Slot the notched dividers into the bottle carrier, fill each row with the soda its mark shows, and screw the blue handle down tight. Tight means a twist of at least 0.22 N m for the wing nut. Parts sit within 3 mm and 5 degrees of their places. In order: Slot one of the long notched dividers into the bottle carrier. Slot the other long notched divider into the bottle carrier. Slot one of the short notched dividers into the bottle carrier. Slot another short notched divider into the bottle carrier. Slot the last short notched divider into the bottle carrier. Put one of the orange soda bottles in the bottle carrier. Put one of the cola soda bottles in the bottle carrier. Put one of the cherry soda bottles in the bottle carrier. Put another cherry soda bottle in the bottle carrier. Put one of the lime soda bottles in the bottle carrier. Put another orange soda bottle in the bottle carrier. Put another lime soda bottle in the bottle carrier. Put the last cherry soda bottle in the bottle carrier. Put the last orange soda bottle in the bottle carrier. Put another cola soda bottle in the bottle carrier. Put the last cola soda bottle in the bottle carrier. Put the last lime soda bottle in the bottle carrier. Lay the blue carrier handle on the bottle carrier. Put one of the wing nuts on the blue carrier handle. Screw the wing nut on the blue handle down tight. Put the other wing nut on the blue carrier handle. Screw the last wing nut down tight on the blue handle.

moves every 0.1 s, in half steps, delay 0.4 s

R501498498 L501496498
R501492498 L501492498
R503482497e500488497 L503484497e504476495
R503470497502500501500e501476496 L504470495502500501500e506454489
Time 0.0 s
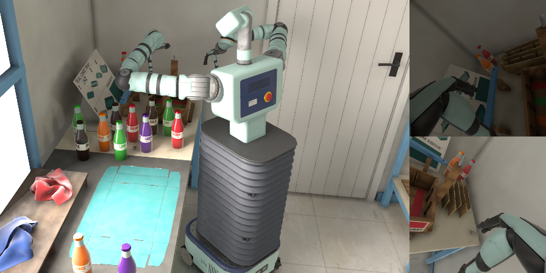C532 R522739814501600500435501576081t513490603i518589604m503589605e609687819 L439722760501600500565500424081t513510603i518411604m503411605e430701676

R503460497e501464493 L504458495e508444491
R504454495e501462493 L504452495e509446495
R501444498e499454492 L501444498e511442496
R500448500e499454492 L500448500e510444498
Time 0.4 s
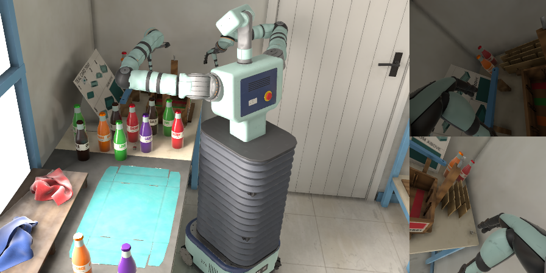C532 R522736814501600500435501576081t513490603i518589604m503589605e609686818 L439719761500600500565500424081t513510603i518411604m503411605e430698676

R501462498e499464494 L501462498e508458499
R501462498e499464494 L501462498e508460499
R501458498e499456494 L501456498e508454496
R501454498e498454493 L501454498e508452496
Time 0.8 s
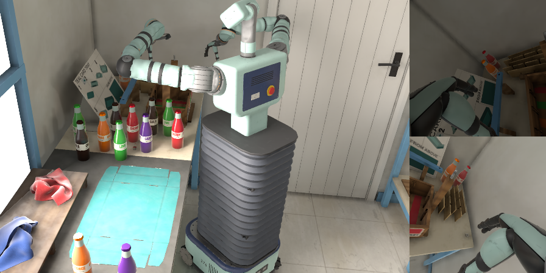C532 R522725814501600501435500576081t513490603i518589604m503589605e610676816 L440708760500600501565500424081t513510603i518411604m503411605e432685674

R501454498e499456494 L501454498e507452498
R501460498e499460494 L501460498e507458498
R501462498e498462496 L501462498e506460499
R501458498e498460496 L500458500e506456499
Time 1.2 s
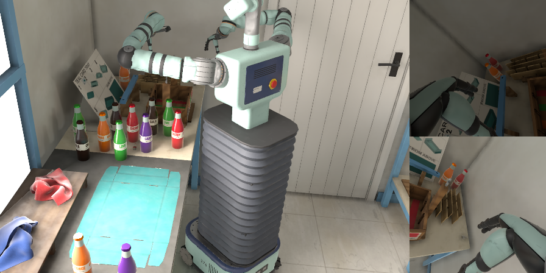C532 R522717814501600500435500576081t513490603i518589604m503589605e610667815 L440700760500600500565500424081t513510603i518411604m503411605e434674673

R501454498e498456496 L501456498e506452499
R501454498e498454496 L503454497e506452499
R501456498e498456496 L501456498500500500500e506454499
R501460498e497460497 L501460498e504458501
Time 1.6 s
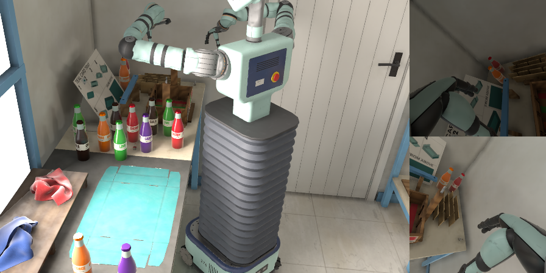C532 R522707814501600501435500576081t513490603i518589604m503589605e610657813 L439691760500600500565500424081t513510603i518411604m503411605e436664672

R501464498e497462497 L501464498e504460501
R500468500e496464499 L500468500e503462500
R501480498e496474499 L501478498e502472501
R501490498498500499500 L501490498e502486504
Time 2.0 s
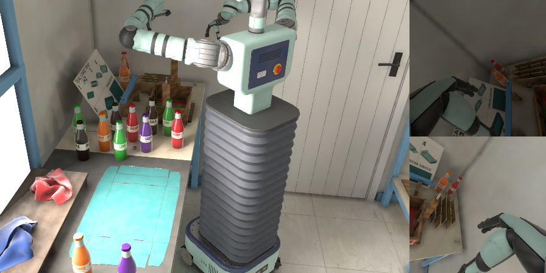C532 R522698814501600501435500576081t513490603i518589604m503589605e611647812 L439681760500600500565500424081t513510603i518411604m503411605e437653671

hold
hold
hold
hold
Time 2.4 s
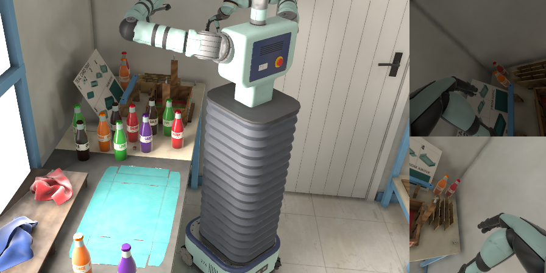C532 R522693814501600500435501576081t513490603i518589604m503589605e610639812 L439676761500600500565500424081t513510603i518411604m503411605e438644671

hold
B500499503
B499498508
B499498515
B499496522
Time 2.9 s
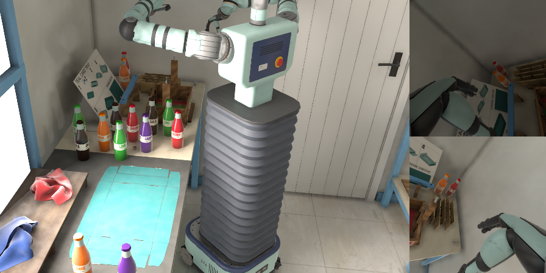C532 R522693814502600500435501576081t513490603i518589604m503589605e610639812 L439676761500600500565500424081t513510603i518411604m503411605e438644671

B498495528
B497494534
R503496497 B497493540
B497491545
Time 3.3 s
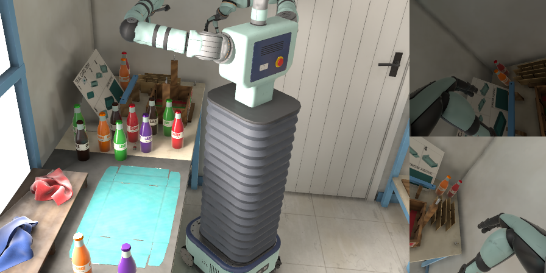C532 R520693813502600500433501574081t513490603i518589604m503589605e608639813 L438676758500600500567500425081t513510603i518411604m503411605e439644668

B497490551
B497490556
B496489561
B496487565
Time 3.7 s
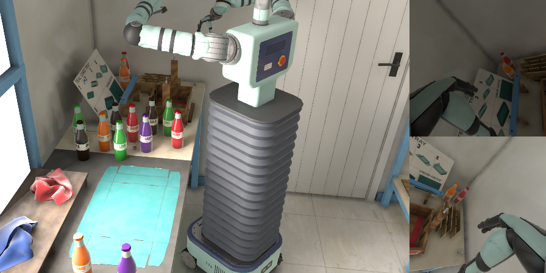C532 R510693809502600500426501567081t513490603i518589604m503589605e598639818 L435676746500600500574500433081t513510603i518411604m503411605e445644657

B496487569
B496487573
B495486575
B495485577
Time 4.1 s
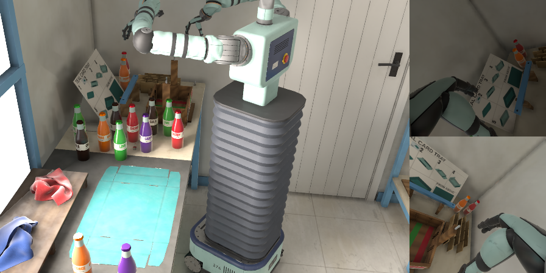C532 R496693801502600500415501553081t513490603i518589604m503589605e580639825 L432676725500600500584500446081t513510603i518411604m503411605e457644639

B495485580
B495485582
B495484583
B495484583
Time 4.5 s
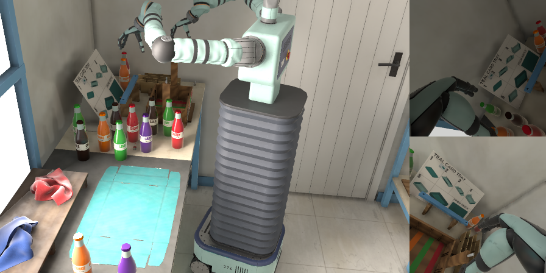C532 R479693786502600501406501533081t513490603i518589604m503589605e557639828 L434676699500600500594500466081t513510603i518411604m503411605e477644620

B495484582
B496485582
B496485581
B495485580
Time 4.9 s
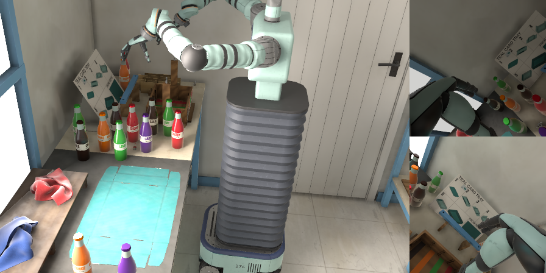C532 R465693766501600501400501508081t513490603i518589604m503589605e529639826 L443676670500600500600500491081t513510603i518411604m503411605e505644605

B495485578
B495486575
B496487572
B496487568
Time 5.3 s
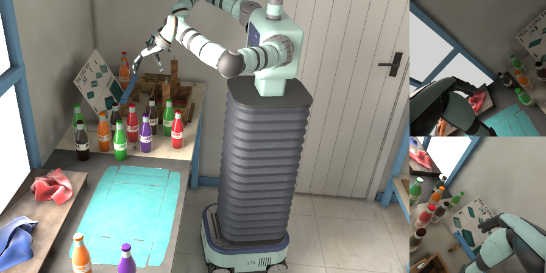C532 R456693743501600501401501483081t513490603i518589604m503589605e503639817 L459676644500600500599500516081t513510603i518411604m503411605e535644596

B496488564
B496489560
B497489556
B497490551
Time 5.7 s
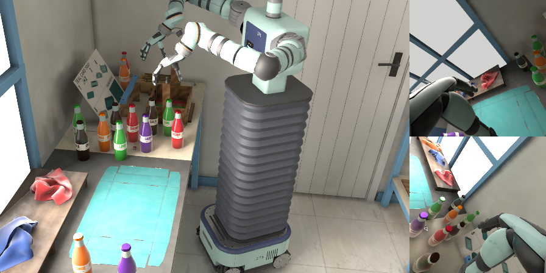C532 R454693720501600502408501461081t513490603i518589604m503589605e482639803 L480676625500600500592500539081t513510603i518411604m503411605e565644596

B497492545
B497493539
B498494533
B498495527
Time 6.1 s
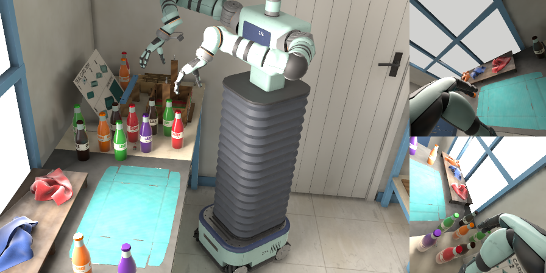C532 R456693701500600502417501444081t513490603i518589604m503589605e468639788 L499676613500600500583500555081t513510603i518411604m503411605e588644600

B498496521
B499497514
B500499507
hold
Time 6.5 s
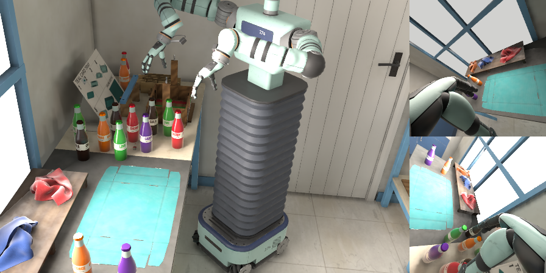C532 R459693689500600502425501434081t513490603i518589604m503589605e460639777 L513676607500600500576500565081t513510603i518411604m503411605e602644606

hold
hold
hold
hold
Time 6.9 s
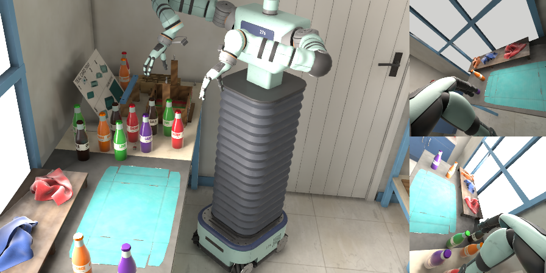C532 R460693685500600502428501431081t513490603i518589604m503589605e458639773 L518676605500600500573500569081t513510603i518411604m503411605e608644608

hold
R507500501498502496500
R515504497496504486500
R525508495494508476500
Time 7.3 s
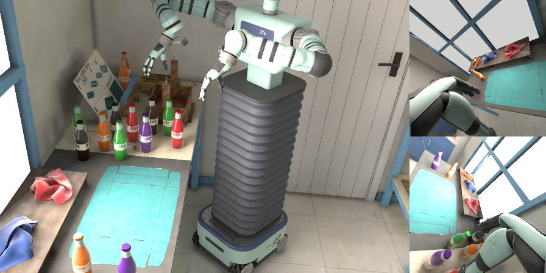C532 R460693685500600502428501431081t513490603i518589604m503589605e458639773 L518676605500600500573500569081t513510603i518411604m503411605e608644608

R535510493490512465500e499510502
R546508489486516457500e497516503
R554504488485522446500e497522503
R561498483484528435500e497524503
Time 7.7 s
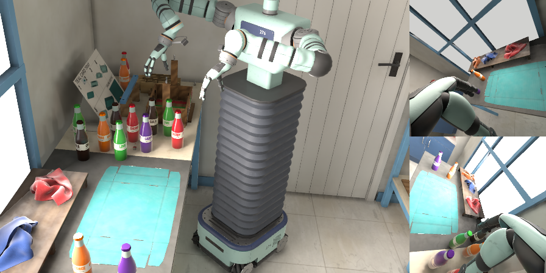C532 R462694684505600500427504432081t513490603i518589604m503589605e457640773 L518676605500600500573500569081t513510603i518411604m503411605e608644608

R565490478482534425500e498530506
R565478476481540414500e500536510
R559462473484546403500e498536514
R547446472487552393500e500538516
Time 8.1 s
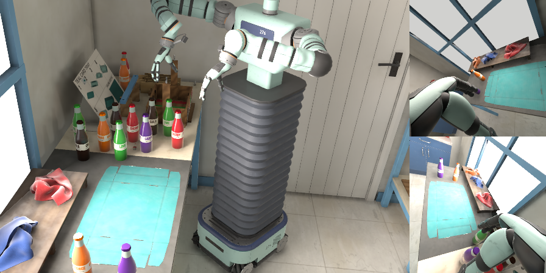C532 R473696682536593489423523440081t513490603i518589604m503590605e457643773 L518676605500600500573500569081t513510603i518411604m503411605e608644608

R530434467489558385500e502544517
R507424467493562377500e503544518
R482416469496562367500e505544519
R455416470497562360500e506552518
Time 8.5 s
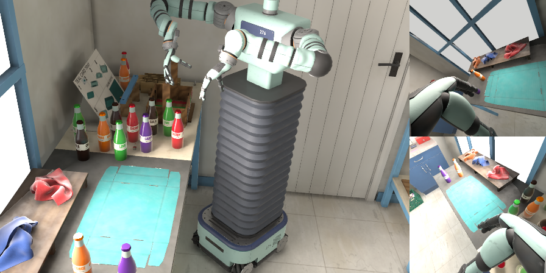C532 R488690675577552462436564458081t513490603i518589604m503590605e457650776 L518676605500600500573500569081t513510603i518411604m503411605e608644608

R429418472495560356500e507556514
R411426478492556353500e509562508
R397444487489554350500e513572497
R389468493486554351500e515578492
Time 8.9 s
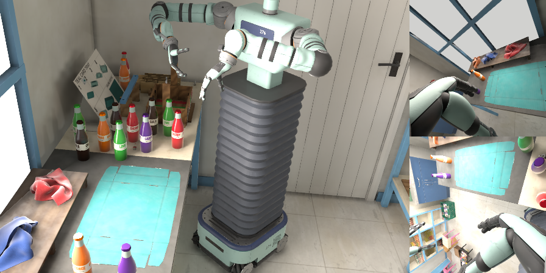C532 R490671666564478426500596472081t513490603i518589604m503590605e457658780 L518676605500600500573500569081t513510603i518411604m503411605e608644608

R389500502486552351500e520582483
R399538512491548352500e526588478
R420568522495544356500e532588477
R447598529504538360500e536586478
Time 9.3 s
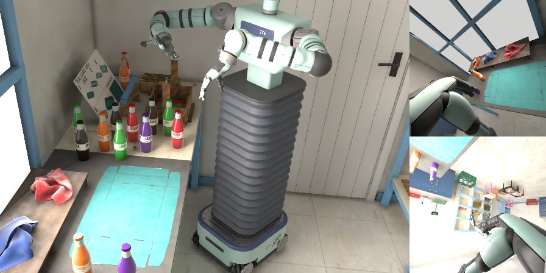C532 R468655660479450416573549453081t513490603i518589604m503590605e459670781 L518676605500600500573500569081t513510603i518411604m503411605e608644608

R475614536509534367500e541580482
R500620544513530375500e543572486
R515614554517528389500e543562492
R514606564521530409500e540552499
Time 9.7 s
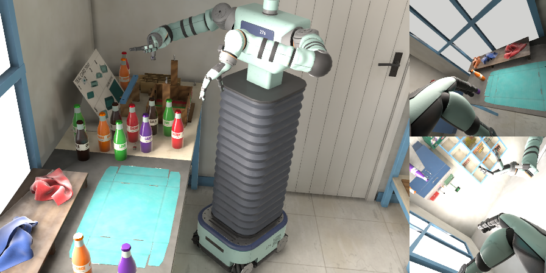C532 R443664662423509437556464426081t513490603i518589604m503590605e464687778 L518676605500600500573500569081t513510603i518411604m503411605e608644608

R507596573524532427500e536542507
R496584583525536442500e531532513
R487572588527538455500e524522518
R481560588528538469500e519514518
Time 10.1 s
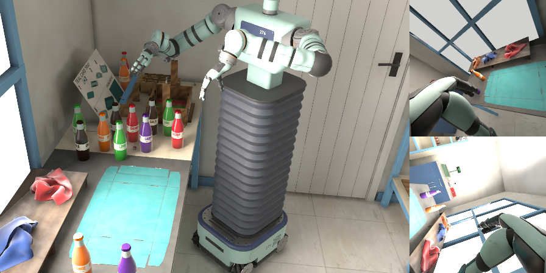C532 R441692672454578457491448415081t513490603i518589604m503590605e473702776 L518676605500600500573500569081t513510603i518411604m503411605e608644608

R481550583526534478500e514512517
R484538570521530484500e511508515
R488526555516524490500e508506512
R492516540512516495500e505502507
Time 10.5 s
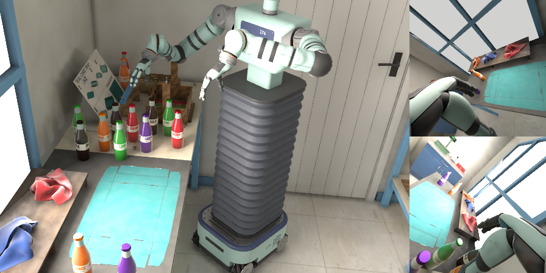C532 R441713691488597481451478416081t513490603i518589604m503590605e480710780 L518676605500600500573500569081t513510603i518411604m503411605e608644608

R498508522508508499500
R499500507504504501500
hold
hold
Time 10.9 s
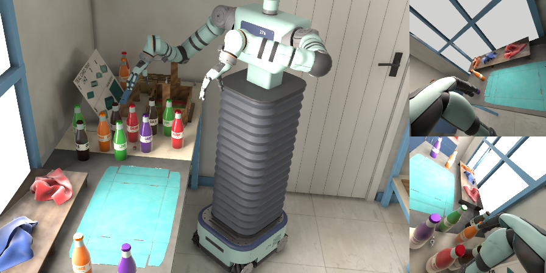C532 R438722707499600498431497427081t513490603i518589604m503590605e483712784 L518676605500600500573500569081t513510603i518411604m503411605e607644608

hold
hold
R503496503
R506494502
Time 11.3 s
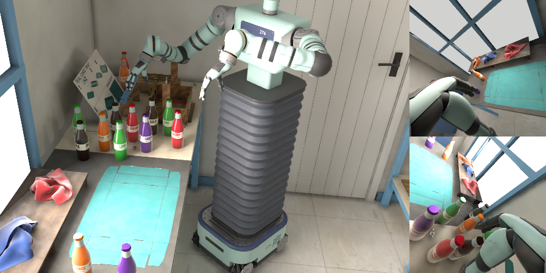C532 R437723709499600501428501430081t513490603i518589604m503590605e484712784 L518676605500600500573500569081t513510603i518411604m503411605e607644608

hold
hold
R502494523500494500500t500501500i500499500m500499500
R502492548500488500500t500506501i500494501m500493500
R503492568500484500500t500511501i500489501m500488500
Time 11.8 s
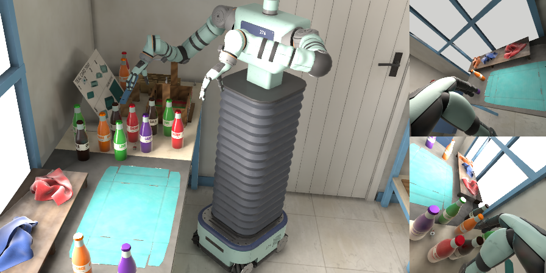C532 R437723710499600502428501430081t513490603i518589604m503590605e484712785 L518676605500600500573500569081t513510603i518411604m503411605e607644608

R505494582500482497500t500515501i500486501m500488500
R504496592501480498500t500513500i500488500m500488500e528488570
R505498598501480498500t500512500i500489500m500488500e536490566
R506504599501480498500t500512500i500489500m500488500e542490566
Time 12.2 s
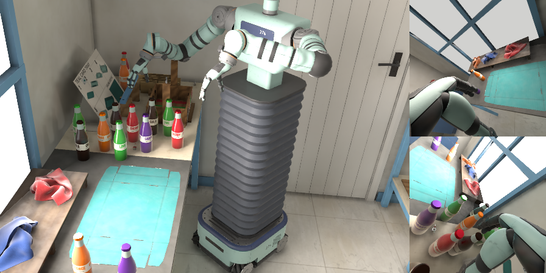C532 R437722716499600502433501426080t513493604i518585605m503586605e484711790 L518676605500600500573500569081t513510603i518411604m503411605e607644608

R508510600501482498500t500513500i500488500m500488500e547490562
R509516601501484498500t500511500i500488500m500488500e551494555
R511522600503484500500t500510500i500487500m500488500e554498545
R512530598503486500500t500510500i500494500m500489500
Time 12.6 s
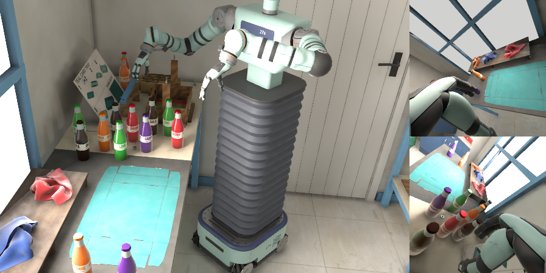C532 R438722737500600502445501417049t513509605i518570605m503570605e491709805 L518676605500600500573500569081t513510603i518411604m503411605e607644608

R513534597501488498500t500503500i500494500m500495500
R512538596501490498500t500504500m500496500
R512538596503490500500t500504499i500495499m500498499e543504517
R510540597503490500500t501516495i499489496m500494498e537506512
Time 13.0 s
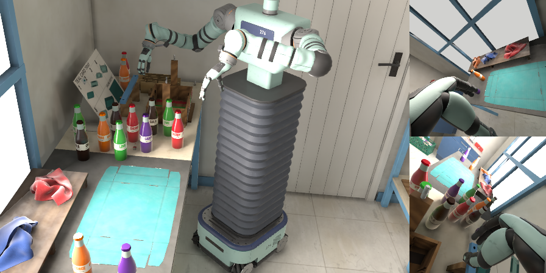C532 R439727759500600502456502410021t513522605i518555606m503556605e502708818 L518676605500600500573500569081t513510603i518411604m503411605e607644608

R509542593503490500500t500503499i500498499m500499499e528502510
R509542593502488501500t500498501i500503501m500501501e521498509
R509542593501488498500e512494507
R509542593501488498500e503494505
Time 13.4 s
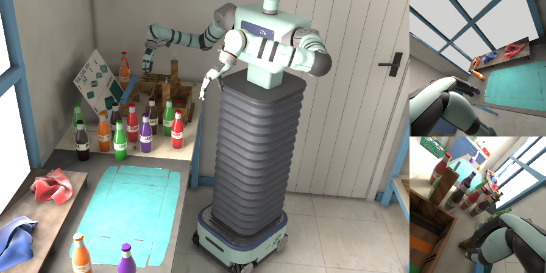C532 R441736780500600502464502407010t513527604i518550605m503551605e513708824 L518676605500600500573500569081t513510603i518411604m503411605e607644608

R509542593503486500500
R509542593503486500500
R505542590503486500500
R502546585504486501500
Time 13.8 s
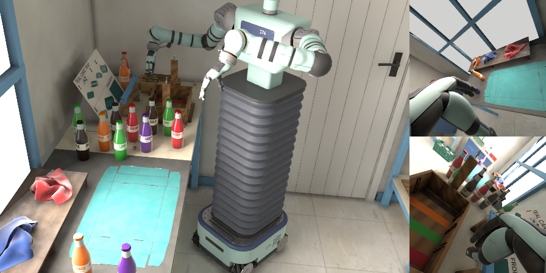C532 R442746801500600502472502404009t513529604i517550605m503550605e518708826 L518676605500600500573500569081t513510603i518411604m503411605e607644608

R501550577504486501500
R502542557503488500500
R502530538503492500500
R504518524504494501500
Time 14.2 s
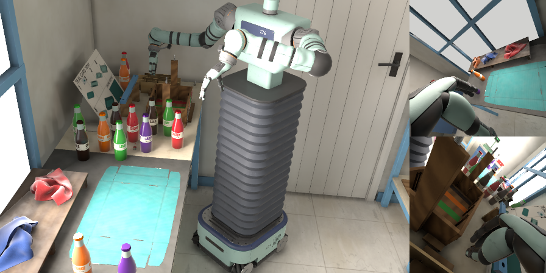C532 R443756821500600502483502402010t513528605i517551605m503551606e515706827 L518676605500600500573500569081t513510603i518411604m503411605e607644608

R503510513
R502504507503498500500
R502500504
hold
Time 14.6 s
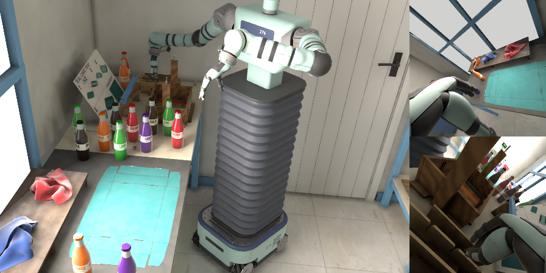C532 R443765833499600502491502400010t513528605i517551605m503551606e506703825 L518676605500600500573500569081t513510603i518411604m503411605e607644608

hold
hold
hold
R504496498
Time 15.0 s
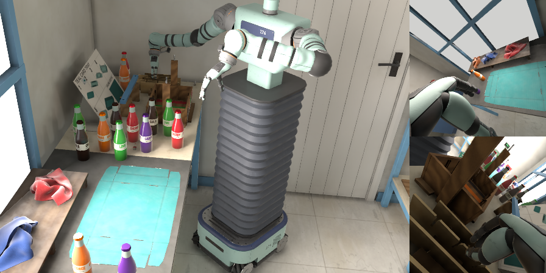C532 R443767834499600504492504400010t513528605i517551605m503551606e503703824 L518676605500600500573500569081t513510603i518411604m503411605e607644608

hold
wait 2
R503500497
R502506494
R503518497
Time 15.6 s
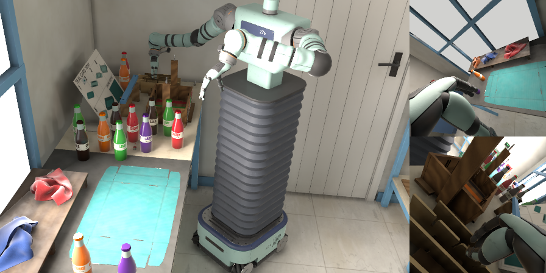C532 R443767834499600504492504400010t513528605i517551605m503551606e503703824 L518676605500600500573500569081t513510603i518411604m503411605e607644608

R504526498
R503522500
R503514500
hold
R503498500
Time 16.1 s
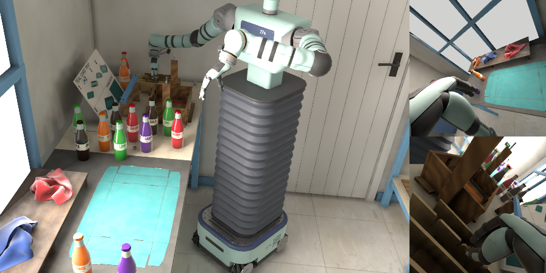C532 R443770834499600504492504400010t513528605i517551605m503551606e502703823 L518676605500600500573500569081t513510603i518411604m503411605e607644608

hold
hold
Rt500503500i500497500m500497500
Rt500506500i500494500m500494500
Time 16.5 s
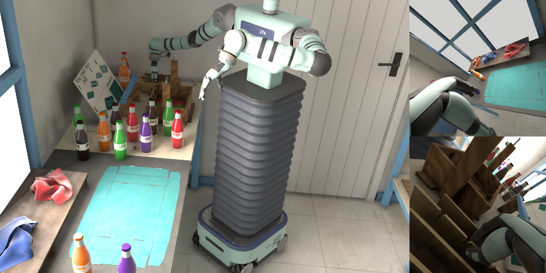C532 R443774833499600504492504400010t513528605i517551605m503551606e500703821 L518676605500600500573500569081t513510603i518411604m503411605e607644608

hold
Rt500505500i500494500m500494500
Rt500503499i500497499m500498499
Rt501508497i500495498m500497498
Rt501513495i499492496m500496497
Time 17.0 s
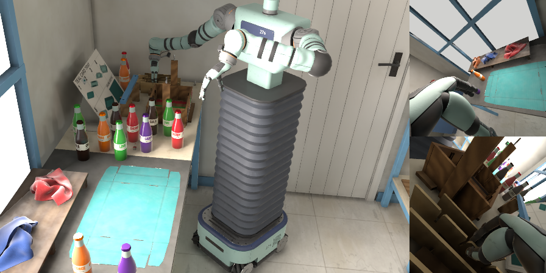C532 R443774833499600504492504400006t513530605i517549606m503548606e500703821 L518676605500600500573500569081t513510603i518411604m503411605e607644608

R502490501t502516494i499493496
R503482500
R503470500
R503460500t501514494i500492496
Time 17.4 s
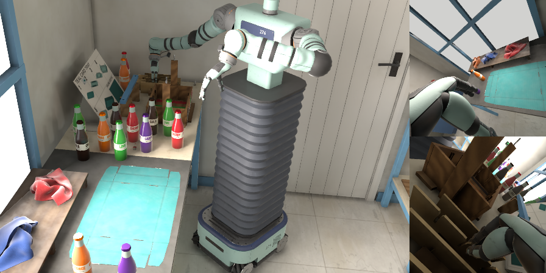C532 R443774833499600504492504400001t513531605i518544606m503545606e500703821 L518676605500600500573500569081t513510603i518411604m503411605e607644608

R503458500
R503458500499498502500
R503444497
R499428494498496499500
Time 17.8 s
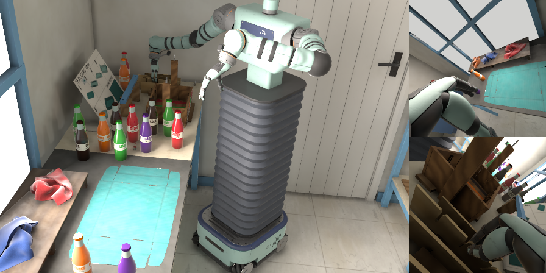C532 R443771834499600504492504400000t513533604i517545605m503545605e502704822 L518676605500600500573500569081t513510603i518411604m503411605e607644608

R494422485498490499500
R486422473497484500500t501512496
R477428455497478500500e475476505
R470438442497474497500e460476495
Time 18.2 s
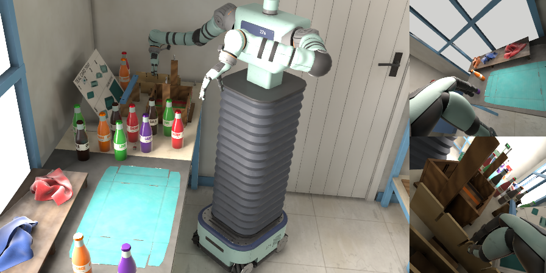C532 R443761833499600504493504400000t513534604i517546605m503545605e507702826 L518676605500600500573500569081t513510603i518411604m503411605e607644608

R462448430497470497500e448476488
R460456423497468497500e443478478
R464462415497468497500
R470464410498466499500
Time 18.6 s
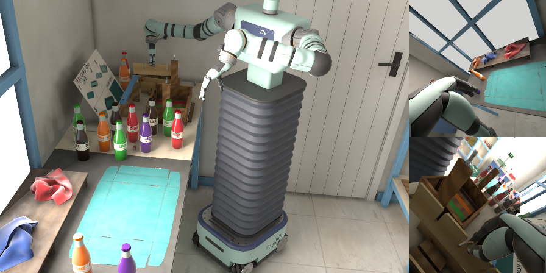C532 R440745827498600503505504400000t513534604i517545605m503545605e506696830 L518676605500600500573500569081t513510603i518411604m503411605e607644608

R483464411498466499500
R496462414496466499500
R515460419496466499500
R534462424498468499500
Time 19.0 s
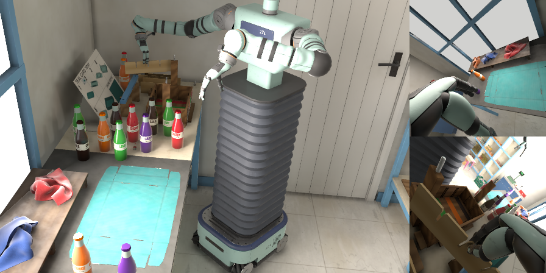C532 R432735810500600502528502404000t513534604i517545605m503545605e494691826 L518676605500600500573500569081t513510603i518411604m503411605e607644608

R555466431497468497500
R571472439497468497500e511498512
R582482451498468496500
R590490460497466495500
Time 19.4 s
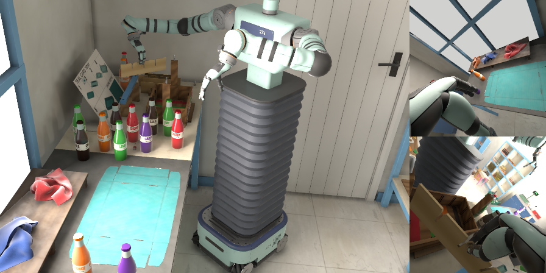C532 R430728791501600501553500415000t513534604i517545605m503545605e486687821 L518676605500600500573500569081t513510603i518411604m503411605e607644608

R594498469497466495500e524488525
R593506476498466496500
R589516483498466496500
R581522487498466496500
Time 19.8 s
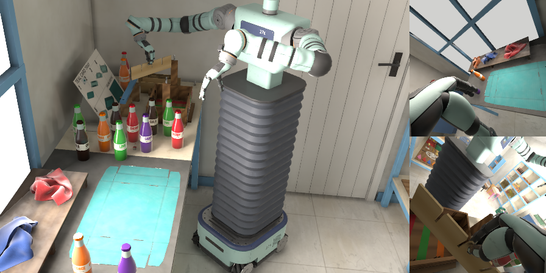C532 R445723777502600501572500431000t513534604i517545605m503545605e488686824 L518676605500600500573500569081t513510603i518411604m503411605e607644608

R565526491499466494500e505500504
R549532494499466494500e496498499
R535544495500468497500e493512489
R522554495500470497500e492518485
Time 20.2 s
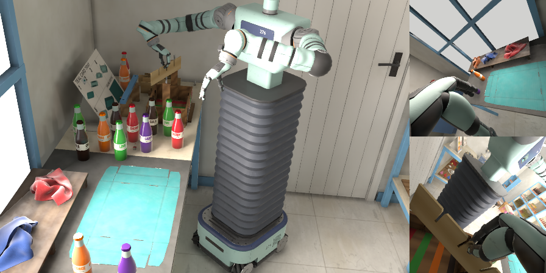C532 R464724772503600501588498452000t513534604i517545605m503545605e493685829 L518676605500600500573500569081t513510603i518411604m503411605e607644608

R514554499500476497500e494522482
R508546499500482500500
R506534499500488500500
R503524500500494500500
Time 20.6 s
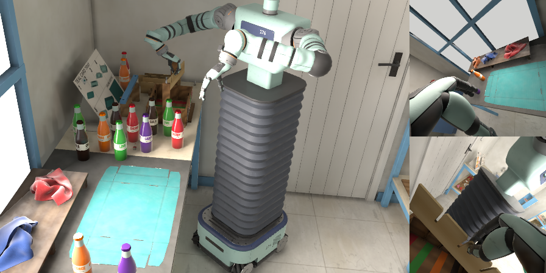C532 R476733770506600503597495476000t513534604i517545605m503545605e493687828 L518676605500600500573500569081t513510603i518411604m503411605e607644608

R503514500
R502506501500498503500
hold
hold
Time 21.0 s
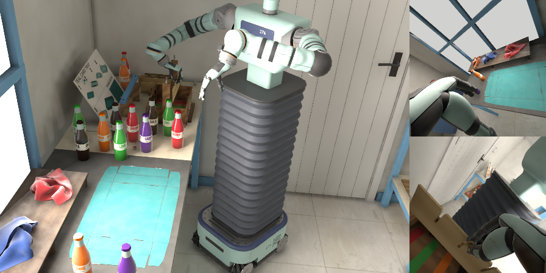C532 R477744770507600504599493491000t513534604i517545605m503545605e493692824 L518676605500600500573500569081t513510603i518411604m503411605e607644608

hold
R503502503490496502500
R503508505482494503500
R503510505
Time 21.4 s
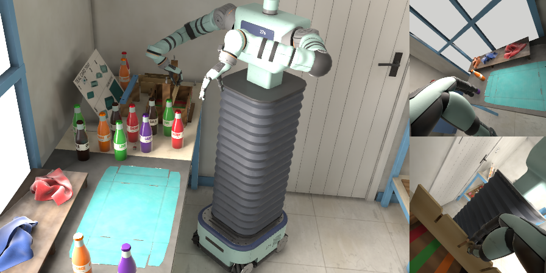C532 R477746770506600504600494492000t513534604i517545605m503545605e493694824 L518676605500600500573500569081t513510603i518411604m503411605e607644608

R503510503
R505506504
R504504508
R502508504502500501500
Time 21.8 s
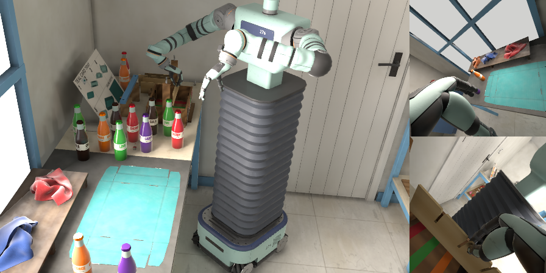C532 R477748770505600497600495495000t513534604i517545605m503545605e496696824 L518676605500600500573500569081t513510603i518411604m503411605e607644608

R503514500504498501500
R503520497
R501522496503500500500
R503514497
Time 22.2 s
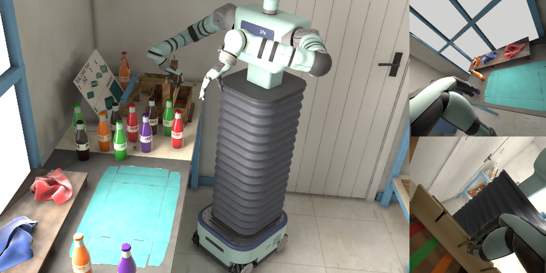C532 R477750771505600496600495495000t513534604i517545605m503545605e498697825 L518676605500600500573500569081t513510603i518411604m503411605e607644608

hold
hold
hold
R500524500e510524485
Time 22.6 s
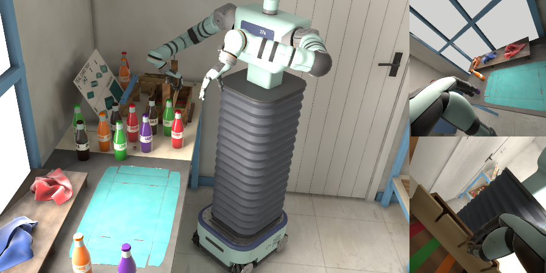C532 R477755771505600499600495496000t513534604i517545605m503545605e498700822 L518676605500600500573500569081t513510603i518411604m503411605e607644608

R499552502e517544473
R500558500e519544471
R503554500e519538471
R503538500502500501500e515528476
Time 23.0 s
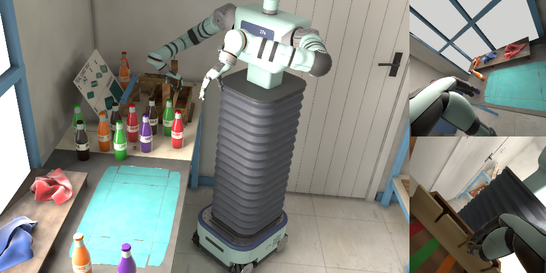C532 R477756771505600499600495496000t513534604i517545605m503545605e498700822 L518676605500600500573500569081t513510603i518411604m503411605e607644608

R503522500
R503510500
R503500500t500512495
R503496500500500500500
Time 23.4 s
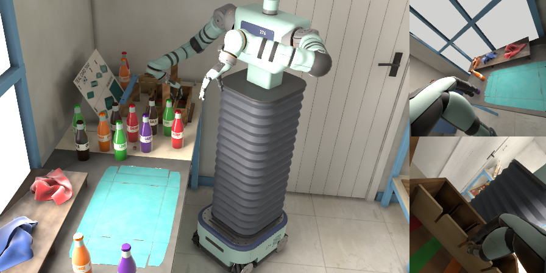C532 R477769771506600499600494496000t513534604i517545605m503545605e502710816 L518676605500600500573500569081t513510603i518411604m503411605e607644608

hold
R502498501
Rt500509496i500493497m501497498
R502496501t500503499i500498499m500499499
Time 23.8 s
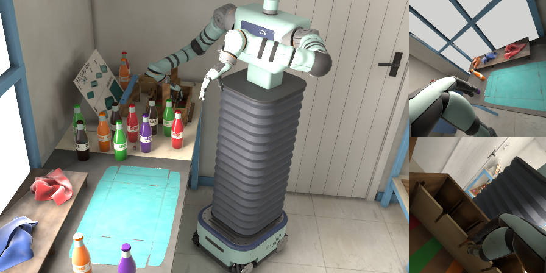C532 R477771771505600500600495496000t513534604i517545605m503545605e504712814 L518676605500600500573500569081t513510603i518411604m503411605e607644608

R502494501t500499500i500501500m500501500
R502492501t500499500i500502500m500502500
R502488501t500498500i500502500m500502500
R503472500500504500500t500498500i500502500m500503500
R503458500500510503500t500497500i500503500m500503500
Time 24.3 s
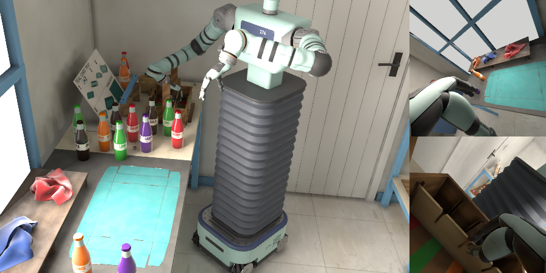C532 R477771771506600500600494496001t513533604i518546605m503546605e504712814 L518676605500600500573500569081t513510603i518411604m503411605e607644608

R503452500500516503500t500498500m500503500
R502450501500522503500
R500452503499526504500t500499500
R498458506499530504500e518488523
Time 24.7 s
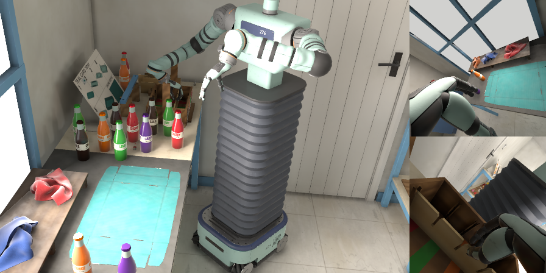C532 R477767771505600500600495493005t512530604i518548605m503549605e503710816 L518676605500600500573500569081t513510603i518411604m503411605e607644608

R495464512502532504500
R492468516502532504500
R484474526501532506500
R476482538503532505500
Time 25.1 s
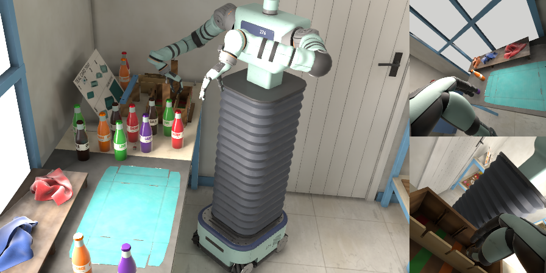C532 R477757771501600499597498476009t512529604i518550605m503551605e503704822 L518676605500600500573500569081t513510603i518411604m503411605e607644608

R473490548503532505500
R470494555503532505500e525498513
R470498564503534505500e526502509
R471504569503534505500e524500509
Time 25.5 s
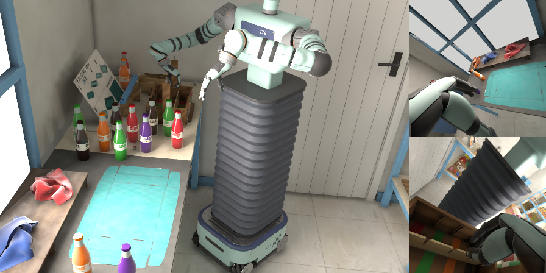C532 R473751776497600500588502452010t512528604i518550605m503551605e508701828 L518676605500600500573500569081t513510603i518411604m503411605e607644608

R470508574506532505500e518500507
R469510578506532505500e513502503
R469512581506532505500e512502502
R472514581506532505500e506504499
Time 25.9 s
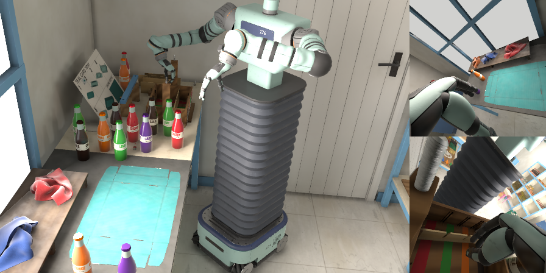C532 R466750789495600504573506431010t512528604i518550605m503551605e513700831 L518676605500600500573500569081t513510603i518411604m503411605e607644608

R472514584507532504500e500504497
R471514585507532504500e493502496
R473516589507532504500e487500494
R474516590507532504500e480498493
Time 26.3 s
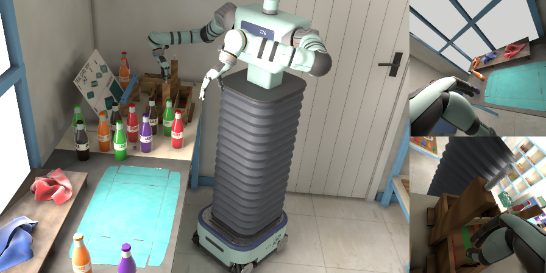C532 R458754806493599509553511416010t512528604i518550605m503551605e516700832 L518676605500600500573500569081t513510603i518411604m503411605e607644608

R477516590509532502500e472496493
R478520586509532502500
R480524574509532502500
R485524558509532502500
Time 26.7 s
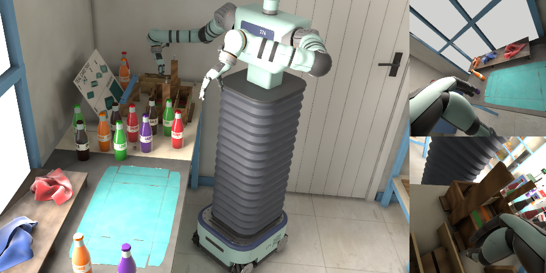C532 R451758826495599514530515406010t512528604i518550605m503551605e514700831 L518676605500600500573500569081t513510603i518411604m503411605e607644608

R491520539509524502500
R494514526507516501500
R497508516504512501500
R501504508504508501500
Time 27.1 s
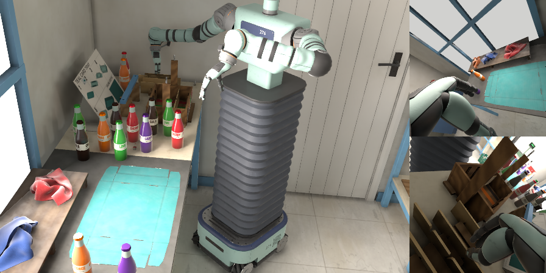C532 R446763844498598519506519402010t512528604i518550605m503551605e506699829 L518676605500600500573500569081t513510603i518411604m503411605e607644608

R502502504
hold
hold
R503496500
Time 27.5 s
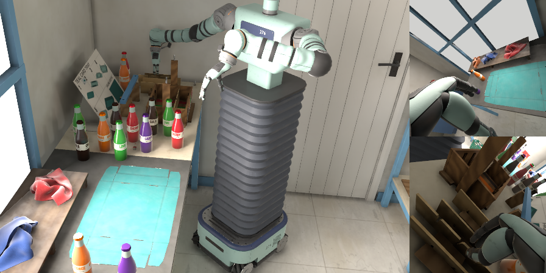C532 R444767849500598522493522403010t512528604i518550605m503551605e501698827 L518676605500600500573500569081t513510603i518411604m503411605e607644608

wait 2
R504500495
R504506493
R504518495
R503528497
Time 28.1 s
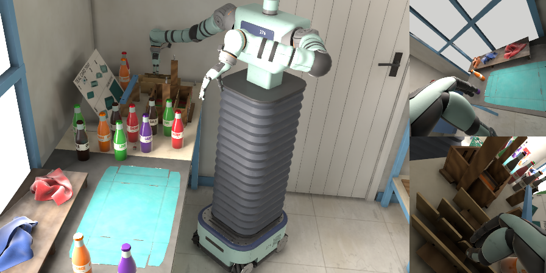C532 R444767850500597523492523403010t512528604i518550605m503551605e501698827 L518676605500600500573500569081t513510603i518411604m503411605e607644608

R501524498
R501514498
R503504500
R503500500
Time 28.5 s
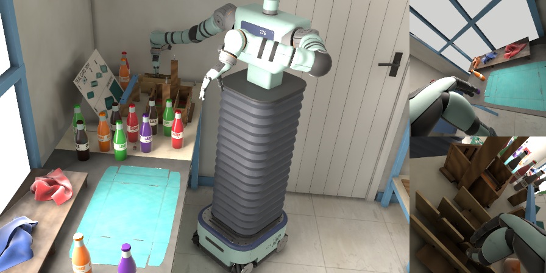C532 R445771849501597523492523403010t512528604i518550605m503551605e501699826 L518676605500600500573500569081t513510603i518411604m503411605e607644608

hold
Rm500503501
Rt500502500i500497500m500499501
Rt500504500i500495500m500497501
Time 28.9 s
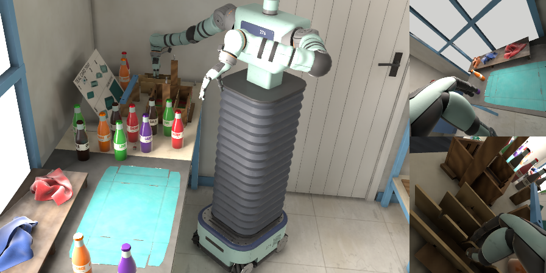C532 R445774849500597523492523403009t512528604i518550605m503549604e497698824 L518676605500600500573500569081t513510603i518411604m503411605e607644608

R501498498i500495500m500496501
Rt500504500i500494500m500495500
Rt500501500i500497500m500499500
Rt501506498i500496498m500499499
Rt502512496i499494497m500498498
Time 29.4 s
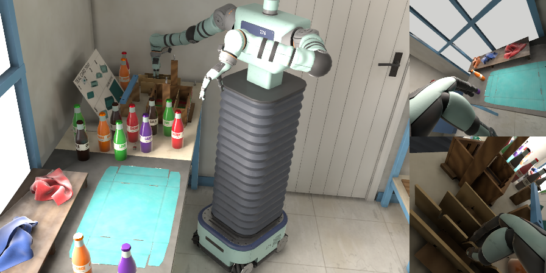C532 R445774849500597523492523403006t512530604i518548606m503548605e497698823 L518676605500600500573500569081t513510603i518411604m503411605e607644608

Rt502514494i499493496m501496497
Rt501513495
Ri499491496m501495498
hold
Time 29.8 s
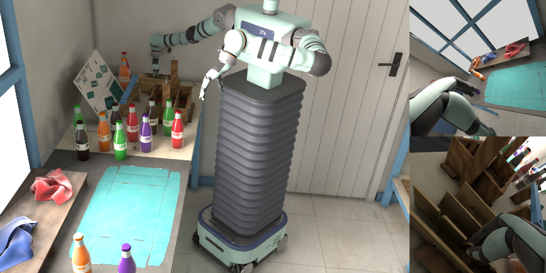C532 R445774849501597523493523403002t512530605i518545606m503546606e497699823 L518676605500600500573500569081t513510603i518411604m503411605e607644608

R503490500
R503480500
R503470500
R506462499
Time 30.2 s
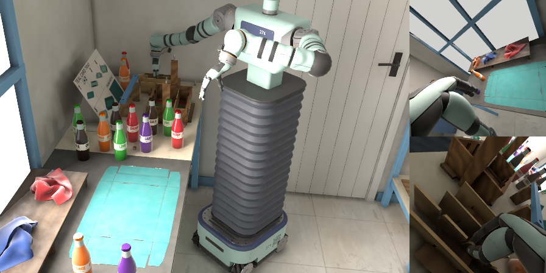C532 R445774849501597523493523403000t513533604i517545605m504546605e497699823 L518676605500600500573500569081t513510603i518411604m503411605e607644608

R504458501500504500500
R502458501500506500500
R495450493497510500500
R486440486497516500500
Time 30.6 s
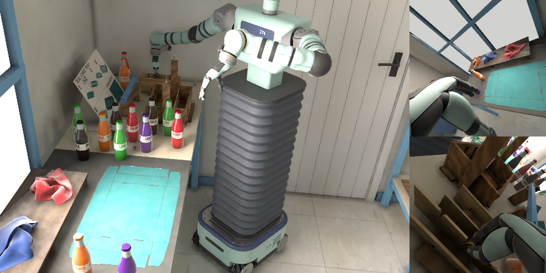C532 R445770849500597523493523403000t513533604i517545605m504545605e500699825 L518676605500600500573500569081t513510603i518411604m503411605e607644608

R477438478496520499500
R467440470494524501500
R467448462493528502500
R467454455492532501500
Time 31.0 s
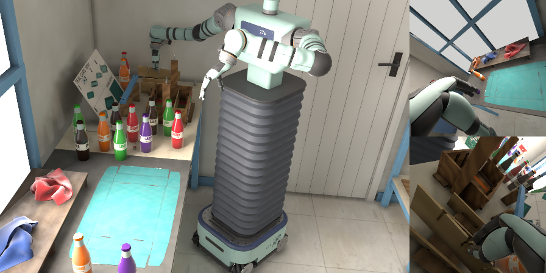C532 R444760848502597523486523404000t513533604i517545605m504545605e506697829 L518676605500600500573500569081t513510603i518411604m503411605e607644608

R477464450492534501500
R488474446493532502500
R498482443492532504500
R507488441492534504500
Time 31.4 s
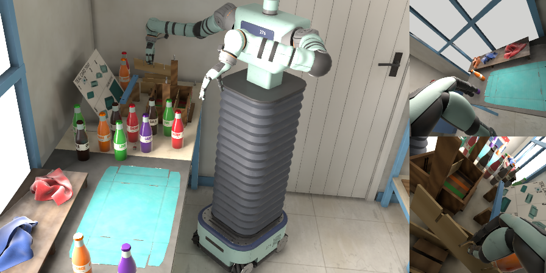C532 R437748841506598518467519407000t513533604i517545605m504545605e507695832 L518676605500600500573500569081t513510603i518411604m503411605e607644608

R519494440493534505500
R526496438493532505500e553532492
R530498439493532505500
R533502439495534503500
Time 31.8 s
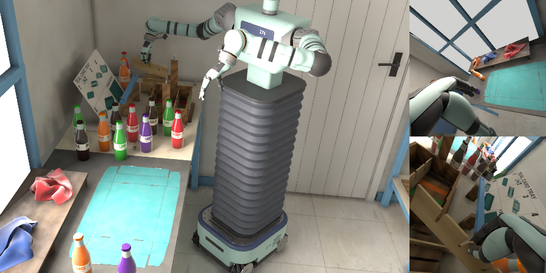C532 R434743828509599511445514418000t513533604i517545605m504545605e511696833 L518676605500600500573500569081t513510603i518411604m503411605e607644608

R534502437495534503500
R537502437493532505500
R540504437493532505500e553536471
R541504438493532505500e552540460
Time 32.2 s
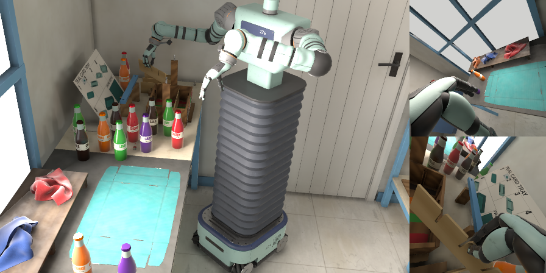C532 R439743815508600506425509434000t513533604i517545605m504545605e523702832 L518676605500600500573500569081t513510603i518411604m503411605e607644608

R541502435495532506500e550540456
R542500434496532505500e548540449
R540496440496532505500
R538492445498532506500
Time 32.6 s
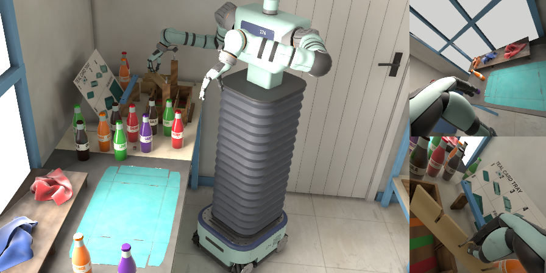C532 R448745801505600500411504455000t513533604i517545605m504545605e535709828 L518676605500600500573500569081t513510603i518411604m503411605e607644608

R533494454498532506500e538524448
R527498465498530506500e531512466
R521502478499526504500e524504481
R512506489497520503500e515502492
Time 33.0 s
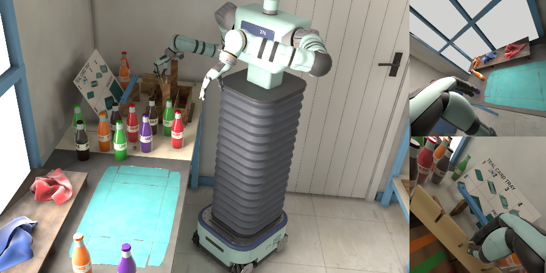C532 R456745787500600497402499479000t513533604i517545605m504545605e546718817 L518676605500600500573500569081t513510603i518411604m503411605e607644608

R507506495499514502500e508498499
R504504498499510502500e503498503
R502502501e501494508
R502502501500502500500e497494513
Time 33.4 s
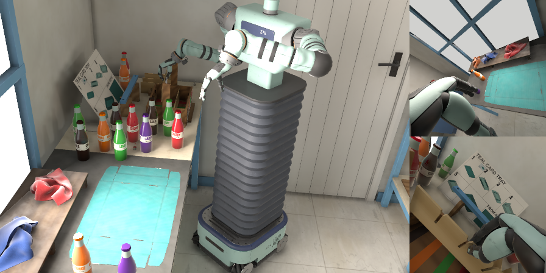C532 R462745780495600496400495501000t513533604i517545605m504545605e553721808 L518676605500600500573500569081t513510603i518411604m503411605e607644608

Re497496510
hold
hold
hold
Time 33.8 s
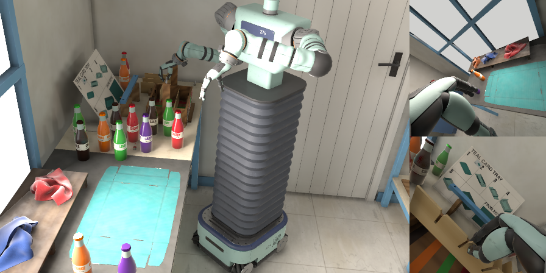C532 R462747779494600495400494508000t513533604i517545605m504545605e555721809 L518676605500600500573500569081t513510603i518411604m503411605e607644608

hold
hold
R500498503
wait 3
R498502499500498497500
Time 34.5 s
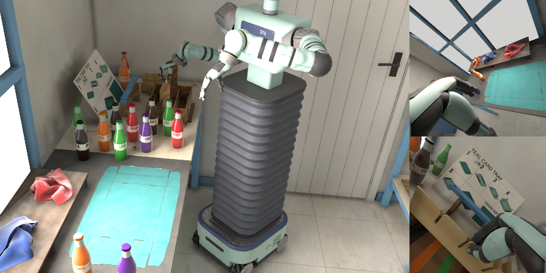C532 R462747779494600496400494508000t513533604i517545605m504545605e554720810 L518676605500600500573500569081t513510603i518411604m503411605e607644608

R497508497497496495500
R498510499
R500510503
R502506507
R502502510
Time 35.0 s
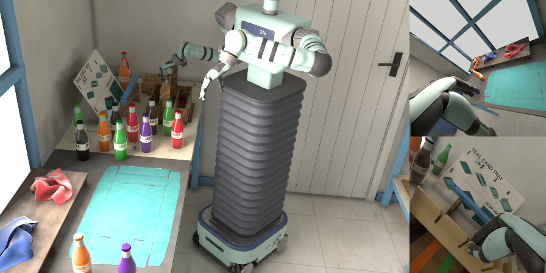C532 R462747779495600496400495507000t513533604i517545605m504545605e554720810 L518676605500600500573500569081t513510603i518411604m503411605e607644608

R502506507503500500500e498494512
R500512500506500499500e493494512
R501520496e493492512
R501524496503500500500e496496507
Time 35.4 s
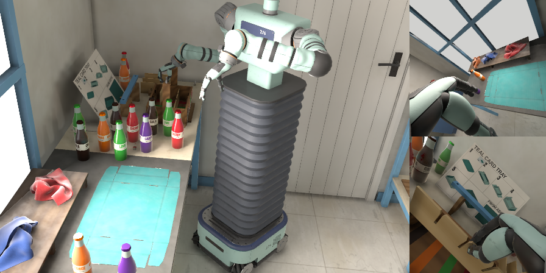C532 R461750780496600494400497506000t513533604i517545605m504545605e553720811 L518676605500600500573500569081t513510603i518411604m503411605e607644608

R501514498e499500502
hold
hold
hold
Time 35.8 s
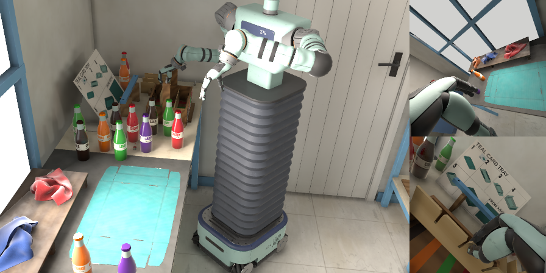C532 R461753780497600497400497506000t513533604i517545605m504545605e552719813 L518676605500600500573500569081t513510603i518411604m503411605e607644608

R503526500
R504554498497500500500
R503560500
R502554501499500502500
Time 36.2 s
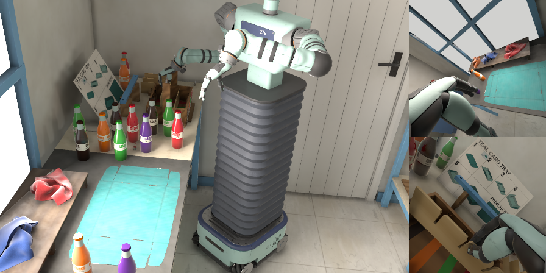C532 R461756780497600498400497506000t513533604i517545605m504545605e552719814 L518676605500600500573500569081t513510603i518411604m503411605e607644608

R502538501
R502522501
R502508501
hold
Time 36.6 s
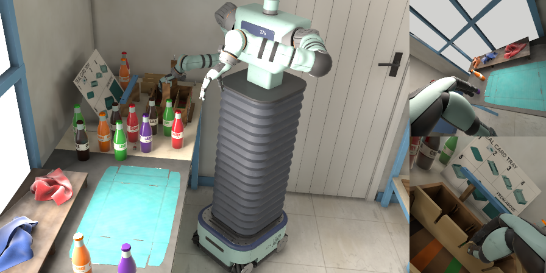C532 R462767779497600497400497506000t513533604i517545605m504545605e554719812 L518676605500600500573500569081t513510603i518411604m503411605e607644608

hold
Rt500506498i500496499m500497499
R500496500t499500500i500499500m500499500
R500492500t500499500i500501500m500501500
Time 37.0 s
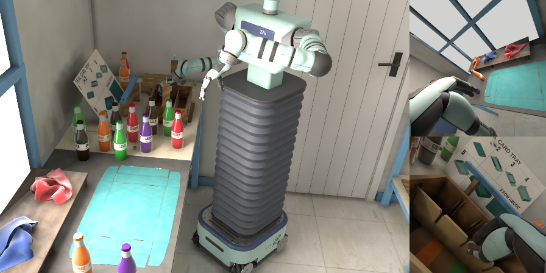C532 R462772779496600497400496506000t513533604i517545605m504545605e554720811 L518676605500600500573500569081t513510603i518411604m503411605e607644608

R502486501t500498500i500502500m500502500
R502468501501496498500t500498500i500502500m500503500
R500450503501494498500i500502500
R492434506503488497500i500503500m500503500
R481422510504482495500
R469418513507476495500t501499500
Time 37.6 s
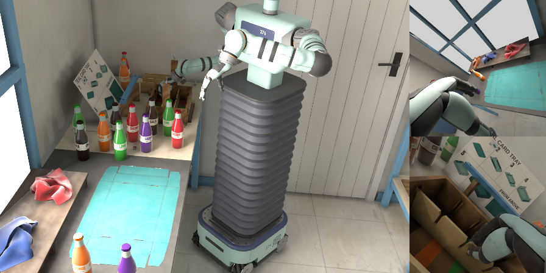C532 R462770779496600497400496506003t512531604i517546605m504546605e554720811 L518676605500600500573500569081t513510603i518411604m503411605e607644608

R460416516507474495500m499501500
R458418522507472495500i501501500
R459420528508468494500t500499500
R463430535508468494500
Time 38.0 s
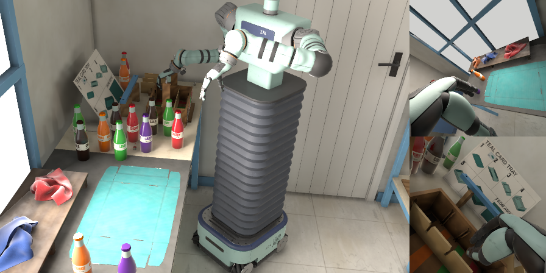C532 R460757781498600499400498497007t512530604i517549605m504549605e549716818 L518676605500600500573500569081t513510603i518411604m503411605e607644608

R468440541509468495500
R478452552509468495500
R486466561508468496500
R495480571510468498500
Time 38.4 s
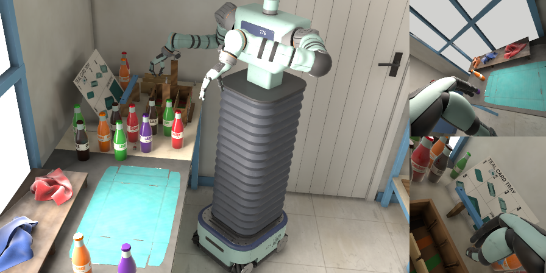C532 R450739785502600505403503475009t513529604i518550605m503550605e532705831 L518676605500600500573500569081t513510603i518411604m503411605e607644608

R503492581511468499500
R512506588511468499500e529488509
R517516595511468499500e530498504
R518522598513468500500e527500502
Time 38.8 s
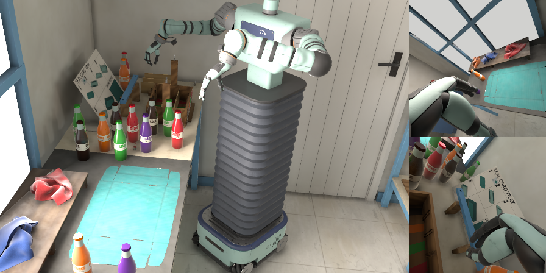C532 R444729797504599513413509452010t513528604i518551605m503550605e526691840 L518676605500600500573500569081t513510603i518411604m503411605e607644608

R519528596513468500500e520506498
R517534595512468502500
R514544592512468502500
R509548586513468503500
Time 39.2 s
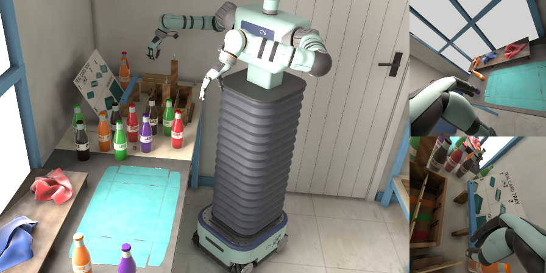C532 R446730816500598521427515433010t513528604i518551605m503550605e531687843 L518676605500600500573500569081t513510603i518411604m503411605e607644608

R509552577513468503500
R507554563513466503500
R506556549513466503500
R504564532512470505500
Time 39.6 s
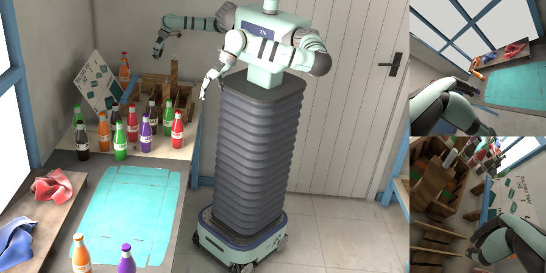C532 R448739838493596528446520418010t513528604i518551605m503550605e534690842 L518676605500600500573500569081t513510603i518411604m503411605e607644608

R503568521510474503500
R503558513507480504500
R502544504506486502500
R502528501506492502500
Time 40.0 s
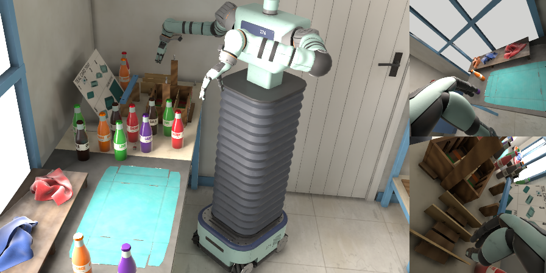C532 R449751853482593532467525409010t513528604i518551605m503550605e529694839 L518676605500600500573500569081t513510603i518411604m503411605e607644608

R503516500504496501500
R501508498
R501502498500498500500
hold
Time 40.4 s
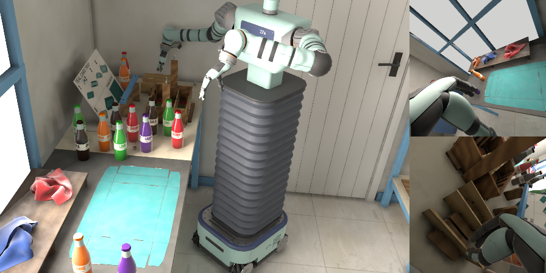C532 R449765856475591533481528406010t513528604i518551605m503550605e525700834 L518676605500600500573500569081t513510603i518411604m503411605e607644608

hold
hold
hold
hold
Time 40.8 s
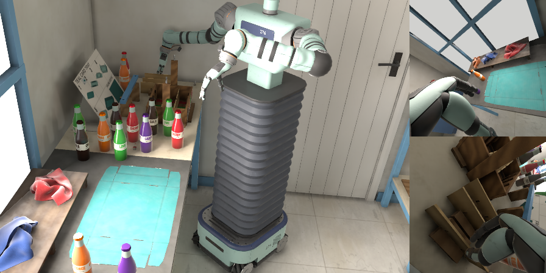C532 R449768856473590533483530406010t513528604i518551605m503550605e524701833 L518676605500600500573500569081t513510603i518411604m503411605e607644608

R501494498
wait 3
R504504498
R504512498
R504522498
R503530500
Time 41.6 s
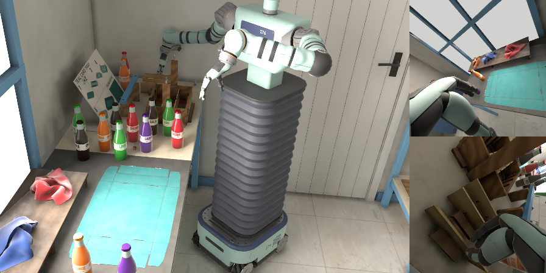C532 R449768856473590533484530406010t513528604i518551605m503550605e524701833 L518676605500600500573500569081t513510603i518411604m503411605e607644608

R500524500
R501514498502500501500
R501506498
hold
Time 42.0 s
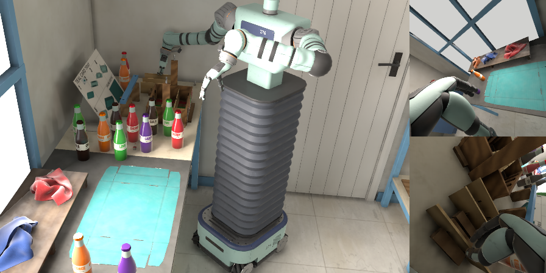C532 R449771856473591533484530406010t513528604i518551605m503550605e523703832 L518676605500600500573500569081t513510603i518411604m503411605e607644608

hold
Rt500502500i500497500m500497500
Rt500504500i500495500m500495500
Ri500495500m500494500
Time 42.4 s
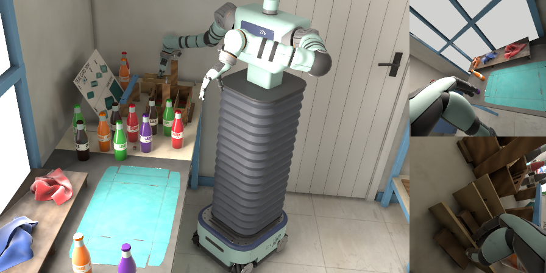C532 R449776856473590534484530406010t513528604i518551605m503550605e521704830 L518676605500600500573500569081t513510603i518411604m503411605e607644608

Rt500504501i500494500m500494500
Rt500501500i500497500m500499499
Rt500505498i499497498m500499498
Rt501510496i499496497m501498498
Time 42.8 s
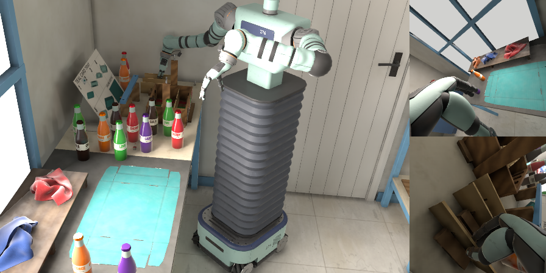C532 R449776856473590534483530406005t513530604i518548606m503547606e521704830 L518676605500600500573500569081t513510603i518411604m503411605e607644608

Rt501511496i499495497
hold
Ri500494498m500496499
R501494498
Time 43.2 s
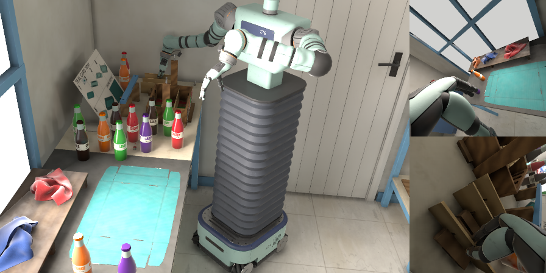C532 R449776856473590534483530406002t513531605i518545605m503545605e521704830 L518676605500600500573500569081t513510603i518411604m503411605e607644608

R501488498
R503482500
R503470500
R501460498
R501460493497500500500
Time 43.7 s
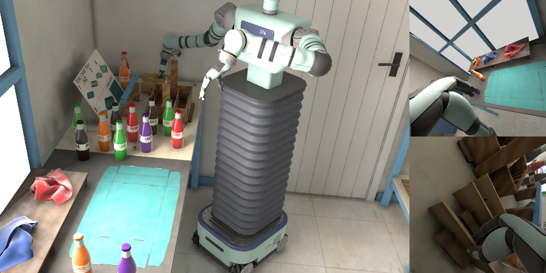C532 R449775856473590534483530406001t513532604i518545605m504545605e521704830 L518676605500600500573500569081t513510603i518411604m503411605e607644608

R497464482
R493460465494498501500
R488452451493498502500
R486446439494498501500e513494506
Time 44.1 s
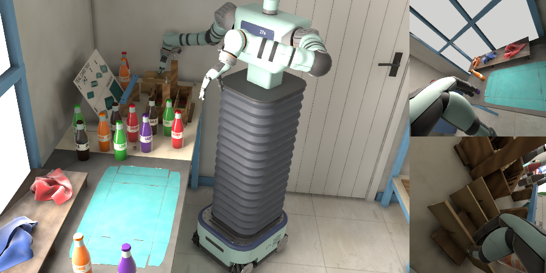C532 R449770856473590534483530406001t513532604i518545605m504545606e524702832 L518676605500600500573500569081t513510603i518411604m503411605e607644608

R482442428494498501500
R480440418494498501500
R480442411493498502500
R483448408492498501500
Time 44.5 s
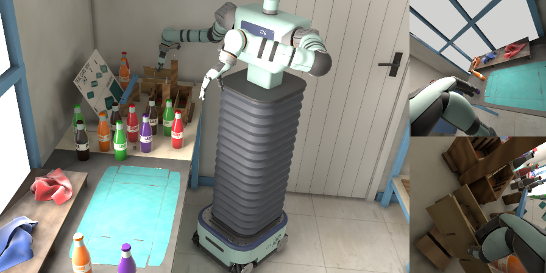C532 R447761849472591531484527405000t513533604i518545605m504545606e527700834 L518676605500600500573500569081t513510603i518411604m503411605e607644608

R486454405492498501500
R494460401490496500500
R503468399489496501500e492508494
R515478401487496503500e502518488
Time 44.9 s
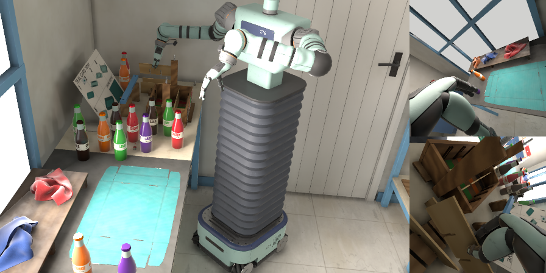C532 R443749831471592527485524404000t513533604i518545605m504545606e528698836 L518676605500600500573500569081t513510603i518411604m503411605e607644608

R525488401486496501500e507520488
R535496402486496501500t501509497i499494498m500496498e513524485
R544500404486496501500e521528481
R554506407487496500500e528532479
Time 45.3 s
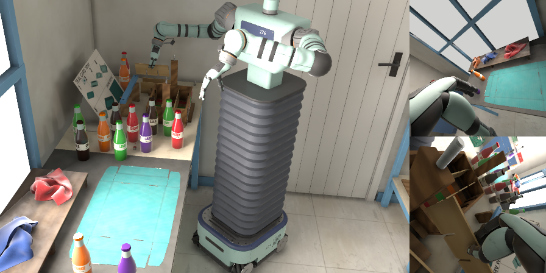C532 R441741809471593521487518403000t513533604i518545605m504545606e525697836 L518676605500600500573500569081t513510603i518411604m503411605e607644608

R559510411487496500500e530534476
R559514414487496500500e534536471
R556518420489496501500
R548518433489496501500
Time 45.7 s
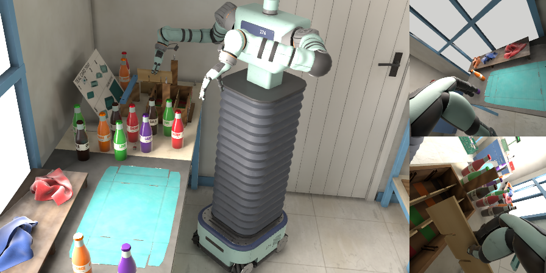C532 R449740787470595512489509401000t513533604i518545605m503545606e529702833 L518676605500600500573500569081t513510603i518411604m503411605e607644608

R538516448490496500500
R527512465493498499500
R518508478494498501500e518516481
R510506488
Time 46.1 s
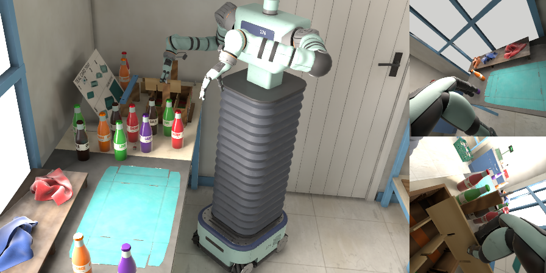C532 R461744768469595503492500400000t513533604i518545605m503545605e536710827 L518676605500600500573500569081t513510603i518411604m503411605e607644608

R507502495
hold
R502498501
hold
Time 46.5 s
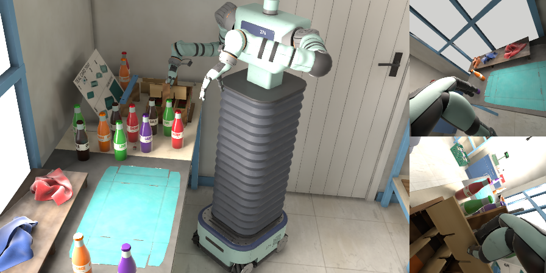C532 R468748759469595497494495400000t513533604i518545605m503545605e541714822 L518676605500600500573500569081t513510603i518411604m503411605e607644608

hold
hold
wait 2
R502498501
hold
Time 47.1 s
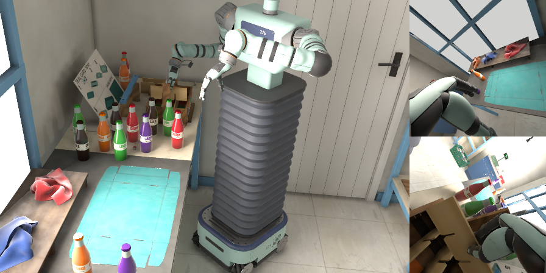C532 R468748759469595497494494400000t513533604i518545605m503545605e542715821 L518676605500600500573500569081t513510603i518411604m503411605e607644608

hold
R503500503501496498500
R503504505503494497500
R502508504503496497500
R500510500
R496506502
R493504502
R497506500500500503500
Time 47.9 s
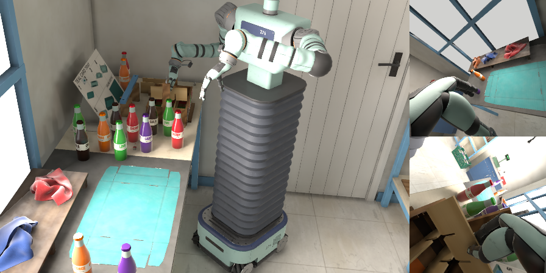C532 R469749759470595497496495400000t513533604i518545605m503545605e541714822 L518676605500600500573500569081t513510603i518411604m503411605e607644608

R503512500501500506500
R507520501501500506500
R507524501501500506500
R506514499
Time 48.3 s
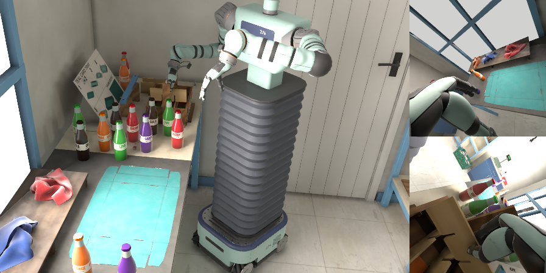C532 R467752759471596497497496400000t513533604i518545605m503545605e540715822 L518676605500600500573500569081t513510603i518411604m503411605e607644608

hold
R502498501
hold
R502502501
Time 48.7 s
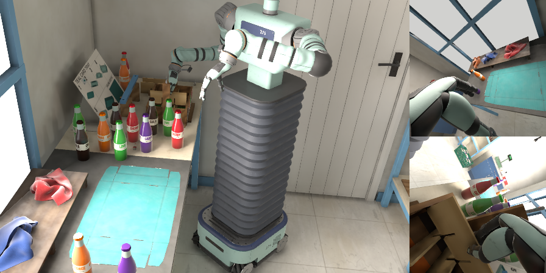C532 R468756759467594497497496400000t513533604i518545605m503545605e543716819 L518676605500600500573500569081t513510603i518411604m503411605e607644608

R502524501498498499500e506510484
R500550500
R500558500
R503556500
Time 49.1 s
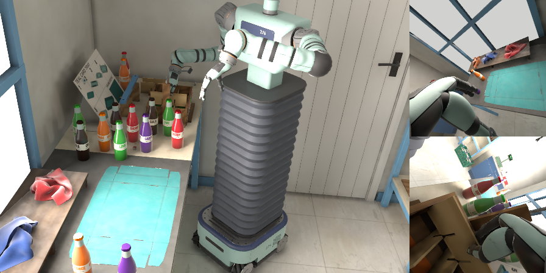C532 R468757759467594497497496400000t513533604i518545605m503545605e544717819 L518676605500600500573500569081t513510603i518411604m503411605e607644608

R504540501
R502522501
R502508501
hold
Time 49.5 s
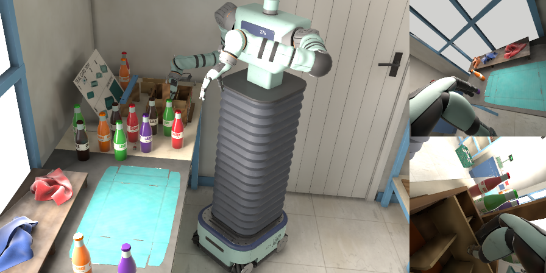C532 R468768759468594496498495400000t513533604i518545605m503545605e545719815 L518676605500600500573500569081t513510603i518411604m503411605e607644608

hold
hold
Rt501504499i500497499m500498499
R502496501t499500500i500499500m500499500
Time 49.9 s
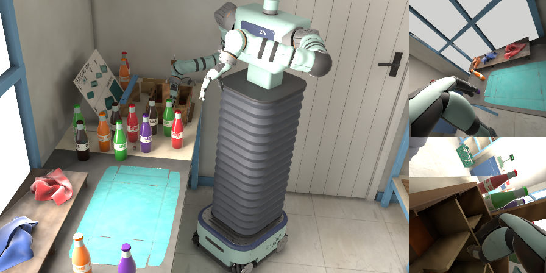C532 R468773759467594496498495400000t513533604i518545605m503545605e546720813 L518676605500600500573500569081t513510603i518411604m503411605e607644608

R502492501t500499500i500501500m500501500
R500486503t500499500i500502500m500502500
R500470503499500502500t500498500i500503500m500503500
R501452506t500498500i500503500m500503500e501490514
R496436517500500503500i500503500m500503500e498484524
R490426531499500504500m500503500e494474539
R486424545499500504500e492464548
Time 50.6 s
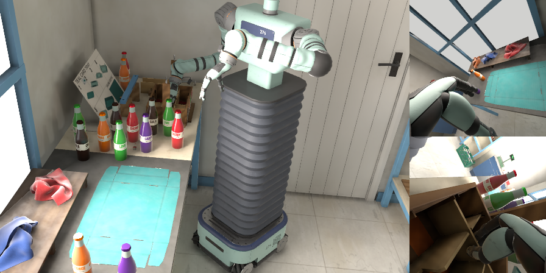C532 R468772759467594496498496400003t513531604i518546606m503546606e546720813 L518676605500600500573500569081t513510603i518411604m503411605e607644608

R483426558499500504500t500499500e490458549
R477432572501502506500e492456548
R472442581501502506500e493456546
R470456587501500506500e494460539
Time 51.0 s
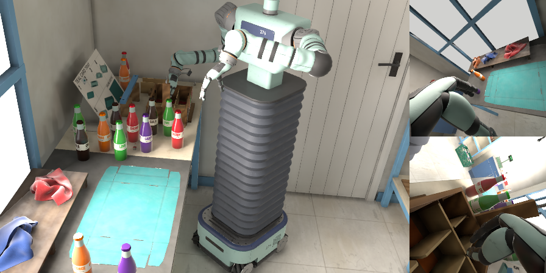C532 R467759763465594496498495400008t512529604i518550605m503550606e545716819 L518676605500600500573500569081t513510603i518411604m503411605e607644608

R467468592501500506500e494466529
R468480598501502506500e495474519
R468492598499502507500e493484512
R472510596499502507500e492496504
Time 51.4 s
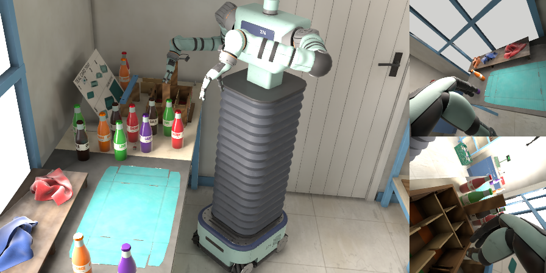C532 R462745778462592497497495400010t512528604i518550606m503551606e543707830 L518676605500600500573500569081t513510603i518411604m503411605e607644608

R476524595501502508500
R480542590502502510500
R484558578502504510500
R490572559502504510500
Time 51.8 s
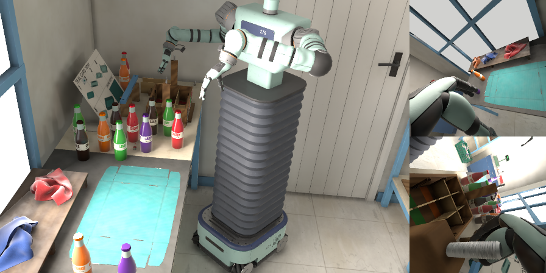C532 R454740799458591496497494400010t512528604i518550606m503551606e541701835 L518676605500600500573500569081t513510603i518411604m503411605e607644608

R494580542502502510500
R498570527502502507500
R500552516503502505500
R502534507
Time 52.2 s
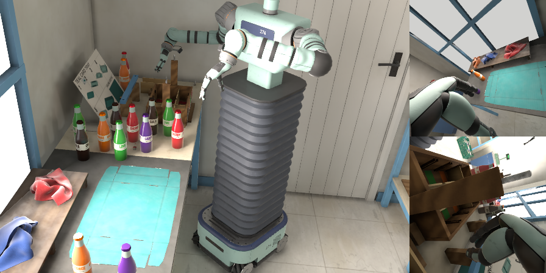C532 R448749818452588496496494400010t512528604i518550606m503551606e538704833 L518676605500600500573500569081t513510603i518411604m503411605e607644608

R503520503
R502510501
R503502500
R503498500
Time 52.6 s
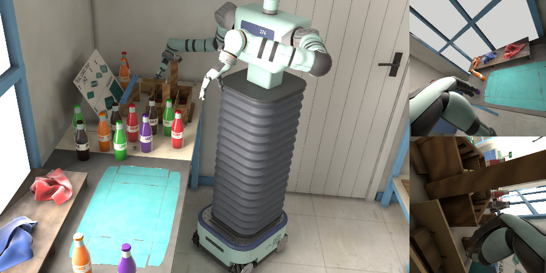C532 R447765825447585497496493400010t512528604i518550606m503551606e534710827 L518676605500600500573500569081t513510603i518411604m503411605e607644608

hold
hold
hold
hold
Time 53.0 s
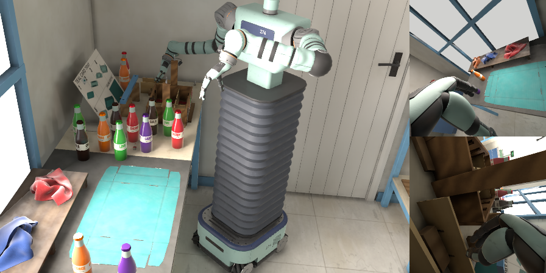C532 R447768826447585498495494400010t512528604i518550606m503551606e533711825 L518676605500600500573500569081t513510603i518411604m503411605e607644608

R501496498
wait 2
R501502498
R503508497
R504518498
R503528500
R502526501
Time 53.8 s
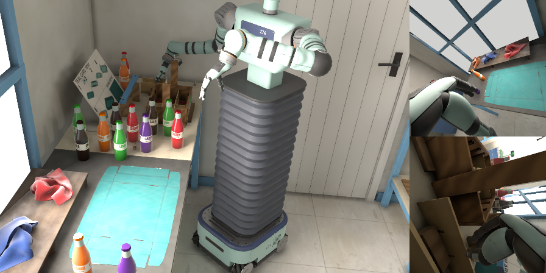C532 R447768826447585498495495400010t512528604i518550606m503551606e533711825 L518676605500600500573500569081t513510603i518411604m503411605e607644608

R500516500
R503506500
hold
hold
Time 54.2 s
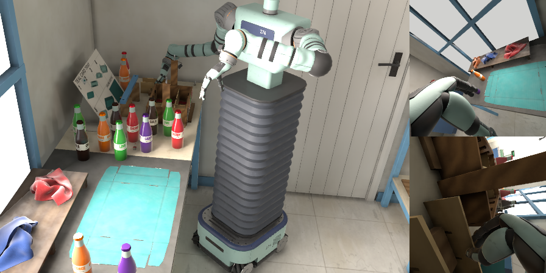C532 R447774825447584498495494400010t512528604i518550606m503551606e532713824 L518676605500600500573500569081t513510603i518411604m503411605e607644608

hold
Rt500504501i500494500m500494500
R500496500
Rt500505500i500494500m500494500
Rt500507499i500495499m500495499
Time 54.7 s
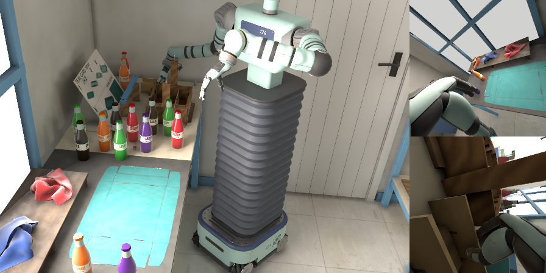C532 R447775825447585498495495400010t512528604i518550606m503551606e531714823 L518676605500600500573500569081t513510603i518411604m503411605e607644608

Rt501505498i499497499m500498499
Rt501509496i499495497m501498498
R503494500t502513495i499493496m501497497
R501486498t501512496
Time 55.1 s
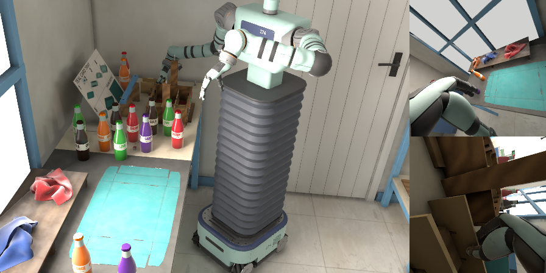C532 R447775825447585498495495400002t512531605i518545606m503545606e531714823 L518676605500600500573500569081t513510603i518411604m503411605e607644608

R501476498i499493497m500496498
R503464500
R503458500
R503458500
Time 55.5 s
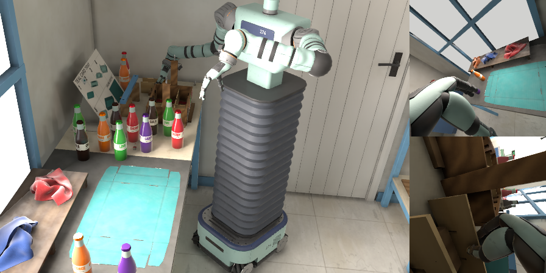C532 R447775825447585498495495400000t513533604i518545605m504545605e531714823 L518676605500600500573500569081t513510603i518411604m503411605e607644608

R502450501
R502434501
R498420496
R493412489
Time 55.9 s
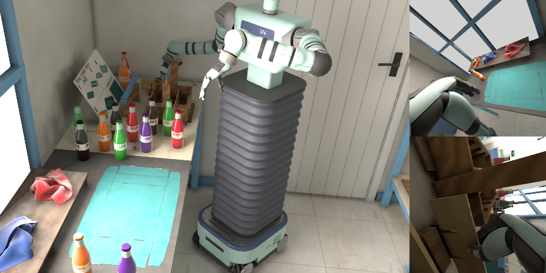C532 R447768825447585498495495400000t512533604i517545605m503545605e534712825 L518676605500600500573500569081t513510603i518411604m503411605e607644608

R486414476
R478422461
R475436445
R476450428
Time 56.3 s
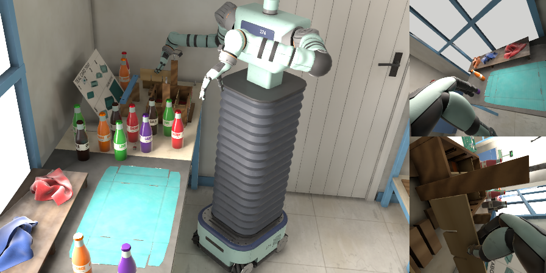C532 R447753825447585498495495400000t512533604i517545605m503545605e537706830 L518676605500600500573500569081t513510603i518411604m503411605e607644608

R487464419e488506495
R502472416
R524480421
R546488432
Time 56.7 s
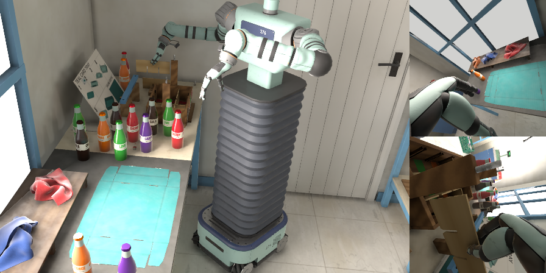C532 R442737815447585499495495400000t512533604i517545605m503545605e536700835 L518676605500600500573500569081t513510603i518411604m503411605e607644608

R568496447
R583504465
R586518481e584510477
R579534493e582516467
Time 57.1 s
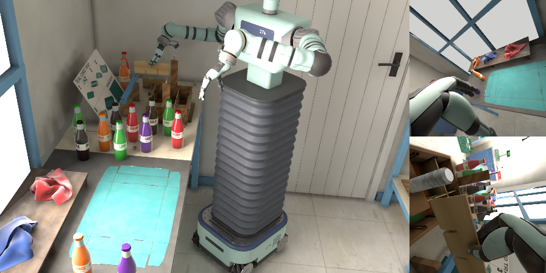C532 R444733797447585499495495400000t512533604i517545605m503545605e536701834 L518676605500600500573500569081t513510603i518411604m503411605e607644608

R564544498
R546546501
R529540503
R516530503
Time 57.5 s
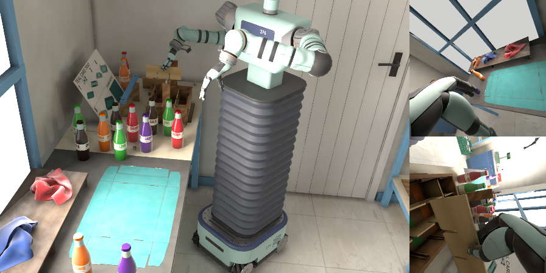C532 R462735790446584498495495400000t512533604i517545605m503545605e552703831 L518676605500600500573500569081t513510603i518411604m503411605e607644608

R509520502
R504510501
hold
hold
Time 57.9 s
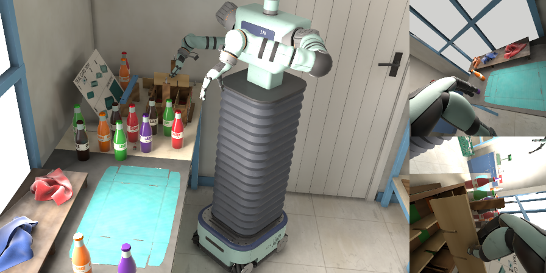C532 R471745791446584498495494400000t512533604i517545605m503545605e563706825 L518676605500600500573500569081t513510603i518411604m503411605e607644608

hold
R500504500504498495500
R499512502506498492500
R499514502
R499512502
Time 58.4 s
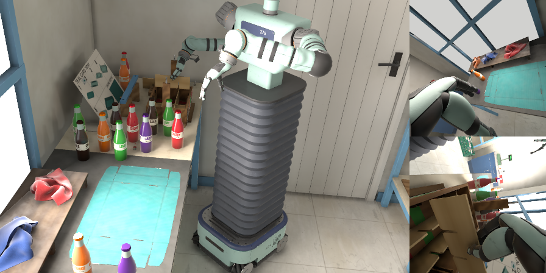C532 R471748791447585498495494400000t512533604i517545605m503545605e565706823 L518676605500600500573500569081t513510603i518411604m503411605e607644608

R494508501
R492504501
R497506500500500503500t500510497
R503512500501500506500
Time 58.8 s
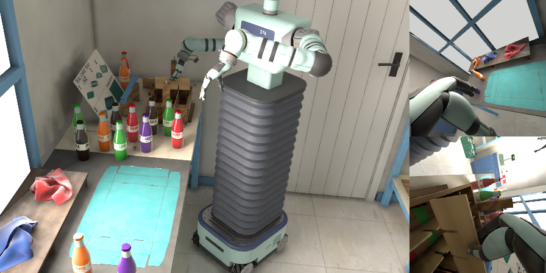C532 R471750791449586500496497400000t512533604i517545605m503545605e563706824 L518676605500600500573500569081t513510603i518411604m503411605e607644608

R506520499501500506500
R507524501
R506514499e507510482
Re503506490
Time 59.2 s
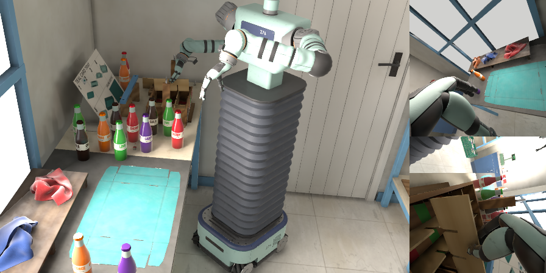C532 R470752791449586500496497400000t512533604i517545605m503545605e562708823 L518676605500600500573500569081t513510603i518411604m503411605e607644608

R500498500
hold
hold
hold
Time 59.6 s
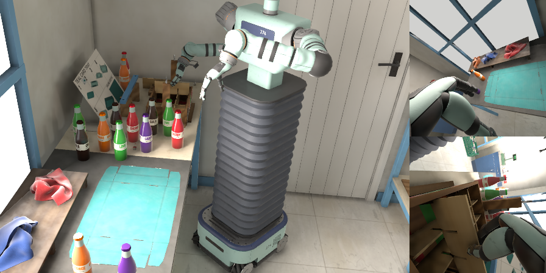C532 R471757791447585500496497400000t512533605i517545605m503545605e564710819 L518676605500600500573500569081t513510603i518411604m503411605e607644608

R501524498500500503500e497498503
R501552498e496502499
R502560501e490504502
R502556501e489506501
R502540501e492508494
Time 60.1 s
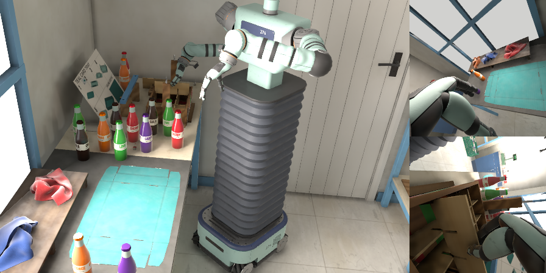C532 R471758791446584500496497400000t512533605i517545605m503545605e564710819 L518676605500600500573500569081t513510603i518411604m503411605e607644608

R502520501e496506492
R501508498e498504496
Rt500511496i500493498m500497499
hold
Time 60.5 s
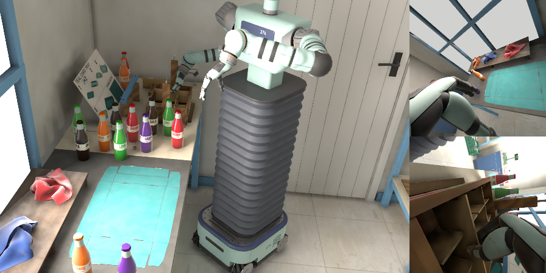C532 R471770791446584500496497400000t512533605i517545605m503545605e562711819 L518676605500600500573500569081t513510603i518411604m503411605e607644608

hold
Rt500508497i500495498m500498499
R502496501t500503499i500498499m500499499
R502492501t500499500i500501500m500501500
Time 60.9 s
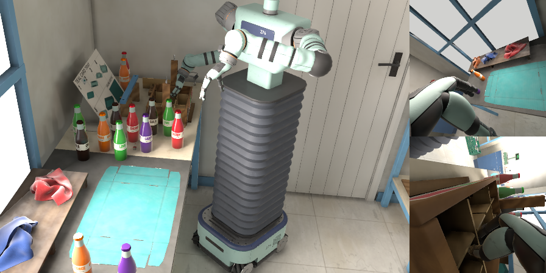C532 R471773791446584500496498400000t512533605i517545605m503545605e561712818 L518676605500600500573500569081t513510603i518411604m503411605e607644608

R502486501t500499500i499501500m500501500
R502470501t500498500i499502500m500502500
R502452501t500498500i500503500m500503500
R500434500t500496500i500504500m500504500
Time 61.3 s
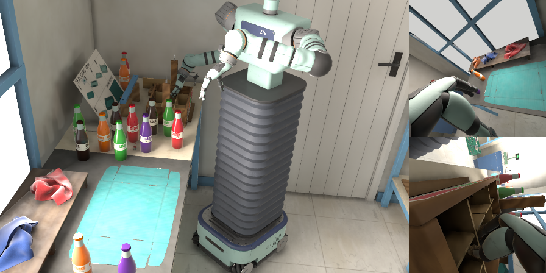C532 R471773791446584500496498400001t512532605i518545605m503545605e561712818 L518676605500600500573500569081t513510603i518411604m503411605e607644608

R499422502t500497500
R499410502500502500500t501499500e503464534
R493404502e499460536
R479408506e478460542
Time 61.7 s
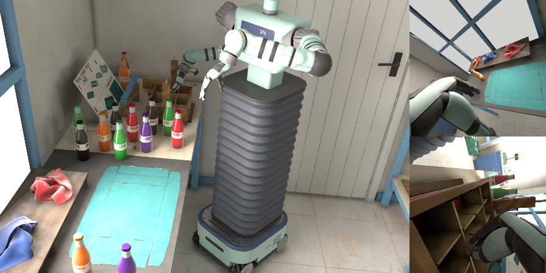C532 R471765791446584500496498400006t512530605i518548606m503548605e562709821 L518676605500600500573500569081t513510603i518411604m503411605e607644608

R466418513500500500500m501500500e461464543
R450440523
R438460534502502501500
R435482547
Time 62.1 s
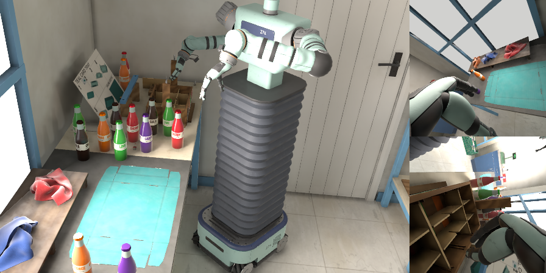C532 R470745791446584501495498400010t512528605i518550606m503550605e563701829 L518676605500600500573500569081t513510603i518411604m503411605e607644608

R440504557502502501500
R452522567503504500500
R464534571
R477546575503504500500
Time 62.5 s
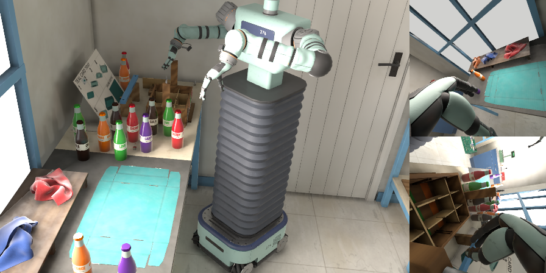C532 R458734797446584502494499400010t513528605i518550606m504550605e552694837 L518676605500600500573500569081t513510603i518411604m503411605e607644608

R489554576
R499560577504502501500
R507564576504504501500
R511568571
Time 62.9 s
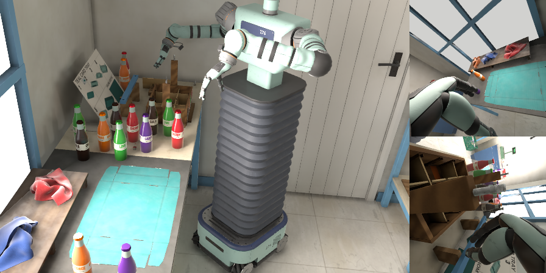C532 R447740812447585504493500400010t513528605i518550606m504550605e542695838 L518676605500600500573500569081t513510603i518411604m503411605e607644608

R512568564504502498500
R512558549504502498500
R512542533
R509526520
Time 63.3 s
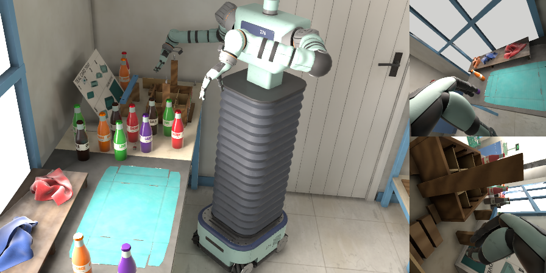C532 R447754829447584506491501400010t513528605i518550606m504550605e539700835 L518676605500600500573500569081t513510603i518411604m503411605e607644608

R505516512
R502506507
R503502503
hold
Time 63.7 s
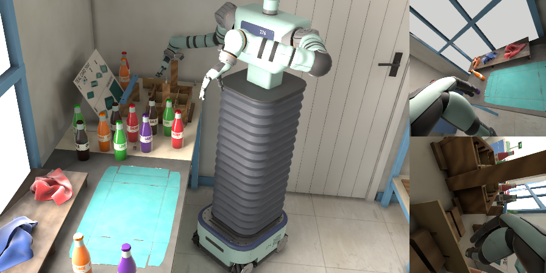C532 R448766839447585507490502401010t513528605i518550606m504550605e534704832 L518676605500600500573500569081t513510603i518411604m503411605e607644608

hold
hold
R500500497
R498508496
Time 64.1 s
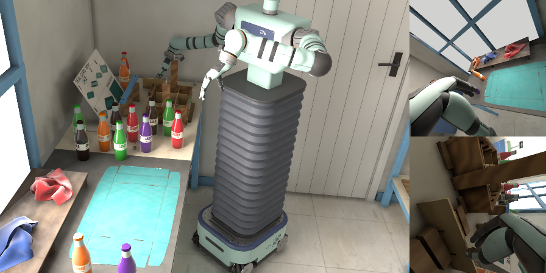C532 R449768840447585508490503401010t513528605i518550606m504550605e533705831 L518676605500600500573500569081t513510603i518411604m503411605e607644608

R500520497
R501528498
R501524498
R501516498
hold
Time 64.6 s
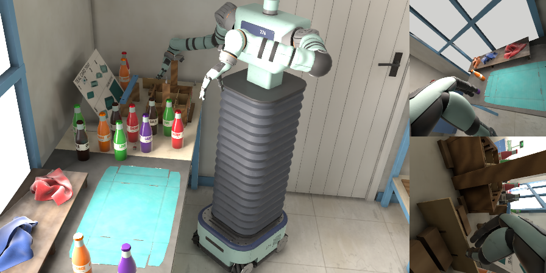C532 R448770840447585508490503401010t513528605i518550606m504550605e532706831 L518676605500600500573500569081t513510603i518411604m503411605e607644608

hold
hold
Rt500506500i500494500m500495500
hold
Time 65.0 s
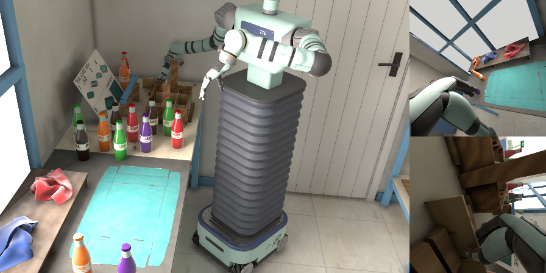C532 R448775840447585508490503401010t513528605i518550606m504550605e529708829 L518676605500600500573500569081t513510603i518411604m503411605e607644608

Rt500506500i500493500m500495500
Ri500495499m500494499
Rt500505498m500499499
Rt501510496i500495497m500498498
R501494498t502514494i499493497m500498498
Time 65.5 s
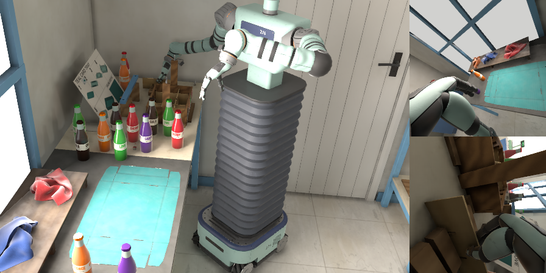C532 R448775840447585508490503401003t513531605i518547606m504547606e529708829 L518676605500600500573500569081t513510603i518411604m503411605e607644608

R501486498t501513495
R503476500
R503464500t501511496m500496498
R501460496
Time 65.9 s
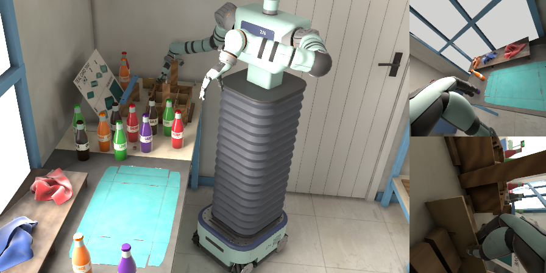C532 R448775840447585508490503401001t513532605i518545606m504546605e529708829 L518676605500600500573500569081t513510603i518411604m503411605e607644608

R498462493
R492458485
R488446477499498502500
R481436466
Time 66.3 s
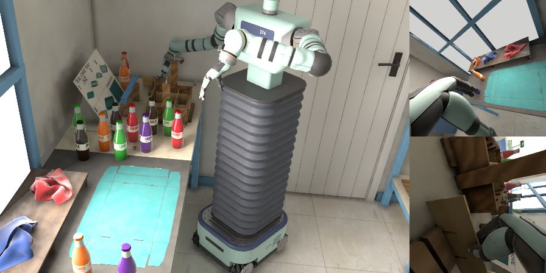C532 R448771840447585508490503401000t512533604i517545606m504546605e532706830 L518676605500600500573500569081t513510603i518411604m503411605e607644608

R479430456497498500500
R478428448
R479426438497498500500
R487434432496498502500
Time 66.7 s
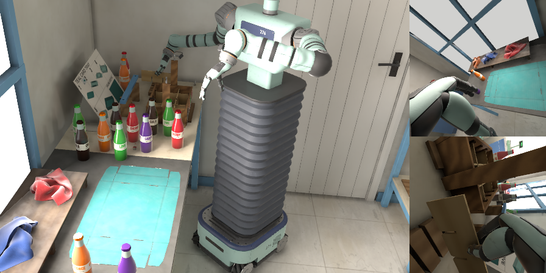C532 R446761836447585508490503401000t512533604i517545606m503546605e534703833 L518676605500600500573500569081t513510603i518411604m503411605e607644608

R495442425496498502500
R508454421494496501500
R521468419494496501500
R534480419494498501500
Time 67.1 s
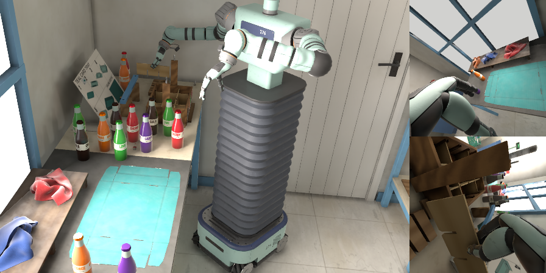C532 R441746825447585506491502400000t512533604i517545606m503546605e535697837 L518676605500600500573500569081t513510603i518411604m503411605e607644608

R545492421494498501500
R554504423
R560514425497498500500e544524479
R563522430e547530472
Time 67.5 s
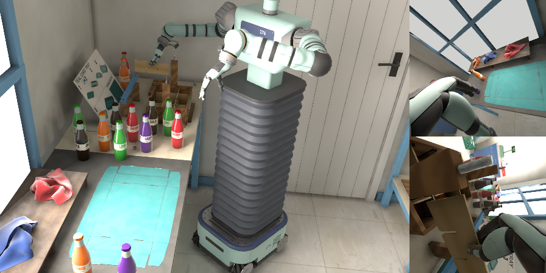C532 R443737808447585503493499400000t512533604i517545606m503546605e537694839 L518676605500600500573500569081t513510603i518411604m503411605e607644608

R561528436497498500500e550530468
R556532445e545528467
R547530456497498500500e536522470
R534524468e528518476
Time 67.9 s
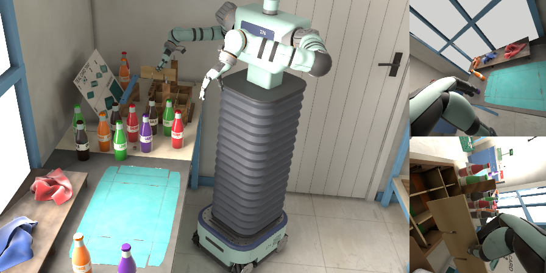C532 R454738790447585501494497400000t512533604i517545606m503546605e545697837 L518676605500600500573500569081t513510603i518411604m503411605e607644608

R522516479498498499500e517512483
R513510487
R507506495i500491496
R503502500
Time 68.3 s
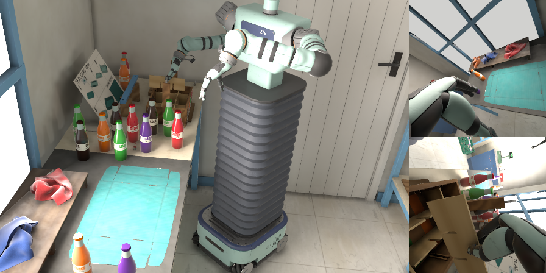C532 R466745778446584499494496400000t512533604i517545606m503546605e555704830 L518676605500600500573500569081t513510603i518411604m503411605e607644608

hold
hold
R502500501494502495500
R503506503489504491500
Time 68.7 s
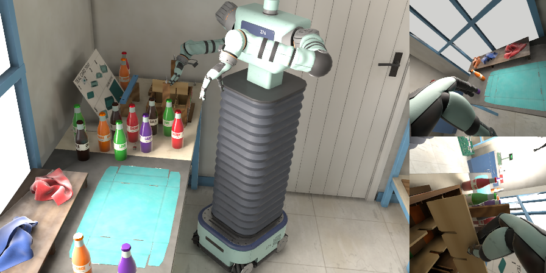C532 R470748775447584498495495400000t512533604i517545606m503546605e558706827 L518676605500600500573500569081t513510603i518411604m503411605e607644608

R502510501492504494500
R500510500
R496506502
R492502501
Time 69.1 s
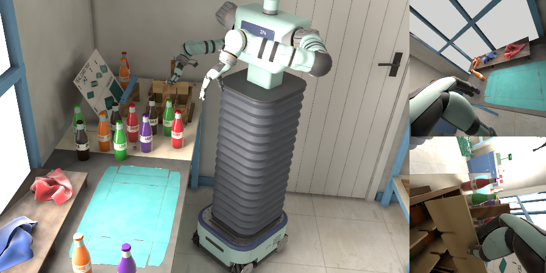C532 R470748775448585497495493400000t512533604i518545605m503546605e558705827 L518676605500600500573500569081t513510603i518411604m503411605e607644608

R494506501500500503500
R503514500502500507500
R506522499
R506524499500500503500
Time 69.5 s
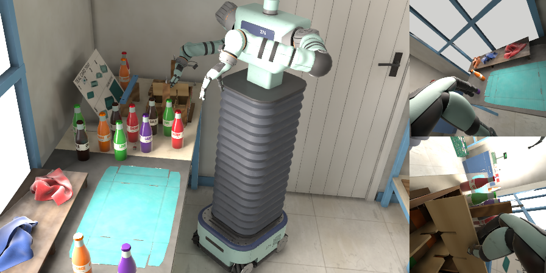C532 R469751775451587495492490401000t512533604i518545605m503546605e557706827 L518676605500600500573500569081t513510603i518411604m503411605e607644608

R506514499500500503500
R503502500
hold
hold
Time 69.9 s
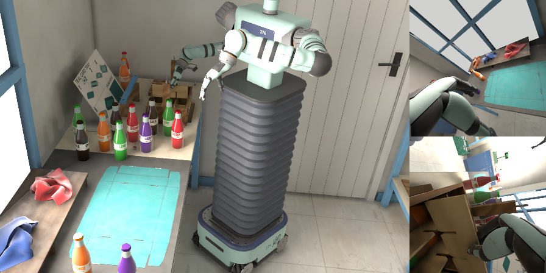C532 R469755775448585496493491401000t513533604i518545605m503546605e558708825 L518676605500600500573500569081t513510603i518411604m503411605e607644608

R502526501499500502500e504512483
R503554503496500502500e505522473
R503560503e500522474
R502556501
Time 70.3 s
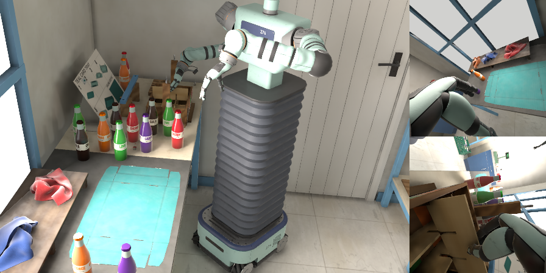C532 R469757775447585496493491401000t513533604i518545605m503546605e559709823 L518676605500600500573500569081t513510603i518411604m503411605e607644608

R501538498
R502522501
R502510501
hold
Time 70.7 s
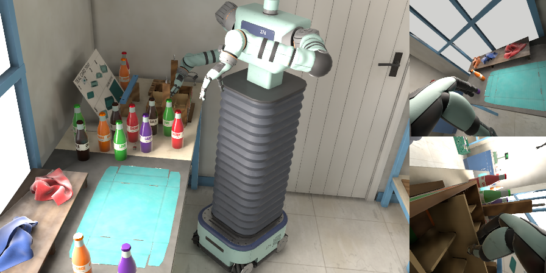C532 R470767775446584494493488401000t513533604i518545605m503546605e560712819 L518676605500600500573500569081t513510603i518411604m503411605e607644608

hold
R502498501t501506498i499496498m500498499
R502496501t501500500i500499500m500499500
R500492500t500499500i500501500m500501500
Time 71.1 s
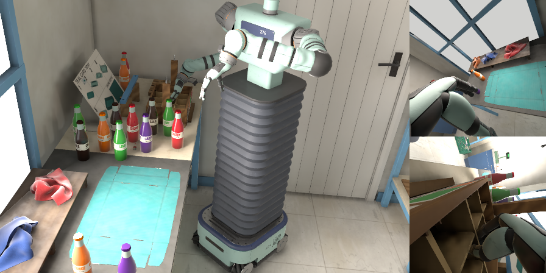C532 R470773775446584494493488401000t512533604i518545605m503546605e559714817 L518676605500600500573500569081t513510603i518411604m503411605e607644608

R500486500t500499500i500502500m500502500
R502472501t500498500i500502500m500503500
R500454500t500498500i500503500m500503500
R490440497501502496500t500492500i500509500m500508500
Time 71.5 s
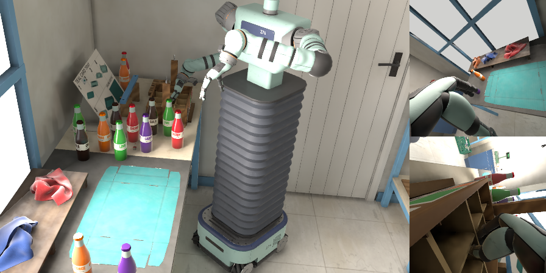C532 R470773775446584494493489401001t513532605i518546606m503546605e559714817 L518676605500600500573500569081t513510603i518411604m503411605e607644608

R478430492502504491500t500487500i500514500m500513500e473488527
R462426489500504487500t500483500i500517500m500517500e449490530
R449426486500504484500t500481500i500518500m500518500e420488537
R437430484501506480500t500485500i500514500m500513500e398484538
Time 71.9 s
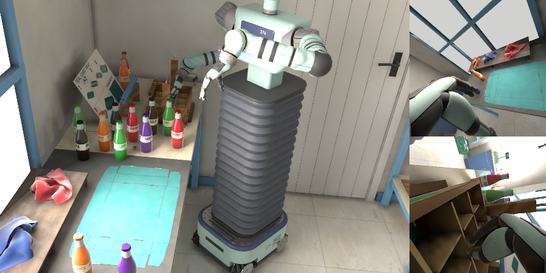C532 R470765775447584495493489401007t512530605i518548606m503550605e560712819 L518676605500600500573500569081t513510603i518411604m503411605e607644608

R430432484501506477500e385478532
R428432484499506479500
R425434484501506480500
R426436483501506480500
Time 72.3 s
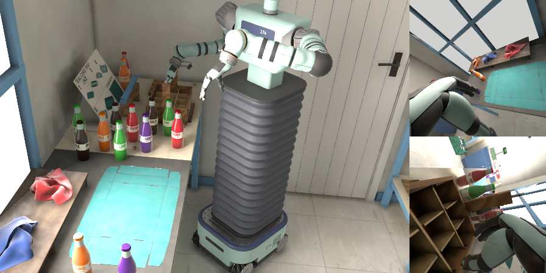C532 R461750772456590498488492401045t512511605i518568606m503569605e548709827 L518676605500600500573500569081t513510603i518411604m503411605e607644608

R426436483499508479500
R430444484499508479500
R437454484501506480500
R451464488500504484500
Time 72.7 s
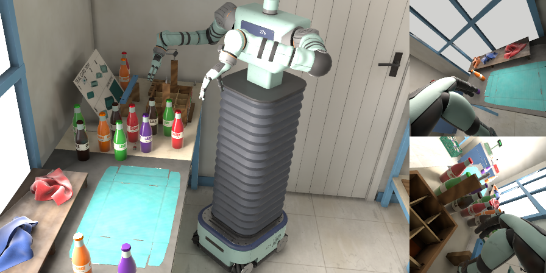C532 R444736769472596500483495402056t512505605i518574606m503573605e522702832 L518676605500600500573500569081t513510603i518411604m503411605e607644608

R465474492499504489500
R480484496
R491490498500502497500
R497494497
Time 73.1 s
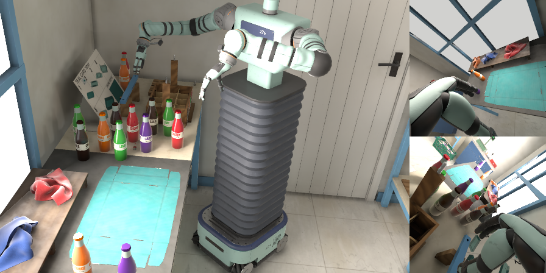C532 R429726765488599502477499403056t512504605i518574606m503573605e498690830 L518676605500600500573500569081t513510603i518411604m503411605e607644608

R500496500
hold
R503496500500500500500
hold
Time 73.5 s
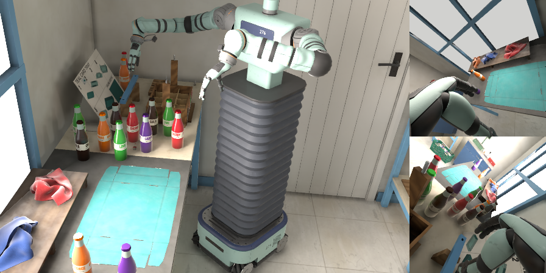C532 R425723764493600502475500403056t512504605i518574606m503573605e491686827 L518676605500600500573500569081t513510603i518411604m503411605e607644608

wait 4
R504498501
hold
hold
hold
B501501501
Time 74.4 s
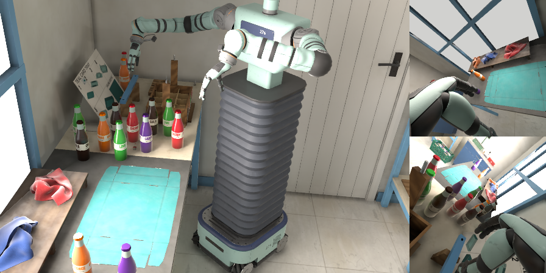C532 R425723764494600502475500403056t512504605i518574606m503573605e491686826 L518676605500600500573500569081t513510603i518411604m503411605e607644608

B505503503
B510505505
B516508508
B522511510
B527514513
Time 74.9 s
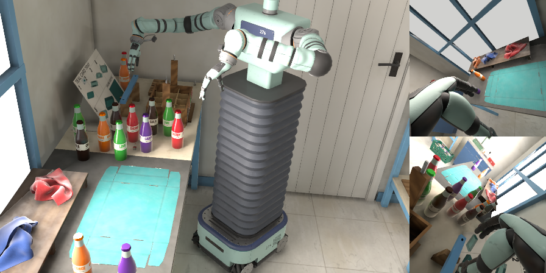C532 R425723763494600502476500403056t512504605i518574606m503573605e491686826 L518676605500600500572500569081t513510603i518411604m503411605e607644608

B531517516
B536520518
B540522520
B544524522
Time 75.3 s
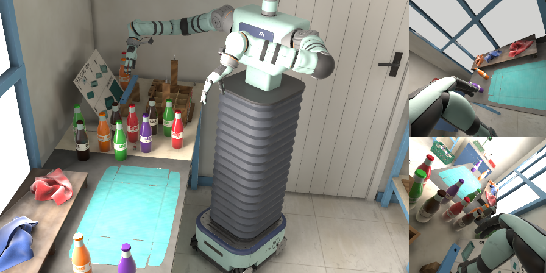C532 R421723751493600501478500402056t512504605i518574606m503573605e486686817 L519676595500600500571500571081t513510603i518411604m503411605e608644601

R503496497 B548526524
B552528526
B555530527
B557532528
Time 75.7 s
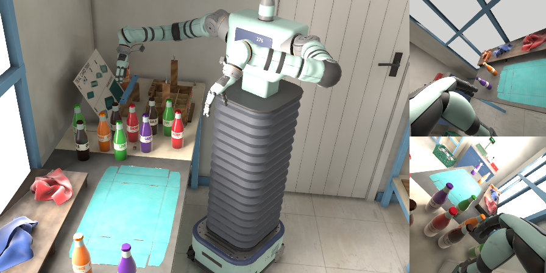C532 R415723723493600501484500401056t512504605i518574606m503573605e477686795 L521676573500600500566500575081t513510603i518411604m503411605e610644586

B559533529
B560533530
B562534531
B563535532
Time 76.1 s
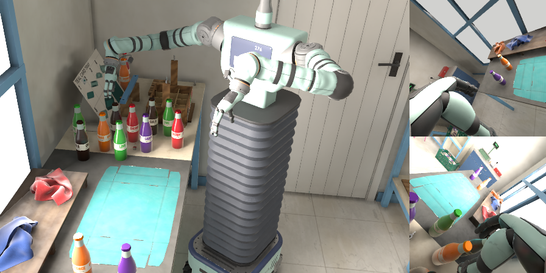C532 R409723684493600501492500400056t512504605i518574606m503573605e465686762 L526676544500600500560500580081t513510603i518411604m503411605e614644564

B563535532
B562535531
B562535531
B561534531
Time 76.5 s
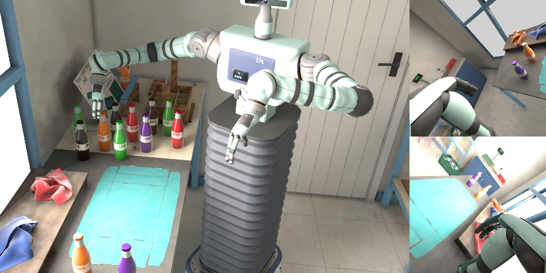C532 R405723638493600500501500400056t512504605i518574606m503573605e454686722 L536676510500600500552500585081t513510603i518411604m503411605e621644539

B559533530
B557532528
B555530527
B552528526
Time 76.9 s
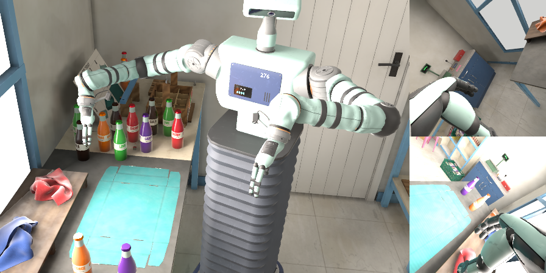C532 R407723591493600499511500401056t512504605i518574606m503573605e447686679 L549676476500600500544500590081t513510603i518411604m503411605e631644513

B549526524
B545525523
B541523521
B537520518
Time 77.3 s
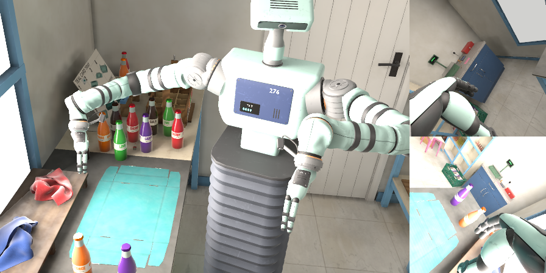C532 R412723549493600499520500402056t512504605i518574606m503573605e444686639 L564676446500600500536500593081t513510603i518411604m503411605e642644491

B532517516
B527514513
B522512511
B516509508
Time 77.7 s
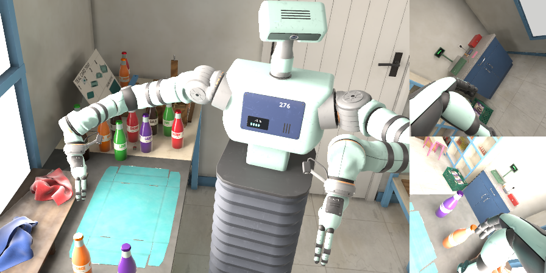C532 R418723517493600499526500404056t512504605i518574606m503573605e445686608 L577676425500600500529500596081t513510603i518411604m503411605e653644474

B511506506
B506503503
hold
hold
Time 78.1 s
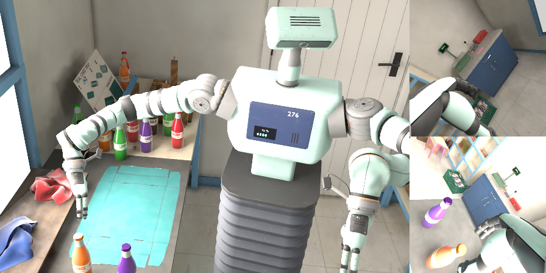C532 R423723498493600498530500405056t512504605i518574606m503573605e446686589 L585676412500600500526500597081t513510603i518411604m503411605e660644464

hold
hold
hold
hold
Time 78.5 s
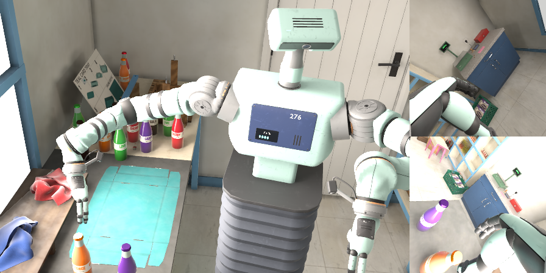C532 R424723495493600498531500405056t512504605i518574606m503573605e446686584 L587676411500600500525500597081t513510603i518411604m503411605e661644461

hold
hold
hold
R498510499501500498500
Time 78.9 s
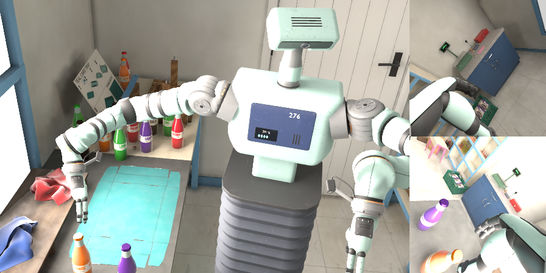C532 R424723495494600498531500405056t512504605i518574606m503573605e446686584 L587676411500600500525500597081t513510603i518411604m503411605e661644461

R492524494501500496500
R488536490501502496500
R488542490503502497500
R491536492503500497500
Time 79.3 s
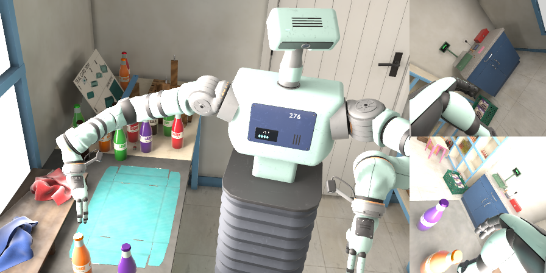C532 R424725495494600499531500405056t512504605i518574606m503573605e446687583 L587676411500600500525500597081t513510603i518411604m503411605e661644461

R493526496
R496516499
R498510499500502500500
hold
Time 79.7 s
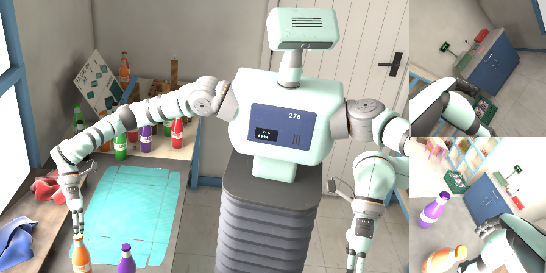C532 R421733493497600500530501405056t512504605i518574606m503573605e447690579 L587676411500600500525500597081t513510603i518411604m503411605e661644461

R502500501
hold
hold
hold
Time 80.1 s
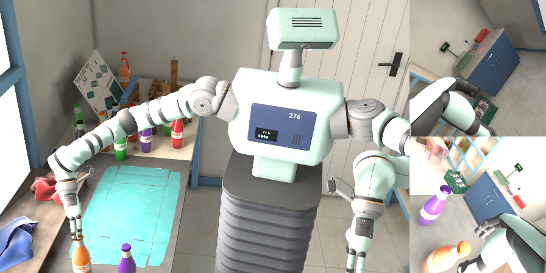C532 R420737492498600501530501405056t512504605i518574606m503573605e447693576 L587676411500600500525500597081t513510603i518411604m503411605e661644461

R506528499t500504500i500496500m500494500
R510556498t500509500i500490500m500489500
R507546498t500510500i500489500m500488500
R503524500500498500500t500510500i500489500m500488500
R503508503t500510500i500488500m500488500
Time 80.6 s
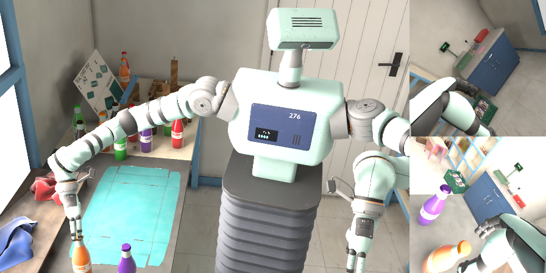C532 R420737492498600501530501405056t512504605i518574606m503573605e447693576 L587676411500600500525500597081t513510603i518411604m503411605e661644461

R503500503t500510500i500493500m500495500
Rt500510500i500493500m500495500
Rt501505499i499495499m500498499
Rt501512496i499490497m500494498
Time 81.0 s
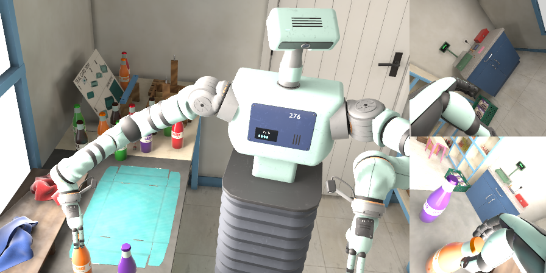C532 R420747491499600501530501405035t512514605i518563606m503561605e450698574 L587676411500600500525500597081t513510603i518411604m503411605e661644461

R503494500t502520492i499485494m501491496
R502484501t502521492
R502466501t503525491i499483494m501489496
R503444500t503527490i499482493m500489496
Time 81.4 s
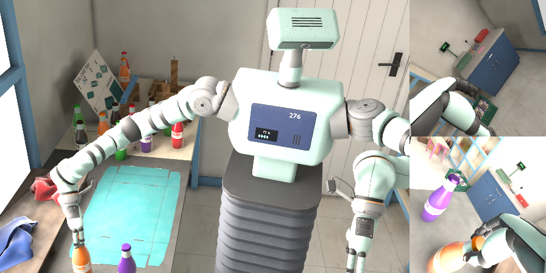C532 R421748492499600501531501405022t512520605i518555606m503555606e450698574 L587676411500600500525500597081t513510603i518411604m503411605e661644461

R503424500
R503406497
R501396496e477454502
R501392496e479452501
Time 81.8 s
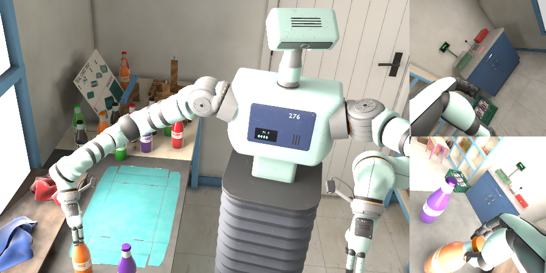C532 R420744491499600501530501405020t513521604i518553605m504554605e449697575 L586676411500600500525500597081t513510603i518411604m503411605e661644461

R501394496e479444501
R501394498e480438499
R503394503e483438499
R505400504e486442498
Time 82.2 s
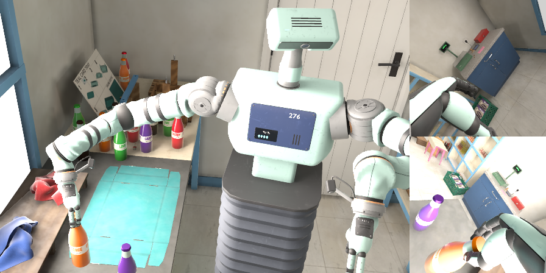C532 R420724490498600500530501405020t513521604i518553605m503553605e445688576 L587676411500600500525500597081t513510603i518411604m503411605e661644461

R505408504e490448500
R505424504e493458496
R503440505e496464499
R502460504e499478502
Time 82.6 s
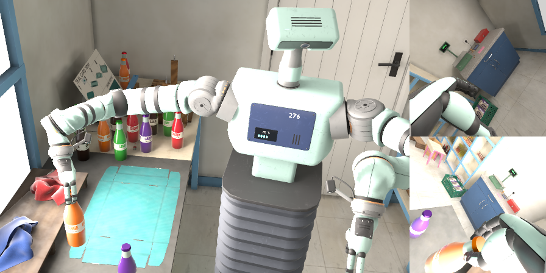C532 R420702490498600501530501405019t513521604i518553605m503554605e440675576 L587676411500600500525500597081t513510603i518411604m503411605e661644461

R503476503e498486499
R503486503e500494500
Re500496500
hold
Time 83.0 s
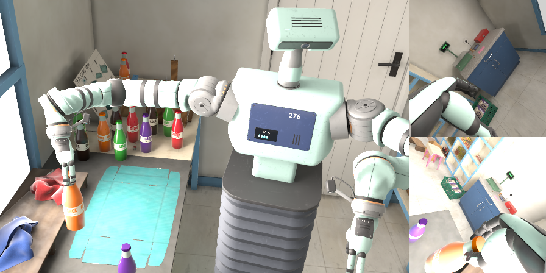C532 R420688490499600500530501405019t513521604i518553605m503554605e438665576 L587676411500600500525500597081t513510603i518411604m503411605e661644461

hold
hold
hold
B498498495
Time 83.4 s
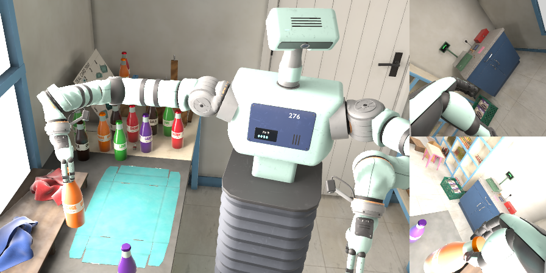C532 R420687491499600501530501405019t513521604i518553605m503554606e438663576 L587676411500600500525500597081t513510603i518411604m503411605e661644461

B493495486
B488492477
B483488468
B479485459
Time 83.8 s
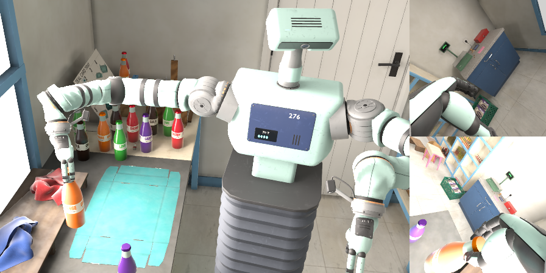C532 R420687491499600501530501405019t513521604i518553605m503554606e438663576 L586676411500600500525500597081t513510603i518411604m503411605e661644461

B475483450
B470480443
Rt502527490m501488495 B467478437
B464476432
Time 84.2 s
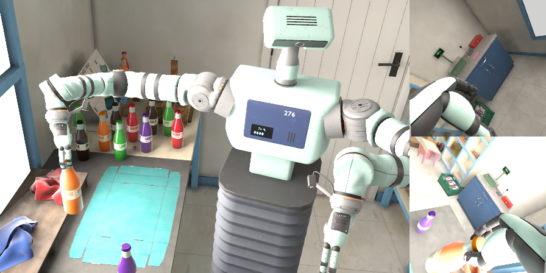C532 R413686510499600501522501403019t513521604i518553605m503554606e438663591 L573677416500600500533500594081t513510603i518411604m503411605e653644461

B462475427
B460474424
B459474421
B458473420
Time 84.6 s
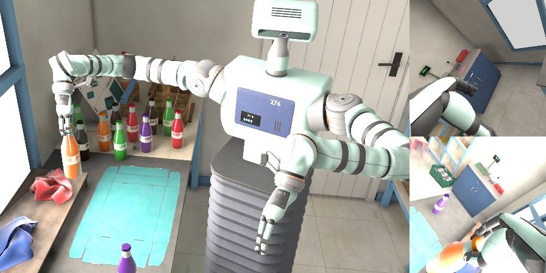C532 R403687555499600501504501400019t513521604i518553605m503553605e443663628 L543676434500600500549500587081t513510603i518411604m503411605e632644463

B458473421
B460474423
B461475426
B463476430
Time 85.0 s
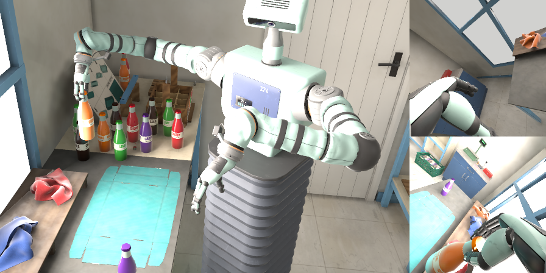C532 R403687615499600501481501402019t513521604i518553605m503553605e458663675 L510676465500600500569500573081t513510603i518411604m503411605e604644471

B466478434
B469480440
B473482448
B477484456
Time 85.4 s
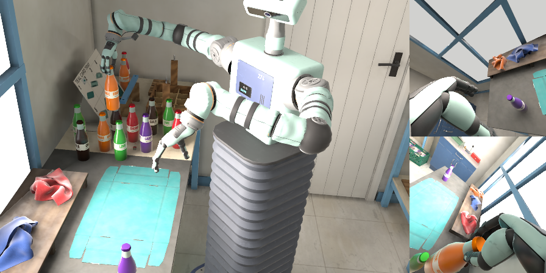C532 R417687673500600501458501409019t513521604i518553605m503553606e485663719 L487676502500600500584500555081t513510603i518411604m503411605e579644486

B482487464
B486490473
B491494483
B496497492
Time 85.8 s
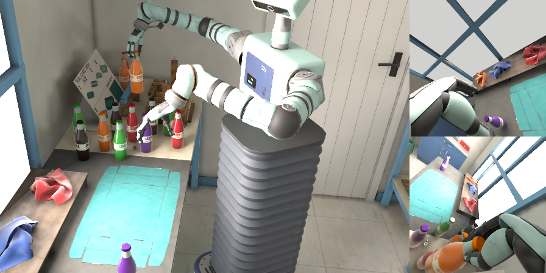C532 R437687713500600501443501418019t513521604i518553605m503553606e513663748 L475676532500600500592500539081t513510603i518411604m503411605e562644502

hold
hold
hold
hold
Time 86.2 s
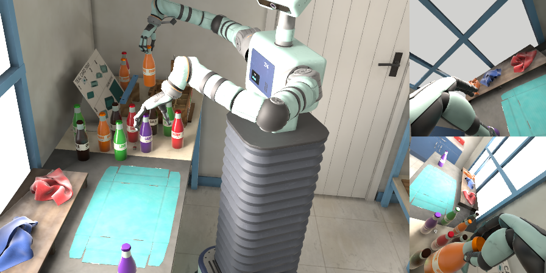C532 R447687729500600501437501422019t513521604i518553605m503553606e528663759 L472676546500600500595500532081t513510603i518411604m503411605e555644510

hold
hold
hold
hold
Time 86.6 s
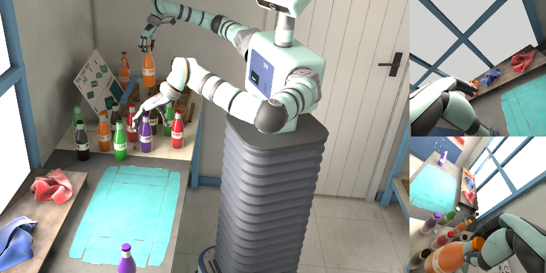C532 R446687728500600501437501422019t513521604i518553605m503553606e528663760 L471677544500600500595500532081t513510603i518411604m503411605e554644510

hold
R505500507t502526491i499484494
R509510520500502500500
R512520536500504500500
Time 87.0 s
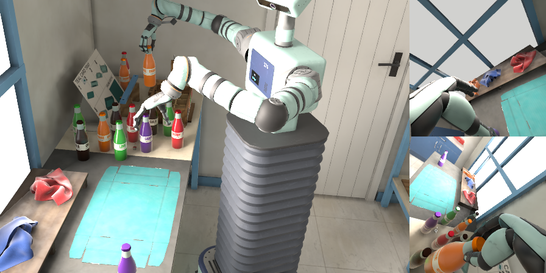C532 R447687729500600501437501422019t513521604i518553605m503553606e528663760 L472676545500600500595500532081t513510603i518411604m503411605e554644510

R513530550500504500500
R516540562502506501500t502525491i498485494
R516548568502506501500
R516550571500504500500t502524492i498486495
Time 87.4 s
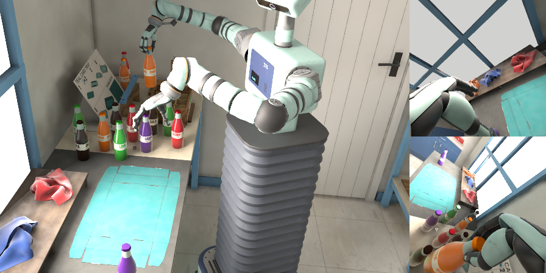C532 R447689731500600501436501423019t513521604i519552605m503553606e529665760 L471676545500600500595500532081t513510603i518411604m503411605e554644510

R516552571501504498500
R513554568503506500500
R514554564m501489495
R512548554502504501500t501523493
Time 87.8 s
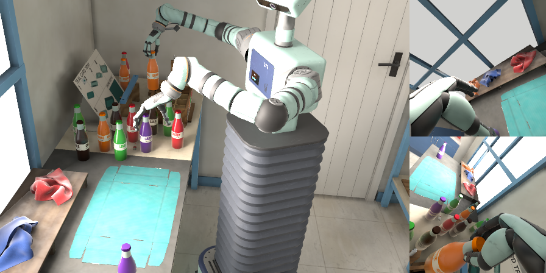C532 R450700746499600501433500425019t513521604i519552605m503553606e534672761 L471676545500600500595500532081t513510603i518411604m503411605e554644510

R510540545t501522493i498487495
R508528530503502500500
R506516515503502500500t502522493i499488495
R505502504i499488496
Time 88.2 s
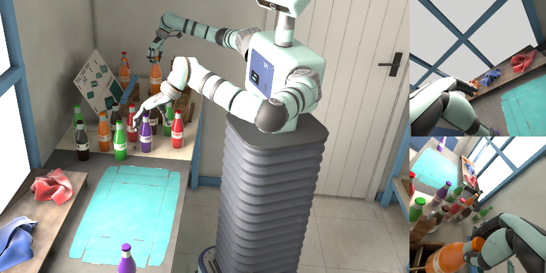C532 R452714762500600501431500428019t513521604i519552605m503554606e535678759 L471676545500600500595500532081t513510603i518411604m503411605e554644510

R503494500t502523492i499487495
Rt502524492
hold
Rt502525491i499486494m500488494
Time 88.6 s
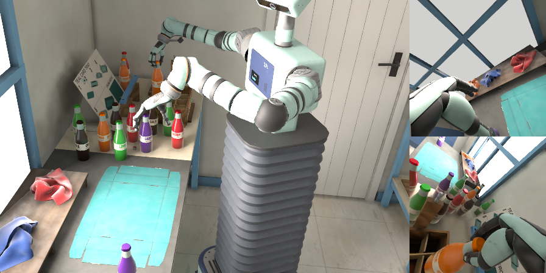C532 R453721768500600501430501429020t512520604i518552605m504553606e534682758 L471676545500600500595500532081t513510603i518411604m503411605e554644510

hold
hold
R504490498t503527490i499486494
Ri499485494
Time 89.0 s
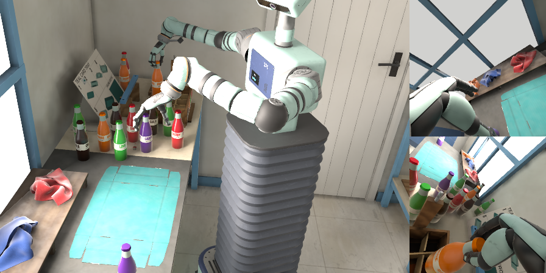C532 R453721768500600501430501429019t512521604i518552605m504553606e534682758 L471676545500600500595500532081t513510603i518411604m503411605e554644510

Rm501488494
hold
hold
R503500497
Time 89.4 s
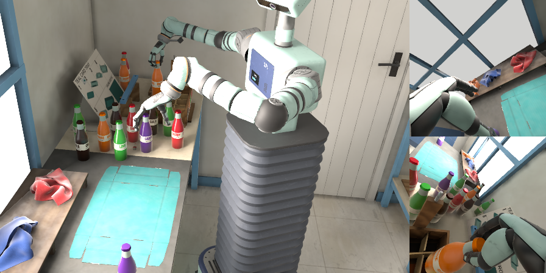C532 R453721768500600502430501429019t513521604i518551605m503553605e534682758 L471676545500600500595500532081t513510603i518411604m503411605e554644510

R503510497
R503516497
R500516497t502526491i498486495
R500518497
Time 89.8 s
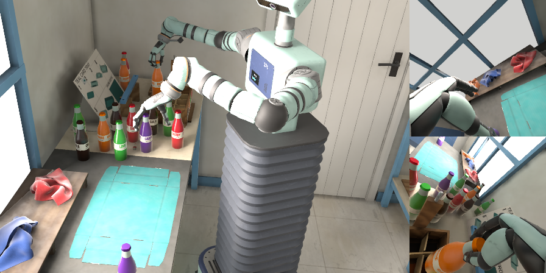C532 R453721768500600502430501429019t513521604i519551605m503553605e534682758 L471676545500600500595500532081t513510603i518411604m503411605e554644510

R501518498
R501508498t502524492i498487495m501488495
Rt501523493m501489495
Rt501522493i499488495
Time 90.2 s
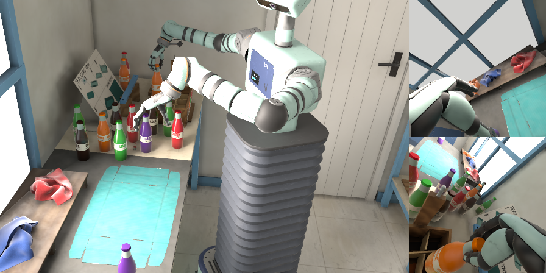C532 R452726768500600501430501429019t513521604i519551605m503553605e533684757 L471676545500600500595500532081t513510603i518411604m503411605e554644510

Rt501521493i499489496
R504496498t501521494m501490495
R504520498t501522493m501489495
R504544498t501525492i499487495
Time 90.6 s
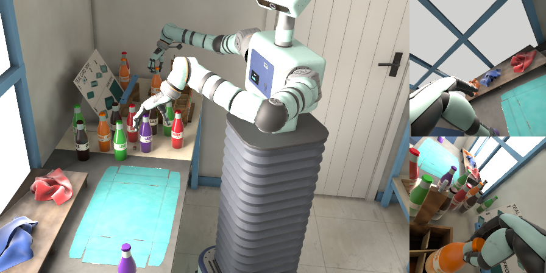C532 R452729768500600501430501429019t513520605i517552605m503553605e532686756 L471676545500600500595500532081t513510603i518411604m503411605e554644510

R504552498
R504548498t502526491i500486495m501488495
R504534498
R504518498
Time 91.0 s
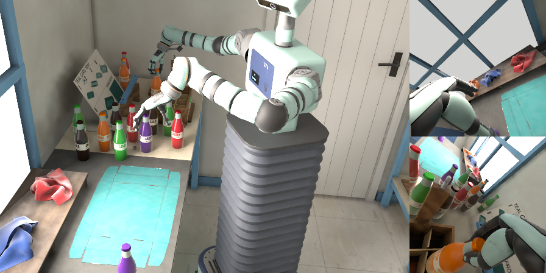C532 R452734768500600502430501429020t513520605i517552605m503553605e532687755 L471676545500600500595500532081t513510603i518411604m503411605e554644510

R504504498t501524492i499487495
Rt501523492i499488495
Rt501522493i499489496m502489495
Rt501521493
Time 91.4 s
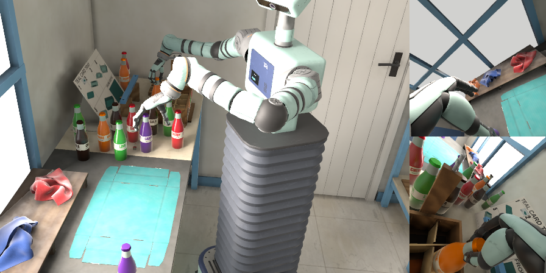C532 R452744768500600501430501429019t512521605i518551605m502553606e530692752 L471676545500600500595500532081t513510603i518411604m503411605e554644510

R501498498t500516495i499492497m501492496
R503496500t500506499i499497499m499497499
R504494498t501500500i500501500m499501500
R503490500t500499500i500501500m499501500
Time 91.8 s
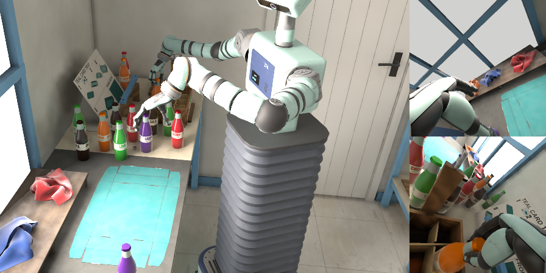C532 R452745768500600502430501429019t512521605i519551605m503553606e530693751 L472676545500600500595500532081t513510603i518411604m503411605e554644510

R503484500t500499500i500502500m500502500
R501466498t500498500i500502500m500502500
R501450496500502500500t500496500i500507500m500507500
R495442481500504500500t500491499i500514499m500512499
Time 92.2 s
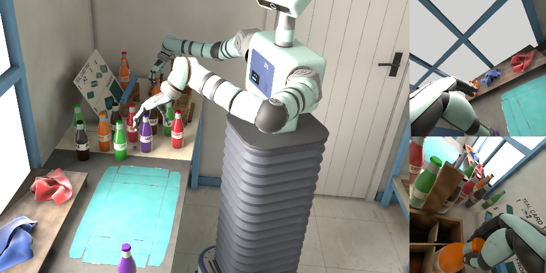C532 R452745768500600502430501429022t513518605i518553605m503554606e530692751 L471676545500600500595500532081t513510603i518411604m503411605e554644510

R487442463500506500500t500487500i499517500m500515500
R475454445499508502500t500490500i499514500m501513500
R465468432499506502500t500495500
R455480423500506500500
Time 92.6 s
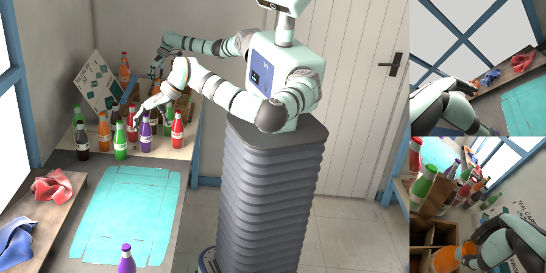C532 R452737767500600502429501430030t512515605i519558605m503559606e531690753 L471676545500600500595500532081t513510603i518411604m503411605e554644510

R448490418
R445500416499504502500
R441506415
R441508415499502502500
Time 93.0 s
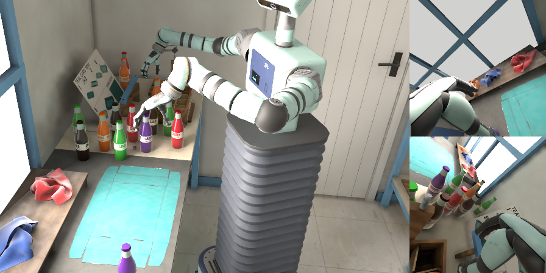C532 R445729755500600502425501433056t512505605i518573605m503573606e532688755 L472676545500600500595500532081t513510603i518411604m503411605e554644510

R441510415499502502500
R441510412499502502500
R442510413499504502500
R445512416500506503500
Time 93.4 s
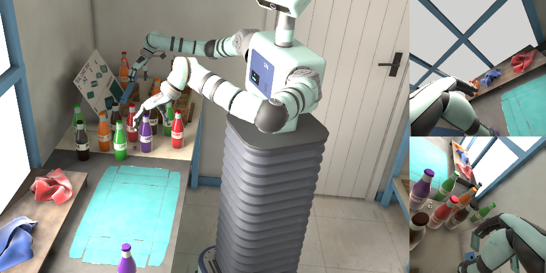C532 R432730736500600502424502435056t512505604i518574605m503574605e523690749 L471676545500600500595500532081t513510603i518411604m503411605e554644510

R452516421500506503500
R463516435500506500500
R476512454500506500500
R486506473
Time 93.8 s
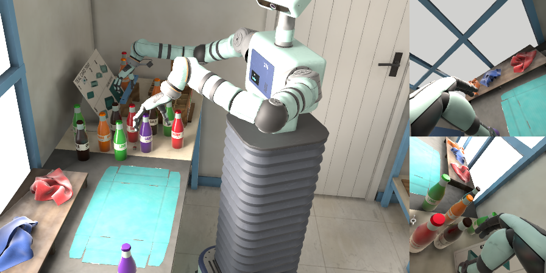C532 R419733717500600502422501437056t512505604i518574605m503574605e510692739 L471676545500600500595500532081t513510603i518411604m503411605e554644510

R493502484500502503500
R499500492
R501500496
hold
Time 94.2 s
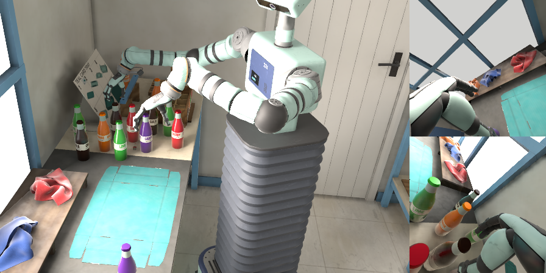C532 R411737704501600502419502441056t512505604i518574605m503574605e502694729 L471676545500600500595500532081t513510603i518411604m503411605e554644510

hold
hold
hold
hold
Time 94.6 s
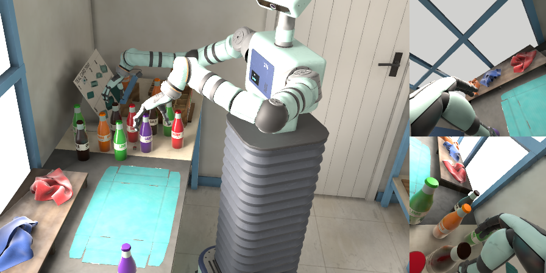C532 R410738703500600502419501441056t512505604i518574605m503574605e501695727 L472676545500600500595500532081t513510603i518411604m503411605e554644510

R504496501
R504498501
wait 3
R504526498t500507500i500494500m500494500
R505552497498500499500t500512500i500489500m500489500
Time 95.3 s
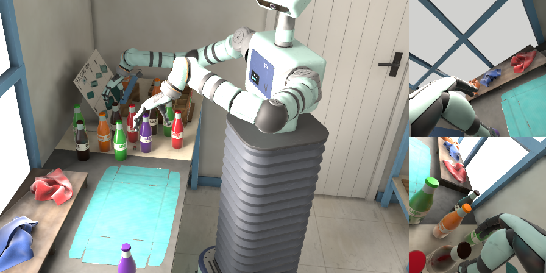C532 R410738703500600502419501441056t512505604i518574605m503574605e501695727 L471676545500600500595500532081t513510603i518411604m503411605e554644510

R505542497t500513500i500488500m500488500
R503522497t500511500i500488500m500488500
Rt500510500i500488500m500488500
R503498500t500509500i500495500m500494500
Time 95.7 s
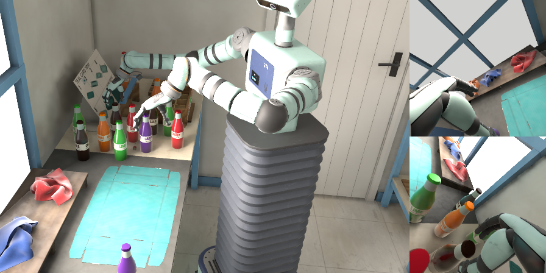C532 R411742703500600502419501441051t512508605i518571605m503571606e501696726 L471676545500600500595500532081t513510603i518411604m503411605e554644510

Rt500498500i500494500m500494500
Rt501508497i500494498m500498498
Rt502518494i499488496m500494497
R503496500t503527490i499485494m500493496
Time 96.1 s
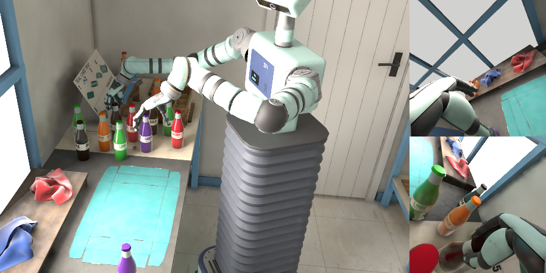C532 R411747702500600501419501441024t512520605i518556606m503556606e501698724 L471676545500600500595500532081t513510603i518411604m503411605e554644510

R506484502
R508470506500498500500t502526491i500483494m501491497
R516454516500494500500
R524438528500494500500i499483494
R534430541500494500500m500490496e523486538
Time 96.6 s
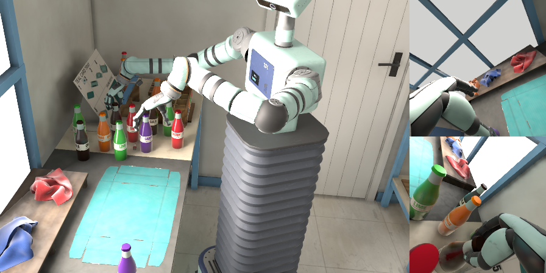C532 R411748702500600501419501441020t513522604i517554605m503555605e501698724 L471676545500600500595500532081t513510603i518411604m503411605e554644510

R542428553500494500500e528482544
R547432562e535474552
R549438569500498500500e541472554
R555442572e545472553
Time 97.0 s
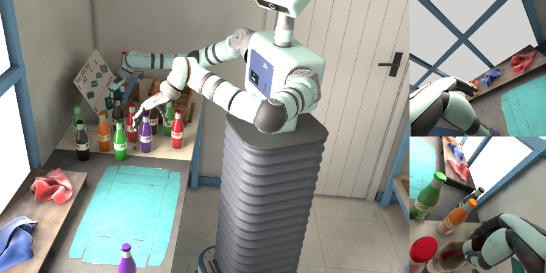C532 R413740706501600501421501439019t512523604i519554605m504555605e503696730 L471676545500600500595500532081t513510603i518411604m503411605e554644510

R558446571e547470550
R562450570e551468548
R566454568500498500500
R571462564
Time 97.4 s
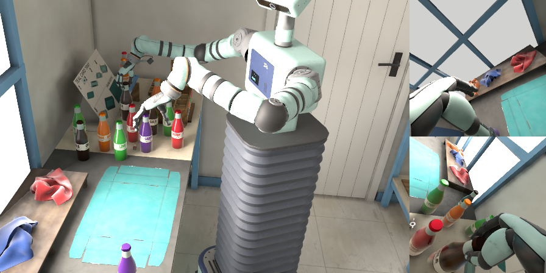C532 R423727720500600502422501437019t512523604i518554605m503555605e512691741 L471676545500600500595500532081t513510603i518411604m503411605e554644510

R575468563
R583478556500496497500
R588486547500494497500
R594494537500494500500
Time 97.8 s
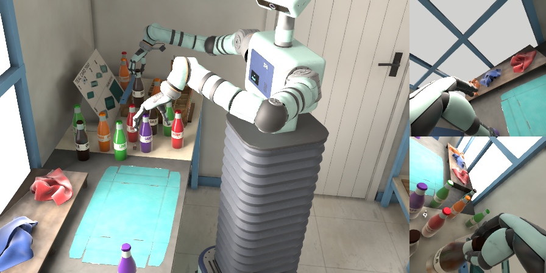C532 R435717736499600501423500436019t512523604i518554605m503555605e524685752 L471676545500600500595500532081t513510603i518411604m503411605e554644510

R597498524500492500500
R596506510500488497500
R591512497500486497500
R579514490500486500500e560520490
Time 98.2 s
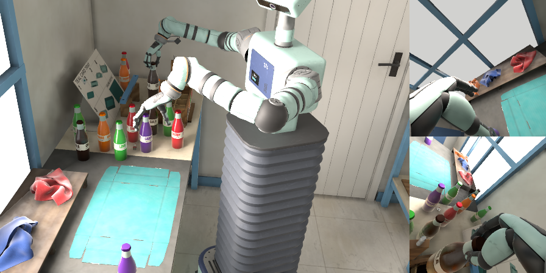C532 R452714749500600501424501435019t512523604i518554605m503555605e540682759 L471676545500600500595500532081t513510603i518411604m503411605e554644510

R563514487500486500500
R543512489498490499500
R528508492500492497500
R514500496
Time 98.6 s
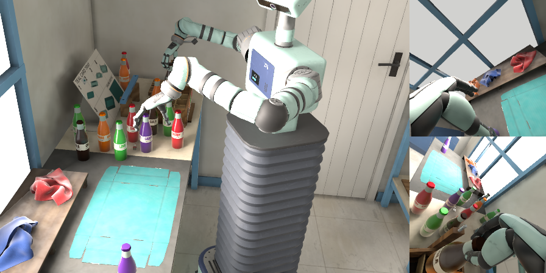C532 R472716752499600501430501429019t512523604i518554605m503555605e558685760 L472676545500600500595500532081t513510603i518411604m503411605e554644510

R505496497
hold
hold
hold
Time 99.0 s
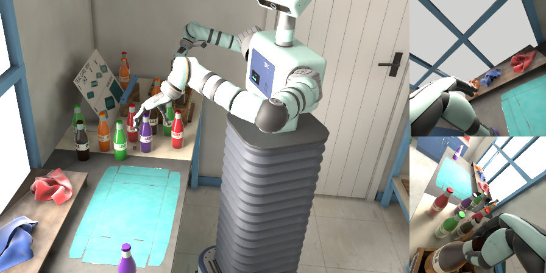C532 R482720750500600501436501423019t512523604i518554605m503555605e566688759 L471676545500600500595500532081t513510603i518411604m503411605e554644510

Rt504525491
hold
R503494497
hold
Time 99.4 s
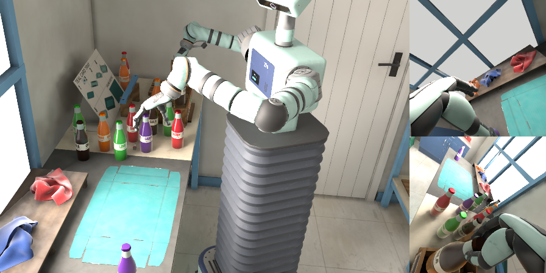C532 R483721750500600501436501423019t512523604i518554605m503555605e566688759 L471676545500600500595500532081t513510603i518411604m503411605e554644510

hold
hold
R504500498
R503510500
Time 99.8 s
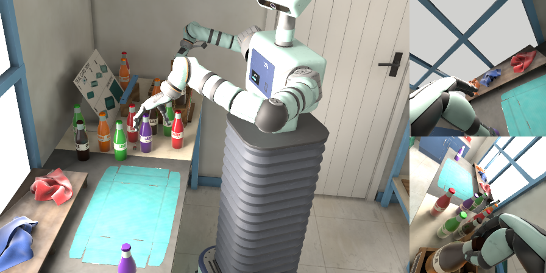C532 R483721750500600501436501423019t513523604i518554605m503555605e566688759 L471676545500600500595500532081t513510603i518411604m503411605e554644510

R503514500
R506516499
R505518497
R507518495
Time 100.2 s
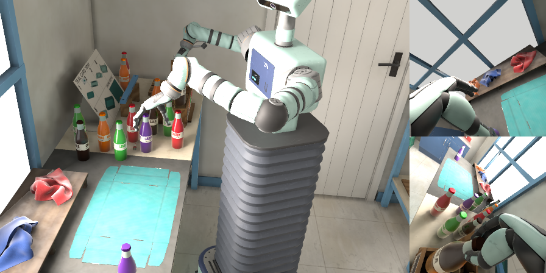C532 R483721750500600501436501423019t513523604i518554605m503555605e566688758 L471676545500600500595500532081t513510603i518411604m503411605e554644510

R505510497
hold
hold
R503492497
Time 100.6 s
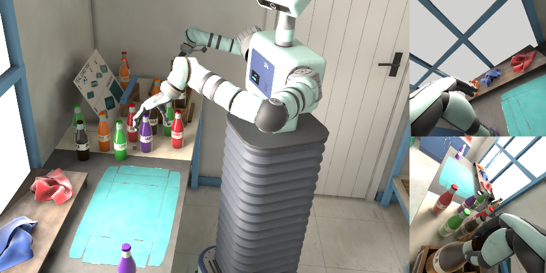C532 R483727750500600501436501423019t513523604i518554605m503555605e566691757 L471676545500600500595500532081t513510603i518411604m503411605e554644510

R503496497
R504520498
R504544498
R501554498
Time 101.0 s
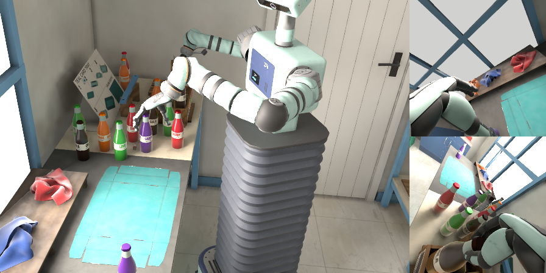C532 R483729750500600501436501423019t513523604i518554605m503555605e567693756 L471676545500600500595500532081t513510603i518411604m503411605e554644510

R501548498e494538476
R504534498e498530480
R504518498e500514490
R503504497e500504497
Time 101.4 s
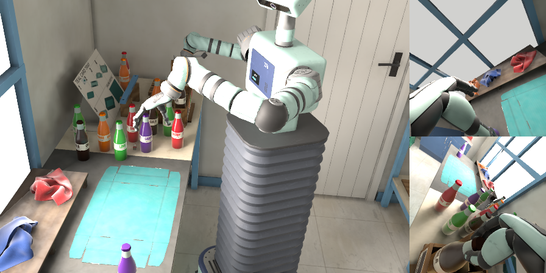C532 R483735750500600501436501423019t513523604i518554605m503555605e567696754 L471676545500600500595500532081t513510603i518411604m503411605e554644510

hold
hold
hold
R501498498t501519494i499487495m501492497
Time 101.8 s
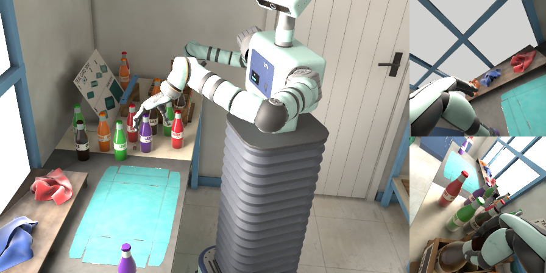C532 R483745750500600501436501423019t513523604i518554605m503555605e566702750 L471676545500600500595500532081t513510603i518411604m503411605e554644510

R503496500t500507499i500495499m500497499
R503492500t500499500i500501500m500501500
R501486498t500499500i500502500m500502500
R503470497499498502500t500499500i500502500m500502500
R507456495500496500500t500499500i500502500m500502500
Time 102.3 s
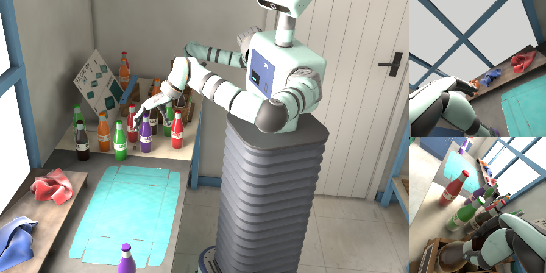C532 R483745750500600501436501423020t513522604i518554605m503555605e566702750 L471676545500600500595500532081t513510603i518411604m503411605e554644511

R517456480500494500500t500496500i500506500m500505500
R525462464500492500500t500491500i500511500m500510500
R526474446500492500500t500486500i500515500m500515500
R522486433500490500500
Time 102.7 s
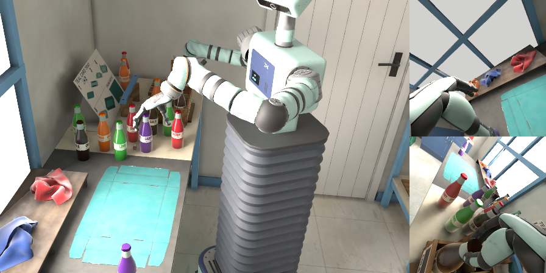C532 R483741750500600501437501422026t513519605i518557606m503558606e566701751 L471676545500600500595500532081t513510603i518411604m503411605e554644511

R511494421497490500500
R498498415497492500500e492518488
R489502410500492500500e479522488
R486502408500490500500e468520492
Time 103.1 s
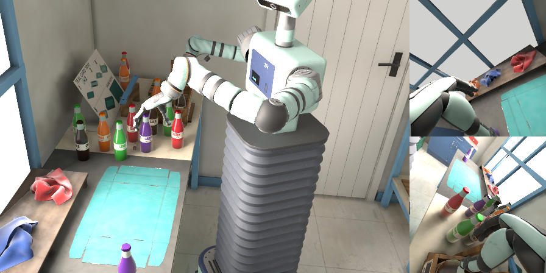C532 R488734741500600502442501419047t513509605i518569606m503569606e570697753 L472676545500600500595500532081t513510603i518411604m503411605e554644511

R486498408497488500500m501500500e461520494
R486496408497486500500e457520493
R489500413499486502500e455520489
R491506420499486502500e457520485
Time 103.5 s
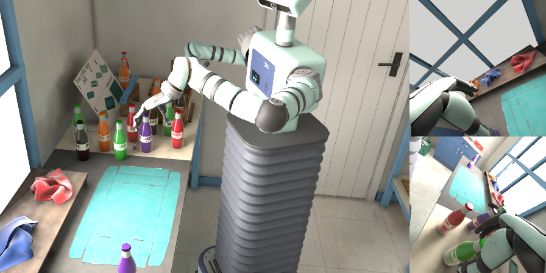C532 R487735721500600502447502415056t513505605i518573606m503573605e569700751 L472676545500600500595500532081t513510603i518411604m503411605e554644510

R494506435499486502500t500501500e465518486
R497504456499490502500e475514487
R500504472500494500500
R501500483500496500500
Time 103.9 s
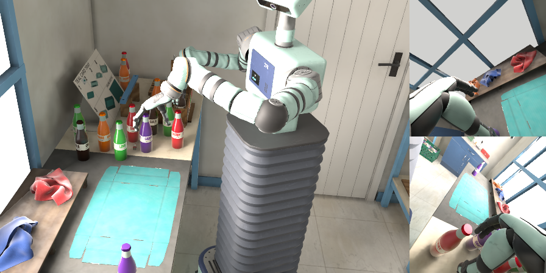C532 R484735702499600502456501410056t513504605i518573606m504573606e560704749 L471676545500600500595500532081t513510603i518411604m503411605e554644511

R502498491
hold
R501498498
hold
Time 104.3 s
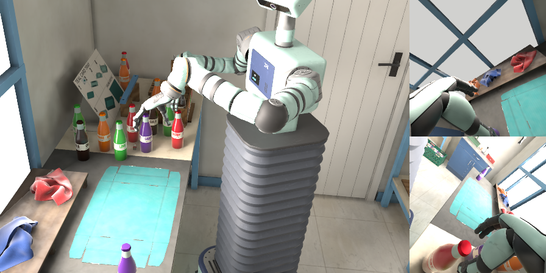C532 R483737693499600502463501407056t513505605i518573606m504573606e554707747 L471676545500600500595500532081t513510603i518411604m503411605e554644510

R503498500
R503498500
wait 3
R502498501
hold
hold
R503528500t500502500i499498500m500497500
R504556498500498500500t500507500i499492500m500492500
R504546498500498500500t500511500i500489500m500488500e513526475
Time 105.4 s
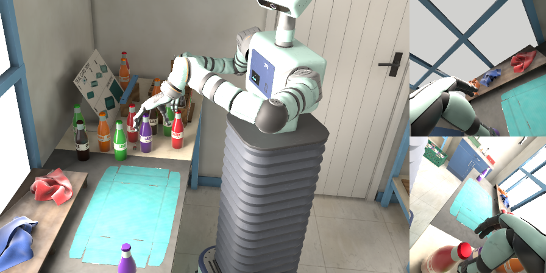C532 R483737692499600501463501407055t513505605i518573606m504573606e553707746 L471676545500600500595500532081t513510603i518411604m503411605e554644510

R503524500t500511500i500489500m500488500
R503508500t500510500i500488500m500487500
Rt500510500i500494500m500494500
Rt500510500i500494500m500494500
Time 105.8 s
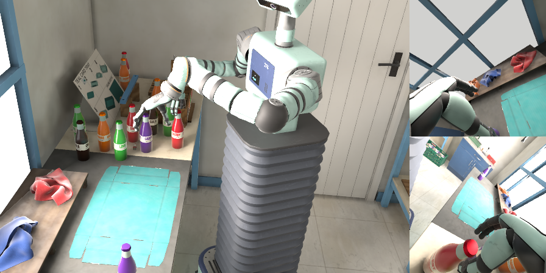C532 R483744692499600501464501407051t513507605i518570606m504571606e555710744 L471676545500600500595500532081t513510603i518411604m503411605e554644510

Rt500504499i500495499m500497499
Rt501513496i500489497m500493498
R500496500t502522491i499484494m500491496
R502486501500504500500t502525491i499483494m500491496
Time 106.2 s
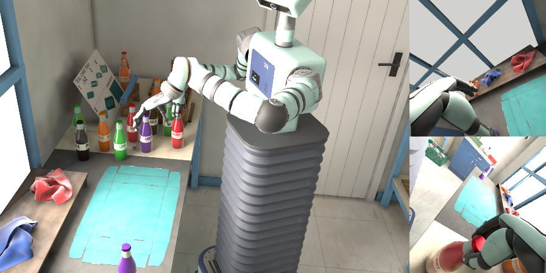C532 R484748692499600501464501407025t513519605i518557606m504556606e556712742 L471676545500600500595500532081t513510603i518411604m503411605e554644510

R503470503500508500500t502524492m500490496
R507452511500512500500t502525491i499482494m500489496
R512438520500518500500t502526490i499482493
R517426535499526502500e529470527
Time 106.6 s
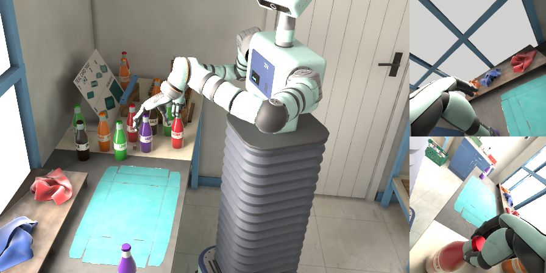C532 R483748692499600501463501407020t513522604i518554605m503555605e556712742 L471676545500600500595500532081t513510603i518411604m503411605e554644510

R523422550500532500500
R529428566500534500500
R531438578500534500500
R532444587500536500500e568462512
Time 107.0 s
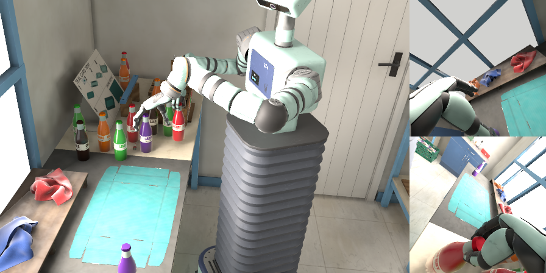C532 R485737695499600501452501412020t513522604i517554605m502554606e558708746 L471676545500600500595500532081t513510603i518411604m503411605e554644510

R534448591501536498500
R533456595501536498500
R530464598500536500500t501525491i500483494
R529472602500538500500e550484487
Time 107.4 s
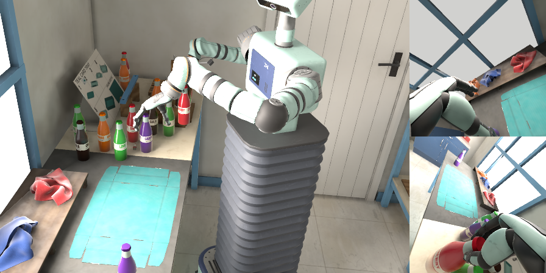C532 R490723711499600501431500428019t513522604i517553605m502554606e570698752 L472676545500600500595500532081t513510603i518411604m503411605e554644510

R525480604503538500500
R518488603503538500500t501524492i499484494
R511492603501538498500t501522493i499485495
R502496601501538498500t502521493i499486495m502491496
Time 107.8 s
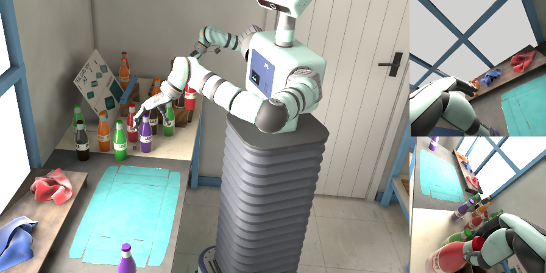C532 R497715733500600500414500449019t513522604i518553605m502554606e584691753 L471676545500600500595500532081t513510603i518411604m503411605e554644510

R491498599503538500500t502520493i499487495e485506506
R476500595503540500500t502519494i499488496
R463502589503538500500
R450504586503538500500t503524492i499486495m500490496
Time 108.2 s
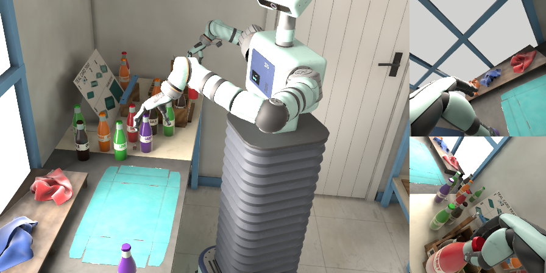C532 R499713756501600500403501476019t512521605i518553605m502554606e590689751 L472676545500600500595500532081t513510603i518411604m503411605e554644510

R438506581502538501500t503526491i498485494
R430510575502536501500e422506519
R432512566503534500500t503525491e419508513
R441514555503530500500e428504508
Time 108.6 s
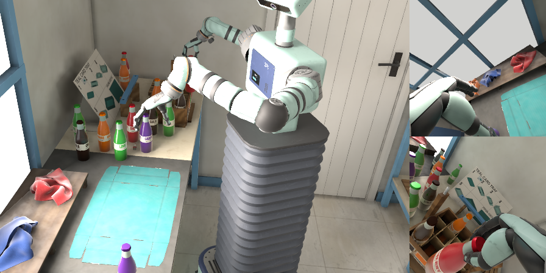C532 R493714777501600500400501505020t512521604i519553605m504554606e584689754 L472676545500600500595500532081t513510603i518411604m503411605e554644510

R453512544504526501500
R467510530504518501500
R482506516503512500500
R494502508
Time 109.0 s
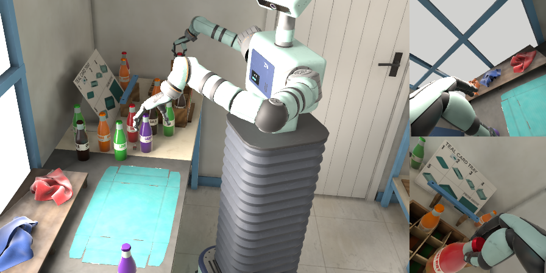C532 R478718793501600499405502531020t512521604i517553605m503554606e567689758 L471676545500600500595500532081t513510603i518411604m503411605e554644510

hold
hold
hold
hold
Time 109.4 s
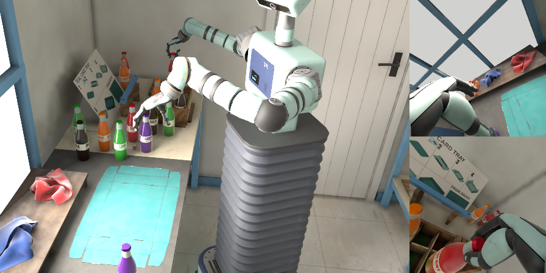C532 R471721799501600500409501542020t512521604i517553605m503554606e558689759 L471676545500600500595500532081t513510603i518411604m503411605e554644510

R503492497
hold
R503490497
hold
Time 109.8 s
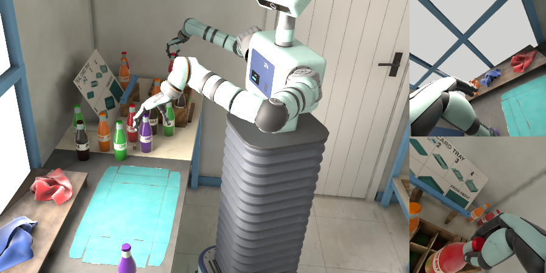C532 R471722799501600500409501542020t512521604i517553605m503554606e557689758 L471676545500600500595500532081t513510603i518411604m503411605e554644510

R503492497
hold
Rt504524492i500486495
R503498497
R504506498
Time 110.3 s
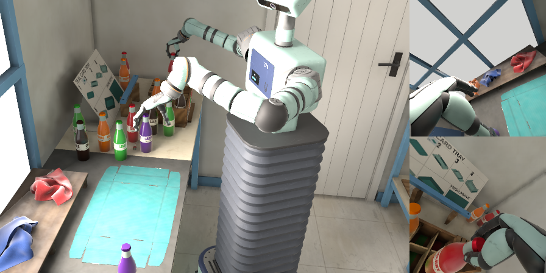C532 R471721799501600500409501542020t512521604i517553605m503554606e557689758 L471676545500600500595500532081t513510603i518411604m503411605e554644510

R503512500
R503516500
R503518500
R503518500t502523492
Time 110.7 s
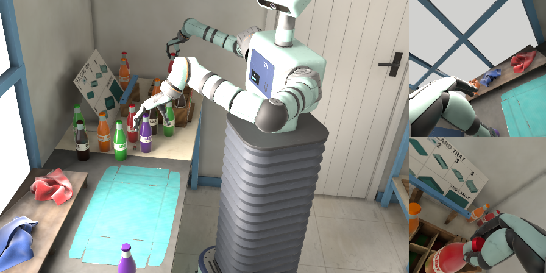C532 R470722799501600500409501542020t513521605i518553605m503554606e557689758 L471676545500600500595500532081t513510603i518411604m503411605e554644510

R503508500
hold
hold
hold
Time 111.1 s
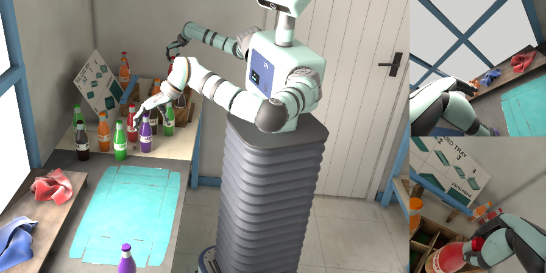C532 R470727799501600500409501542020t513521605i518553605m503554606e556692757 L471676545500600500595500532081t513510603i518411604m503411605e554644510

hold
R504520498
R504548498
R503556497
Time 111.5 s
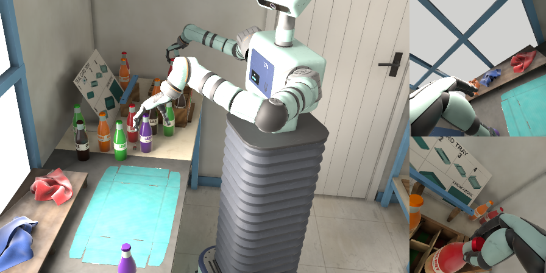C532 R470729800501600500409501542020t513521605i518553605m503554606e556693757 L471676545500600500595500532081t513510603i518411604m503411605e554644510

R504550498
R504534498
R504518498
R503504497
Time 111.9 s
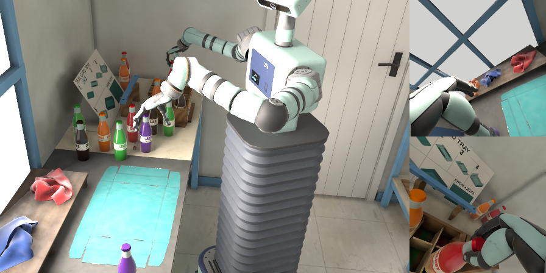C532 R470735800501600500409501542020t513521605i518553605m503554606e556695755 L471676545500600500595500532081t513510603i518411604m503411605e554644510

hold
hold
hold
R503498500t501518495i499490496m500493497
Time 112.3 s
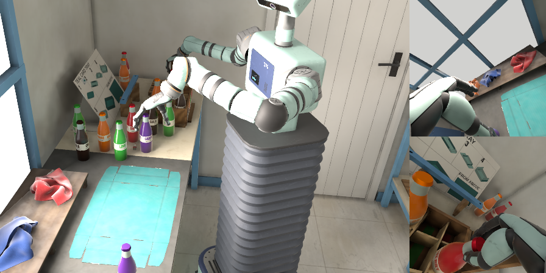C532 R470745800501600500409501542020t513521604i518553605m503554606e554699753 L471676545500600500595500532081t513510603i518411604m503411605e554644510

R504496501t500506499i500496499m500497499
R504492501t500499500i500501500m500501500
R503486500t500499500i500501500m500502500
R501470493500498500500t500499500i500502500m500502500
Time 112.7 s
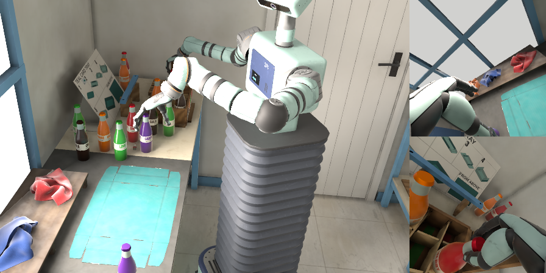C532 R470745800501600500409501542020t513521604i518553605m503554606e554699753 L471676545500600500595500532081t513510603i518411604m503411605e554644510

R497456485500496500500t500499500i500502500m500502500
R490456468500492500500t500496500i500507500m500506500
R483464449500490500500t500491499i500512499m500511499
R474476431500490500500t500487499i500516499m500515499
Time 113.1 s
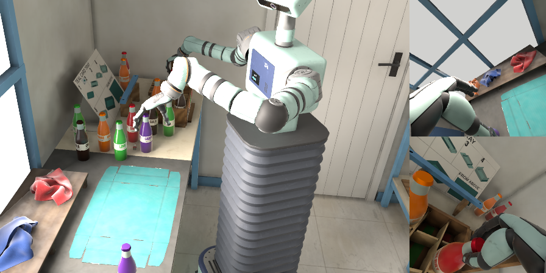C532 R471744800501600500409501542024t513519605i518554606m503555606e554699753 L471676545500600500595500532081t513510603i518411604m503411605e554644510

R467484421500490500500i500513500m500513500
R461492413499490502500t500494500e485518490
R459496406499490502500t500498500e477522486
R457500405500492500500
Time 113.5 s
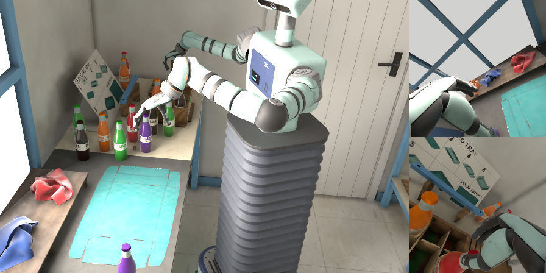C532 R468736793502600501407501538034t513515605i518561605m503561606e556696755 L472676545500600500595500532081t513510603i518411604m503411605e554644510

R457502405500492500500
R458502403499492502500
R460502401499492502500
R460500404497492500500
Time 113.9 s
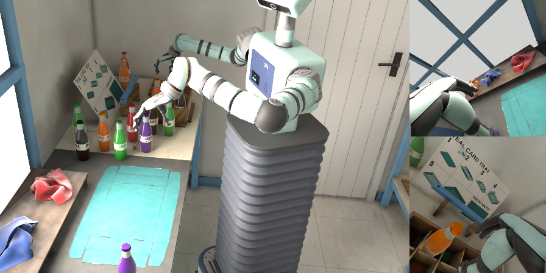C532 R460735774501600501405501531056t513505604i518573605m503574606e553700753 L471676545500600500595500532081t513510603i518411604m503411605e554645511

R459500406498494499500
R458498403500494500500e448522465
R461496403499494502500
R461492403499494502500
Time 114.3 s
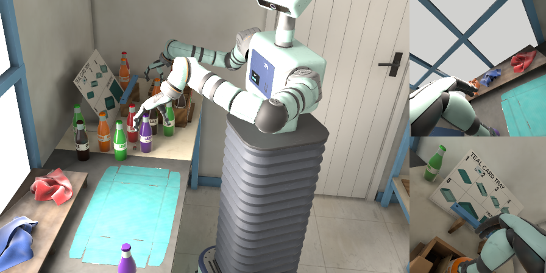C532 R450736752501600502403500525056t513505604i518574605m503574606e545704749 L471676545500600500595500532081t513510603i518411604m503411605e554644511

R464492402500494500500
R467494405500494500500
R472500412499494502500
R479502431
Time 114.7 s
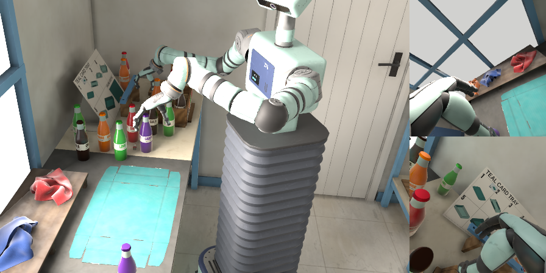C532 R440737731501600501402501521056t513505604i518574605m503574606e534708742 L471676545500600500595500532081t513510603i518411604m503411605e554644510

R486502452
R492502470500498500500
R496500483
R499498492
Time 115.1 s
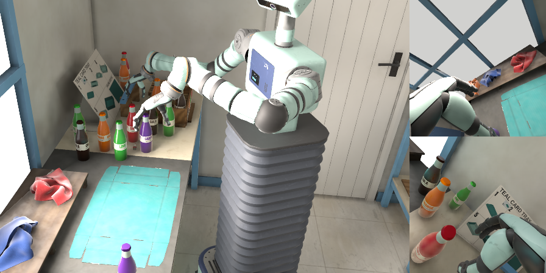C532 R433736710501600502401501516056t513505604i518574605m503574606e523711732 L471676545500600500595500532081t513510603i518411604m503411605e554644510

hold
hold
hold
hold
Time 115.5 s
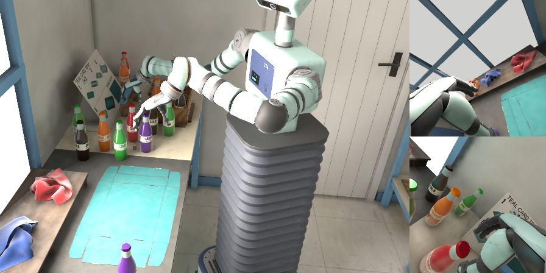C532 R430737702501600502401501515056t513505604i518574605m503574606e519712727 L471676545500600500595500532081t513510603i518411604m503411605e554644510

hold
R502498501
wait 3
R504528498499500502500t500507501i500495500m500494500
R505556497t500513501i500489500m500489500
R505546497t500513500i500489500m500488500
R503522500t500510500i500488500m500487500
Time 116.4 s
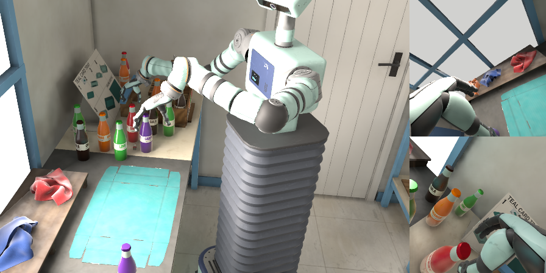C532 R430738702501600502401501515056t513505604i518574605m503574606e519712727 L471676545500600500595500532081t513510603i518411604m503411605e554644510

R503506500t500510500i500488500m500488500
R503500500t500509500i500494500m500494500
Rt500501500i500494500m500495500
Rt501509497i499493498m500497498
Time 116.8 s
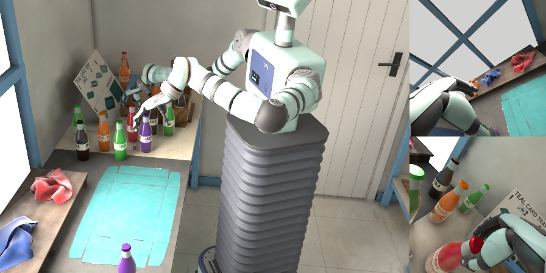C532 R430747702501600501401501515034t513516605i518563606m503563606e521714726 L471676545500600500595500532081t513510603i518411604m503411605e554644510

Rt502519493i499487495m501493496
R503494500t503527489i499483493m501492496
R503482500
R500464500t502526490i499482493m500490496
R503440500
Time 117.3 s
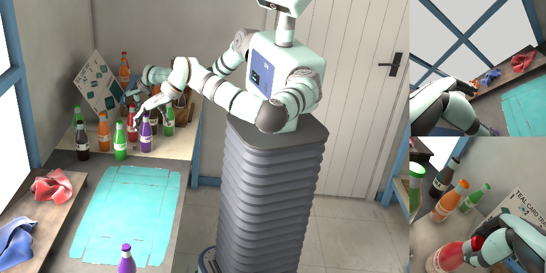C532 R430748701501600501401500515022t513520605i518556606m503555606e522714726 L472676545500600500595500532081t513510603i518411604m503411605e554644510

R504416501
R503398500
R503388497500502500500
R504384501500504500500
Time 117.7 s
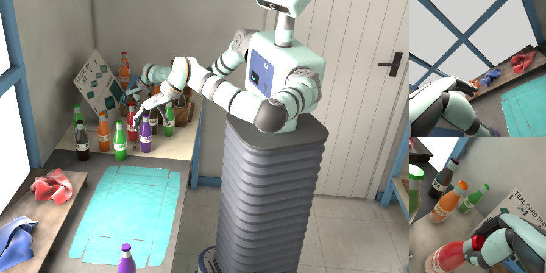C532 R430745702501600501401501515020t513523604i518555605m503554605e521714726 L471676545500600500595500532081t513510603i518411604m503411605e554644510

R506384505500504500500
R513390516500506500500
R522396526501508498500
R532408540501510498500
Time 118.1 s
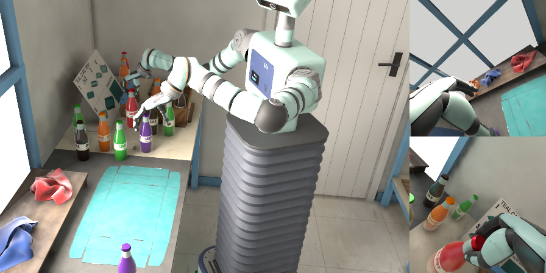C532 R430725702500600501401500516020t513522604i517555605m502554605e516710727 L471676545500600500595500532081t513510603i518411604m503411605e554644510

R541420554500510500500
R551434571500510500500
R557444581501512498500
R560454584500512497500e550460568
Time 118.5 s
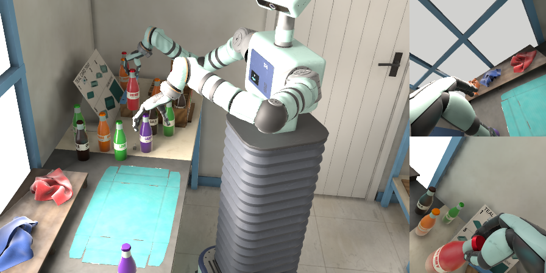C532 R433703705500600501402500520019t513522604i517555605m502554605e509702729 L471676545500600500595500532081t513510603i518411604m503411605e554644510

R559460585498510499500e560460565
R559470585500508500500e560480547
R559478588501506498500e554498529
R560490591501504498500e551516514
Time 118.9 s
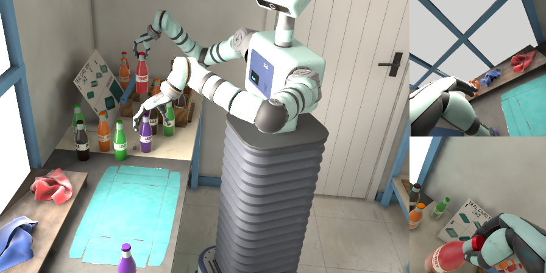C532 R442689720500600501404500528019t513522604i517555605m502554605e513695740 L471676545500600500595500532081t513510603i518411604m503411605e554644510

R560500591501504498500e549524507
R558510590e555520509
R557518591e551522504
R555522593
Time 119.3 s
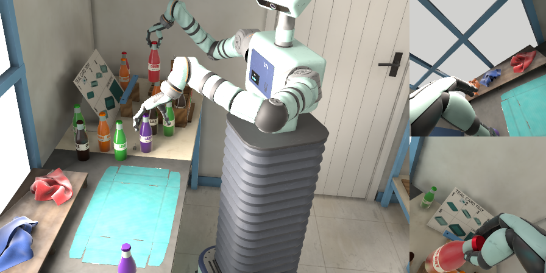C532 R455684740500600500406500534019t513522604i517555605m502554605e526692750 L471676545500600500595500532081t513510603i518411604m503411605e554644510

R554526592
R552532590t501526490m501491497
R552536588503502500500e508528481
R550540583503504500500
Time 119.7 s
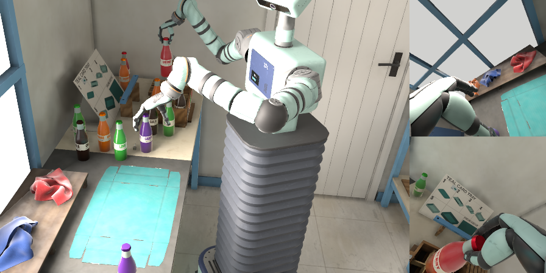C532 R466687760500600500406501535019t513522604i517555605m502554605e537697751 L471676545500600500595500532081t513510603i518411604m503411605e554644510

R545546577501506498500
R538558563501506498500
R532568550503508500500
R524568533503508500500e505530473
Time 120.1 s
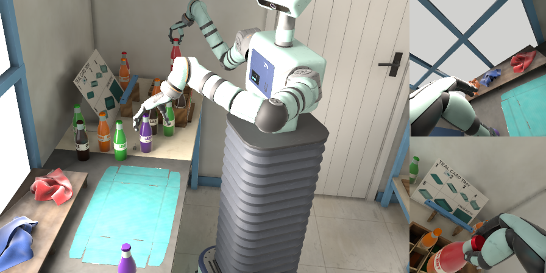C532 R477695781500600500406500535019t512522604i517555605m502554605e541704748 L471676545500600500595500532081t513510603i518411604m503411605e554644510

R516560518501506498500
R509546508501504498500
R506530502
R504512498502502501500
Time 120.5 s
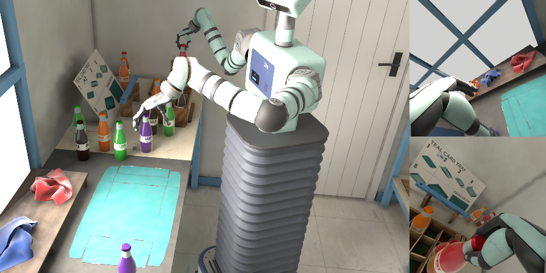C532 R485709795501600500408501539020t512522604i517555605m502554606e543709744 L471676545500600500595500532081t513510603i518411604m503411605e554644510

R504498498
hold
hold
hold
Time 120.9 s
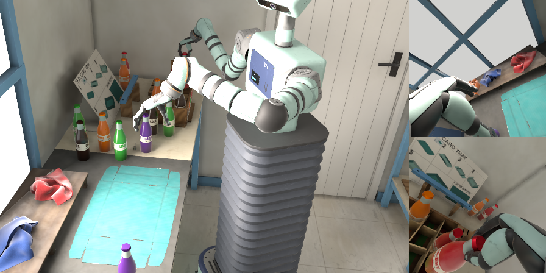C532 R486721798501600500409501542020t512522604i517555605m502554606e545713740 L471676545500600500595500532081t513510603i518411604m503411605e554644510

hold
R503492497
hold
R504492495
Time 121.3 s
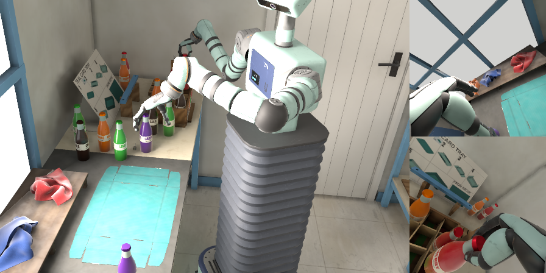C532 R486722798501600500410501543020t512522604i517555605m502554606e545713739 L471676545500600500595500532081t513510603i518411604m503411605e554644510

hold
hold
hold
R501498498
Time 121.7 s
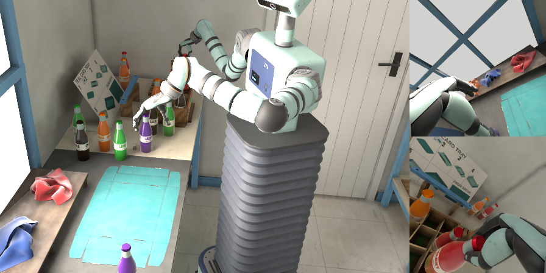C532 R486722798501600500410501543020t512522604i517555605m502554606e545714739 L471676545500600500595500532081t513510603i518411604m503411605e554644510

R501504498
R503512500
R504516501
R506518499
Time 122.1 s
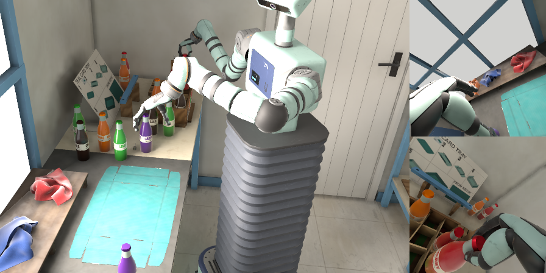C532 R486722798501600500410501543020t512522604i517555605m502554606e545714739 L471676545500600500595500532081t513510603i518411604m503411605e554644510

R506518499
R506508499
R504498498
hold
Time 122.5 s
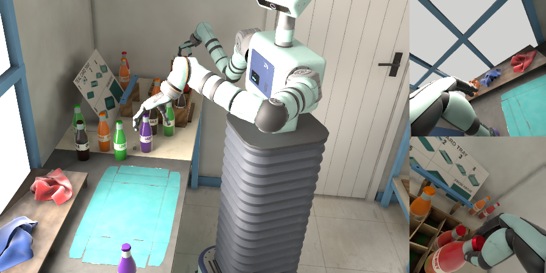C532 R486726799501600500410501543020t512522604i517555605m502554606e545715738 L471676545500600500595500532081t513510603i518411604m503411605e554644510

hold
R503518497
R503546497
R503556500e499516479
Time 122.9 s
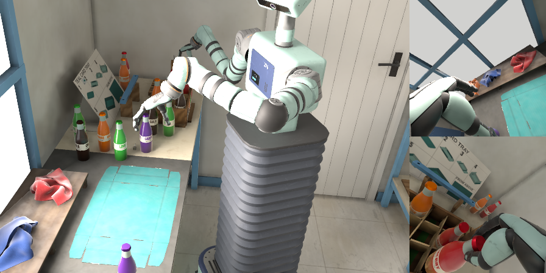C532 R487729799501600500410501543020t512522604i517555605m502554606e546716737 L471676545500600500595500532081t513510603i518411604m503411605e554644510

R503550500
R504534498
R504520498
R504506498
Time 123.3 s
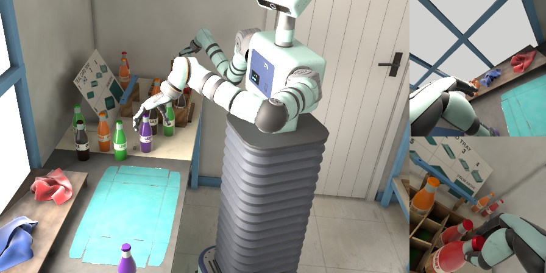C532 R487735799501600500410501543020t512522604i517555605m502554606e547717735 L471676545500600500595500532081t513510603i518411604m503411605e554644510

hold
hold
hold
R501498498t502519494i500486496m501493497
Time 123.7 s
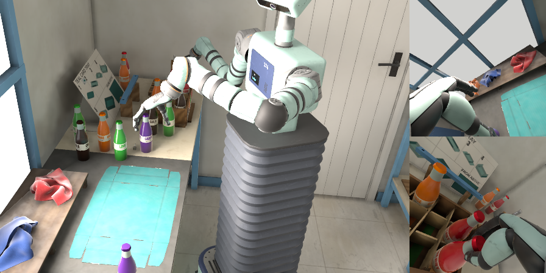C532 R487745799501600500410501543019t512522604i517555605m502554606e547719732 L471676545500600500595500532081t513510603i518411604m503411605e554644510

R501496498t500507499i500495499m500497499
R503492500t500499500i500501500m500501500
R503486500t500499500m500502500
R501466498t500499500i500502500m500502500
R502448494t500499500i500502500m500503500
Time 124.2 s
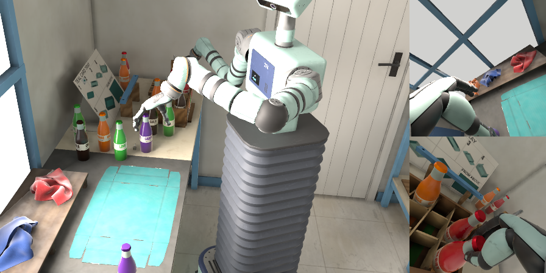C532 R487745799501600500410501543020t512522604i517555605m502554605e547719732 L471676545500600500595500532081t513510603i518411604m503411605e554644510

R495440478t500496500i500506500m500507500
R486438460500502500500t501491500i500511500m501512500e485502490
R477444440t501487500i500515500m501515500e480510481
R470450426t501489500e479512475
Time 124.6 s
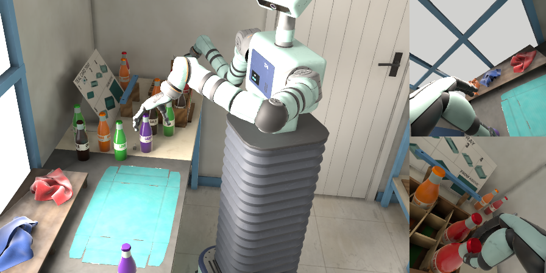C532 R487741799501600500410501543026t512518605i517558605m502556606e547719733 L471676545500600500595500532081t513510603i518411604m503411605e554644511

R465456414e476516470
R461462406e473516464
R461470403498502499500e469516459
R461472400e465514455
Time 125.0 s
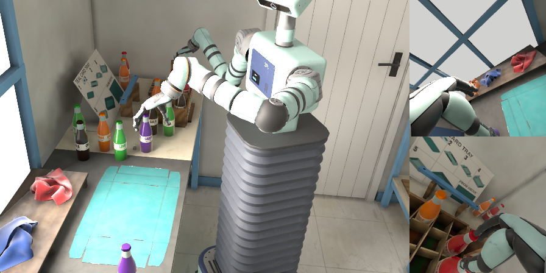C532 R483728788501600501410500544048t512509605i517570606m503569606e545719731 L472676545500600500595500532081t513510603i518411604m503411605e554644511

R459478399e463512451
R457482399e461510447
R454486399e459508446
R453490404499500502500
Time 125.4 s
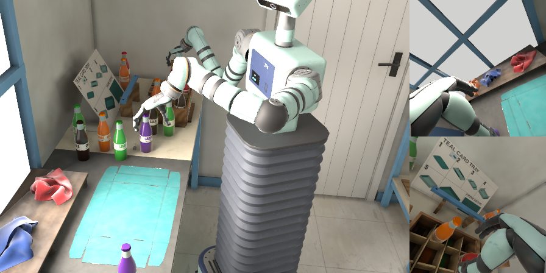C532 R474721768501600501411500545056t513505605i517574605m503573606e539723723 L471676545500600500595500532081t513510603i518411604m503411605e554644511

R453494404
R453496404
R453502404
R451506405e482498469
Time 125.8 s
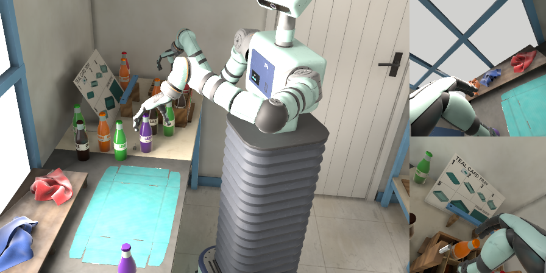C532 R465718746501600501411500545056t513505605i517574605m503573606e531725712 L471676545500600500595500532081t513510603i518411604m503411605e554644510

R450508407e486496486
R450512407e483494480
R450516407e480492483
R451520405499502502500e476490491
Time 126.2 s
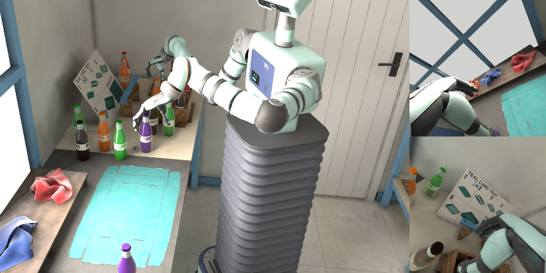C532 R454719724501600501411500545056t513505605i517574605m503573606e525726700 L471676545500600500595500532081t513510603i518411604m503411605e554644510

R452522408e473488483
R452522408e470486470
R452524408497500500500e467482470
R452528411e462478486
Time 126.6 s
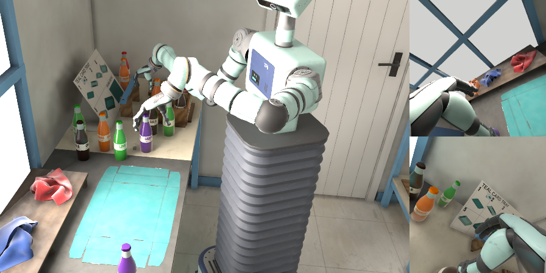C532 R442722703501600502411500545056t513505605i517574605m503573606e521725696 L472676545500600500595500532081t513510603i518411604m503411605e554644510

R455534413499502502500e463476488
R460538423
R469530440
R480522458
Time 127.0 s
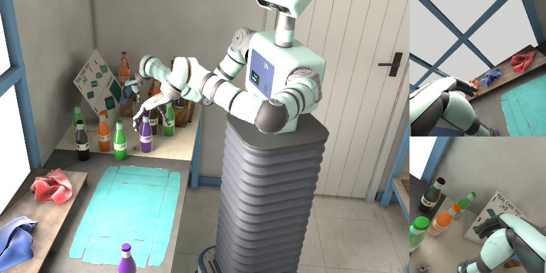C532 R432728682502600501411501546056t513505605i517574605m503573606e515722690 L471676545500600500595500532081t513510603i518411604m503411605e554644510

R488514474
R493508486
R497504495
R500502500
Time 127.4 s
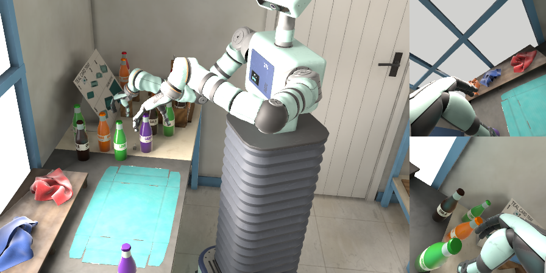C532 R423735666501600502412501547056t513505605i517574605m503573606e508717685 L471676545500600500595500532081t513510603i518411604m503411605e554644510

R502498501
hold
hold
hold
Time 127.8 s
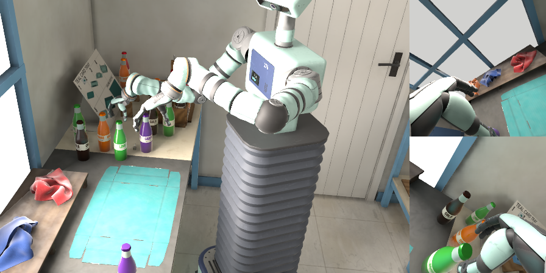C532 R422738663501600501412501547056t513505605i517574605m503573606e507716684 L472676545500600500595500532081t513510603i518411604m503411605e554644510

hold
R502498504
R501498506
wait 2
R504528498t500502500i500498500m500498500
R507554498500502500500t500507500i500493500m500492500
R506542499t500511500i500489500m500488500
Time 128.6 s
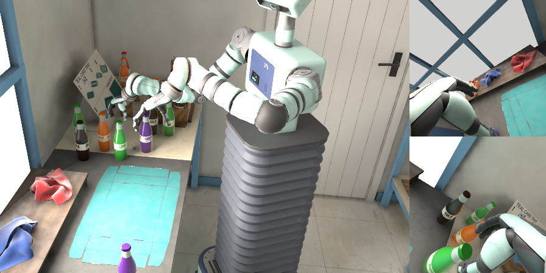C532 R422738663501600501412501547056t513505605i517574605m503573606e507716684 L472676545500600500595500532081t513510603i518411604m503411605e554644510

R504522501t500511500i500489500m500488500
R503508503t500510500i500488500m500487500
R502500501t500510500i500488500m500494500
Rt500510500i501494500m500494500
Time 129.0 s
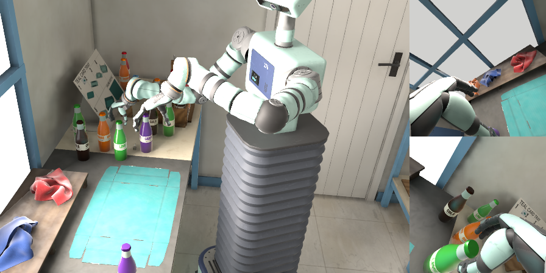C532 R422744663501600501412501548052t513507605i517571605m503571606e508717685 L472676545500600500595500532081t513510603i518411604m503411605e554644510

Rt500504500m500496500
Rt500505498i500495498m500497498
R502496501t501515495i499488496m500494497
R502486504t502525491i499482494m501491496
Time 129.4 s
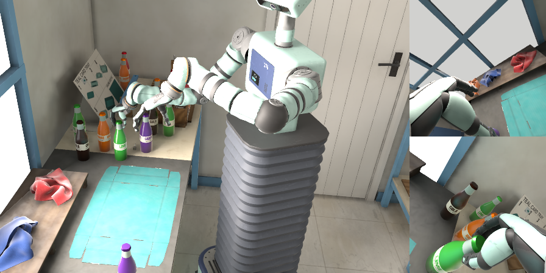C532 R422748663501600501412501548025t513519605i517557606m503556606e508717685 L472676545500600500595500532081t513510603i518411604m503411605e554644510

R502470510t503526490i499482494e492496506
R503450521t503527490i499481493m501490496
R507434535
R510424550
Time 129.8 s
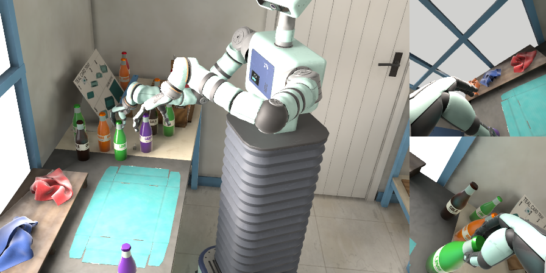C532 R422748663501600501412501548021t513521604i518555605m503554605e508717685 L471676545500600500595500532081t513510603i518411604m503411605e554644510

R511420561
R512424573
R512428580501500498500e490490528
R513432584
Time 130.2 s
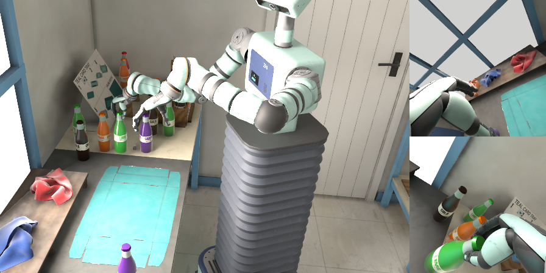C532 R423737669501600500412501548020t513522604i518554605m504554605e508717687 L471676545500600500595500532081t513510603i518411604m503411605e554644510

R518432585
R525436586
R529440587
R535444586e496492530
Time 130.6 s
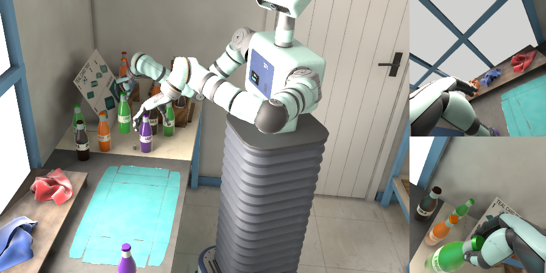C532 R425722685501600501412501548020t513522604i518554605m504554605e507716691 L471676545500600500595500532081t513510603i518411604m503411605e554644510

R539448587
R544454588
R546458588
R549462588
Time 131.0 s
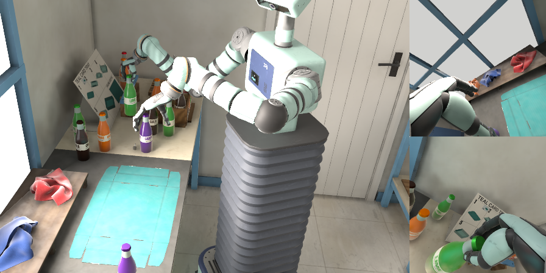C532 R429710704501600500412501548020t513522604i518554605m504554605e505715696 L471676545500600500595500532081t513510603i518411604m503411605e554644510

R552464588
R555468587e500490531
R555470587
R555474587
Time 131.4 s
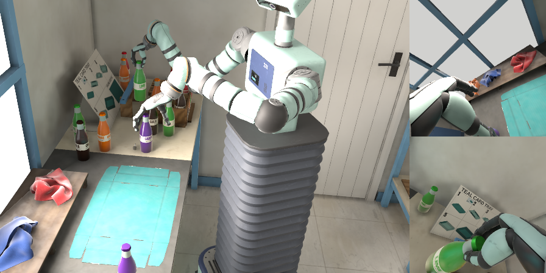C532 R438701724501600500412501548020t513522604i518554605m504554605e505713702 L471676545500600500595500532081t513510603i518411604m503411605e554644510

R555478587
R554482589
R551486589e521488559
R549492588
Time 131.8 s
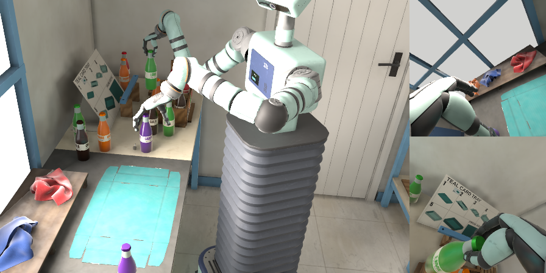C532 R449696744501600501412501548020t513522605i518554605m504554605e505711709 L471676545500600500595500532081t513510603i518411604m503411605e554644510

R549502585
R544518575
R538534563
R530554546
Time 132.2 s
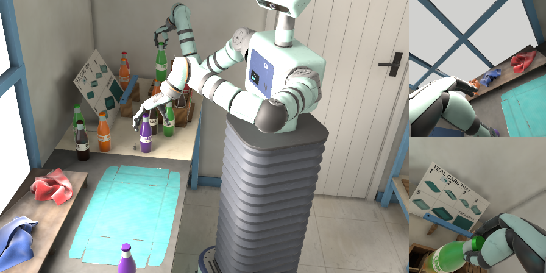C532 R460694764502600501412501548020t513522605i518554605m504554605e507708719 L471676545500600500595500532081t513510603i518411604m503411605e554644510

R520568529
R511572515
R506566502
R503550497
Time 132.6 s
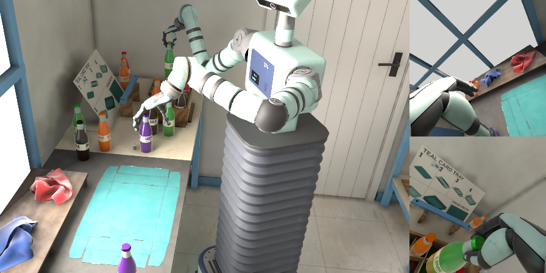C532 R468701781502600500412501548020t513522605i518554605m504554605e517708731 L471676545500600500595500532081t513510603i518411604m503411605e554644510

R503530497
R504512498
hold
hold
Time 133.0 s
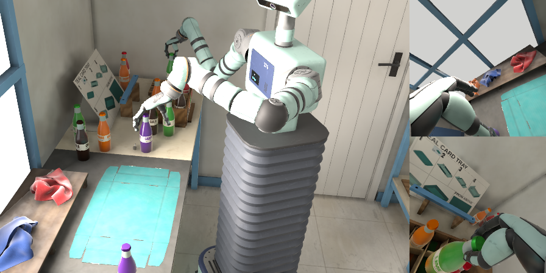C532 R470717784502600501412501548020t513522605i518554605m504554605e528715730 L471676545500600500595500532081t513510603i518411604m503411605e554644510

hold
hold
R503492497
R502490494
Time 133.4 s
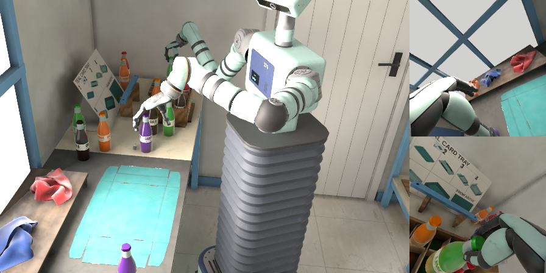C532 R470721784502600501412501548020t513522605i518554605m504554605e531717729 L471676545500600500595500532081t513510603i518411604m503411605e554644510

R504490493
hold
hold
R503500500
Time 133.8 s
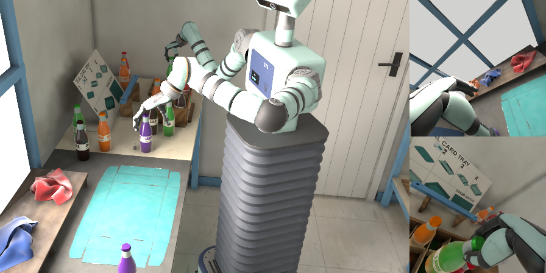C532 R470721784502600501412501548020t513522605i518554605m504554605e531717729 L471676545500600500595500532081t513510603i518411604m503411605e554644510

R502510501t504527489
R502512501
R504512501
R504512501
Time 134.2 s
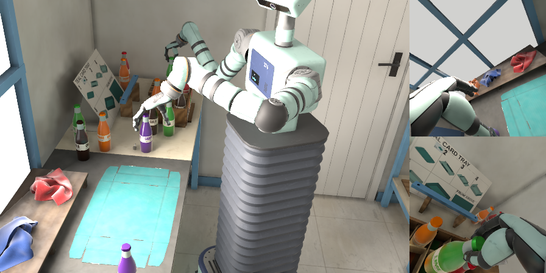C532 R470721783502600501412501548020t513522605i518554605m504554605e531717729 L471676545500600500595500532081t513510603i518411604m503411605e554644510

R503512500
R504514498
R504514498
R503504497
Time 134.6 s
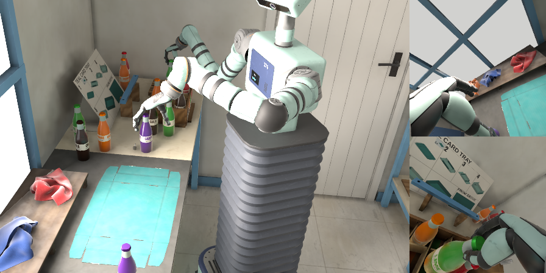C532 R470725784502600501412501548019t514522604i518554605m504554605e532718728 L471676545500600500595500532081t513510603i518411604m503411605e554644510

R503496497
hold
hold
R503518500
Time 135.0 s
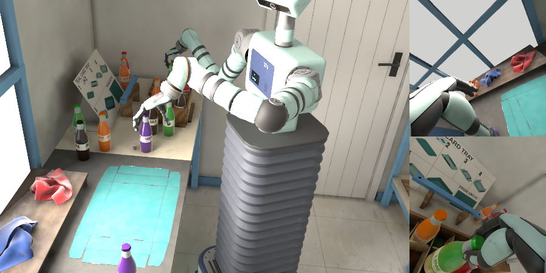C532 R470730784502600501412501548019t514522604i518554605m504554605e534719727 L471676545500600500595500532081t513510603i518411604m503411605e554644510

R501544498
R503552497t501526490
R503548500
R504536501
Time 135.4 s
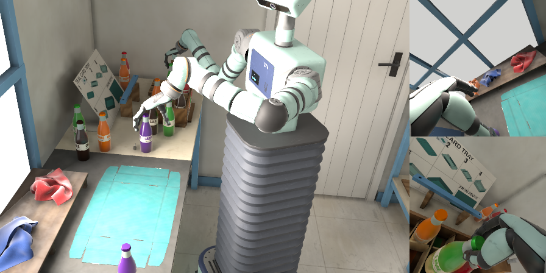C532 R470730784501600501412501548019t514522604i518554605m504554605e534719727 L471676545500600500595500532081t513510603i518411604m503411605e554644510

R504518498
R503504497e498504493
Re495502493
R504496498
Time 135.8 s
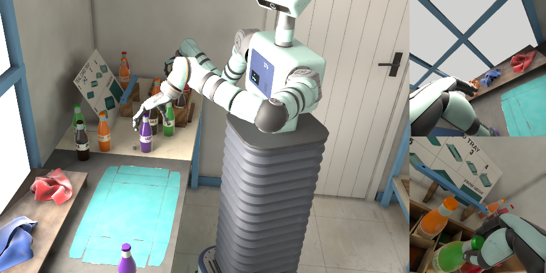C532 R469743784502600501412501548019t514522604i518554605m504554605e538722725 L471676545500600500595500532081t513510603i518411604m503411605e554644510

hold
R503498500t501520493i499486495m500493497
Rt500507499i500495499m500498500
R501496498t500499500i500501500m500501500
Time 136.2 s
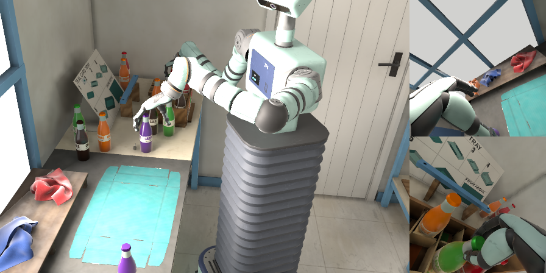C532 R470745784502600501412501548019t514522604i518554605m504554605e538722724 L472676545500600500595500532081t513510603i518411604m503411605e554644510

R501492498t500499500i500502500m500502500
R501488498t500499500i500502500m500502500
R501472496t500499500i500502500m500503500
R499458489t500496500i500505500m500506500
R487456471500498500500t500491499i500510500m500511500
R476462454t499486499i500515499m500515499
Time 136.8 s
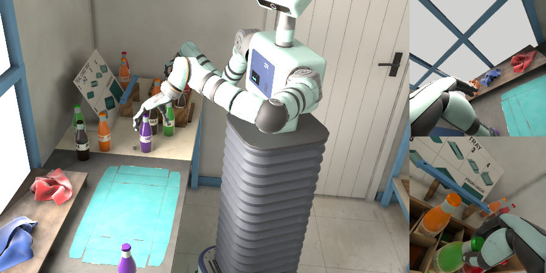C532 R470745784502600501412501548023t514519605i518556606m503555606e538722724 L472676545500600500595500532081t513510603i518411604m503411605e554644510

R469472438500498500500t499489500i500513500m500512500
R462478427
R457484420500498500500t500498500
R452490414499496502500
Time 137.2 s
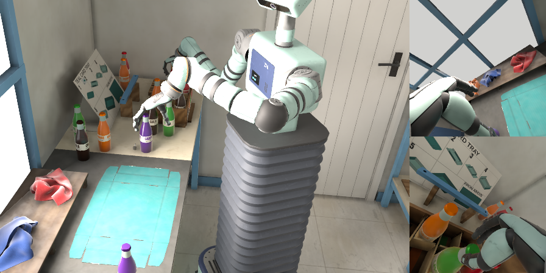C532 R468738781502600501412501547033t514515605i518561606m503561606e536722723 L471676545500600500595500532081t513510603i518411604m503411605e554644510

R449494411
R448496412
R447494414498498499500
R445494416500496500500
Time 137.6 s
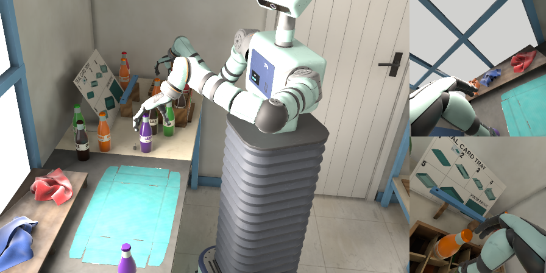C532 R460733766502600502411501546056t513505605i518573606m503573606e531724716 L471676545500600500595500532081t513510603i518411604m503411605e554644510

R444494414
R444494417499498502500
R444496417
R443494416500496500500e469486474
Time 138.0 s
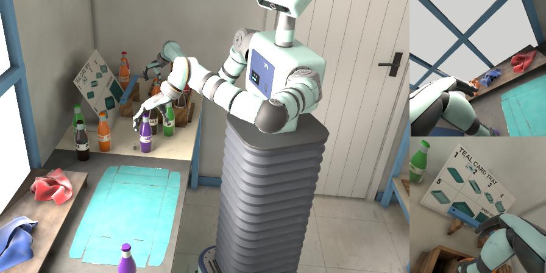C532 R448733746502600501411501545056t513505604i518573606m503573606e524724705 L471676545500600500595500532081t513510603i518411604m503411605e554644510

R443494416e470484486
R444496417e467482480
R443498419499498502500
R441498417499496502500
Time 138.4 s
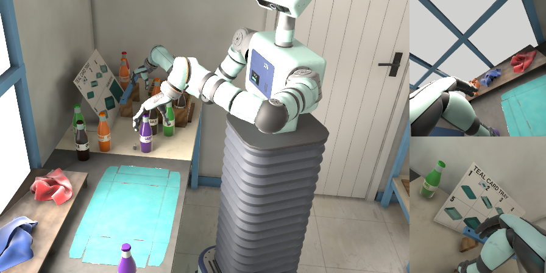C532 R435732727501600501410501544056t513505604i518573606m503573606e517722696 L471676545500600500595500532081t513510603i518411604m503411605e554644510

R440498416499496502500
R441500417
R445508423499498502500
R449516429499496502500
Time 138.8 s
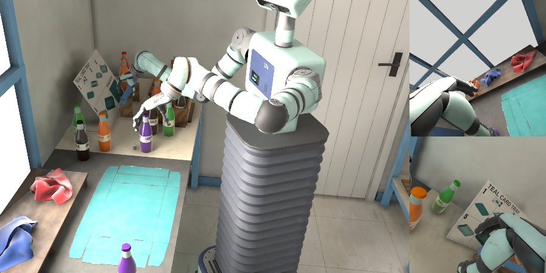C532 R422732708502600501409501542056t513505604i518573606m503573606e510718691 L471676545500600500595500532081t513510603i518411604m503411605e554644510

R461516447
R474512463
R485506477
R492502488
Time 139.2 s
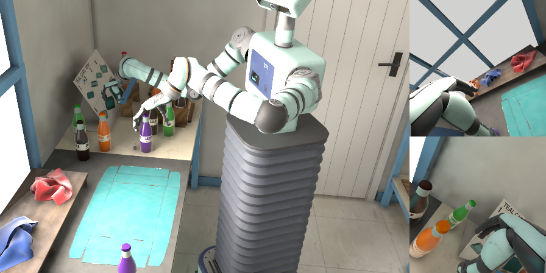C532 R409734689502600501408501540056t513505604i518573606m503573606e501711683 L471676545500600500595500532081t513510603i518411604m503411605e554644510

R497500495
R500500497
hold
hold
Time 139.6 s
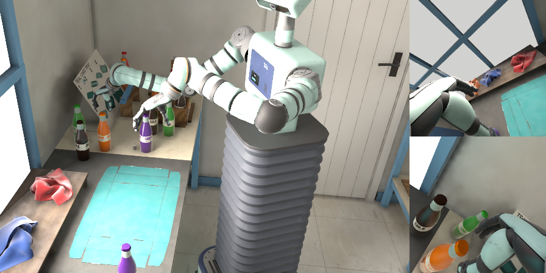C532 R402737680502600501408501539056t513505604i518573606m503573606e496706680 L471676545500600500595500532081t513510603i518411604m503411605e554644510

hold
hold
hold
R502498504
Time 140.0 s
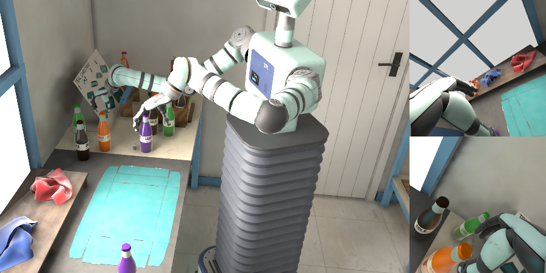C532 R401738679501600501408501539056t513505604i518573606m503573606e495705680 L471676545500600500595500532081t513510603i518411604m503411605e554644510

hold
R503498503
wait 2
R504526498500498500500t500503500i500499500m500498500
R504554495t500509500i500493500m500492500
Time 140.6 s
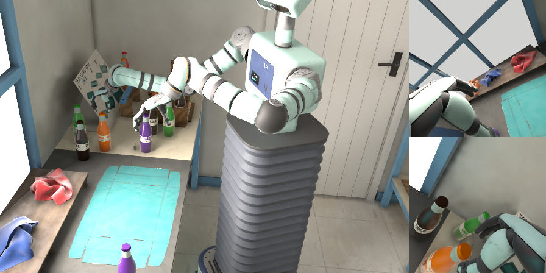C532 R401738679501600501408501539056t513505604i518573606m503573606e495705680 L472676545500600500595500532081t513510603i518411604m503411605e554644510

R503544497t500513500i500489500m500488500
R502522501t500512500i500489500m500488500
R503508503t500511500i500488500m500487500
Rt500510500i500488500m500494500
R503496500t500508500i500493500m500494500
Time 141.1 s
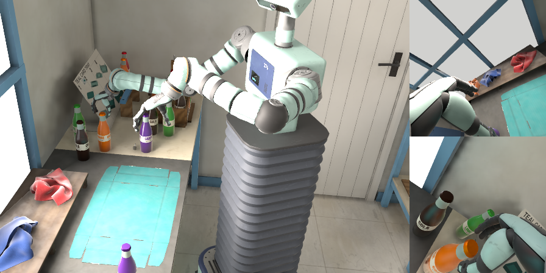C532 R401744679502600501408501538051t513507604i518572606m503571606e496706681 L472676545500600500595500532081t513510603i518411604m503411605e554644510

Rt500502499i500497499m500497499
Rt501512496i499491496m501494497
R502494501t502521492i499485494m501491496
R505484504t502525491i499484494m501491496
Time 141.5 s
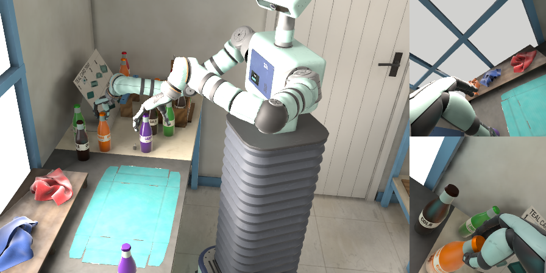C532 R401748679501600501408501538024t513520605i518557606m503557606e496706681 L471676545500600500595500532081t513510603i518411604m503411605e554644510

R509470510502502501500t503526490i499483494m500490496
R520454519
R531440528500502500500
R541432542500504500500t502525491e515516510
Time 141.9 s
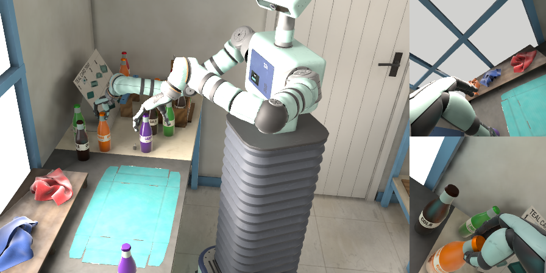C532 R401748679502600501408501538020t513522604i518555605m504555605e496706681 L471676545500600500595500532081t513510603i518411604m503411605e554644510

R549430557500504500500e518518525
R556434567e520520535
R559440573e521518528
R561444574501502498500e517514520
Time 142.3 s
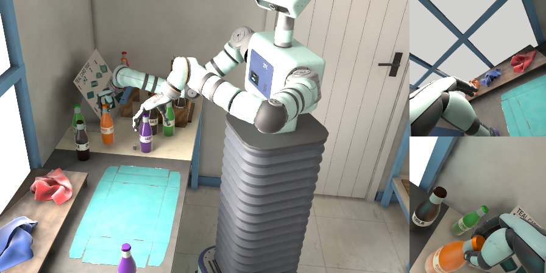C532 R405738684501600501408501540020t513523604i518555605m503555605e499709681 L471676545500600500595500532081t513510603i518411604m503411605e554644510

R562446575
R561448577
R558450577501502498500e501500506
R558452580
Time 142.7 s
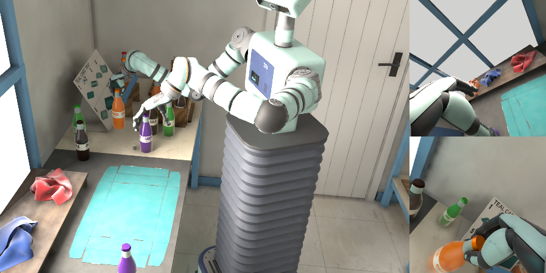C532 R417725699500600501409500541020t513522604i518555605m503554605e505714688 L471676545500600500595500532081t513510603i518411604m503411605e554644510

R558452580500502497500
R560454581500504497500
R563454581500504500500
R563456581
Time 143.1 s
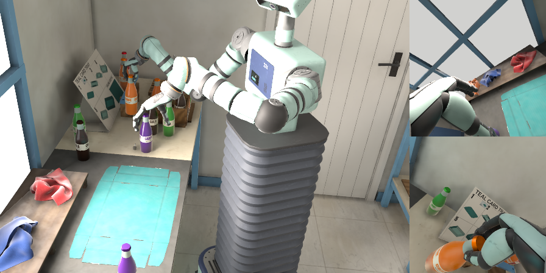C532 R430716716500600501409500542020t513522604i518555605m503554605e507716691 L471676545500600500595500532081t513510603i518411604m503411605e554644510

R563458581501504498500
R567462576
R571466572501504498500e487484531
R576476568501506498500e494490529
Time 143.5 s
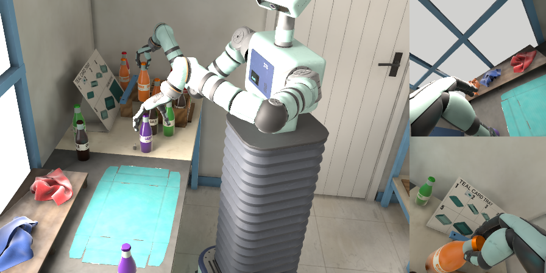C532 R443707734500600500410500544020t513522604i518555605m503554605e506715694 L471676545500600500595500532081t513510603i518411604m503411605e554644510

R581488565500506500500
R586500556500508500500
R587514546501508498500
R577534535501508498500
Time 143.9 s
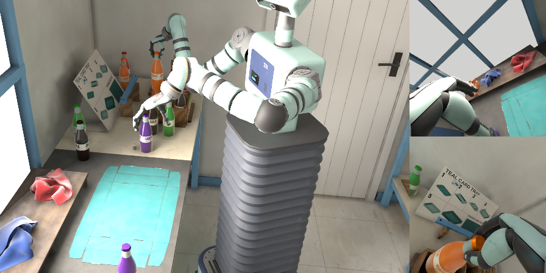C532 R457701751501600501411501546020t513522604i518555605m503554605e502711700 L471676545500600500595500532081t513510603i518411604m503411605e554644510

R565550525501506498500
R548554517500506500500e578552510
R531552510e585548511
R517542504500502500500e567536504
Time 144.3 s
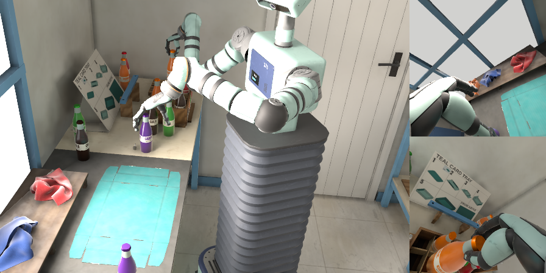C532 R475704764501600501414500551019t513522604i518555605m503554605e503711704 L471676545500600500595500532081t513510603i518411604m503411605e554644510

R508530499500502500500
R504512498
hold
hold
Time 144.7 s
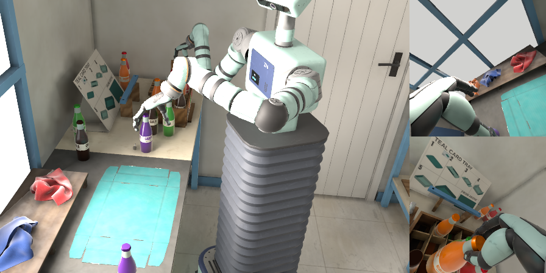C532 R483717767501600501416501554020t513522604i518555605m503554605e519722707 L471676545500600500595500532081t513510603i518411604m503411605e554644510

hold
hold
hold
R503492497
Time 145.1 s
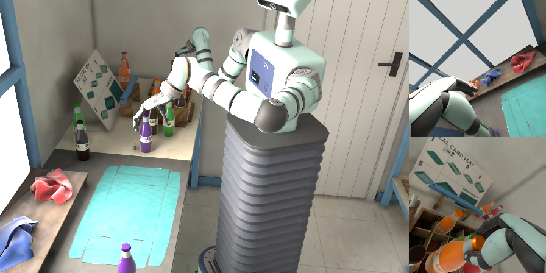C532 R484721767501600501416501555019t513522604i518555605m503554605e525724706 L471676545500600500595500532081t513510603i518411604m503411605e554644510

R502492494
hold
hold
hold
R504502498
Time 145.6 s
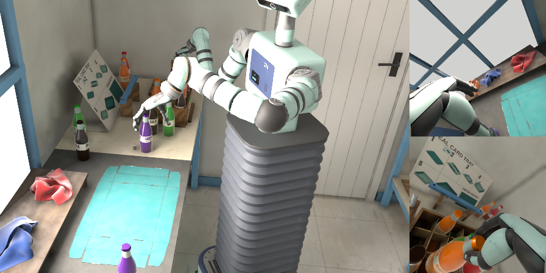C532 R484721767501600501416501555019t513522604i518555605m503554605e525724706 L471676545500600500595500532081t513510603i518411604m503411605e554644510

R507512498
R508516496
R507518495
R505520497
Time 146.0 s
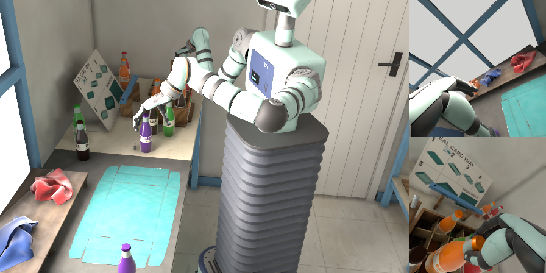C532 R484721767501600501416501555019t513522604i518555605m503554605e525724706 L471676545500600500595500532081t513510603i518411604m503411605e554644510

R504520498
R506510499
R504498498
hold
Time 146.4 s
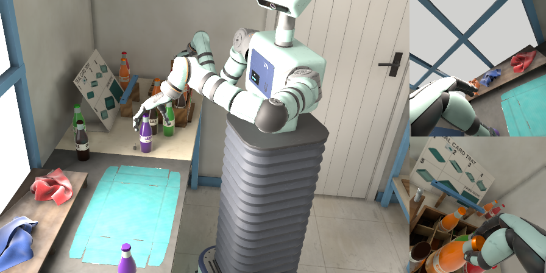C532 R484726767501600501416501555019t513522604i518555605m503554605e529727705 L471676545500600500595500532081t513510603i518411604m503411605e554644510

hold
R501520498
R501548498
R504556498
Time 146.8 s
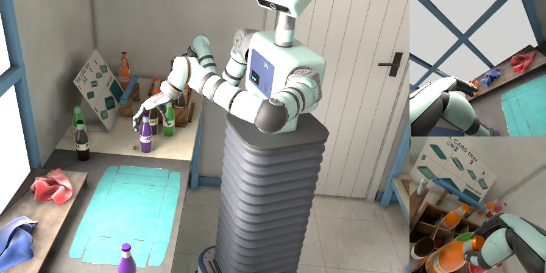C532 R485729767501600501416501555019t513522604i518555605m503554605e532728704 L471676545500600500595500532081t513510603i518411604m503411605e554644510

R504550498
R504536498
R503520497
R503506497
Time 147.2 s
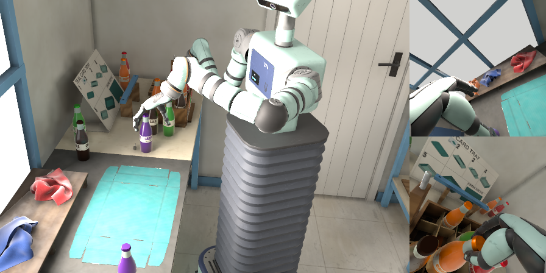C532 R484735766501600500416501555019t513522604i518555605m503554605e536729702 L471676545500600500595500532081t513510603i518411604m503411605e554644510

hold
hold
hold
R502498501t501519494i499487496m501493498
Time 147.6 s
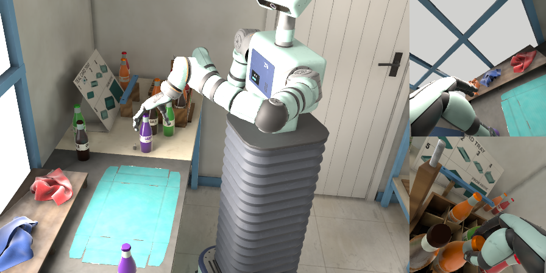C532 R485745766501600500416501555019t513522604i518555605m503554605e542731700 L471676545500600500595500532081t513510603i518411604m503411605e554644510

R502496501t500507498i500496499m500498499
R503492500t500499500i500501500m500501500
R501486498t500499500i500501500m500501500
R501470498t500499500i500502500m500502500
R503454497500502500500t500499500i500502500m500502500
R500442484500504500500t500496500i500506500m500506500
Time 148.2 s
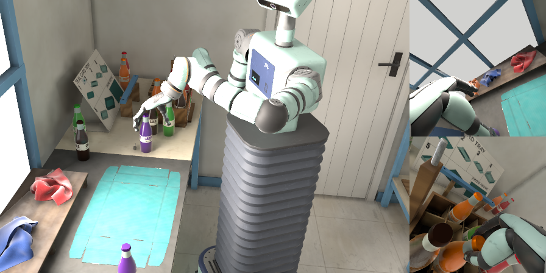C532 R485745766501600501416501555020t513522604i518555605m503554605e542731700 L472676545500600500595500532081t513510603i518411604m503411605e554644510

R500436469500506500500t500491500i500511500m500511500
R497438453500506500500t500486500i500515500m501515500e450492469
R494442438498506499500e447490454
R493452424498508499500t500493500
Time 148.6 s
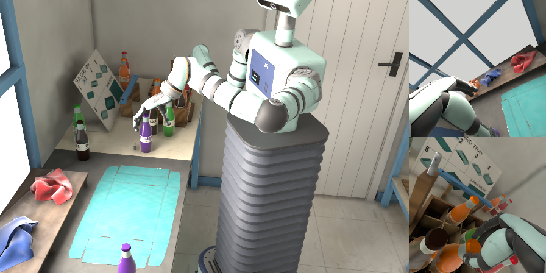C532 R485739766501600501416500555026t513519604i518558605m503557606e539730701 L471676545500600500595500532081t513510603i518411604m503411605e554644510

R491464417498508499500
R492480413498508499500m500501500e500500438
R489492410498508499500e536510457
R482510415498510499500e561516480
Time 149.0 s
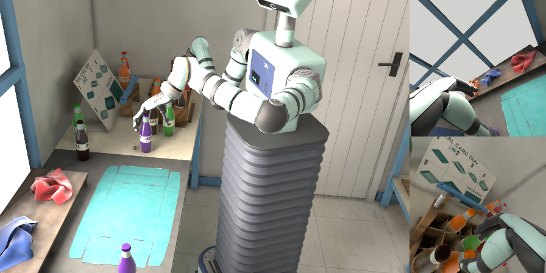C532 R484726756501600501419500559051t513508605i518571606m503571606e530728695 L471676545500600500595500532081t513510603i518411604m503411605e554644510

R475526424498514499500e568518499
R469542438497516500500e566516518
R467554449499514502500e557512532
R474550463499512502500e540508533
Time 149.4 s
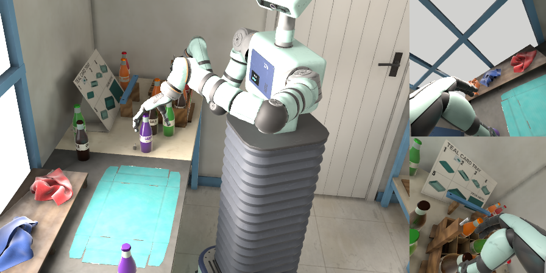C532 R481721737501600501423500564056t513505605i518573605m504573605e531729682 L471676545500600500595500532081t513510603i518411604m503411605e554644510

R482540475497510500500e524504528
R489526485e513502521
R494516492499502502500e509500518
R498508496e506500515
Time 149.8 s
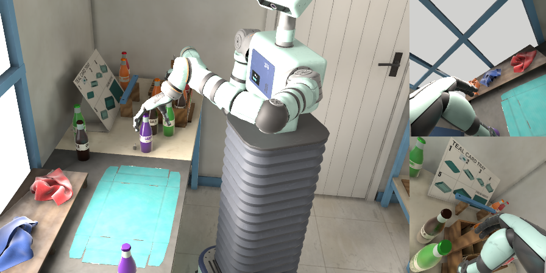C532 R475730723502600501431500572056t513505605i518573605m504573605e545732686 L472676545500600500595500532081t513510603i518411604m503411605e554644510

R501502498e504500514
R502500501e502500510
Re499498504
hold
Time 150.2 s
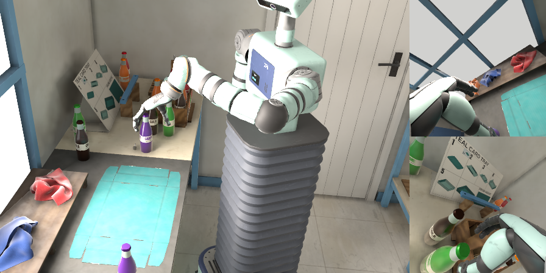C532 R472737718502600501435500576056t513505605i518573605m504573605e548733691 L471676545500600500595500532081t513510603i518411604m503411605e554644510

hold
hold
hold
R502498501
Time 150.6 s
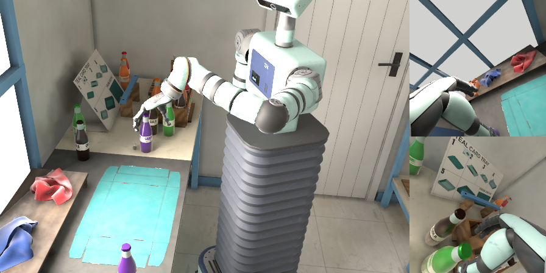C532 R471737718501600500435500576056t513505605i518573605m504573605e549733693 L472676545500600500595500532081t513510603i518411604m503411605e554644510

R500500503
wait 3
R503528500500502500500t500506500i499494500m500494500e521500531
R503556500t500511500i499489500m500489500e540496559
R506546502t500512500i500488500m500488500e532494552
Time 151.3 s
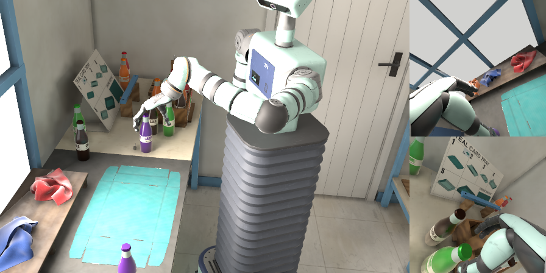C532 R471738718501600500435500576056t513505605i518573605m504573605e549732693 L472676545500600500595500532081t513510603i518411604m503411605e554644510

R506524502497500500500t500511500i500488500m500488500e517494532
Rt500510500i500488500m500488500
Rt500510500i500494500m500494500
Rt500504500i500495500m500495500
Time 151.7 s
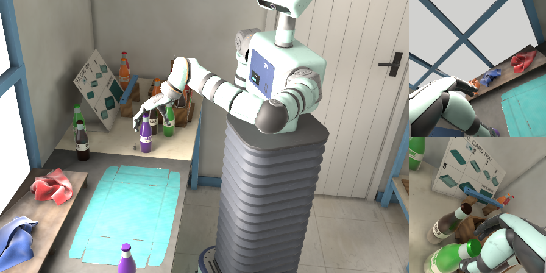C532 R471745718502600501435500576042t513511605i517566605m504566606e553732699 L472676544500600500595500532081t513510603i518411604m503411605e554644510

Rt500504499i500495499m500498499
Rt502514495i499488496m500495497
Rt503524491i499483493m500492496
R502484501t503526490i499483493e494498511
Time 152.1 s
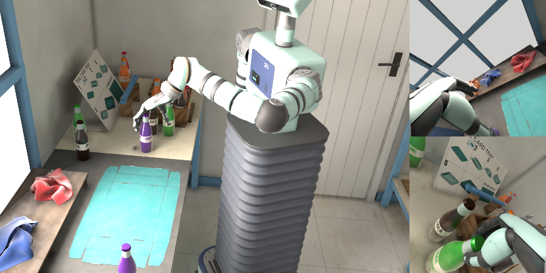C532 R472747718502600500435501576023t513521605i518556606m503555606e556731704 L472676545500600500595500532081t513510603i518411604m503411605e554644510

R502466501t503527490i499481493m501491497e485496518
R502442501m501491497e473496517
R502418501e457496511
R503398500e436498486
R502386501e411500444
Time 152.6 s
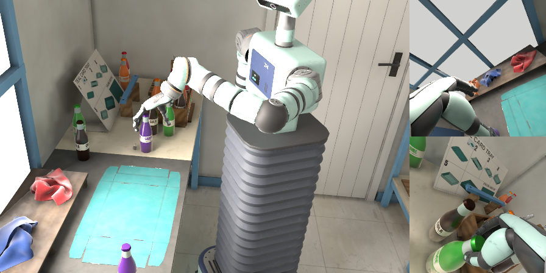C532 R472747718502600500435501576020t513522604i517555605m503554605e555731705 L471676545500600500595500532081t513510603i518411604m503411605e554644510

R502382501e389492402
R503382500e371474383
R503382500503500500500e361444376
R506386505501498498500e360420384
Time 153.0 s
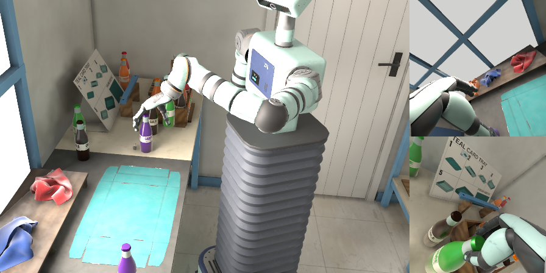C532 R472731719501600499435501576020t513522604i516555605m503553605e547730706 L471676545500600500595500532081t513510603i518411604m503411605e554644510

R513398513501492498500e374404416
R516412524503486497500e396404450
R522434542503478497500e413410482
R528454560501472498500e425416508
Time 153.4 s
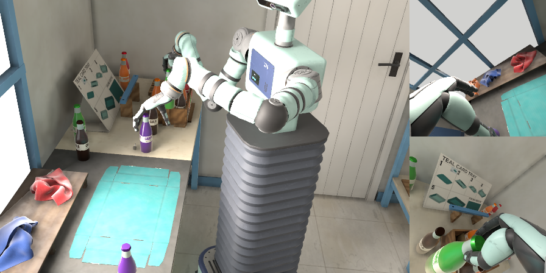C532 R471706719500600500435500576020t513522604i516555605m503553605e520724682 L471676545500600500595500532081t513510603i518411604m503411605e554644510

R531478575501468498500t501526490e436424530
R529494587501468498500e445428551
R527502595500468500500e451432568
R528504601502470501500e464434587
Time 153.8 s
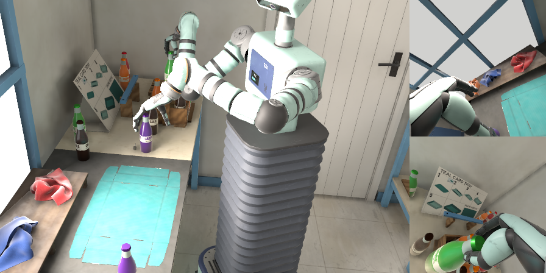C532 R474689725501600500427501569020t513522604i516555605m503553605e496703670 L471676544500600500595500532081t513510603i518411604m503411605e554644510

R527502605503474500500e478442596
R524500609503478500500e489448600
R521506603503478500500e502458598
R517514595503478500500e511470587
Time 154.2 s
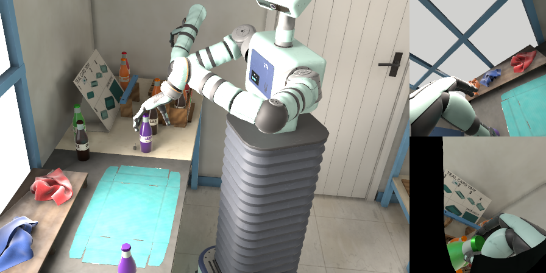C532 R479688743501600499413502549020t512522604i516555605m503553605e483686680 L471676545500600500595500532081t513510603i518411604m503411605e554644510

R513530578503478500500e518486572
R510548560503478500500e521504553
R507568542503480503500e523534535
R505582525503482503500e526558522
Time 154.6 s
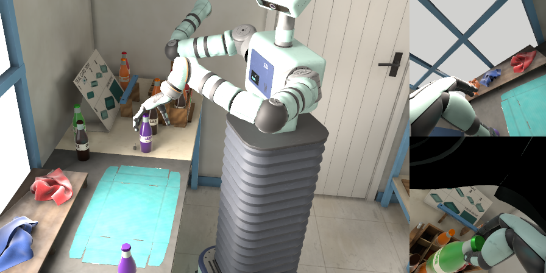C532 R484690767501600499405502532020t512522604i516555605m503553605e480673702 L471676545500600500595500532081t513510603i518411604m503411605e554644510

R505582509503486500500e526566506
R504572501503492500500e522560495
R504552498
R504532495500498500500
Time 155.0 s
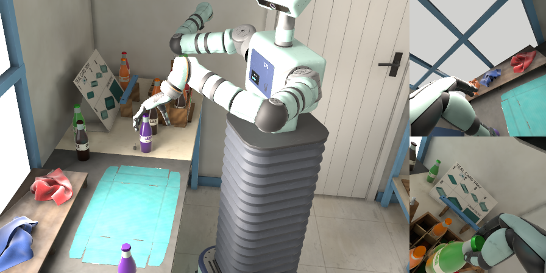C532 R485702782501600500401501516020t512522604i516555605m503553605e484674716 L471676545500600500595500532081t513510603i518411604m503411605e554644510

R504512495
hold
hold
hold
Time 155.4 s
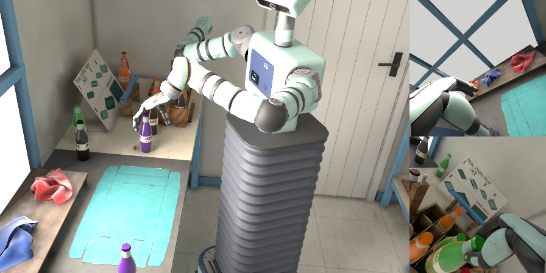C532 R485719783501600501400501509020t512522604i516555605m503553605e489687716 L471676545500600500595500532081t513510603i518411604m503411605e554644510

hold
hold
R504490495
hold
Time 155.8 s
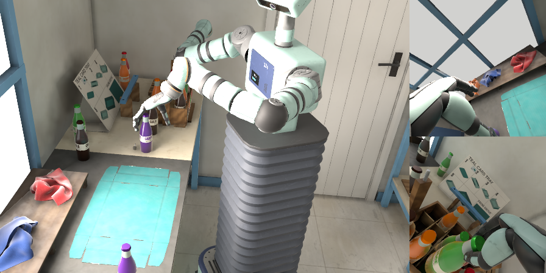C532 R485722783501600500400501508020t512522604i516554605m503553605e490688716 L471676545500600500595500532081t513510603i518411604m503411605e554644510

hold
hold
R503500497
R503508497
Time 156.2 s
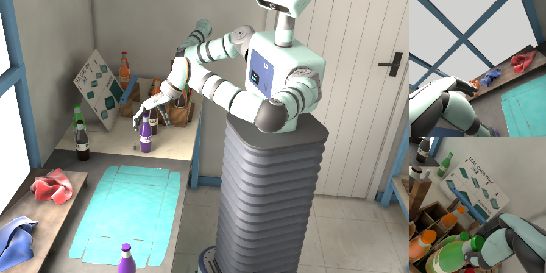C532 R485721783501600500400501508020t512522604i516554605m503553605e490688716 L471676545500600500595500532081t513510603i518411604m503411605e554644510

R503514497
R504516498
R504518498
R505518497
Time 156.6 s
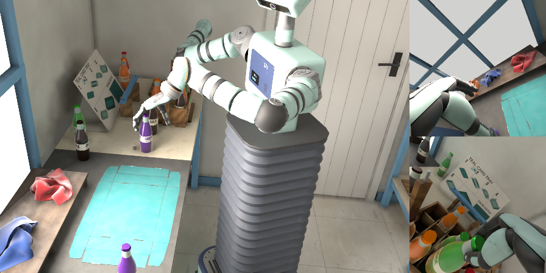C532 R485722783501600500400501508020t512522604i516554605m503553605e490689715 L471676545500600500595500532081t513510603i518411604m503411605e554644510

R505508497
hold
hold
R503520497
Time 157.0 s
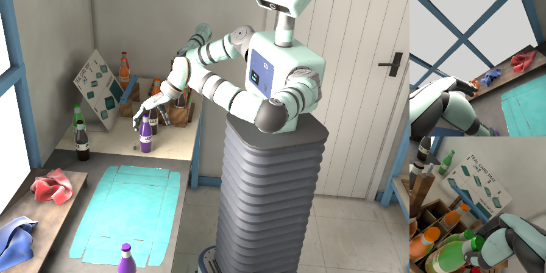C532 R485727783501600500400501508020t512522604i516555605m503553605e492693715 L471676545500600500595500532081t513510603i518411604m503411605e554644510

R501548498
R503556500
R504550498
R504536498
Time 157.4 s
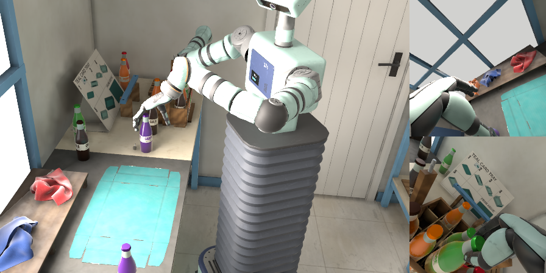C532 R485729782501600500400501508020t512522604i516555605m503553605e493694714 L471676545500600500595500532081t513510603i518411604m503411605e554644510

R503520497
R503506497
hold
hold
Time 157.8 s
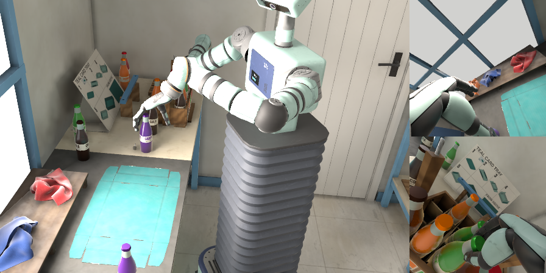C532 R485742783501600500400501508020t512522604i516554605m503553605e498703713 L471676545500600500595500532081t513510603i518411604m503411605e554644510

hold
R503498500t501520494i501485495m500494498
Rt500507499i501495499m500498500
R503494497t500499500i500501500m500501500
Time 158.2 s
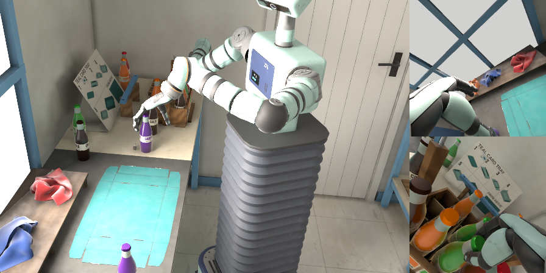C532 R485745782501600501400501508020t512522604i516554605m503553605e500705712 L472676545500600500595500532081t513510603i518411604m503411605e554644510

R503486497t500499500i499502500m500501500
R501470498t500499500i499502500m500502500
R502454501500502500500t500498500i499502500m500502500
R498440509500506500500t501496499i499505499m500507499
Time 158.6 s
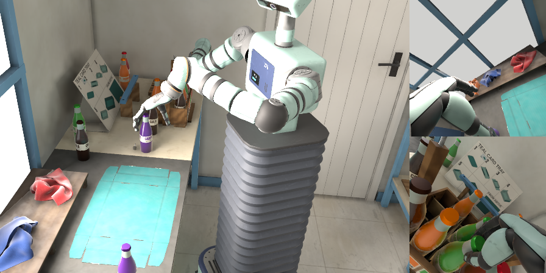C532 R485745782501600501400501508021t512520605i517555606m503554606e500705712 L471676545500600500595500532081t513510603i518411604m503411605e554644510

R490428518500510500500t501491499i500510499m501512499
R485424527500512500500t501493500i501510500
R483420533500512500500m500506500
R481418539500512500500t500499500i501502500
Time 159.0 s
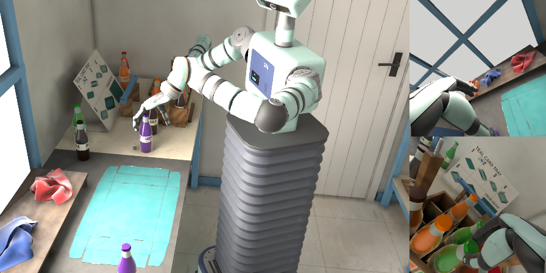C532 R485738783501600500400501510027t512518605i516558606m503557606e498702713 L471676545500600500595500532081t513510603i518411604m503411605e554644510

R480420540502514501500i501500500
R481430539502514501500
R482442537502512501500
R487456528502510501500
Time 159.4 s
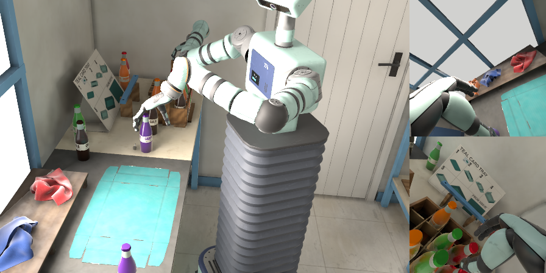C532 R481721789501600500402501519045t513510604i517568605m504568605e493692718 L471676545500600500595500532081t513510603i518411604m503411605e554644510

R492468519502508501500
R495480512
R498488506502502501500
R500492503
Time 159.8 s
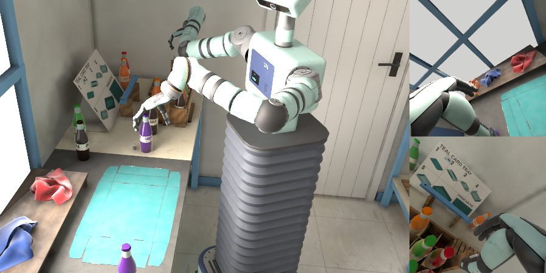C532 R476708798502600501404501528044t513511604i518567605m503568605e492684725 L471676545500600500595500532081t513510603i518411604m503411605e554644510

hold
hold
hold
hold
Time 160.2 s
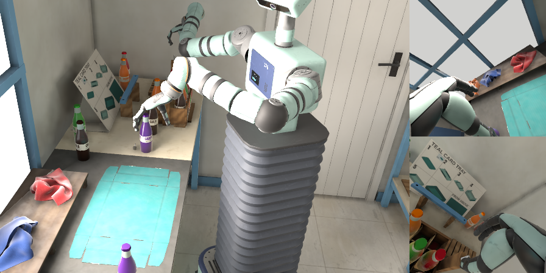C532 R475704801501600501405501531044t513511604i518567605m503568605e493681727 L471676545500600500595500532081t513510603i518411604m503411605e554644510

hold
B498496503
B493489507
B489481512
B485473518
R504504514 B481466522
B477460526
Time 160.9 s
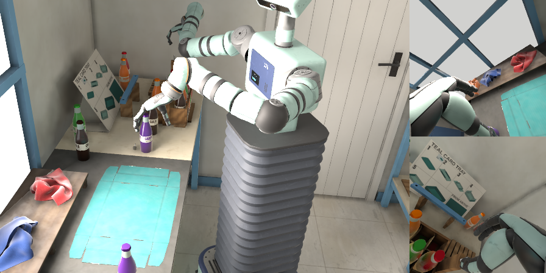C532 R474704800501600502405501530044t513511604i518567605m503568605e493681728 L472677545500600501594500533081t513510603i518411604m503411605e555644511

B474454530
B472449533
B470445536
B469443538
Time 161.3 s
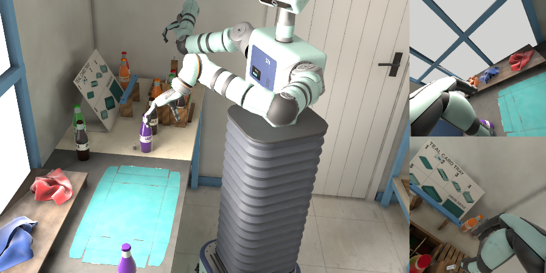C532 R467704809501600502403501525044t513511604i518567605m503568605e490681736 L480676554500600500592500538081t513510603i518411604m503411605e563644523

B468441539
B467440539
B467441538
B469443537
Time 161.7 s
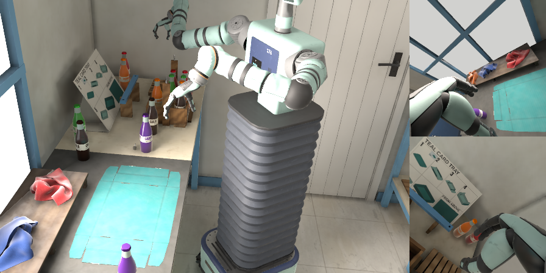C532 R453704823501600502401501514044t513511604i518567605m503568605e484681752 L493676570500600500588500548081t513510603i518411604m503411605e578644547

B470445536
B472449533
B475454530
B478460527
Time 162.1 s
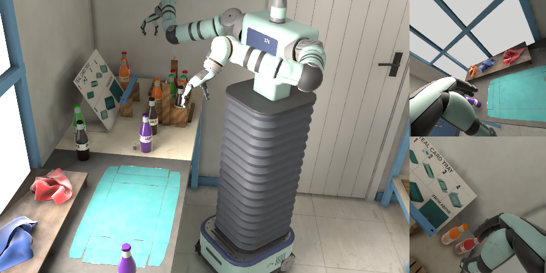C532 R435704837501600501400501502044t513511604i518567605m503568605e475681769 L505676591500600500581500558081t513510603i518411604m503411605e593644577

B481466522
B485473517
B489481512
B493489507
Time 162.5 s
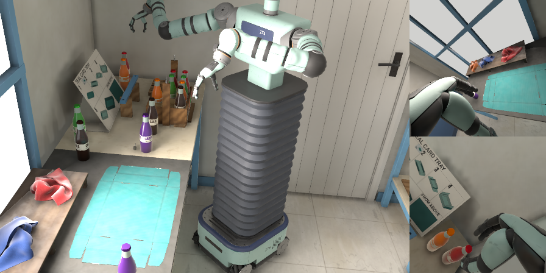C532 R419705846501600501400501492044t513511604i518567605m503568605e465681783 L513676608500600500575500566081t513510603i518411604m503411605e602644605

hold
hold
hold
hold
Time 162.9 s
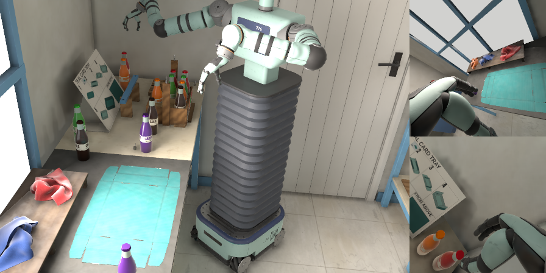C532 R411705851501600501401501488044t513511604i518567605m503568605e459681790 L516676618500600500572500569081t513510603i518411604m503411605e606644620

hold
hold
hold
hold
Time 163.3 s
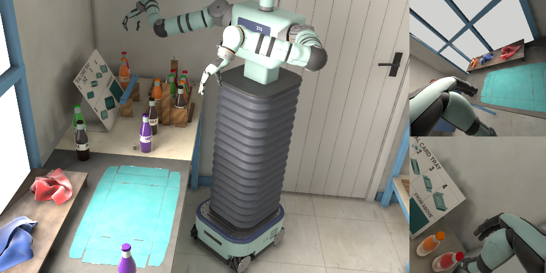C532 R411704849500600502401501487044t513511604i518567605m503568605e458681791 L517677616500600500572500570081t513510603i518411604m503411605e606644621

hold
R495516503500506500500t500499500i500501500m500501500
R483540514500510500500t500494500i500506500m500506500
R474558525500514500500
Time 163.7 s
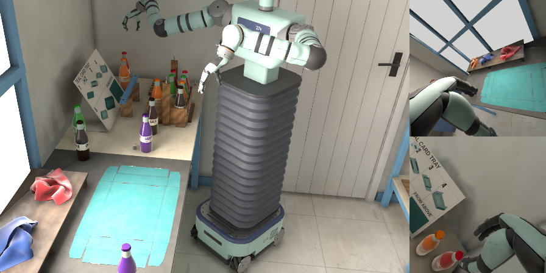C532 R411705851501600502401501488044t513511604i518567605m503568605e459681791 L516676618500600500572500570081t513510603i518411604m503411605e606644621

R469572531500516500500
R466584532500516503500
R466586529500516503500
R473572519502512501500
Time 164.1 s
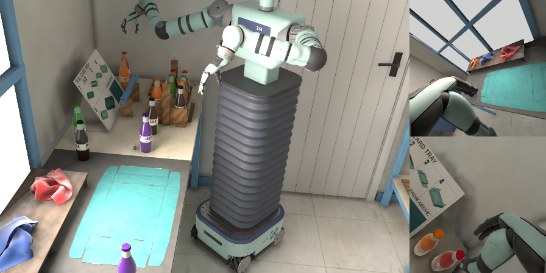C532 R408711852501600501400501493050t513508604i518570605m503571605e460685793 L517676617500600500572500570081t513510603i518411604m503411605e606644621

R481552513503508503500
R490532509502506504500
R495518506500504503500
R499508504
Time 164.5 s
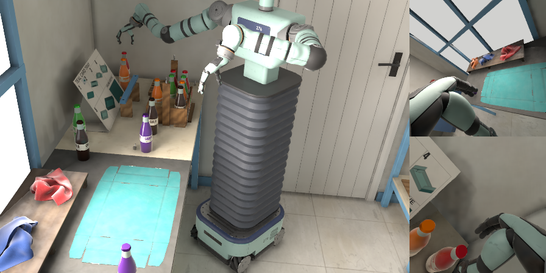C532 R400729858502600500400502504056t513505604i518573605m503573605e466693802 L516676617500600500572500569081t513510603i518411604m503411605e606644621

hold
R502498501
hold
hold
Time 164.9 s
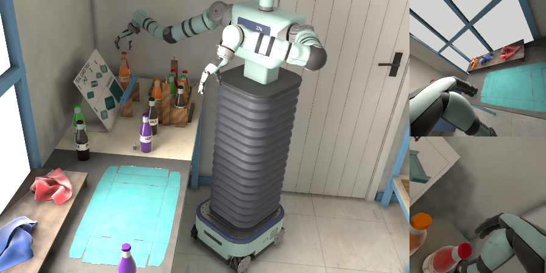C532 R397737860501600501400501508056t513505604i518573605m503573605e469694807 L517676617500600500572500570081t513510603i518411604m503411605e606644621

R503528500t500505500i500497500m500497500
R503558500t500510500i500492500m500492500
R502548501t500513500i500488500m500488500
R502524501502502501500t500512500i500488500m500488500
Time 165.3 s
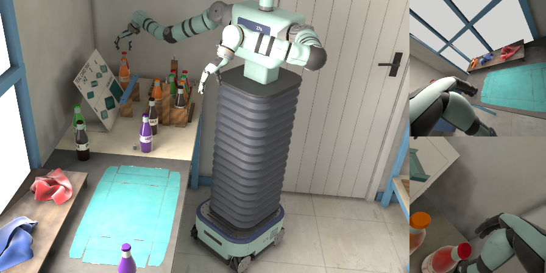C532 R397737860501600501400501508056t513505604i518573605m503573605e469694807 L517676617500600500572500570081t513510603i518411604m503411605e606644621

R504508501t500510500i500488500m500488500
R504498498500500500500t500509500i500494500m500490500
Rt500502500i500494500m500495500
Rt501502499i500496499m500499499
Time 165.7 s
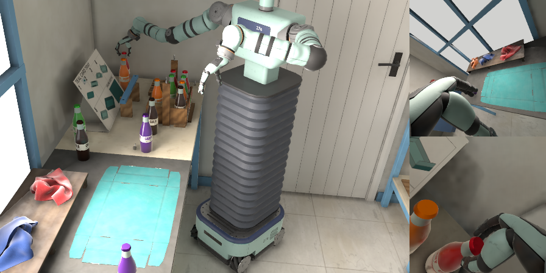C532 R396747860501600501400501508037t513515604i518564605m503564605e472696810 L517676617500600500572500570081t513510603i518411604m503411605e606644621

Rt501512496i500490497m501497498
R503494500t503523492i499485494m501494497
R508484496500498500500t503525491i499484494m500493497
R515472492500494500500t503525491i499482494m500491497
R528460482502490501500
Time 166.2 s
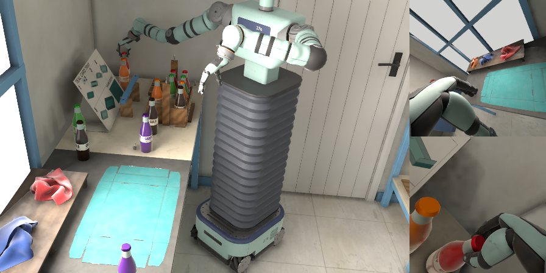C532 R396748860501600501400501508023t513520604i518556606m503555605e472697810 L517676617500600500572500570081t513510603i518411604m503411605e606644621

R541448469500486500500
R557442456500480500500e486510436
R570444447500474500500e484504429
R577452439498472499500e485498428
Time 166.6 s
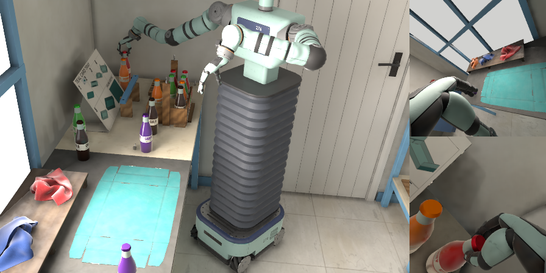C532 R398745859501600501400501505020t513522604i518555605m503554605e472698808 L516676617500600500572500570081t513510603i518411604m503411605e606644621

R581458434497472497500e482488428
R580460429498472496500e479476425
R579460427500472497500e476464426
R573460425498472499500e474452429
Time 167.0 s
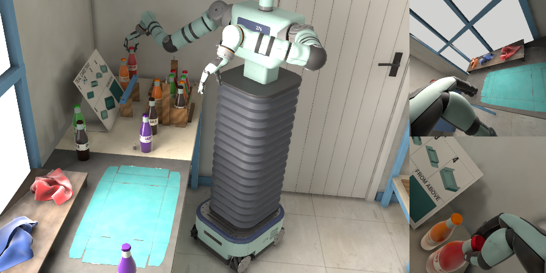C532 R411734849499600502401500489020t513522604i518555605m503554605e470701793 L517676617500600500572500570081t513510603i518411604m503411605e606644621

R568462421497472497500e475444430
R568464418498474496500e476430428
R566466417498474496500e476416428
R565474416497474497500e485418433
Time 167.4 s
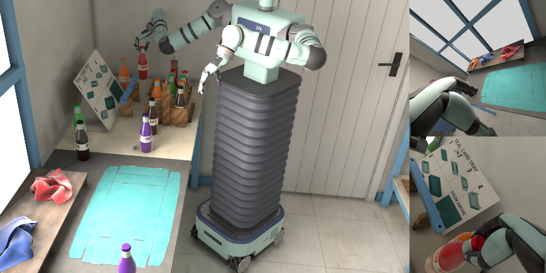C532 R428727834499600503405500469020t513522604i518555605m503554605e466698776 L516676617500600500572500570081t513510603i518411604m503411605e606644621

R561482421497474497500e494428438
R553488430500476497500e502442447
R544494443500480497500e506460458
R533496460498486499500e505472473
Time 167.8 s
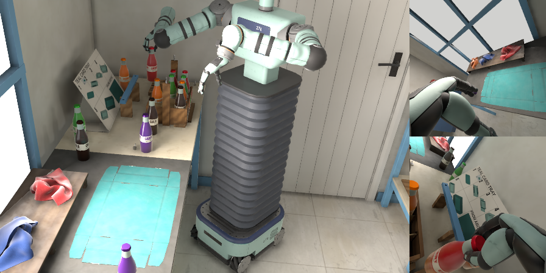C532 R442721816499600502413500451020t513522604i518555606m503554605e462683760 L516676617500600500572500570081t513510603i518411604m503411605e606644621

R520498475498490499500e504482483
R510496488e503490490
hold
hold
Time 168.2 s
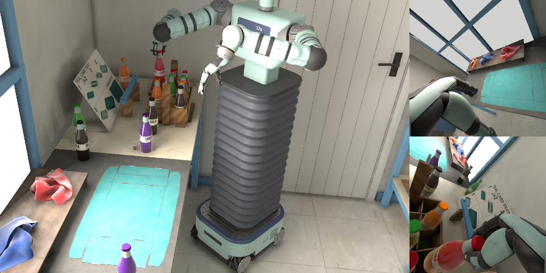C532 R453720802499600502422501438020t513522604i518555606m503554605e462672748 L517676617500600500572500570081t513510603i518411604m503411605e606644621

hold
hold
R504502501
R506512502
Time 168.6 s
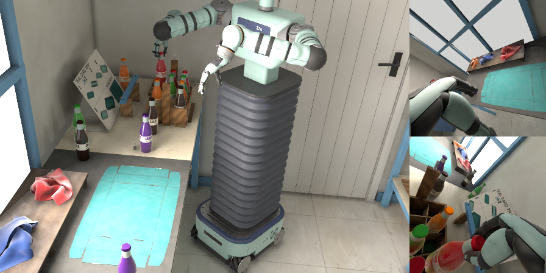C532 R455721799500600502424501436020t513522604i518555606m503554605e463669746 L517676617500600500572500570081t513510603i518411604m503411605e606644621

R505516504e500508503
R503518503e502508501
R502518501e504514501
R503518503e506516499
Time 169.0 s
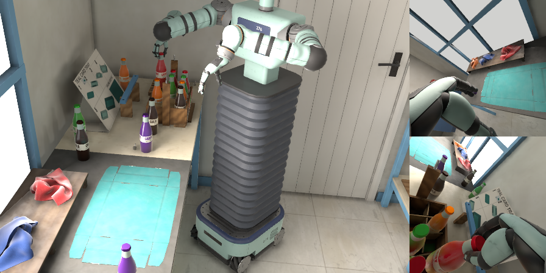C532 R455722799500600502424501436020t513522604i518555606m503554605e463670746 L517676617500600500572500570081t513510603i518411604m503411605e606644621

R503510503500500500500
hold
hold
hold
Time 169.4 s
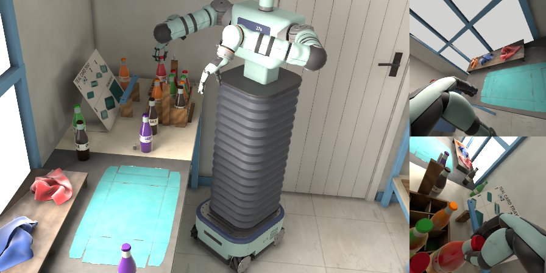C532 R455728800500600502424501435020t513522604i518555606m503554605e463672747 L517676617500600500572500570081t513510603i518411604m503411605e606644621

R503522500
R503550500
R503556503
R503548503
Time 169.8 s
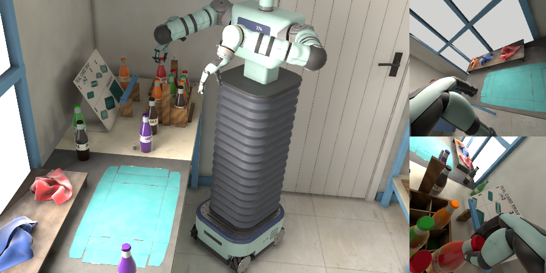C532 R455729800500600502424501435020t513522604i518555606m503554605e463674747 L517676617500600500572500570081t513510603i518411604m503411605e606644621

R503534503
R504520501
R503506500
Rt502525491i499482493m501493497
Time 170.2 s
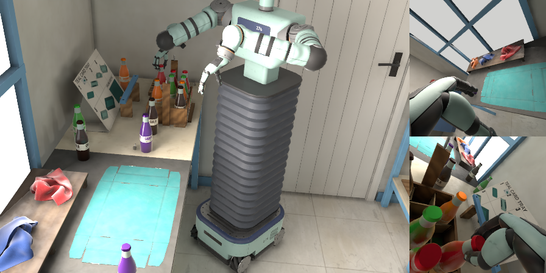C532 R455740800500600501424501435020t513522604i518555606m503554605e466681748 L517676617500600500572500570081t513510603i518411604m503411605e606644621

hold
hold
R502498501t501519494i499486495m500495498
Rt500507499i500495499m500498500
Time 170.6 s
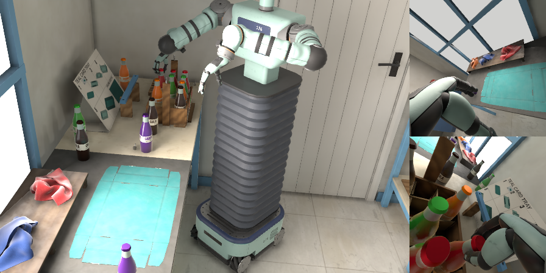C532 R455745800500600502424501435020t513522604i518555605m503554605e468686748 L517676617500600500572500570081t513510603i518411604m503411605e606644621

R503492500t500499500i500501500m500501500
R502486501t501499500i500502500
R499472504500502500500t501499500i500502500m500502500
R495456506500504500500t501499500i500502500m500502500
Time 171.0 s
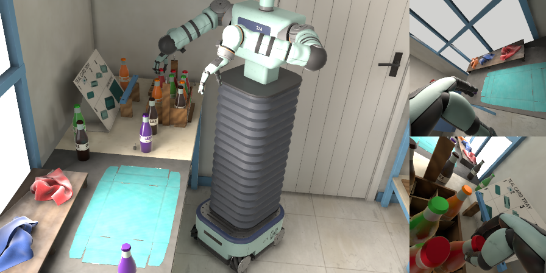C532 R455745800500600502424501435020t512522604i518555605m503554605e468686748 L517676617500600500572500570081t513510603i518411604m503411605e606644621

R480454517500506500500t500496500i500506500m500506500
R462460531500506500500t500490500i500511500m500511500
R447472542500504500500t500486500i500515500m500516500
R435480550500506500500t500489500
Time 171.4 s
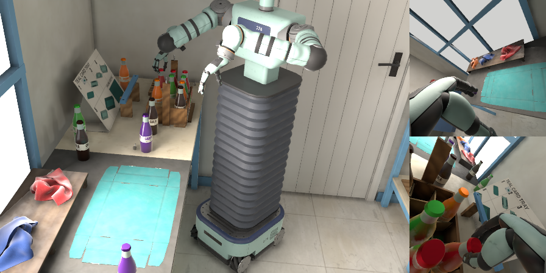C532 R454741801500600502423501436026t513518605i518558606m503556605e467684748 L517676617500600500572500570081t513510603i518411604m503411605e606644621

R427486554499508502500
R423492555500508503500t500498500
R420498556502512501500
R417500553502516501500
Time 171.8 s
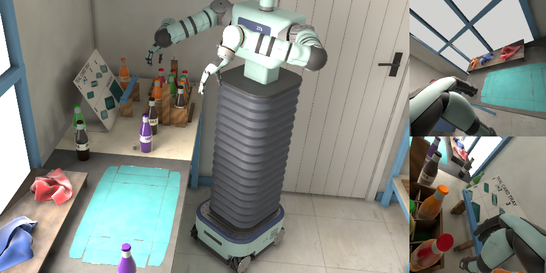C532 R444734808500600502420501439048t513508605i518570606m503569605e463680752 L517676617500600500572500570081t513510603i518411604m503411605e606644621

R417502550500518503500
R418504552500520503500
R422508550502522504500
R428512546502522504500
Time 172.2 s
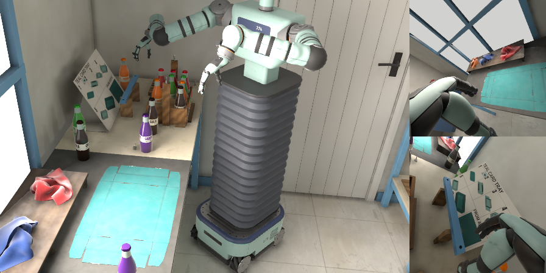C532 R426733819501600501416502446056t513505605i518573606m503574605e460682764 L517676617500600500572500569081t513510603i518411604m503411605e606644621

R445512535500518503500
R463510526502514504500
R477506518502510504500
R488502508500506503500
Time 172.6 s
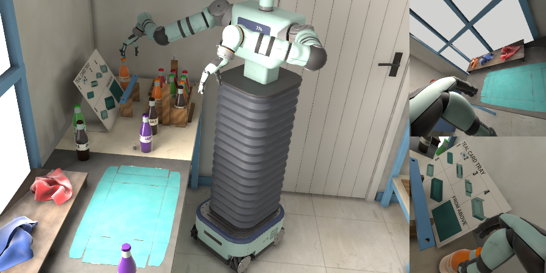C532 R408735830502600501409502459056t513505605i518573606m503574605e460686777 L517676617500600500572500569081t513510603i518411604m503411605e606644621

R495500503500504503500
R499498504
hold
hold
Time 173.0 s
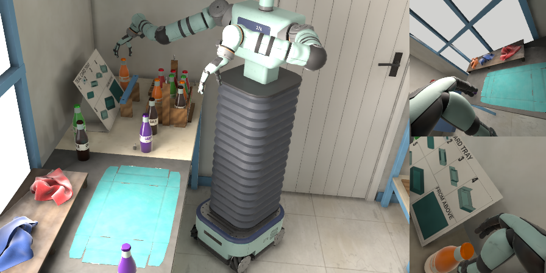C532 R400737835501600501406502467056t513505605i518573606m503574605e461688786 L517676617500600500572500569081t513510603i518411604m503411605e606644621

hold
R503526500500502500500t500505500i500496500m500494500
R503552500t500511500i500490500m500489500
R504544501t500511500i500489500m500488500
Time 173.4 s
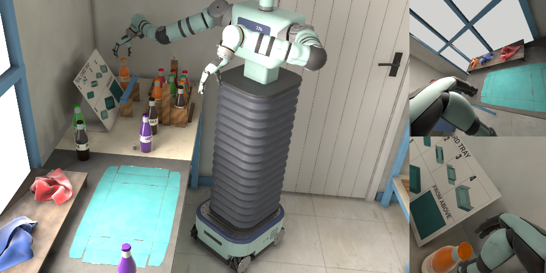C532 R399738836501600501405501469056t513505605i518573606m503574605e461689787 L517676617500600500572500570081t513510603i518411604m503411605e606644621

R504524501502500501500t500511500i500489500m500488500
R503508500t500510500i500488500m500488500
Rt500510500i500493500m500495500
Rt500504500i500493500m500495500
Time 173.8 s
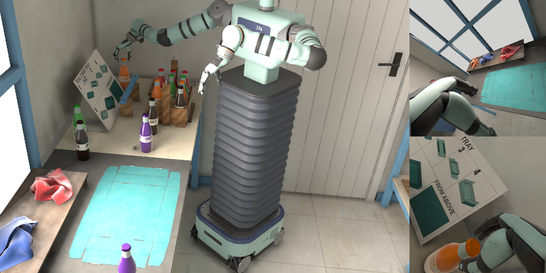C532 R399745836501600501405501469043t513511605i518567606m503566605e463692789 L517676617500600500572500569081t513510603i518411604m503411605e606644621

Rt500504499i500495499m500498499
R503496500t501514495i499488496m501494497
R503494500t502524491i499483493m501492496
R503482500t503526490i499483493m501491497
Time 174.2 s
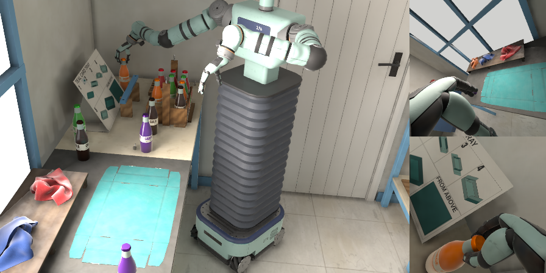C532 R399748836500600502405501469023t513521605i518557606m503556606e464694789 L517676617500600500572500569081t513510603i518411604m503411605e606644621

R504464501500498500500t503527490i499482493m500491497
R506438499500494500500
R509420495499490502500m500490496
R519404487500484500500
R527398481500476500500
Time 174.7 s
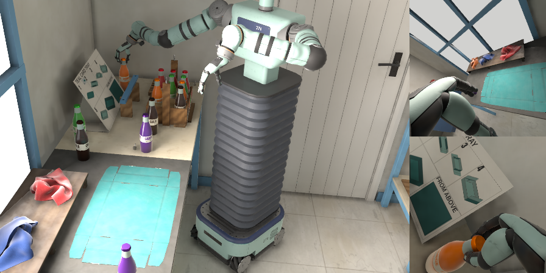C532 R399747836501600502405501469020t513522604i518554605m504554605e464694789 L516676617500600500572500570081t513510603i518411604m503411605e606644621

R538404469500470500500
R550412458498466499500
R559422448498464499500
R567430438498462499500
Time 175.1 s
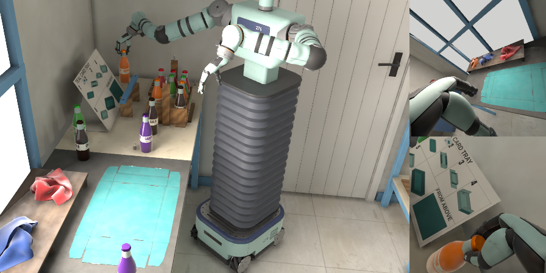C532 R400732835500600502407501462019t513522604i518554605m503553605e460686785 L516676617500600500572500570081t513510603i518411604m503411605e606644621

R573436434500462497500
R575440432500462497500e498422443
R574444429500460497500e504412446
R576448428498460496500e510410444
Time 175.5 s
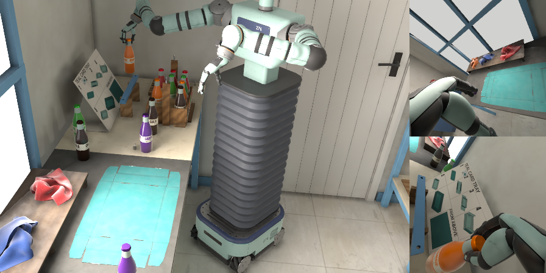C532 R410714826499600502419500441019t513522604i518554605m503553605e455672776 L516676617500600500572500570081t513510603i518411604m503411605e606644621

R576452428498460496500e520416444
R574458426498460499500e526426441
R574460424498460499500e531438440
R572464422498460496500e538444435
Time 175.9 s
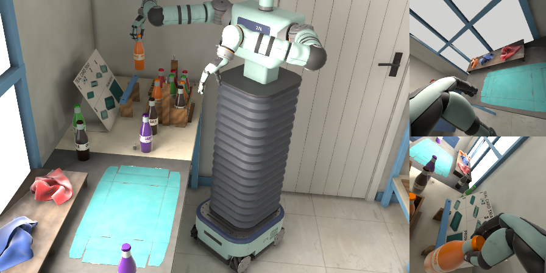C532 R426703812498600503439501421019t513522604i518554605m503553605e455655762 L516676617500600500572500570081t513510603i518411604m503411605e606644621

R574474421500462497500e545454433
R575484419500462497500e552460431
R571494421500460497500e555470434
R566506427498460499500e554482438
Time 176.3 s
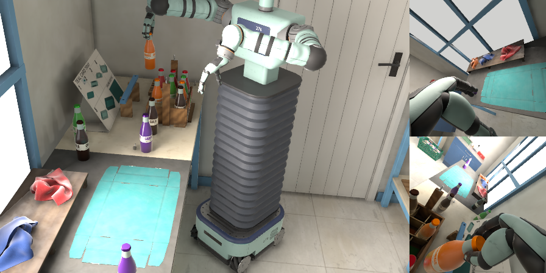C532 R442694796498600502465501406019t513522604i518554605m503553605e461640749 L516676617500600500572500570081t513510603i518411604m503411605e606644621

R558524439498462499500e545504446
R545544452500464497500e534530453
R530564467500468497500e518552466
R518576481498474499500e504552483
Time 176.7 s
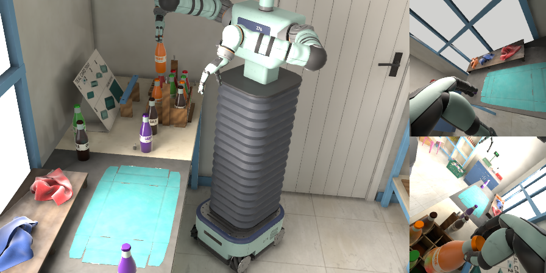C532 R457692778498600502493502400019t513522604i518554605m503553605e472632734 L517676617500600500572500570081t513510603i518411604m503411605e606644621

R511576493500480500500e495554496
R506568499500486500500e495552496
R502548501500492500500
R502532501
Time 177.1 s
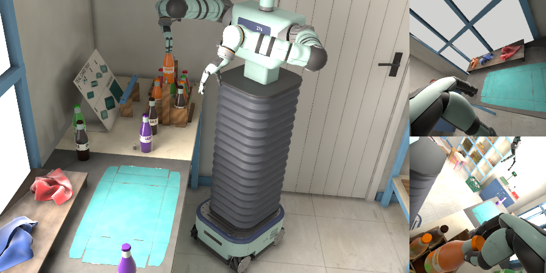C532 R467703767499600501519501402019t513522604i518554605m503553605e479638724 L517676617500600500572500570081t513510603i518411604m503411605e606644621

R504510501
R504498501
hold
hold
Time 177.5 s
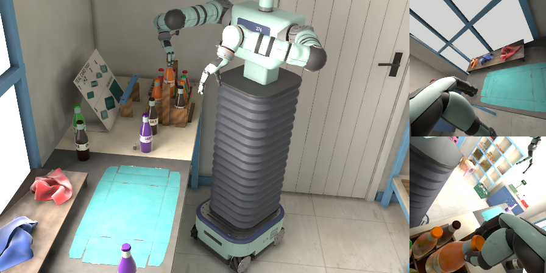C532 R468719766499600501530501405019t513522604i518554605m503553605e477650724 L516677617500600500572500569081t513510603i518411604m503411605e606645621

hold
hold
R502496501t504526490
R500496503
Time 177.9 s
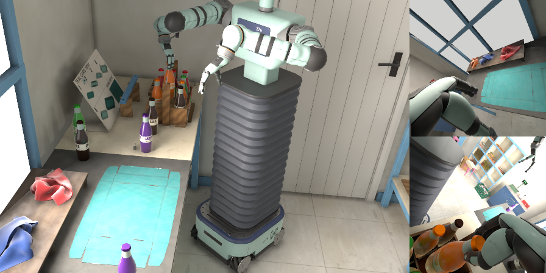C532 R468721766499600501530501405019t513522604i518554605m503553605e477651724 L517676617500600500572500570081t513510603i518411604m503411605e606644621

hold
hold
hold
R504500501
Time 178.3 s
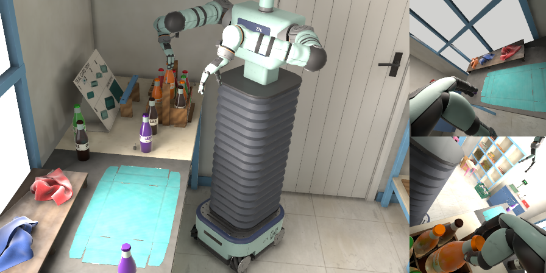C532 R468721766499600501530501405019t513522604i518554605m503553605e477651724 L517676617500600500572500570081t513510603i518411604m503411605e606645621

R506508502
R506514502
R503518503
R502520501
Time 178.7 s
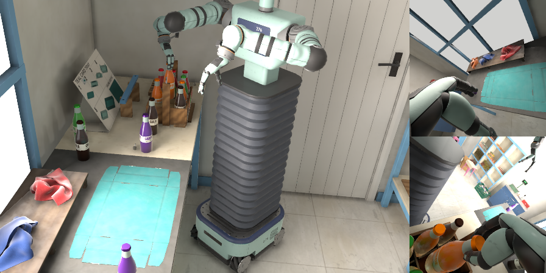C532 R468721766499600501530501405019t513522604i518554605m503553605e477651724 L517676617500600500572500570081t513510603i518411604m503411605e606645621

R502520501
R502510501
hold
R504494501
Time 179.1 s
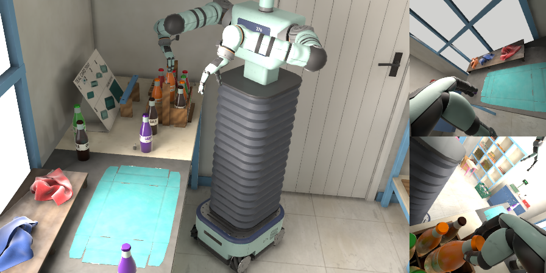C532 R468726766499600501530501405019t513522604i519554605m503553605e477655725 L517676617500600500572500570081t513510603i518411604m503411605e606645621

hold
hold
hold
R502522501
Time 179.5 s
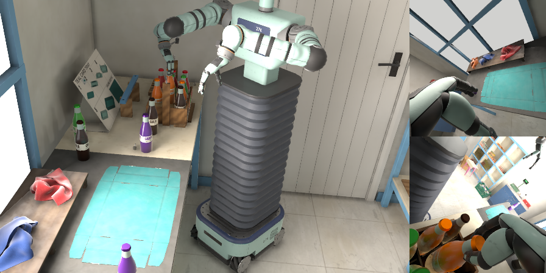C532 R468729766499600501530501405019t513522604i519554605m503553605e476657725 L517676617500600500572500570081t513510603i518411604m503411605e606645621

R502548501
R502556501
R500550503
R502536504
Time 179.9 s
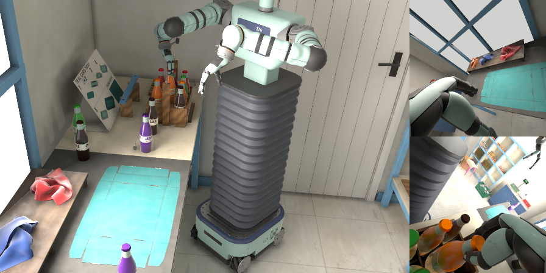C532 R468730766499600501530501405019t513522604i519554605m503553605e477657725 L517676617500600500572500570081t513510603i518411604m503411605e606645621

R503520503
R502506501
hold
hold
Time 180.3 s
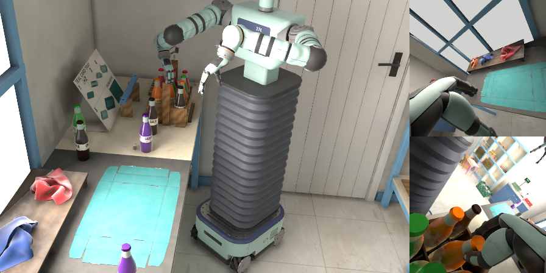C532 R468743766499600501530501405019t514522604i519554605m503553605e476667726 L517676617500600500572500570081t513510603i518411604m503411605e606645621

hold
Rt501520493i499486495m501493497
Rt500507499i499495499m500498500
R502494501t500499500i500501500m500501500
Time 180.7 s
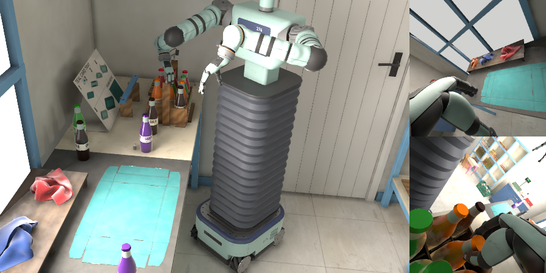C532 R468745767499600501530501405019t514522604i519554605m503553605e476669727 L517676617500600500572500570081t513510603i518411604m503411605e606645621

R502488501t500499500i500502500
R500472500t500499500i500502500m500502500
R495458496499504502500t500499500i500502500m500503500
R482458487500508500500t500496500i500505500m500507500
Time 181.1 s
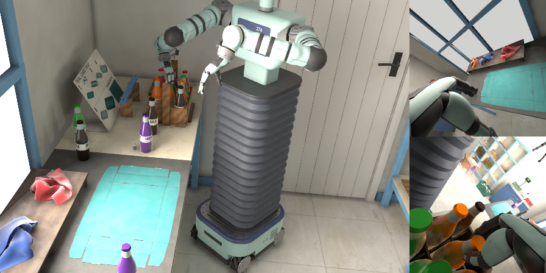C532 R468745767499600501530501405021t513521605i519555606m503553605e476669727 L517676617500600500572500570081t513510603i518411604m503411605e606645621

R468462476500512500500t500491499i499510499m500512499
R453468463500516500500t500487500i499515500m500515500
R442476457500518500500t499489500m500513500
R434480451499518502500
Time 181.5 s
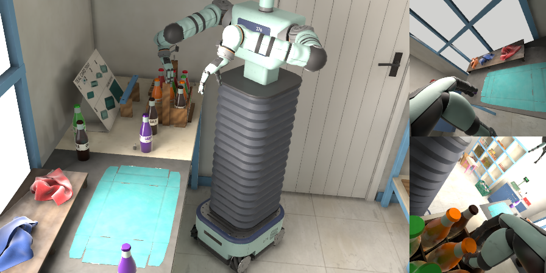C532 R467739766498600501528501404026t513518605i519558606m503556605e476665726 L517676617500600500572500570081t513510603i518411604m503411605e606645621

R431482445499520502500
R431482445499522502500
R431482445499524502500
R434488448499524502500
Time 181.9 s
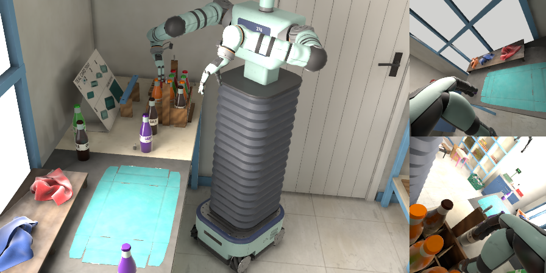C532 R456733757499600501516502401053t513506605i518572606m503572605e478656724 L517676617500600500572500570081t513510603i518411604m503411605e606645621

R439496452499522502500t500501500
R453500463499520502500
R469500474499514502500
R482500485499508502500
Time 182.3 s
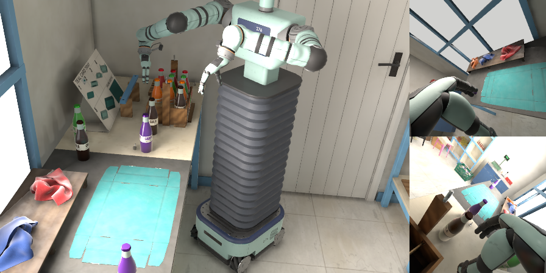C532 R440730744499600501500501400057t512504605i518573606m503574605e480651722 L517676617500600500572500570081t513510603i518411604m503411605e606645621

R489500491499506502500
R494500498
R497498500
hold
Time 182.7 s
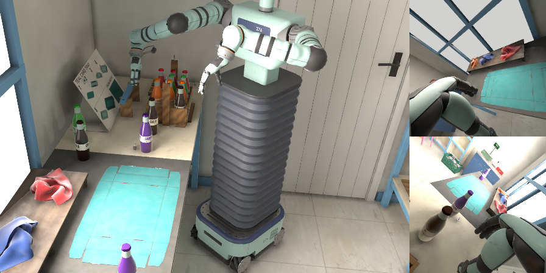C532 R431730736499600501487501401056t512505605i518573606m503574605e481652721 L517676617500600500572500570081t513510603i518411604m503411605e606645621

hold
hold
B501501499
B506506497
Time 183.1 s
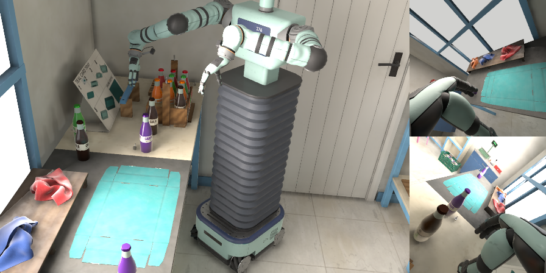C532 R429730735499600501485501401056t512505605i518573606m503574605e481652721 L517676617500600500572500570081t513510603i518411604m503411605e606644621

B513513493
B519520489
B525526485
B531531482
B536536480
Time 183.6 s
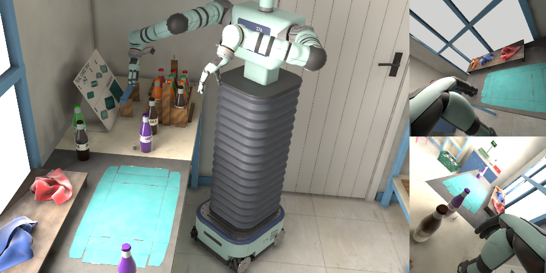C532 R429730735499600500485500401056t512505605i518573606m503574605e481652720 L516675616500600500572500569081t513510603i518411604m503411605e606645619

R501498498 B540540478
B544544476
B546546474
B547547473
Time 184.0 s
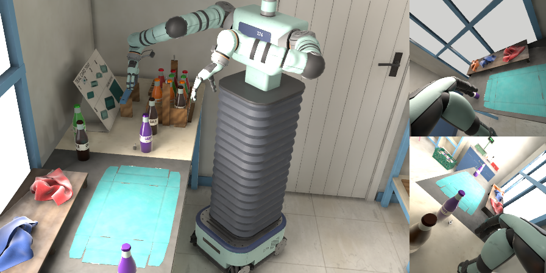C532 R429730724499600501480500402056t512505605i518573606m503574605e480652708 L510676601500600500576500565081t513510603i518411604m503411605e600645603

B548547473
B548547473
B546546474
B543544476
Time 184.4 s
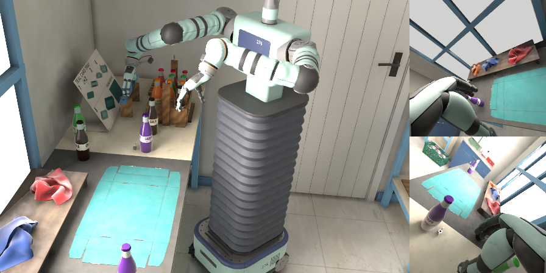C532 R427730707499600501472500404056t512505605i518573606m503574605e477652689 L498676579500600500580500559081t513510603i518411604m503411605e589645575

B540540478
B536536480
B531531482
B525525485
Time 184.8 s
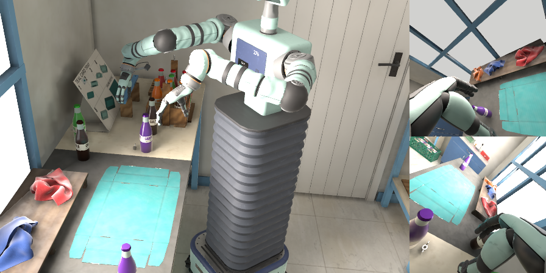C532 R424730690499600501465501407056t512505605i518573606m503574605e472652668 L484677555500600500585500553081t513510603i518411604m503411605e574645545

B519519489
B513513493
B506507497
hold
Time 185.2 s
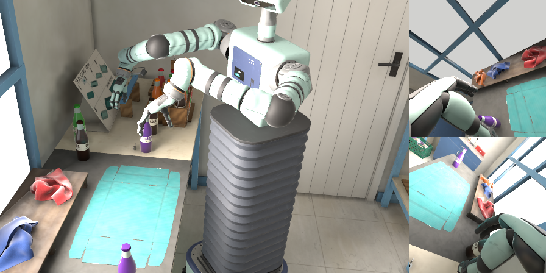C532 R421730677499600501459501409056t512505605i518573606m503574605e467652652 L473677539500600501588500547081t513510603i518411604m503411605e562644522

hold
hold
hold
hold
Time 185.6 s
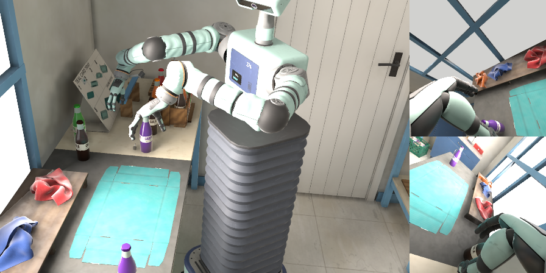C532 R419730673499600501457501410056t512505605i518573606m503574605e465652646 L469677535500600500589500546081t513510603i518411604m503411605e556644514

hold
hold
hold
hold
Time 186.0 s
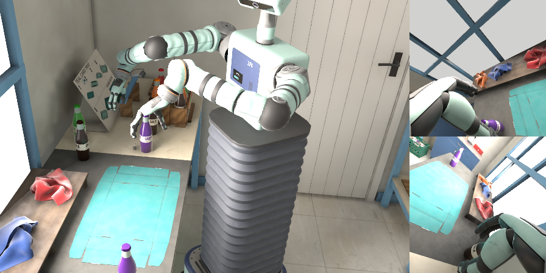C532 R420730674499600501457500410056t512505605i518573606m503574605e465652646 L470676536500600500589500546081t513510603i518411604m503411605e557644514

R484500494500506500500
R459504484500512500500
R441506477500518500500
R428508474500522500500
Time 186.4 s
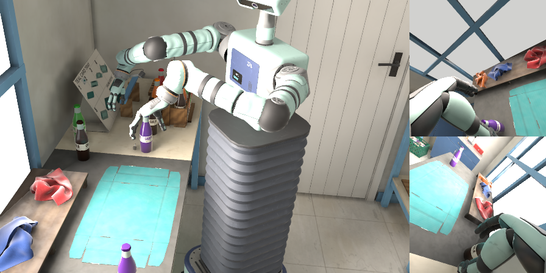C532 R420730674499600501457501410056t512505605i518573606m503574605e465652646 L470676535500600500589500546081t513510603i518411604m503411605e557645514

R418506471500524503500
R413504470500526503500
R415508471500526503500
R421514473500524503500
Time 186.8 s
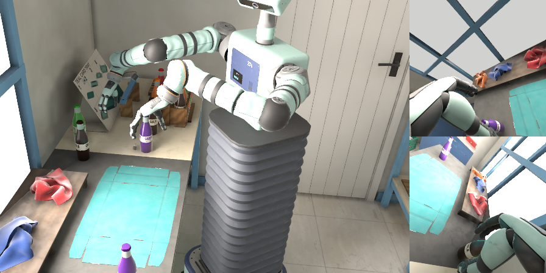C532 R410732670500600501448501414056t512505605i518573606m503574605e465655646 L470676536500600500589500546081t513510603i518411604m503411605e556645514

R440514479500518503500
R457510485500512503500
R474508491500508503500
R484504494499506502500
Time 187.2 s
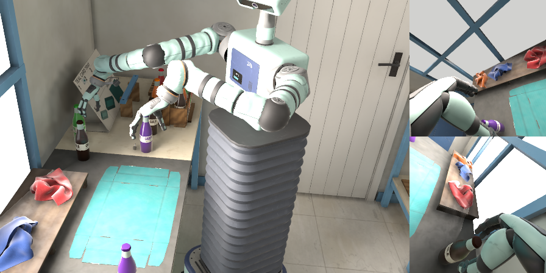C532 R391734663501600502433502426056t512505605i518573606m503574605e463661649 L470676536500600500589500546081t513510603i518411604m503411605e557644514

R491500498
hold
R502498501
hold
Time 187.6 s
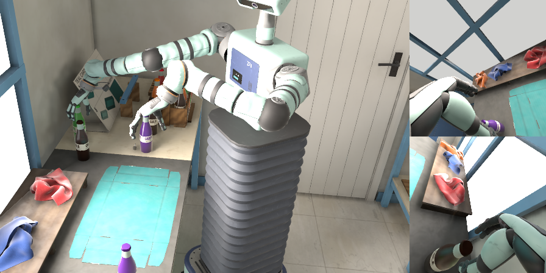C532 R382737659501600502427502431056t512505605i518573606m503574605e461667654 L469676536500600500589500546081t513510603i518411604m503411605e557644514

hold
R503528500500500503500t500502500i500499500m500497500e498518512
R504556498t500508500i500493500m500492500e498536522
R503546497t500511500i500489500m500488500
R503524500t500511500i500489500m500488500
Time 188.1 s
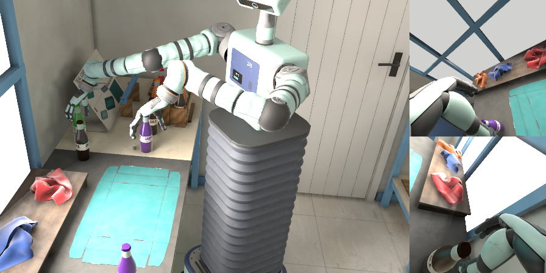C532 R381737659500600501427501432056t512505605i518573606m503574605e461668656 L470676536500600500589500546081t513510603i518411604m503411605e557644514

R503510503500500500500t500510500i500488500m500488500
Rt500510500i500489500m500490500
Rt500509500i500493500m500495500
Rt500500499i500498500m501500500
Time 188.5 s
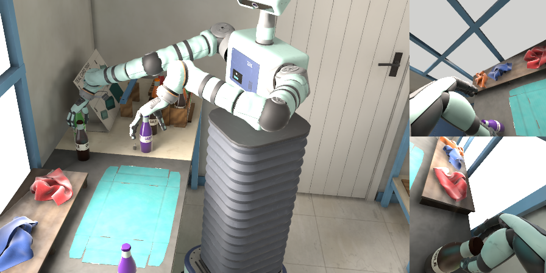C532 R381747658499600502427501432040t513513605i518565606m503565605e461673658 L469676536500600500589500546081t513510603i518411604m503411605e557644514

R503496500t501509497i500492497m501498498
R503494500t502519494i499486495m500494498
R506486505t503526491i499482493m500492497
R511476512
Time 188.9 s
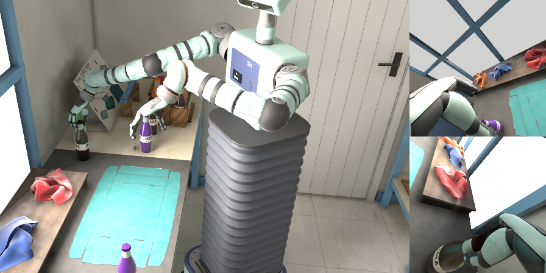C532 R381748659499600502427501432023t512520605i518556606m503555605e461674659 L470676536500600500589500546081t513510603i518411604m503411605e557644514

R521466525t503526490i499481493m501491497
R531458538
R543452554
R554454566
R561462574
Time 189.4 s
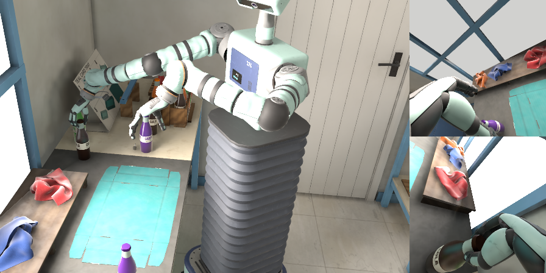C532 R381746660499600502427501432020t512522604i518555605m503554605e461672658 L469676536500600500589500546081t513510603i518411604m503411605e557644514

R564468579
R567472582
R566474583e490488518
R566474583e488490524
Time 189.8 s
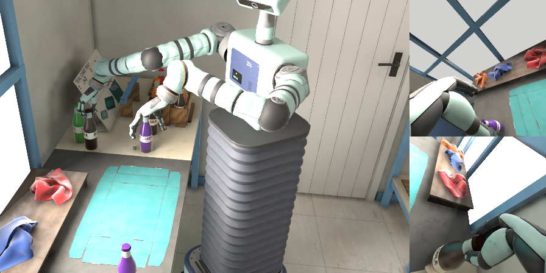C532 R390738671499600502427500432020t513522604i517555606m504554605e461665653 L469676536500600500589500546081t513510603i518411604m503411605e557644514

R567474582501502498500e484484531
R568474580e482480540
R568470580e483480546
R569470583e482484556
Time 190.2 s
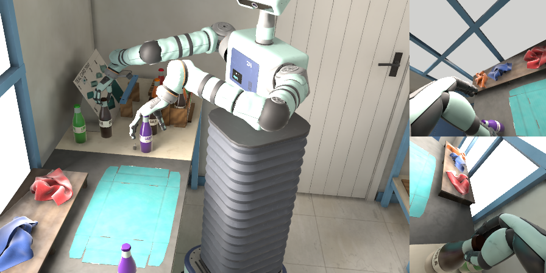C532 R403733689499600501427500432020t513522604i517555606m504554605e460660655 L469676536500600500589500546081t513510603i518411604m503411605e557644514

R569472583e483484561
R569472583e485486565
R566472583e488488571
R566472583e491488576
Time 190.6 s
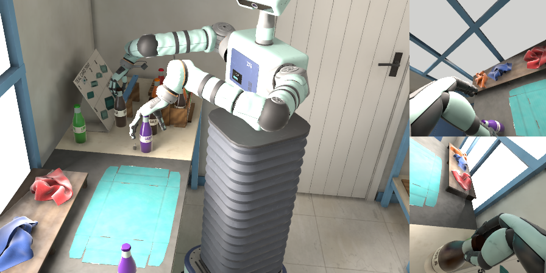C532 R417729707499600502426500433020t513522604i517555606m504554605e456655663 L469676536500600500589500546081t513510603i518411604m503411605e557644514

R567472585
R564480582
R558482577
R550490565500502500500
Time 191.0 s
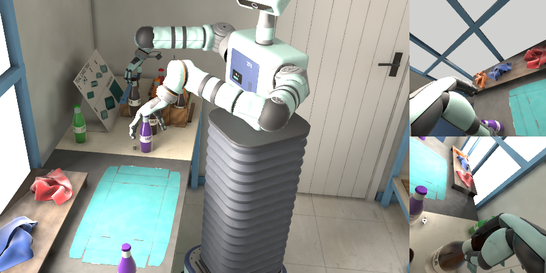C532 R431724725499600502426500433020t513522604i517555606m504554605e453652677 L469676536500600500589500546081t513510603i518411604m503411605e557645514

R543494551
R530498536
R520498519
R512496507
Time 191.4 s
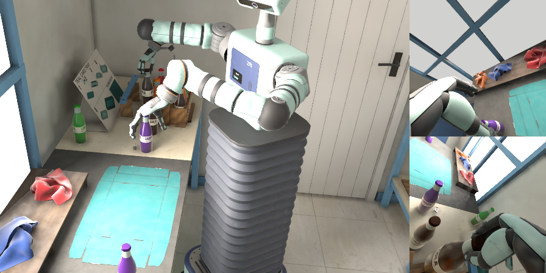C532 R444720744499600502426500433020t513522604i517555606m504554605e452651695 L469676536500600500589500546081t513510603i518411604m503411605e556644514

hold
hold
hold
hold
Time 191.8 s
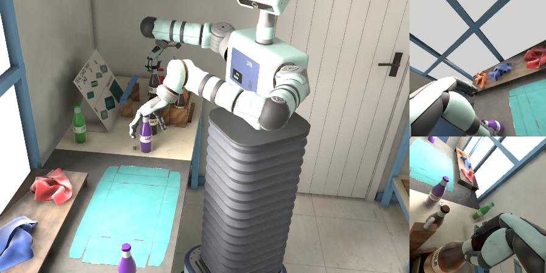C532 R451721753499600501426500433020t513522604i517555606m504554605e454652705 L469676536500600500589500546081t513510603i518411604m503411605e556645514

hold
hold
R505492497
hold
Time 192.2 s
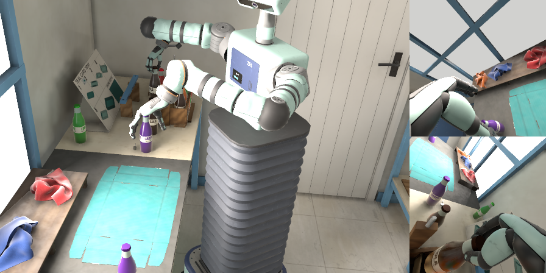C532 R451721753499600502425500433020t513522604i517555606m504554605e454653705 L469676536500600500589500546081t513510603i518411604m503411605e556645514

Rt502525491m500490496
hold
hold
R503500500
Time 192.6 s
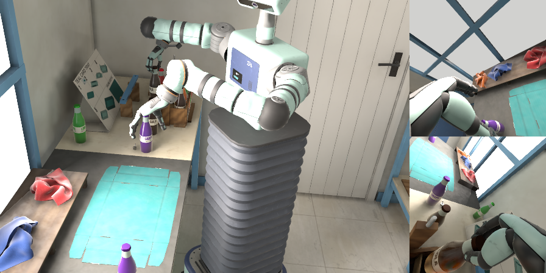C532 R451721753499600502425500433020t513522604i517555606m504554605e454653705 L469676536500600500589500546081t513510603i518411604m503411605e556645514

R503508500
R503514500
R503516497
R501518496
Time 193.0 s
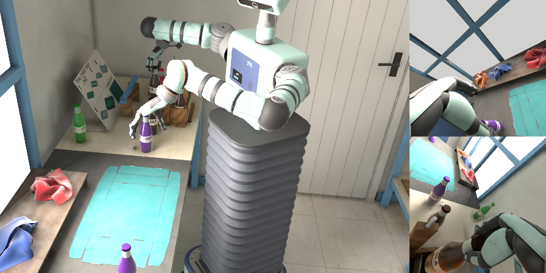C532 R451721753499600502425500433020t513522604i517555605m503553605e454652705 L469676536500600500589500546081t513510603i518411604m503411605e556645514

R500518497
R503508497
hold
hold
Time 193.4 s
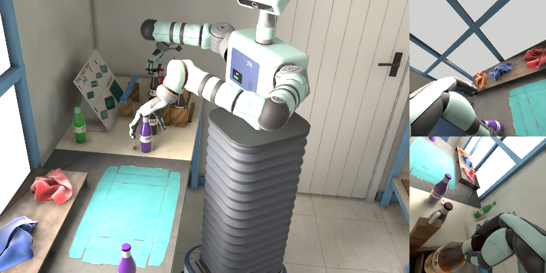C532 R451726753499600501426500433020t513522604i517555605m503553605e454656705 L469676536500600500589500546081t513510603i518411604m503411605e556645514

hold
hold
R503522500
R504550501
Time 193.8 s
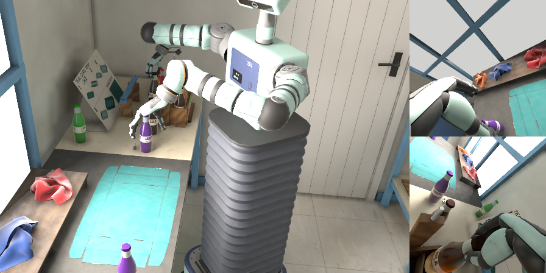C532 R451729752499600502425500433020t513522604i517555605m503553605e454658705 L469676536500600500589500546081t513510603i518411604m503411605e556645514

R504556501
R504548498
R504534498
R504518498
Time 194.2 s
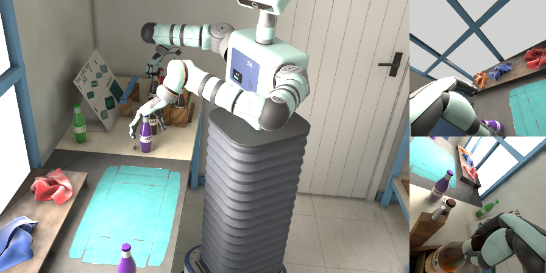C532 R451732752499600501425500433020t513522604i517555605m503553605e454660706 L469676536500600500589500546081t513510603i518411604m503411605e556645514

R504504498
R504496498
hold
hold
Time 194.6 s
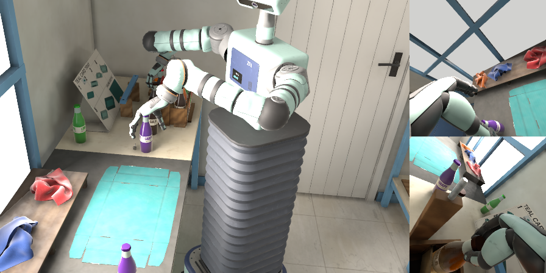C532 R451744753499600501426500433020t513522604i517555605m503553605e456669707 L469676536500600500589500546081t513510603i518411604m503411605e556645514

R503498500t501520494i500486496m501493497
R503496500t500507499i500495499m500498499
R503492500t500499500i500501500m500501500
R503488500t500499500i499501500m500501500
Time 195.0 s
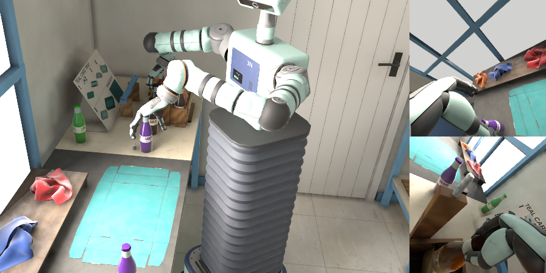C532 R451745753499600502425500433019t513522604i517554605m503553605e456670707 L470676536500600500589500546081t513510603i518411604m503411605e556645514

R503472500t500499500i499502500m500502500
R503456497t500498500i500502500m500502500
R504448483500502500500t500495500i500505500m500506500
R504446467498504499500t500491499i500510499m500511499
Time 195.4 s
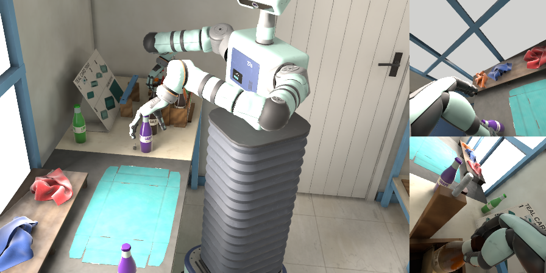C532 R451745753499600502425500433022t512520605i518555606m503554605e456670707 L469676536500600500589500546081t513510603i518411604m503411605e556645514

R500456450498506499500t500487499i500514499m500515499
R496470436500506500500i501512500m500513500
R495484428500508500500t500494500
R496496424498510499500
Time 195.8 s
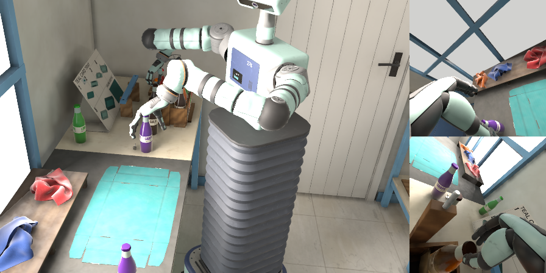C532 R451737751499600502425501434028t512517605i517559606m503557606e454664705 L469676536500600500589500546081t513510603i518411604m503411605e556645514

R500510425498510499500
R502522432498508499500
R504524446498506499500
R504518461500506500500
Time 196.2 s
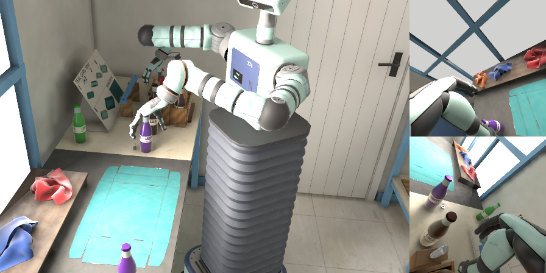C532 R451731738499600502421501438055t512506604i518573606m503573605e452657692 L469676536500600500589500546081t513510603i518411604m503411605e556645514

R505512475
R504506485
R502502494
R501500498
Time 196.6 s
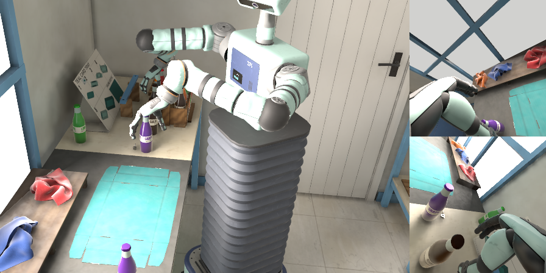C532 R451735723501600502417501444056t512505604i518573606m503573605e453657678 L469676536500600500589500546081t513510603i518411604m503411605e556644514

hold
hold
hold
hold
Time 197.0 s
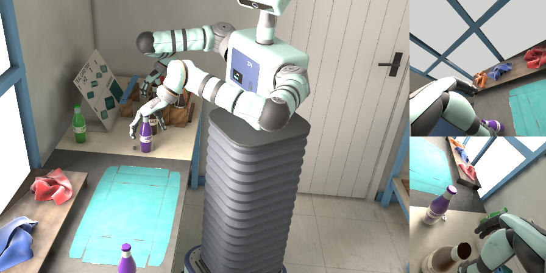C532 R451737719500600502417501445056t512505604i518573606m503573605e453658674 L470676536500600500589500546081t513510603i518411604m503411605e556644514

hold
R502498501
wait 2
R502528501499502502500t501504500i500499500m500497500
R501556498t501510500i500493500m500492500
R503546500t500513500i500490500m500488500
R502524501t500512500i500490500m500488500
R503508500t500510500i500489500m500488500
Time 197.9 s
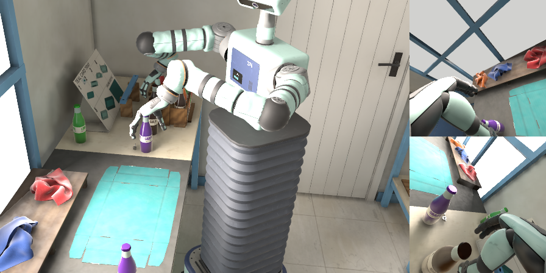C532 R451737719500600502417501445056t512505604i518573606m503573605e453658674 L470676536500600500589500546081t513510603i518411604m503411605e556645514

Rt500509500i500488500
R503496500t500502500i500493499m500494499
Rm500499499
Rt501510497i499493497m501497498
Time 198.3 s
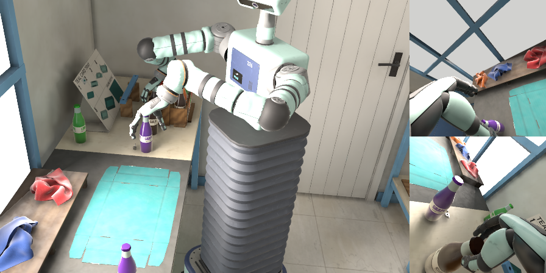C532 R451747719500600501416501445035t513516604i518565606m503563605e454666676 L469676536500600500589500546081t513510603i518411604m503411605e556645514

R502496501t502522493i499488496m501495498
R500484503t503526490i499485494m501493497
R499468504i499485495
R497448510500502500500t503525491i499483494m500490497
R494426516
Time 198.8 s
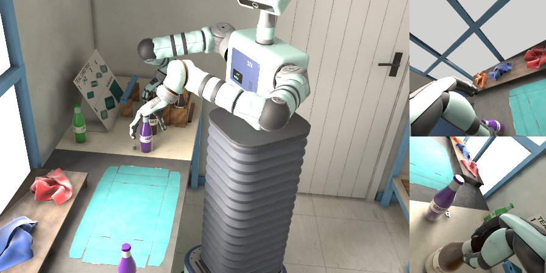C532 R451747719500600501416501445023t512520605i518555605m503555605e454666676 L470676536500600500589500546081t513510603i518411604m503411605e556645514

R494408523
R489400529
R486398535
R488398539
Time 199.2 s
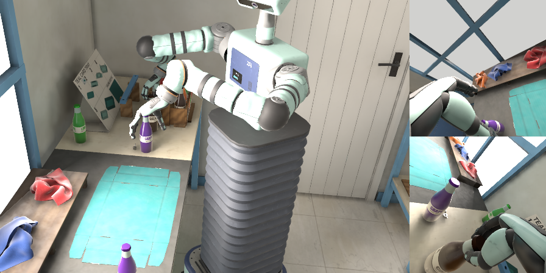C532 R450742721500600501416501446020t513523604i518555605m504555605e453662676 L469676536500600500589500546081t513510603i518411604m503411605e556644514

R491400545500502500500
R494404547
R503408552
R515414557
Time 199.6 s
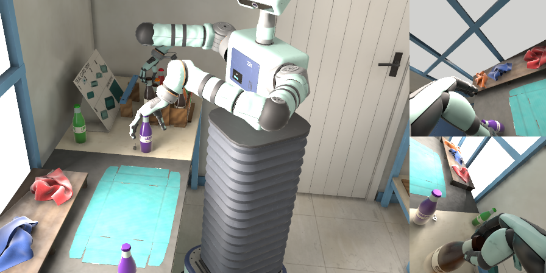C532 R447721727500600501416501446020t513522604i518555605m503554605e453648678 L469676536500600500589500546081t513510603i518411604m503411605e556644514

R534428557
R550446552
R561472543
R567498532500502500500
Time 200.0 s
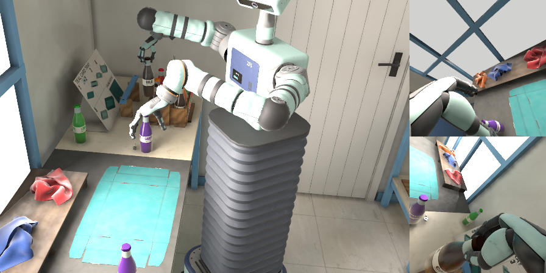C532 R445701738500600501415501447020t513522604i518555605m503554605e454636685 L469676536500600500589500546081t513510603i518411604m503411605e556644514

R563528518
R555552506
R540572499
R524582496
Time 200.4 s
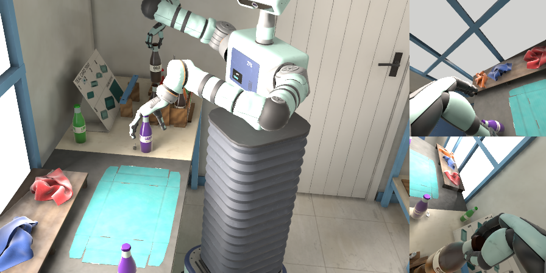C532 R454691749500600501415501447020t513522604i518555605m503554605e457629697 L469676536500600500589500546081t513510603i518411604m503411605e556644514

R512578495
R505566497
R503548497t501525491
R504528498
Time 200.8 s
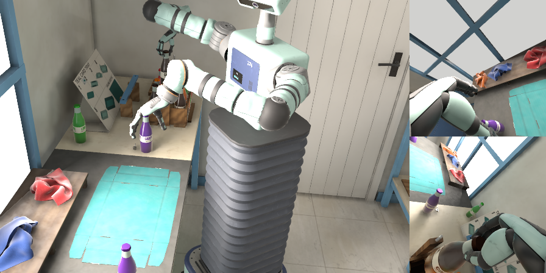C532 R466703752500600501415500448020t513522604i518555605m503554605e456636706 L469676536500600500589500546081t513510603i518411604m503411605e556645514

R504510498
hold
hold
hold
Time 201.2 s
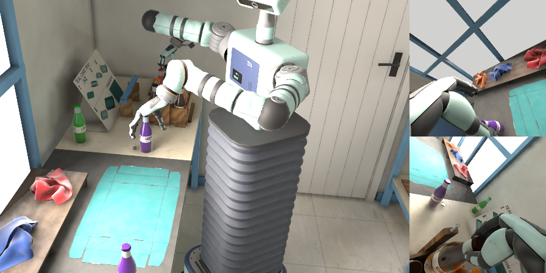C532 R466719752500600501415501448020t513522604i518555605m503554605e455647709 L469676536500600500589500546081t513510603i518411604m503411605e556645514

hold
hold
R504492498
hold
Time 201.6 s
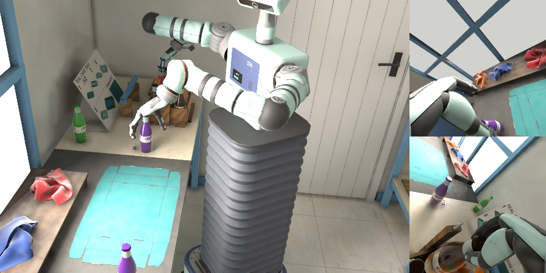C532 R467722752500600501415501448020t512522604i518554605m503554605e455649709 L469676536500600500589500546081t513510603i518411604m503411605e556645514

hold
R504498498
R504504498
R504512498
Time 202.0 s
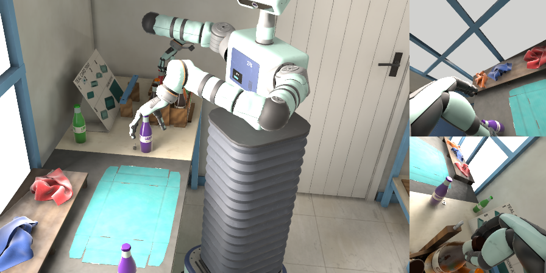C532 R467722752500600501415501448020t512522604i518554605m503554605e455649709 L469676536500600500589500546081t513510603i518411604m503411605e556645514

R505516497500500503500
R504518495
R503518497
R503508497i500485495m501490496
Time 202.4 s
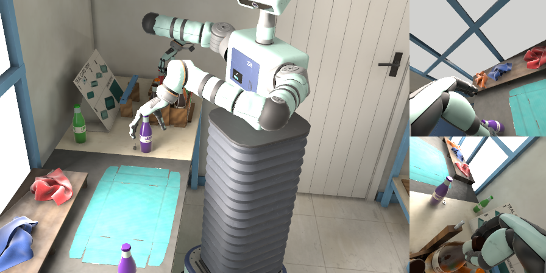C532 R467723752500600501415501448020t512522604i518554605m503554605e455650709 L469676536500600500589500546081t513510603i518411604m503411605e556645514

hold
hold
hold
R504524498
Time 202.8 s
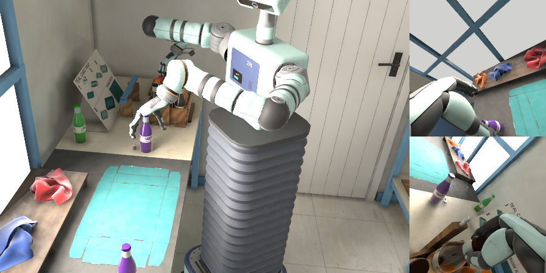C532 R467728751499600501415500448020t512522604i518554605m503554605e455653710 L469676536500600500589500546081t513510603i518411604m503411605e556645514

R506552499
R504556501
R504550501
R504536501t504525490m500489495e504540498
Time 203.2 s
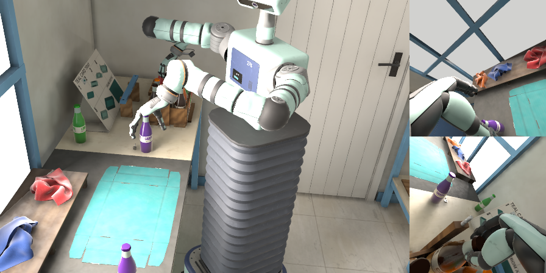C532 R467729751499600501415500448019t512522604i519554605m503555605e455654710 L469676536500600500589500546081t513510603i518411604m503411605e556645514

R504518498e502538488
R505504497
hold
R501498498
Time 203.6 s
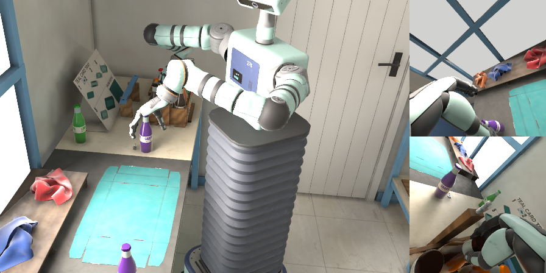C532 R467742751499600501415500448019t512522604i519554605m503555605e456663712 L469676536500600500589500546081t513510603i518411604m503411605e556645514

hold
hold
R500494500
R501492498
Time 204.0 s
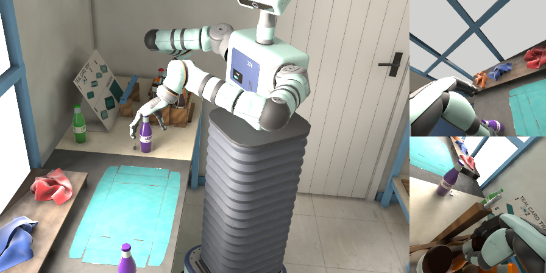C532 R468745751499600501415500448019t512522604i519554605m503554605e457668711 L470676536500600500589500546081t513510603i518411604m503411605e556645514

R500492497
R500494497
R503498497
R504502498
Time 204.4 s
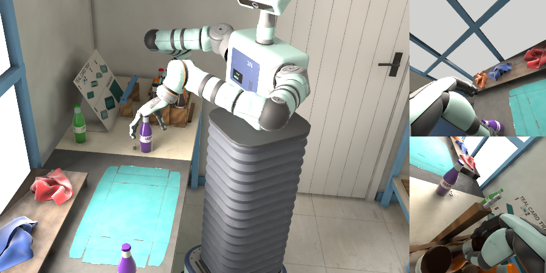C532 R467745751499600501415500448019t513522604i519554605m503554605e457668710 L469676536500600500589500546081t513510603i518411604m503411605e556645514

hold
hold
hold
R500502500t502519494i498489496m501493497
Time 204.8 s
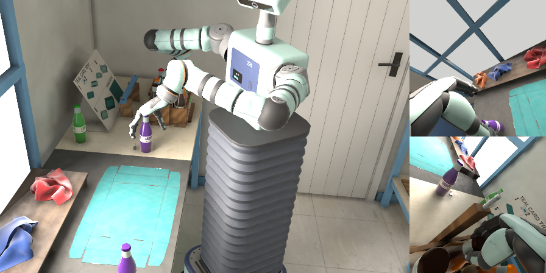C532 R467745751499600501415500448019t513522604i519554605m503554605e456668710 L469676536500600500589500546081t513510603i518411604m503411605e556645514

R500500500t501507499i499496499m500497499
R501496498t500499500i500501500m500501500
R501490498t500499500i501502500m500501500
R501470498500502500500t500499499i501502500m500502500
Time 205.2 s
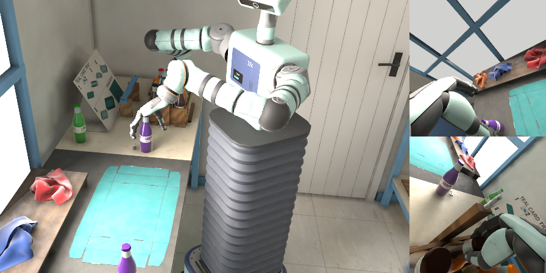C532 R467745751499600501415500448019t513522604i519554605m503554605e456668710 L470676536500600500589500546081t513510603i518411604m503411605e556645514

R501450498500504500500t500499500i500502500m500503500
R488440493500508500500t500496500i500506500m500506500
R471438481500512500500t500490500i499511500m500511500
R453446472500512500500t500486500i499515500m501515500
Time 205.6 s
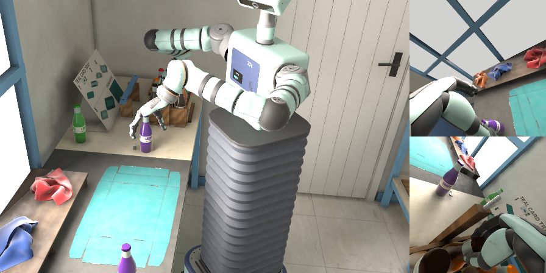C532 R467744751499600501415500448023t513520604i519556605m502555605e456668710 L469676536500600500589500546081t513510603i518411604m503411605e556645514

R436458465500512500500t500489500i499512500m501512500
R424472457499514502500t500494500i499507500
R417482452499516502500
R414490450500516500500
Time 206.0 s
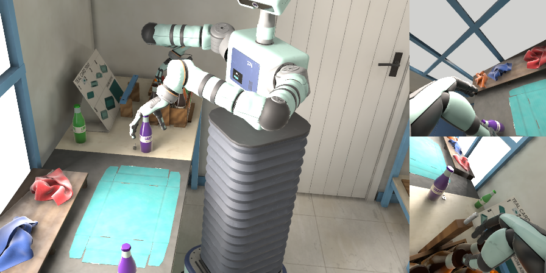C532 R463733749500600501412500453033t513515604i519561605m502561605e454658705 L470676536500600500589500546081t513510603i518411604m503411605e556645514

R413496446500518500500
R411502444499522502500
R411506444500524503500
R411506444502522501500
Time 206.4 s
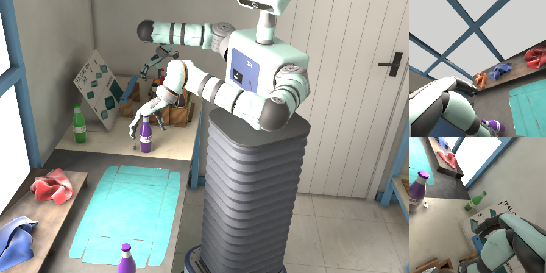C532 R447726740500600501407501463056t512505604i518573605m503573605e452652689 L469676536500600500589500546081t513510603i518411604m503411605e556645514

R411506444500522500500
R411508444502524501500
R411508444502524501500e517518454
R410510446500520503500e513516469
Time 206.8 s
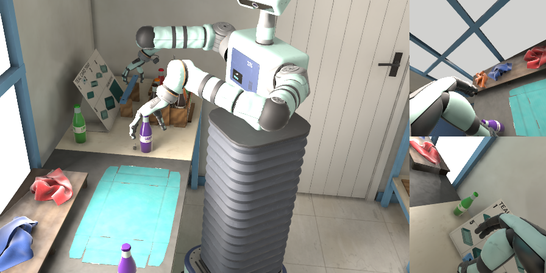C532 R427727727501600501402501478056t512505604i518573605m503573605e454652671 L469676536500600500589500546081t513510603i518411604m503411605e556644514

R411510447500516503500
R410510451502514501500
R407508452502510501500e503542505
R413516454499506502500e498548522
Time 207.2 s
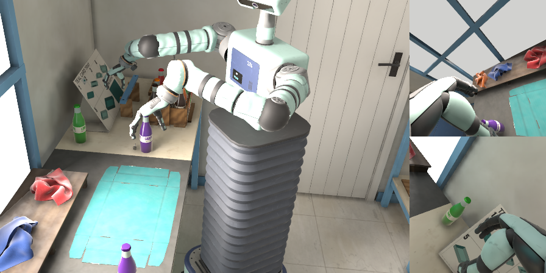C532 R407729715502600501400502495056t513505604i518573605m503573605e458656659 L469676536500600500589500546081t513510603i518411604m503411605e556644514

R422524459499504502500
R438524472500502503500
R456518481
R474512491
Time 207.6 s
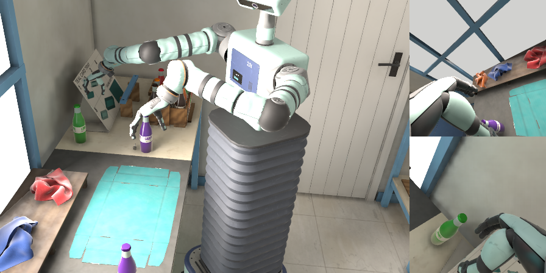C532 R386731703502600501400502506056t513505604i518573605m503573605e459662657 L470676536500600500589500546081t513510603i518411604m503411605e556644514

R487506494
R494502498
R500502500
R502500501
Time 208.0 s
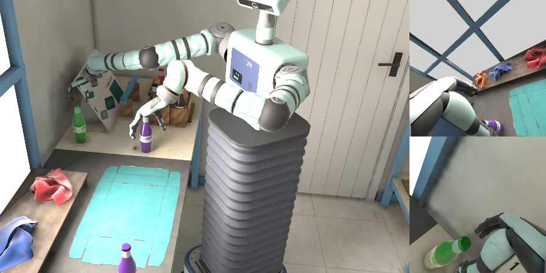C532 R372736695502600501400502508056t513505604i518573605m503573605e457670665 L469676536500600500589500546081t513510603i518411604m503411605e557644514

hold
hold
hold
hold
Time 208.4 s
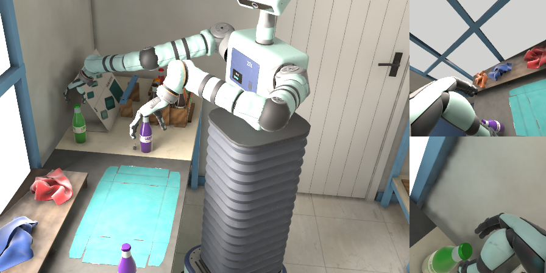C532 R369738694501600501400501508056t513505604i518573605m503573605e457671668 L470676536500600500589500546081t513510603i518411604m503411605e557644514

hold
R503496503
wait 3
R506526499500502500500t500507500i500494500m500494500
R507552501t500513500i500489500m500489500
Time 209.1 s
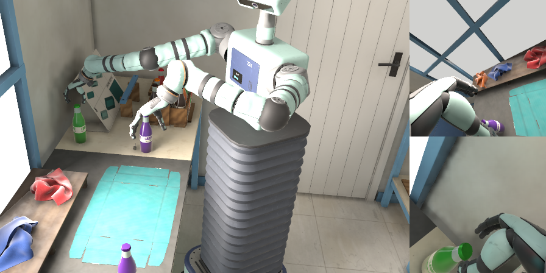C532 R369738694501600501400501508056t513505604i518573605m503573605e457672668 L470676536500600500589500546081t513510603i518411604m503411605e557644514

R506544502t500513500i500488500m500488500
R503522503t500511500i500488500m500488500
R503508500t500510500i500488500m500488500
Rt500509500i500495500m500495500
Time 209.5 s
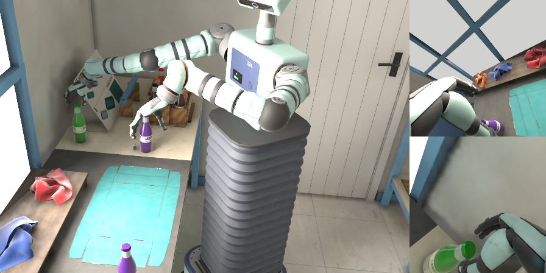C532 R369743694501600501400501508050t513508604i518570605m504571605e457673669 L470676536500600500589500546081t513510603i518411604m503411605e557644514

Rt500498500i500495500m500495500
Rt501507498i499494498m500498499
Rt502517494i499487495m500494497
R503494503t503527490i499484493m500493496
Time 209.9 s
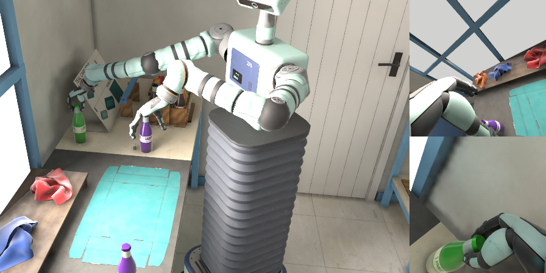C532 R369748694501600501400501509023t512520605i518556606m504556605e458678672 L469676536500600500589500546081t513510603i518411604m503411605e557644514

R506480502t503525491
R507464504t503526491i499482494m501491497
R516446506502502501500
R529426511502504501500e496448455
R546416520500508500500e501436449
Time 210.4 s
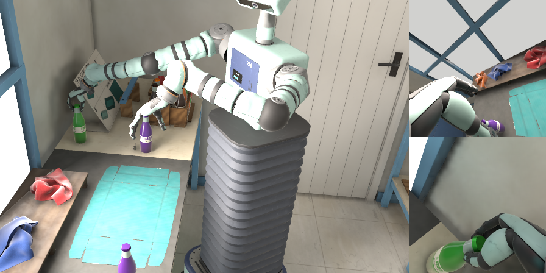C532 R369748694501600501400501508020t513522604i518555605m503554605e458678672 L469676536500600500589500546081t513510603i518411604m503411605e557644514

R559414526500510500500e507438448
R570420535501512498500e510442454
R579426542500514497500e514444462
R584430546500516497500e513448469
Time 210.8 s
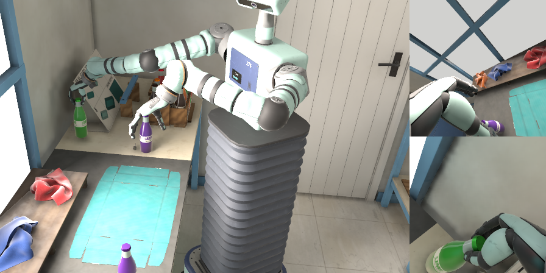C532 R372738696500600501401500510020t513522604i517555605m504554605e458671664 L469676536500600500589500546081t513510603i518411604m503411605e557644514

R581432549501516498500e509448479
R580440554501516498500e505456491
R575438560500516497500e500456503
R570442569500516497500e496462515
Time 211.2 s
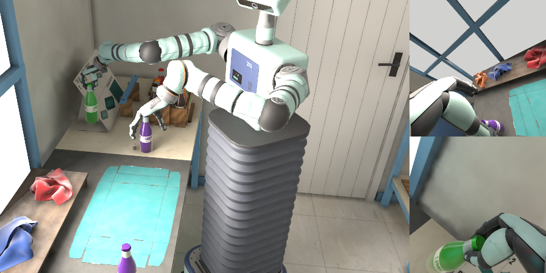C532 R386722704500600501402500519020t513522604i517555605m504554605e460658653 L469676536500600500589500546081t513510603i518411604m503411605e557644514

R567448576501516498500e491462526
R561456587501518498500t502525490m500491496e485470540
R554462594501518498500e480480556
R546470598500516500500e478488565
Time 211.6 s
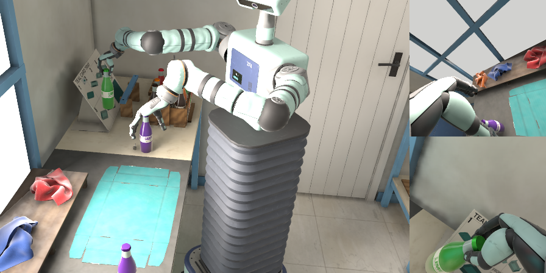C532 R403709716500600501405500531020t513522604i517555605m504554605e462647651 L469676536500600500589500546081t513510603i518411604m503411605e556645514

R538474599500516500500e480486571
R536480600501518498500
R541488601501518498500
R549490598502518501500
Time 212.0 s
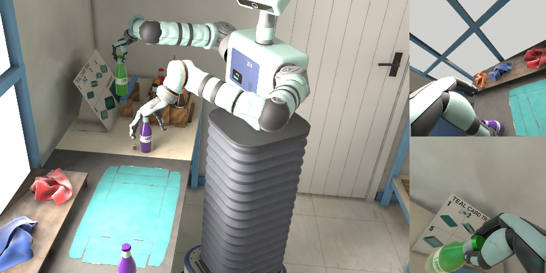C532 R415701734501600501410500543020t513522604i517555605m503554605e459640659 L469676536500600500589500546081t513510603i518411604m503411605e557645514

R560492591502520501500
R570496579500520500500
R579502568500520500500
R585510555502520501500t501525491
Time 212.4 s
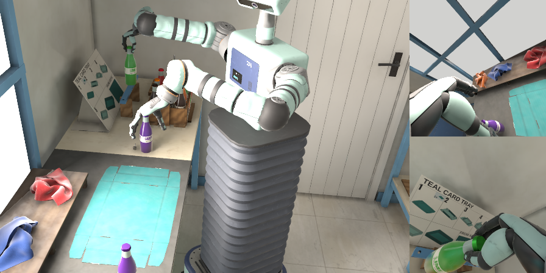C532 R423698757502600500416501554020t513522604i517555605m503554605e454639677 L469676536500600500589500546081t513510603i518411604m503411605e556645514

R585522542503520500500
R572540529501516498500
R559556520500512500500
R541560513500510500500
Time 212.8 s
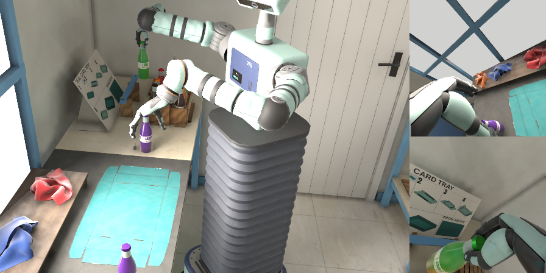C532 R437699776501600500425501566020t513522604i517555605m503554605e453640692 L469676536500600500589500546081t513510603i518411604m503411605e557645514

R525556508
R512544502
R507528498
R505510497
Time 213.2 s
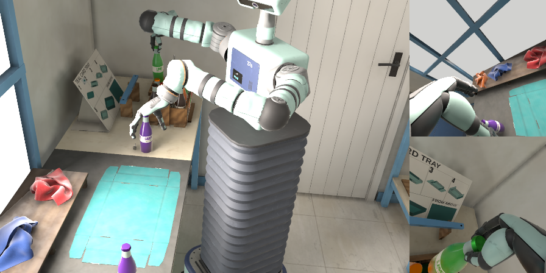C532 R452709784501600500433501575020t511522604i517554605m503554605e454645700 L469676536500600500589500546081t513510603i518411604m503411605e556645514

hold
hold
hold
hold
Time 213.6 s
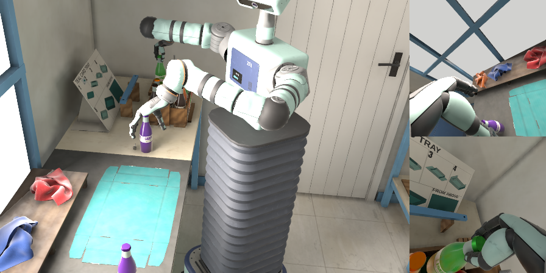C532 R455721785501600500435501576020t511522604i517554605m503554605e454652703 L469676536500600500589500546081t513510603i518411604m503411605e556645514

hold
hold
R503492497
hold
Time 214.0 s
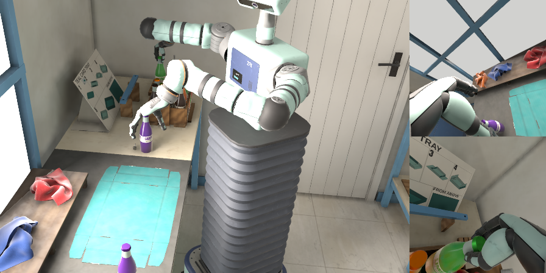C532 R455721785501600500435501576020t511522604i517554605m503554605e454653703 L469676536500600500589500546081t513510603i518411604m503411605e556645514

hold
hold
R501498498
R500504500
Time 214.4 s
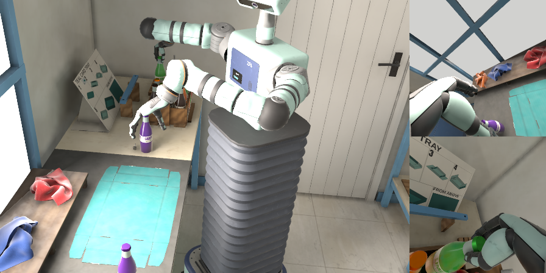C532 R455721785501600500435501576020t511522604i517554605m503554605e454653703 L469676536500600500589500546081t513510603i518411604m503411605e556645514

R500508500
R498510499
R498512499
R498512499e500508500
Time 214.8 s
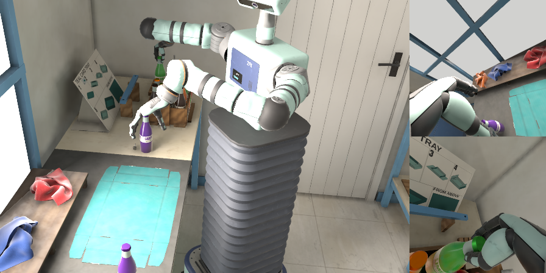C532 R455722785501600500435501576020t511522604i517554605m503554605e454653703 L469676536500600500589500546081t513510603i518411604m503411605e556645514

R501512498e500506500
R503512500e500508500
R503506500
hold
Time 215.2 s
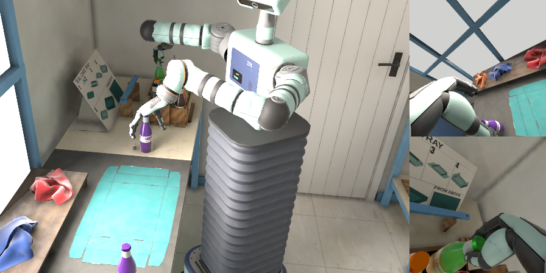C532 R454726785502600500435501576020t511522604i517554605m503554605e454656704 L469676536500600500589500546081t513510603i518411604m503411605e556645514

hold
hold
R504518495
R504544495t504525491
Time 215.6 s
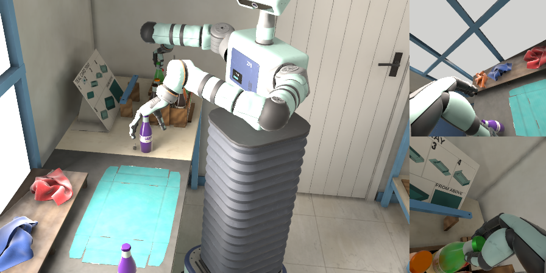C532 R454730785501600500435501576020t511522604i517554605m503554605e454658704 L469676536500600500589500546081t513510603i518411604m503411605e556645514

R503552497
R501548498
R503534497e506548492
R504518495e505538488
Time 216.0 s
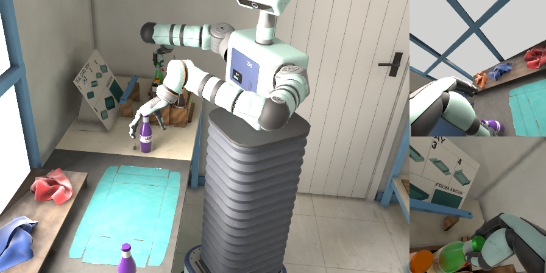C532 R454732785501600500435501576020t511522604i517554605m503554605e454659704 L469676536500600500589500546081t513510603i518411604m503411605e556645514

R504506495
hold
hold
hold
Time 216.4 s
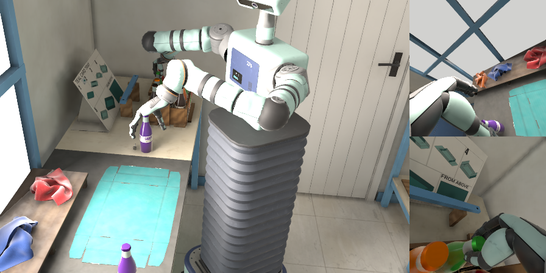C532 R453744785502600500435501576020t512522604i517554605m503554605e455670704 L469676536500600500589500546081t513510603i518411604m503411605e556645514

hold
hold
Rt501513496i500491497m500496498
Rt500501500i500499500m500499500e501510493
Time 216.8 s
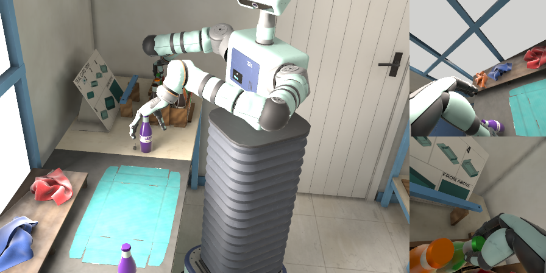C532 R453745784501600500435501576020t512522604i517554605m503554605e456672704 L469676536500600500589500546081t513510603i518411604m503411605e556645514

R503490500t500499500i500501500m500501500e502516488
R503484500t500499500i500502500m500502500e500510490
R504472498500496500500t500499500i500502500m500503500
R503460497500490500500t500498500i500503500m500503500
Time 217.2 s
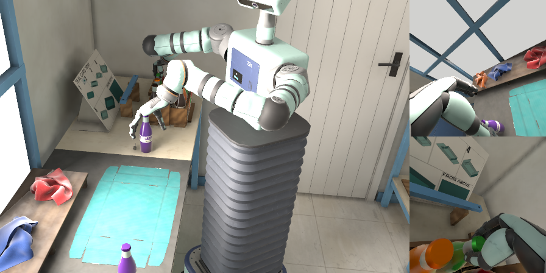C532 R453745784501600500435501576021t512521604i517554605m503554605e456672704 L469676536500600500589500546081t513510603i518411604m503411605e556645514

R492458494500482500500t501493500i500508500m500508500
R478464489500476500500t501489500i500513500m500513500
R465478489500472500500
R451492490500468500500t500495500
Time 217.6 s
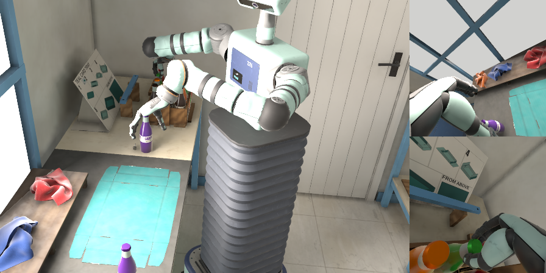C532 R454741784502600500434501575027t512518605i517557606m503557605e456673702 L469676536500600500589500546081t513510603i518411604m503411605e556645514

R437508492499466502500i501503500
R430520494500464503500
R424532497502464501500
R420540499502464501500e519552527
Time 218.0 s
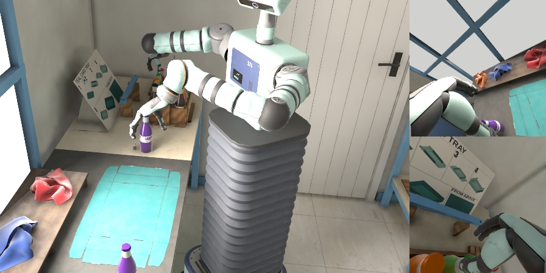C532 R447735782502600501420501561048t513508605i517569606m503569606e455669702 L470676536500600500589500546081t513510603i518411604m503411605e556645514

R429544498500464503500e530568530
R441544495500466503500e536570532
R460538495500472503500e533554532
R474530494500480503500e524534528
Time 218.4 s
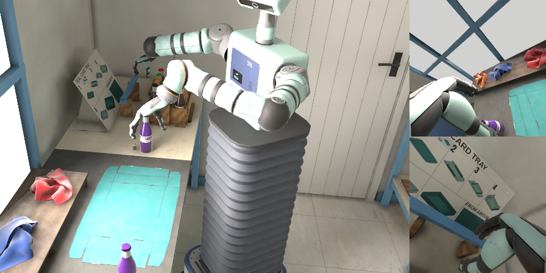C532 R430741781502600501407502536050t513508605i518571606m503570605e456673705 L469676536500600500589500546081t513510603i518411604m503411605e556645514

R484518497500488503500e517522520
R491508498500492503500e514516514
R497502497e509512508
R500500500500498500500e507510504
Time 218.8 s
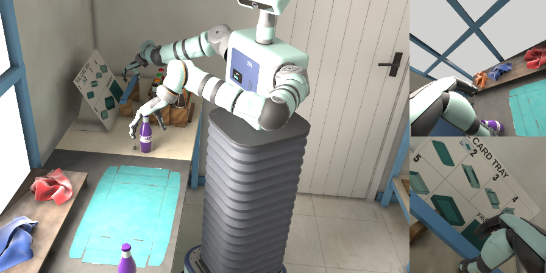C532 R418751780502600501401502514050t513508605i518571606m503571605e463687712 L469676536500600500589500546081t513510603i518411604m503411605e556645514

hold
hold
hold
hold
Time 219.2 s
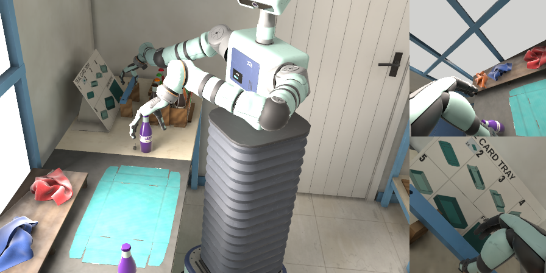C532 R416753780501600501400501508050t513508605i518571606m503571605e466690716 L469676536500600500589500546081t513510603i518411604m503411605e556644514

R504514498
R504532495500500503500
R503528497
R503516500
hold
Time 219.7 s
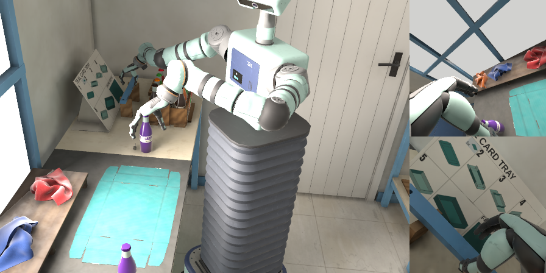C532 R415753780501600501400501508050t513508605i518571606m503571605e466691716 L469676536500600500589500546081t513510603i518411604m503411605e556645514

R504498498
hold
R503496500
hold
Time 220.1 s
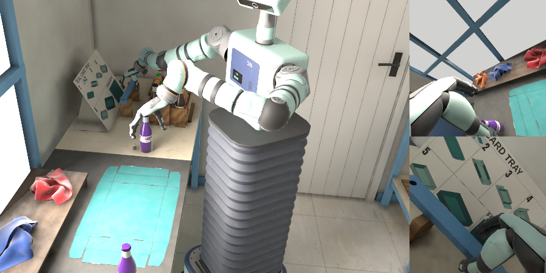C532 R415760779500600501400500508050t513508605i518571606m503571605e469694718 L469676536500600500589500546081t513510603i518411604m503411605e556645514

Rt500503500i500499500m500497500
Rt500505500i500497500m500495500
Rm500495500
Rt500505500i500496500m500495500
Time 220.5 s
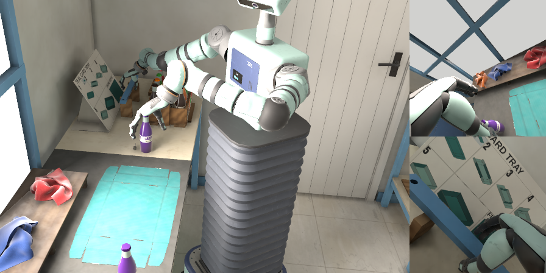C532 R416760779500600501400500508050t513508605i518571606m503571605e469695717 L469676536500600500589500546081t513510603i518411604m503411605e556645514

Rt500504500i500495500m500495500
Rt500504500i500495500m500494500
Rt500504500i500494500m500494500
Rt500504500i500493500m500494500
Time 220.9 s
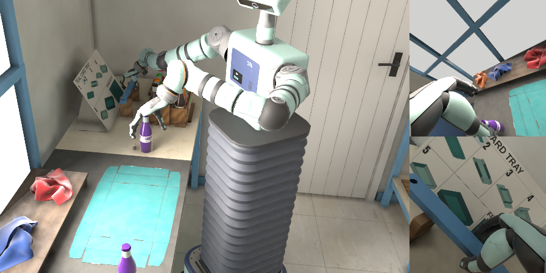C532 R416760779500600501400500508042t513512605i518568606m503566606e469695718 L469676536500600500589500546081t513510603i518411604m503411605e556645514

Rt500504500i500493500m500494500
Rt500505500i500493500m500494500
Rt500502500i500493500m500500499
Ri500497499m500498499
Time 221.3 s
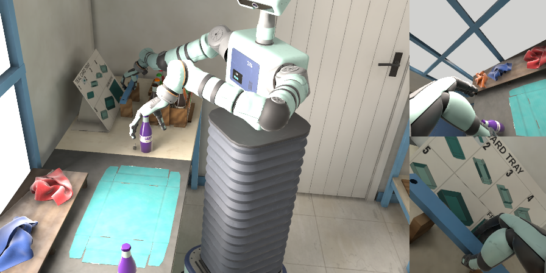C532 R416760779500600501400500508031t513517605i518562606m503559606e469695718 L469676536500600500589500546081t513510603i518411604m503411605e556645514

Rt500507498i500495498m500497498
Rt501513497i499493498m501495499
R503494500t501516496i499491497m501494498
R503490500
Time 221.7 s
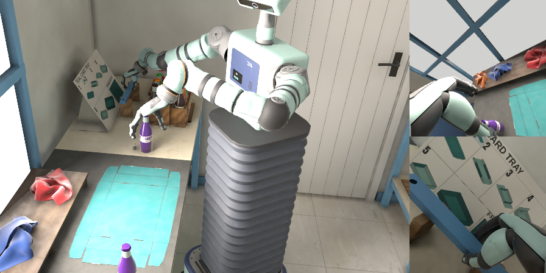C532 R416760779500600501400500508025t513518605i518556606m503556606e469694718 L469676536500600500589500546081t513510603i518411604m503411605e556645514

R504484498i500490497
R511474499
R523466498
R537452497
R551438495
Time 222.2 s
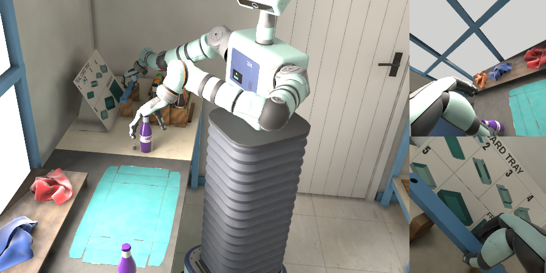C532 R416760780500600501400500508023t513519605i518555605m504555605e469694717 L469676536500600500589500546081t513510603i518411604m503411605e556645514

R562430494
R570424494
R576420493e473444488
R579420493e477438496
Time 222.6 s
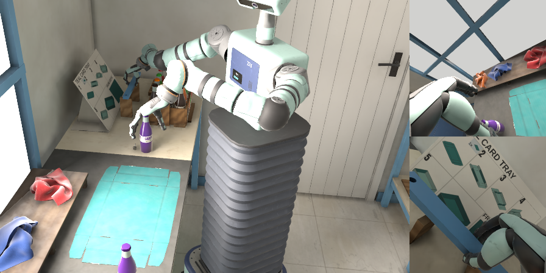C532 R420753780500600502400500508023t513519605i518555605m504555605e466692713 L469676536500600500589500546081t513510603i518411604m503411605e556645514

R584424492
R589430490
R590442492
R590454492
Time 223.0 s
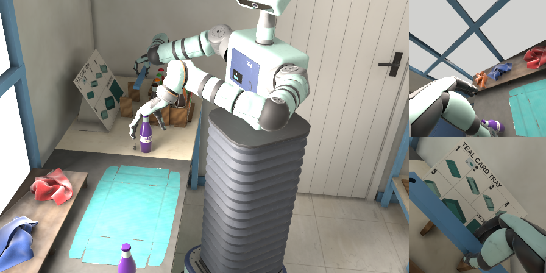C532 R435737778499600502400499508023t513519605i518555605m504555605e460682708 L469676536500600500589500546081t513510603i518411604m503411605e556645514

R579466493
R562476494
R545486496
R529492496
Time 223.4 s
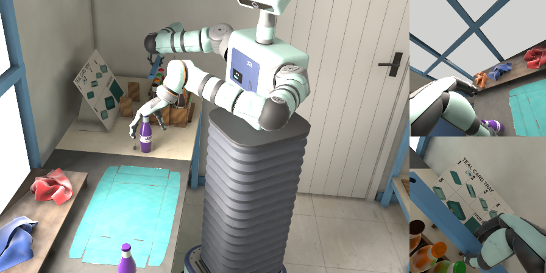C532 R453723777499600502400499508023t513519605i518555605m504555605e457670709 L469676536500600500589500546081t513510603i518411604m503411605e556644514

R518494497
R511496499t502515496i499491497
hold
hold
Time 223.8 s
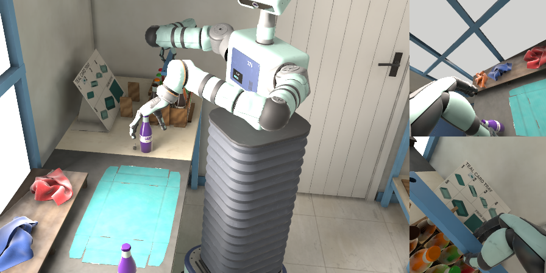C532 R467718776500600502400499508023t513519605i518555605m504555605e457665714 L470676536500600500589500546081t513510603i518411604m503411605e556645514

hold
R503504497503500500500
R503510497506500499500
R503508497504500501500
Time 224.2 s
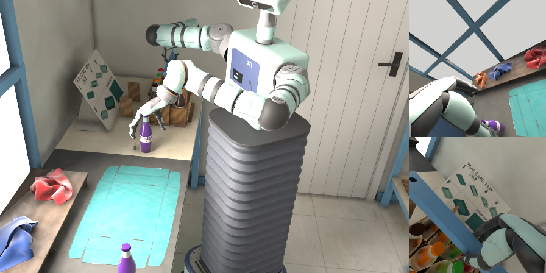C532 R469718776500600501400500508023t513519604i518555605m504555605e458664715 L469676536500600500589500546081t513510603i518411604m503411605e556645514

R501506498
R503504500
R503502500
R503504500
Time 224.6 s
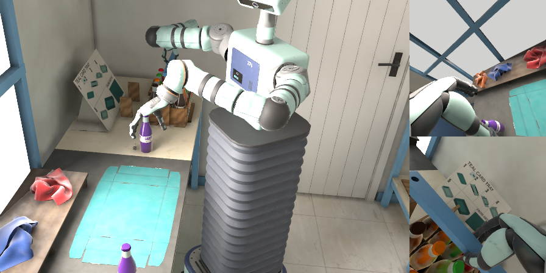C532 R469719775500600503400500508023t513519604i518555605m504555605e457666714 L469676536500600500589500546081t513510603i518411604m503411605e556645514

R503510500
hold
hold
hold
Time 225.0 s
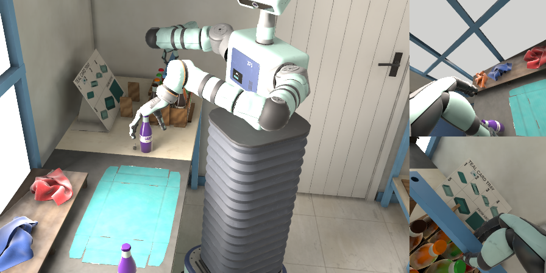C532 R469721775500600504400499508023t513519604i518555605m504555605e458667714 L469676536500600500589500546081t513510603i518411604m503411605e556645514

R504496498
hold
hold
R503506500
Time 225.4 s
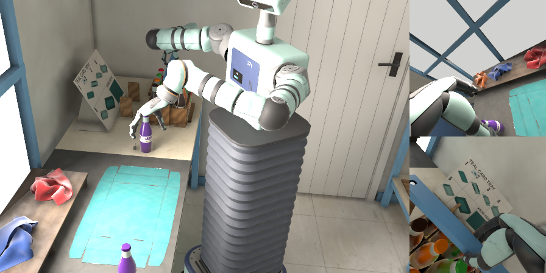C532 R469723775500600504400499508023t513519604i518555605m504555605e458668714 L469676536500600500589500546081t513510603i518411604m503411605e556645514

R503518500497498500500
R503520500
R503518500m499495499
R503512500
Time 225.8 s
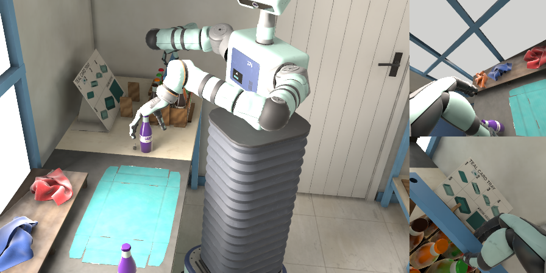C532 R469723775500600504400500508023t513519604i518555605m504555605e458668714 L469676536500600500589500546081t513510603i518411604m503411605e556645514

R504506498
hold
R503496500
hold
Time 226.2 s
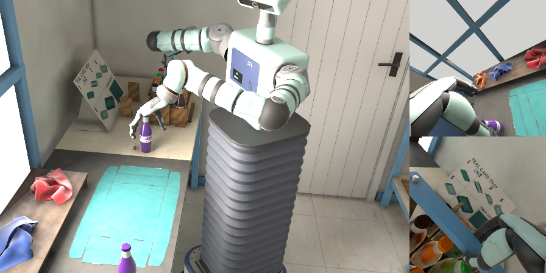C532 R469728775500600503400500507023t513519604i518555605m504555605e459671715 L469676536500600500589500546081t513510603i518411604m503411605e556645514

hold
hold
hold
Rt501508498i500495499m500498499
R503494500t500501500i500499500m500499500
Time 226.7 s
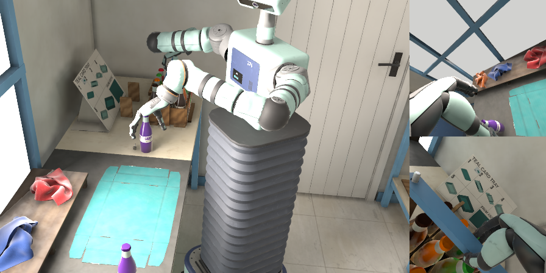C532 R469729775500600503400500507023t513519604i518555605m503555606e459672715 L469676536500600500589500546081t513510603i518411604m503411605e556645514

R503490500t500499500i500501500m500501500
R503486500t500499500i500502500m500502500
R503476500t500498500i500502500m500503500
R503466500t500498500i500503500m500503500
R504466498t500492500i500509500m500510500
R503470497t500494500i500510500
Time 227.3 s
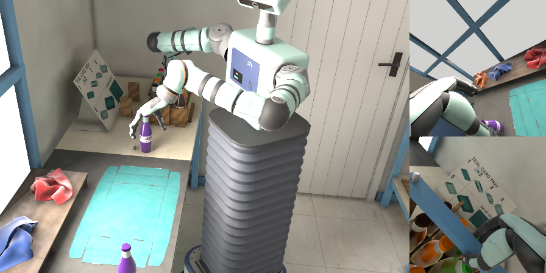C532 R469728776500600503400500507026t513518605i518556606m503556606e459672715 L469676536500600500589500546081t513510603i518411604m503411605e556645514

R501476498t500496500
R503484500m501503500
R503490500
R503492500
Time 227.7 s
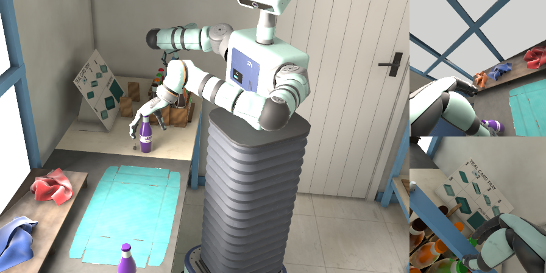C532 R469723776500600503400500507033t513515605i518560606m503560606e458668715 L469676536500600500589500546081t513510603i518411604m503411605e556645514

hold
R503496500
hold
hold
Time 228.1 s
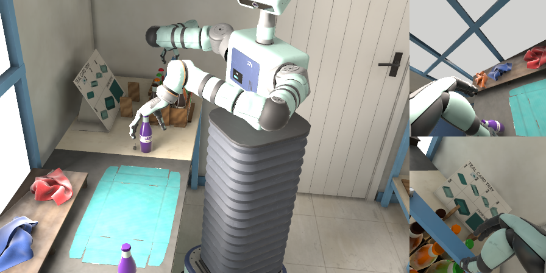C532 R469719775500600503400500507044t513511605i518567606m503567606e458665715 L469676536500600500589500546081t513510603i518411604m503411605e556645514

Ri500501500m500499499
Rt500495501i499506501m500490495
Rt500488500i497514500m500477483
Rt500482499i496518498m501472468
Rt500483498i496515497m502480464
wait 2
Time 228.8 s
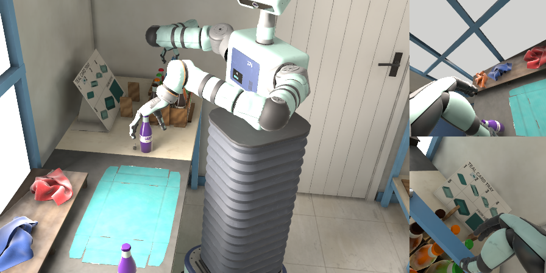C532 R469719775500600503400500507045t513510605i518569606m504565604e458665715 L469676536500600500589500546081t513510603i518411604m503411605e556645514

Rm500500496
Rm500500498
hold
R501496498t500502501i500494502
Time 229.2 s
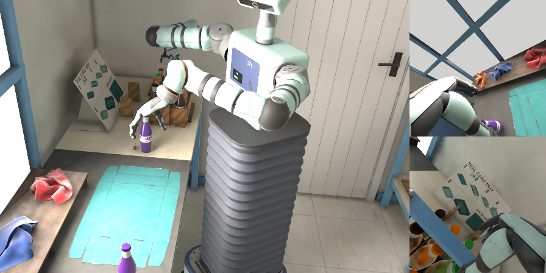C532 R469719775500600503400500507059t513491604i513588604m505537567e458665715 L469676536500600500589500546081t513510603i518411604m503411605e556645514

R489498485t500508501i500486502
R473498470t500512501i500483501
R459500455497498500500t500512501i500487500
R449502445i500489500
R442506436496498502500t500506499i500487500
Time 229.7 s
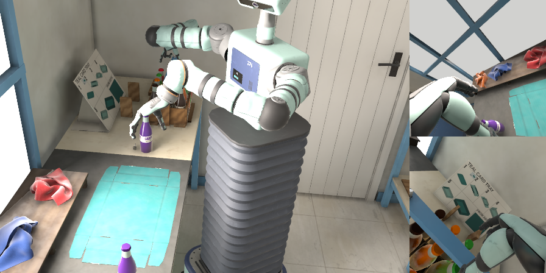C532 R468719775500600503400500507059t513490603i513586604m505537563e458665715 L469676536500600500589500546081t513510603i518411604m503411605e556645514

R440510432496498502500t500504498i500489500
R442514429493496502500t500507499i500495500
R446520424490494502500t500510500i500497500
R455528423486492504500t500511500
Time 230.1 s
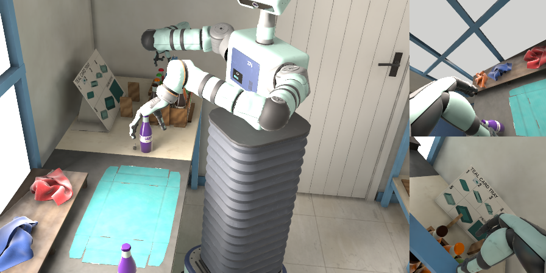C532 R458720764500600501400500506036t513503606i513568605m505537563e454666703 L469676536500600500589500546081t513510603i518411604m503411605e556645514

R464534421483490504500t500501500
R471542419483490504500t500504500i500493499m500500499
R477550421485490503500t500503500i500499500m500499500
R483554423485490503500t500505500m500499500
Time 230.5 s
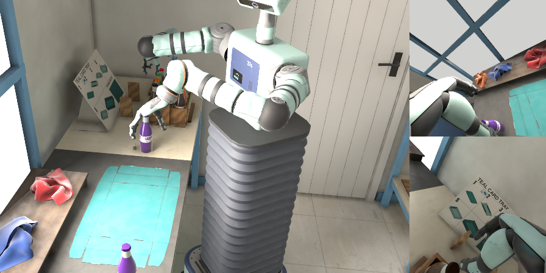C532 R445725748499600495400499503024t513512605i513560605m505537563e453666686 L469676536500600500589500546081t513510603i518411604m503411605e556644514

R485558425486492501500t500502500i500501500m500500501
R488560427489492501500t500506499i500495499m500500499e519538456
R490560427489494501500t500501500i499500500m500501500e532560446
R493562427490494502500t500502500i500502500e540566442
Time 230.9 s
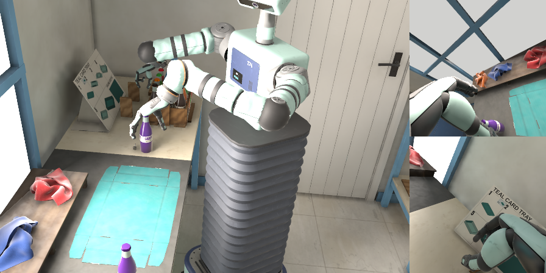C532 R439735729498599483400497495017t513516605i513556605m505536562e454668675 L469676536500600500589500546081t513510603i518411604m503411605e556644514

R493566427492496501500
R492568428492496501500i500502500
R491568433492496501500
R493572440492494501500
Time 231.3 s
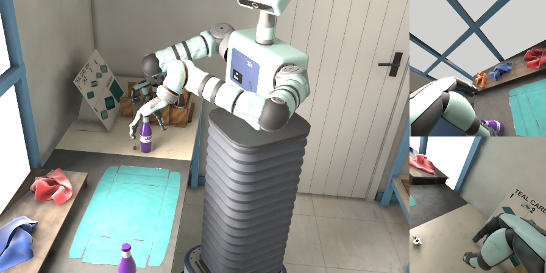C532 R436749712498597474401496490013t513520604i513555605m505536562e459677665 L469676536500600500589500546081t513510603i518411604m503411605e556645514

R494574451490494502500
R497562466492496501500
R499546479494496501500
R500530487496496502500
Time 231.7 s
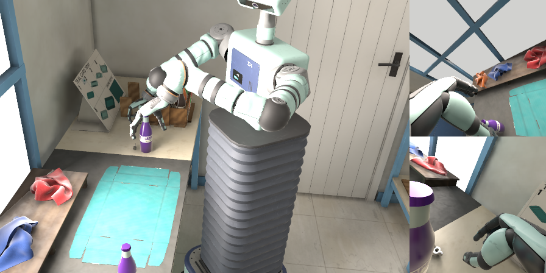C532 R434765696500595468401495487015t513520604i513558605m505537563e467687657 L470676536500600500589500546081t513510603i518411604m503411605e556645514

R499518494
R501508498e510514500
R501502498e513514497
Re508510499
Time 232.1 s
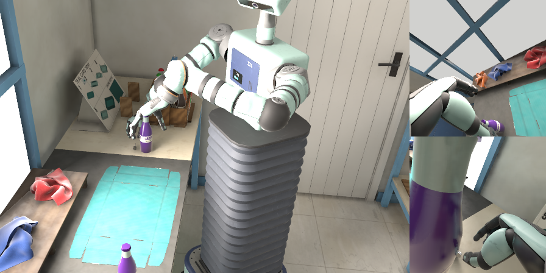C532 R433778689501593462402494483015t513520604i513558605m505537563e472696657 L470676536500600500589500546081t513510603i518411604m503411605e556645514

hold
hold
hold
hold
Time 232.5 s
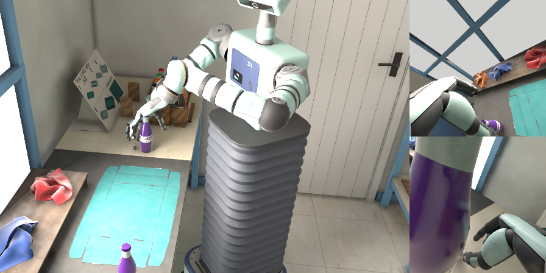C532 R433781688501592462402494483015t513520604i513558605m505537563e474699658 L470676536500600500589500546081t513510603i518411604m503411605e556645514

R500498503
hold
R502498501
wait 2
R505512491497498500500
R508524484497496500500
R506522489
R503516497e514518502
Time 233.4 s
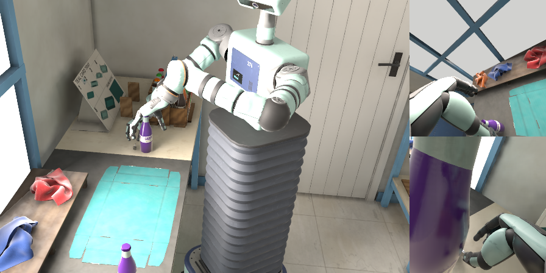C532 R433781688501593462402494483015t513520604i513558605m505537563e475700658 L470676536500600500589500546081t513510603i518411604m503411605e556645514

hold
hold
hold
hold
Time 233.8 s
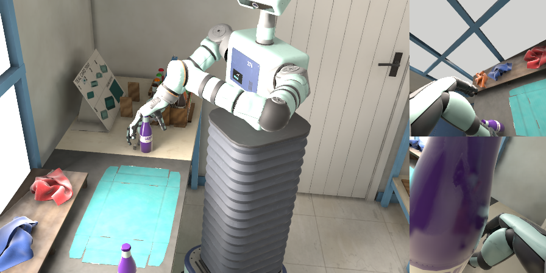C532 R434786686501592461402493481015t513520604i513558605m505537563e477702658 L470676536500600500589500546081t513510603i518411604m503411605e556645514

Rt500505500i500496500
hold
Rt500505500
Rt500504500i500496500
Rt500504500
Rt500504500i500496500
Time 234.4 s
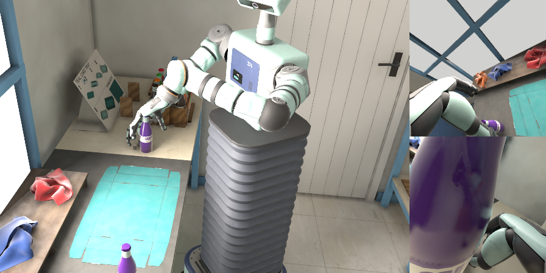C532 R434786686501592461402493481014t513521604i513558605m505537563e478704658 L470676536500600500589500546081t513510603i518411604m503411605e556645514

Rt499504500i500496500
Rt499504500i500496500
Rt499505500i500496500
Rt500505500i500496500
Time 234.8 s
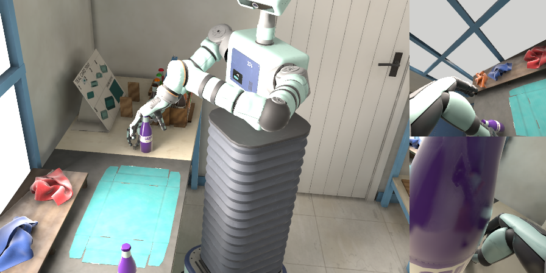C532 R434786686501592461402493481006t513527605i513553605m505537563e478704658 L470676536500600500589500546081t513510603i518411604m503411605e556645514

Rt500505500i500496500
Rt500503500
R502494501t501505498i501496498m500500499
R502486501t501509496i501491496m500500497
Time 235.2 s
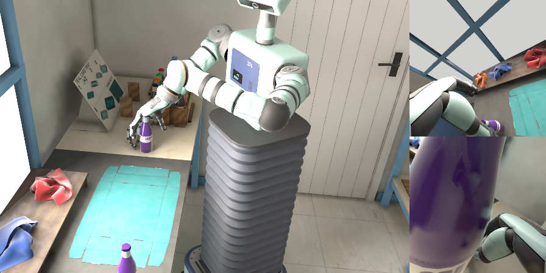C532 R434786686501592461402493481000t512531605i513548605m505537563e478704658 L470676536500600500589500546081t513510603i518411604m503411605e556645514

R503478503t501513495i502488495
R505470507500502500500t501512495m500500497
R506456515500504500500m500500497
R509440523
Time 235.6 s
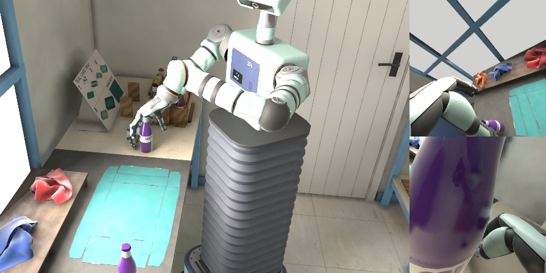C532 R434786686501592461402493481000t512534605i513547606m505537562e478703658 L470676536500600500589500546081t513510603i518411604m503411605e556645514

R512426533500504500500t502511496m500500497
R515416541e462452508
R518412547498502499500
R519408552498504499500m500500498
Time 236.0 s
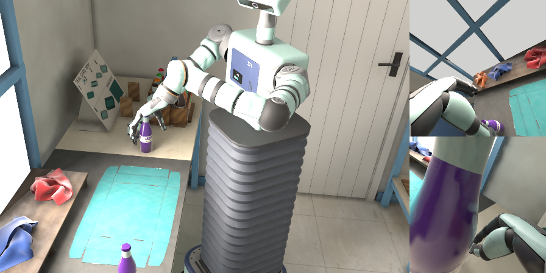C532 R434779687501592461402494483000t512535604i514546605m505537559e476700656 L470676536500600500589500546081t513510603i518411604m503411605e556645514

R522408555498504499500
R525410557498504499500
R525412560498504499500m500500498
R528414560498506499500
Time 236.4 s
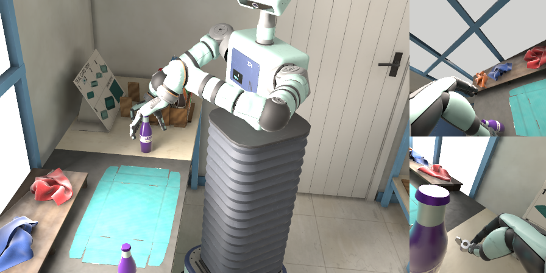C532 R437762696499592462401493486000t512535604i514546605m505537556e469690657 L470676535500600500589500546081t513510603i518411604m503411605e556644514

R534418562500508500500
R539420566500510500500
R545426568498512499500
R549434572498512499500
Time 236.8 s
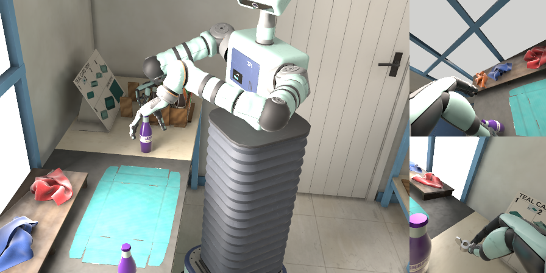C532 R442743708498592461401494490000t512535604i514546605m505537554e460677665 L470676536500600500589500546081t513510603i518411604m503411605e556645514

R551448573500512500500
R555464572500512500500
R553478565498510499500e505468585
R545488553500508500500e510474573
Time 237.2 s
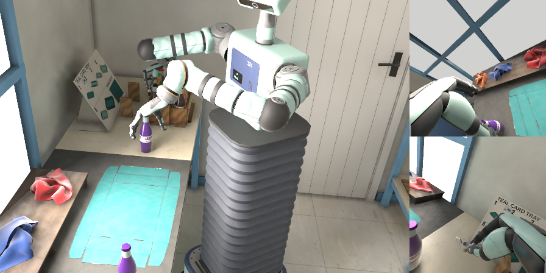C532 R450726722495592462400493498000t512535604i514546605m505537553e453665679 L469676536500600500589500546081t513510603i518411604m503411605e556645514

R533494538500506500500e512490554
R524498525e507498532
R516500516501502498500
R509500508
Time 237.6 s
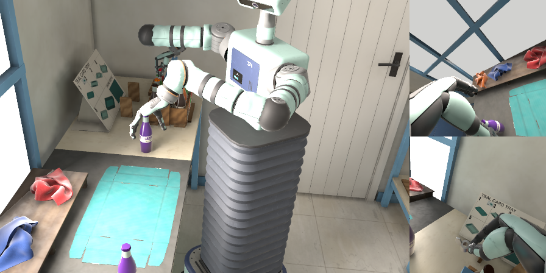C532 R461718737491592462400494507000t512535604i514546605m505537553e453657699 L470676536500600500589500546081t513510603i518411604m503411605e556645514

hold
R503498500
hold
hold
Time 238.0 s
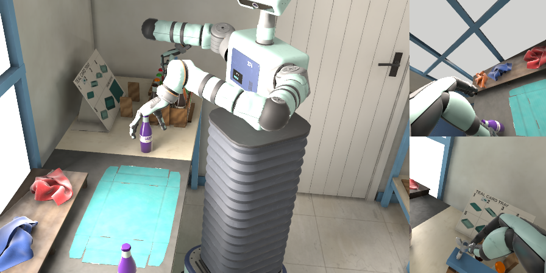C532 R466718744490592462401494510000t512535604i514546605m505537553e454655707 L469676536500600500589500546081t513510603i518411604m503411605e556645514

R507498498490500497500
R508500496480500493500e506488521
R507500498484502494500e506488518
hold
R503498500500500500500
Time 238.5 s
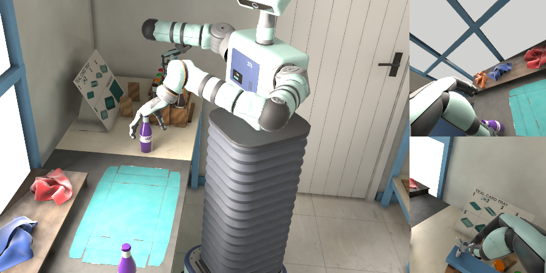C532 R466718744491592462401494510000t512535604i514546605m505537553e455656708 L469676536500600500589500546081t513510603i518411604m503411605e556645514

Rt503511496
hold
hold
hold
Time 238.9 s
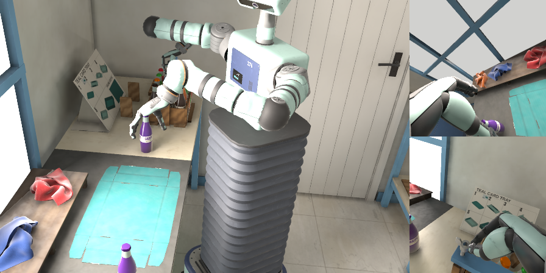C532 R467719744494588453401499511000t512535604i514546605m505537553e456654711 L470676536500600500589500546081t513510603i518411604m503411605e556645514

hold
hold
R504498498
hold
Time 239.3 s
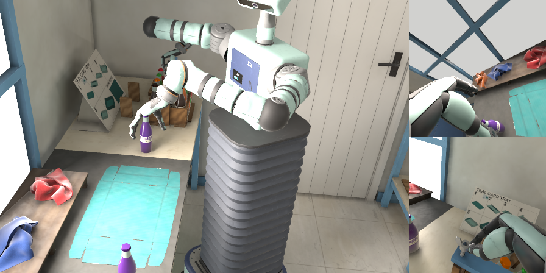C532 R467719744494588453401499511000t512535604i514546605m505537553e456654711 L469676536500600500589500546081t513510603i518411604m503411605e556645514

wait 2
R503498500
R503500500
R503504500498500499500
R503504500
R502504501
R502504501
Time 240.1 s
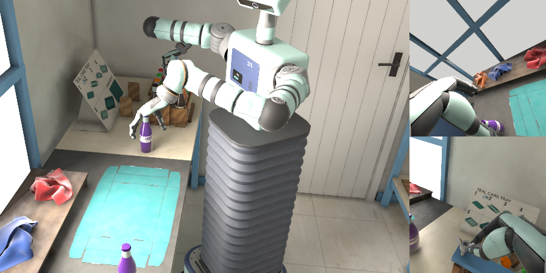C532 R467719744494588453401499511000t512535604i514546605m505537553e456654711 L469676536500600500589500546081t513510603i518411604m503411605e556645514

R503502500
hold
hold
R503502500499500502500
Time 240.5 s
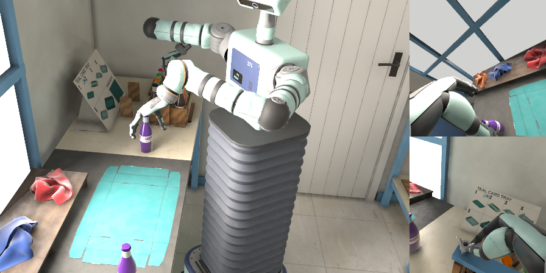C532 R467721744494588453401499511000t512535604i514546605m505537553e456655711 L469676536500600500589500546081t513510603i518411604m503411605e556645514

R501506498
R501506498
R503504500
hold
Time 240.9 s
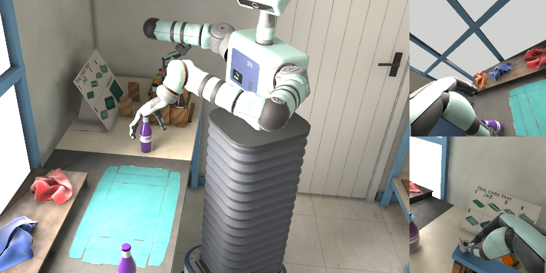C532 R467721744494588453401499511000t512535604i514546605m505537553e456656711 L469676536500600500589500546081t513510603i518411604m503411605e556645514

hold
hold
hold
Rt501506498i501494498
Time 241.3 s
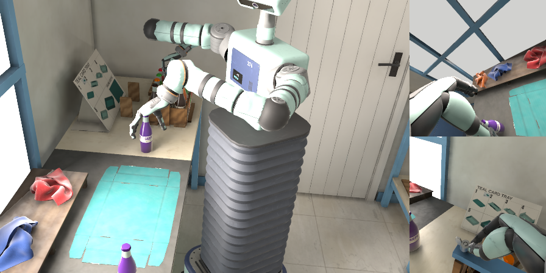C532 R467723744494588452401499511000t513535604i514546605m505537553e456657712 L469676536500600500589500546081t513510603i518411604m503411605e556645514

Rt499500500i500499500
Rt500499500i500501500
Rt500498500i500502500
Rt501498500i500502500
Rt500497500i499503500
Rt500490500i499508500m500500502
Rt500485500i499514500m500499506
Rt500482500i500518500
Rt500485500i500514500m500500503
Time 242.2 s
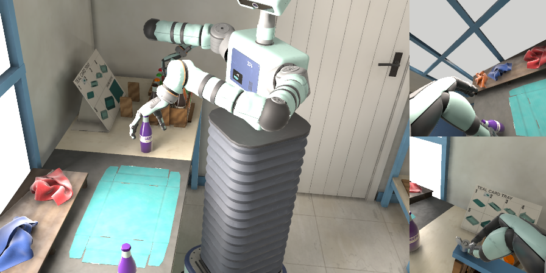C532 R467723744494588452401499511000t513533604i514548605m505537553e456657712 L469676536500600500589500546081t513510603i518411604m503411605e556645514

Rt500490500m500500504
hold
Rm500500503
hold
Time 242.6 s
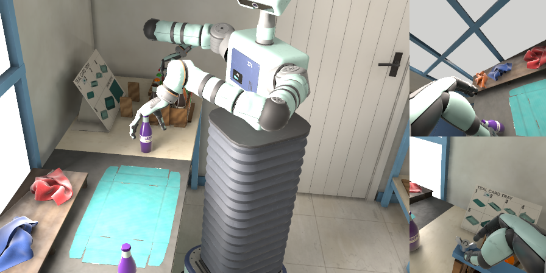C532 R467723744494588452401499511017t513519605i513561606m505536558e456657712 L469676536500600500589500546081t513510603i518411604m503411605e556645514

Rm500500501
hold
R504496495508500499500
R505496491521500497500
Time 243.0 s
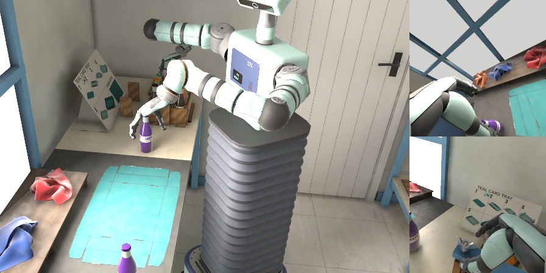C532 R467723744494588452401499511031t512510605i513569605m505537562e456657712 L469676536500600500589500546081t513510603i518411604m503411605e556645514

R506496487529500496500
R504496485532500496500
R504496485534500494500
R507496485534500494500
R509496486532498496500
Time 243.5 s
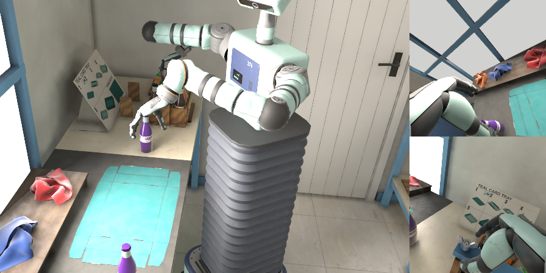C532 R467723743495592462401499511031t513509605i513569605m505536562e455658708 L469676536500600500589500546081t513510603i518411604m503411605e556645514

R506496487532498496500
R510498500524496496500
R519498521511488499500
R528498529503482500500
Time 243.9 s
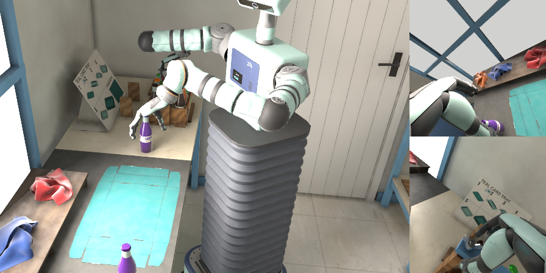C532 R468723740499599487401500511031t513509605i513569605m505536562e453663692 L469676536500600500589500546081t513510603i518411604m503411605e556645514

R536500522498478499500
R536500507498478499500
R533498488500480500500
R525496474500480500500i500496500e500486510
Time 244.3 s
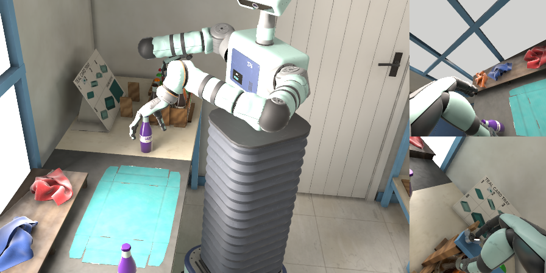C532 R471722742501600502400501504031t513509605i513569605m505536562e453668686 L469676535500600500589500546081t513510603i518411604m503411605e556645514

R510496466498480499500i501495500e498484493
R491496467498480499500i502495500
R476498472500478500500
R466498487500478500500
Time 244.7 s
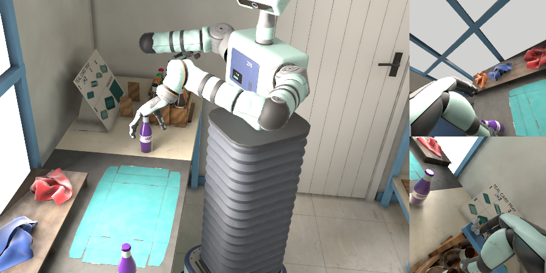C532 R478723743500600502401501488032t513509605i511572605m505536562e453666697 L469676536500600500589500546081t513510603i518411604m503411605e556645514

R462500508500478500500
R468500526500478500500i501504501
R480500540500480500500i500505501
R497500544500480500500i500505500
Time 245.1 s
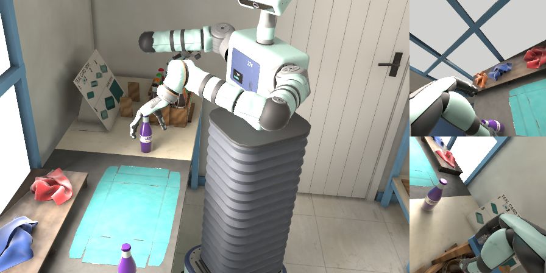C532 R475723737500600502404501473029t513509605i513565605m505536562e453664693 L470676536500600500589500546081t513510603i518411604m503411605e556645514

R512500541500480500500i499505500e506492549
R526498532500480500500e507484550
R534496515502480501500i498499500e508484540
R535496498502482501500e505490522
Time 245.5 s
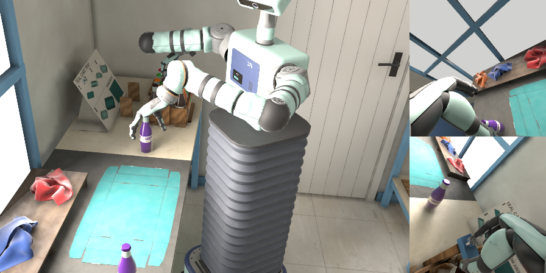C532 R469723743501600501410501457030t513509605i514568606m505536562e453665694 L469676535500600500589500546081t513510603i518411604m503411605e556645514

R530496483500480500500i499494500e499494502
R517498470498478499500i501493500e494492485
R503498459498478499500i502495500e492492470
R487496463500478500500i502497500e491490464
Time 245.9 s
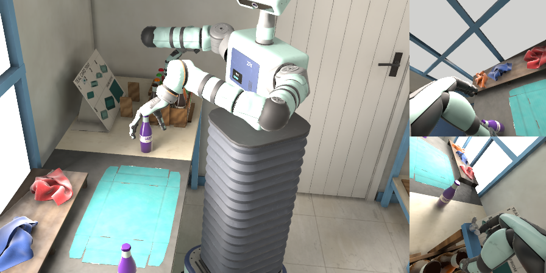C532 R474723748500600502417501444034t513509605i512575605m505536562e454662705 L469676536500600500589500546081t513510603i518411604m503411605e556645514

R471498476500478500500i502500500e493492468
R460500492500478500500i502502500
R460500511500480500500i501504500
R470498527500480500500i500505500
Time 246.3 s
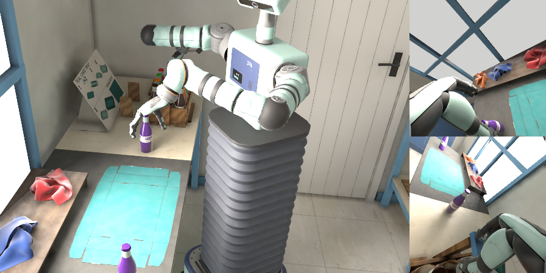C532 R475723743500600501427501432029t513509605i511566605m505536562e454660704 L470676536500600500589500546081t513510603i518411604m503411605e556645514

R484498541500480500500i499506500
R501498543500480500500
R516498537502482501500
R526498525502482501500i499498500e507498526
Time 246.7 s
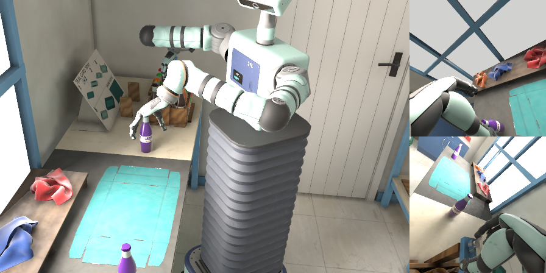C532 R467723742500600501439501421029t513510605i514566605m505536562e453660699 L470676535500600500589500546081t513510603i518411604m503411605e556645514

R535498508502480501500i499495501e504494517
R533498491500478500500i500494501e500498500
R529498475500478500500i503493501e496502483
R517498464500478500500i503495500e491504467
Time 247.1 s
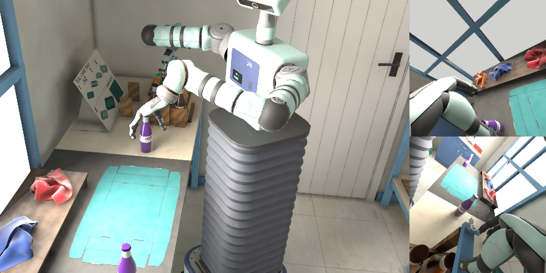C532 R468723750500600501452501412034t513510605i513575605m505536562e454661706 L469676536500600500589500546081t513510603i518411604m503411605e556645514

R496496461501478498500i502498500e490504458
R478498466501478498500i501502500
R463500479500480500500i500504500
R459500497500480500500i500505500
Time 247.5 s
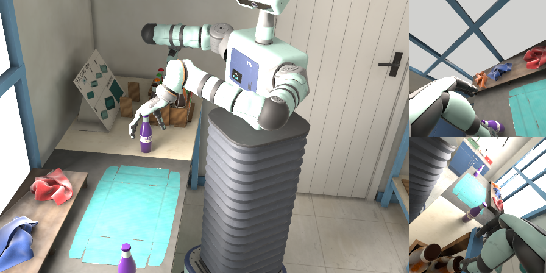C532 R473724748499600501466500406030t513509605i512567606m505536562e455660707 L469676536500600500589500546081t513510603i518411604m503411605e556645514

R462498515500480500500i499505500
R471498528500480500500i499505500
R488498537499480502500
R503498537500480503500i499500500
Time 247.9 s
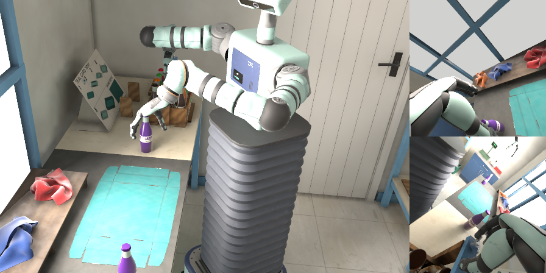C532 R467723742499600501482501402029t513510605i514565605m505536562e453660699 L470676536500600500589500546081t513510603i518411604m503411605e556645514

R518498531502482501500i499497500
R530498517500480500500i499495500
R536498501500480500500i500494500
R535498483500480500500i502494500e496514476
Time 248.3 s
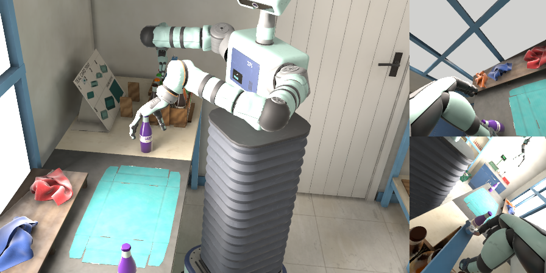C532 R462724748499600500498500400033t513510605i513574605m505536562e454661702 L469676536500600500589500546081t513510603i518411604m503411605e556645514

R526496469502478501500i502497500e494512461
R511496462502478501500i502500500
R490498458501478498500i502503501
R473500467501478498500i501504501
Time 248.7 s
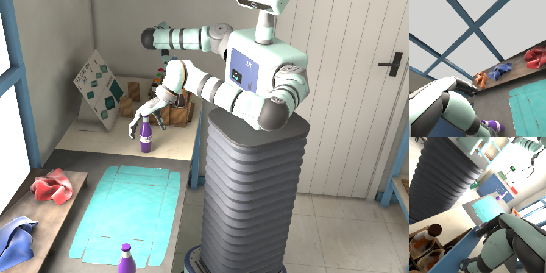C532 R467724750499600500513500401031t513509605i511569605m505536562e454664705 L469676536500600500589500546081t513510603i518411604m503411605e556645514

R461500481500480500500i501505501
R459498497500480500500i500505500
R464498515500480500500i499504500
R477498528499480502500
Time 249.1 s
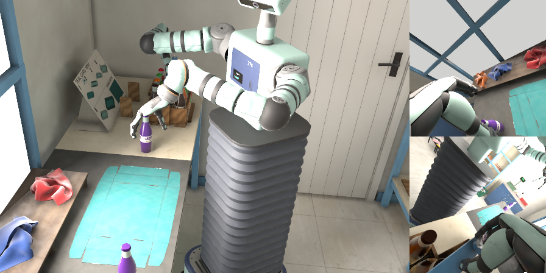C532 R467724743499600501529501404029t513509605i514565605m505536562e453667696 L470676536500600500589500546081t513510603i518411604m503411605e556645514

R492498535499480502500i498498500
R510498532502480501500
R525498520502480501500i499494500
R524494512500484500500i501493500
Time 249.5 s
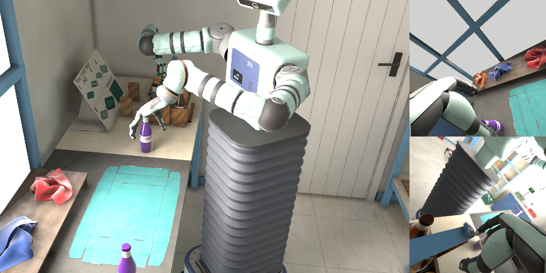C532 R459724743500600500544500410033t513510605i514573606m505536562e453667693 L469676536500600500589500546081t513510603i518411604m503411605e556645514

R514488509i502496500
R510480498i503496500
R514476483
R514480480i502501500
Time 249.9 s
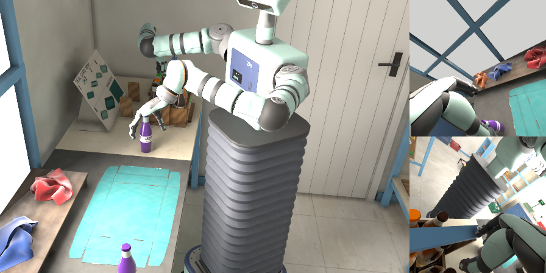C532 R460724748499600500557500418031t513509605i511570605m505536562e454670696 L469676536500600500589500546081t513510603i518411604m503411605e556645514

R509488486i501505500
hold
Ri499503500
hold
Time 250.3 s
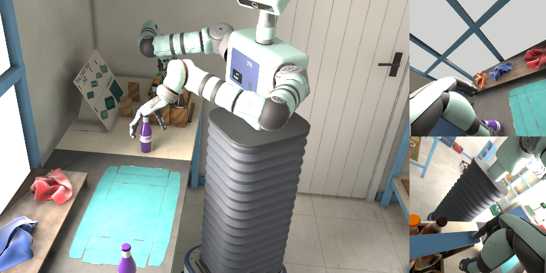C532 R462720747499600500558501419028t513509605i513563605m505536562e454670695 L469676536500600500589500546081t513510603i518411604m503411605e556644514

hold
R517496470
R529496443
R522494458
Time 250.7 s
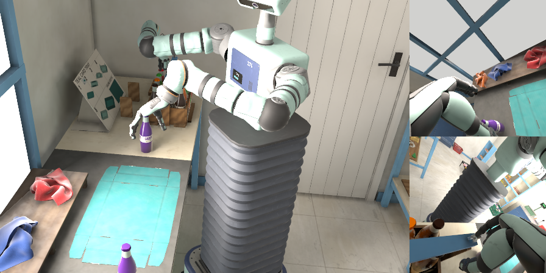C532 R463720746499600500558500419030t513510605i513568605m505536562e454669693 L469676536500600500589500546081t513510603i518411604m503411605e556645514

R510496485500500500500
R504498498
hold
hold
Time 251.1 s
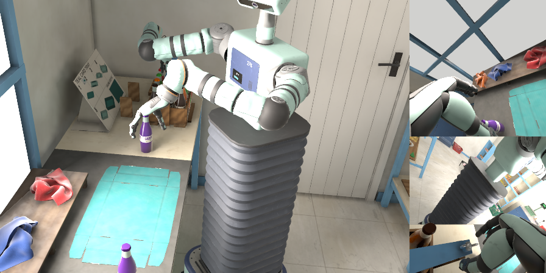C532 R466720739499600500559501419030t513510605i513569605m505536562e454671687 L469676536500600500589500546081t513510603i518411604m503411605e556645514

hold
R501498498
R501498498
hold
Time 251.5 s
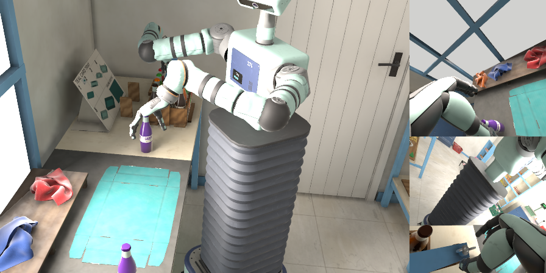C532 R467719738499600500558501419030t513510605i513569605m505536562e454671685 L470676536500600500589500546081t513510603i518411604m503411605e556645514

hold
hold
R503512503499490502500t500503500i500497500
R505526504500482503500t500505500i500495500
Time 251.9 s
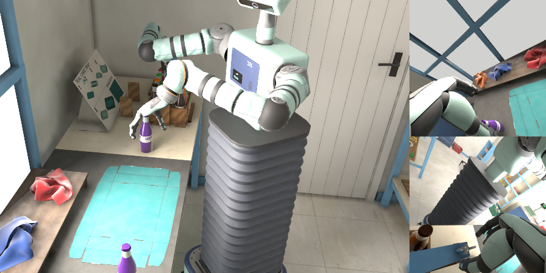C532 R466720738499600500558501419030t513510605i513569605m505536562e454671685 L469676536500600500589500546081t513510603i518411604m503411605e556645514

R504522501502488501500t500505500i500495500
R503512500500496500500t500505500i500495500
R503504500t500504500i500495500
R503500500t500504500
Rt500502500i500498500
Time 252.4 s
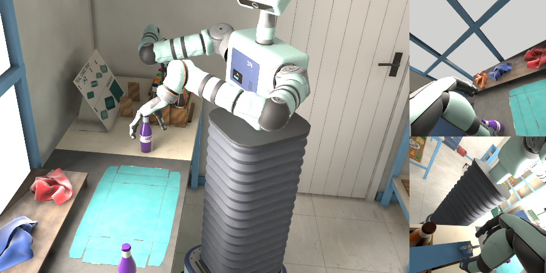C532 R467723739498600500564501423027t513511605i513567605m505536562e455675684 L470676536500600500589500546081t513510603i518411604m503411605e556645514

Rt500506499i500494499m500500499
Rt500501500i500499500m499500500
Rt500505499i500495499m500500499
R503496500t500499500i500502500m500500501
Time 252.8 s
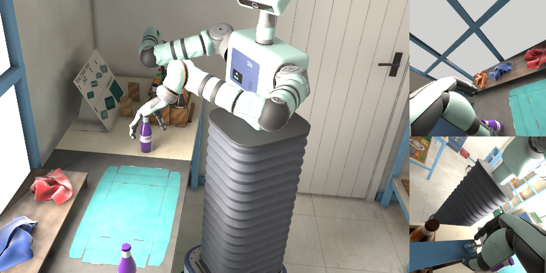C532 R467725739498600500565501424018t513517605i513560605m505536562e455677684 L469676536500600500589500546081t513510603i518411604m503411605e556645514

hold
Ri500503501
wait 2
Rt500505500i500495500
hold
Ri500494500
Rt500504500i500495500
Ri500496500
Rt500503500
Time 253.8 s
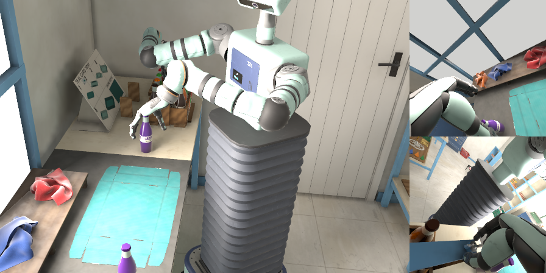C532 R467725739498600500565501424013t513521604i513558606m505536563e455677684 L469676536500600500589500546081t513510603i518411604m503411605e556645514

Rt500506498i501492497m500500499
Rt502521492i504478490m500500498
R503496500500508500500t504531484i506468482m500500497
R503496500500524500500i506470483m500500497
R503496500500536500500t504531483i506470482m500500497
R501496498500538500500t503529485i505472483m500500497
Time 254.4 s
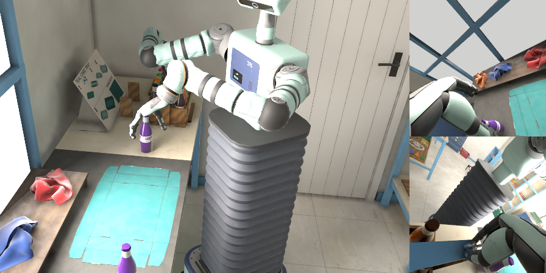C532 R467725739498600500565501424006t513525604i513552605m505536563e455677684 L469676536500600500589500546081t513510603i518411604m503411605e556645514

R501496498500538500500t504526487i505474485
R500496497500538500500t505523490i503477488m500500497
R500496497500538500500t506519492i503481491
R498496499502540501500t506516494i502484493m500500497
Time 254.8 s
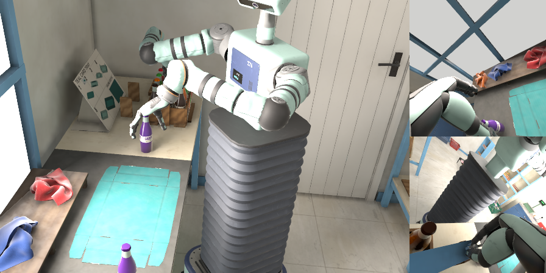C532 R467725739498600500552501415002t513528603i514549604m505536559e454673687 L470676536500600500589500546081t513510603i518411604m503411605e556645514

R500496500502540501500t506514495i502486494
R500496500499538502500t505513496i502487495m500501498
R499496502499538502500
R502496501500538500500t506517494i502484493m500501499
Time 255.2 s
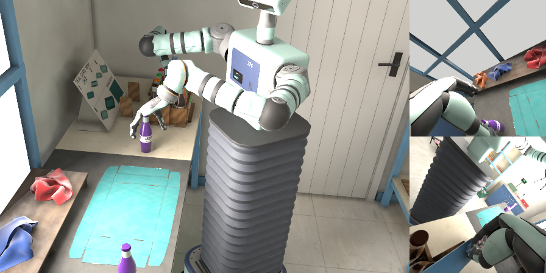C532 R467725739499600500526501403003t510527603i514549604m505537556e453667692 L470676536500600500589500546081t513510603i518411604m503411605e556645514

R502496501500540500500t506521492i503480491
R503496503500540500500t507523491i504478490
R504496501500538500500t508525489i503475487
R504496501500538500500i501474486
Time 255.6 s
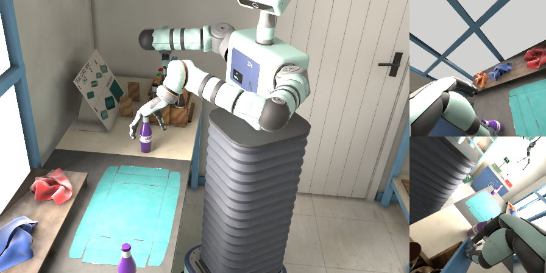C532 R467725739498600501496501400004t511527603i513550605m505537553e453662696 L469676536500600500589500546081t513510603i518411604m503411605e556645514

R504496501500538500500i503476487
R503496503500538500500t510522490i503478489
R503496503500540500500t511520492i502480491
R502496501502540501500t511519493i502481492
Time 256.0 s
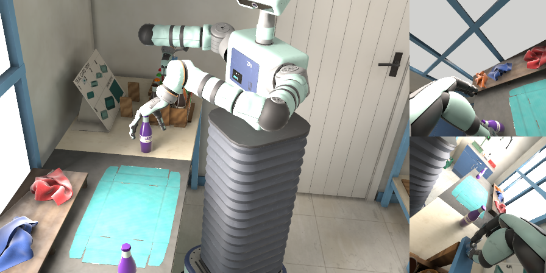C532 R466725739499600501467501406003t510528603i515550605m505538553e453657698 L469676536500600500589500546081t513510603i518411604m503411605e556645514

R503496500502538501500t512518493i501482492
R506496499500538500500t512517494
R506494499500540500500t513516494i497482491
R508494496500540500500t513523489i497473484
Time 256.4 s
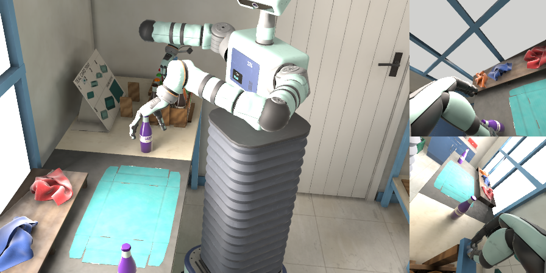C532 R467725739500600501441501419003t508528603i515550605m505538553e453654700 L469676536500600500589500546081t513510603i518411604m503411605e556645514

R508496496502540501500t514530482i500467477
R503496500502538501500t515528484i503470482
R503494503500534500500t517525488i503475487
R503494503500524500500t518521490i502479490
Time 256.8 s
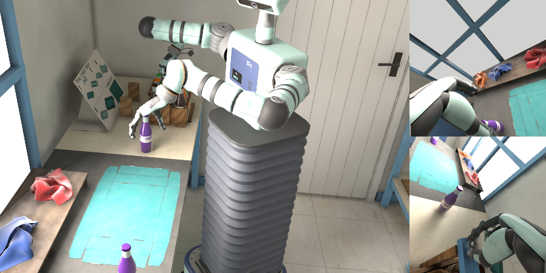C532 R466725740500600501420501440000t509530603i522549605m505538553e453650700 L469676536500600500589500546081t513510603i518411604m503411605e556645514

R502498501500490500500t517519492i502481491
hold
R503498503502496501500i502481492
R503498503i503482493
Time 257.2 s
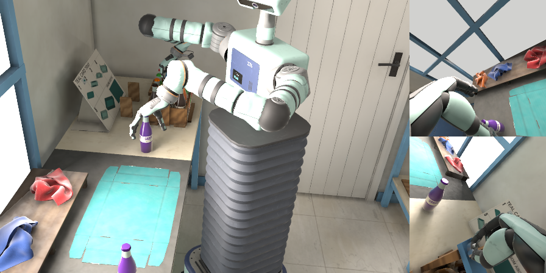C532 R467725739500600501407501463002t507529602i515549605m505538553e453648699 L469676535500600500589500546081t513510603i518411604m503411605e556645514

hold
R503498503502496501500t510511497i501490496
R503496503502480501500t500501500i499499500
R504494501500468500500t499499500i499501500
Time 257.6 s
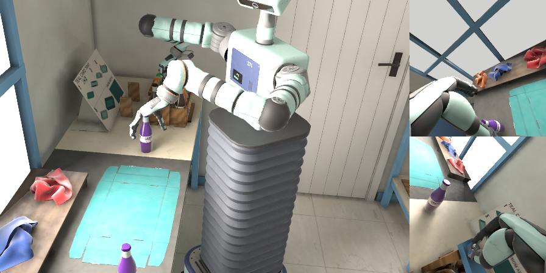C532 R467725739500600501409501458003t507528603i513549605m505538553e453649699 L470676535500600500589500546081t513510603i518411604m503411605e556645514

R503492503500464500500t499498500i499501500
R502482501502472501500i500501499
R502468501502492501500t500497500i500501499
R499452502500510500500t502495500i500505499m500500502
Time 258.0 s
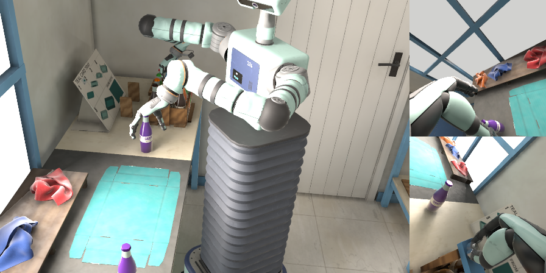C532 R467725739500600501413501452004t507528603i514550605m505538553e453649699 L469676536500600500589500546081t513510603i518411604m503411605e556645514

R494438508499520502500t504495501i499507500m500500504
R490436512499524502500t504496501i499505500m500500505
R486442514499528502500t504498501i500502501m500500505
R486452514499528502500i500500501m500500505
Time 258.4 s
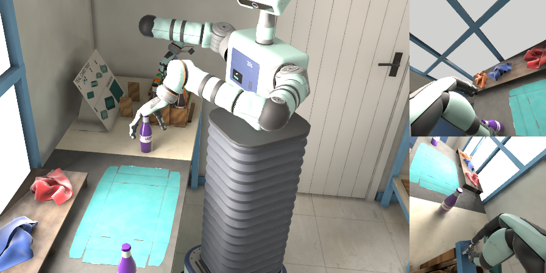C532 R467721740500600502423501437007t506526603i514553605m505538553e453648699 L469676536500600500589500546081t513510603i518411604m503411605e556645514

R487464513499522502500m500499503
R492476509499514502500m500499503
R496486505500508500500m500500501
R497492503502506501500m500500501
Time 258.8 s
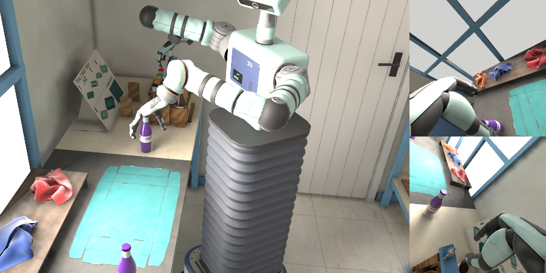C532 R464708742499600501413500452015t511521604i513559605m505537558e454638697 L470676536500600500589500546081t513510603i518411604m503411605e556645514

R502494501
hold
hold
hold
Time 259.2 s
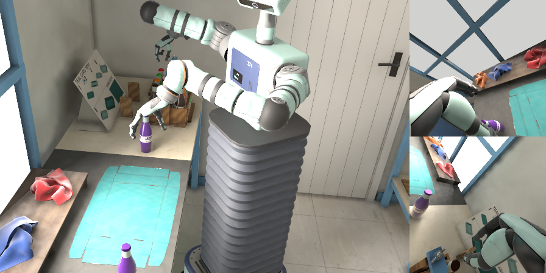C532 R461703744499600500407500463015t512520604i513559606m506536562e455634695 L469676536500600500589500546081t513510603i518411604m503411605e556645514

B499498497
B495490488
B489478474
B483466461
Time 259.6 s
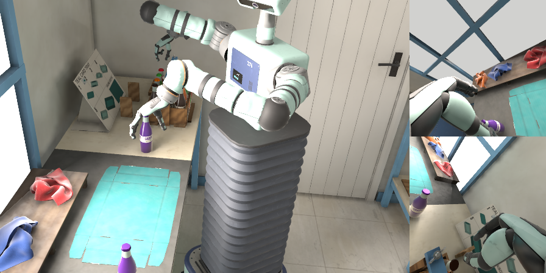C532 R461703744499600501407499464015t512520604i513559606m506537562e455633695 L469676536500600500589500546081t513510603i518411604m503411605e556645514

B478457450
B475451441
B473447437
B472447436
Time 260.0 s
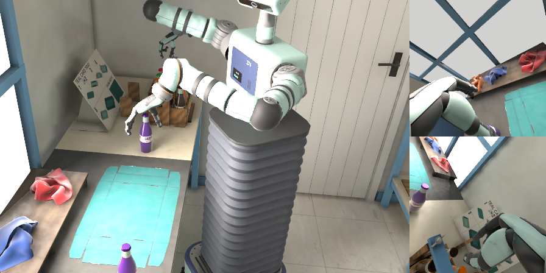C532 R467701754499600502405499469015t512520604i513559606m506537562e457633705 L464677545500600501591500541081t513510603i518411604m503411605e551645520

B473449439
B476455446
B481463455
B486472467
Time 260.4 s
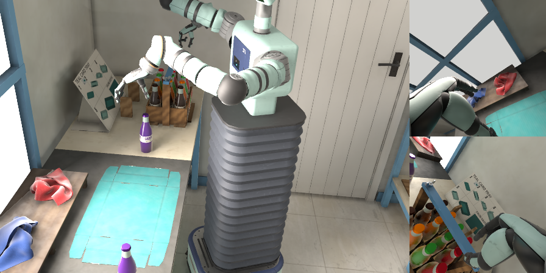C532 R490703799499600501401499487015t512520604i513559606m506537562e471633746 L449676594500600500597500524081t513510603i518411604m503411605e531644547

B492484482
hold
hold
hold
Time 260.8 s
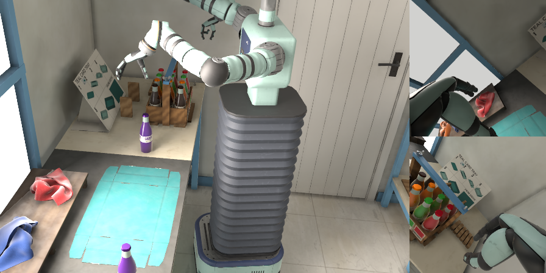C532 R517703828499600501400499503015t512520604i513559606m506537562e490633782 L445676633500600500600500508081t513510603i518411604m503411605e517645576

hold
hold
R507502511
hold
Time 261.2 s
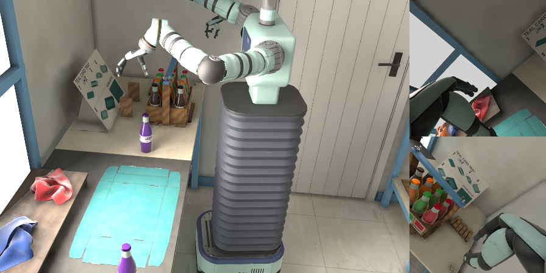C532 R520702830499600502400499504015t512520604i513559606m506537562e494633788 L443676636500600500600500506081t513510603i518411604m503411605e515645582

hold
hold
hold
R497506500500502500500
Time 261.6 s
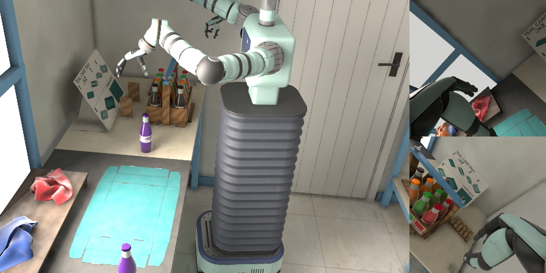C532 R520703831499600501400499504015t512520604i513559606m506537562e494633789 L444676637500600500600500506081t513510603i518411604m503411605e515644582

R492520509500506503500
R487538518500506503500
R481552523502506501500
R477564525502506501500
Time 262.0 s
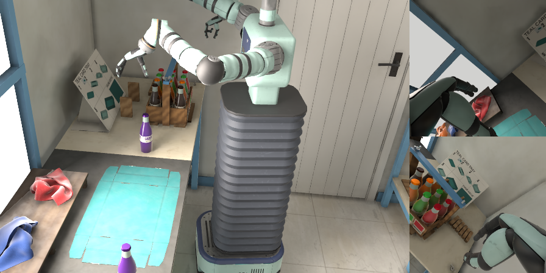C532 R519703831499600502400499505015t512520604i513559606m506537562e494633788 L443676636500600500600500506081t513510603i518411604m503411605e514645582

R475572526502506501500
R474578525502506501500
R473584527502508501500
R472584531500508503500
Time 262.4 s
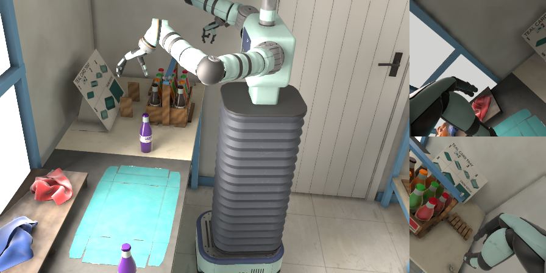C532 R515713835498600502400498509015t512520604i513559606m506537562e494639790 L444676637500600500600500506081t513510603i518411604m503411605e515645582

R473582535500508503500
R475578542503510503500e511576506
R476572550503512503500e511594493
R483562558503514503500e521600497
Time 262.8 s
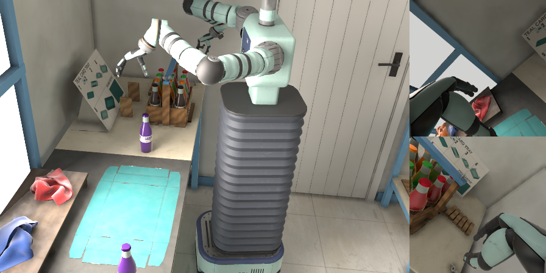C532 R509732841497600501401497514015t512520604i513559606m506537562e494651793 L444676637500600500600500506081t513510603i518411604m503411605e514645582

R491556560505514504500e533600501
R498560553505512504500e541598500
R501566543503510503500e548594498
R501574530503506503500e556596492
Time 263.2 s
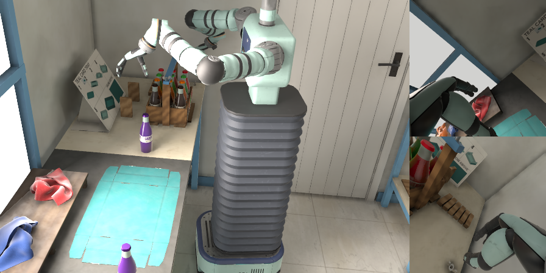C532 R503749852496600501402496521015t512520604i513559606m506537562e497669795 L444676637500600500600500506081t513510603i518411604m503411605e515645582

R500580516503504503500e563592487
R503568505e556572486
R503550500e543550492
R501534498e531532494
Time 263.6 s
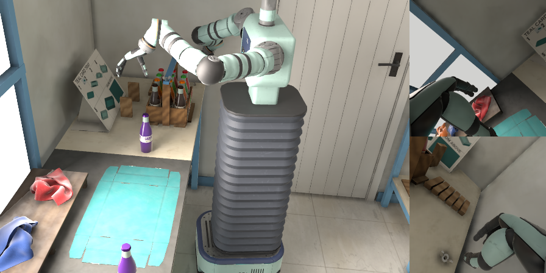C532 R502764863495600503405494529015t512520604i513559606m506537562e506690796 L444676637500600500600500506081t513510603i518411604m503411605e515645582

R501520498e521520497
R501508498e514514496
R503502500e509510495
Re505506497
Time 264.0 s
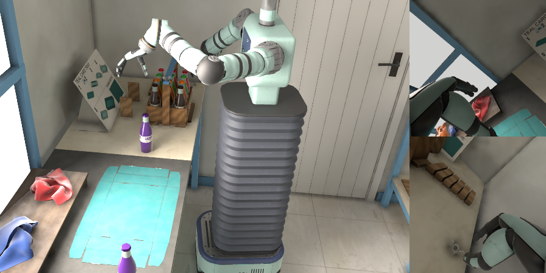C532 R502778865494600503405494530015t512520604i513559606m506537562e518705794 L444676637500600500600500506081t513510603i518411604m503411605e514645582

hold
hold
R499510502500502503500e517510501
R497524503e535518505
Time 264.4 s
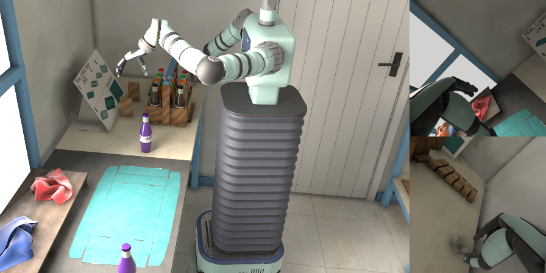C532 R502781865494600504405493531015t512520604i513559606m506537562e522709794 L444676637500600500600500506081t513510603i518411604m503411605e514645582

R502524501e532516506
R503516500e520512504
hold
R501498498
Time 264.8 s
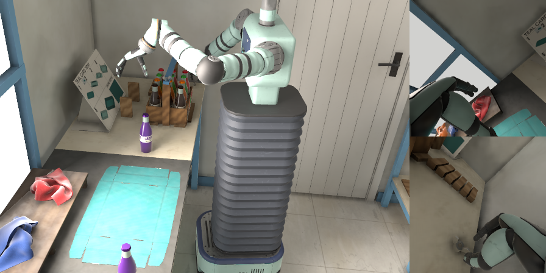C532 R501783865493600504405492531015t512520604i513559606m506537562e523710794 L444676637500600500600500506081t513510603i518411604m503411605e514645582

hold
hold
Rt501502501i500496500
Rt501504501i500494500
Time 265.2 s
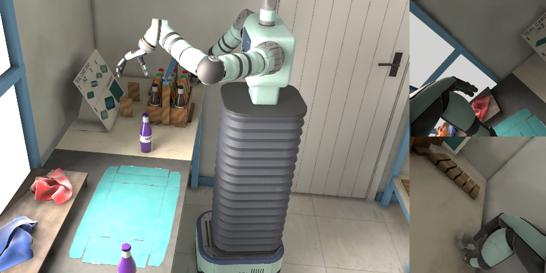C532 R501786866493600504405492531015t512520604i513559606m506537562e528713795 L444676637500600500600500506081t513510603i518411604m503411605e514645582

Rt500505500i500494500
Rt500506500i500494500
Rt500506500i501494500
Rt500505500i501493500
Rt500506500i501493500
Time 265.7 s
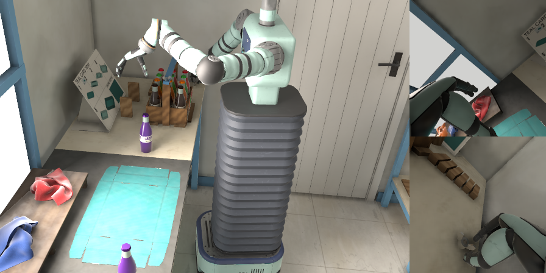C532 R501786866493600504405492531012t513522605i513556606m506537562e528713795 L444676637500600500600500506081t513510603i518411604m503411605e514645582

Rt500506499i501493499
R501496498t500506500
R501490498t500502499
R501480498t501506498i501493498m500500499
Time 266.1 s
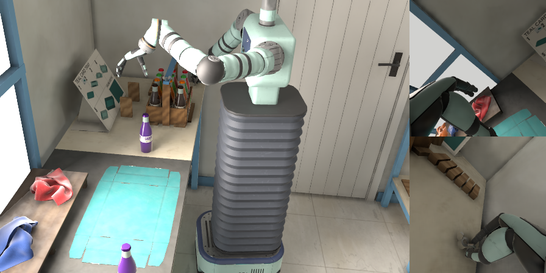C532 R501786866493600504405492531002t513528605i514549606m506537562e528713795 L444676637500600500600500506081t513510603i518411604m503411605e514645582

R499472494500502500500t501511496i501488496m500500497
R498464490500504500500t501513495i502486494
R490452481499504502500m500500497
R485438474500504500500t502514495m500500497
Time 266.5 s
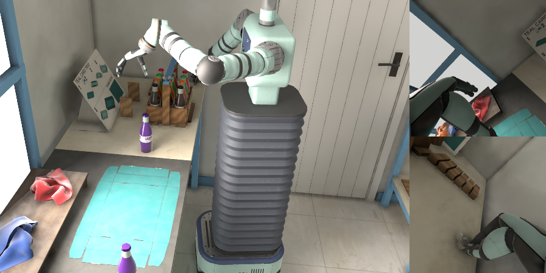C532 R501786866493600504405492531000t513532605i514545606m506537562e528712794 L444676637500600500600500506081t513510603i518411604m503411605e514645582

R480426465500506500500
R478420458m500500497e431464455
R475416455498502499500
R473414454498502499500
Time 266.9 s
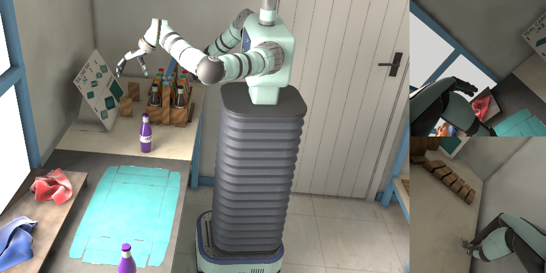C532 R500778864492600504406492534000t512532605i514543605m506537559e521711789 L444676637500600500600500506081t513510603i518411604m503411605e514645582

R472414453498502499500m500500498
R471412450
R470414449497502500500
R468416448i502487495m500501499e454442452
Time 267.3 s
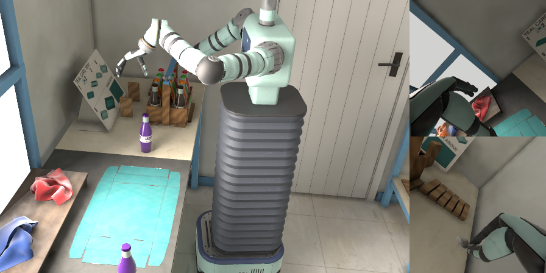C532 R495761855493600505407492537000t512532604i514543605m506537556e506704779 L444676637500600500600500506081t513510603i518411604m503411605e514645582

R468418448500502500500e460440448
R469418446500502500500e468446442
R468420442498502499500e476450435
R469428438498504499500
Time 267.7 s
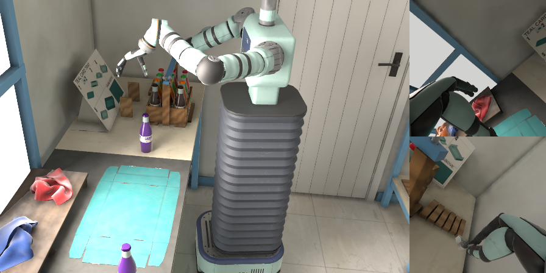C532 R488743844493600504408492539000t512532604i514543605m506537554e495694768 L444676637500600500600500506081t513510603i518411604m503411605e514645582

R470444439499506502500
R472460443499504502500
R479476454498504499500
R485492464498504499500
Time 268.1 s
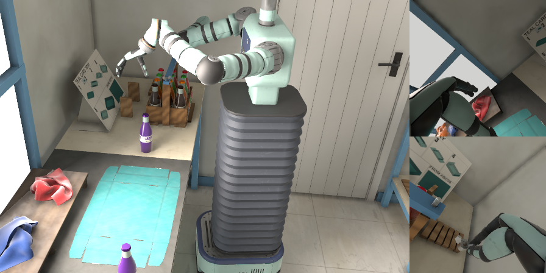C532 R481725832493600505409492540000t512533604i514543606m506538553e487681754 L444676637500600500600500506081t513510603i518411604m503411605e515645582

R489500475e504496467
R493502486t504513496m500500499e500488482
R497500495e498488490
R500500497500502500500e499490494
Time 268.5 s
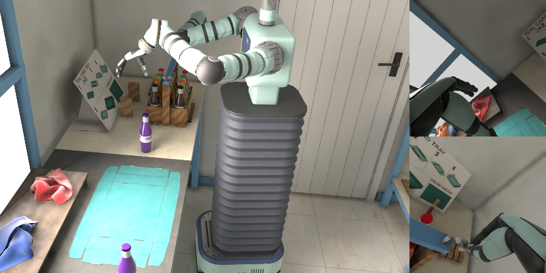C532 R475716820493600505411492544000t512533604i514543606m506538553e487676740 L444676636500600500600500506081t513510603i518411604m503411605e515644582

Re500494497
hold
hold
hold
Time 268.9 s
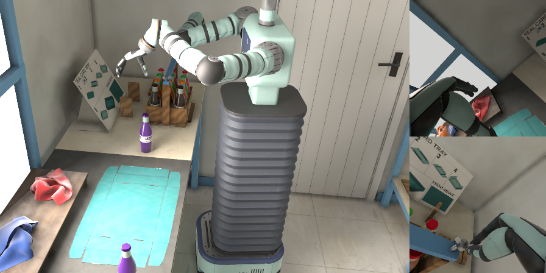C532 R473717816494600504411492545000t512533605i514543606m506538553e487675735 L444676637500600500600500506081t513510603i518411604m503411605e515644582

hold
R503498503
hold
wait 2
R503500503486500507500
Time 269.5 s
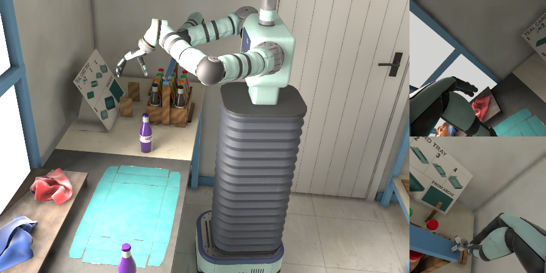C532 R473717815494600504411492546000t512533605i514543606m506538552e487674735 L444676637500600500600500506081t513510603i518411604m503411605e515645582

R503502503477500512500
R503502503482500509500
R503502500
hold
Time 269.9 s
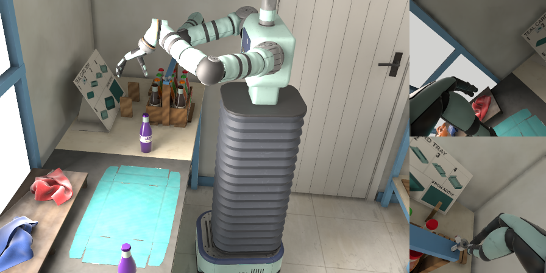C532 R473717816493600503411493546000t512533605i514543606m506538552e487674735 L444676636500600500600500506081t513510603i518411604m503411605e515645582

hold
R503496500t504514495
hold
hold
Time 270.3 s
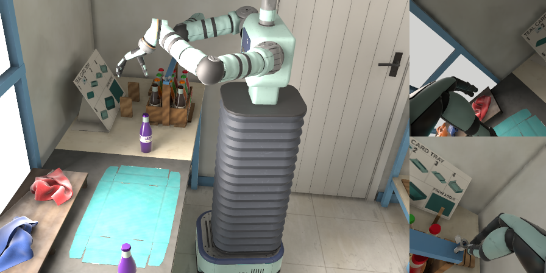C532 R473719815488599493412493547000t512533605i514543606m506538552e485670741 L444676637500600500600500506081t513510603i518411604m503411605e515645582

R502500501
R502502501
R502502501
R503502500
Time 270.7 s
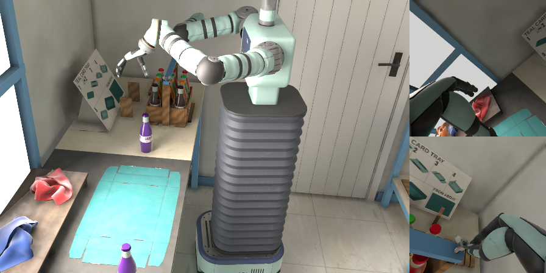C532 R473718815488599493412493547000t513533605i514543606m506538552e485670741 L444676636500600500600500506081t513510603i518411604m503411605e515645582

R503504500
R503506500
hold
hold
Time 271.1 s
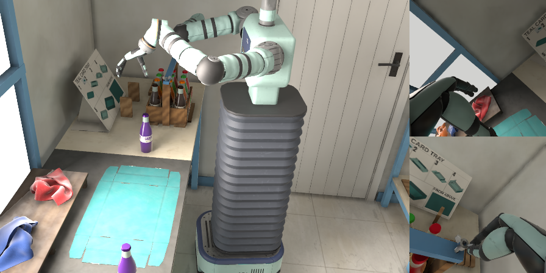C532 R473719816488599493412493547000t513533605i514543606m506538552e485670741 L444676637500600500600500506081t513510603i518411604m503411605e515645582

hold
R502502501500500497500
R502504501
R501506498
R503504500
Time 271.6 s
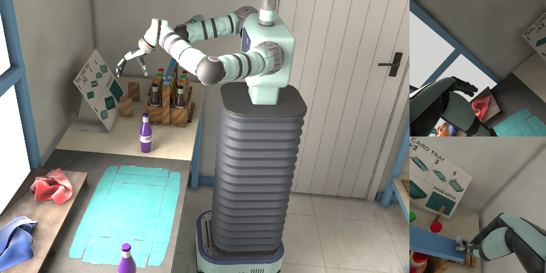C532 R473721815488599493412493547000t513533605i514543606m506538552e485671741 L444676637500600500600500506081t513510603i518411604m503411605e515645582

R502502501
hold
R503498500
hold
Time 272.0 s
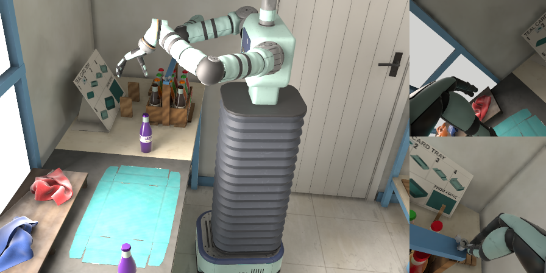C532 R473722815490599493412494547000t513533605i514543606m506538552e486672740 L444676637500600500600500506081t513510603i518411604m503411605e515645582

Rt503511496i501491496
Rt501504499i500497499
Rt500499500i500501500
Rt500498500i500501500
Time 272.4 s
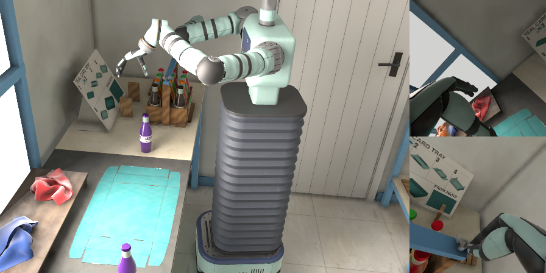C532 R473722815489599493412494547000t513533605i514543606m506538552e486672741 L444676636500600500600500506081t513510603i518411604m503411605e515645582

Rt500498500i500501500
Rt500498500i500502500
Rt500494500i499507500m500500501
Rt501490500i499512500m500500502
Rt500486500i499515500m500500505
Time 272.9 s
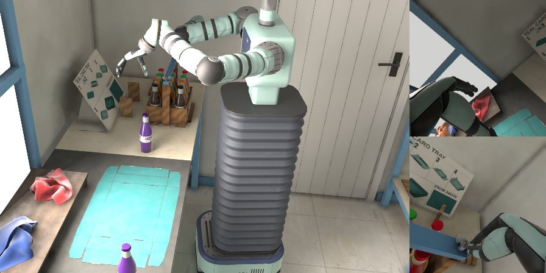C532 R473722815490599493412494547000t512531605i514545606m506538552e486672741 L444676636500600500600500506081t513510603i518411604m503411605e515645582

Rt500484500i499517500m500499507
Rt500487500i500513500
Rt500492499m500500505
Rm500500503
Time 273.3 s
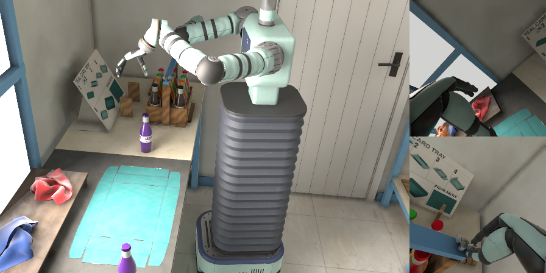C532 R473722815490599493412494547006t512526605i513551606m506538553e486672741 L444676637500600500600500506081t513510603i518411604m503411605e515645582

hold
hold
hold
R503498497500500497500
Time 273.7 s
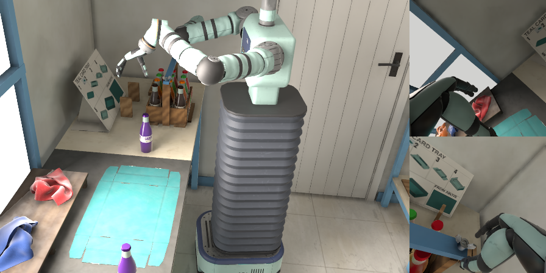C532 R473722815490599493412494547029t512510605i513568606m506537560e486672741 L444676637500600500600500506081t513510603i518411604m503411605e515645582

R504498480509500486500e509506461
R507498467516498477500e514500436
R518498484511490483500e501484477
R529496509504484495500e487474528
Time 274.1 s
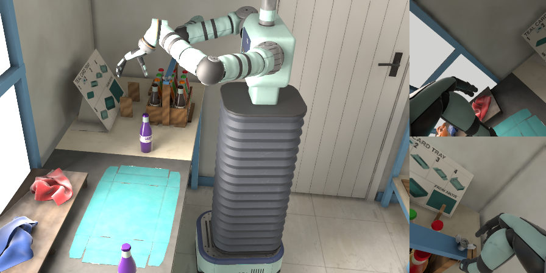C532 R473722815490599493412494547031t512509604i513569606m506537562e486672741 L444676637500600500600500506081t513510603i518411604m503411605e515645582

R537498515500480500500e487480541
R537498505498480499500e493490533
R533500488498480499500e496492515
R526498475500480500500
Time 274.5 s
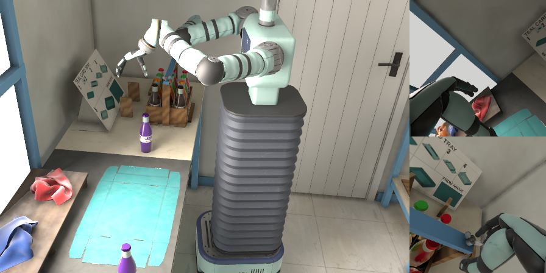C532 R476722812501600501409501542031t512509604i513569606m506537562e487671734 L444676636500600500600500506081t513510603i518411604m503411605e514645582

R508496468500480500500i500495499
R491498467498480499500i501494499
R478498476498478499500i502495500
R469498487500478500500
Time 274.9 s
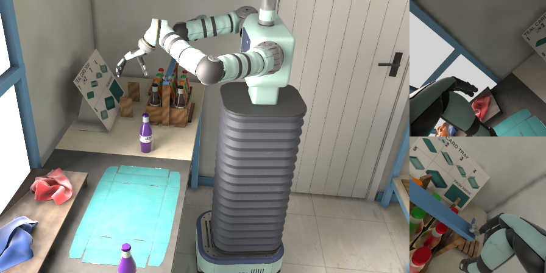C532 R483723812501600501404501528033t512509604i512573606m506537562e485668740 L443676637500600500600500506081t513510603i518411604m503411605e515645582

R465498507500480500500
R468500523500480500500i501503500
R481500536500478500500i501505500
R497498544499480502500i500506500
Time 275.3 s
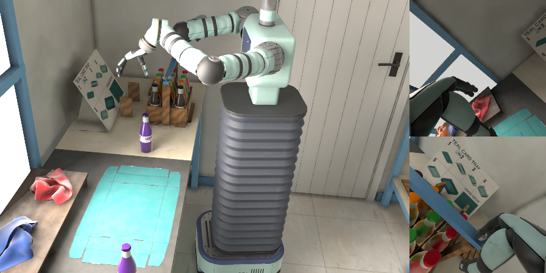C532 R481722807501600501401501513029t512509604i512565605m506537562e485667738 L444676637500600500600500506081t513510603i518411604m503411605e514645582

R514498543499480502500i500506500
R527498536500480500500i499505500
R536498519500482500500
R539498504500482500500i498499500
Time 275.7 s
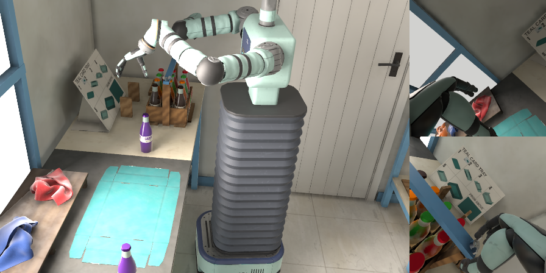C532 R475723811502600501400502496029t512509604i514565605m506537562e484667744 L443676636500600500600500506081t513510603i518411604m503411605e514645582

R533498488500480500500
R523498475500480500500i499494501
R508498468500480500500i501493501
R495498462498478499500i503494501
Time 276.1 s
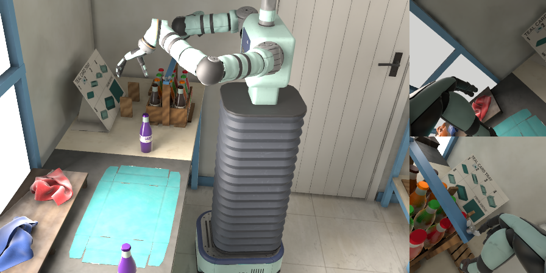C532 R480723817501600501402501481034t512509604i513575605m506537562e483666756 L444676637500600500600500506081t513510603i518411604m503411605e515645582

R479498472498478499500
R467498483500478500500
R462500502500480500500i501502500
R464500522500480500500i501504500
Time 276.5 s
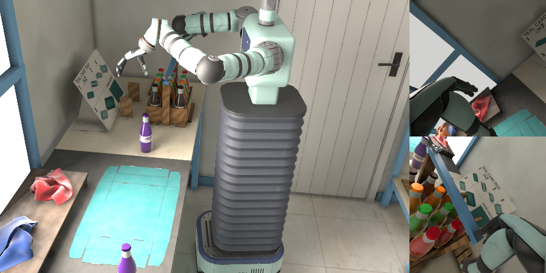C532 R483723813500600501406501467031t512509604i511569605m506537562e483665757 L444676637500600500600500506081t513510603i518411604m503411605e515645582

R476500535500480500500i500505500
R491498542500480500500i499506499
R508498540500480503500
R522498534500482503500
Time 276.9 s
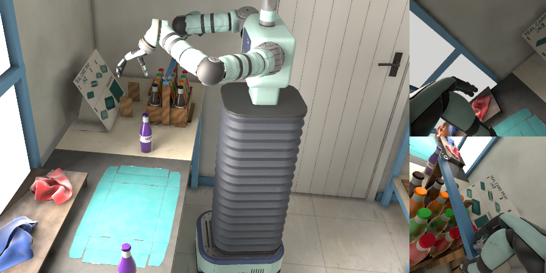C532 R476723811501600501412501452029t512509604i514565606m506537562e483665756 L444676636500600500600500506081t513510603i518411604m503411605e514645582

R532498518502482501500
R536498504500480500500i499497500
R530496489500480500500i499495501
R523496475500480500500i501494501
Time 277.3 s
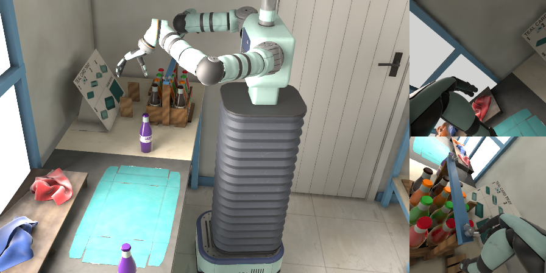C532 R474723819500600501421501439033t512509604i514573605m506537562e484665765 L443676637500600500600500506081t513510603i518411604m503411605e515645582

R511496465500480500500i502495501
R497496463500480500500
R479498469501478498500i502499500
R467500480501478498500i502502500
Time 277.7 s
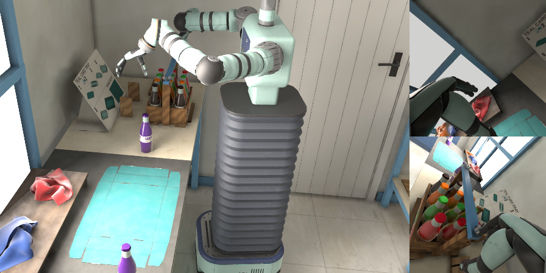C532 R480724820500600501431500428033t512509604i511571605m506537562e485665770 L443676637500600500600500506081t513510603i518411604m503411605e515645582

R461500496500480500500i502504500
R462500515500480500500i501505500
R470498530500480500500i500505500
R485498537499480502500i499505500
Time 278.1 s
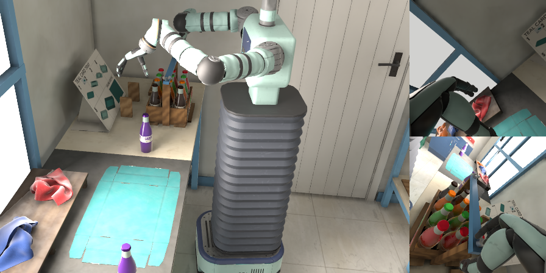C532 R478723813500600501443501418029t512509604i513564605m506537562e484665765 L444676637500600500600500506081t513510603i518411604m503411605e515645582

R502498538500482503500
R517498532502482501500
R527498520502480501500i498497500e507494519
R533498507500480500500i498494500e504492508
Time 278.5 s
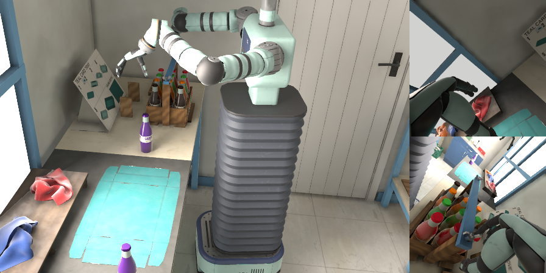C532 R470724817500600501457501410032t512509604i515570605m506537562e485666769 L444676636500600500600500506081t513510603i518411604m503411605e514645582

R532496490500480500500i500493501e497492495
R529496475500480500500i502493501e492492475
R515496463500480500500i502496500e490496468
R499498460500478500500i502499500e490498471
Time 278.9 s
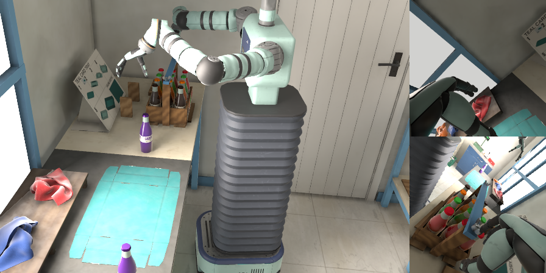C532 R473724823499600501471500404034t512509604i511575605m506537562e487665777 L443676637500600500600500506081t513510603i518411604m503411605e515645582

R480500465501478498500i502503500
R465500476501478498500
R460500492500480500500i501505500
R460498508500480500500i500506500
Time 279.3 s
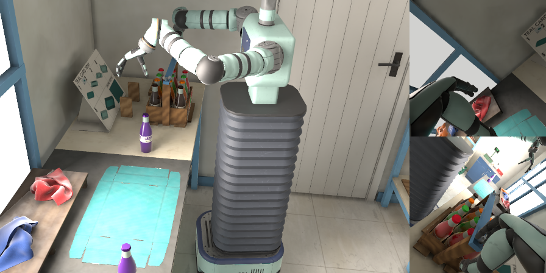C532 R477724818499600500485500401029t512509604i512564605m506537562e486663773 L444676637500600500600500506081t513510603i518411604m503411605e515644582

R469498521500480500500
R483498533500482503500i499502500
R499498536500482503500i498499500
R513496531502480501500i498497500
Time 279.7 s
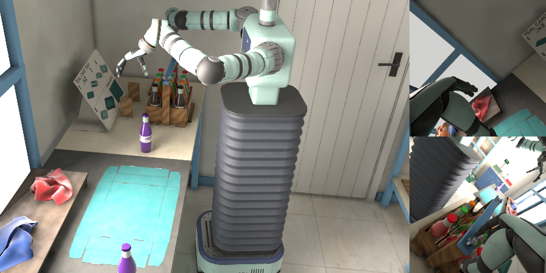C532 R470724814500600500502500400030t512509604i515567605m506537562e485663771 L444676637500600500600500506081t513510603i518411604m503411605e514645582

R524496518502480501500i499495500
R530496504500482500500i500493500
R522490502500490500500i502495500
R509484502500496500500i502496500e500486503
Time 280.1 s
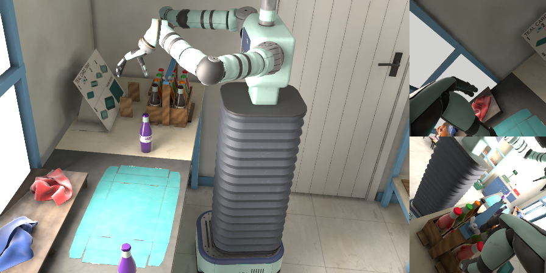C532 R466724821499600500517500402034t512509604i513575605m506537562e488664779 L444676637500600500600500506081t513510603i518411604m503411605e515645582

R508478491e495476491
R509476471i502499500e486474467
R508484447i501502501e480482439
R508492434i501505501e480488434
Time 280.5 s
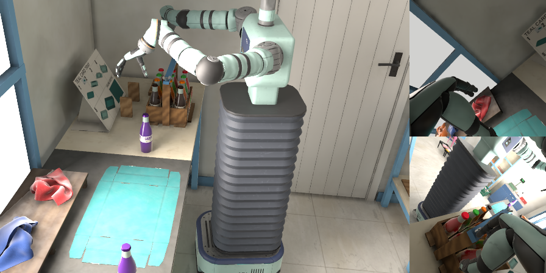C532 R470723822499600500527500404031t512509604i511568605m506537562e488665780 L443676637500600500600500506081t513510603i518411604m503411605e515645582

R506494453i500503500e489492454
R503496481e497496485
R504498498i499501500
hold
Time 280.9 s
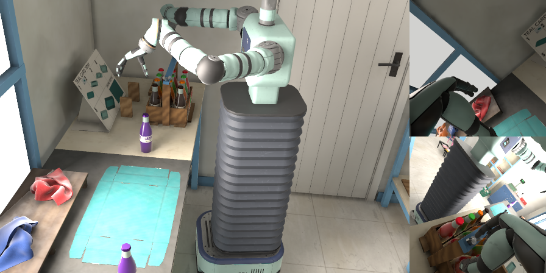C532 R471720815499600500527500404030t512509604i513567605m506537562e485660773 L444676637500600500600500506081t513510603i518411604m503411605e515644582

hold
hold
R503510497502496501500t500506501i500495500
R504522498502494501500
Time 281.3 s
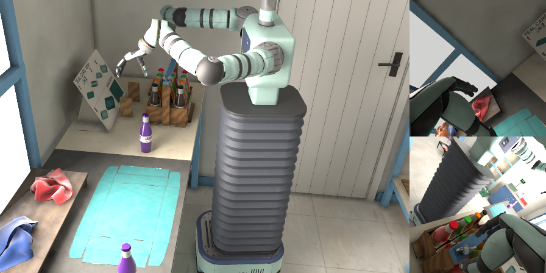C532 R471720811499600500527500404031t512509604i513569605m506537562e484659767 L444676636500600500600500506081t513510603i518411604m503411605e515645582

R504520498t500505500i500495500
R503512500t500504500i500494500
Rt500504500
R503500500t500501500i500498500
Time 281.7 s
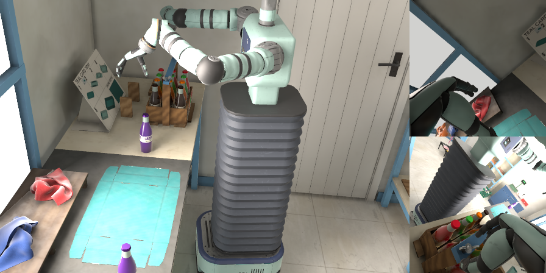C532 R472722811499600500529501404028t512511605i512567606m506537562e484660767 L444676637500600500600500506081t513510603i518411604m503411605e515645582

Rt501506499i501494499m500500499
Rt500502500i500499500m499500500
Rt500504499i500496499
Rt500499500i500502500m500500501
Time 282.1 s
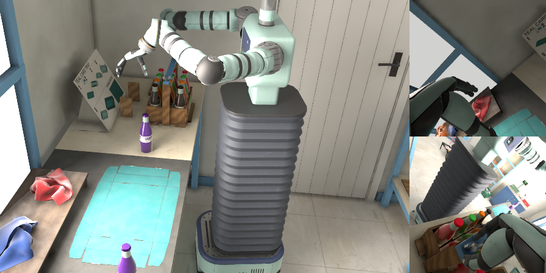C532 R472725811499600500530501405019t513517605i513561606m506537562e484663767 L444676637500600500600500506081t513510603i518411604m503411605e515645582

Rt500499500
R503496497
hold
R503496500
hold
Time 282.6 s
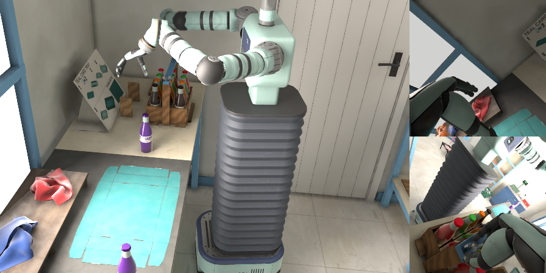C532 R472725811499600500530501405015t513520604i513558605m505537562e484663767 L444676637500600500600500506081t513510603i518411604m503411605e515645582

hold
Rt500505500i500496500
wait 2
Rt500504500i500496500
Rt500503500i500496500
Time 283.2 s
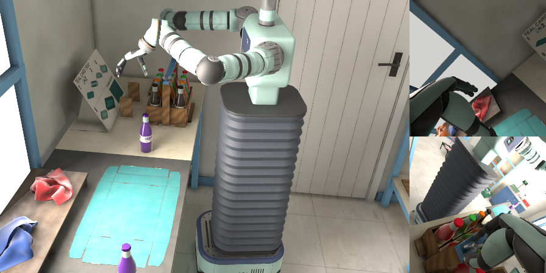C532 R472725811499600500530501405017t513519604i513559605m505537562e484663767 L444676637500600500600500506081t513510603i518411604m503411605e515645582

Rt500503500i500496500
Rt500503499i500497499
Rt501517494i502484494m500500498
Rt503531485i505472485m500500497
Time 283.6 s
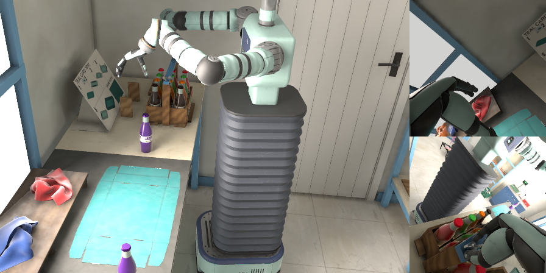C532 R472725811499600500530501405009t513524604i513555605m505537562e484663767 L444676637500600500600500506081t513510603i518411604m503411605e515645582

Rt505534482i507469482
R501496498500508500500t505535480i507469480m500500497
R500496497500524500500t504535479i507467478m500500497
R500496497500534500500t504534480i507468479
R500496497500538500500t504531482i506471482m500500497
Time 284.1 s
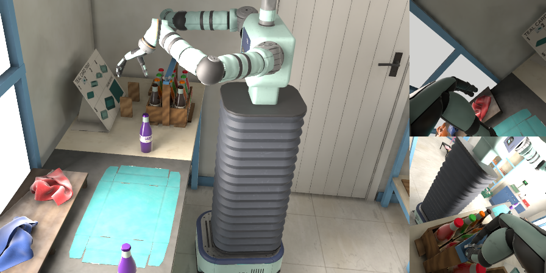C532 R472725811499600500530501405003t513527604i513550604m506537561e484663767 L444676637500600500600500506081t513510603i518411604m503411605e515645582

R500496497502540501500t504528486i505474486
R498496496502540501500t505524489i504478489m500500498
R498496496500540500500t505521491i503481491m500500498
R498496499500540500500t505519492i503483492m500500498
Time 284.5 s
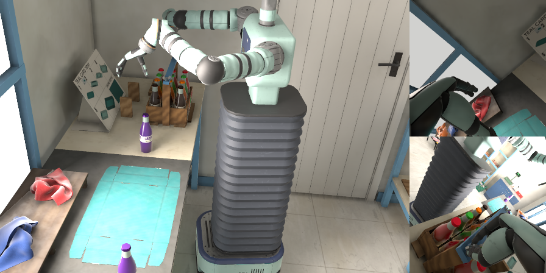C532 R472725811499600500515501401002t513529603i514549604m506537557e484661768 L444676637500600500600500506081t513510603i518411604m503411605e515645582

R498496499500538500500t505517493i503486494
R498496499499538502500i501486494m500501498
R501496498500540503500t506525489i500479489m500501499
R501496498502540501500t508533481i503470481
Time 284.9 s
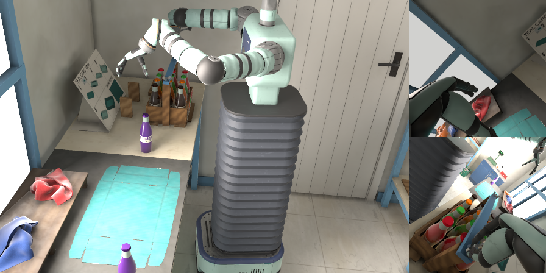C532 R472725811500600501485501401003t511528603i514550604m506537555e484659767 L444676637500600500600500506081t513510603i518411604m503411605e514645582

R498496499500538500500t509535480i504469480
R497496500500540500500t511536479i505468479
R496494502500540500500t513535480i505470481
R497494503500540500500t514533482i504473484
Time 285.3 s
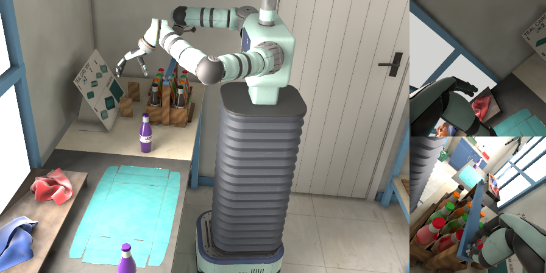C532 R472725811499600501457501410003t510528603i516550604m506538553e484657766 L444676637500600500600500506081t513510603i518411604m503411605e515645582

R497496503502540501500t514530485i503477487
R499496504502540501500t515526489i502481491
R499494504500540500500t515523491i501484493
R499496504500540500500t516520492i501486494
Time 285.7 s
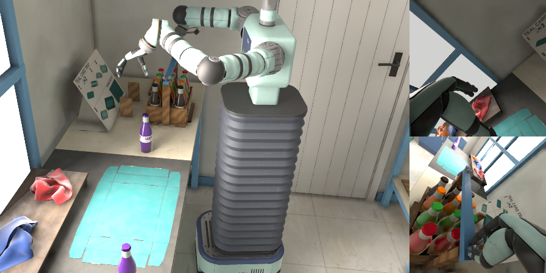C532 R472725811500600501433501426002t506528603i515547603m506538553e483656764 L444676636500600500600500506081t513510603i518411604m503411605e514645582

R500496503502534501500t515518494i499488495
R501496498502524501500i497485493
R501496498500516500500t516521491i500480491
R504496498500514500500t515520492i500483493
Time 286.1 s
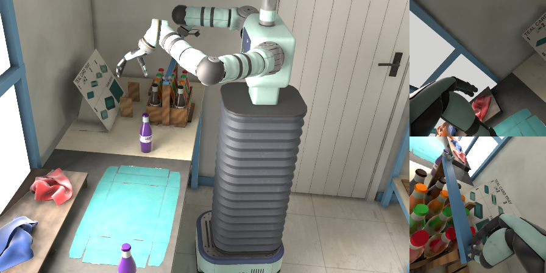C532 R472725811501600501414501449002t507528603i517548604m506538553e483654760 L444676636500600500600500506081t513510603i518411604m503411605e514645582

R504496498503516500500t514518493i500486494
R503496500500500500500t513516494i501488495
hold
hold
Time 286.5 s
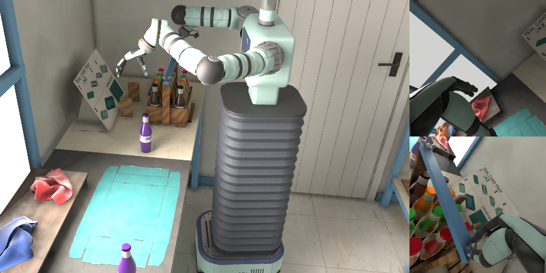C532 R472725811501600501406501465003t508528603i516550605m506538553e482654757 L443676637500600500600500506081t513510603i518411604m503411605e515645582

hold
hold
R503496500502500501500t512515495i501488496
R503496500502486501500t507507498i501494498
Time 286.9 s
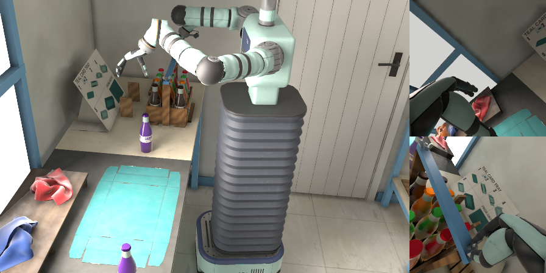C532 R472725811501600500406501467003t508528603i513550605m506538553e482654757 L444676637500600500600500506081t513510603i518411604m503411605e515645582

R503494500500472500500t501500500i500501500
R503492500500464500500t500499500
R503486500500466500500t499499500i500501500
R504468498500480500500t499499500i500501500
R507450498t499497500i500503500
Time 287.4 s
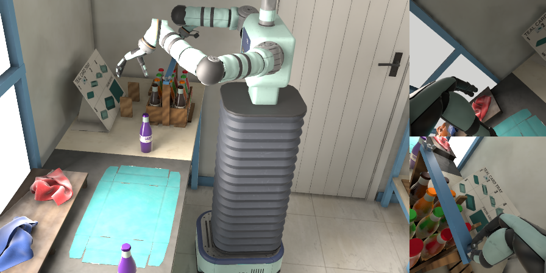C532 R472725811501600501408501462004t508528603i513551605m506538553e482654757 L444676637500600500600500506081t513510603i518411604m503411605e515645582

R515434494t502490500i500510500m500500502
R525424489500500500500t504488501i500511501m500498506
R531424487500498500500m500499507
R536432488i500505500m500499506
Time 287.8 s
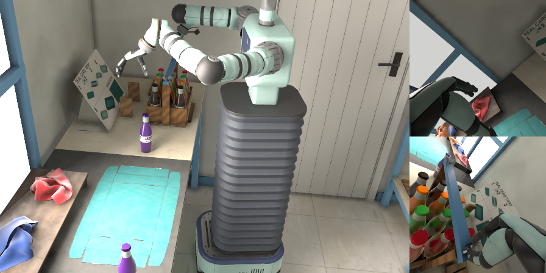C532 R472722811501600501419501442006t508526603i513553605m506538553e483652761 L444676637500600500600500506081t513510603i518411604m503411605e515645582

R532448490t502497500m500500504
R524464494
R517476496t501499500
R513486497m500500501
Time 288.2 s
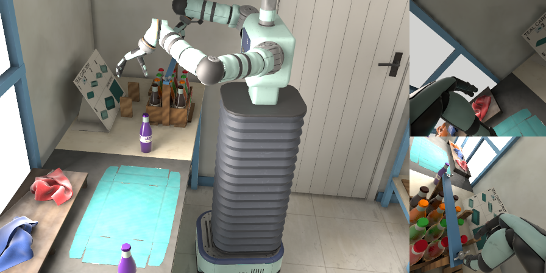C532 R477706809500600501419501441022t511516604i513563606m506536558e483641758 L444676637500600500600500506081t513510603i518411604m503411605e515645582

R507492498
R504496498
hold
hold
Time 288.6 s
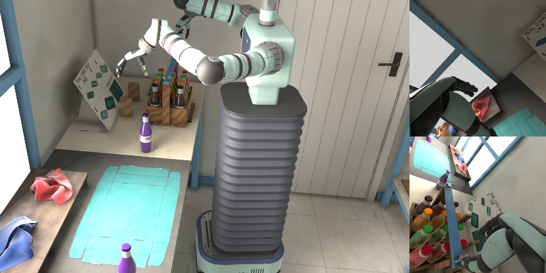C532 R482698808500600501419501441025t513513604i513565605m506536561e485635757 L444676637500600500600500506081t513510603i518411604m503411605e515645582

R503496500
hold
hold
hold
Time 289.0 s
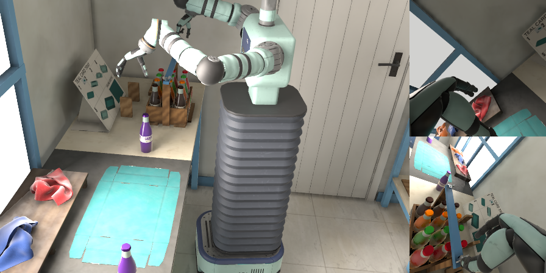C532 R483697807501600501419501441025t512513604i513565605m506536562e485634757 L444676637500600500600500506081t513510603i518411604m503411605e515645582

hold
hold
hold
hold
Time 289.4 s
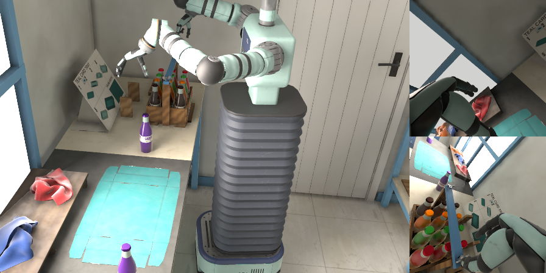C532 R483697807501600501419501441025t512513604i513565605m506536562e485634757 L444676637500600500600500506081t513510603i518411604m503411605e515645582

hold
hold
hold
hold
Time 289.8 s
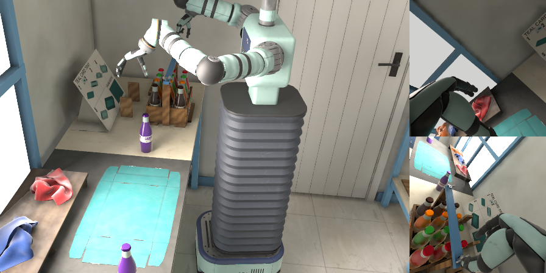C532 R483697807501600501419501441025t512513604i513565605m506536562e485634757 L444676637500600500600500506081t513510603i518411604m503411605e515645582

done
